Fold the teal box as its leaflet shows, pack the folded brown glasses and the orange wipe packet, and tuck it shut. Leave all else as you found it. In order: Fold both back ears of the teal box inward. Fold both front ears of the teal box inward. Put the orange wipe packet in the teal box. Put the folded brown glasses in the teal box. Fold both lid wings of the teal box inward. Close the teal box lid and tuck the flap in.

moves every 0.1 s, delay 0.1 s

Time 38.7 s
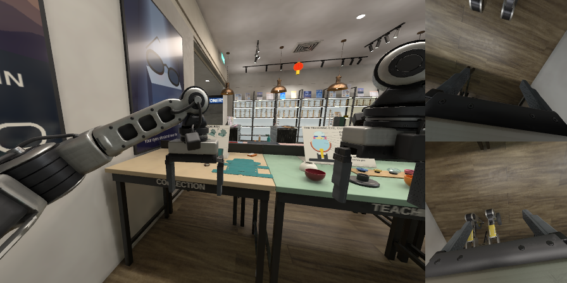C509 R570539303500600500599500487110e612516254 L488548329500600500401500513110e428525303 E507509

hold
E498510
E494534
E489568
E484599
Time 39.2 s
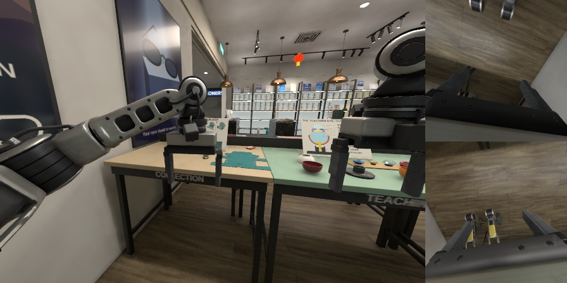C514 R569536304500600500599500488110e611514255 L486546329500600500401500511110e427523301 E507514

E481619
E480622
E482607
E487577
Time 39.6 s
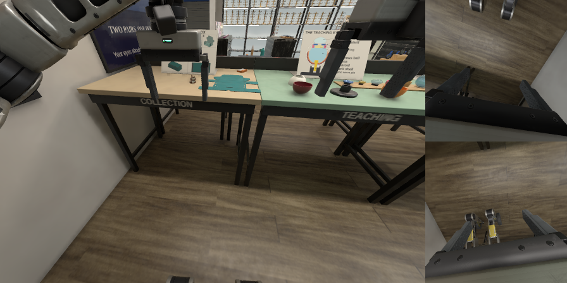C542 R562523312500600500600500496110e608501267 L478533330500600500400500503110e421509298 E502543

hold
hold
hold
hold
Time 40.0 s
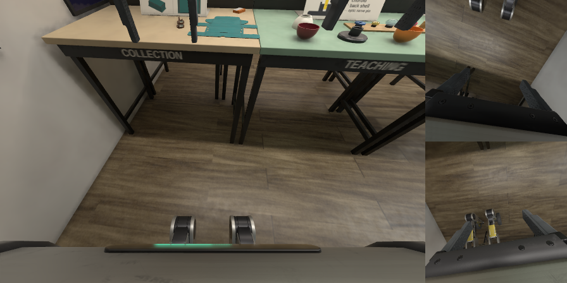C554 R559518317500600500600500500110e607496273 L474528332500600500400500500110e419504298 E500554

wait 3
R500499500 L500499500
R500496500e500496500 L500496500e500496500
R500491500e500491500 L500491500e500491500
R500487500e500486500 L500486500e500486500
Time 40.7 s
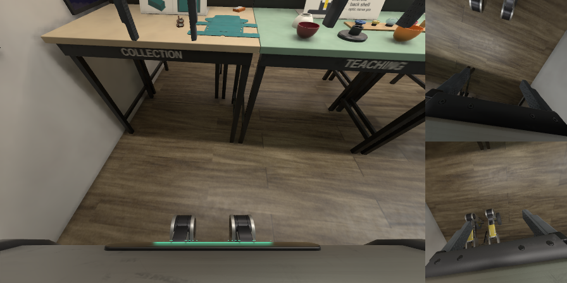C554 R559518317500600500600500500110e607496273 L474528332500600500400500500110e419505298 E500554

R500483500e500482500 L500483500e500482500
R500478500e500479500 L500479500e500479500
R500474500e499477501 L500475500e501477500
R500475500e499477501 L500474500e501476500
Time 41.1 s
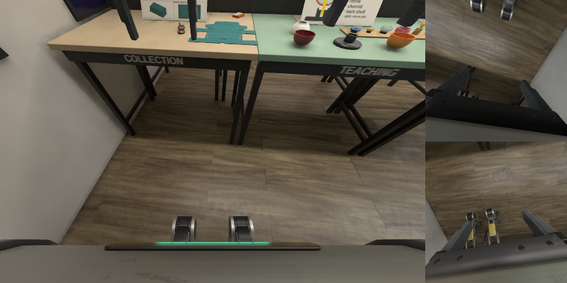C554 R560517317500600500600500500110e607497273 L474527332500600500400500500110e419505298 E500554

R500477500e499478500 L500476500e501477500
R500479500e499479500 L500479500e501479500
R500481500e500481500 L500481500e500481500
R500481500e500481500 L500481500e500481500
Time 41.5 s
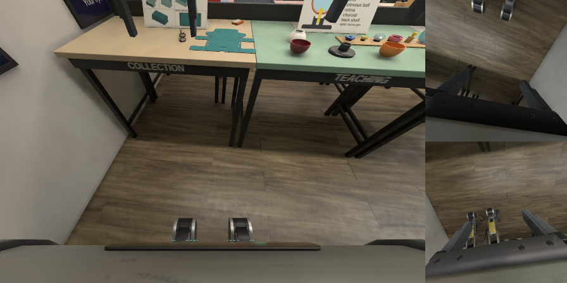C554 R559516317500600500600500500110e606496273 L474526332500600500400500500110e419504298 E500554

R500481500e500481500 L500481500e500481500
R500481500e500481500 L500482500e500481500
R500482500e500481500 L500482500e500482500
R500482500e500482500 L500482500e500482500
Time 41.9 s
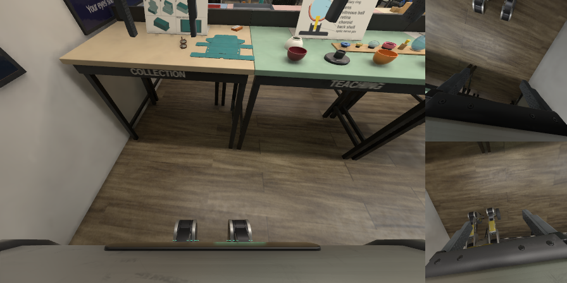C554 R559516317500600500600500500110e606495273 L474526332500600500400500500110e419503298 E500554

R500482500e500482500 L500482500e500482500
R500483500e500482500 L500482500e500482500
R500483500e501482500 L500482500e500482500
R500481500e500481500 L500481500e500481500
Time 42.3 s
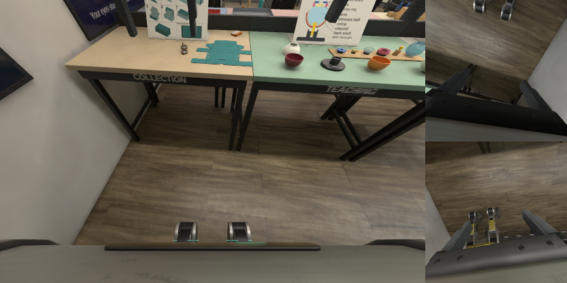C554 R559517317500600500600500500110e606496273 L474526332500600500400500500110e419504298 E500554

R500480500e500481500 L500480500e500480500
R500480500e500480500 L500481500e500480500
R500481500e500480500 L501482500e500481500
R500481500e500481500 L500481500e500481500
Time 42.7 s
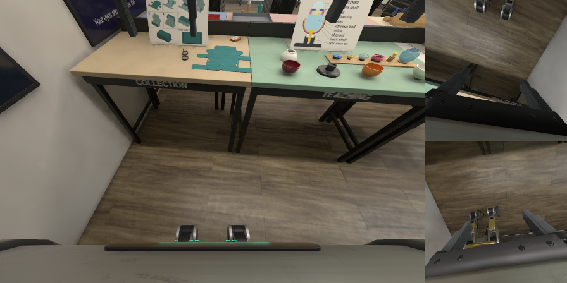C554 R559517317500600500600500500110e606496273 L474526332500600500400500500110e419504298 E500554

R500481500e500481500 L500481500e500481500
R500481500e500481500 L500481500e500481500
R500482500e500481500 L500481500e500481500
R500483500e501482500 L500482500e499482500
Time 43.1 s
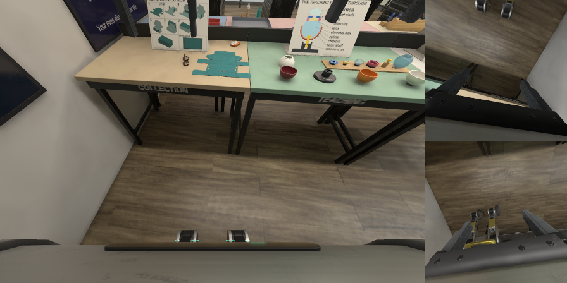C554 R559517317500600500600500500110e606495273 L474526332500600500400500500110e419503298 E500554

R500485500e502483500 L500486500e498483501
R500490500e502487499 L500491500e498488500
R500495500e501494499 L500495500
hold
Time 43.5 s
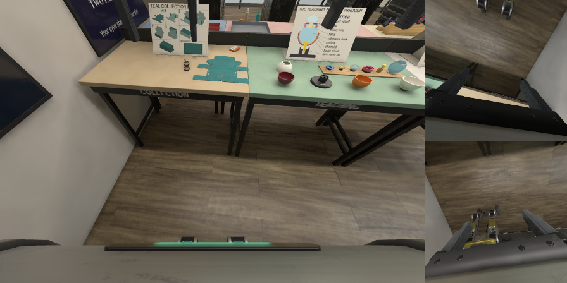C554 R559519317500600500600500500110e607496273 L474528332500600500400500500110e419505298 E500554

hold
hold
B503500500
B512500502
B524500503
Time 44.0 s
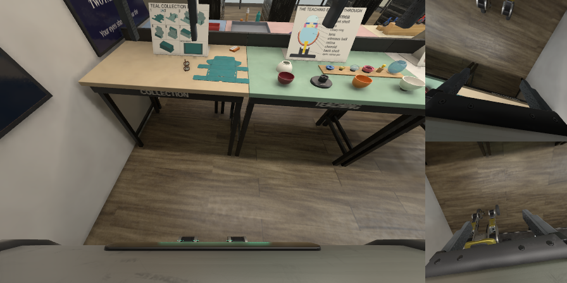C554 R559518317500600500600500500110e607496273 L474528332500600500400500500110e419504298 E500554

B536500505
B546500506
B553500507
B558501507
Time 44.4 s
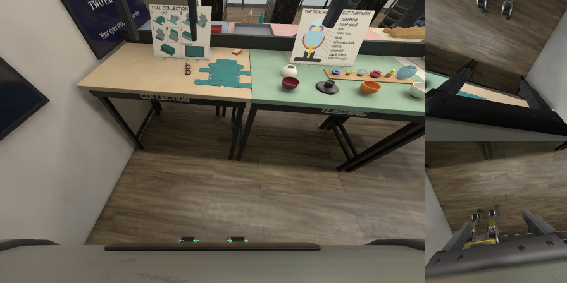C554 R559518317500600500600500500110e607496273 L474528332500600500400500500110e419504298 E500554

B562501508
B564500508
B562500508
B558501508
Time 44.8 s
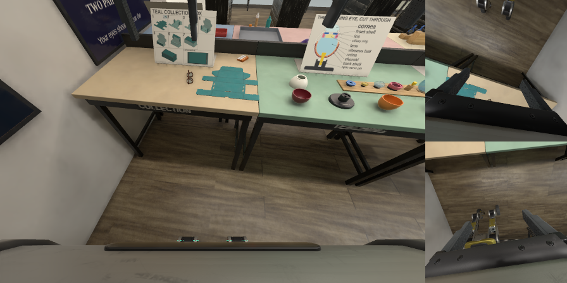C554 R559518317500600500600500500110e607496273 L474528332500600500400500500110e419504298 E500554

B553501507
B546500506
B536500505
B525500503
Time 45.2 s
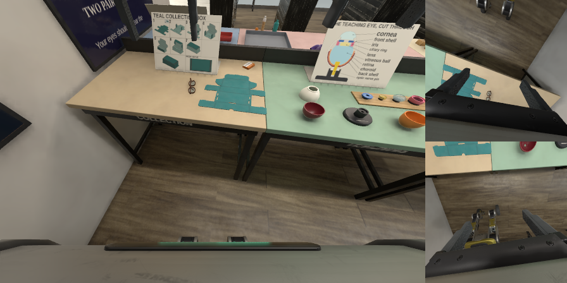C554 R559518317500600500600500500110e607496273 L474528332500600500400500500110e419504297 E500554

B514500502
B506500500
B508500497
B519500493
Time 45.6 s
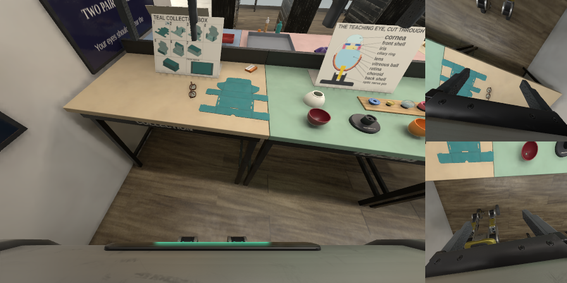C554 R559518317500600500600500500110e607496273 L474528332500600500400500500110e419504298 E500554

B532500489
B543499485
B551499482
B556499480
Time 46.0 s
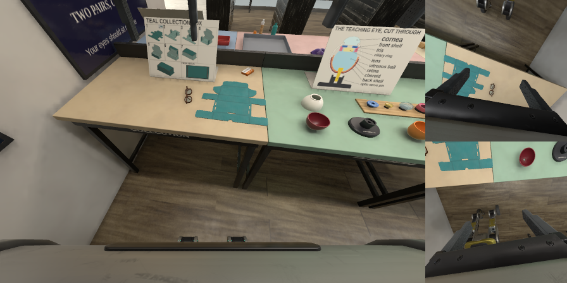C554 R559518317500600500600500500110e607496275 L474527332500600500400500500110e419504301 E500554

B560499479
B563499478
B565499477
B563499478
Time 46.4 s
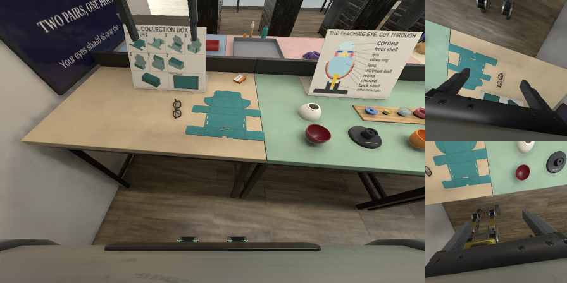C554 R559518317500600500600500500110e607496273 L474528332500600500400500500110e419504298 E500554

B559498479
R500500499 B553499481
B546499483
B538499486
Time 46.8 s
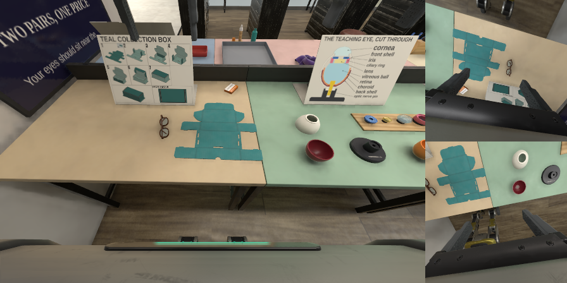C554 R559518317500600500600500500110e607496273 L474528332500600500400500500110e419504297 E500554

B529500490
B518500494
hold
hold
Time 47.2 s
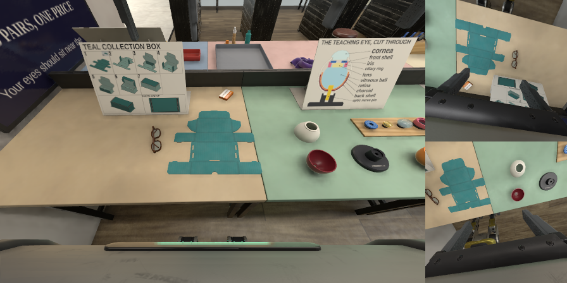C554 R559518317500600500600500500110e607496273 L474528332500600500400500500110e419504297 E500554

L500499498
hold
hold
hold
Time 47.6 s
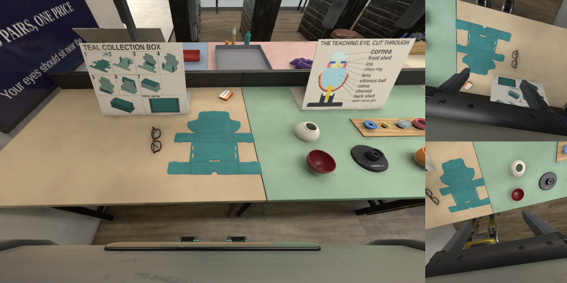C554 R559518317500600500600500500110e607496273 L474527332500600500400500500110e419504298 E500554

hold
hold
L501501500
L504502499499500498500
L508503498499501496500
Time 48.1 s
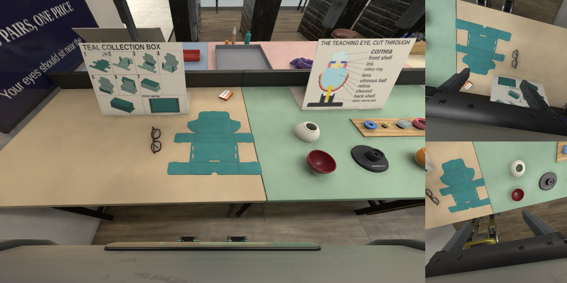C554 R559518317500600500600500500110e607496273 L474528332500600500400500500110e419504298 E500554

L512504497498502493500e498502500
L516505495497502491500e498502500
L520504493496501489500e497505500
L524505491495501487500e498505501
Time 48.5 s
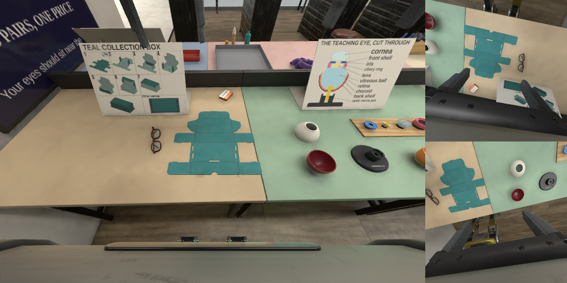C554 R559518317500600500600500500110e607496273 L479529330509599497400510502110e418505298 E500554

L527504489494501485500e497506501
L530502487493501483500e497508501
L533499486491500481500e497509501
L535496484489499479500e495509500
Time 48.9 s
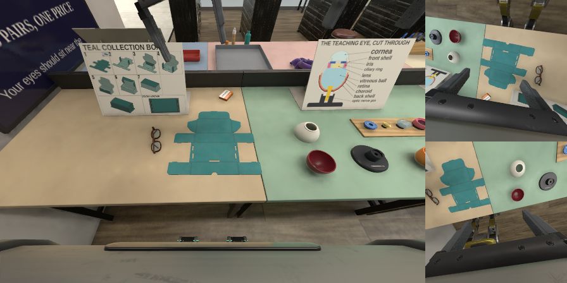C554 R559518317500600500600500500110e607496273 L491531325531594487405532502110e417508298 E500554

L536492482487498478500e495510500
L535487482485496477500e496511501
L535481484484494476500e494512500
L533476486481493475500e494513500
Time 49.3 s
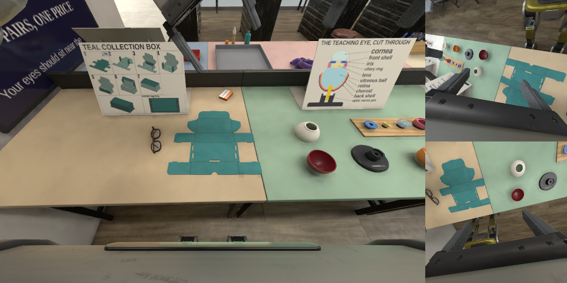C554 R559518317500600500600500500110e607496273 L507527318561575472421560489110e416512299 E500554

L530472490478491474500e494515500
L527468496476489475500e494513499
L522466503474487476500e494514499
L517466511471485477500e494516499
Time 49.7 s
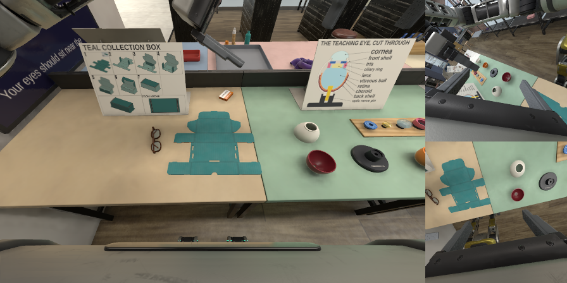C554 R559518317500600500600500500110e607496273 L519517313584541465447576462110e413518299 E500554

L511469519468483479500e493516498
Re500500500 L506475528466482481500e493516498
L501483537465481483500e493517497
L496494543462480486500e494517497
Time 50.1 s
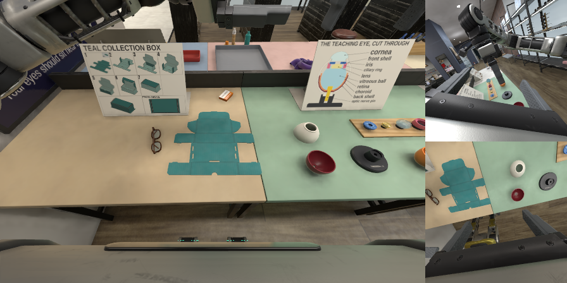C554 R559519317500600500600500500110e607496273 L526502322598492483490555417110e411525298 E500554

L491506546461479489500e493516496
L488521547460479492500e494516496
L486536545458480495500
L484550540457480498500e494516495
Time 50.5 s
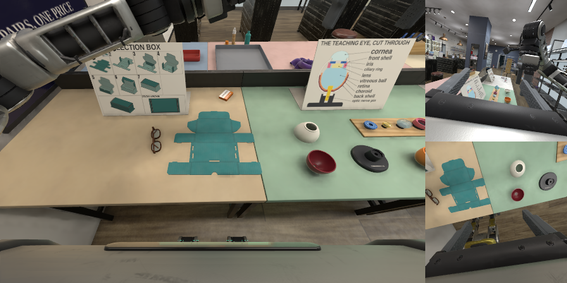C554 R559518317500600500600500500110e607496273 L524503339595477519521505402110e408531296 E500554

L481562531458480501500
L480572519458482505500e493514494
L479576509459484508500e495511495
L480572502464485512500e498511497
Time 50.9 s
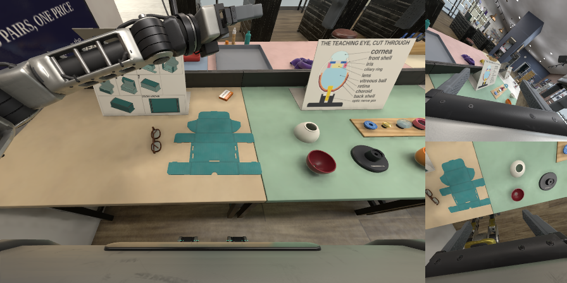C554 R559518317500600500600500500110e607496273 L515531355581507558550442436110e405538294 E500554

L482561500473488516500e506511501
L483550500480492519500e509510503
L479542500483495521500e511508504
L473537498484496521500e507506502
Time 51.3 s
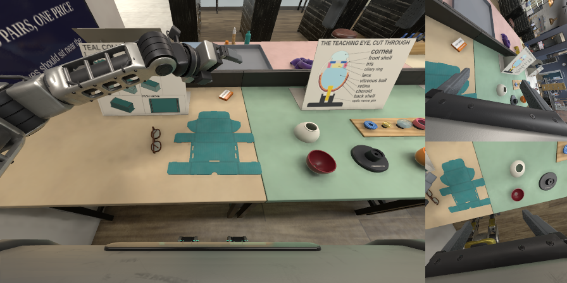C554 R559518317500600500600500500110e607496273 L506559356563550559573436475110e407543294 E500554

L467532495485496520500e504504501
L465528491484495518500e501503500
L465523488484496517500e501502500
L467519486485498516500e501501500
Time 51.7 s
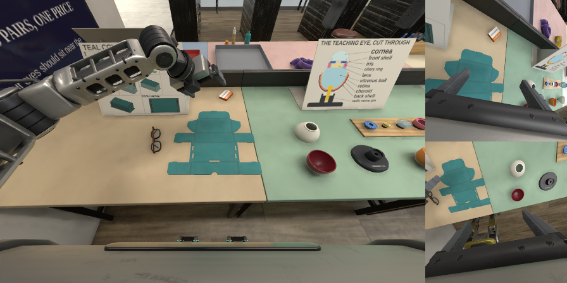C554 R560518317500600500600500500110e607496273 L493573353541579547590457494110e408545294 E500554

L469516484485499515500e501501500
L472512483486500513500e501501500
L474509483487500512500e501502500
L477507483488500511500e500501500
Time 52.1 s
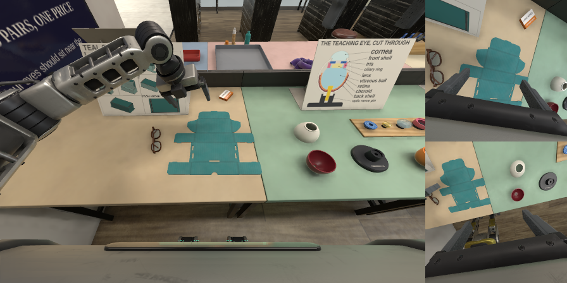C554 R559518317500600500600500500110e607496273 L479581346521594527598478502110e408546294 E500554

L480504484489501509500e501502500
L482502486490502507500e501501500
L485502488491502506500e500500500
L488501490492501505500e501500501
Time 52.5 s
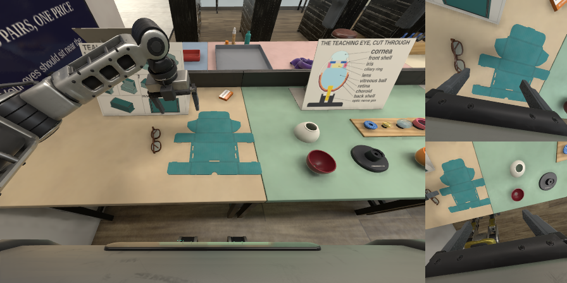C554 R559518317500600500600500500110e607496273 L469583339507599510600493503110e408547294 E500554

L491500492494501504500e502500501
L494499494496501503500e501500500
L496500497498500502500
hold
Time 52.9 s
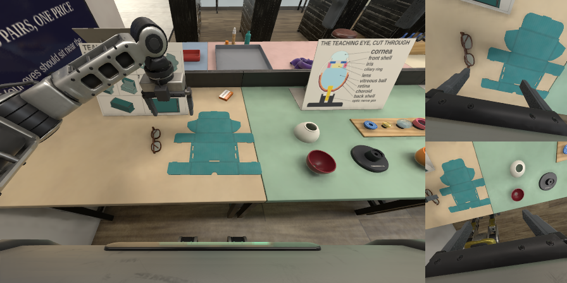C554 R559518317500600500600500500110e607496273 L465583335502600501600498502110e409547294 E500554

L500500500
hold
hold
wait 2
R499501501500498500500
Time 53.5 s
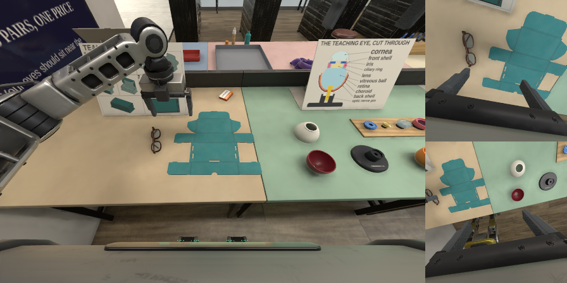C554 R559518317500600500600500500110e607496273 L465583335500600500600500502110e409547294 E500554

R499503502500495500500
R498505504500492499500
R497507506500489499500
R496509507500485499500
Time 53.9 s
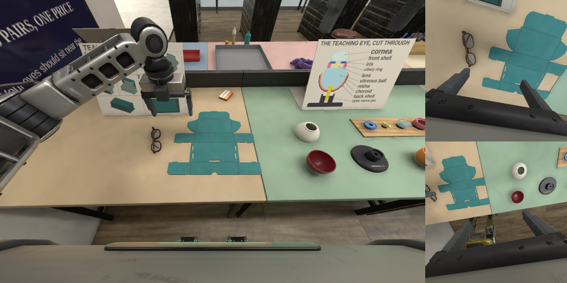C554 R559520318501600500600499509110e606497274 L465583335500600500600500502110e409547294 E500554

R495511508500482499500
R495512509500480498500
R494514510500478498500e494510511
R492516510499475498500e494512512
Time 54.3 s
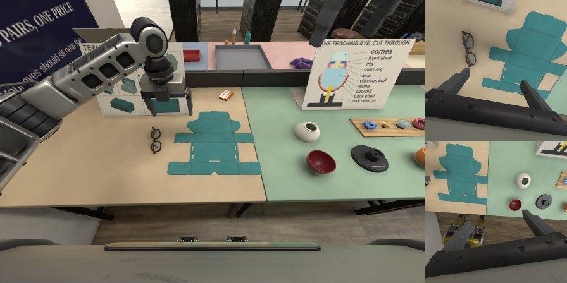C554 R557524321503600500594497533110e605499277 L465583335500600500600500502110e409547294 E500554

R492518511499473499500e494512512 L500500500
R491519511499471499500e494513512
R490521511499469499500e493514512
R490523511499467499500e493516512
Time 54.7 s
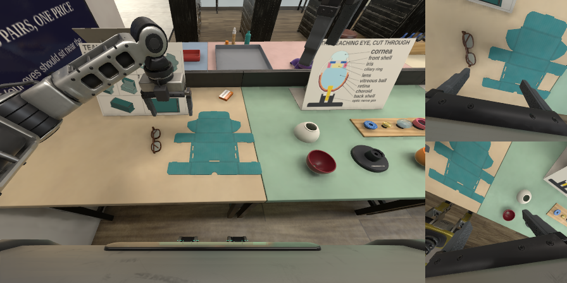C554 R553533327505600500568496573110e602504283 L465583335500600500600500502110e409547294 E500554

R489524511498466499500e492517512
R488525510498465499500e491517512
R488525510499464499500e492519511
R488526509499463499500e492520510
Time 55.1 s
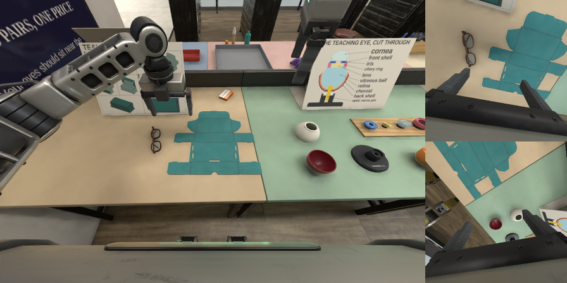C554 R548544331506600500522498598110e598512288 L465583335500600500600500502110e409547294 E500554

R487527508498463500500e492521509
R486527507497464500500e492522508
R486526505498464501500e492522507
R486526504498465501500e492522506
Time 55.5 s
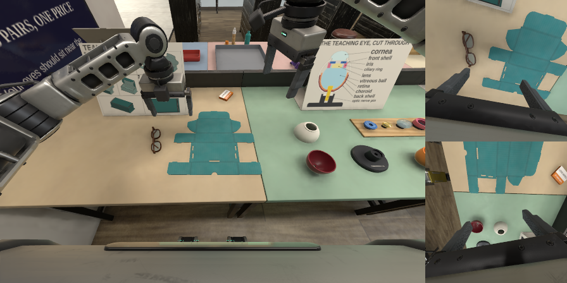C554 R542556335506600500466502594110e594521293 L465583335500600500600500502110e409547294 E500554

R487525503498466501500e491521505
R487524503499467501500e492521504
R487524502499469501500e492521503
R488522501499471501500e491520503
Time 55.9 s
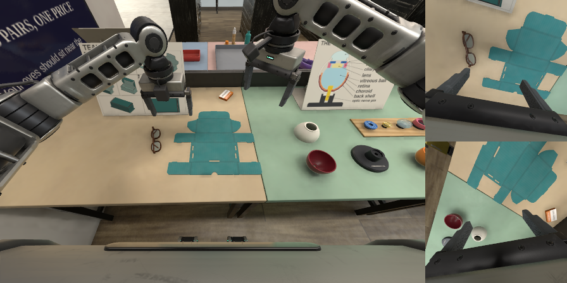C554 R536567336504600501424503564110e590530295 L465583335500600500600500502110e409547294 E500554

R489520500499473501500e493518501
R490519499499475501500e494517500
R491517499500478502500e496516499
R492515500500481502500e496514499
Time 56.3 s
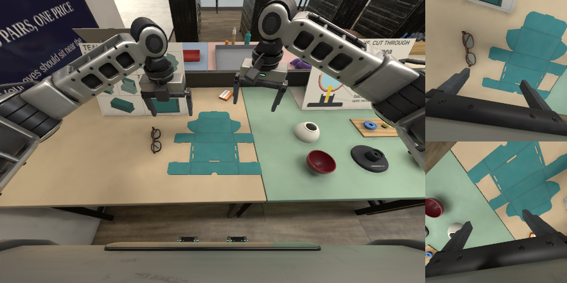C554 R531576336502600500404502529110e587539296 L465583335500600500600500502110e409547294 E500554

R493513499500483501500e496512499
R494511499500486501500e496511499
R495508499500489501500e497508499
R497506500500492500500e497505500
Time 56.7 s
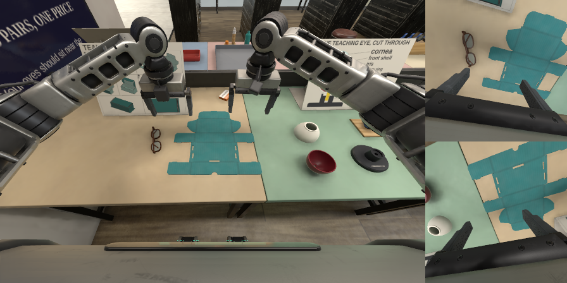C554 R528582336500600500400500505110e585545295 L465583335500600500600500502110e409547294 E500554

R498504499500495500500
hold
hold
R501501500 L500501500
R501507501e502498500 L501507501e499497500
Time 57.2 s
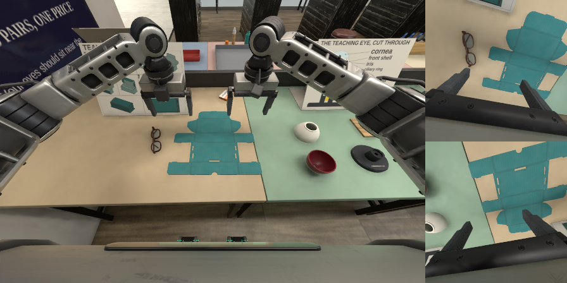C554 R527583336500600500400500498110e584546295 L465583335500600500600500502110e409547294 E500554

R501513502e503496500 L501514502e498496500
R502517503e503500499 L501518503
R503521502 L502521504
R504524503 L504524504500501500500
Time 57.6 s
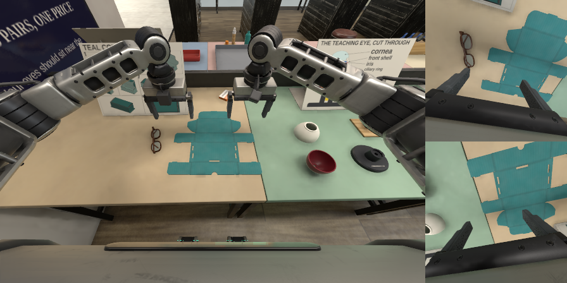C554 R528588337500600500400500499110e586545295 L465588336500600500600500502110e408547294 E500554

R505525504500501500500 L504526504
R504527504 L503527504
R503528503 L503526505
R502528503 L503527505
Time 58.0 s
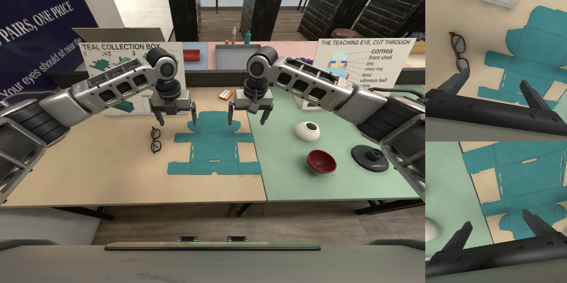C554 R530597338500600500400500499110e586550293 L466598337500600500600500501110e410551293 E500554

R501526504 L503526504
R501524504 L503524504
R502523504 L503521504500501500500
R502521504 L503519503
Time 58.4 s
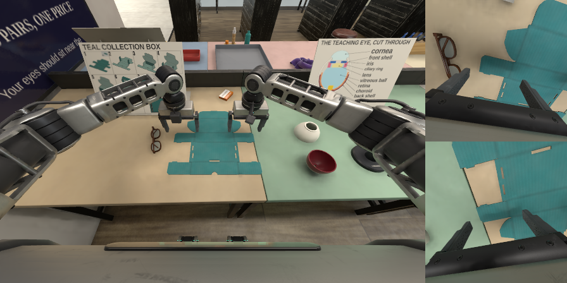C554 R531611340500600500400500499110e585554292 L468611340500600500600500501110e414556293 E500554

R502516503 L502516502
R501509501 L501509501
R500503500500501500500
R500500500 L500500500
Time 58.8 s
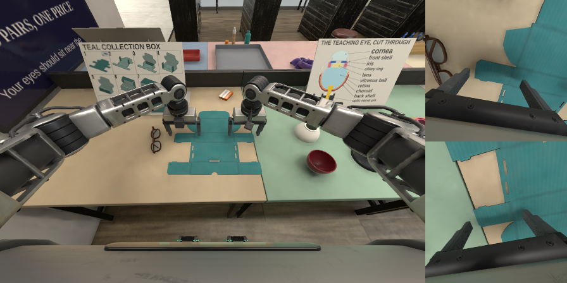C554 R531618341500600500400500499110e584557291 L469618341500600500600500500110e416558292 E500554

hold
hold
R499501500 L500502500
R499503500500500501500 L500505500500500499500
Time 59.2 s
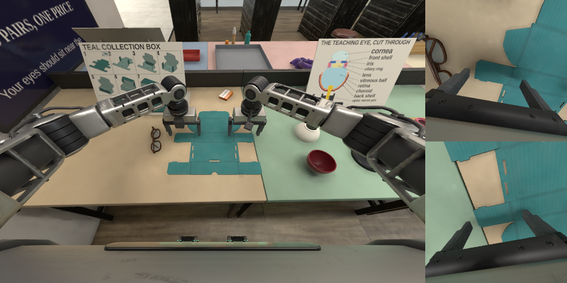C554 R531618341500600500400500500110e583557291 L469618341500600500600500500110e416558292 E500554

R499505500500500502500 L500506500500500498500
R499506500500500502500 L499507501
R499507499 L500508501500500498500
R499507499500500502500 L501508500
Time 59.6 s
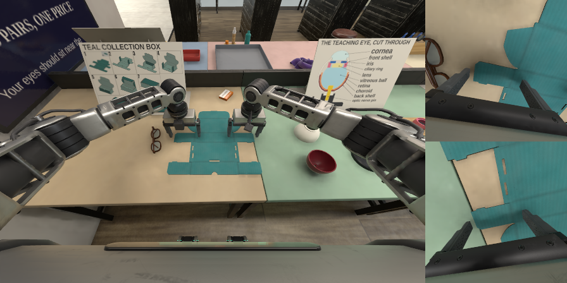C554 R531620341498600500400498500110e584558291 L469621341502600500600498500110e415559292 E500554

R499506499 L500507499500500499500
R500504500500500501500 L501506499500500499500
hold
R500501500
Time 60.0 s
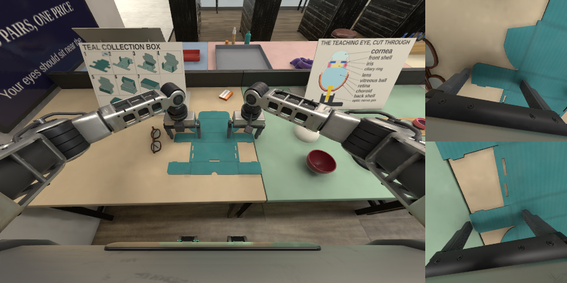C554 R531623341496600500400496500110e584559290 L469623341504600500600496500110e415561291 E500554

hold
hold
R500501500 L500503500
L500504500
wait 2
R500500501 L500502500
R500499501500500500497 L501501501500500498497
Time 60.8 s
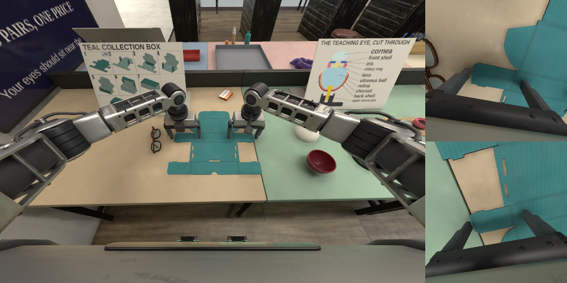C554 R531623341496600500400496500110e584560290 L469623341503600500600497500110e416561291 E500554

R500498501
R500499501500500500497 L501501500500500498497
hold
R500500500500500500497 L501501500500501499497
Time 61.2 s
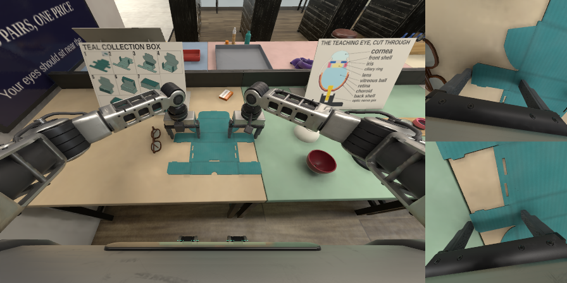C554 R531622341496600500400496500104e584559290 L469623341504600500600496501104e416561291 E500554

hold
R499500500500500501497 L502501500500500499497
hold
L503501500500500499497
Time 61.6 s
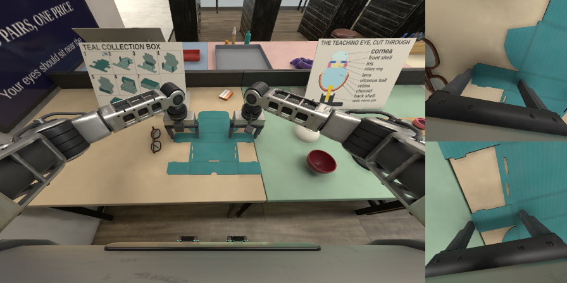C554 R531622341496600500400496500099e584559290 L468623341503600500600497501099e415561291 E500554

hold
R498500500
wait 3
R498500500500500500509
hold
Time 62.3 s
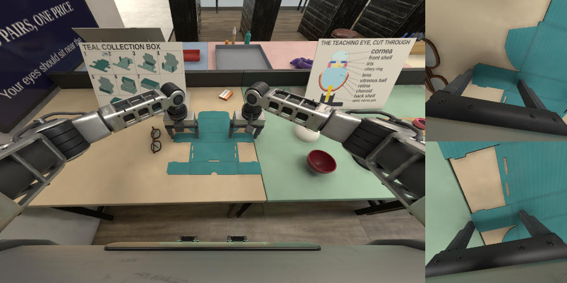C554 R531622341496600500400496500098e584559290 L468623341503600500600497501097e416561291 E500554

hold
hold
R500501500
R500502500
R500502500
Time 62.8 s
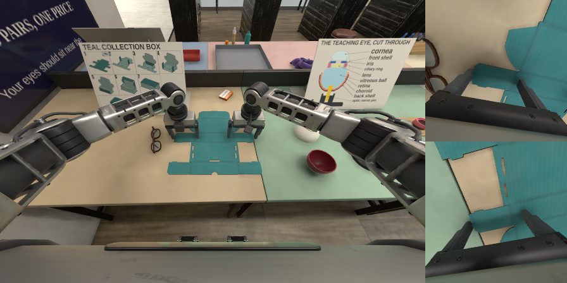C554 R531623341496600500400496500108e584559290 L469623341503600500600497501097e416561291 E500554

hold
R500501500500500500497
R500501500500500500496
hold
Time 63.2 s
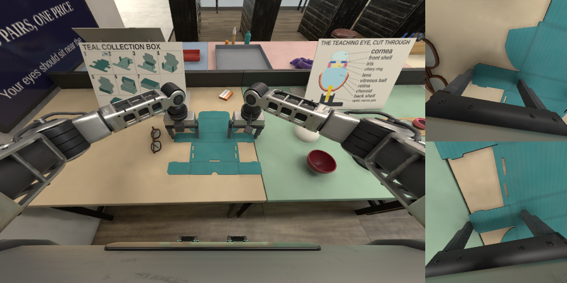C554 R531623341496600500400496500104e584560290 L469623341503600500600497501097e416561291 E500554

R499500500500500501497
hold
R498500500500500501497
hold
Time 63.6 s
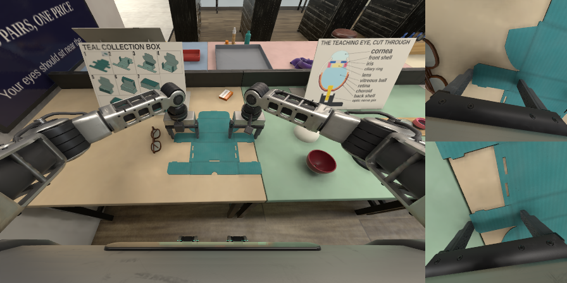C554 R531623341496600500400496501099e584560290 L469623341503600500600497501097e416561291 E500554

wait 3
R498499500 L503499500
R498498500 L503498499
R498496500 L503496499
R497495500 L503495500
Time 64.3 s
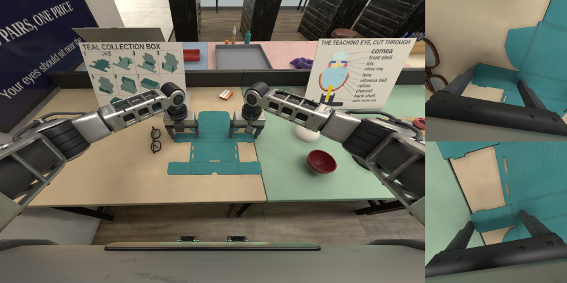C554 R531623341496600500400496500099e584559290 L469623341503600500600497501097e415561291 E500554

R497494500 L503494500
R497493500 L504493500
R497491500 L505492500
R496490500 L505491500
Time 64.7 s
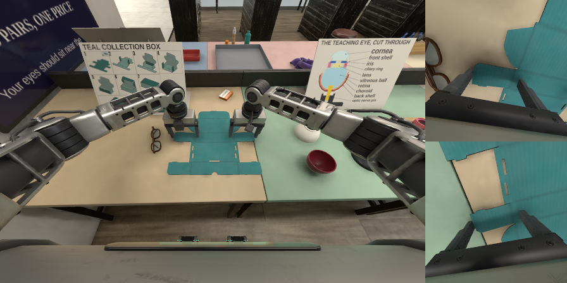C554 R531620340496600500400496501099e584559290 L469620341503600500600497501097e415560291 E500554

R495490500 L505490500
R495491500 L506489500
R495491500 L506488499
R494490500 L507489499
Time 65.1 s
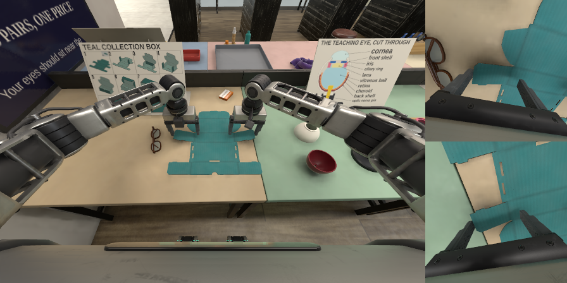C554 R530616341497600500400497501099e584557291 L470616341503600500600497501097e415559292 E500554

R494491500 L507491499
R495493500 L507493500
R496496500 L505496500
R497498500
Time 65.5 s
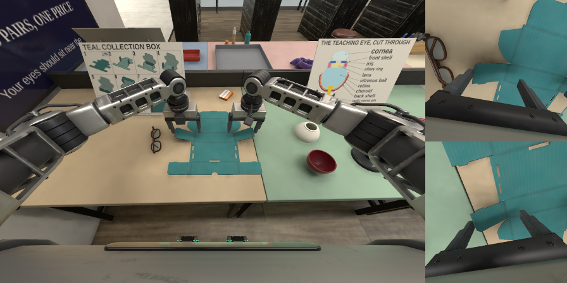C554 R529613341497600500400497501099e584556292 L471613341503600500600497501097e416557293 E500554

hold
hold
R496497500 L505497500
R495494500 L506493500
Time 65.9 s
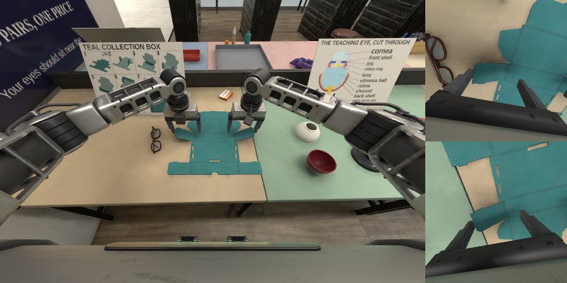C554 R529612341497600500400497500099e584556292 L471612341503600500600497501097e416557293 E500554

R493491500 L508491499
R491490500 L508491499
R490490501 L508490500
R490491500 L509490500
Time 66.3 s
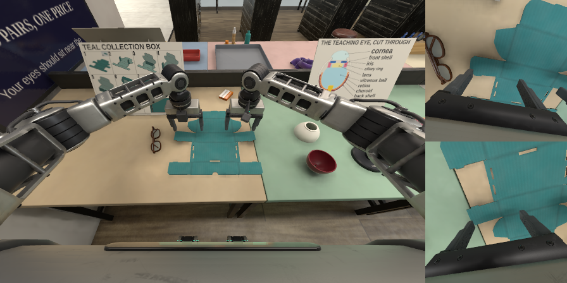C554 R526609340496600500400496500098e582555293 L474609340504600500600496500096e417556294 E500554

R491492500 L510491500
R491493500 L509493500
R492495500 L508495500
R493496500 L508496500
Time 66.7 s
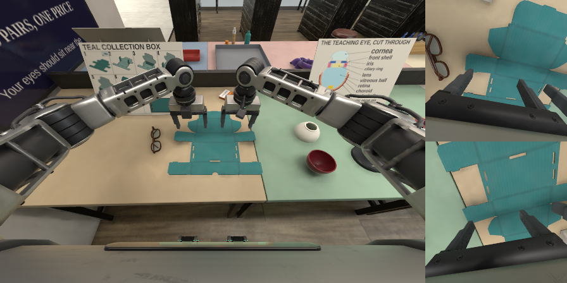C554 R521605341496600500400496500098e580553295 L478605340504600500600496501096e420555296 E500554

R496497500
R500498500 L501499500
R503498500 L497498500
R505498500 L495497501
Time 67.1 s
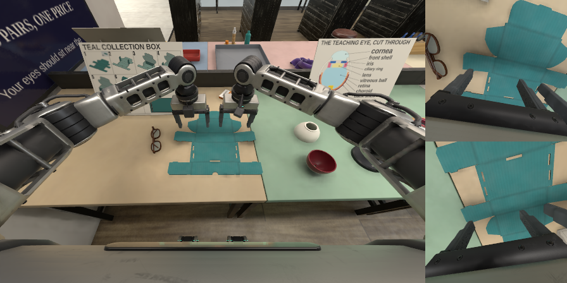C554 R520604341496600500400496500098e579553295 L480604340504600500600496501096e421554296 E500554

R506499500 L493498501
R507500500 L492500500
L495501500
hold
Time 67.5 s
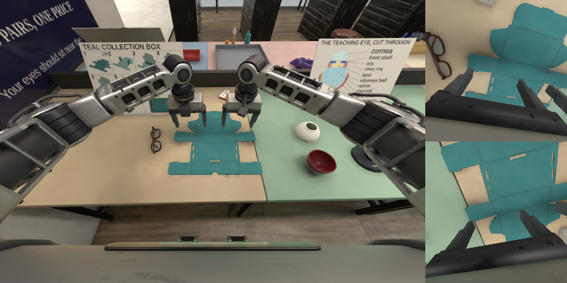C554 R523603341496600500400496501098e580553295 L477603340504600500600496501096e419554296 E500554

R500500500
hold
R501501501 L499501500
R507504503 L494503502
R513508505500499500500 L489508504
R516515503 L485515503
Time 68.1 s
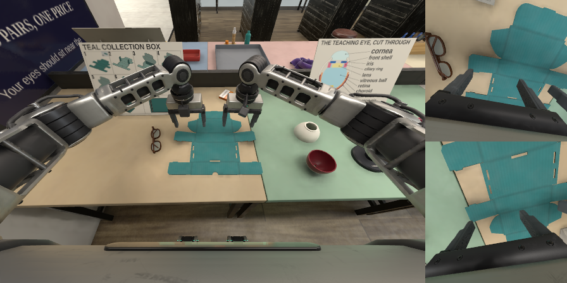C554 R524604341496600500400496500098e581553294 L476604341504600500600496501096e418554295 E500554

R517521500 L484521501
R515524500 L486524501
R511523501 L489525500
R506521500 L493522501
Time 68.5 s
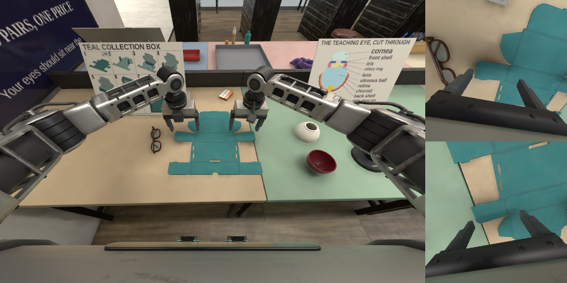C554 R531612342495600500400495500098e585556291 L469612342504600500600496501096e415557293 E500554

R502518500 L497518500
R499514500 L500513500
R499509501 L502510500
R498505501 L503506500
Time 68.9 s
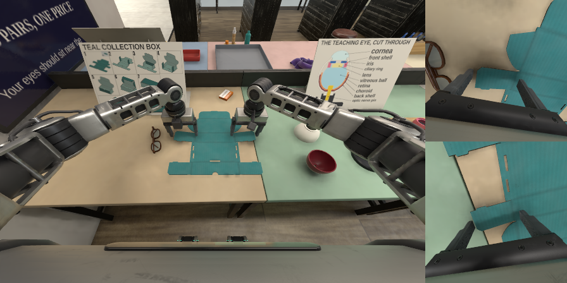C554 R532620342496600500400496499098e584559290 L468621342504600500600496501096e415560291 E500554

R497503499 L503502500
R497502499 L504500500
L504500500
R499499500 L502499500
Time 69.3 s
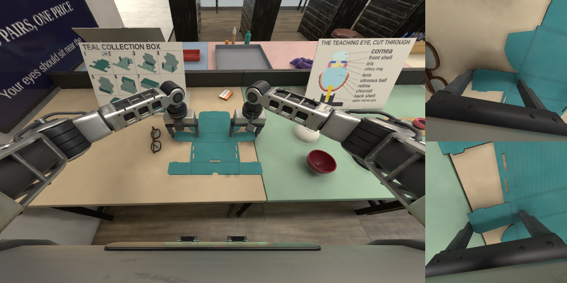C554 R532622342496600500400496500098e583560290 L469622342504600500600496501096e416561291 E500554

R498497500 L502497499
R498494500 L503494500
R497492499 L503491501
R496490500 L504489500
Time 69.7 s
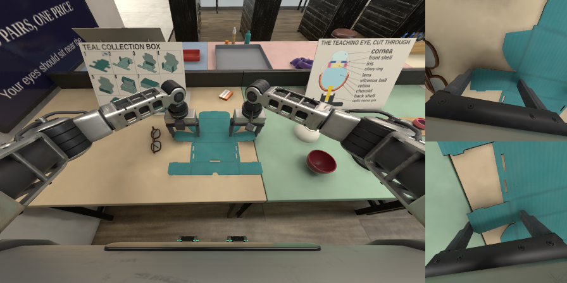C554 R531621342496600500400496500099e583559290 L470621342504600500600496501097e417560292 E500554

R495488501 L505488500
R493487500 L507488500
R492487500 L508487501
R491487500 L510487501
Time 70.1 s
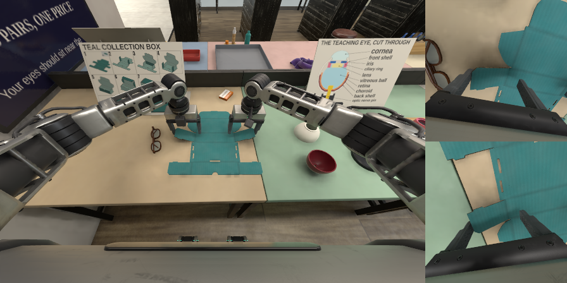C554 R529616342496600500400496500099e583557291 L472616342504600500600496501097e417559293 E500554

R490488500 L510488501
R489489500 L511489500500500499500
R489490500 L511489500
R489491500 L511491499
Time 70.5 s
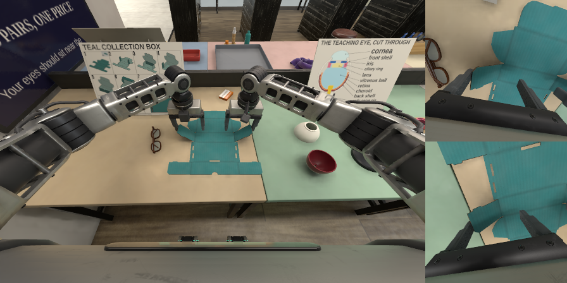C554 R526611342496600500400496500099e581556293 L475611342504600500600496501097e419557295 E500554

R490492500499500500493 L509493499499500500493
R494495500497500499500 L506496500497500500500
R498499500494500499493 L502499501494500501493
R501500500493500499500 L500500500493500501500
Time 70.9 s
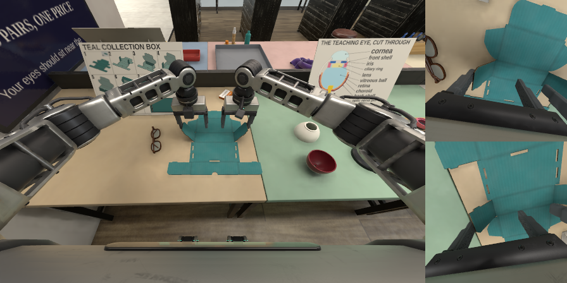C554 R521607342496600498400496500092e577554295 L480607342504600498600496501089e423556296 E500554

R501500500492500499493 L499500500493501501493
R501500500492500499500 L498500500492501501500
R500500500493500499493 L499500500492500501493
R501500500493500499500 L500501499493500501500
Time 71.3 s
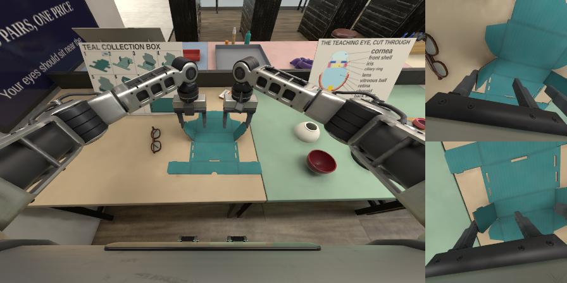C554 R522607342498599487400498500078e573553297 L479607342503599488600497500076e428554298 E500554

R501501500493499500493 L499501499493500501493
R501501500493500499500 L499501500493500501500
R501502501493500499493 L499501500493500501493
R501502500492500499500 L499502500492500501500
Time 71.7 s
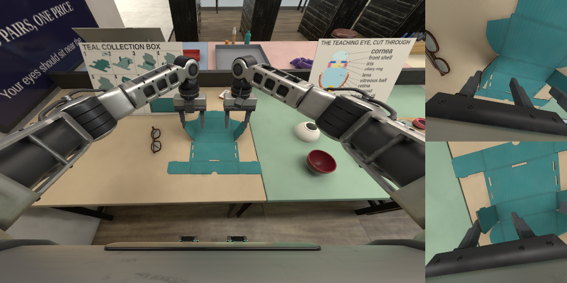C554 R522607342499597475400499500064e567552299 L479607342501597475600499500062e433553300 E500554

R501503500493500499493 L499502500493500501493
R500502500496500499500 L500501500496500500500
R500501500499500500493 L500501500499500500493
L500500500
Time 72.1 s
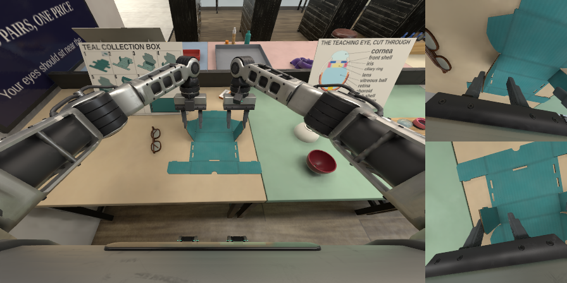C554 R522608342500594466400500500050e561551300 L479608342500594466600500500048e439551301 E500554

R500500500500500500493 L500500500500500500493
hold
R500500500500500500493 L500500500500500500493
R500500500
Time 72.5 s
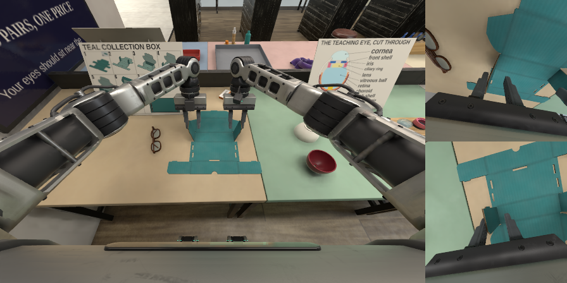C554 R522608342500594466400500500036e561551300 L479608342500594466600500501034e439551301 E500554

R500500500500500500493 L500500500500500500493
hold
R500500500500500500493 L500500500500500500493
hold
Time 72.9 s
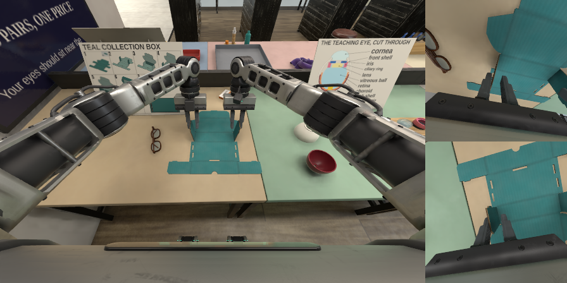C554 R522608342500594466400500500022e561551300 L479608342500594466600500500020e439551301 E500554

R500500500500500500493 L500500500500500500495
R499500501 L499500501
R498499503500500500492 L498500503500500500493
R498499503 L498500503
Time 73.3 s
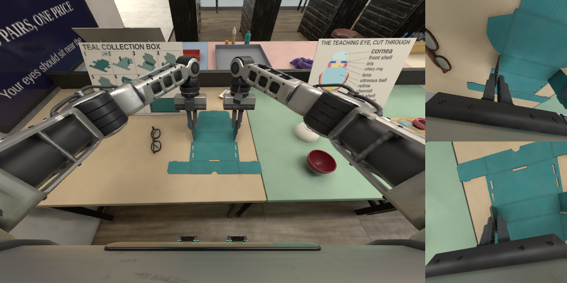C554 R522608342500594466400500500007e561551300 L478608342500594466600500500007e439551301 E500554

hold
hold
hold
hold
R500500499503500500500 L500500499503500500500
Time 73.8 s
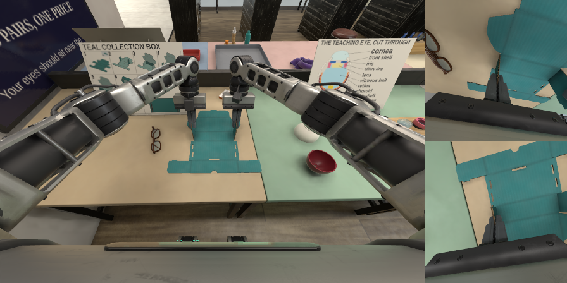C554 R522608343500594466400500500002e560550301 L478608343500594466600500500002e439551301 E500554

R500499498506500500500 L500499498506500500500
R499498497508500500500 L500499497508500500500
R499499497509500500500 L500498497509500500500
R499499497509500500500 L500498497509500500500
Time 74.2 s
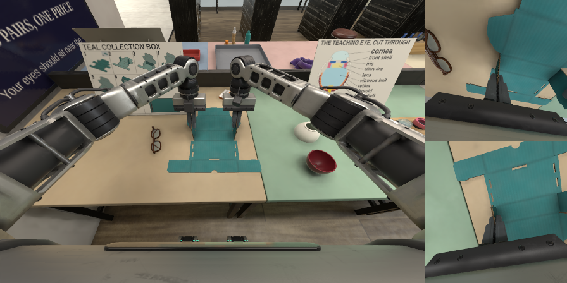C554 R522608342500596473400500500002e565552299 L478608342500596473600500500002e434553300 E500554

R500498497510500500500 L501498497510500500500
R500498497511499500500 L500498497511500500500
R500498497512499500500 L500499497512500500500
R500499498512500500500 L500499498512500500500
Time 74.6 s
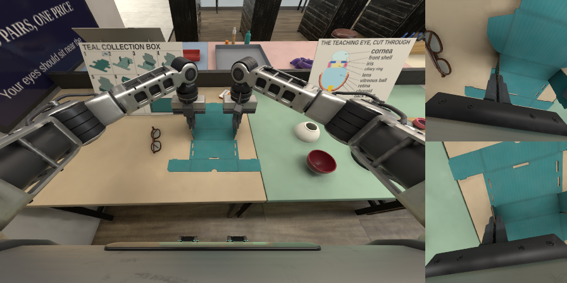C554 R521607341500600491400500500002e573553297 L478606340500600491600500500002e425555298 E500554

R501500498513500500500 L500500499513500500500
R501500498514500500500 L500500499514500500500e485501494
R500501498514500500500 L500500499514500500500
R500501498514500500500 L500501499514500500500
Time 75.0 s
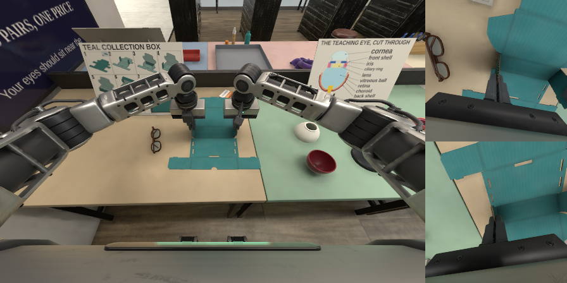C554 R522606339500599511400500500002e581555294 L478606339500599511600500500002e418556295 E500554

R500501498514499500500 L501502498514500500500
R500502498514499500500 L501502498514500500500
R500502498515500500500 L501502498515500500500
R499502498515500500500 L500503498515500500500
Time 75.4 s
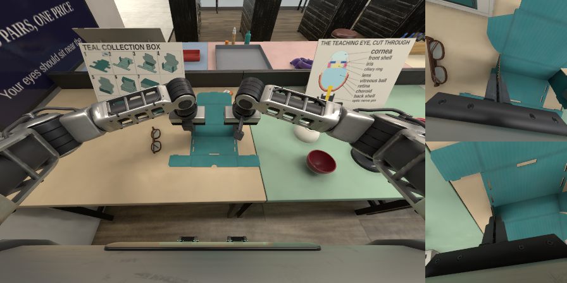C554 R522607339500596529400500500002e586557290 L478607338500596529600500500002e413558292 E500554

R499502498514499500500 L500503499515500500500
R499503498514499500500 L500504499514500500500
R500504498514500500500 L501504498514500500500
R499504499514500500500 L501504498514500500500
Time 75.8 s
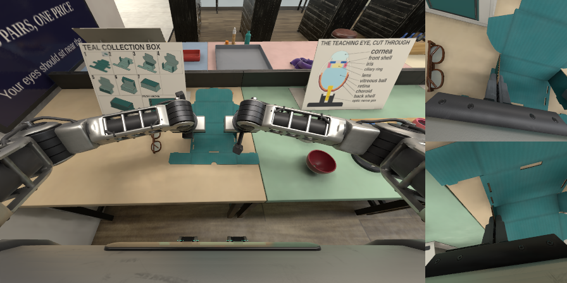C554 R522608338500585552400500500002e590560286 L478608337499585552600500501002e410560288 E500554

R499504499514500500500 L500505499514501500500
R499504499514499500500 L500505500514501500500
R500505499513499500500 L501506500513500500500
R500504499513499500500 L501506500513500500500
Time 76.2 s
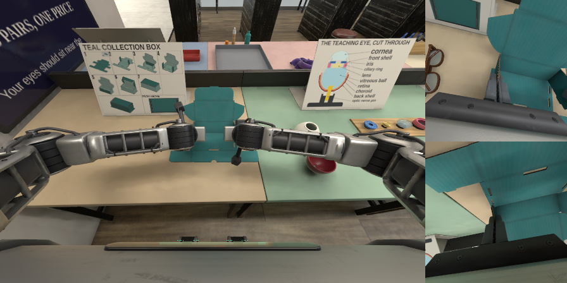C554 R521610337500572569400500500002e591564283 L478610337499572569600500501002e408564285 E500554

R500504499512500500500 L501505499512501499500
R499505499511500500500 L500505498511501500500
R499505499511499500500 L500505498511500500500
R500505499510499500500 L500505499510500500500
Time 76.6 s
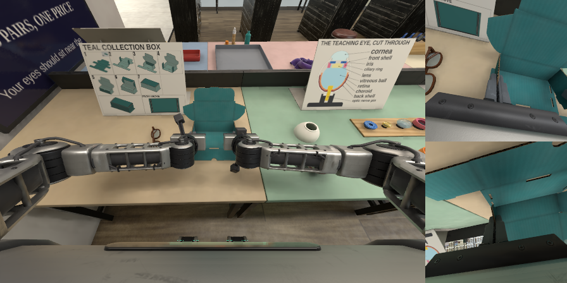C554 R521612336500559581400500501002e591568279 L478612336500558581600500500002e408568282 E500554

R500504499509500500500 L500504499509501500500
R500504499508500500500e498504498 L500504499508501500500
R500504498506500500500 L500504499506500500500
R500502499504500500500 L501502499503500500500
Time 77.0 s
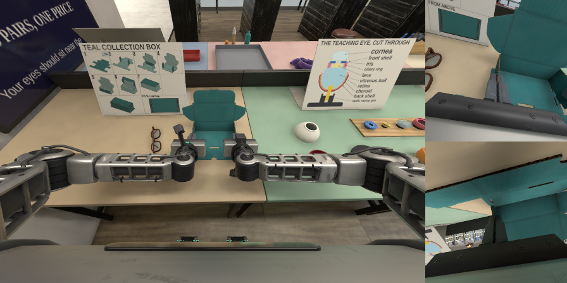C554 R522613336500547588400500500002e591571277 L478614336500547588600500500002e408571279 E500554

L501501500501500500500
hold
hold
R500501499502499500500 L500501499502501500500
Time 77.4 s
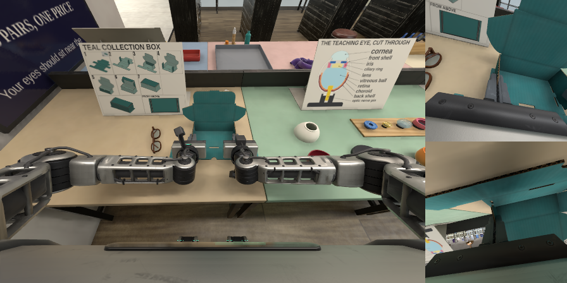C554 R522614336500545589400500501002e591571277 L478614336499545589600500501002e409572279 E500554

R500502498505499500500 L500502499505501500500
R500503498505500500500 L500503499505500500500
R499503499505500500500 L500502499505500500500
R499503499504499500500 L500502499504500500500
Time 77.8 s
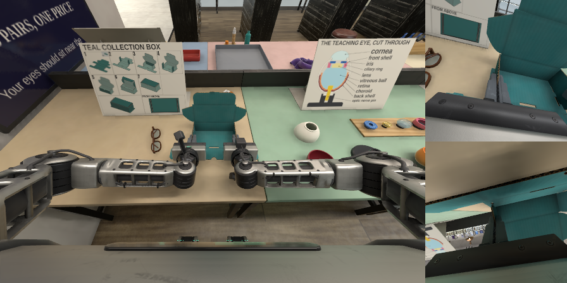C554 R522614335500540591400500500002e590573276 L478614335500540591600500500002e409574278 E500554

R500503498503499500500 L500502499503500500500
R500503498503500500500 L501502499503500500500
R500503499503500500500 L501502499503501500500
R500503500502500500500 L501502500502500500500
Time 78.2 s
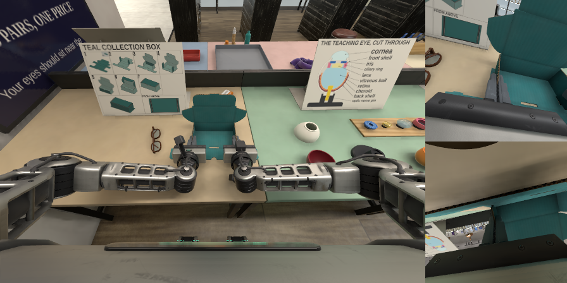C554 R522615334500535594400500500002e590574275 L478616335500534594600500500002e410575277 E500554

R500502500502500500500 L500502500502500500500
hold
hold
hold
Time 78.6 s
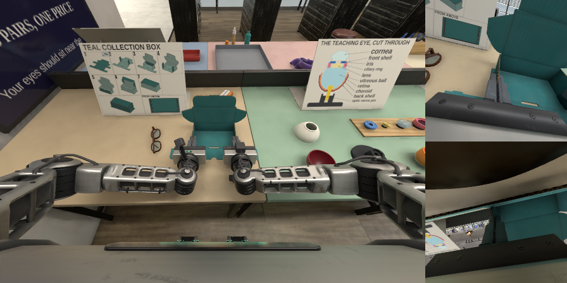C554 R522616334500532595400500500002e589575274 L478616335500532595600500500002e410576276 E500554

R500500501499499500500 L501499500499500500500
R500498501498499500500 L501498500498500500500
R500496501 L501495501
R499494501 L500494501
R499495500500500499500 L500495501
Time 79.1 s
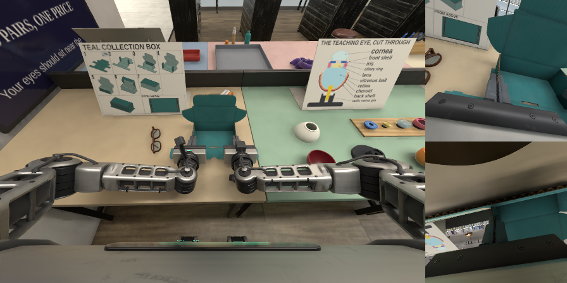C554 R522615335500534594400500500002e590574274 L478615335500534594600500501002e410575277 E500554

R499496500 L501495500
hold
hold
hold
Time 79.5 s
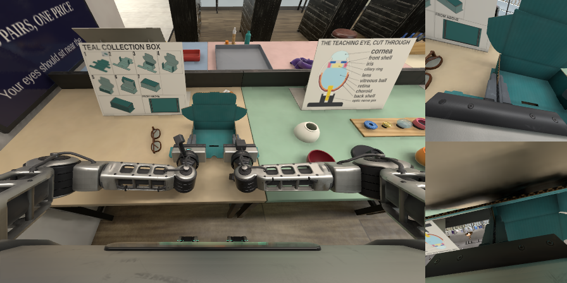C554 R522613335500534594400500500002e590574275 L478613335499534594600500501002e410575277 E500554

R500503500 L501502500
R500505500 L501504500
R499506499 L500505500
R499505499500500500528 L500504499500501500528
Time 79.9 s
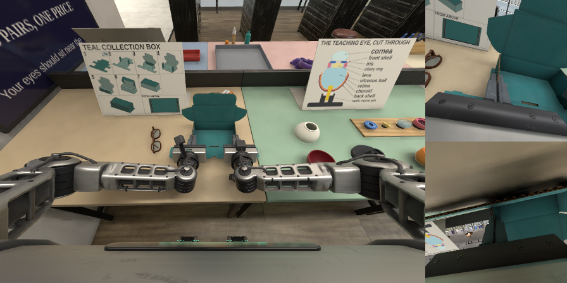C554 R522614335500534594400500500002e590574275 L478614335500534594600500500002e410575277 E500554

L500502499
hold
hold
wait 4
R502498495494500500510 L498498496494499500510
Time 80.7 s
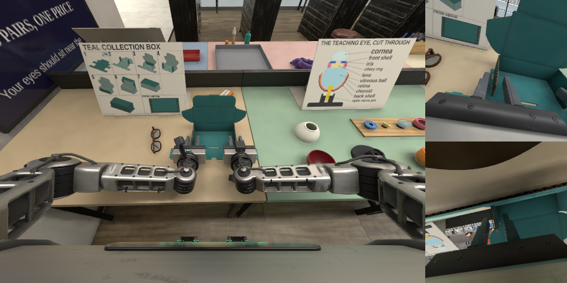C554 R521615334500534594400500500030e589575274 L478615334500534594600500500030e410575276 E500554

R503495490488500500520 L497495491487500500520
R504494488486500500500 L497493489486500500500
R504494488485500500510 L496494489486500500510e492489505
R504495489485501500500 L496496489486500500500
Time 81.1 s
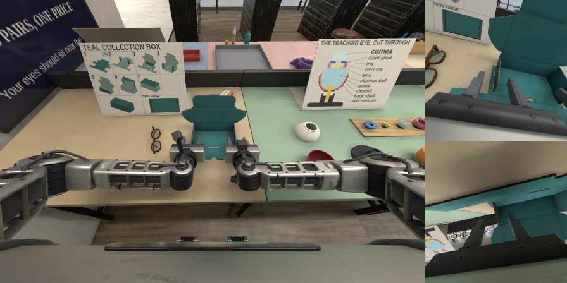C554 R522614331500547588400500500050e593572275 L477613331500547588600500500050e407573277 E500554

R503498490486501500510 L497498491486500500510
R503499491486500500500 L496500492486500500500
R503500492486500500505 L496500494486501500505
R503502494486500500500 L496501494485501500500
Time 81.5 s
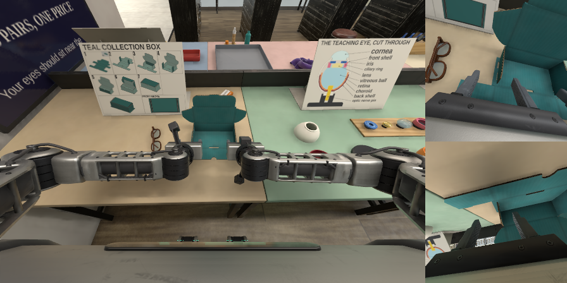C554 R524612326500566575400500501070e595568276 L476612327500565576600500500070e404569279 E500554

R503502495486500500506 L496502494485500499506
R503503494485500501500 L496503495486500499500
R503503494485500501506 L496503495486500499506
R504503494486499501500 L496502494485500499500
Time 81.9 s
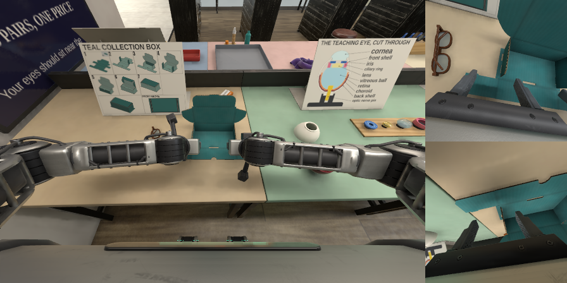C554 R525613323500581559400499501081e596565278 L474613324501580559600499499081e402565280 E500554

R505504494486499501506 L495502494485500500506
R505504494485500501500 L495504495486500500500
R504504495485500501505 L495505495486500499505
R505505495486500500500 L496505495485501499500
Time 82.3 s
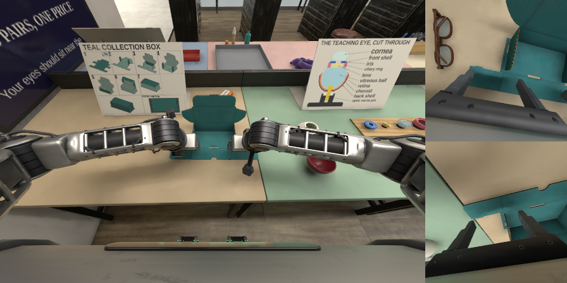C554 R527615321498592540400498500093e598562279 L472614322502592540600498499093e401562281 E500554

R505505495486500500506 L496506495485501499506
R505506495485500501500 L496506495486500499500
R505507496485500501506 L495507495486500499506
R505508496486499501500 L495507495486500499500
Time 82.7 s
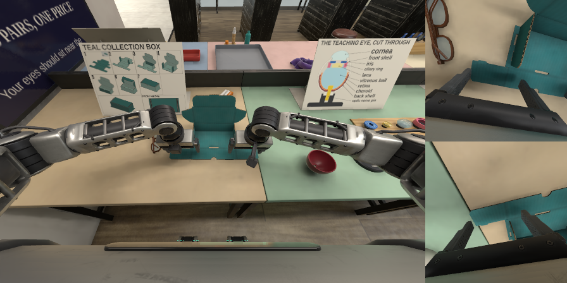C554 R530617318497598518400497501104e597560280 L470617320504598518600496499104e401561282 E500554

R505508497487499501500 L496507496487500500500
R504504498492500501500 L497504498491500500500
L499501499
hold
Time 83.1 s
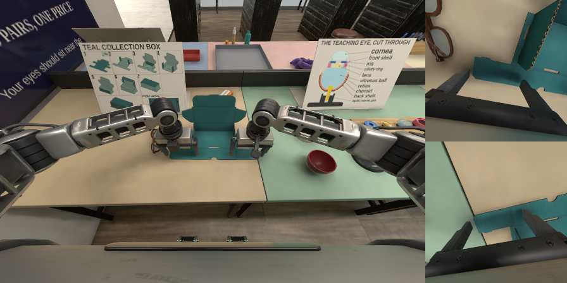C554 R531620317495600500400495500110e596560281 L468620318505600500600495500110e402560283 E500554

R500501500
hold
hold
hold
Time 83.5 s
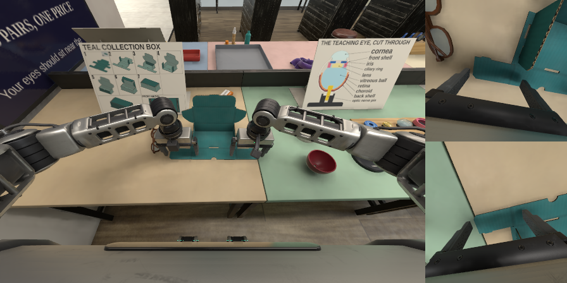C554 R532620317495600500400495501110e597560281 L468620318505600500600495500110e403561283 E500554

R500501500
hold
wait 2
R500501501 L500502501
R500503502 L500505502
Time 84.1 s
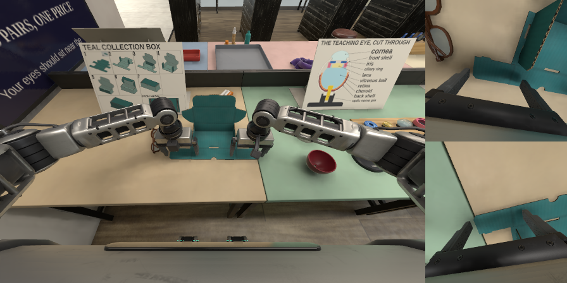C554 R532621317495600500400495501110e597560281 L468620318505600500600495500110e403561283 E500554

R500505502 L500506501
R500505502 L500505501
R500505502 L499505501
R500504502 L499504501
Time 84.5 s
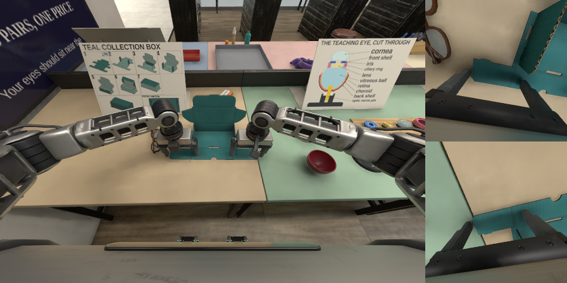C554 R532622318495600500400495501110e596561281 L468622318505600500600495500110e403561283 E500554

R499502501 L499503501
R499502501500499500500
hold
hold
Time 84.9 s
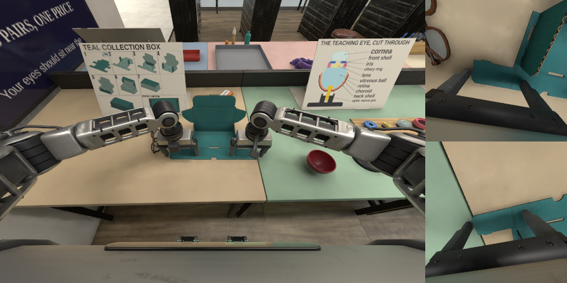C554 R532623318496600500400496500110e595561281 L468623319504600500600496500110e403562283 E500554

R499501501500500501497 L500500500500500500497
hold
R499501500500500501497
L500500500500500500497
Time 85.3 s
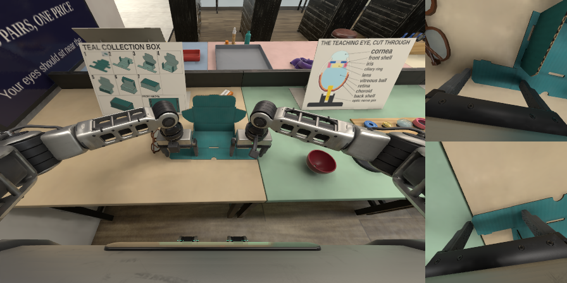C554 R532623318496600500400496501104e595561281 L468623319504600500600496500107e403562283 E500554

R500501500500499501497
L501500500500500500497
R499501500500500501497
L500500501500500500497
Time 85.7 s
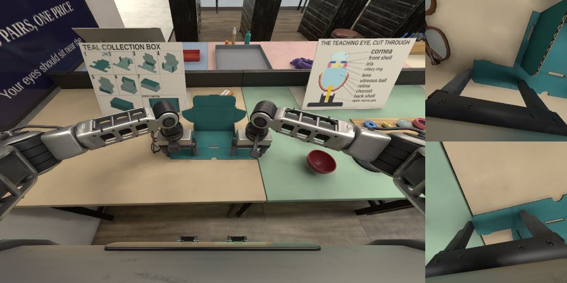C554 R532623318496600500400496500099e595561281 L468623319504600500600496500101e403562283 E500554

hold
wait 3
R498500500 L501499500
R498498500 L501498500
R498497500 L501496500
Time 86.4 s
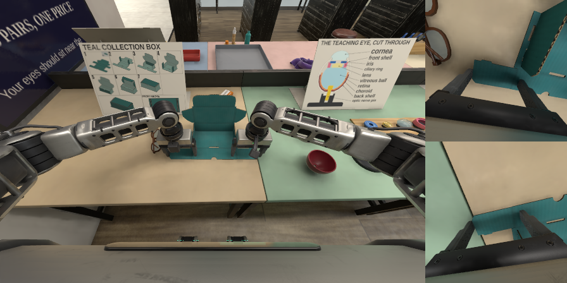C554 R532623318496600500400496500099e595561281 L467623319504600500600496500098e403562283 E500554

R498495500 L502495500
R497493500 L503494500
R497492500 L503492500
R496490500 L504490500
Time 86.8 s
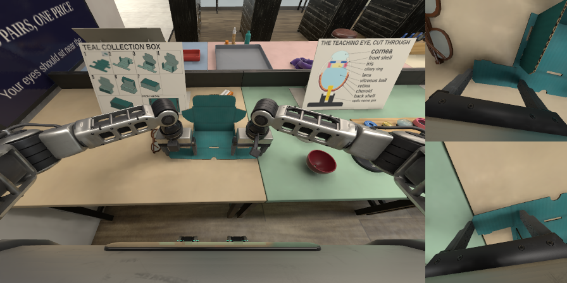C554 R532621318496600500400496500099e595561281 L468621319503600500600497500099e403561284 E500554

R495488500 L505489500
R493487499 L506488500
R492486499 L507487500
R492486499 L508487501
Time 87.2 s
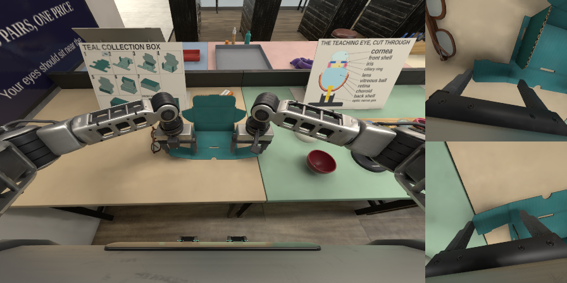C554 R530616318496600500400496501099e595559283 L469616319503600500600497500099e403559285 E500554

R491486500 L509487501
R490487500 L510487500
R489487501 L511487499
R488488500 L512488499
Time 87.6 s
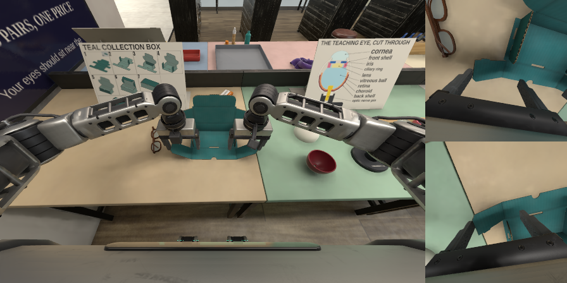C554 R528611318496600500400496501099e594558285 L471611319503600500600497500098e405558287 E500554

R488489500 L512489500
R489491500 L512490501500500499500
R489492500 L511491501
R490494501 L510493500
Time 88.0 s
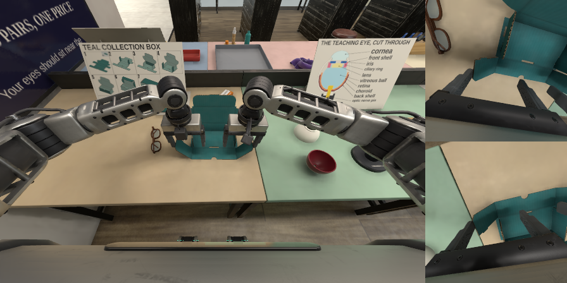C554 R522605318496600500400496500098e590557288 L477605319504600500600496500098e409557290 E500554

R491495501 L508495500
R495496500 L505497500
L502498500
R502498500 L497498500
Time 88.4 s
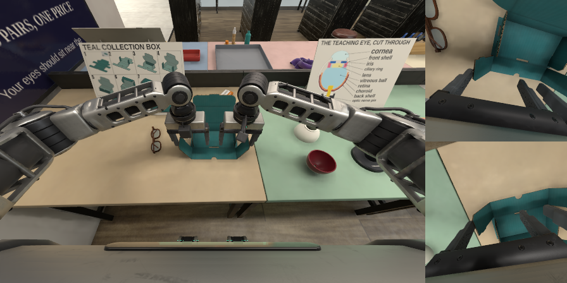C554 R519603319495600500400495500098e587556290 L480603319504600500600496500098e412556291 E500554

R505497500 L494497500
R508499499 L492499500
R511502498501500500500 L490502500501500500500
R513506498504500500500 L487506499504500500500
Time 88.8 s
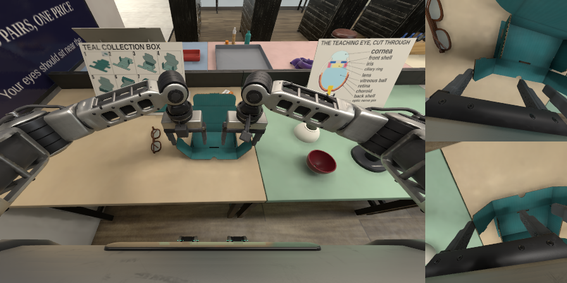C554 R522603318495600500400495500098e589556289 L477603319504600500600496500098e410556291 E500554

R514509499508500500500 L485510498507500500500
R515514499511501500500 L482516497510499500500
R516518499512501499500 L481521497513499500500
R514521499512500499500 L485521498513500500500
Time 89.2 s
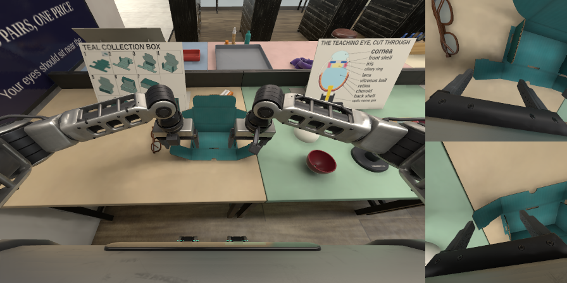C554 R528608318496599513400495501098e596557283 L470608318504599513600496500098e402557285 E500554

R510520500511500500500 L489519498511500500500
R506512500507500501500 L494511499
R502504500 L499503500502500500500
hold
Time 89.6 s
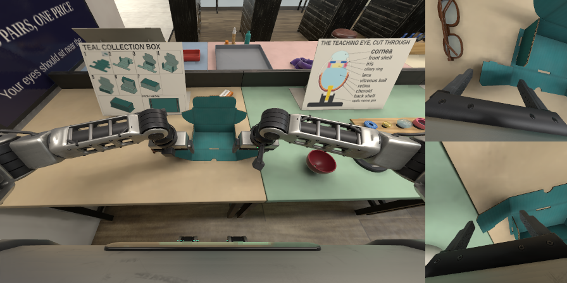C554 R532614318495596526400495500098e602559277 L466615317505597526600495500098e396559279 E500554

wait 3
R500499500
hold
R500499500
hold
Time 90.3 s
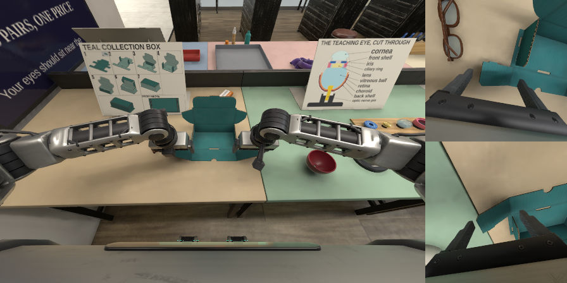C554 R532614318495596526400495500098e602559277 L466615317504596526600496500098e396559279 E500554

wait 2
R499500500504501500500 L500500500504500500500
R499500500508501500500 L500500500509499500500
R500501499511500499500 L501501499511499500500
R500501500514501499500 L501500500513500500500
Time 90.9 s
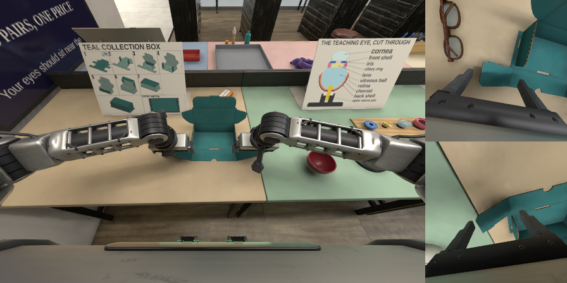C554 R532614318496595532400495500098e602560276 L466615317504595532600496500098e395560277 E500554

R500501500515501500500 L502500500515500500500
R500500499516500500500 L502500500516499500500
R499500499517501500500 L502500500517499500500
R499500500518501500500 L502499500518499500500
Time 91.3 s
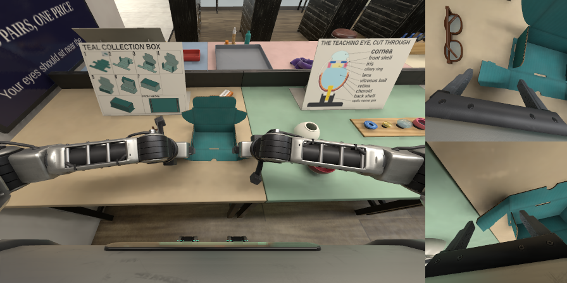C554 R532614317497585552400496500098e604562272 L467615317504585552600496500098e394563274 E500554

R498499499519501500500 L501499499519499500500
R499499499519501500500 L502499499519500500500
R499499499519501500500 L503498499519500500500
R499498499518501500500e497510492 L503498500518499500500
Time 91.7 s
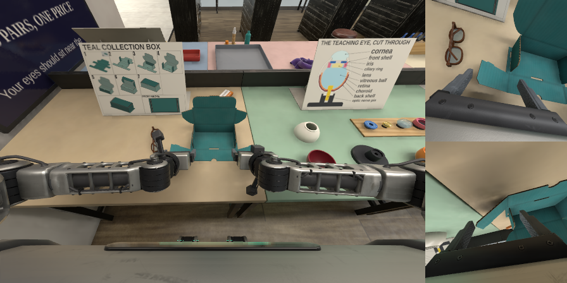C554 R531614317498567574400496501098e603568267 L468614317503567574600496499098e395568269 E500554

R499498498517500500500 L502498499518499500500
R498498498517500500500 L501498498517499500500
R498498498516501500500 L501498498515500500500
R499498498514501500500 L501499499514500500500
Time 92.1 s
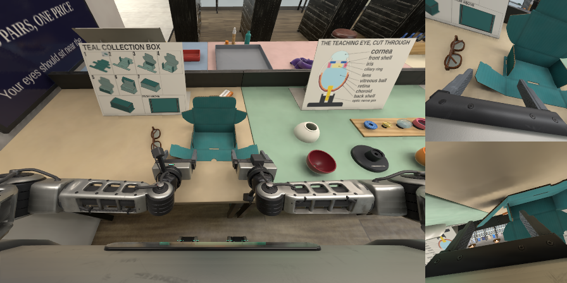C554 R531614316498548588400496501098e602573263 L468614316502548588600495500098e397574265 E500554

R499498498512500500500 L501500499513500500500
R499499498510500500500 L501499499510500500500
R498500499506501500500 L503499500505500500500
R496501500 L505500501
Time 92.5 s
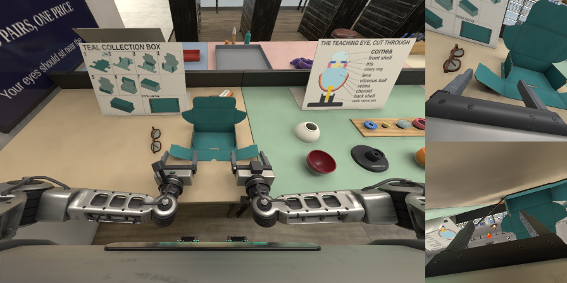C554 R530613315499529596400496500098e600576261 L469613316503529596600495499098e399577263 E500554

R496499501 L505499501
R497497501 L504497500500499500500e504500505
R495494500 L505494499
R494492500 L507492499
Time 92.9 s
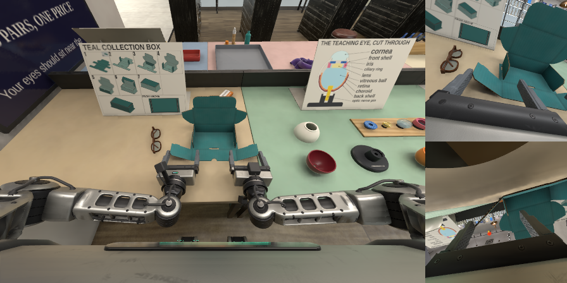C554 R529613315500526597400496501098e598578261 L471613316502526596600495499098e401578264 E500554

R493490500 L508491500
R492490500 L509491500
R491490501 L509491500
R491490501 L509490500
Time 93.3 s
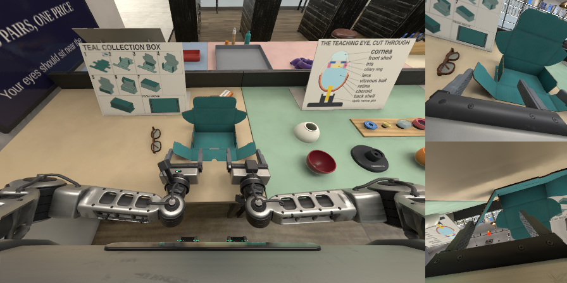C554 R526609315500526597400495501098e596578263 L474609316502526596600495500098e403579266 E500554

R490492501 L510491500
R490493501500500500485 L510494499500501500485
R495496500e496500506 L505497500
R499499499500500501483 L499499501500500499484
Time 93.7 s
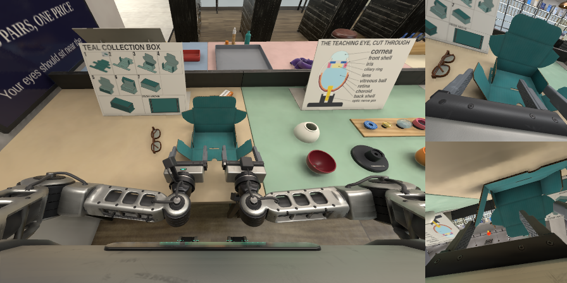C554 R521605316500526597400496501085e593580264 L479605315502526597600496499084e406580267 E500554

R502501499
R502502500500500501486 L497501500500500499485
R502502500 L497501499500500499500
R502502500500500501485 L497502499500500499485
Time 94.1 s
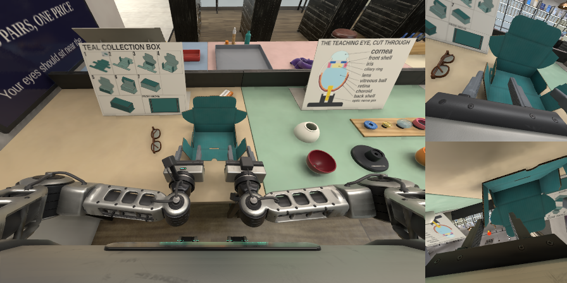C554 R522605315500526597400494501054e593579265 L478605316502526597600494499053e406580267 E500554

R502503499 L498503500
R502504499500499501485 L498504500500500499485
R502504500 L498505500
R503505500500500501485 L498505500500500499486
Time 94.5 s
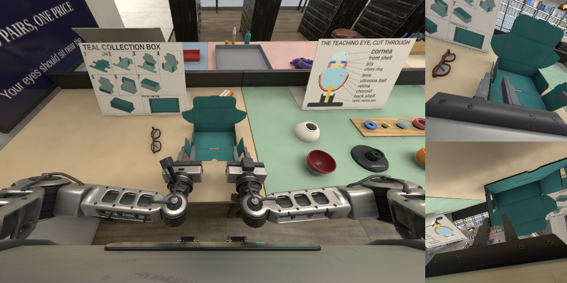C554 R522606315499526597400493501026e594579264 L477606316503526597600493499025e405580266 E500554

R502506500 L498505500
R502507500500500501500 L499505500500500499500
L499504500
hold
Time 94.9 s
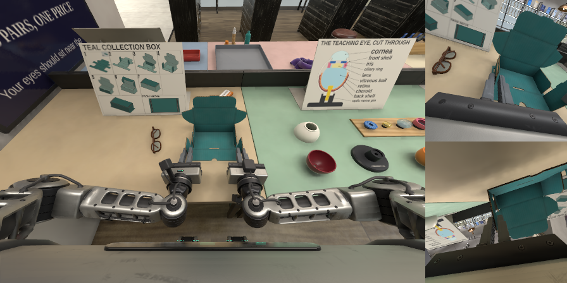C554 R524609315498526597400491501008e595579263 L476608316503526597600491499009e404580265 E500554

L500500500
hold
hold
R500500501500500500492 L501500500500500500491
hold
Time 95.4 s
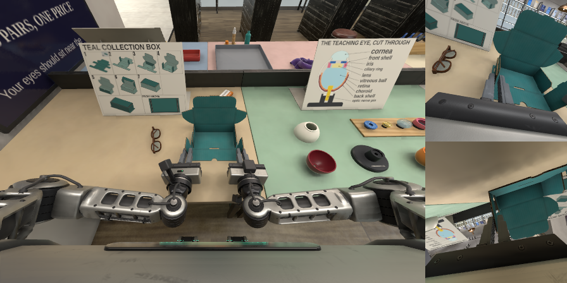C554 R524609315498526597400491501008e595579263 L476609315503526596600491499009e404580265 E500554

L501500500500499500500
hold
hold
hold
R501499502497500500500 L500499502497500500500
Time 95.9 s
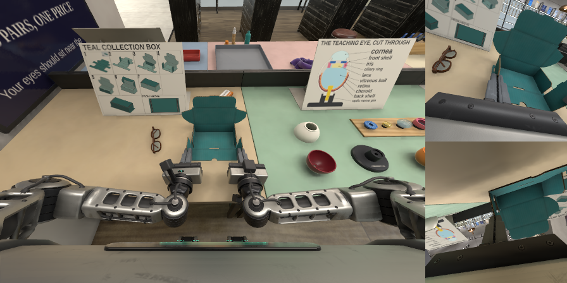C554 R524609315498526597400491501002e595579263 L476609316502526597600491500002e405580265 E500554

R501498504494500500500 L500498504494500500500
R501498505492500500500 L500498505492500500500
R500498505490500500500 L500498505490500500500
R500497507489500500500 L500498506489500500500
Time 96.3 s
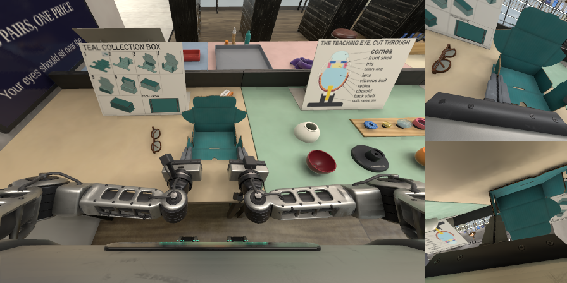C554 R524608317498533594400491501002e596577264 L476608317502534594600491501002e404579267 E500554

R500497508488500500500 L500498507488500500500
R500497508487500500500 L500498507487500500500
R500497507487500500500 L499499507487500500500
R500498508486500500500 L499499508486500500500e498489512
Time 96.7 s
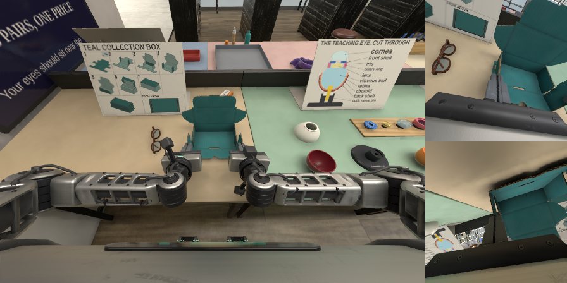C554 R524607320498550587400492502002e597574268 L476607320502550587600492503002e403576270 E500554

R500498509485500500500 L499499509485500500500e498487514
R500499509485500500500 L499500509484500500500
R500501509485500499500 L499501508484500500500
R500501509485500499500 L500501508484501501500
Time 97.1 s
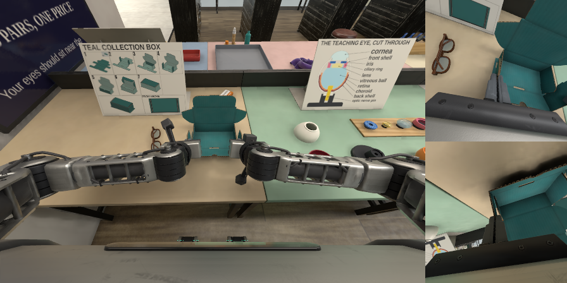C554 R524606324497568574400492504002e597570273 L476606324502567574600492504002e403571275 E500554

R500502509484501500500 L500502509484501501500
R500502509484501500500 L500503509484500500500
R499502509485500499500 L500504509484500500500
R500503509485500499500 L500504508485500500500
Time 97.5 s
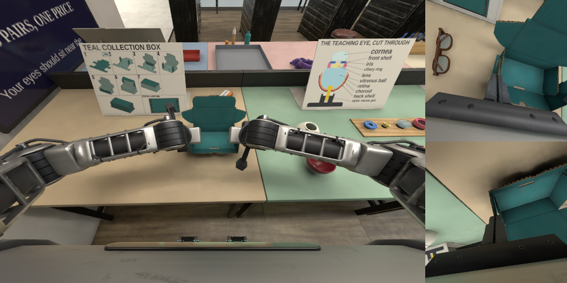C554 R524606327498581558400493506002e595566279 L476606327502581558600493506002e405567281 E500554

R500503509486500500500 L500504508485500500500
R501504508486500500500 L500505508486500500500
R501505508487500500500 L500505507487500500500
R501505507488500500500 L500505506487500500500
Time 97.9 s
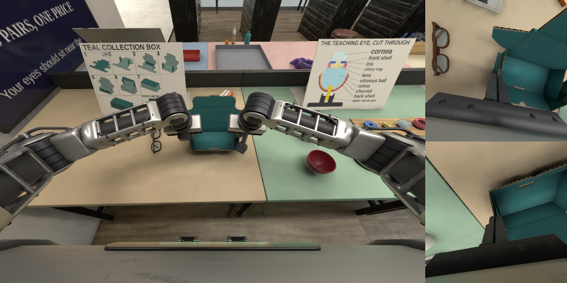C554 R524607332498594535400495507002e591563284 L476607331502593536600495507002e409564285 E500554

R501505506489500500500 L500505506488500500500
R501505505490500499500 L500505505489500500500
R500505505491500499500 L500505505490500500500
R500505504492500499500 L500505505491500500500
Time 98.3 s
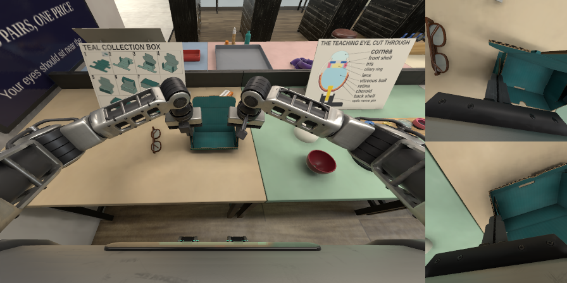C554 R524608334497598517400496508002e587561287 L476608334503598518600496508002e413563289 E500554

R500505504493500499500 L500505504493500500500
R500504502 L500504503496500500500
R500503501500500500500
hold
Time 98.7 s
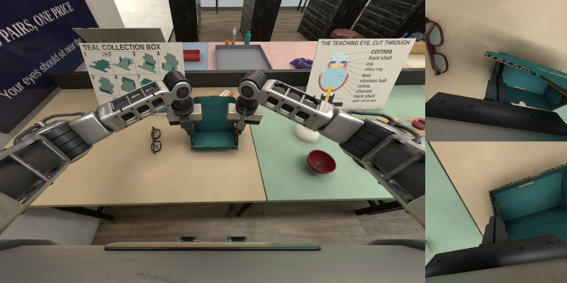C554 R524609336498600506400497508002e583561290 L476609336503600507600497508002e416562291 E500554

hold
R499502501502498499514
R498502501503496498516 L500501501
R497501501504495498500
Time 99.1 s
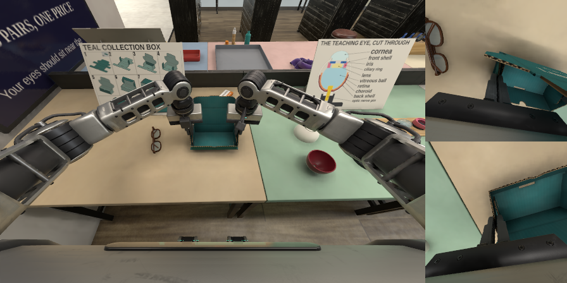C554 R524609336498600507400498506018e583560290 L476609336503600507600497508002e416562291 E500554

R497498501503495498500
R498498500
R499500500501499500500
R499502502505499500500
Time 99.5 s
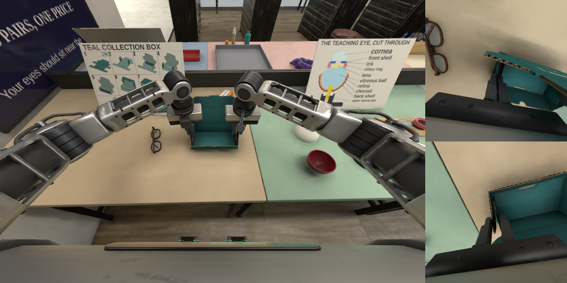C554 R523609336500599510400500501018e582560290 L476609336503600507600497508002e416562291 E500554

R500504504509500500500
R500505505512500500500
R500506505514500500500
R500506505515500500500
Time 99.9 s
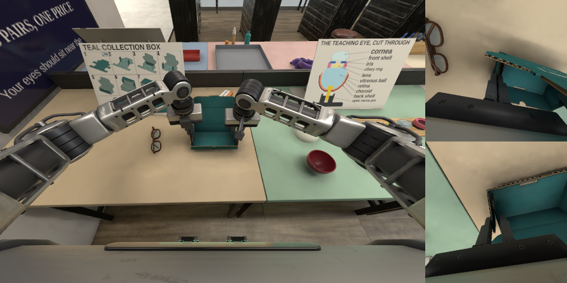C554 R522611338500597525400500500018e584561288 L476609336503600507600497509002e416562291 E500554

R500505506516500500500
R500505506515500500500
R500507505514500500500
R499505504513500500500
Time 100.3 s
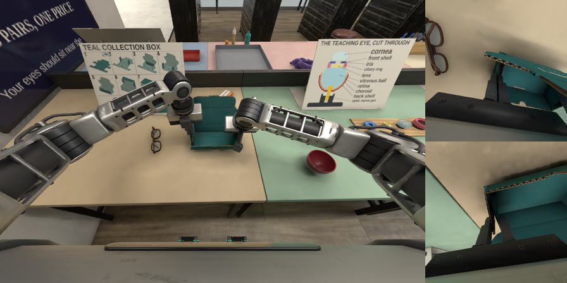C554 R523613340500588547400500500018e588564285 L476609336503600507600497509002e416562291 E500554

R499502503510500500500
R500501502506500501500
R500501501
hold
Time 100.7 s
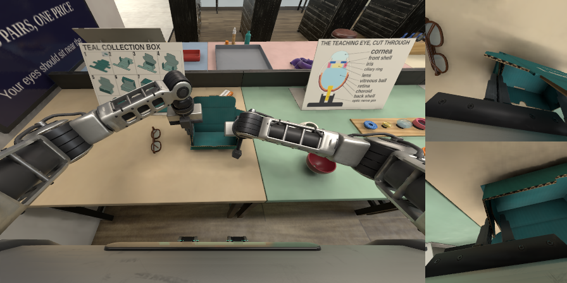C554 R522614341500582558400500500018e589566282 L476609336502600507600497509002e416562291 E500554

R499500500500500500482
hold
hold
R500500501
hold
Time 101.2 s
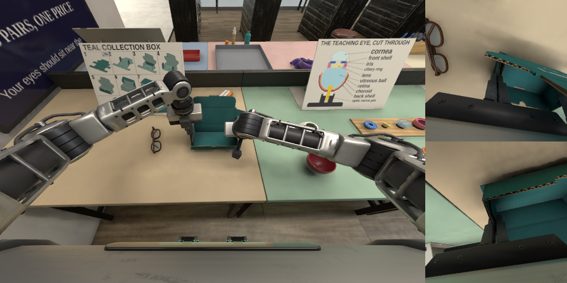C554 R522614341499582558400499500005e589566282 L476609336503600507600497509002e416562291 E500554

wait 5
L501500500501503501514
L503500500502505502516
R500501500499501499500 L504499500503505502500
L504498500503505502500
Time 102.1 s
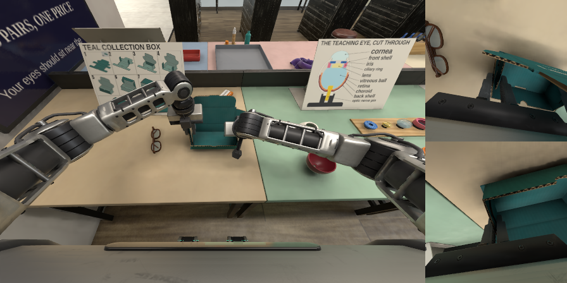C554 R522614341500582558400499500005e589566282 L477609336501600508600498505018e417562291 E500554

hold
L501500501501501500500
L501502502504500500500
R500500500 L500504503508500500500
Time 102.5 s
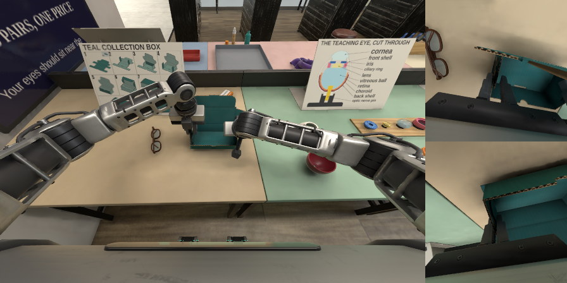C554 R522614341500582557400500500005e589566282 L478609336500599511600500500018e417561291 E500554

L500505504512500500500
L500506505514500500500
L501505506515500500500
L501504506516500500500
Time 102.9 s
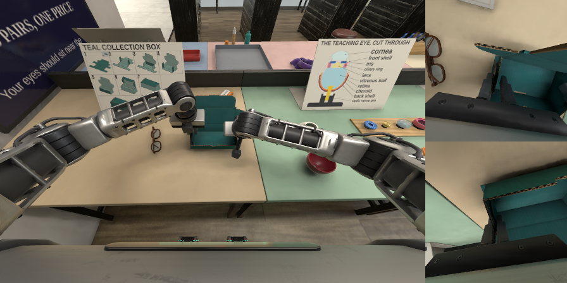C554 R522614341500582557400500500005e589566282 L478611338500596527600500500018e414563289 E500554

L500505506516500500500
L500505506514500500500
L500504504512500500500
L500503503510500500482
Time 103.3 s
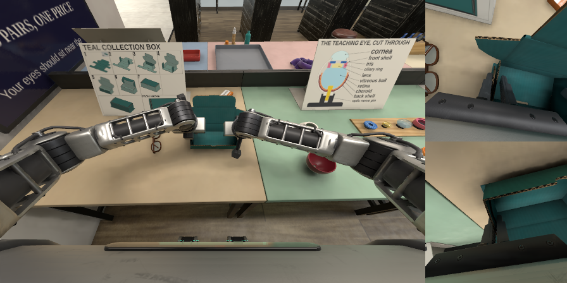C554 R522614341500582557400500500005e589566282 L478613340500587549600500500018e412566286 E500554

L500502502506500500500
L501500501
hold
hold
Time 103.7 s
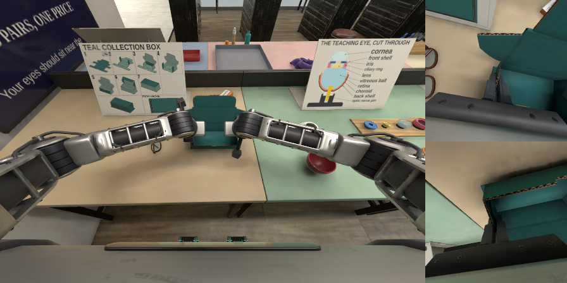C554 R522614341500582558400500500005e589566282 L478614341500582557600500500005e411567284 E500554

hold
hold
hold
R499500499500500500507 L500500501500500500507
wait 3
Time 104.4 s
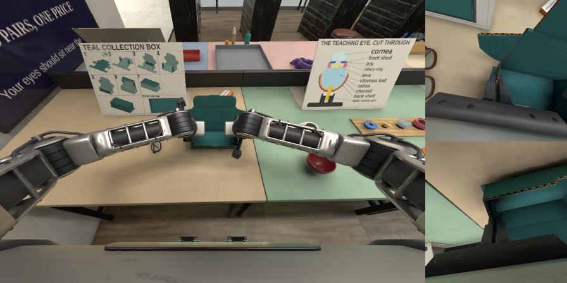C554 R522614341500582558400500500005e589566282 L478614341501582557600499499005e410567284 E500554

R499501501498500500500 L500501501499499500500
R499502501497500500500 L500502502498499500500
R499504502496500500500 L500504502497499500500
R499506502495500500500 L500506502496499500500
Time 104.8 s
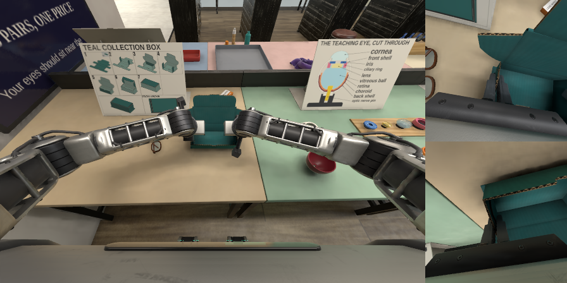C554 R522614342500583556400500500005e589566283 L478614342501583556600499499005e411567285 E500554

R499507502494500500507 L501508503494500500500
R499508502494500500500 L501508503494500500507
R499509503494500500500 L501509503494499500500
R499509503495500500500 L501510503495499500500
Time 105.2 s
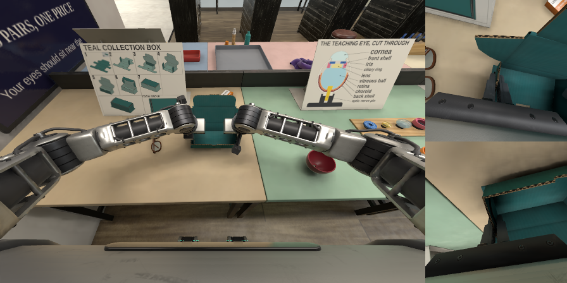C554 R522615343500586550400500500006e587566284 L478615343500587550600500500006e412566286 E500554

R499509503495499500500 L501510503495500500500
R499509502495500500500 L501509501495500500500
R499507501496500500500 L501507501
L501506500498500500500
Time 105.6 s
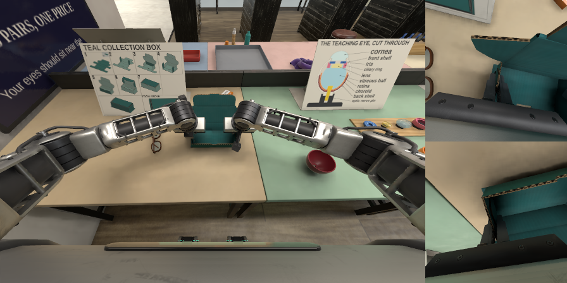C554 R522617343500589545400500500006e586565285 L478617343500589545600500500006e413566287 E500554

hold
hold
R499503501 L501503501499500500514
R499502501 L502501500499500500516
L502498499502500500500
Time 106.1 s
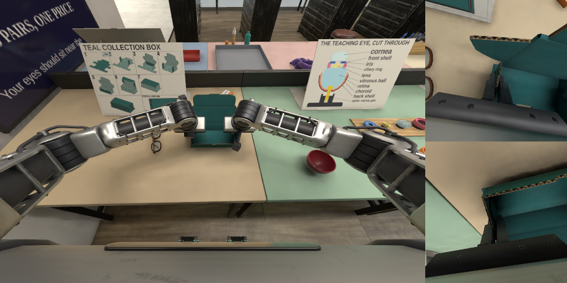C554 R522617343500590544400500500006e586565286 L478617343500590544600500500021e413566287 E500554

L502494496505500500503
L502494494508500500500
L503493493509500500503
L503492492510499500500
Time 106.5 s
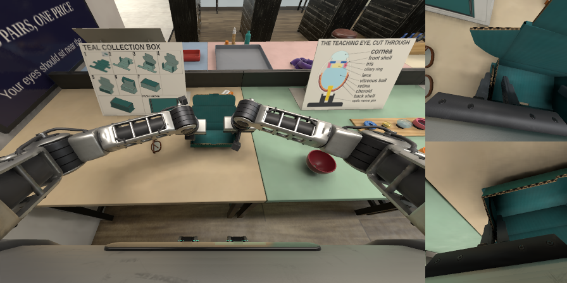C554 R522617343500590544400500500005e586565286 L479615342500586551600500500025e412567286 E500554

L502491492511499500500
L502491492510500500500
L503492492509500500504
L504493493508500500500
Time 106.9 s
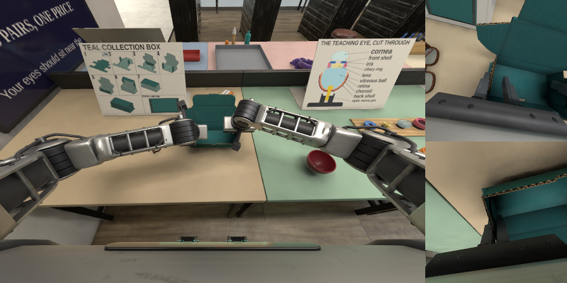C554 R522617343500590544400500500005e586565285 L480610338500576565600500500032e411568284 E500554

L503494495507499499500
L501496498504494495500
L500497500501490490500
L499498501500488487500
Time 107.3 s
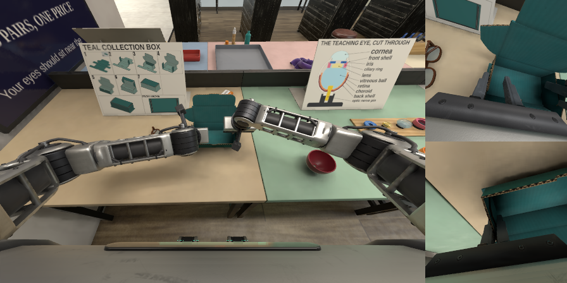C554 R522617343500590544400500499005e586565285 L481608336499571571600494507032e411570282 E500554

L499499501500487487500
L499499501500487487500
L499499502500488487500
L499499501500488487500
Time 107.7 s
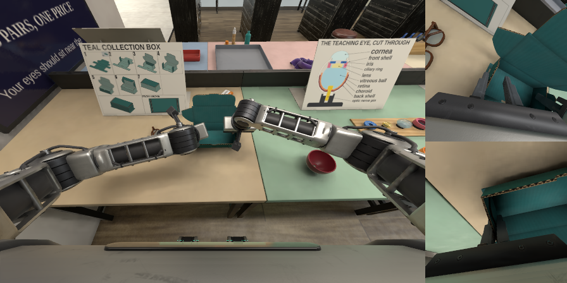C554 R522617343500590544400500499005e586565285 L480608336500571571593475526032e411573279 E500554

L498499501500487487500
L498499501500487487500
L497499501500488487500
L497499501500488487500
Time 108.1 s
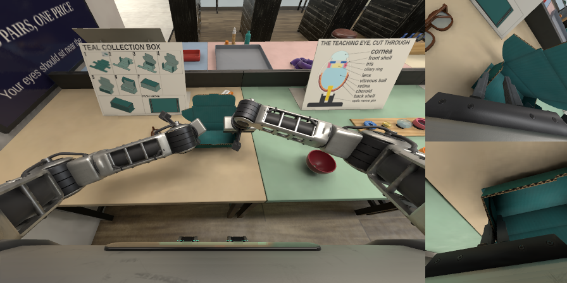C554 R522617343500590544400500499005e586565285 L479607337500571571580457543032e411577276 E500554

L497500501500487488500
L498500501500487488500
L498500500500487487500
L498500500500488487500
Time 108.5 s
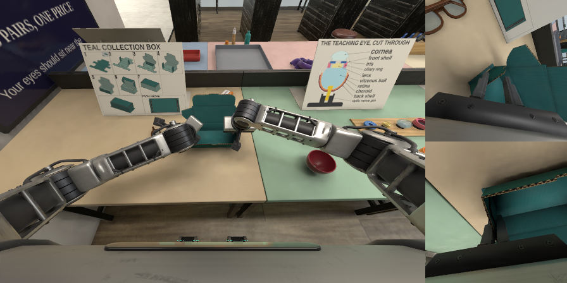C554 R522617343500590544400500500005e586565285 L478607337499571571563445555032e412580273 E500554

L498500500500488487500
L499500500500489489500
L499501500500491491500
L500501500500495494500
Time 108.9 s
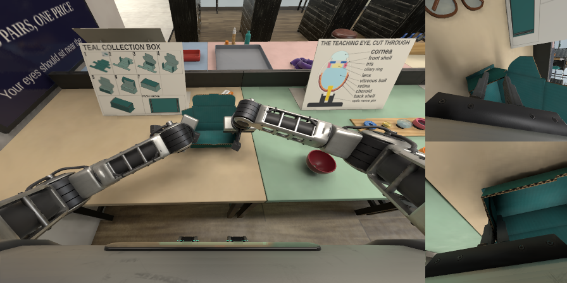C554 R522617343500590544400500500005e586565285 L476607337499571571538435566032e413583269 E500554

hold
L501501500500500500500
hold
L502501500
hold
L503501500
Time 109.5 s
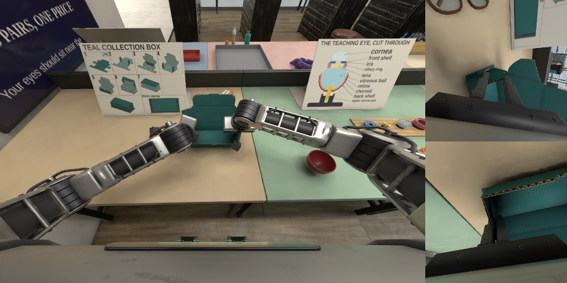C554 R522617343500590544400500500005e586565286 L476607337499571571534434567032e413584268 E500554

L503502501
L503504502
hold
R499502500500500500514 L502504500
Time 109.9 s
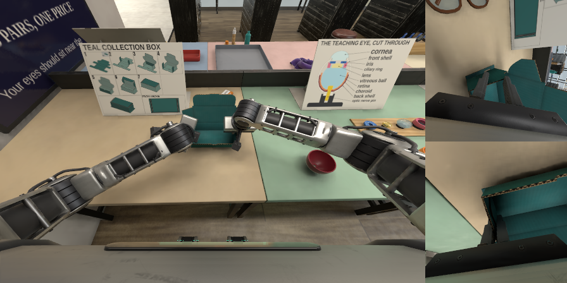C554 R522617343500590544400500500005e586565285 L476608338499571571534434567032e413584268 E500554

R498501500500500500507
R497500500500501500497 L500503500499500500500
hold
R499499500500500500497 L500503500
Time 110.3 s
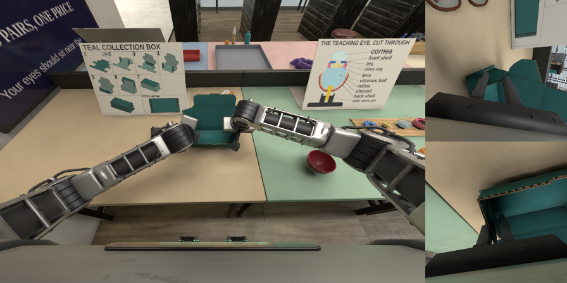C554 R521617343500590544400500500016e585565286 L477608338500571571533433567032e413584268 E500554

L500503501497501500500
R499500500 L501504502495501500500
L501505503494500501500
L500505503493500501500
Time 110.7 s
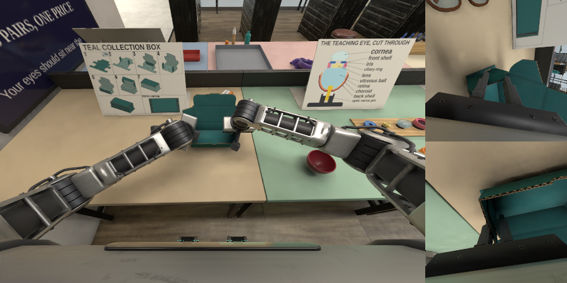C554 R522617343500590544400500500014e585565286 L477608338500573568533436569032e414583269 E500554

L500506503492501500500
L500507503492500500500
L501507503492500500500
L501507503492500500500
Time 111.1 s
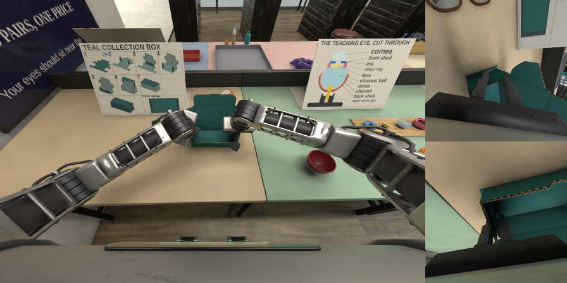C554 R521617343500590544400500500014e585565286 L477609340500580560533443575032e416582272 E500554

L501507502492501500500
L501506502493501500500
L500505501495500500500
hold
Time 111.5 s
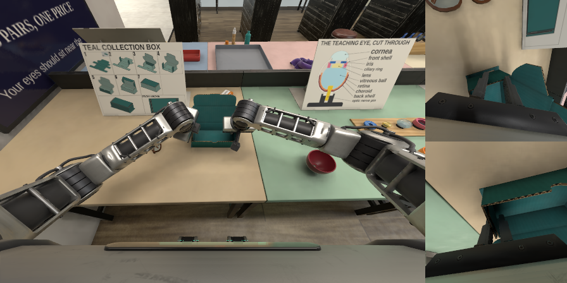C554 R521617343500590544400500500014e585565286 L477610341500585552533451580032e417581274 E500554

hold
L500504500497500501500
R499499500 L500505501495500501500
L501505501494501500500
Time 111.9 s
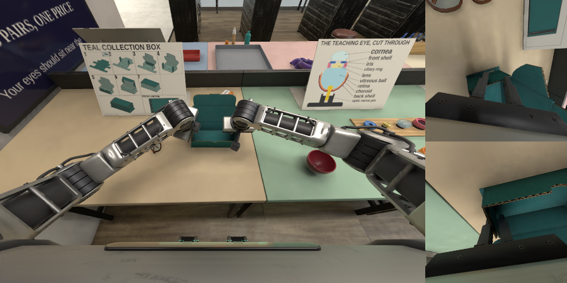C554 R521617343500590544400500500014e585565286 L476611341500587550533453582032e418581275 E500554

L501506501494501500500
L501506501495500500500
L501506501
L501506501498500500500
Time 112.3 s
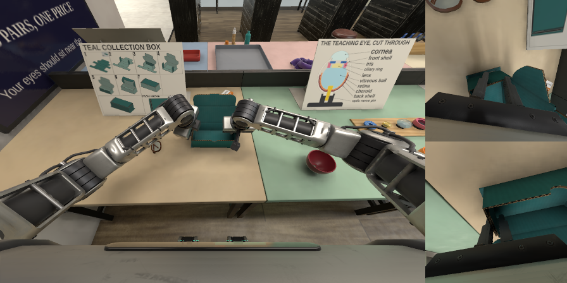C554 R521617343500590544400500500014e585565286 L476611342500590545533458584032e420580277 E500554

hold
L501506499
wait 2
L501505500
L501503501
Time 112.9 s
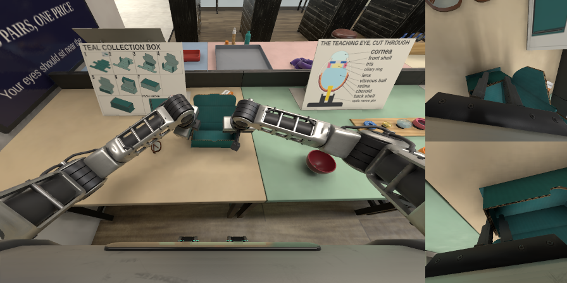C554 R521617343500590544400500500014e585565286 L477612342500590544533458585032e420580277 E500554

L501501501
L501500500
L500499500
R501500499 L499498500
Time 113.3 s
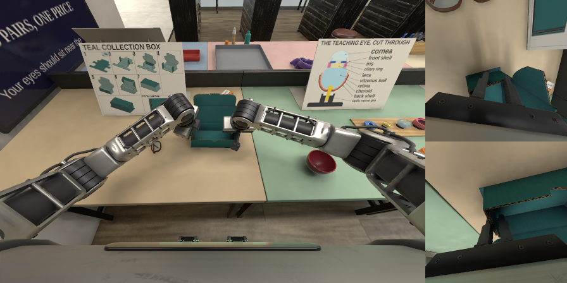C554 R521617343500590544400500500014e585565286 L476612342500590544533459585032e420580277 E500554

R502500499 L499497500
R503500500 L498498500
hold
hold
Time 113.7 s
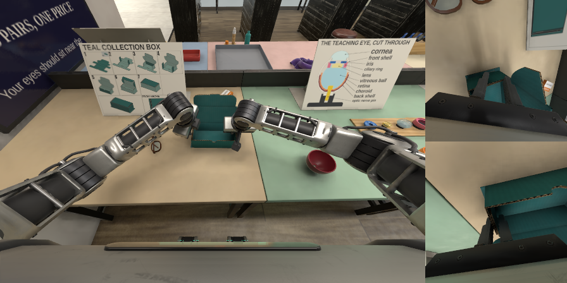C554 R522617343500590544400500500013e586565285 L476611342500590543533459585032e420579278 E500554

R501501500
hold
hold
hold
R500493497500500500512 L499493497499503501500
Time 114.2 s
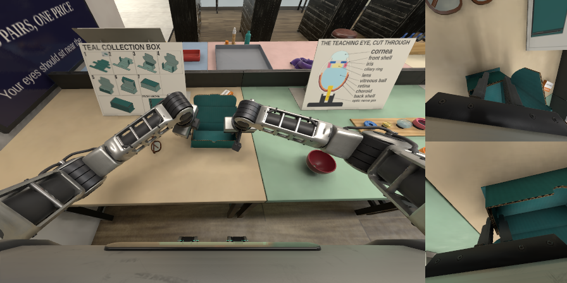C554 R522617343500590544400500500013e586565285 L476611342500590543534459585032e419579277 E500554

R500485494501500500515 L498487494499506502500
R500482492501501500500 L498485493499506503500
R501483492 L498487493499506503500
R501484492501501500500 L498490494499506503500
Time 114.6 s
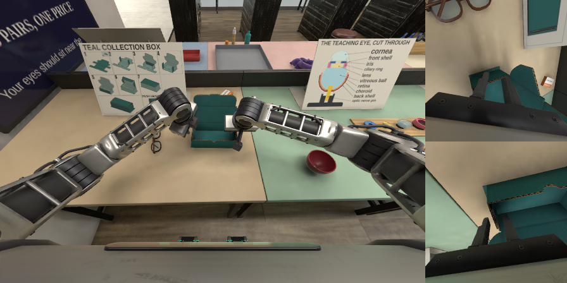C554 R522612340500590544400500501028e588564285 L475606340500591542540461583032e418578279 E500554

R501485492501501500504 L498492495498507503500
R506484491501504502500 L498494496498509503500
R512482491502507504503 L498496496497512503500
R519481491503508504500 L498496496497513504500
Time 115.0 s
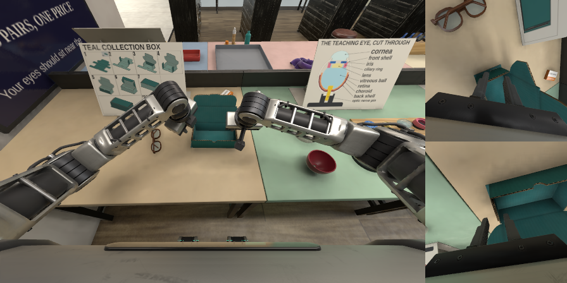C554 R524604337500589546400498504032e590562285 L474602338501592540551465578032e416575280 E500554

R522481493503509505504 L497496497497513504500
R519487497502511507500 L497498497496514504500
R513493500502513508504 L497498497496514504500
R509497503501513510500 L497498497497513503500
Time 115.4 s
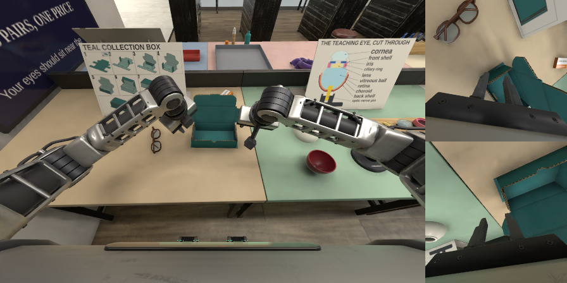C554 R531597334500587550402491516039e598560280 L473601336503593536566472569032e413572281 E500554

R508499505501514511503 L497498496497513503500
R507499505501514511500 L497497496497513504500
R507499505501513511504 L497498496497513504500
R508499505500513511500 L496499497496513504500
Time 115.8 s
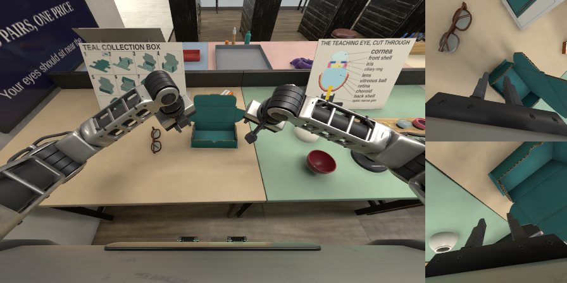C554 R536596335497586552411474538046e602561276 L472600334504595530582480553032e411569283 E500554

R509499506500514511504 L496499497496513504500
R508499506500514511500 L496500497497513504500
R509498506499513511504 L496500497497514504500
R510498506499513512500 L495499498497514504500
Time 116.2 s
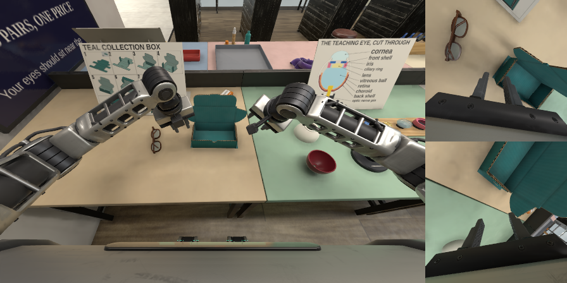C554 R539595338493584553427459555054e604562272 L470599333504597524593488536032e409567284 E500554

R511498506500513512504 L496498498497513504500
R510498506499513512500 L496499498497513504500
R510498507499513511504 L496500498497513504500
R510498508498513511500 L496500497496513503500
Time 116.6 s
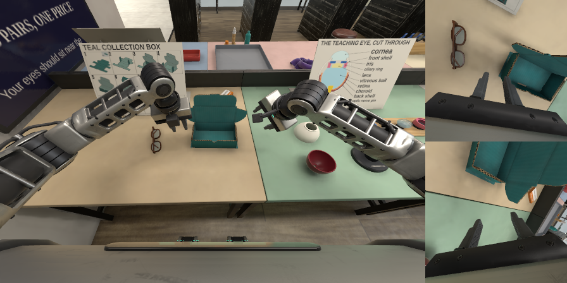C554 R543594340489584554445449567062e607562268 L468599332502598519598494518032e408564285 E500554

R511498508498513512503 L496499498497512503500
R512498508498513512500 L498500499498508502500
R513498508498513512504
R512498508498513512500 L500500500
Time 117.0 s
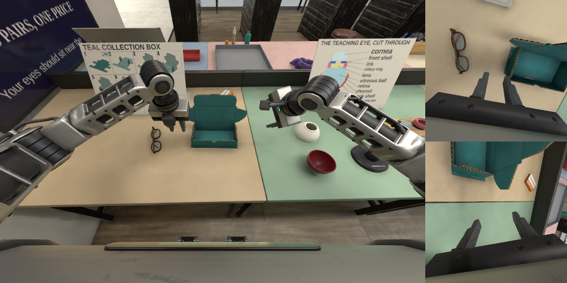C554 R549593344484582554473444578069e609563265 L467599331501599514600500499032e408562286 E500554

R511499507497513512504
R511498507497513512500
R511498507497513512504
R511498507497512512500
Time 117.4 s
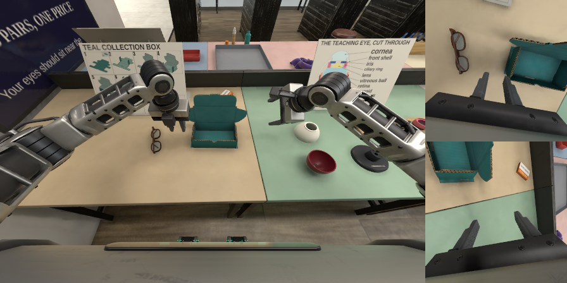C554 R554593347480581554501444583077e610563263 L467599331501599514600500498032e408562286 E500554

R511498507496512512504
R510499507496512512500
R509499507496513512503
R510498507496513512500
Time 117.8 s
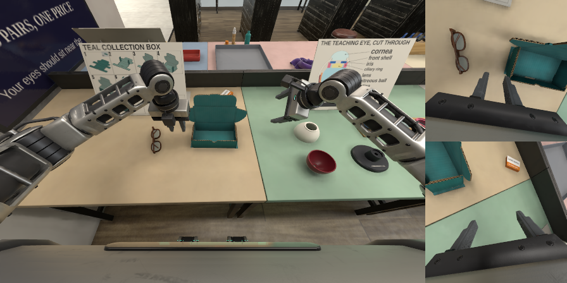C554 R559592350475580554527452583085e611563261 L467599331501599514600500499032e408562286 E500554

R510498506495512512504
R510499506495512512500
R509499506495512512504
R508499506494512512500
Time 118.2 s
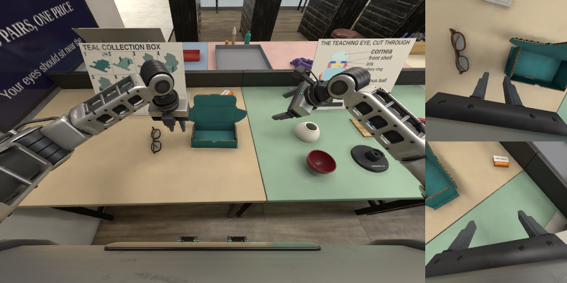C554 R563591353470579554551465579092e610564260 L467599331501599514600500499032e408562286 E500554

R508499506494512512504
R507499506494512511500
R506499505494512511504
R506498504494512512500
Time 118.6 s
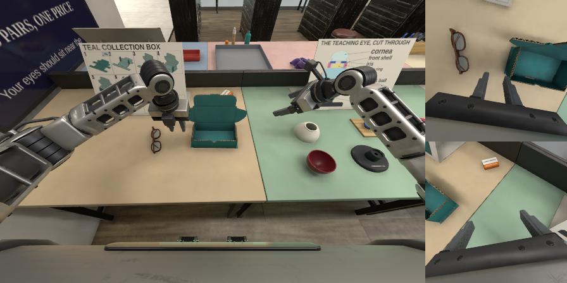C554 R567591356466578553570483570100e609565261 L467599331501599514600500499032e408562286 E500554

R506499503494511511500
R504500502496506507500
hold
hold
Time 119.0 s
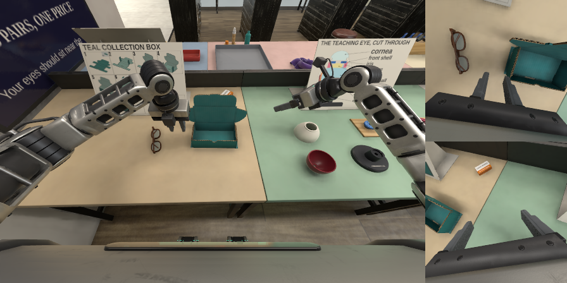C554 R569590357462577552581500559104e609566261 L467599331501599514600500499032e408562286 E500554

hold
B500500501
B501500505
B503500510
B504500512
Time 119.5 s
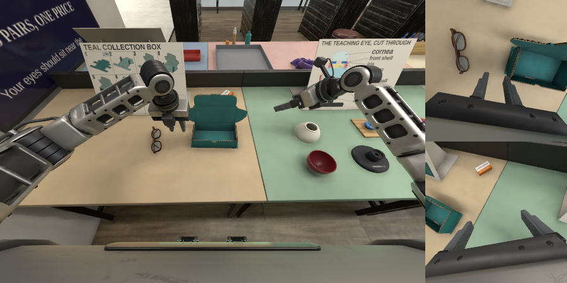C554 R569590358461576552580500559104e609566262 L467599331501599514600500499032e408562286 E500554

B503500511
hold
hold
hold
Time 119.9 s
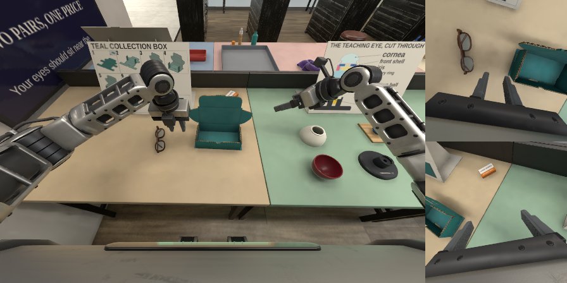C554 R569590357462577552580500559104e609566261 L467599331501599514600500499032e408562286 E500554

hold
hold
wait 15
R495502506500498500500
R490504512500496500500
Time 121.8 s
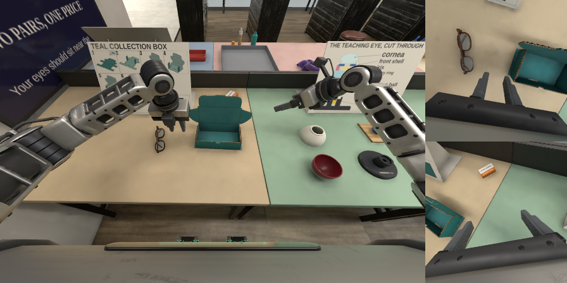C554 R569590357462577552580500559104e609566261 L467599331501599514600500499032e408562286 E500554

R486504516500494500500
R485503519500493500500
R483504522500492500500
R482505524500492500500
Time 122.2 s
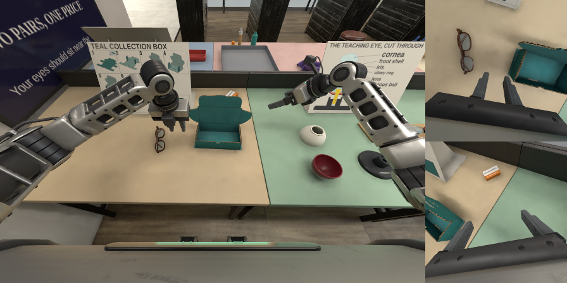C554 R564592364457577548575501566104e603566269 L467599331501599514600500499032e408562286 E500554

R482505525500492500500
R482505524501492499500
R482505522501493499500
R483505520500493500500
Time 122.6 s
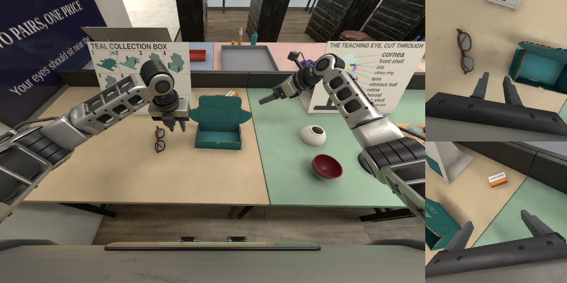C554 R556594375451577542566500575104e592564282 L467599331500599514600500499032e408562286 E500554

R486504517500494500500
R488504513500496500500
R493502507500498500500
hold
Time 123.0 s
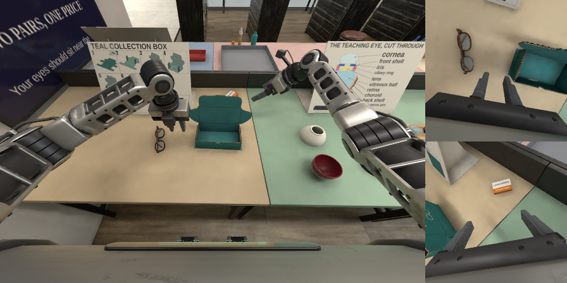C554 R549596383448577537558501581104e582560290 L467599331501599514600500499032e408562286 E500554

hold
hold
hold
R501500501
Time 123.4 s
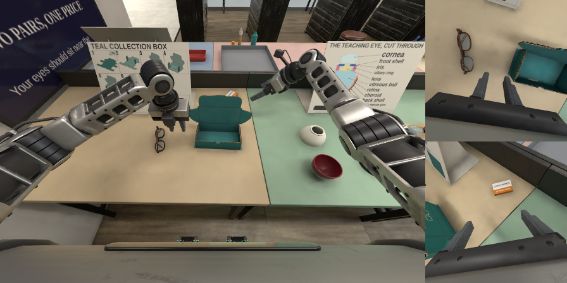C554 R548596383447577537558500581104e582559291 L467599331501599514600500499032e408562286 E500554

R501501501
hold
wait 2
R501500500
R502500500 B500500501
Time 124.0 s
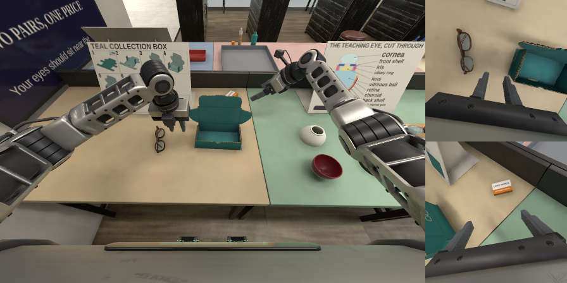C554 R549597383447577537558500581104e581559291 L467599331501599514600500499032e408562286 E500554

L499500500 B500500503
R502499499 L498500499 B500500505
R503499499500501500500 L497500499500499500500 B500500506
R505500498 L497500499 B500500507
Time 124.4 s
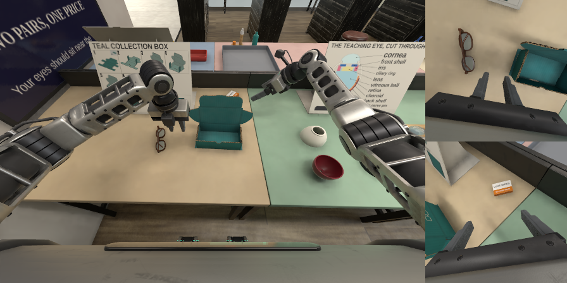C554 R550596383447577537558500581104e582559291 L466599331501599514600500499032e407562286 E500554

R507501498500501500500 B500500508
R508501497500501500500 L498500499 B500500510
R509500497500502500500 L498500499500499500500 B500500511
R511500496500502500500 L497500499 B500500512
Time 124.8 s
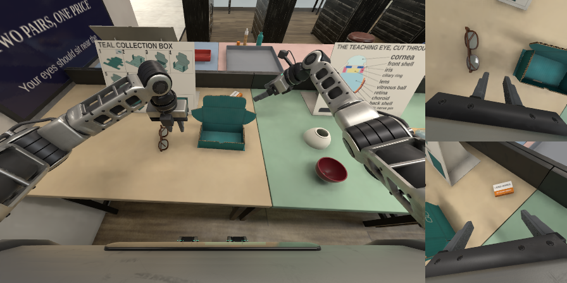C554 R552597383448577538559500580104e584560290 L465599331500599514600500499032e406562285 E500554

R513500496500502500500 B500500514
R513500495500502500500 L498500500 B500500515
R515500495500503500500 L497500500500499500500 B500500516
R517500494500503500500 L498500499 B500500517
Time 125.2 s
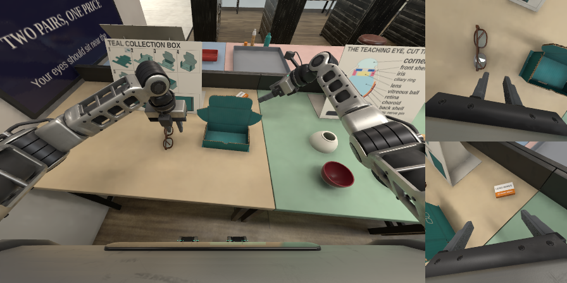C554 R558597380450577540562500578104e588561287 L464599331500599514600500500032e406562285 E500554

R518500493500503500500 L498500499 B500500518
R518500492500503500500 B500500519
R520500491500504500500 L498500500500499500500 B500500520
R521500491500504500500 B500500520
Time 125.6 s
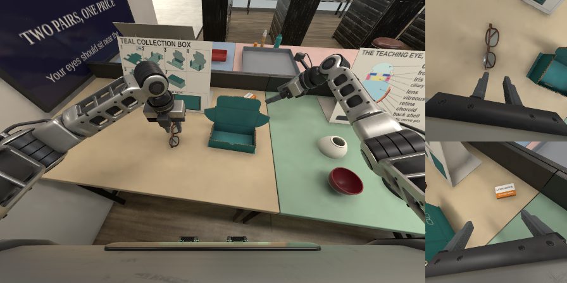C554 R566597377452577542566500575104e593562282 L463599330500599514600500501032e405562284 E500554

R521500490500504500500 L499500499 B500500521
R522500490500504500500 L499500499 B500500522
R522501489500504500500 L498500500 B500500523
R523500488500504500500 B500500523
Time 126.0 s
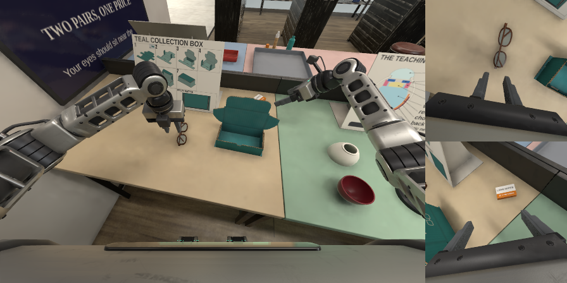C554 R575597373454577545571500571104e599564277 L462599330500599514600500502032e404562284 E500554

R524500487500504500500 L499500500 B500500523
R524500487500504500500 B500500523
R524500486500505500500 B500500524
R524500486500505500500 L499500499500499500500 B500500524
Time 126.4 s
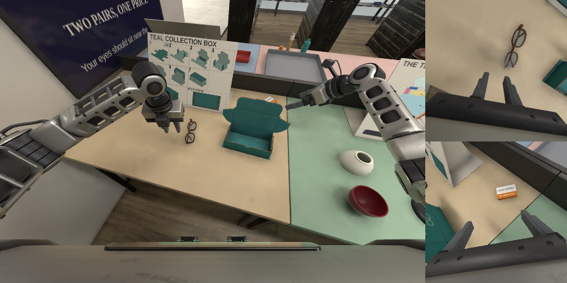C554 R586597367457577548575500566104e605564269 L462599330500599514600500502032e404562284 E500554

R524500485500504500500 B500500524
R524500484500504500500e515495480 L500500500 B500500524
R523501484500505500500 B500500524
R523500483500505500500 B500500524
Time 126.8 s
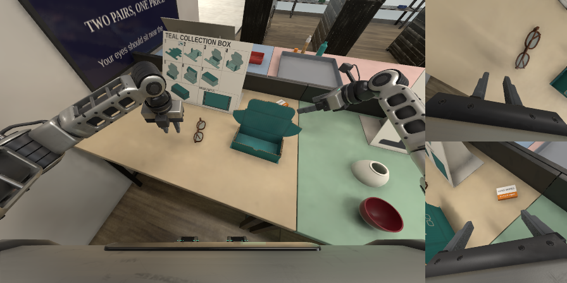C554 R597597360461577551580500560104e611563261 L462599330500599514600500503032e404562283 E500554

R523500483500505500500 B500500523
R523500483500505500500 B500500523
R522500482500504500500 L501500500 B500500523
R521500482500504500500 B500500522
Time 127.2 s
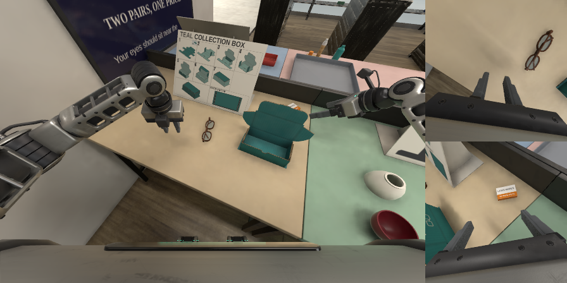C554 R607596353465577554584500554104e616560252 L462599330500599514600500503032e404562284 E500554

R520500482500504500500 L501500501500501500500 B500500521
R520500483500505500500 L501500501 B500500520
R519500483499504500500 L502500500 B500500519
R517500483500504500500 L502500500 B500500519
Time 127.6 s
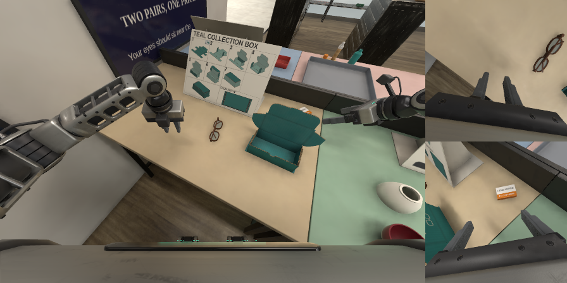C554 R616596345469576557588500548104e621557243 L462599330500599514600500502032e404562284 E500554

R516501484500504500500 B500500518
R515501484500503500500 L501500501 B500500517
R515500485500503500500 L502500501500501500500 B500500516
R514500486500504500500 B500500515
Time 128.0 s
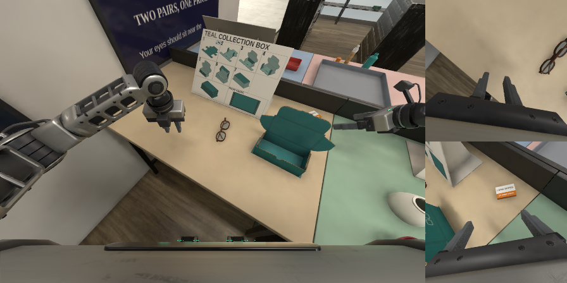C554 R623596337473577558590500543104e623553235 L463599330500599514600499502032e405562284 E500554

R513500486500503500500 L502500500 B500500513
R512500486500503500500 L502500501 B500500512
R511500487500503501500 L502500501 B500500511
R509500489499502500500 L502500501500501500500 B500500510
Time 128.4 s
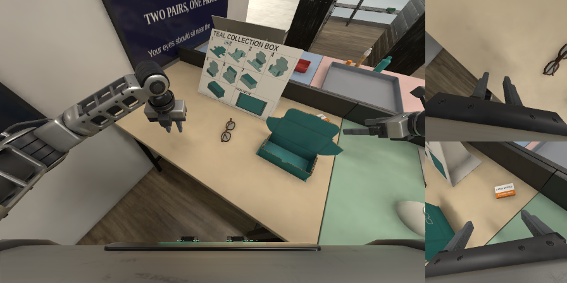C554 R629596331476576560592500538104e624551229 L464599331500599514600499501032e405562285 E500554

R508500490499502500500 L502500501 B500500508
R508501491500502500500e499500492 L502500500 B500500507
R507501492500502500500e499500492 L503500500500501500500 B500500505
R505500494e499500493 L503500501 B500500504
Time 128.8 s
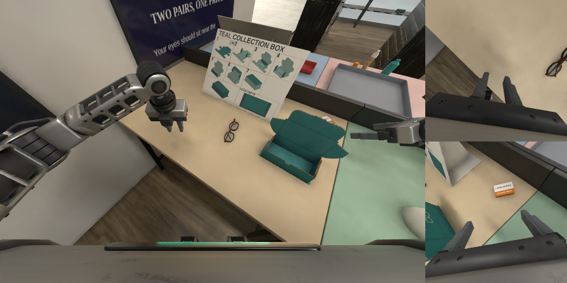C554 R633597326477577560594500535104e623552225 L465599331500599514600500500032e406562285 E500554

R504500495500501500500e500499495 L503500501
R503500496 B500500501
R502500497500501500500 L502500500500501500500
R501500498 L502500501
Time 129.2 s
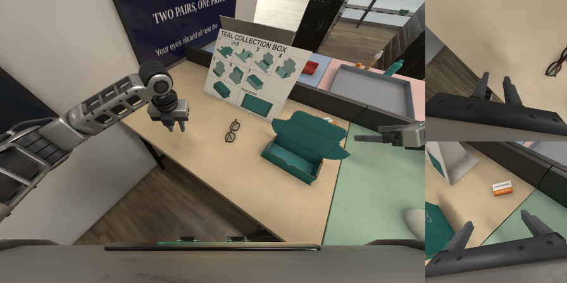C554 R635597324478577561594500533104e623552222 L466599331501599514600499499032e407562286 E500554

R502500498 L502500501
R501500499
hold
hold
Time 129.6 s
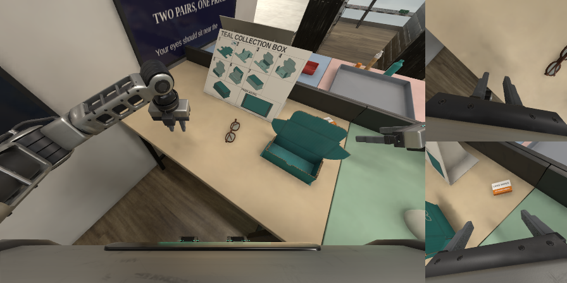C554 R636597323479577561594500533104e623552222 L467599331501599514600499499032e408562286 E500554

hold
R499505508
R499510516
R498512522
R497513526
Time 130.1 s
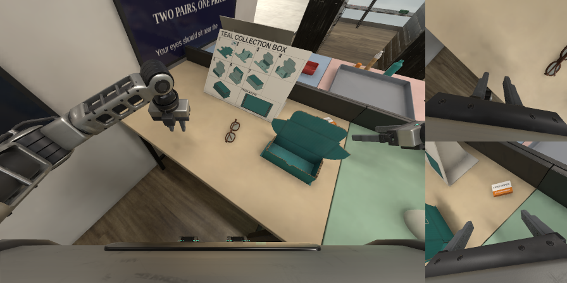C554 R635598326479577561594500533104e624551225 L467599331501599514600499499032e408562286 E500554

R498513529
R497515531
R496515532
R497515531
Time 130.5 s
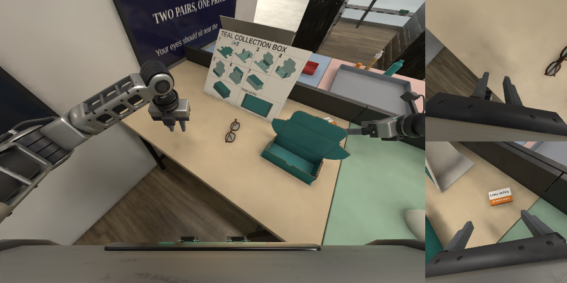C554 R634605339479577561594500533104e622555238 L467599331501599514600499499032e408562286 E500554

R498515528
R499515526
R498513523
R498511518
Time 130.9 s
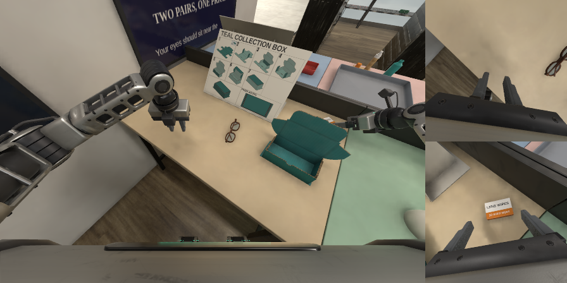C554 R633612352478577561594500533104e615562254 L467599331501599514600499499032e408562286 E500554

R499507510
hold
hold
hold
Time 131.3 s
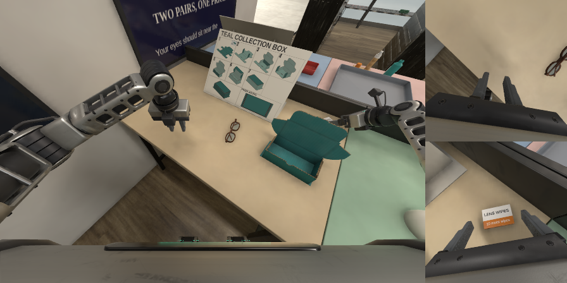C554 R632615357479577561594500533104e611563261 L467599331501599514600499499032e408562286 E500554

hold
R499504502500500500496
R498508505
R498511508500500500495
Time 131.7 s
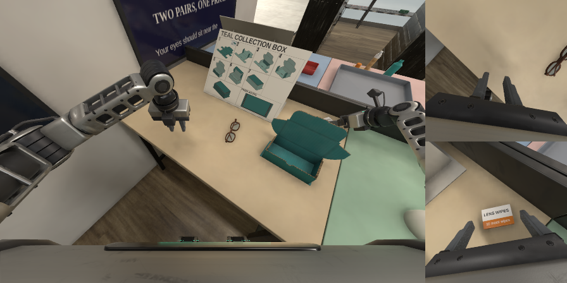C554 R632615358479577561594500533100e611563261 L467599331501599514600499499032e408562286 E500554

R499512509
R499511508500500500497
R499508507
R499504504
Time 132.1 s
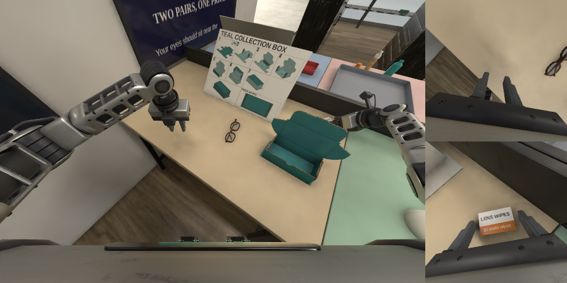C554 R632621361478576561594500533092e607563268 L467599331501599514600499499032e408562286 E500554

R500502501
hold
R500500500500500500496
hold
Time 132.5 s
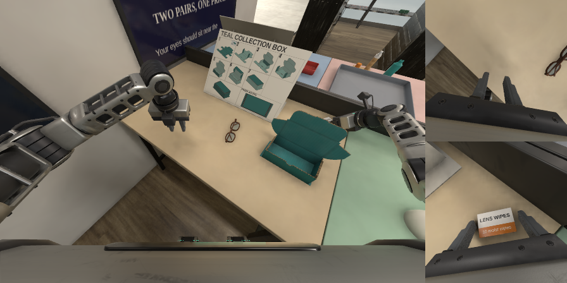C554 R632622362479577561594500533088e605563270 L467599331501599514600499499032e408562286 E500554

R500500500500500500496
hold
R500500500500501500496
hold
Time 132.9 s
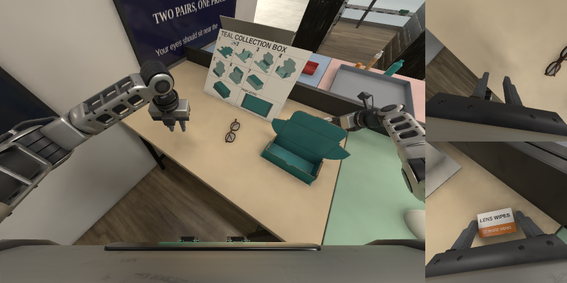C554 R632622362479577561594500533080e605563270 L467599331501599514600499499032e408562286 E500554

R501500500500500500496
hold
R500500500500500500496
hold
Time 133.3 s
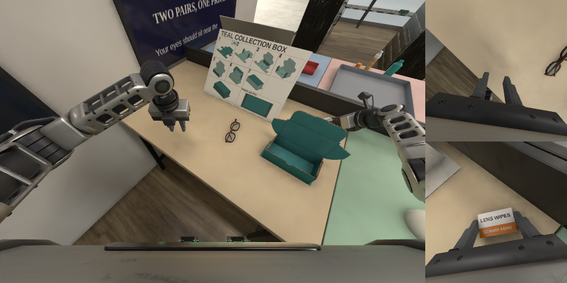C554 R632622362479577561595500532076e605563270 L467599331501599514600499499032e408562286 E500554

R500499500500500500496
hold
R500500500500500500496
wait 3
R501492496
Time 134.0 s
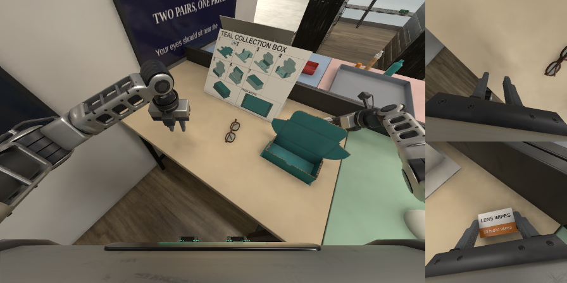C554 R632622362479577561595500532073e606563269 L467599331501599514600499499032e408562286 E500554

R503484492
R505479489
R503477488
R502479488500499500500
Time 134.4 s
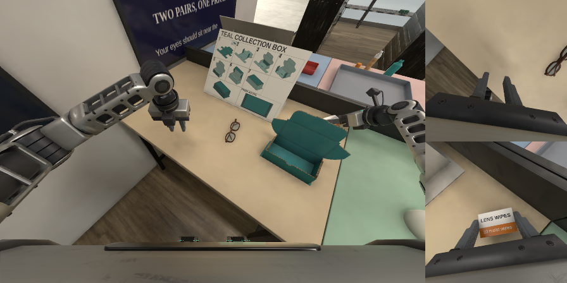C554 R633614358479577561595500532073e610563263 L467599331501599514600499499032e408562286 E500554

R502483490
R502490495
hold
R500500500
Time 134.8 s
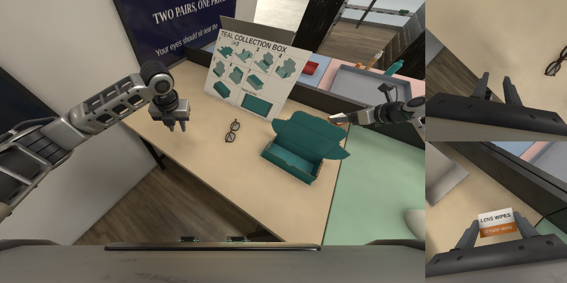C554 R634608355479577561594500533073e614561257 L467599331501599514600499499032e408562286 E500554

hold
R501499498500501500500
R501498491500503500500
R501497482500504500500
R501495475500505500500
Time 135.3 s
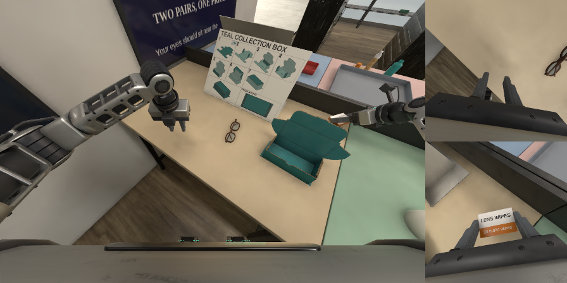C554 R634608353480577561595500531073e615561254 L467599331501599514600499499032e408562286 E500554

R501494470500507500500e518483461
R501494471500507500500e517476463
R500494473500506501500e514473469
R500496474500505501500e510477472
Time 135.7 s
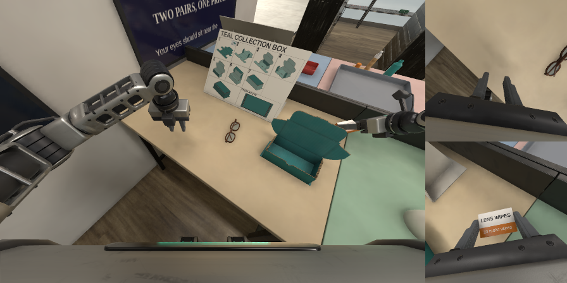C554 R635606341487577563598499521073e622554238 L467599331501599514600499499032e408562286 E500554

R500497475500505500500e505487473
R500497475500506500500e500499472
R502497472499506500500
R502495468499507500500
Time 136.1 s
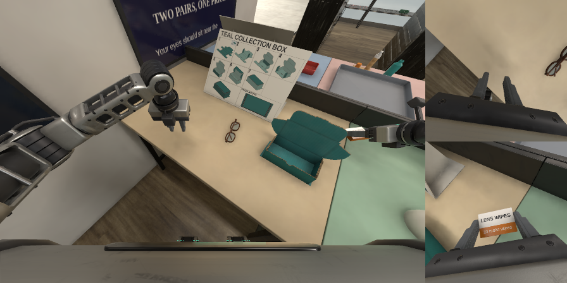C554 R634603330492576564599500513073e625548225 L467599331501599514600499499032e408562286 E500554

R501493466500508500500
R501493466500508500500
R501494469500508500500
R501495474500507500500
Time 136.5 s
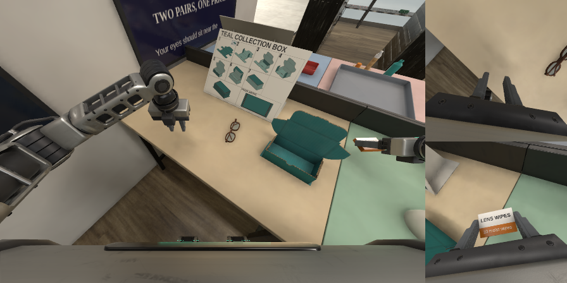C554 R635600315499576564600500501073e620553210 L467599331501599514600499499032e408562286 E500554

R501496480500505500500
R501498489
hold
hold
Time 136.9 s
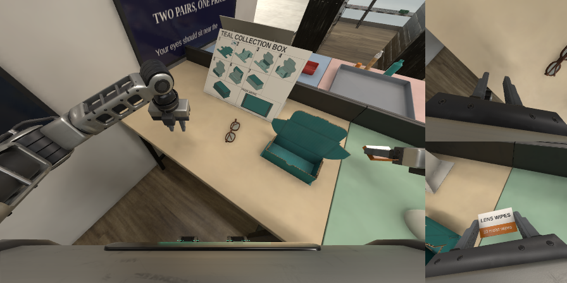C554 R635598307505576565600500493073e615556201 L467599331501599514600499499032e408562286 E500554

hold
hold
hold
R499500500
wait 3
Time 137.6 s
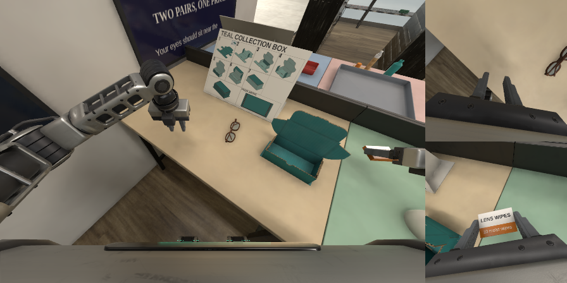C554 R635598307504576564600500494073e615556201 L467599331501599514600499499032e408562286 E500554

R498500502 B500500499
R498500503 L502500500 B500500496
R498500504500499500500 L504500501500501500500 B500500492
R497500505 L505500502 B500500488
R495500507500498500500 L506500502500502500500 B500500485
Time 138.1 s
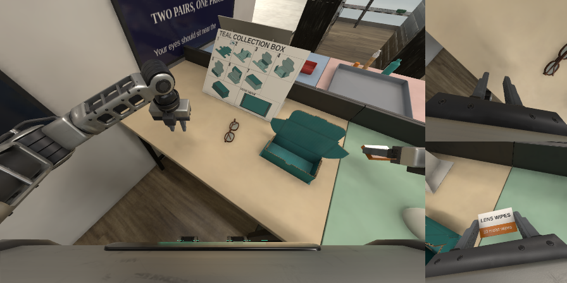C554 R634599308504576564600500494073e616556202 L467599332501599514600499498032e408562286 E500554

R493500509 L506500501 B500500483
R492500512500497500500e507493510 L505500501500501500500 B500500481
R490499514500497500500 L504500501500501500500 B500500480
R488500515500497500500 L503500501 B500500479
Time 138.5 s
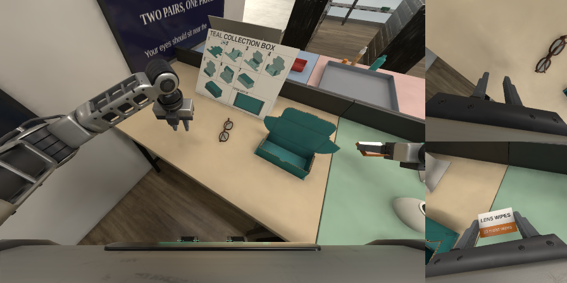C554 R631598312502576564600500497073e618554205 L470599332501599514600500496032e410562288 E500554

R487500517500496500500 B500500479
R487500517500496501500 L501500500 B500500480
R487500516500496501500 L500500500 B500500482
R487500516500496500500 L498500499 B500500484
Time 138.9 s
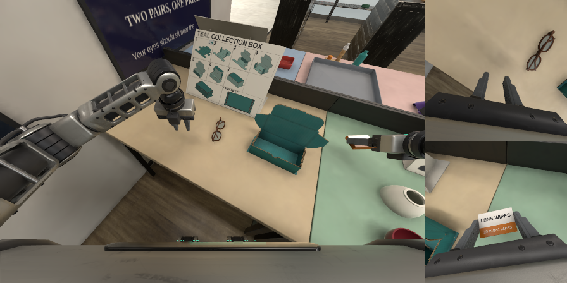C554 R626599319498577564600500503073e621552212 L471599332501599514600499495032e411562288 E500554

R488499515500497500500 L497500499 B500500486
R489499512500497500500 L496500499500499500500 B500500489
R491500510 L495500499 B500500493
R492500509500498500500 L494500499500498500500
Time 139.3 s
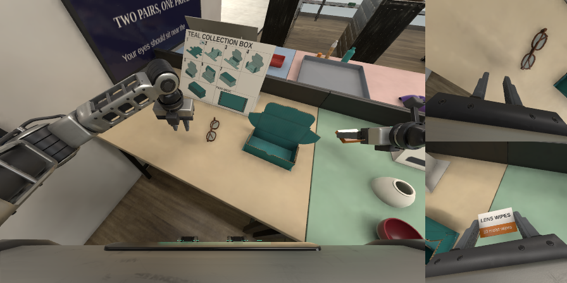C554 R620599326495577564600500508073e624548219 L470599332501599514600500496032e410562287 E500554

R493499507500498500500 L494500498
R495499505 L495500498500499500500
R497500503500499500500 L497500499
hold
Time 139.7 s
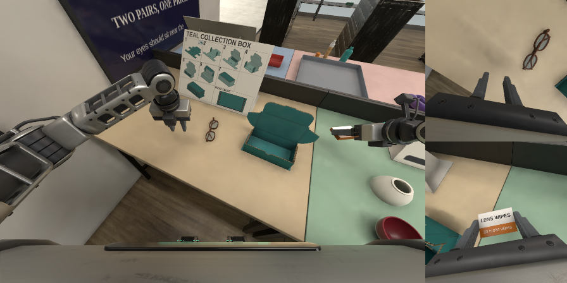C554 R618599329493577564599500510073e625545223 L467599331501599514600499498032e408562286 E500554

hold
hold
Re497510499
Re493522497
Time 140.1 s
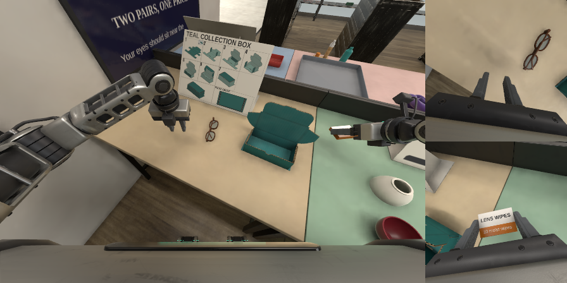C554 R617599329493577564599500511073e625545223 L467599331501599514600499498032e408562286 E500554

Re490528497
Re488530499
Re486531500
Re484531502
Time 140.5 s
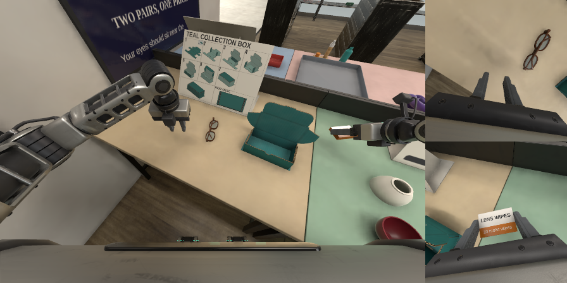C554 R617599329493577564599500511073e621556222 L467599331501599514600500498032e408562286 E500554

Re484529504
hold
hold
hold
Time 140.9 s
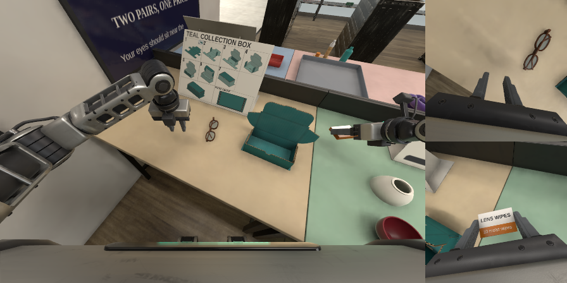C554 R617598329493577564599500511073e616567223 L467599331501599514600500498032e408562286 E500554

hold
R499500501
B500500498
R499500502 L501500500 B500500496
R498500502500499500500 L503500501500501500500 B500500495
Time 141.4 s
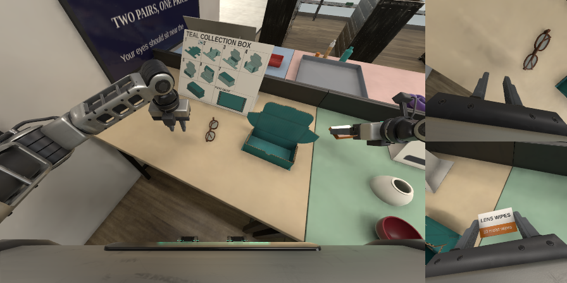C554 R617598329493577564599500511073e616567223 L467599331501599514600499498032e408562286 E500554

R497500503 L503500501 B500500494
R496500504500499500500 L503500501 B500500491
R495499505500499500500 L503500501 B500500489
R494500506500498500500 L504500501500501500500 B500500488
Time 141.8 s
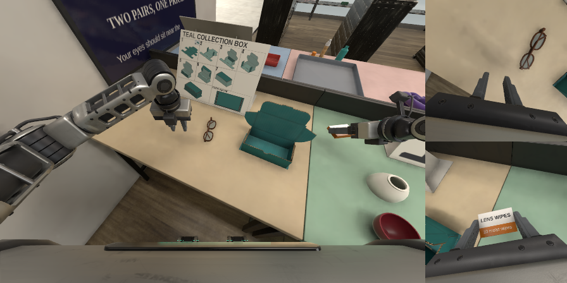C554 R616599331492577563599500512073e616567224 L468599332501599514600500497032e409562287 E500554

R492500508500498500500e498503509 L503500500 B500500487
R490500510500498500500 L502500500500501500500 B500500485
R489500510500497500500 L502500501 B500500484
R489500511500497500500 L503500501 B500500483
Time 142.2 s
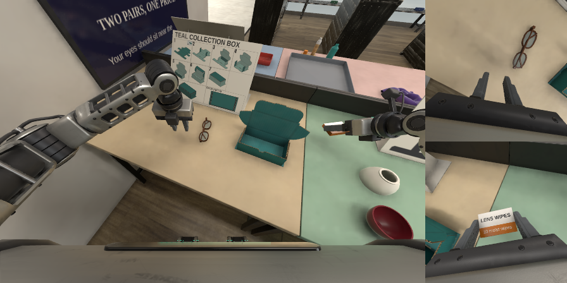C554 R612599334490577563599500515073e616568228 L469599332501599514600500496032e410562287 E500554

R487500512500497501500 B500500481
R486500513501497500500 L502500500500501500500 B500500480
R485500513501496500500 L503500501 B500500480
R483499514500496500500 B500500479
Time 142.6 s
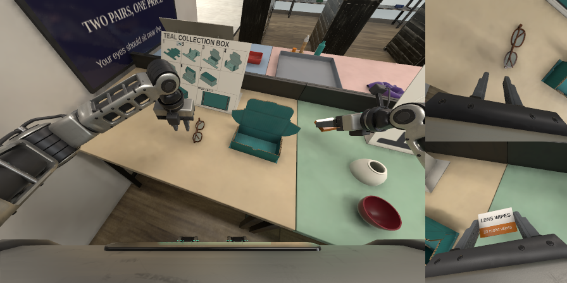C554 R607599340487577563598500520073e615568234 L470599332501599514600500495032e411562288 E500554

R482499514500496500500 L501500500 B500500478
R482500514500496500500 L501500500 B500500477
R481500515500496500500 L502500500500501500500 B500500477
R480500515500496500500 B500500476
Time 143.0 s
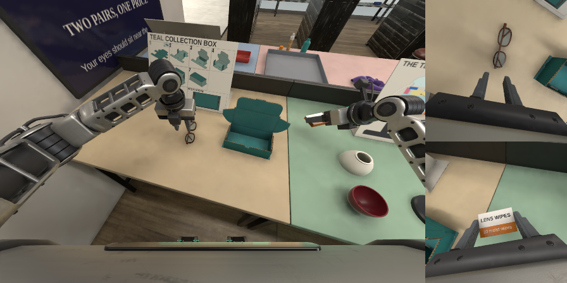C554 R599599346483577562597500526073e613570241 L471599332501599514600500495032e411562288 E500554

R479500515500495500500 B500500476
R479499515500495500500 L500500500 B500500476
R478500515500495500500 B500500477
R477500514500495500500 B500500477
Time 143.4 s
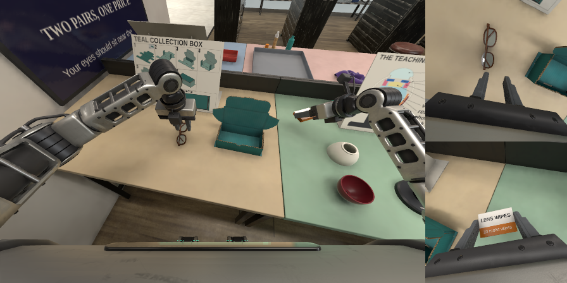C554 R590599353479577560594500533073e609572250 L472599333501599514600500494032e411562288 E500554

R477500513500496500500 B500500477
R478499513500496500500 B500500477
R479500513500496500500 L499500500 B500500478
R478500512500495501500 B500500479
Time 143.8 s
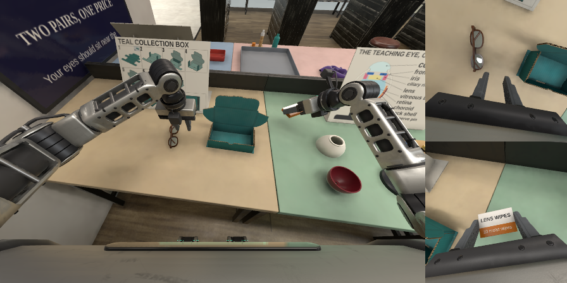C554 R580599359475577559592500539073e604573258 L472599333501599514600500494032e411562288 E500554

R478500511501495500500 L499500499 B500500480
R479499510501496500500 L498500499500499500500 B500500481
R480500510500497500500 B500500482
R480500509500496500500 L498500500 B500500483
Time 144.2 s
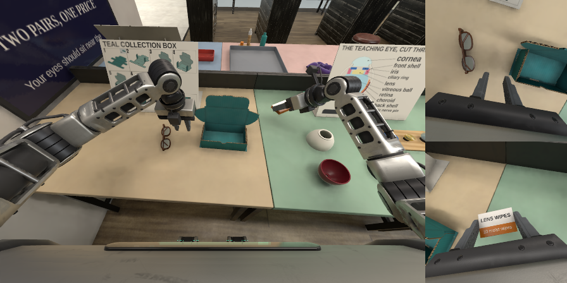C554 R570599364471577557589500546073e600574264 L471599332501599514600500494032e411562288 E500554

R482500508500496500500 L498500500 B500500484
R483500507500497500500 L498500499500499500500 B500500486
R484499507500497500500 L498500499 B500500488
R485500506500497500500 L497500500 B500500489
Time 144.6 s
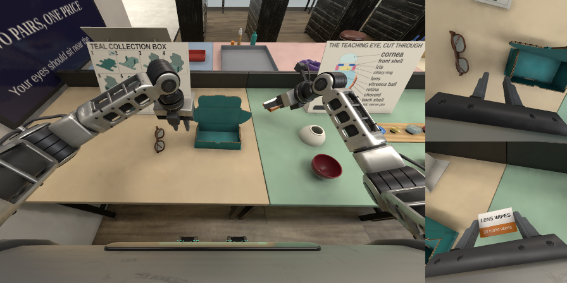C554 R562599368468577555586500550073e595574269 L470599332501599514600500495032e410562288 E500554

R487499506500498500500 L497500500 B500500490
R489500504500498500500 L498500499500499500500 B500500492
R490500503500498500500 L497500499 B500500494
R491500503500498500500 L496500499 B500500496
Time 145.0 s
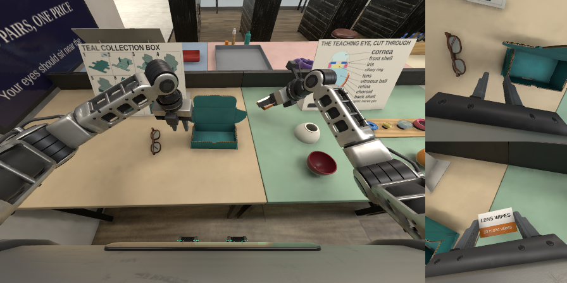C554 R556599370466577554584500554073e592574273 L469599332501599514600500496032e409562287 E500554

R493500503 L497500499500499500500 B500500497
R495500502 L498499499
R496499501500499500500 L498499499
R496499501 L497500499
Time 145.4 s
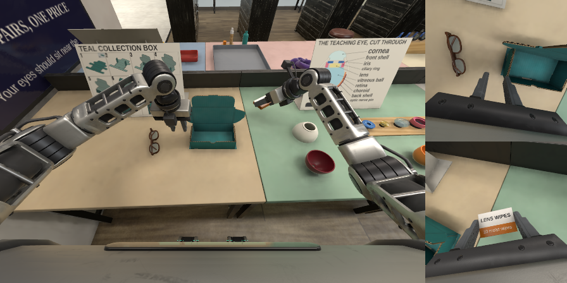C554 R553599372465577553583500555073e590574275 L468599332500599514600500498032e408562287 E500554

hold
hold
R501500498 L498500500
R503500486500503500500 L486500503499497500500
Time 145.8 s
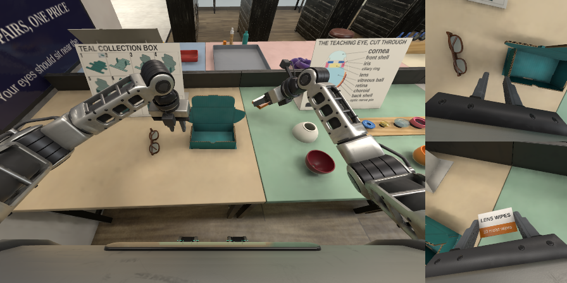C554 R552599372464577553583500556073e589574275 L467599331501599514600500497032e408562286 E500554

R505500474500506500500 L473500506498495500500
R504500469500506500500 L469501506497494499500
R501500470500506500500 L470502505497494499500
R500500472500506500500 L472503504497494500500
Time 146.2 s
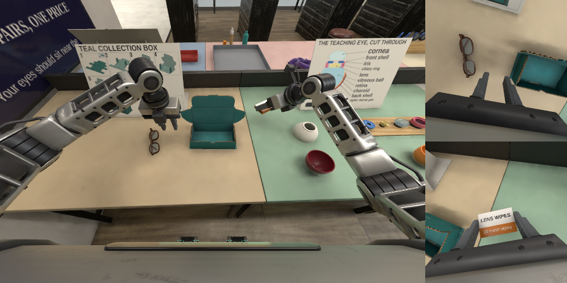C554 R553598363468577555586500550073e594577267 L457599333500599511600499504032e402560284 E500554

R500500473500506500500 L475504502497493500500
R499501475500506500500 L477506501497494500500
R497502476500507500500 L478507500497494500500
R492502475500508500500 L481507501497494500500
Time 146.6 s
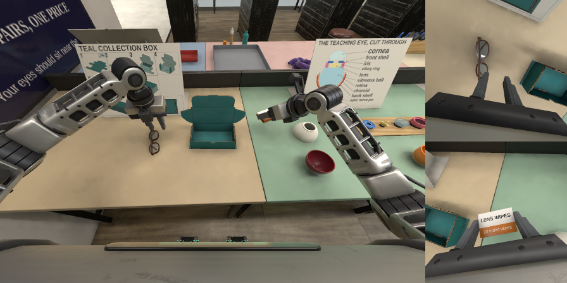C554 R553599350474577559591500542073e598580257 L446601334500600506599499513032e397559280 E500554

R486502473500509500500 L484507501497494500500
R476505471500509500500 L486507501497494500500
R468506471500510500500 L488508500498494500500
R466505477499510500500 L491509500499496500500
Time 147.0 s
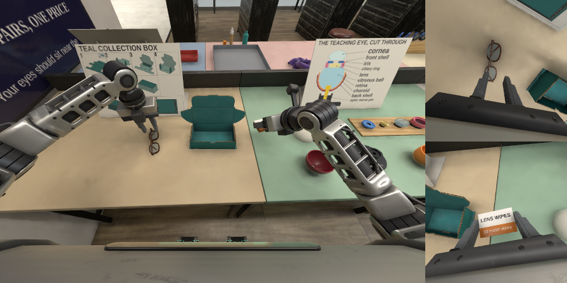C554 R546600338482576562596500529073e596584250 L438604335500600501597500523032e395559278 E500554

R468503485499509500500 L493510500
R471502491500507500500 L493512500
R472502495500504500500 L493515499
R473503497500503500500 L495517499
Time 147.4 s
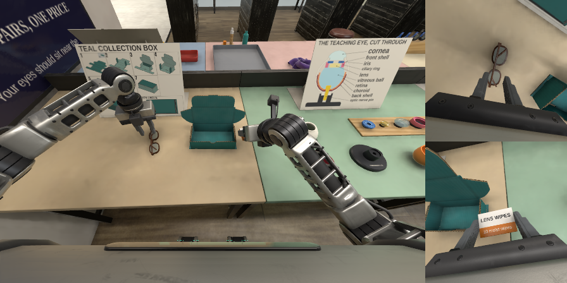C554 R534601331490577563599500517073e583592250 L435608335500600500596500526032e394560276 E500554

R473504498500504500500 L497517499
R472504499500504500500 L499511499
R471503501500503500500
R473503502500503500500
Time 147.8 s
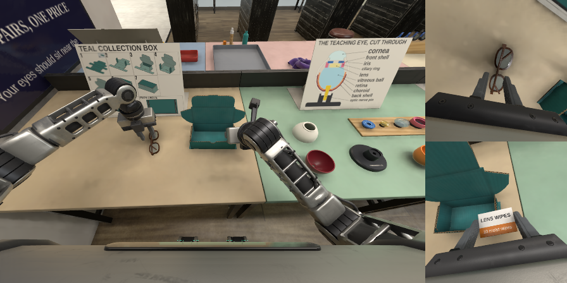C554 R520603330494577564600500510073e572595253 L433615334500600500597500526032e393562274 E500554

R474504503500504500500
R474504506500504500500
R474504509500503501500
R474504512500503501500
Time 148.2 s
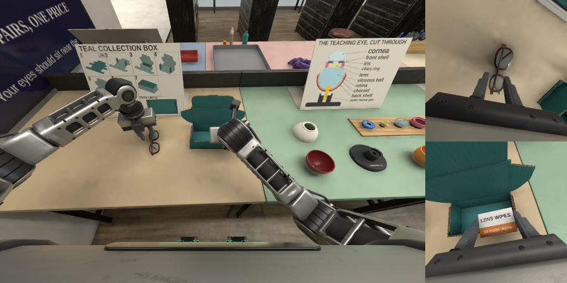C554 R508605331498577564600499504073e560595257 L433615334500600500597500526032e393562274 E500554

R476503514500503500500
R485501509500502500500
hold
hold
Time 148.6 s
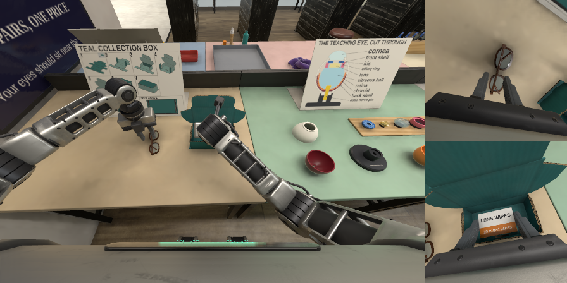C554 R499606336501577564600500500073e550594261 L433615334500600500597500526032e394562274 E500554

hold
R500505502 L500502500500500500497
R501510503 L500505500
R501513504 L500506500
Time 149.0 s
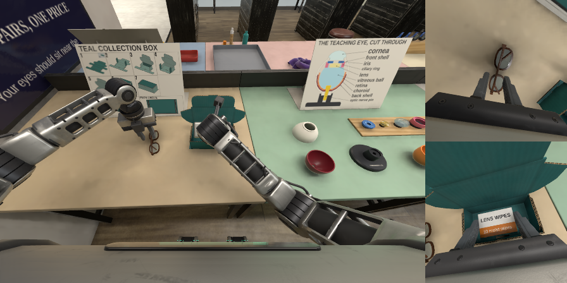C554 R498606337500577564600500499073e550594261 L433615334500600500597500526031e393562274 E500554

R501513505 L500507500500500500497
R501515505 L501507500
R501516505 L501507501500500500497
R500516504 L501507500
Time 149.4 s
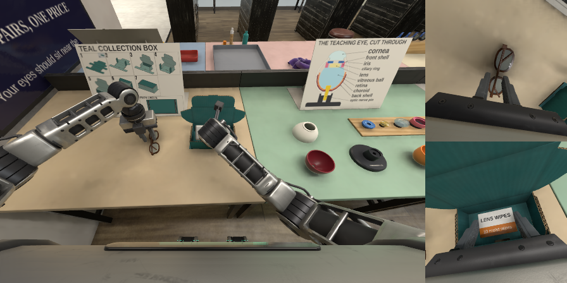C554 R499613339500577564600500499073e551594260 L433618334500600500597500526026e394563274 E500554

R500514504 L501507499500500500497
R501512504 L501507500
R501511504 L501505501
R501507502 L500503501
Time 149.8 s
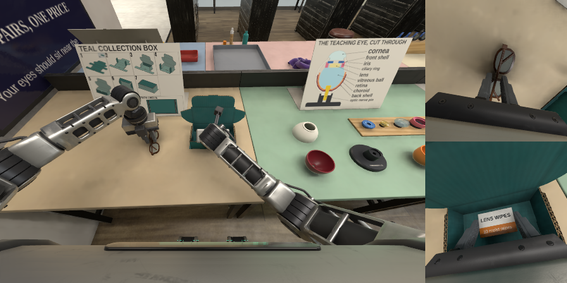C554 R499619341500577564600500499073e551595260 L434622334500600500596500526020e395564274 E500554

R500502500500500500518
R500500500 L500500500
hold
hold
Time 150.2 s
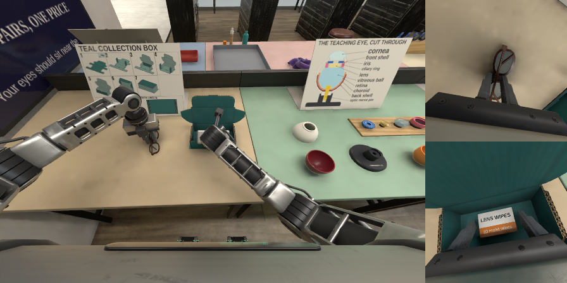C554 R499621341500577564600500499091e551595259 L434622335500600500596500526020e395564274 E500554

hold
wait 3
R500488495499500500500e502498504 L500500500500500500497
R501477491498500500500
R502474490497500500500 L500500500500500500497
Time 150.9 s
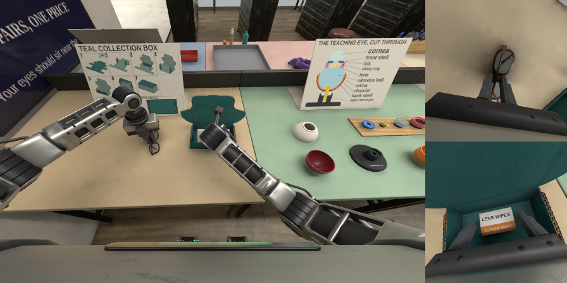C554 R499617340500577563600500499091e552595260 L434622335500600500597500526017e395564274 E500554

R501475491497500500500
R501477492497500500500 L500500500500500500497
R502480492496499500497
R503483493496494499500 L500500500500500500497
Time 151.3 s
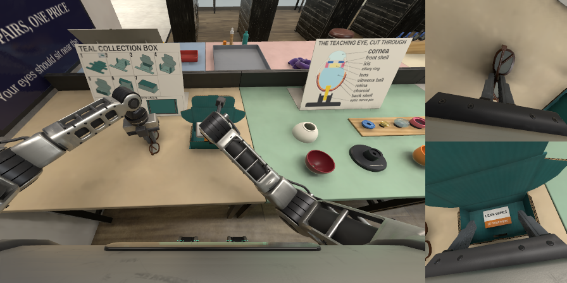C554 R500607336500580560600500500091e551594262 L434622335500600500597500526011e395564274 E500554

R505486494495489498500
R510488495494486497497 L500500500500500500497
R514488496494486497500
R517488496494486498497
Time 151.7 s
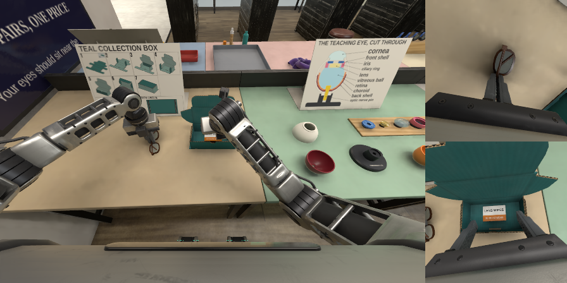C554 R503600333493585552598498517085e553592265 L434622335500600500597500526004e395564274 E500554

R519488496494486498500
R521489497495486498497
R521491498495486498500 L500500500500499500506
R522492498494486497497 L500498500
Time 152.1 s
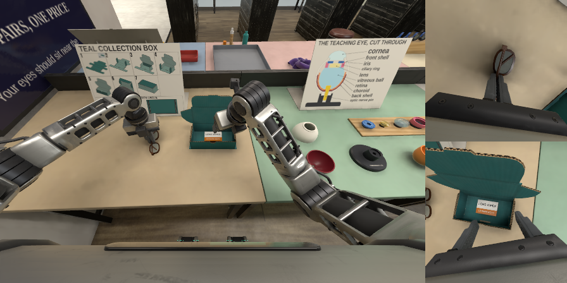C554 R512595331485589543592497539079e561590268 L434622335500600500596500526004e395564274 E500554

R522493499494486497500 L500495500
R521493498495486498497e524488509 L499493500
R520493498495486498500e529484511 L499492500
R518494498494486498497e527482512 L500491500
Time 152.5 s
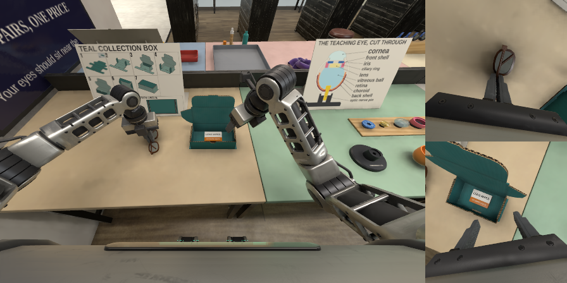C554 R521592331480593531581498558073e570586272 L433620335500600500596500527004e395564274 E500554

R515496499494486498500e524482511 L500491500
R513496501496486496497e521481511 L500491500
R512496502497486495500e518479512 L500492500
R511496504497486495497e516478512 L500493500
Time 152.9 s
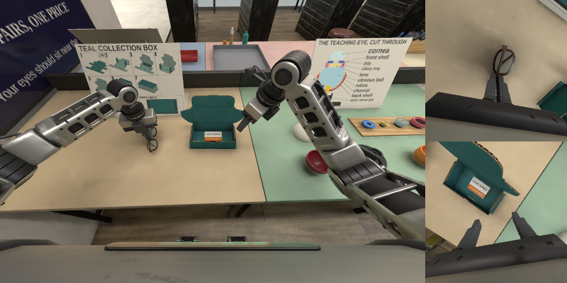C554 R528590331479596520566499575067e581578277 L433616335500600500596500527004e394562274 E500554

R510496506497486494500e514478512 L501494500
R509496507498485494497e511477512
R509497509498486495500e509478512
R508497511498486495497e506478513
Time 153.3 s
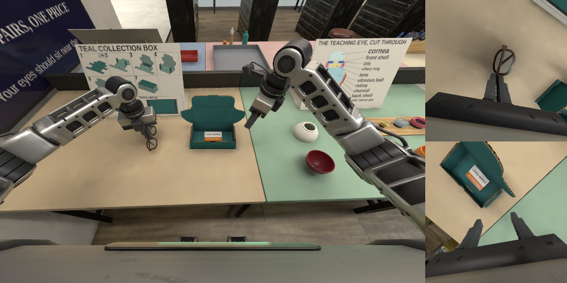C554 R532588333484598512548497588061e587568282 L434614335500600500596500527004e394562275 E500554

R507497513498486495500e503477513
R507497515498486495497e501476513
R507498516498486494500e498477513
R506498516498486494497e496478513
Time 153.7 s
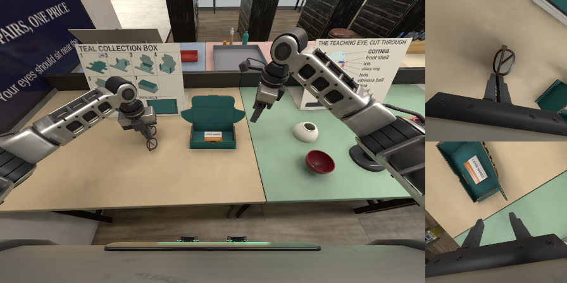C554 R536587339491599505527497596055e589558288 L434614335500600500596500527004e394562275 E500554

R504498517498486495500e493479513
R504499518498486495497e489483513
R504500518498487495500
R502500511499492497497
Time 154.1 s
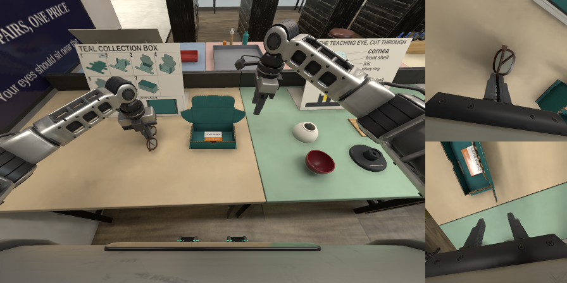C554 R538586347498600501506500600049e586549294 L434614335500600500596500527004e394561275 E500554

hold
R500500500500500500497
hold
R500500500500500500497
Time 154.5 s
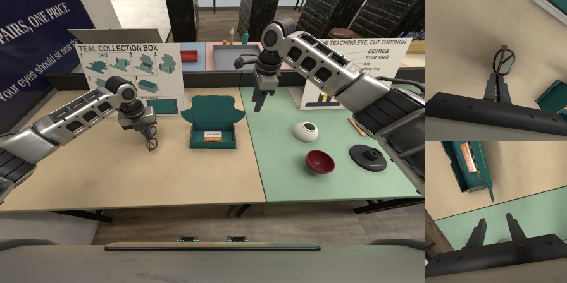C554 R538586349500600500501500600043e584547295 L434614335500600500596500527004e394562275 E500554

hold
R500500500500500500497
R500500500
R500500500500500500497
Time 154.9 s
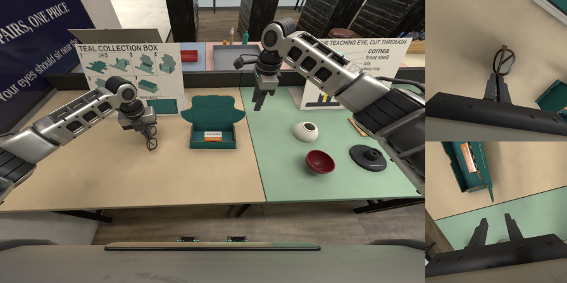C554 R538586349500600500501500600037e584547295 L434614335500600500596500527004e394562275 E500554

hold
R500500500500500500497
hold
R500500500500500500497
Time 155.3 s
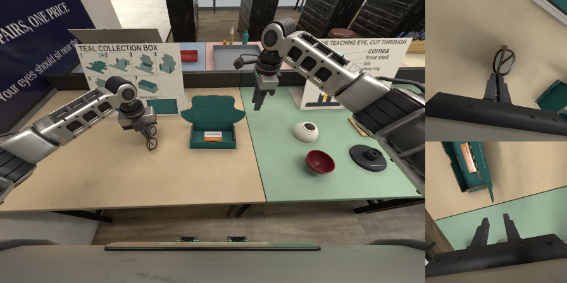C554 R538586349500600500501500600031e584547295 L434614335500600500596500527004e394562275 E500554

hold
R500500500500500500497
hold
R500500500500500500497
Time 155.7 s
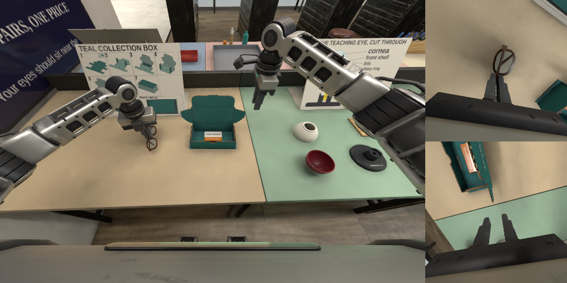C554 R538586349500600500501500600025e584547295 L434614335500600500596500527004e394562275 E500554

L502498499500498500500
R500500500500500500497 L507494496501492499500
L511490494502487499500
L513489495501485499500
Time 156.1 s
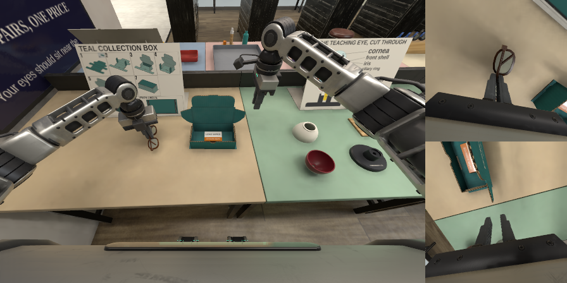C554 R538586349500600500501500600019e584547295 L435613334500600501595499532004e394562274 E500554

L514490496501485499500
L514490497502485500500
L514491496502485500500
L516492496501486499500
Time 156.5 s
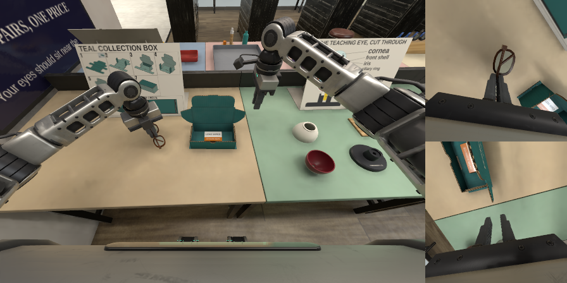C554 R538586349500600500501500600019e584547295 L441608332501600504585497553004e395563275 E500554

L517494497501486499500
L518495497502485499500
L518496497502485499500
L518496498502486499500
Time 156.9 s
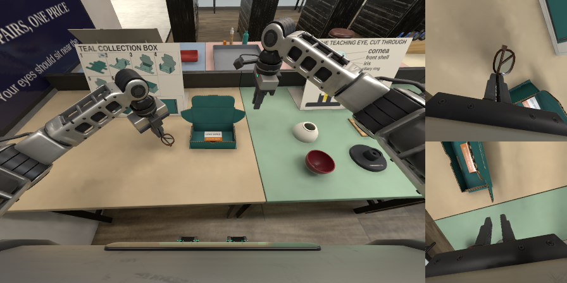C554 R538586349500600500501500600019e584547295 L450605330501600507568494573004e398565277 E500554

L519497499501486500500
L520499500501487499500
L521500502501489499500
L522501502501490499500
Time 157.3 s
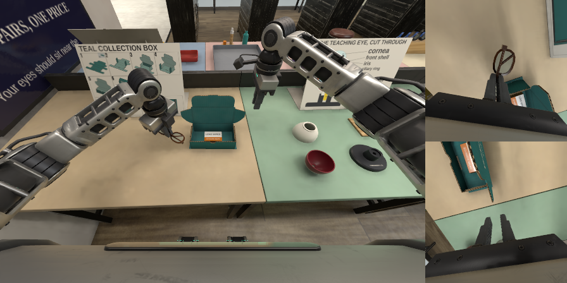C554 R538586349500600500501500600019e583547295 L457604330500600509553492584004e404568279 E500554

L524500502502489498500e515501509
L526500502502489498500e515498511
L527500502501489499500e519501511
L529500502501489499500
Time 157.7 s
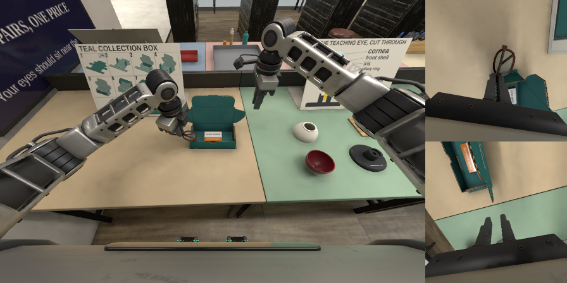C554 R538586349500600500501500600019e584547295 L469604331501599512536489593004e411569283 E500554

L530500501502489498500
L530501502502489498500
L530502504501489498500
L531502506501489499500
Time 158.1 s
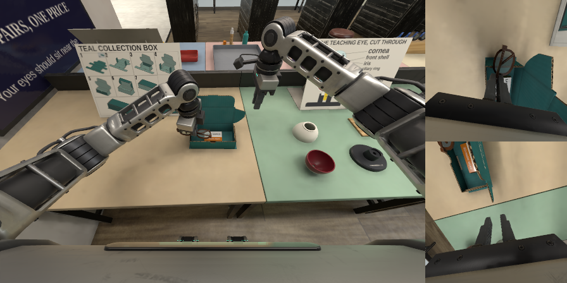C554 R538586349500600500501500600019e584547295 L481604331501599513521487597004e422570287 E500554

L532502506502489499500
L533502506502489498500
L526504506501491498500
L513506504
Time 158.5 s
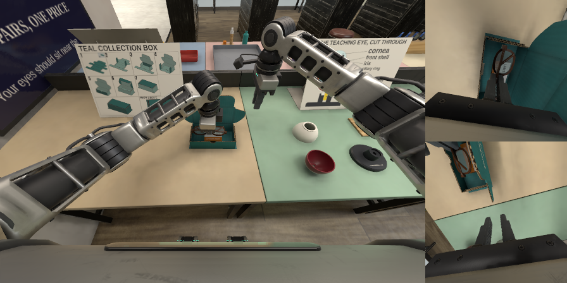C554 R538586349500600500501500600019e583547295 L497606334500599515502485599004e436571290 E500554

L503508501
L500510501
L500512502
L500512502
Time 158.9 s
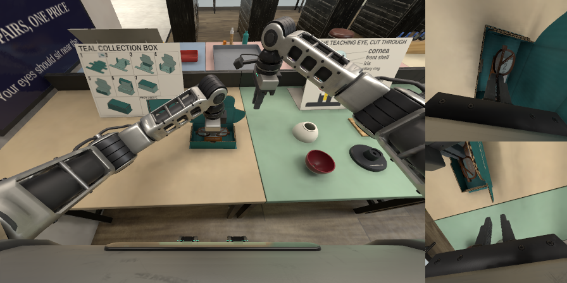C554 R538586349500600500501500600019e584547295 L499609335500599516500484599004e439572290 E500554

L500512502
L501512502
L501511502
L500509502
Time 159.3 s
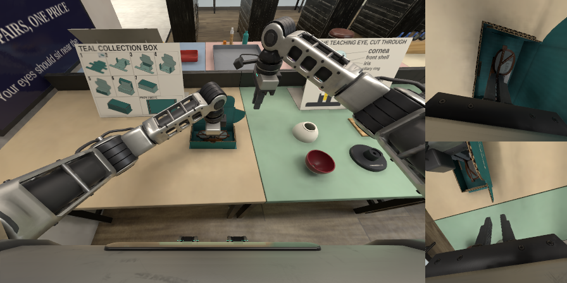C554 R538586349500600500501500600019e584547295 L499615336500599515500485599004e439573289 E500554

L500506501
L500503500
hold
hold
L500500500500500500516
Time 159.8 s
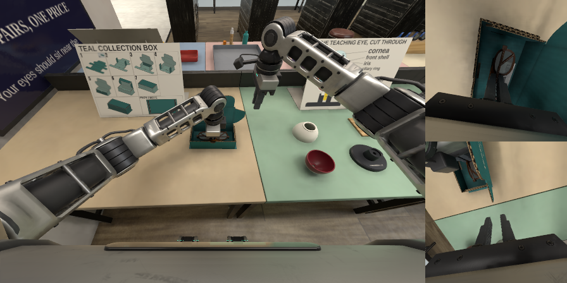C554 R538586349500600500501500600019e584547295 L499617337500599516500484599004e440574288 E500554

hold
hold
hold
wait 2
L500496499
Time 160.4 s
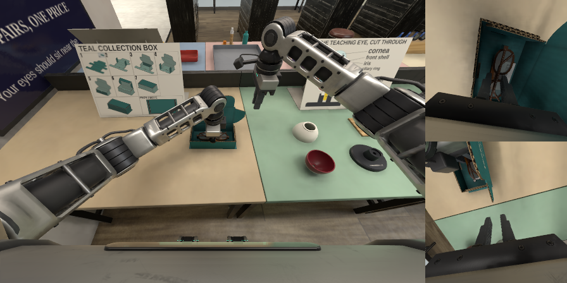C554 R538586349500600500501500600019e584547295 L499617337500599516501484599020e440573288 E500554

L500488497
L499482496
L498481496
L497482497
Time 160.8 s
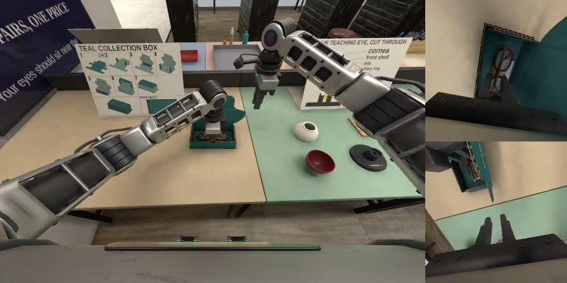C554 R538586349500600500501500600019e584547295 L499612335501599516500484599020e439573289 E500554

L496482498
L494482499
L490483500499500500500
L486483499498500500500e486487507
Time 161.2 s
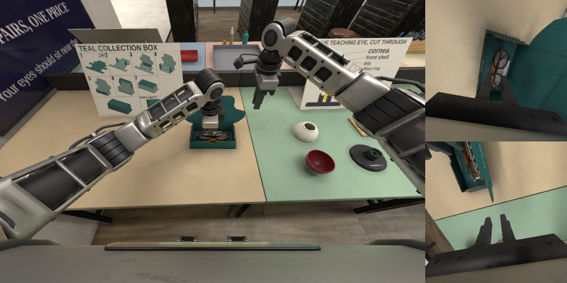C554 R538586349500600500501500600019e583547295 L496604334501599516500484599020e437571290 E500554

L482482498498500500500e478480510
L480482499498500500500e475477510
L479483500498500500500e475476508
R499500500 L479485502498500500500e477477506
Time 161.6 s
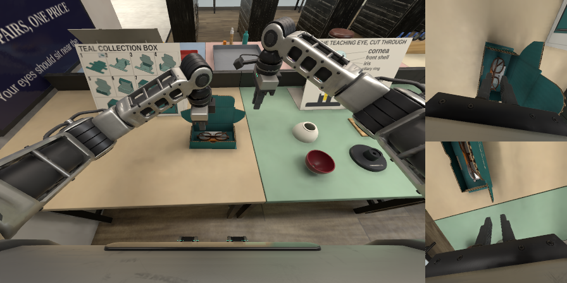C554 R538586349500600500501500600019e584547295 L488596334501599513500487599020e429563294 E500554

R496501500 L480488503498500500500e480480504
R493502501 L482491505498500500500e483481503
R491502501 L484494508497500500500e488484503
R490502501 L486496510496500500500
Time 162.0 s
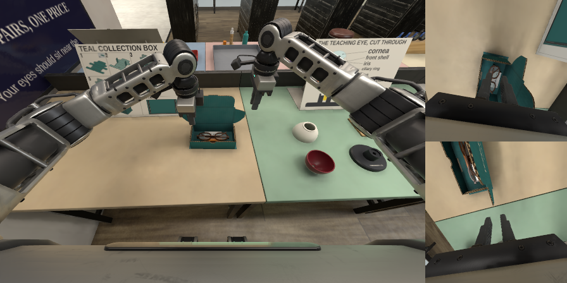C554 R536587349500600500501500600019e582547296 L480591336500599510500490599020e419554296 E500554

R489503501 L487497511496500500500
R489503500 L487497513497500500500
R489503500 L488497517497500500500
R489503500 L488498519497500500500
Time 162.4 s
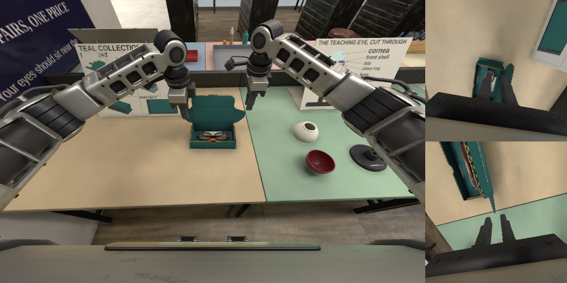C554 R532588349500600500501500600019e579547297 L474589340500600505500495600020e417550296 E500554

R491502500 L488499520497500500500
R494501499 L490499517498500500500
R497501499 L496499509499500501500
hold
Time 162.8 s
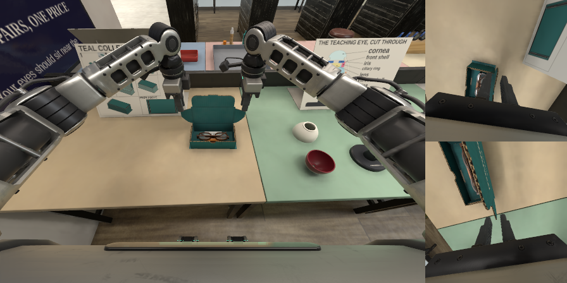C554 R528589349500600500501500600019e576548298 L469589349501600500500500600020e419547298 E500554

R500500500 L500500500500500500500
hold
R500501500 L500502500
R500503501 L501504500
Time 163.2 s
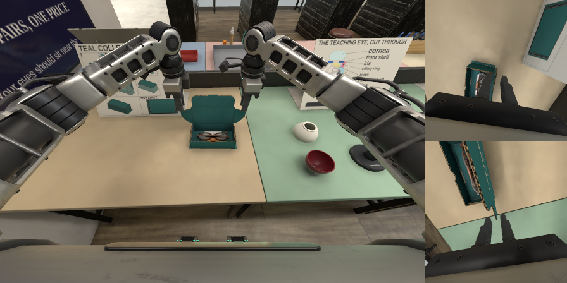C554 R528589349500600500501500600019e576548298 L469589349500600500500500600020e420547299 E500554

R500506501500500500497 L501506500500500500497
R500508500 L501507500
R500509499 L500507500
R500508500 L500508501
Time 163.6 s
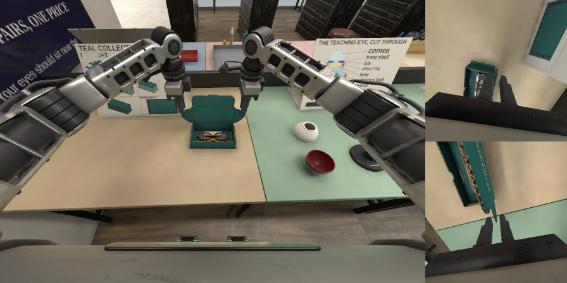C554 R528592349500600500501500600016e576549298 L470591349500600500500500600017e420548298 E500554

R500508500 L500508501
R500507500 L501507500
R500505500 L501505500500500500497
L500503500
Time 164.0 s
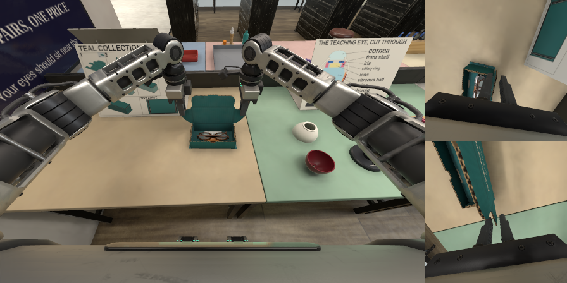C554 R528595349500600500501500600016e576551297 L470595349500600500501500600017e420550298 E500554

R500500500
hold
R500499500500500500483 L500500500500500500486
hold
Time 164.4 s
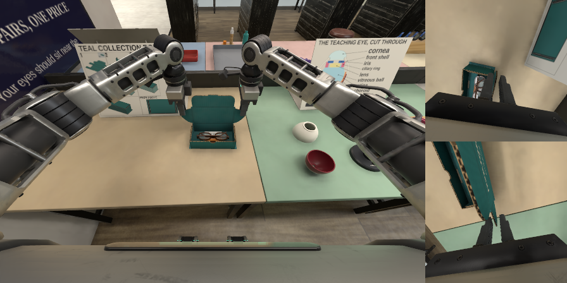C554 R528595349500600500501500600016e576551297 L470595350500600500501500600014e421550298 E500554

R500500500
hold
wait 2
L500500499500497500500
L501501498500494500500
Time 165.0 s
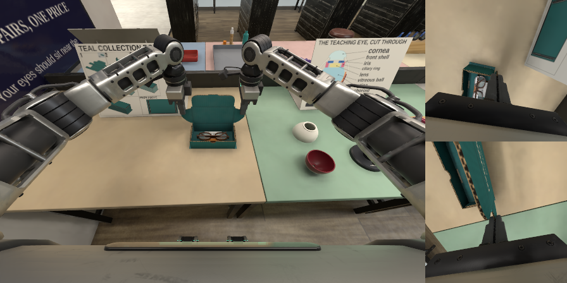C554 R528595349500600500501500600002e576551297 L470595350500600500501500600002e421550298 E500554

L501501498500492500500
L501500497500489500500
L500500496500486500500
L500500495500483500500
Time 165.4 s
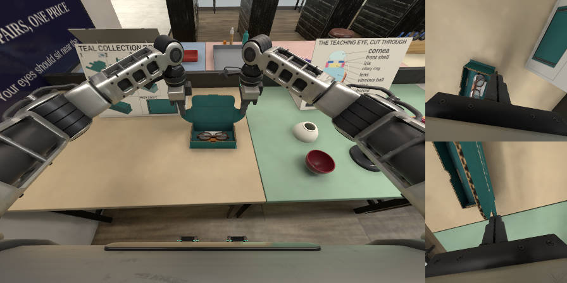C554 R528595349500600500501500600002e576551297 L470595348500600500488500599002e420551297 E500554

L501500495500482500500
L502500496500482500500
L503501496500482500500
L503501495500482500500
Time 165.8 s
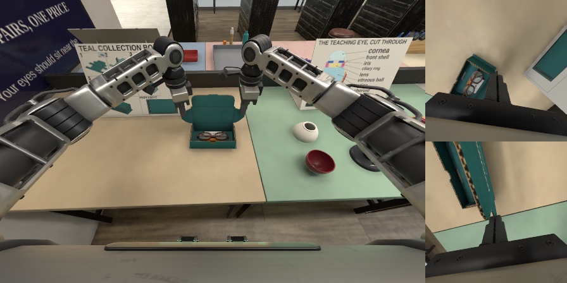C554 R527595349500600500501500600002e576551297 L470595346500600500462500593002e420553297 E500554

L503501496500482500500
L503501497500483500500
L503501497500483500500
L503501496500482500500e500501499
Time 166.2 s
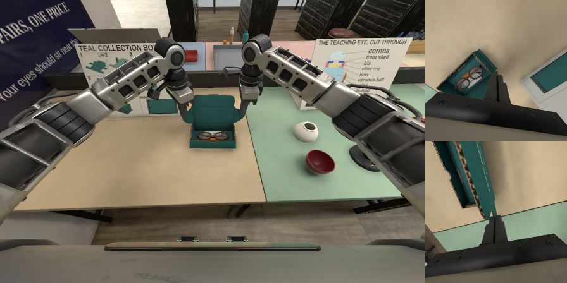C554 R528595349500600500501500600002e576551297 L472595345500600500439500579002e420555296 E500554

L504500496500482500500
L504500497499482500500
L504500497499482500500e501499501
L504499497500482500500e499495502
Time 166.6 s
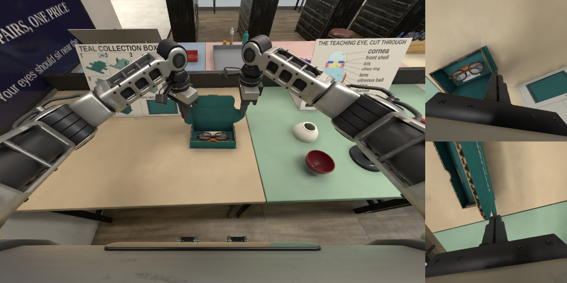C554 R528595349500600500501500600002e576551297 L473595343500600500419500559002e421556296 E500554

L504499498500482500500e500497501
L504499499500482500500
L504500499500482500500
L504500500500482500500
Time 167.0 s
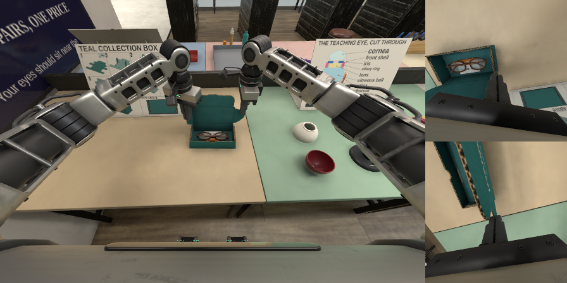C554 R527595349500600500501500600002e576551297 L475595342500600500406500535002e421555296 E500554

L504500500500482500500
L504500500500482500500e502499501
L505500499500482500500e500494503
L504500500500482500500e501496502
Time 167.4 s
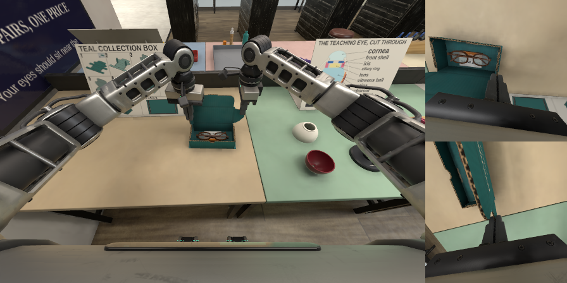C554 R527595349500600500501500600002e576551297 L478595342500600500400500508002e423556296 E500554

L504500500500482500500
L505500500500482500500
L504500501500482500500
L504499502500482500500
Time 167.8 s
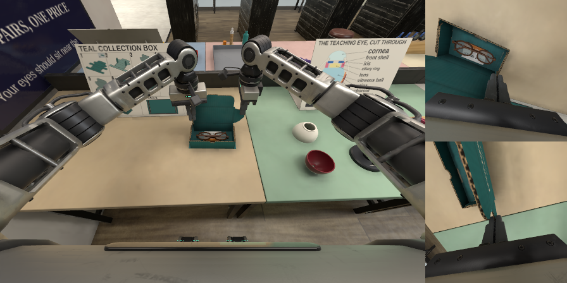C554 R527595349500600500501500600002e576551297 L480595342500600500402500481002e425555297 E500554

L504500502500482500500
L504500502500482500500
L504500503500482500500
L503500503500482500500
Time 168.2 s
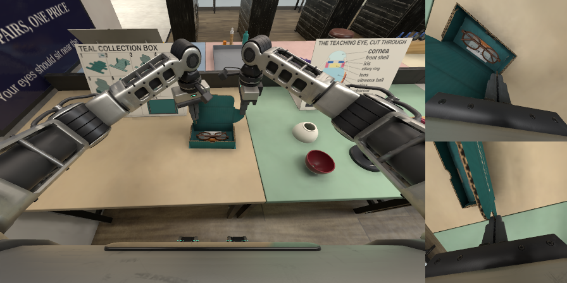C554 R527595349500600500501500600002e576551297 L482595342500600500411500455002e428556297 E500554

L502500502500485500500
L501500502500487500500
L501500502500490500500
L500500502500493500500
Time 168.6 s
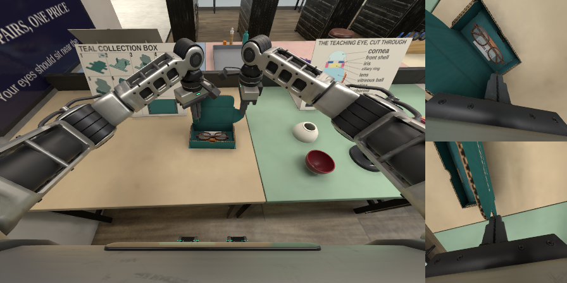C554 R527595349500600500501500600002e576551297 L484595344500600500423500436002e431557297 E500554

hold
hold
L498500499500503500500
L498500499500507500500
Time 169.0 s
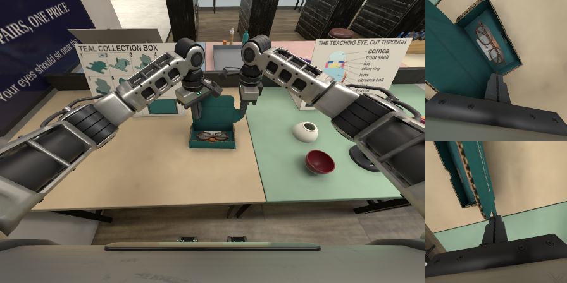C554 R527595349500600500501500600002e576551297 L484595344500600500427500431002e431557297 E500554

L497500498500511500500
L496500497500514500500
L495499497500516500500
L494499498500516500500e491495500
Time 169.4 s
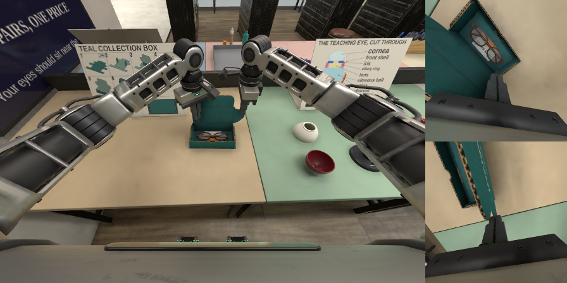C554 R527595349500600500501500600002e576551297 L483595343500600500418500443002e430557297 E500554

L494499499500516500500
L494500499500516500500
L494500498500516500500
L494500498500516500500
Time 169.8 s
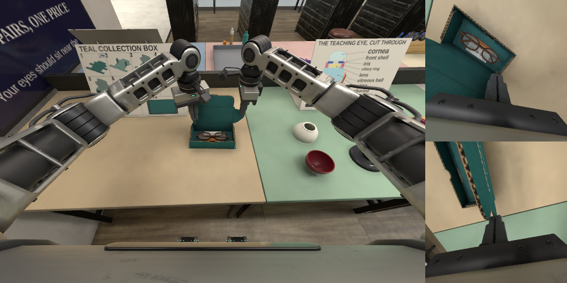C554 R527595349500600500501500600002e576551297 L481595342500600500406500465002e427556297 E500554

L495500499500513500500
L496500500500509500518
L497500500500505501500
hold
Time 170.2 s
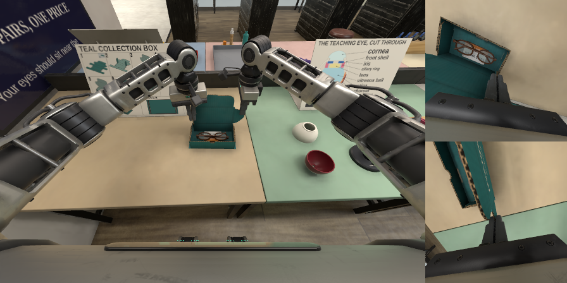C554 R527596349500600500501500600002e576551297 L480595342500600500402500482002e425555297 E500554

hold
hold
hold
L501500500500500499540
L501500500500500499540
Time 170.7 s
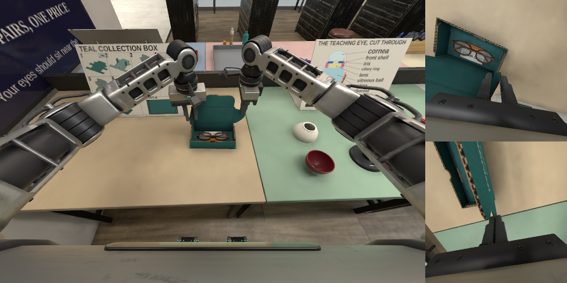C554 R528596349500600500501500600002e576551297 L479595342500600500401500485021e425555297 E500554

L500500500500500500530
hold
hold
hold
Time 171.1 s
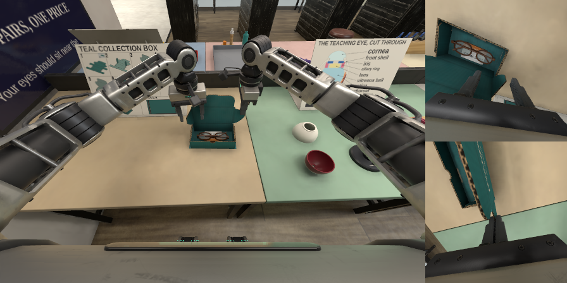C554 R528596349500600500501500600002e576551297 L479595342500600500401500485064e424555297 E500554

hold
L499496501500507500500
L499492501500514500495
L499492501500516500500
L499493500500517500500
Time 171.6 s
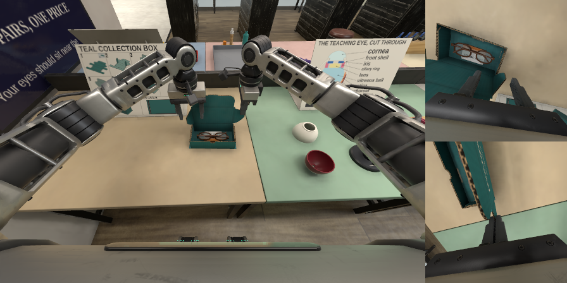C554 R528596349500600500501500600002e576551297 L479594342500600500400500495063e424554297 E500554

L499494500500517500500
L499495500500516500496
L498496500500516500500
L497497500500516500500
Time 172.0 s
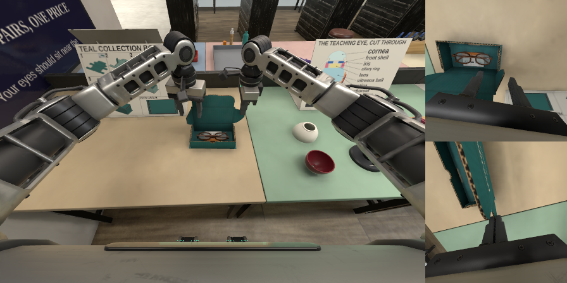C554 R528596349500600500501500600002e576551297 L479591342500600500402500521055e423552298 E500554

L496499501500517500500
L495500502500518500496
L494500502500517500500
L493500503500517500496
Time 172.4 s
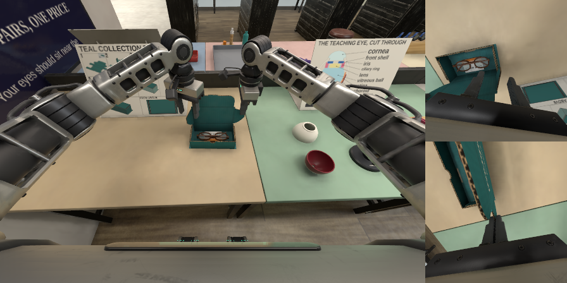C554 R528596349500600500501500600002e576551297 L477590342500600500411500546051e422551298 E500554

L492500503500518500500
L491501503500518500500
L491501504500518500500
L492500504500518500496
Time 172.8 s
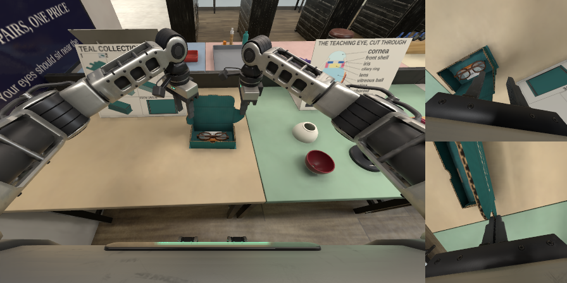C554 R528596349500600500501500600002e576551297 L473590343500600500427500568047e419549298 E500554

L493500504500518500500
L494500504500518500497e496494501
L495500503500517500500e496494501
L497501502500517500500
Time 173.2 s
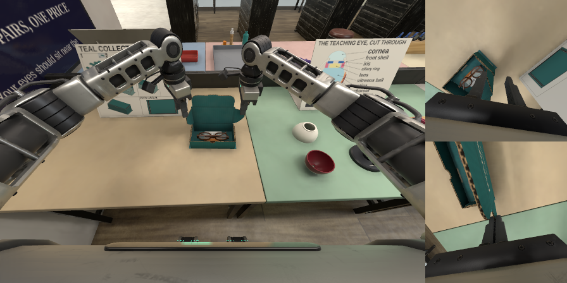C554 R528595349500600500501500600002e576551297 L470590345500600500449500586040e417547298 E500554

L499503502500517500500
L500505502500517500497
L501507501500517500500
L501508500500516500500
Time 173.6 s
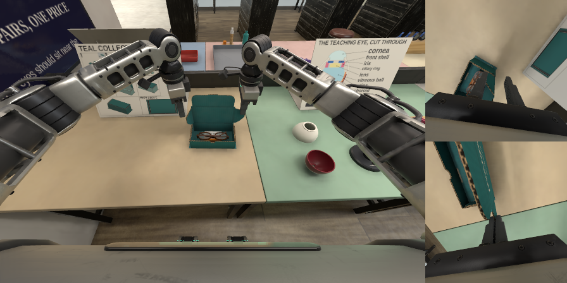C554 R528595349500600500501500600002e576551297 L469591346500600500473500596037e417546298 E500554

L501508501500516500500
L501506501500515500500
L503504500500509500500
L504502500
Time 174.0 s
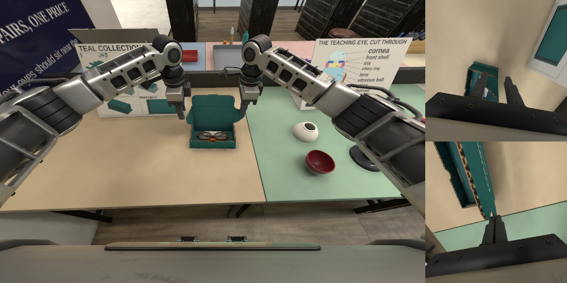C554 R528595349500600500501500600002e576551297 L470594346500600500498500600037e417547298 E500554

L506501500
L509501500
L510501500
L511501501
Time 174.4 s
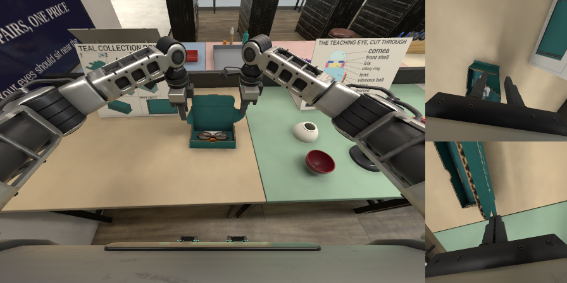C554 R528595349500600500501500600002e576551297 L472595346500600499500501600037e419547298 E500554

L509501501
L506500500501500500496
L506500500
L507500500
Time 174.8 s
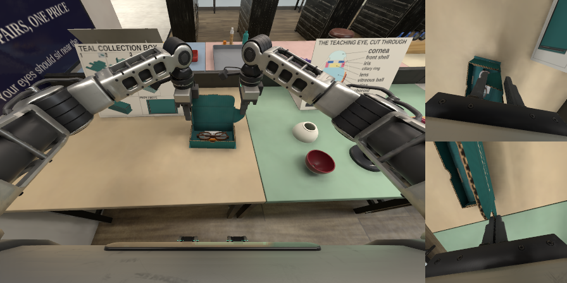C554 R528595349500600500501500600002e576551297 L476596347500600500500500600037e422548299 E500554

L508500501
L509499501500501499496
L511499501
L512499501500501499496
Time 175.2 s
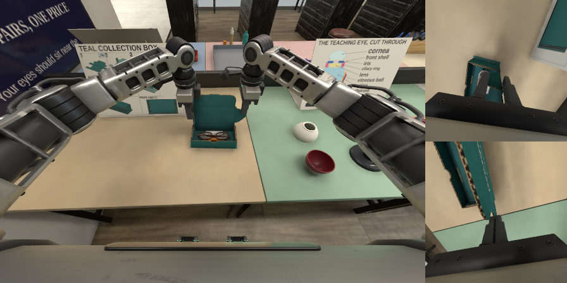C554 R529595349500600500501500600002e577551297 L477596347499600500499500600030e424548300 E500554

L513498500
L513499500500502499496
L514499500
L514499500500502498496
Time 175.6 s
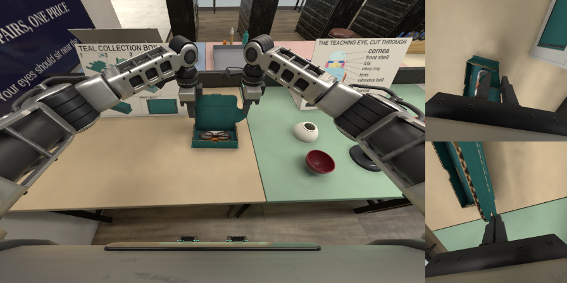C554 R530595350502600499502501600002e577551297 L479595348498600500498500600022e426547300 E500554

L515499500
L506500503500501499496
L503500503
L501500503500500500496
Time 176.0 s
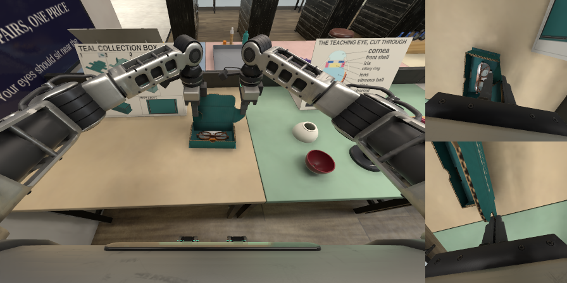C554 R528595349501600500501500600002e576551297 L483595349500600500500500600015e429547301 E500554

hold
L500500500500500500497
hold
L500500500500500500497
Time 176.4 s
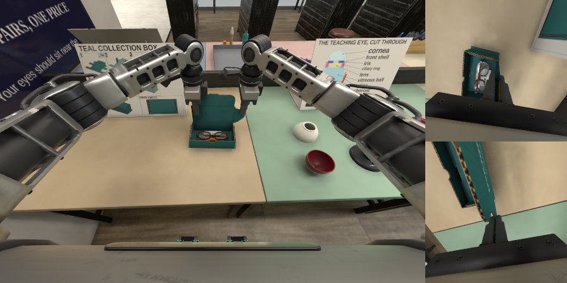C554 R528595349500600500501500600002e576551297 L483595349500600500500500600007e430547301 E500554

hold
hold
L500500501500500500506
hold
L500500500
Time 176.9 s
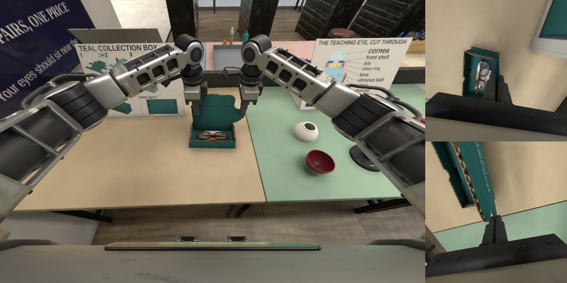C554 R528595349500600500501500600002e576551297 L483595349500600499501501600006e430546301 E500554

L500500500501499500500
hold
hold
hold
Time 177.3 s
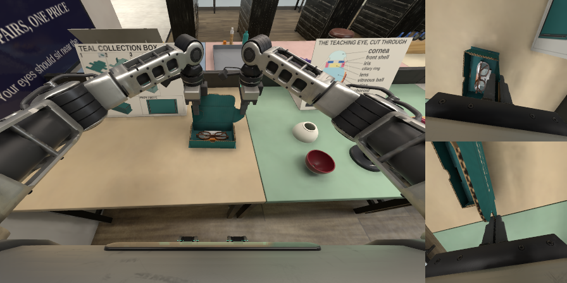C554 R528595349500600500501500600002e576551297 L483595349500600500501500600006e430547301 E500554

L500500500500500500540
L500500500500500500540
L500500500500499500540
L500500500500499500540
L500500500500500500540
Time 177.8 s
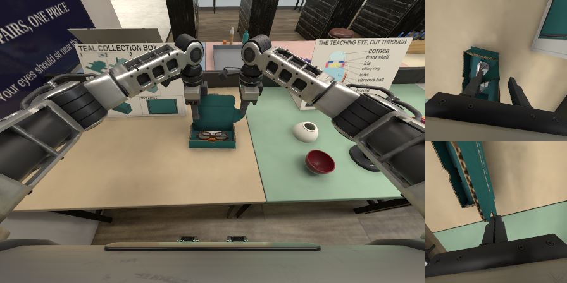C554 R528595349500600500501500600002e576551297 L483595349500600500500500600054e430547301 E500554

L500500500500500500527
hold
hold
hold
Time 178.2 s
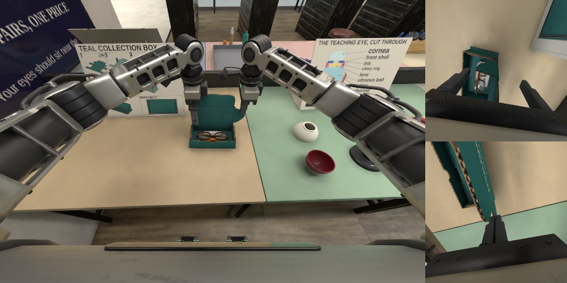C554 R528595349500600500501500600002e576551297 L483595349500600500500500600110e430547301 E500554

hold
hold
hold
R500500500500500500500 L493499500500500497500
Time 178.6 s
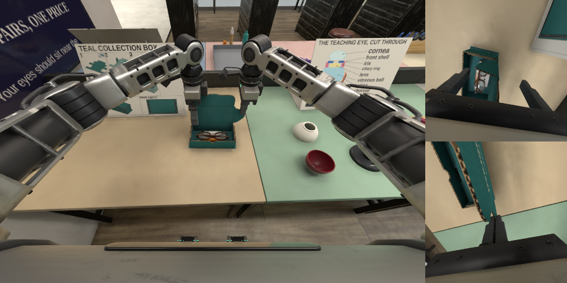C554 R528595349500600500501500600002e576551297 L483595349500600500500500600110e430547301 E500554

L486498500500500493500
R500499500 L483499500500500492500
R500499500500500499500 L485500499500500492500
L487499499500500493500
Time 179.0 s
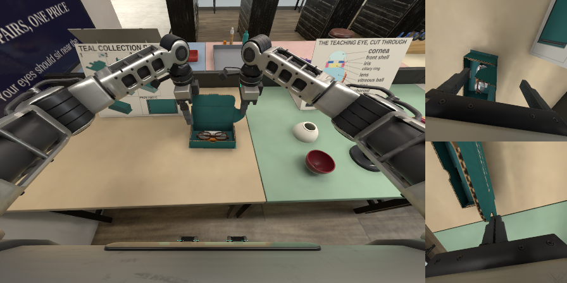C554 R528595349501600500501500600002e576551297 L478594349508600500500500600110e423548299 E500554

L488499498500500492500
R500500501500500500500 L489501496500500489500e477504489
L490503494500500487500
R500499500500500499500 L490506491500500486500
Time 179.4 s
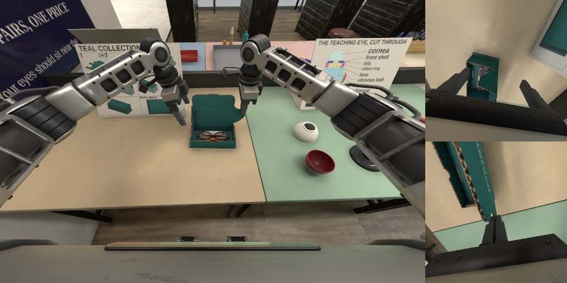C554 R528595350502600500501500600002e575551297 L473594348522598500500500600110e413550295 E500554

L491508488500500485500
L494509487500500485500
L496509487500500485500
L498510489499500485500
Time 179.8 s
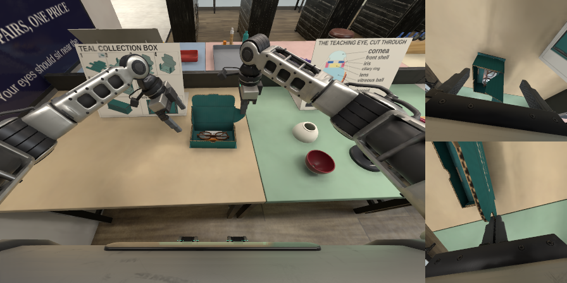C554 R528595350503600500501500600002e575550298 L469598343545589500500500600110e403556286 E500554

L500511491499500486500
L502513493500500488500
L504514495500500490500
L506514496500500491500
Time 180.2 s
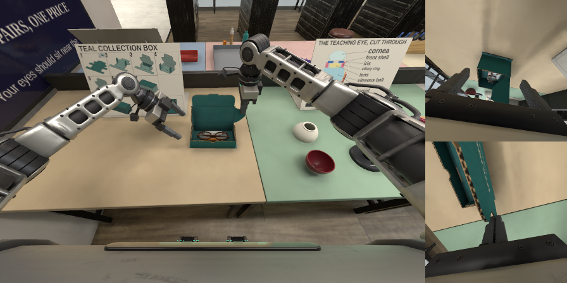C554 R528595350503600500501500600002e575550298 L469603339562578500500500600110e398562278 E500554

L507514497500500491500
L508515498500500491500
L509514499500500492500
L506508499500500495500
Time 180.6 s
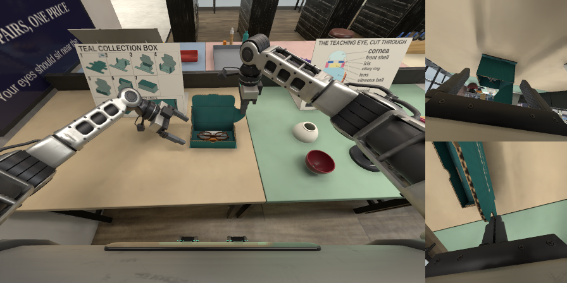C554 R528595350503600500501500600002e575550298 L472610338572569500500500600110e399568275 E500554

hold
L500501500
hold
hold
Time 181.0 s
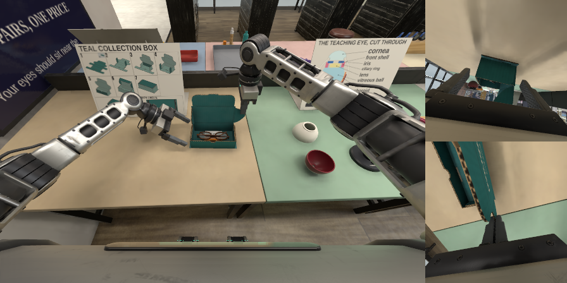C554 R528595350503600500501500600002e575550298 L473611338574567500500500600110e400570274 E500554

L503502500
L506504501
L507506500
L507507500
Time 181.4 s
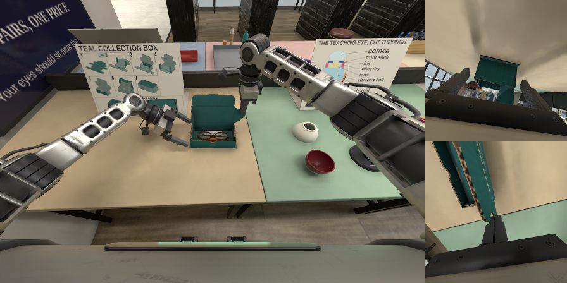C554 R528595350503600500501500600002e575550297 L475612338574567500500500600110e401570274 E500554

L508509500
L509509500
L508508500
L508507501
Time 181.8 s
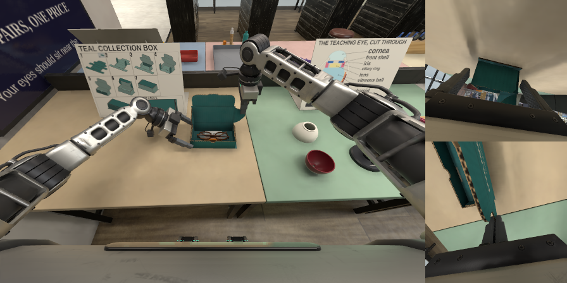C554 R528595350503600500501500600002e575550297 L478616338574567499500500600110e404572275 E500554

L507506501
L506505500
hold
hold
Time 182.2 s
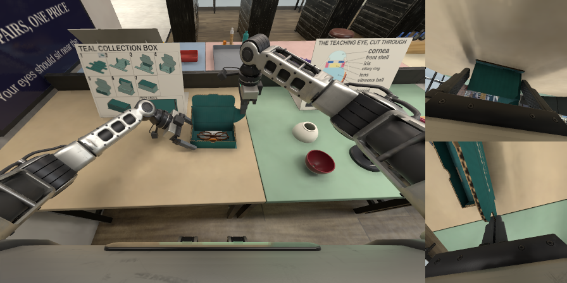C554 R528595350503600500501500600002e575550297 L481619338574567499500500600110e406573276 E500554

hold
L500500500500500500497
hold
L500500500500500500497
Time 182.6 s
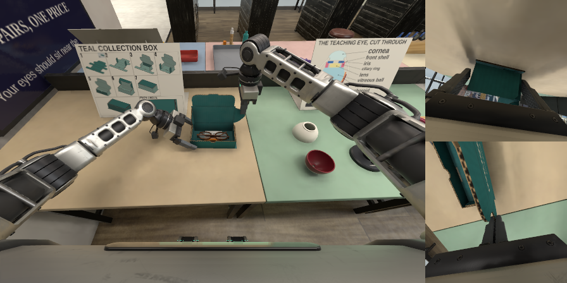C554 R528595350503600500501500600002e575550297 L481619338574567500500500600107e406573276 E500554

hold
L500500500500500500497
hold
L500500500500500500497
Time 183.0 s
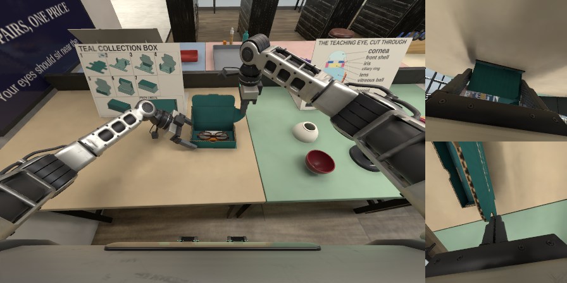C554 R528595350503600500501500600002e575550298 L481619338574567500500500600101e406573276 E500554

hold
L500500500500500500497
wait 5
R500500499500503500500
R500500498500506500500
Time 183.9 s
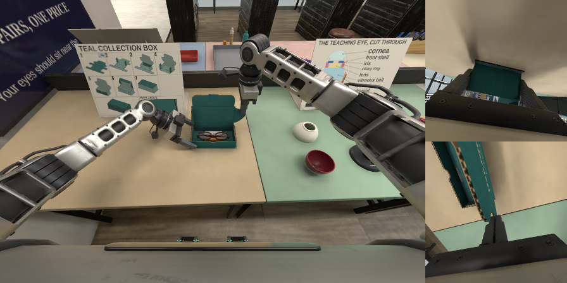C554 R528595350503600500501500600002e575550298 L481619338574567500500500600097e406573276 E500554

R500500498500509500500
R501500497500512500500
R500499497500515500500
R500499496500517500500
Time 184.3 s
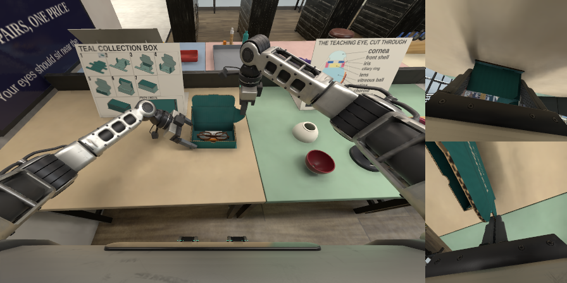C554 R528595348503600499514500599002e575551297 L481619338574567499500500600097e406573276 E500554

R499499496500519500500
R499499496500519500500
R498499497501519500500
R498499497501519500500
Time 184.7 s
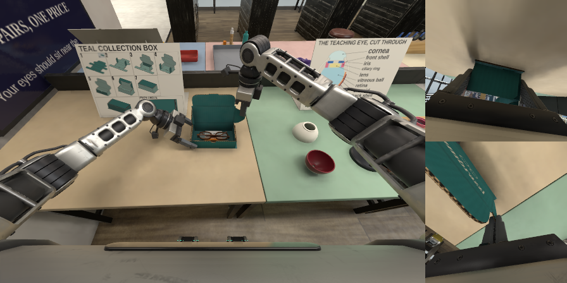C554 R527595347503600498541500591002e575553296 L482619338574567500500500600097e406573276 E500554

R497499496500519500500
R497500496500519501500e501501499
R497500496501519501500e505496500
R497500497501519500500e503496501
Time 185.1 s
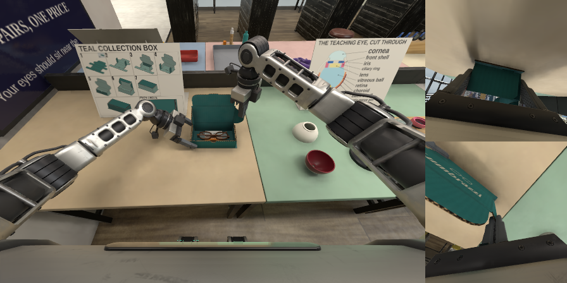C554 R526595345502600498565500576002e575554296 L482619338574567500500500600097e406574275 E500554

R496500498500520500500
R496499498500520500500
R497499498501519500500e500500500
R496499498501519500500e503494501
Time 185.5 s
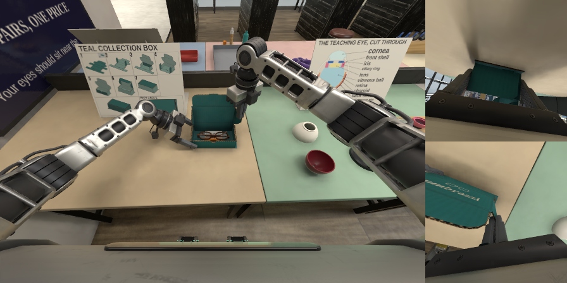C554 R524595343502600497584500553002e575554296 L482619338574567500500500600097e406574275 E500554

R496499499501519500500e501495502
R495499499500519500500
R495500499500519500500
R496500499501519500500
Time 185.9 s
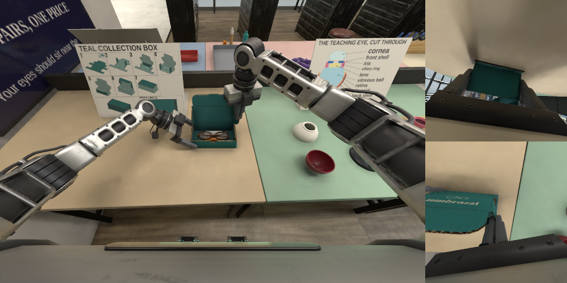C554 R522595342501600497596500527002e574553297 L482619338574567500500500600097e406574275 E500554

R497500499501517500500
R498499500501514500500
R498499501501510500500
R499500501501507500514
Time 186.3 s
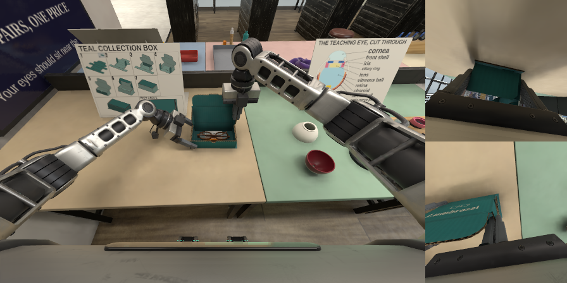C554 R520595342500600497600500502002e573555296 L482619338574567500500500600097e406574276 E500554

R500500501500504500512
hold
hold
R499500499501498500500
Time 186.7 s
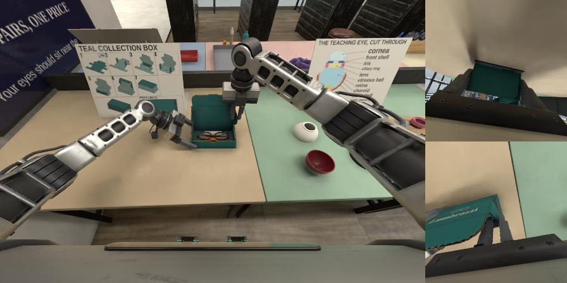C554 R520595342500600497600500495014e572555296 L481619338574567500500500600097e406573275 E500554

R501498500501492500500
R503497500501486500505
R504496500501484500500
R505496500500484500506
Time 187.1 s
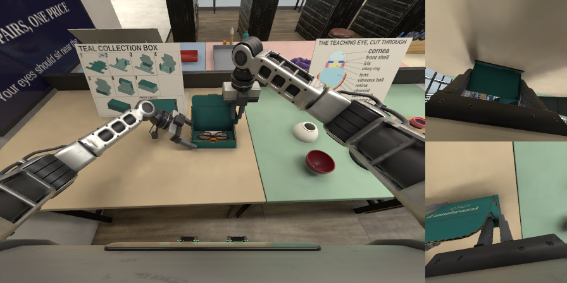C554 R521594342500600498600500504014e573554296 L481619338574567499500500600097e406574276 E500554

R505496501500483501500
R504497501501483501500
R504497501501483500500
R504497501500483500500
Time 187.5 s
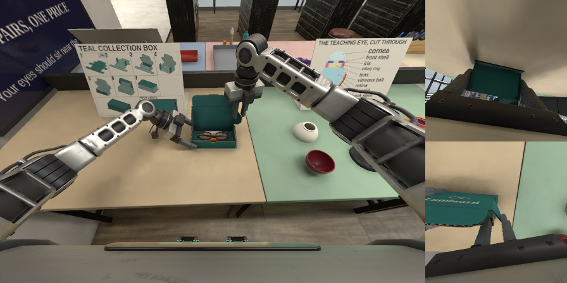C554 R523593342500600500595500532022e576553296 L481619338574567499500500600097e406573276 E500554

R505497501500483500500
R506497502500483500503
R506497503500483500500
R506497504500482500500
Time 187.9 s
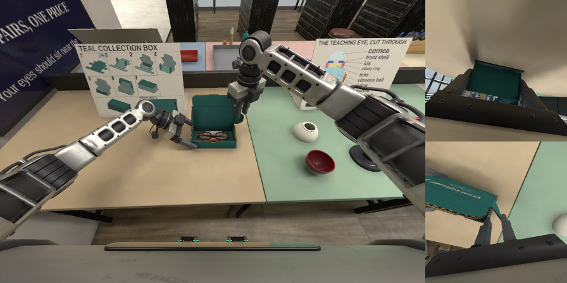C554 R525591343500600500583500556024e578551296 L481619338574567499500500600097e406573276 E500554

R506497504500482500500
R506498504500482500500
R506498505500482500500
R505498505500483500500e503493501
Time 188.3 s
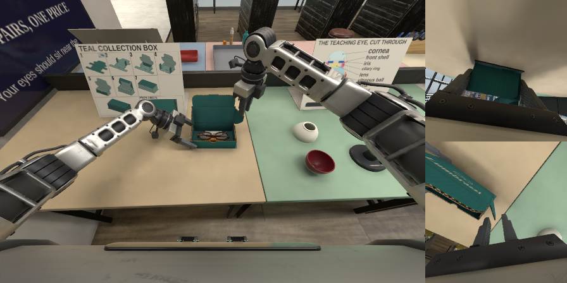C554 R528590345500600500564500577025e579549296 L481619338574567499500500600097e406573276 E500554

R504500506500483500500e501493502
R504501506500483500500
R504502506500484500500
R504503506500484500500
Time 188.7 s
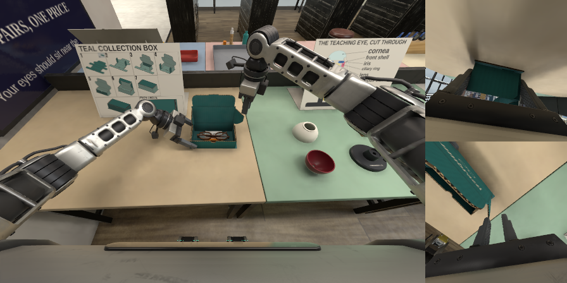C554 R530590347500600500541500591025e580547297 L481619338574567499500500600097e406573276 E500554

R502503505500484500500
R502503505500484500500
R501503504501488500500
R500504503501493500500
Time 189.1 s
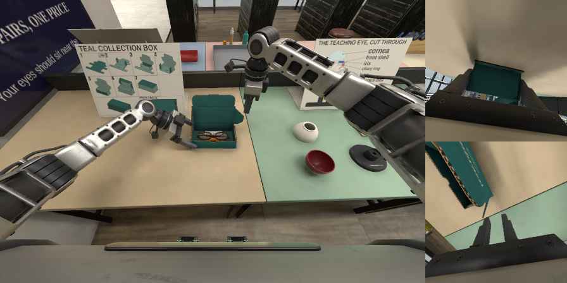C554 R531591350500600499517501599025e579546297 L481619338574567499500500600097e406573276 E500554

R499505501500494500500
R499505501500494500500
R499505501500494500500
R500505501500495500500
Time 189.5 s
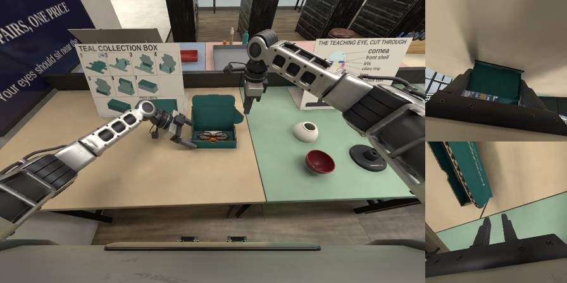C554 R531593351500600500506500600025e579546297 L481619338574567499500500600097e406573276 E500554

R500504501500497500500
R500501500
hold
hold
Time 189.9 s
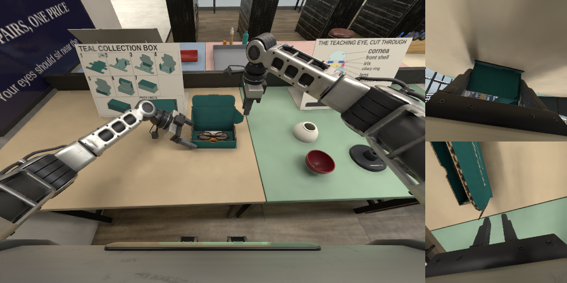C554 R531595351500600500501500600025e578547297 L481619338574567499500500600097e406573276 E500554

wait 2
R499501499
R498502497500500500505
R498502496
R497501496500500500504
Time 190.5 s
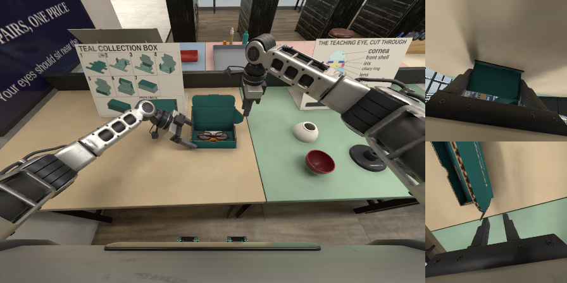C554 R530595350500600500501500600030e579547297 L481619338574567499500500600097e406573276 E500554

R495500497
R494500497
R494500496
R493500496500500500504
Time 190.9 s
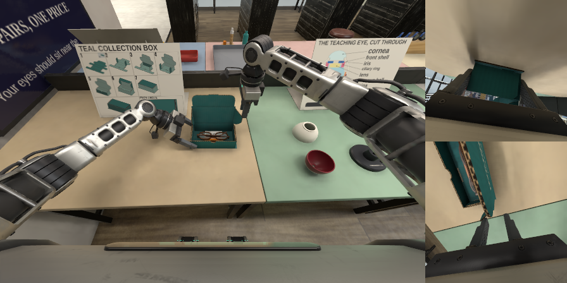C554 R528595349500600500501500600034e578548297 L481619338574567500500500600097e406573276 E500554

R492500497
R492500498
R492500499
R492500499
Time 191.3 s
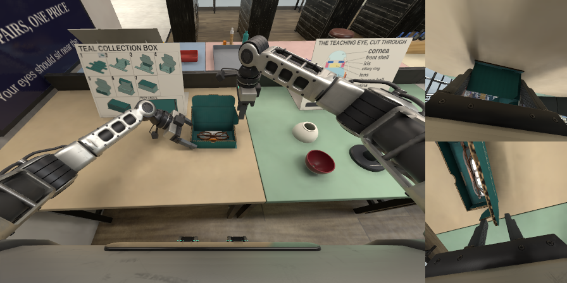C554 R525595347500600500501500600038e577548298 L481619338574567500500500600097e406573276 E500554

R493500499
R493500499
R493500500
R494500500500500500495
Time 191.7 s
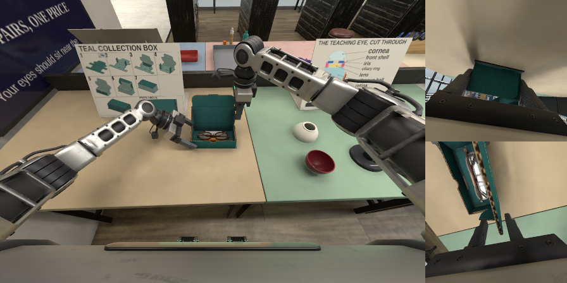C554 R522595347500600500501500600038e575548298 L481619338574567500500500600097e406573276 E500554

R494500501
R494500502500500500496
R495500501
R495501501500500500495
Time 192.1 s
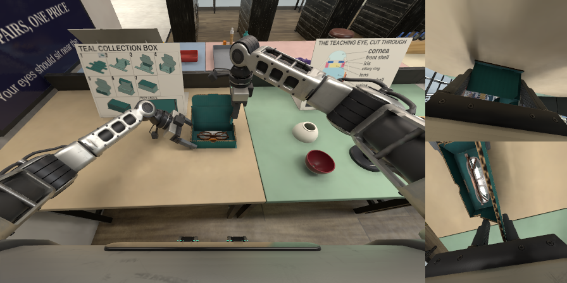C554 R519595347501600500501500600029e572548299 L481619338574567500500501600097e406573275 E500554

R495501502
R495500503500500501494
R495500503
R495500502500500500494
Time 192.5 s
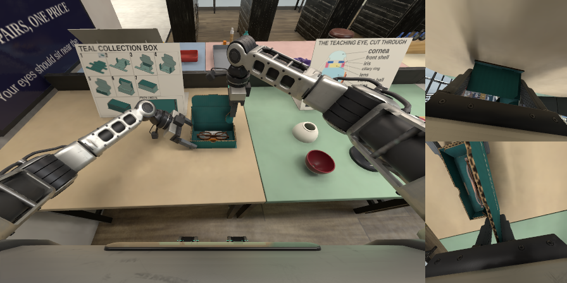C554 R517595348500600500501500600018e570548300 L481619338574567500500500600097e406573275 E500554

R496499502
R497500502500500500495
R498500503
R498500502
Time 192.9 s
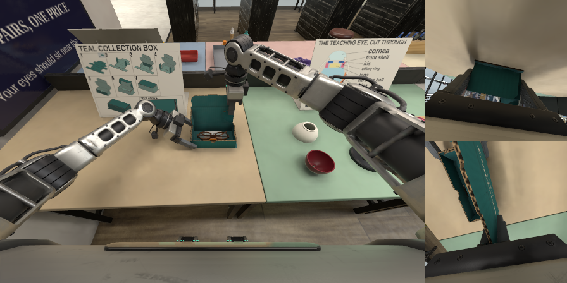C554 R516595349501600500501500600006e568547300 L481619338574567500500500600097e406573276 E500554

hold
R499500501
R500500501501500500497
hold
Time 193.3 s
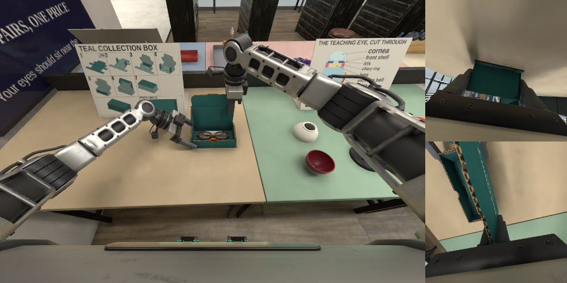C554 R516595350501600499501501600006e567547301 L481619338574567500500500600097e406573275 E500554

R500501500
R500501500500501501504
hold
hold
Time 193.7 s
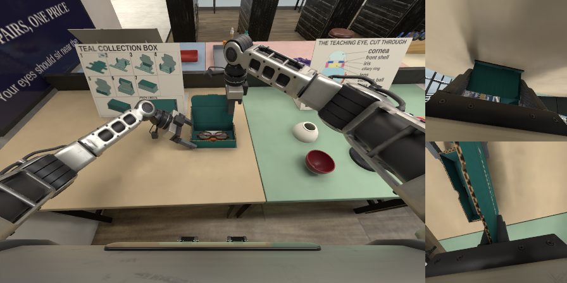C554 R516595350500600500500500600005e567547300 L481619338574567500500500600097e406573276 E500554

hold
hold
R499500501501501500540
R499500501501501500540
R500500500500501500540
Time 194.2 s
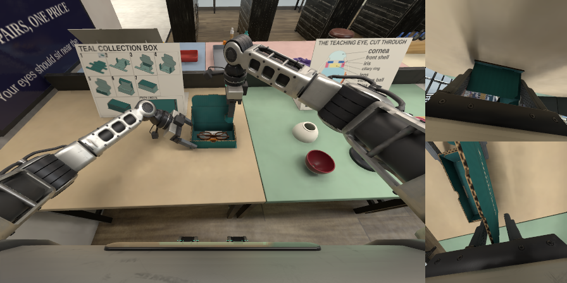C554 R515595350500600500501500600045e567547300 L481619338574567500500500600097e406573276 E500554

R501500500500501500540
R501500500500500500530
hold
R500500500
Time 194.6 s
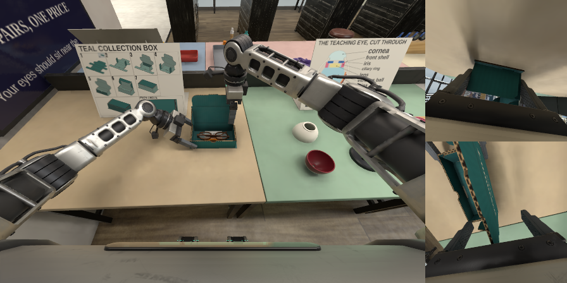C554 R516595350500600500501500600104e567547300 L482619338574567500500500600097e406573276 E500554

hold
hold
hold
hold
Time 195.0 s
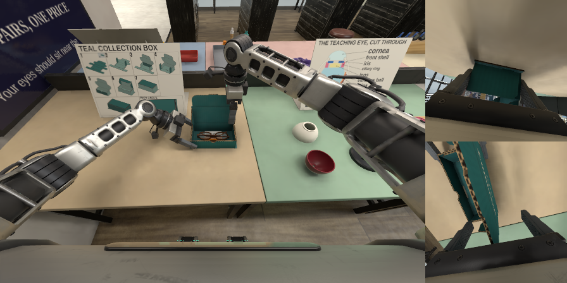C554 R516595350500600500501500600104e567547300 L481619338574567500500500600097e406573276 E500554

R496497500500500500496
R492494499
R490491500500500500496
R489490500
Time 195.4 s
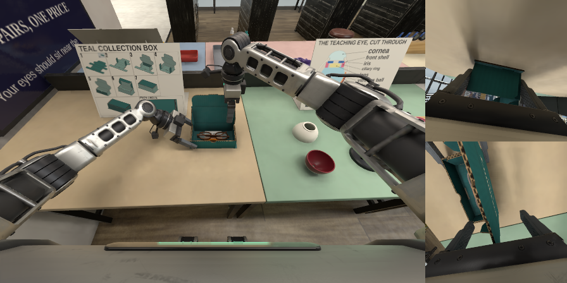C554 R513593350500600500501500600096e566547301 L481619338574567500500500600097e406573276 E500554

R488489500500500500496
R488488500
R488488500500500500496
R488488500
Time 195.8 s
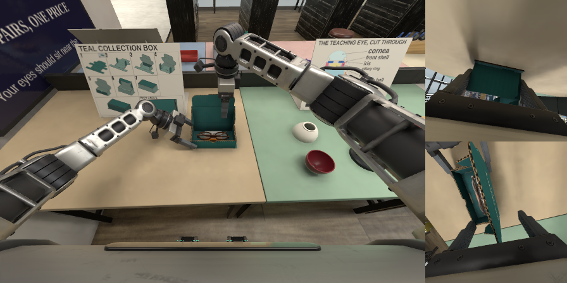C554 R508588350500600500501500600088e562544302 L481619338574567500500500600097e406573276 E500554

R487488500500500500496
R487488500
R488488500500500500496
R490489501
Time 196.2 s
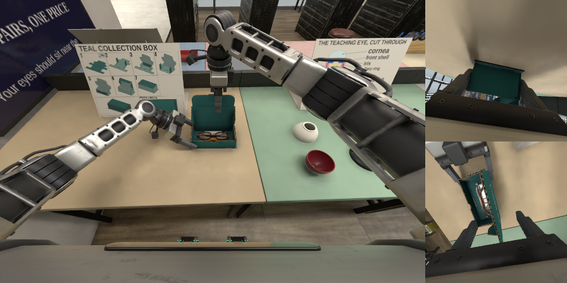C554 R503584350500600500501500600084e556541303 L481619338574567500500500600097e406573276 E500554

R492491500500500500496e493490502
R494493500
R496497500500499500496
hold
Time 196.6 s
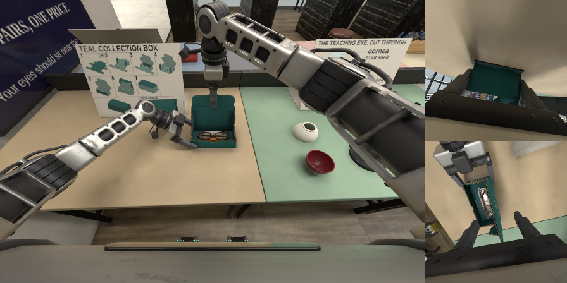C554 R499579350500600500501500600072e553537304 L481619338574567500500500600097e406574276 E500554

R500500500500500500496
hold
R501500500500500500496
hold
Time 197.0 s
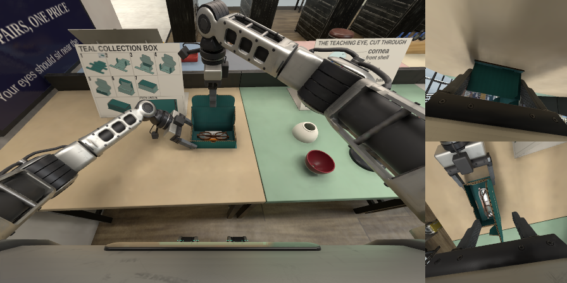C554 R499579350500600500500500600068e553537304 L481619338574567500500500600097e406574276 E500554

R500500500500500500496
hold
R500500500500500500496
hold
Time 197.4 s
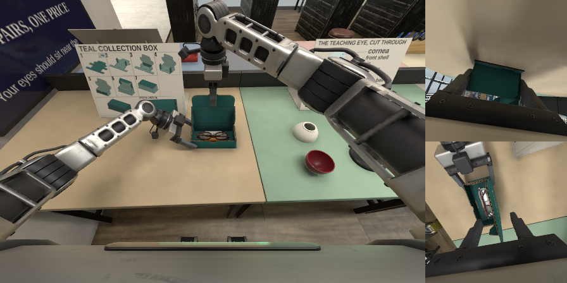C554 R499579350500600500500500600056e553537304 L481619338574567500500500600097e406574276 E500554

R500500500500500500496
hold
R500500500500500500496
hold
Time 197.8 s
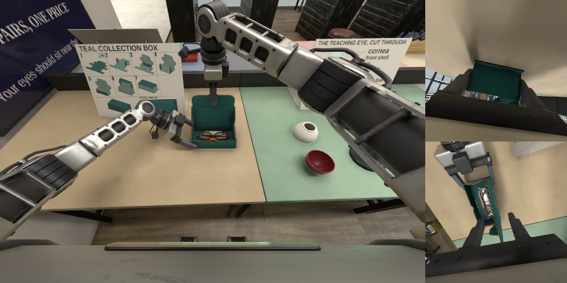C554 R499579350500600500500500600052e553537304 L481619338574567500500500600097e406574276 E500554

R500500500500500500496
hold
R500500500500500500496
hold
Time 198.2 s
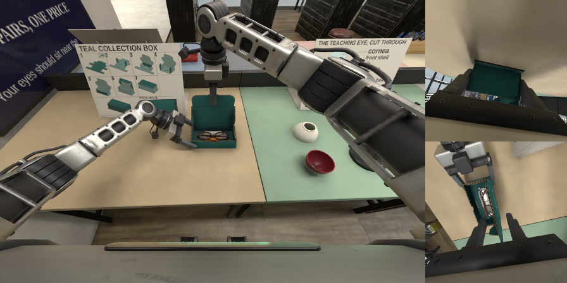C554 R499579350500600500500500600040e553537304 L481619338574567500500500600097e406574276 E500554

R500500500500500500496
hold
R500500500500500500496
hold
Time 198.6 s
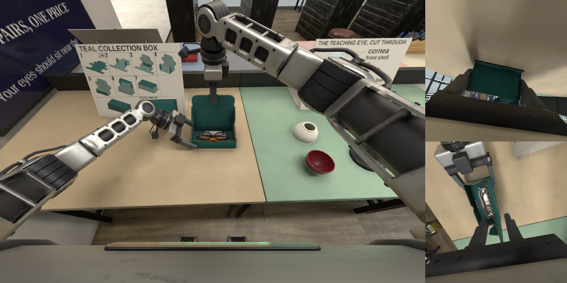C554 R499580350500600500500500600032e553537304 L481619338574567500500500600097e406574276 E500554

R500500500500500500496
hold
R500500500500500500496
hold
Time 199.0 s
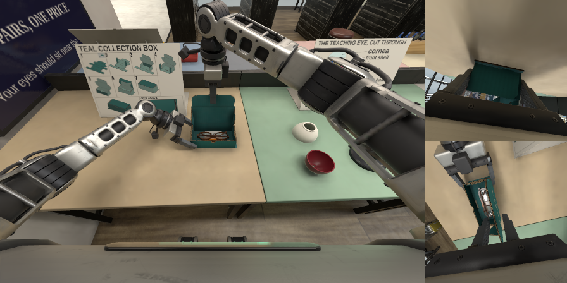C554 R499580350500600500500500600024e553537304 L481619338574567500500500600097e406574276 E500554

R500500500500500500496
hold
R500500500500500500496
hold
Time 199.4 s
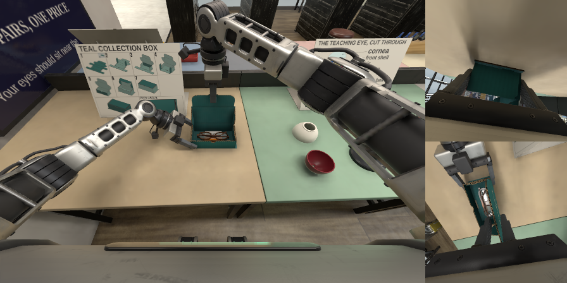C554 R499580350500600500500500600016e553537304 L481619338574567500500500600097e406574276 E500554

R500500500500500500496
hold
R500500500500500500497
hold
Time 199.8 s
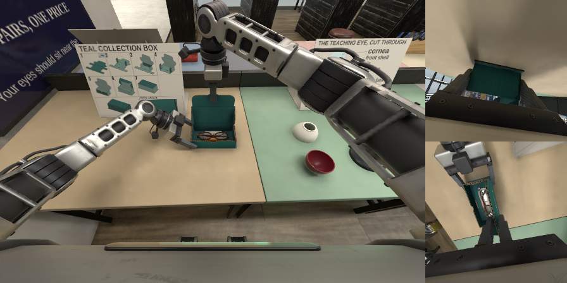C554 R499580350500600500500500600008e553537304 L481619338574567500500500600097e406574276 E500554

R500500500500500500497
hold
R500500500500500500497
hold
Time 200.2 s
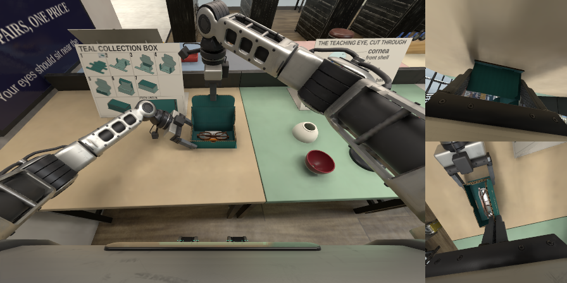C554 R499580350500600500500500600003e553537304 L481619338574567500500500600097e406574276 E500554

hold
R500500500500500500506
hold
hold
hold
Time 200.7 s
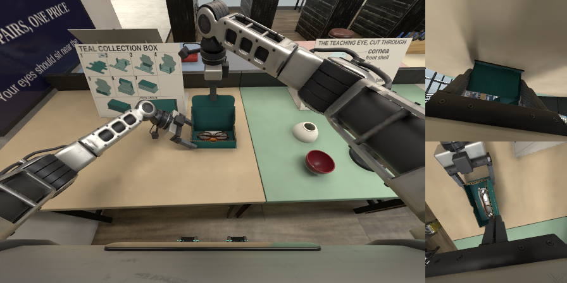C554 R499580350500600500500500600002e553537304 L481619338574567500500500600097e406574276 E500554

hold
R500500499502501500500
R501500498505501500500
R501500498508500500500
R500500498510500500500
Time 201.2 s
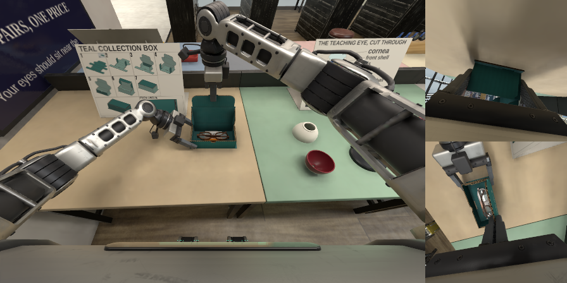C554 R499580350500600505501495600002e555538304 L482619338574567500500500600097e406574276 E500554

R500501498513500500500
R500502497516500500500
R501502498517500500500
R501503499517500500500
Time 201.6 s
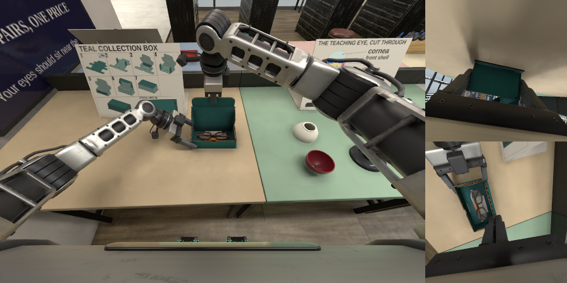C554 R499580348500597526500474597003e561541303 L481619338574567500500500600097e407574276 E500554

R500504499517500500500
R500504499517500500506
R501505500517500500500
R501505500517500500500
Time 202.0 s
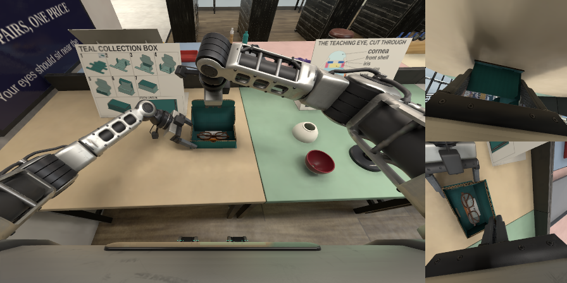C554 R499580347500587550500450587004e567543302 L481619338574567500500501600097e407574276 E500554

R501506500517501499500
R501506500517501499500
R501506500516500500500
R502506500516500500500
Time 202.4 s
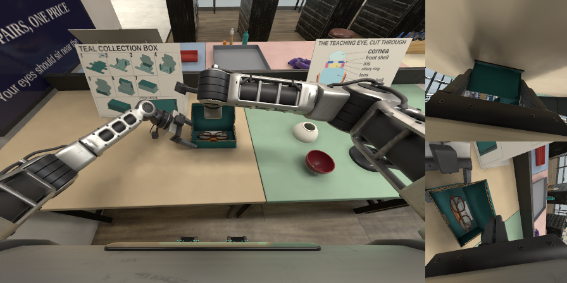C554 R499582346500571570500430571003e570547300 L482619338574567499500501600097e407574276 E500554

R502506501517500500500
R502506501517501499500e500507498
R502506501517501499500e498507498
R501506502517501499506e497508498
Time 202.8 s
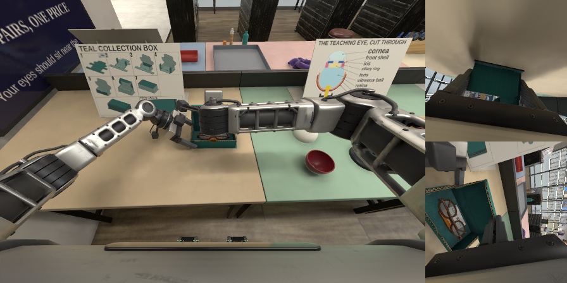C554 R499583346500551586500414551003e571550299 L482619338574567499500501600097e407573276 E500554

R502507502517501500500
R502507503517501500500
R502507503516501499500
R501507503516501499500
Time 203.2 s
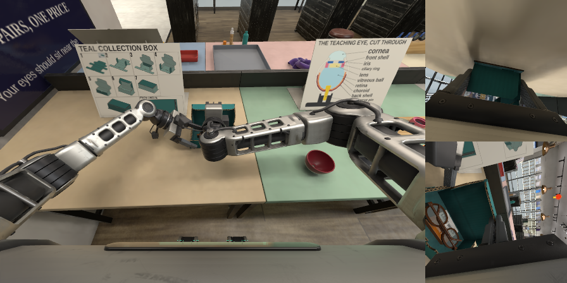C554 R499586346500527596500404527003e570554297 L482619338574567499500501600097e407573276 E500554

R502506504514500500500
R502505504511500500500
R502505503508501499500
R502504502506501499500
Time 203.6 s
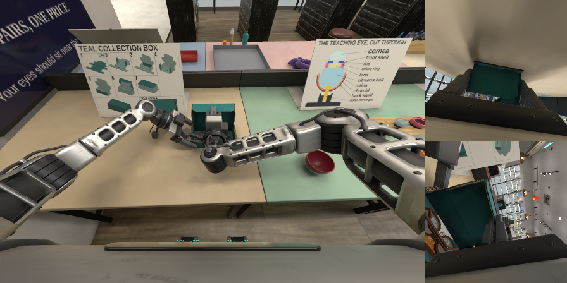C554 R499588346500508600500400508002e567559296 L482619338574567499500501600097e407573276 E500554

hold
hold
R503501502496501500500
R503499501492501500500
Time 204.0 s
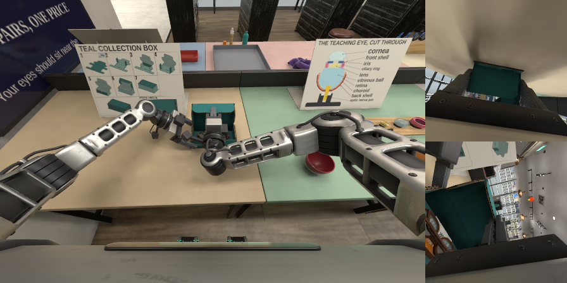C554 R499588346500504600500400504002e566560296 L482619338574567499500501600097e407574276 E500554

R502497500487501499500
R502496499484501499500e505487505
R502495498483501500500
R502495498483501500500
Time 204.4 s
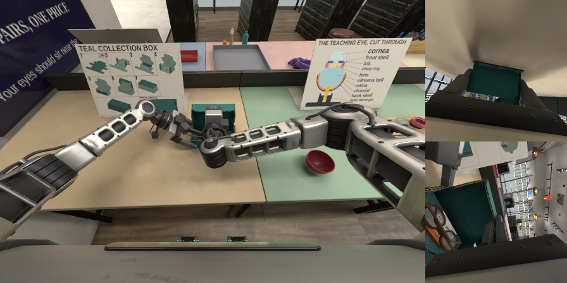C554 R499586345500525597500403525002e569556297 L482619338574567500500501600097e407573276 E500554

R502495499483501499500
R502495499484501499500
R502495500484501500500
R502496500484501500500
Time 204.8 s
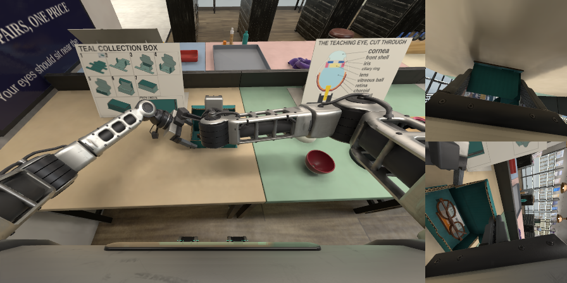C554 R499584344500549587500413549002e571552298 L482619338574567500500500600097e406573276 E500554

R502497500487501499500
R501498499491500499523
R501499499495500500500
hold
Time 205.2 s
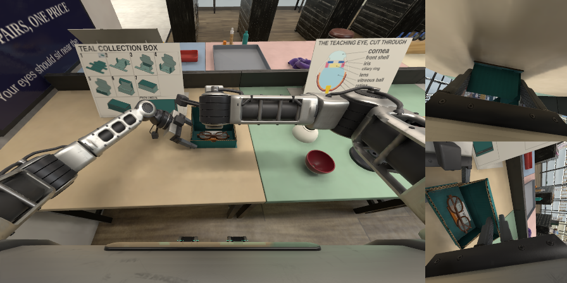C554 R500582344500564577500423564025e571549299 L481619338574567500500500600097e406574275 E500554

hold
hold
hold
R500498496499500500500
R499496491
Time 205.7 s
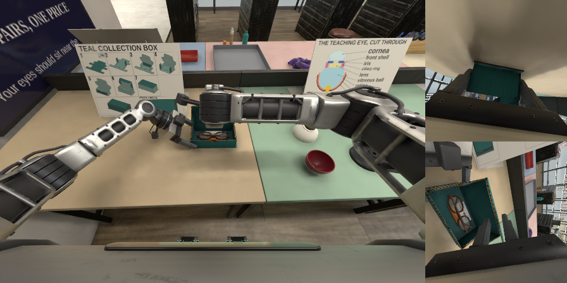C554 R500582343500565576500424565025e572549299 L481619338574567500500500600097e406573275 E500554

R499494491499500500500
R499495493498500500503
R499495496498499500500
R500495498498499500500
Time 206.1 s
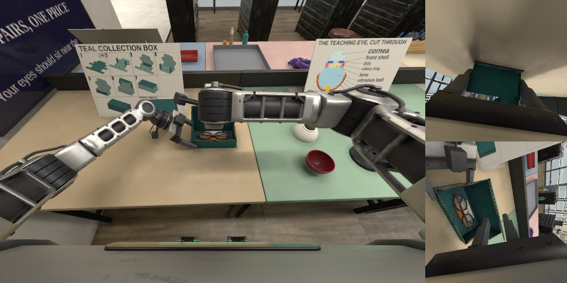C554 R499580340500566575500425566028e571549299 L481619338574567500500500600097e406573276 E500554

R501494498
R500494498498500500500
R500494501494500500500
R499493505491500500504
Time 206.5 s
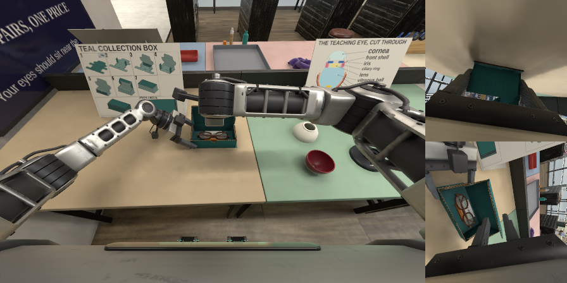C554 R499577339499569572500428569028e571547300 L481619338574567500500500600097e406573276 E500554

R499491510491500500500
R499491513491500500503
R500493514490500500500
R500495512490500500500
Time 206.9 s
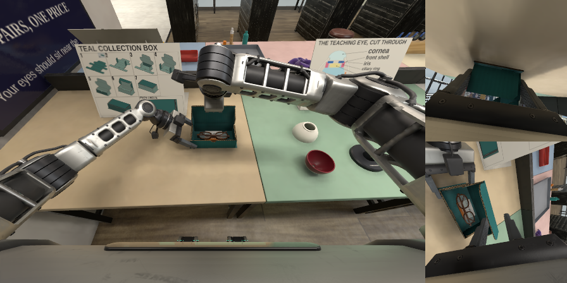C554 R499574344499579561500439579035e570544301 L481619338574567500500500600097e406573276 E500554

R500499509491499500500e495491503
R501502507493499500503
R501504506493500500500
R500507505493500500500
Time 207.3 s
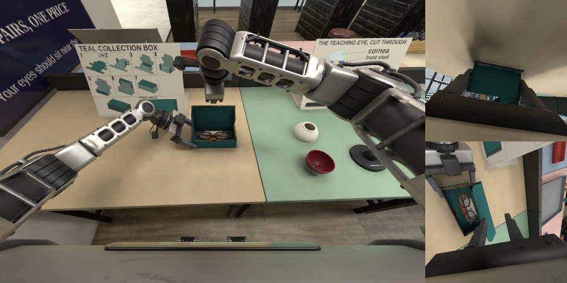C554 R499574348499586550499450586038e568541302 L481619338574567500500500600097e406573276 E500554

R500509504493500500500
R500510503493500500500
R500508499495500499500
R500506496497500499500
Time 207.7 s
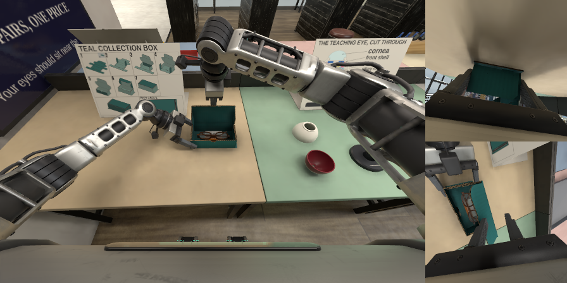C554 R499577349499591541499459591038e566541302 L481619338574567500500500600097e406573276 E500554

R501506493497500500500
R501507492
R500507491498501500500
R500508490
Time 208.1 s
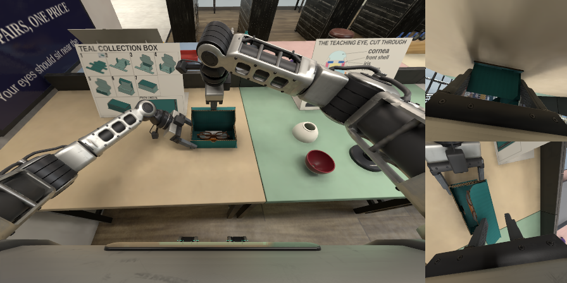C554 R499580346500593537499463593038e566543302 L481619338574567500500500600097e406574276 E500554

R499508489498500500500
R500509488497500500500
R500510488497500500500
R500511488498500500500
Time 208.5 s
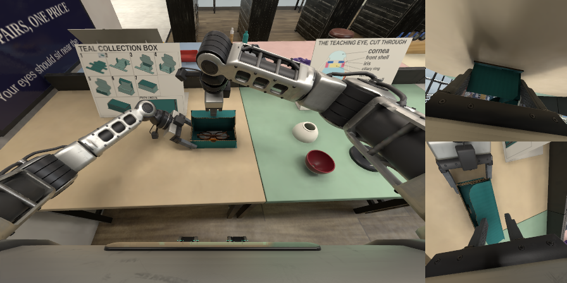C554 R499584341500594534499466594037e567545301 L481619338574567500500500600097e406574275 E500554

R500511490498500500500
R500511493497500500500
R500511494497500500500
R500511495497500500500
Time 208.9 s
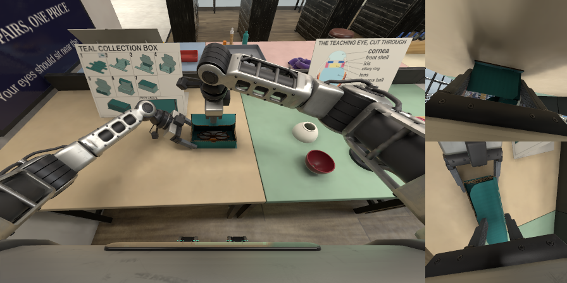C554 R499588337500595531500469595037e567548300 L481619338574567500500500600097e406574275 E500554

R500510497
R500509498498499500500
R500508499
R499507500499500500500
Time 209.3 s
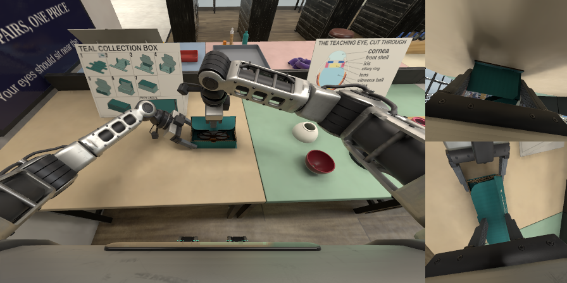C554 R499592336500596528499472596038e567550300 L481619338574567500500500600097e406574276 E500554

R500506500
R500506501499500500500
R500505501
R500504502
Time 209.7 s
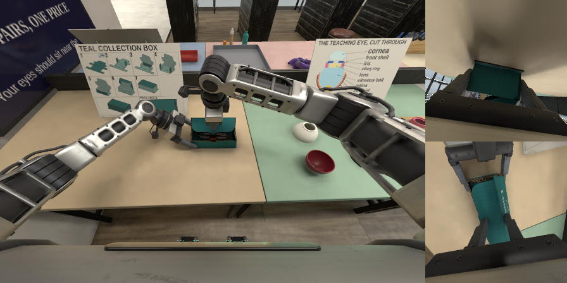C554 R499594336500597526499474597038e567551299 L481619338574567500500500600097e406574276 E500554

R501503502
hold
hold
R500503502
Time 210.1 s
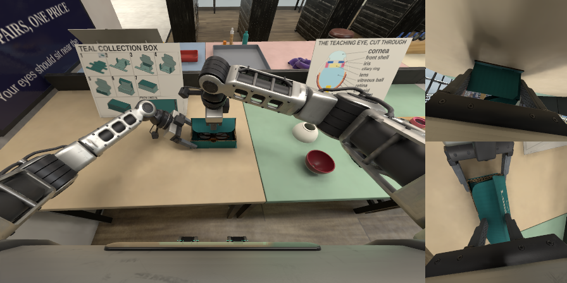C554 R499595336500597526499474597038e567551299 L481619338574567500500500600097e406574276 E500554

R500505503
R500506503
R500506502501500500500
R500506502
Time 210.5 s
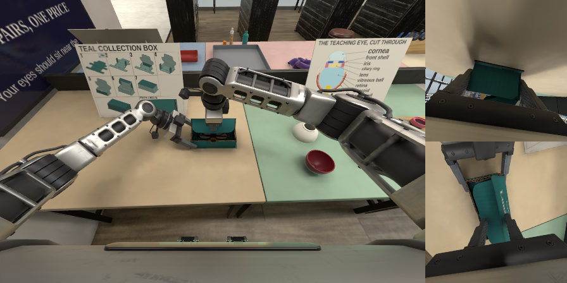C554 R499596336500597526499474597038e567552299 L481619338574567500500500600097e406574276 E500554

R500505502502500500500
R501505502
R501505501502501500500
R501506501
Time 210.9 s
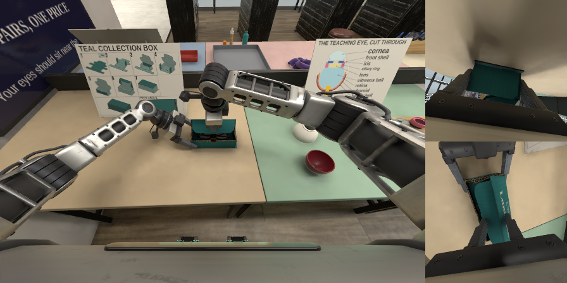C554 R499598337500596527499473596038e567553299 L481619338574567500500500600097e406574276 E500554

R501506501502500500500
hold
hold
hold
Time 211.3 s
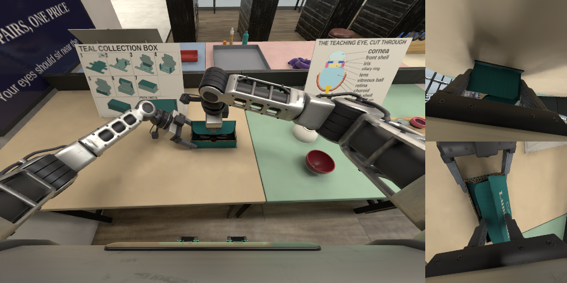C554 R499599336500596529499471596038e568554298 L482619338574567500500500600097e406574276 E500554

R500503500
R500505499502500500500
R500506499503500500500
R500507499504500500500
R500507498504500500500
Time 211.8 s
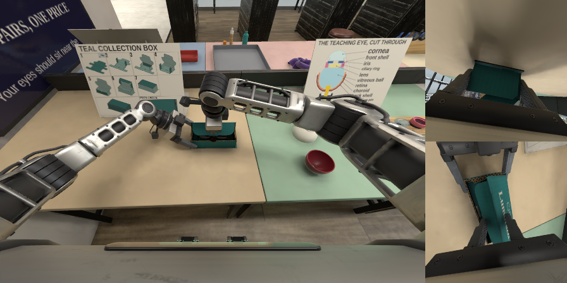C554 R499601336500595532499468595039e568554298 L481619338574567500500500600097e406574276 E500554

R501507498504500500500
R501507499504500500500
R501508499504500500500
R501508499504500500500
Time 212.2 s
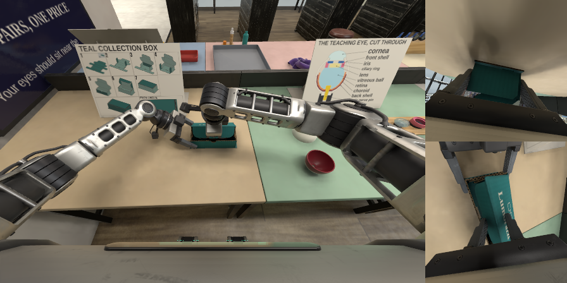C554 R499603334499592538499462592039e569556297 L481619338574567500500500600097e406574276 E500554

R500508500504500500500
R500507501503500500500
R501505501502500500500
hold
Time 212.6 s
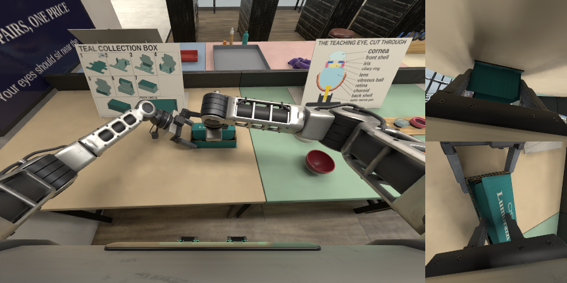C554 R499605334499590543499457590039e570558296 L481619338574567500500500600097e406574276 E500554

hold
hold
R501502501498501499500
R501502500495501499500
R501502499492500500500
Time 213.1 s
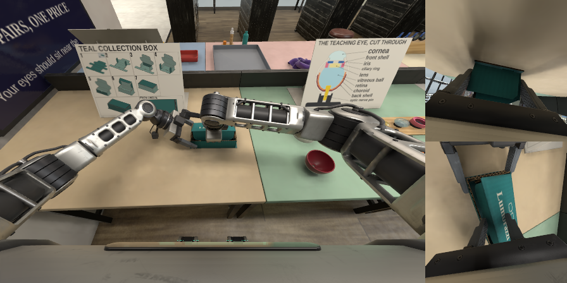C554 R499606334500591542499458591039e570558296 L482619338574567500500500600097e406574276 E500554

R501503498490500500500
R501503497490500500500
R501503497490500500500
R501503497490500499500
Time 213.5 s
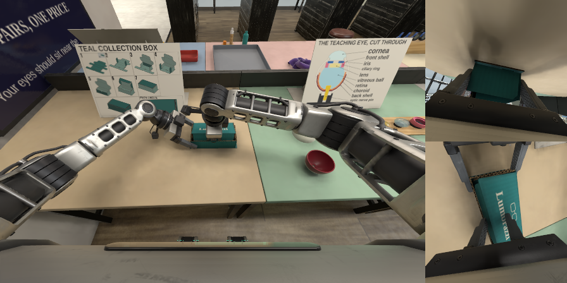C554 R499606332499596529499471596038e569558296 L482619338574567500500500600097e406574275 E500554

R501503497490500499500
R501504496491500500500
R501504497491500500500
R500503497491500499500
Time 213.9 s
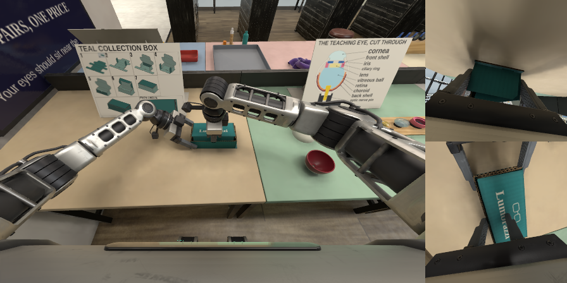C554 R499608331500599516499484599038e567557297 L482619338574567500500500600097e406574275 E500554

R500503497492500500500
R500504498493501500500
R500504498493500500500
R500503498495500500500
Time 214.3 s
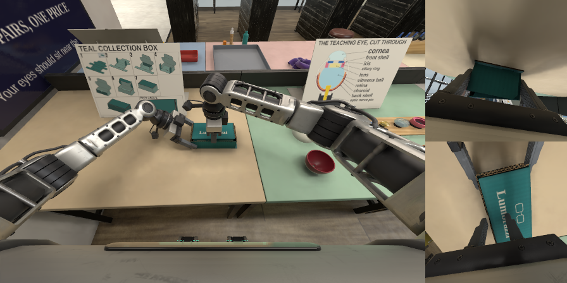C554 R499609330500600504499496600038e565557297 L481619338574567500501500600097e406574276 E500554

R501503499497500500500
R500504500
R500504500
R500505500
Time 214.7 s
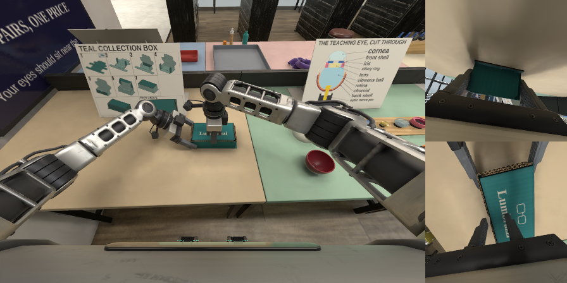C554 R499610330500600500499500600038e564558297 L481619338574567500501500600097e406574276 E500554

R500506500
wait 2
R500502500
R501499499
R501496499
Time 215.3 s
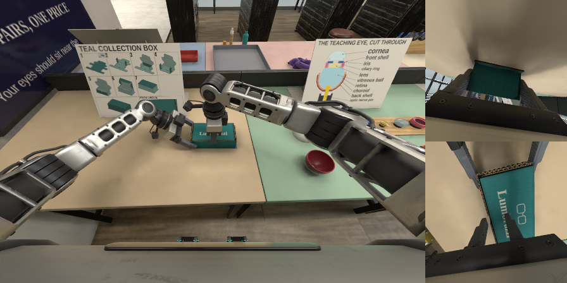C554 R499610330500600501499499600038e564558297 L481619338574567500501500600097e406574276 E500554

R500492500
R499490501
R499490501e499492504
R499492501
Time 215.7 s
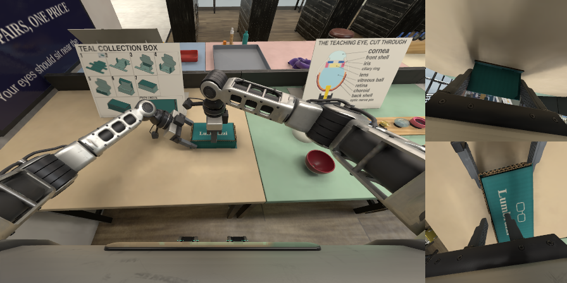C554 R499607330500600500499500600038e564557297 L481619338574567500500500600097e406573276 E500554

R500494500
R500496500
hold
hold
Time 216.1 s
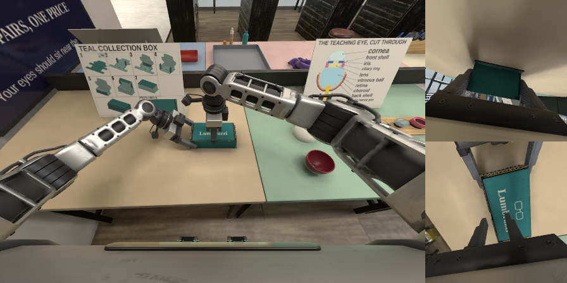C554 R499604330500600500499500600038e564555298 L481619338574567500500500600097e406573276 E500554

R500500500500500500540 L500500500500500500513
R500500500500500500540
R500500500500500500540
R500500500500500500532
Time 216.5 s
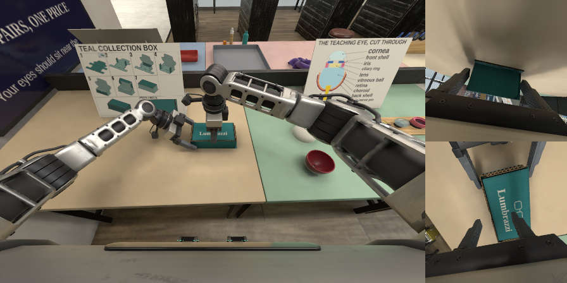C554 R499604330500600500499500600077e564555298 L481619338574567500500500600110e406573276 E500554

hold
hold
R500499500 L499500500
R503494499 L496498501
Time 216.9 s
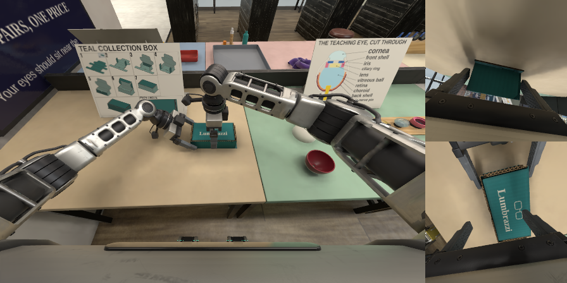C554 R499604330500600500499500600109e564555298 L481619338574567500500500600110e406573276 E500554

R506487498501500500500 L493495501
R508484498502500500500 L492493501
R508485497502500500500 L492492501
R510486497 L491492501
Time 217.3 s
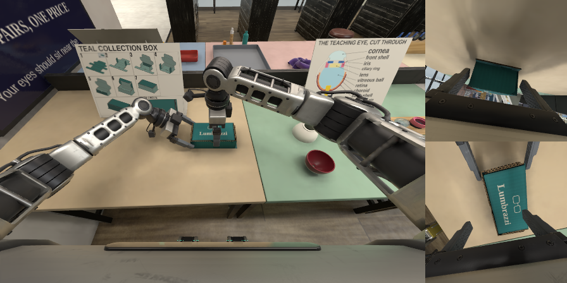C554 R502599329500600502499498600109e567553299 L478617338574567500500500600110e405573275 E500554

R511487497501500500500 L491492501
R512489498502500500500 L491492500
R512490498502500500500 L490491499
R513491498501500501500 L490490499
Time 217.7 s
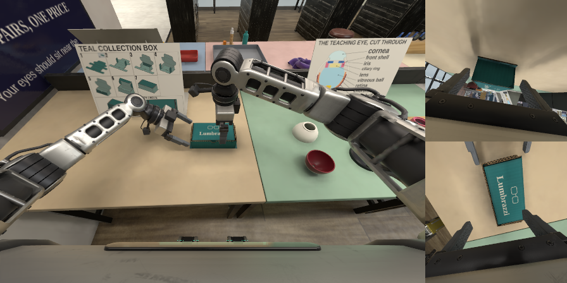C554 R506594328500600504499496600109e572551298 L475613339574567500500500600110e402571275 E500554

R513491497501500503500 L490489499
R514492496501500504500 L490490498500500502500
R516492496502501504500 L489491496500500503500
R517492497502501503500 L488490495500500504500e488489497
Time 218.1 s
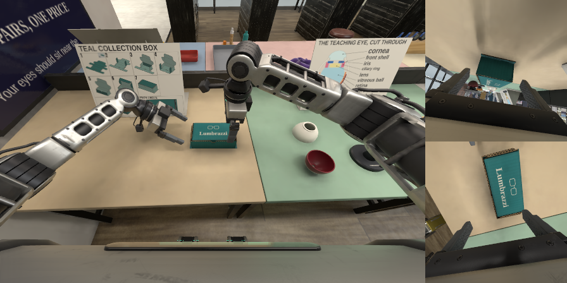C554 R513589326495600507499493600109e580551296 L470608338573568500500500600110e399569273 E500554

R518492497501500503500 L488488494500500504500
R520493496501500504500 L488487493500500504500
R522493495501500504500 L488486492500499503500
R522493494501500504500 L489485491500499503500
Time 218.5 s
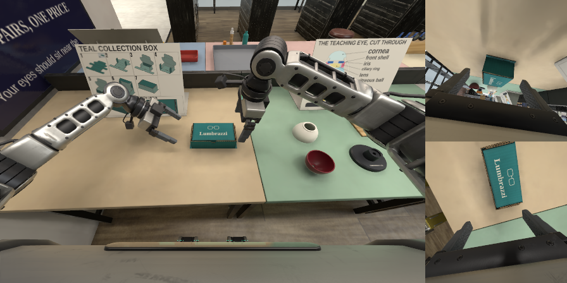C554 R522586325489599510501490600109e590550291 L464603335569573500500500600110e393564272 E500554

R522493495502500504500 L489486490499500504500
R523494495502500504500 L489485489500500504500
R525496495501500504500 L489483488500500504500
R526496494501500504500 L488483488499500504500
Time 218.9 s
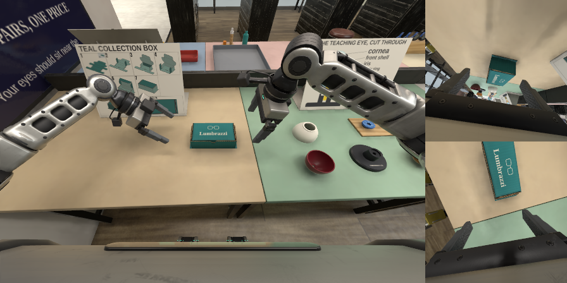C554 R532583322483598512501488599109e601549283 L459596330564576501499500600110e388560268 E500554

R526497494501500503500 L489484490500500503500
R516499496 L493490493
R505500499
hold
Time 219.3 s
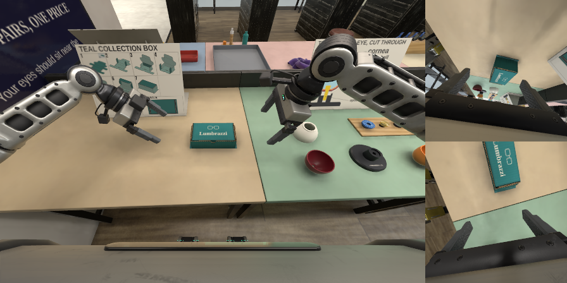C554 R541582320480597514502486599109e610547275 L455591327562579501499500600110e383556266 E500554

hold
hold
hold
hold
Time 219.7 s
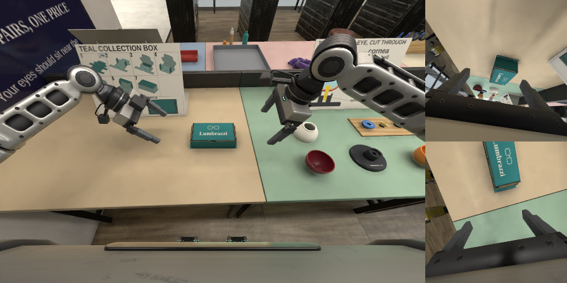C554 R541582320480597513502487599109e610547274 L455591327562579501499500600110e384556265 E500554

hold
hold
hold
hold
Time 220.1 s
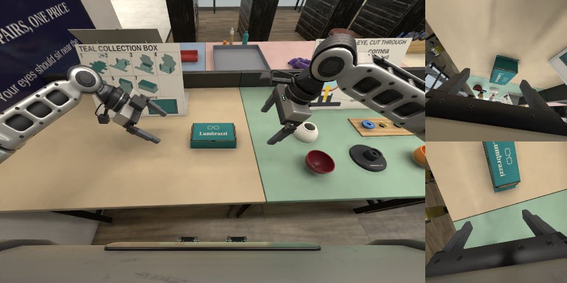C554 R541582320480597513502487599109e610547274 L455591327562579501499500600110e384556265 E500554

hold
hold
hold
hold
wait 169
done
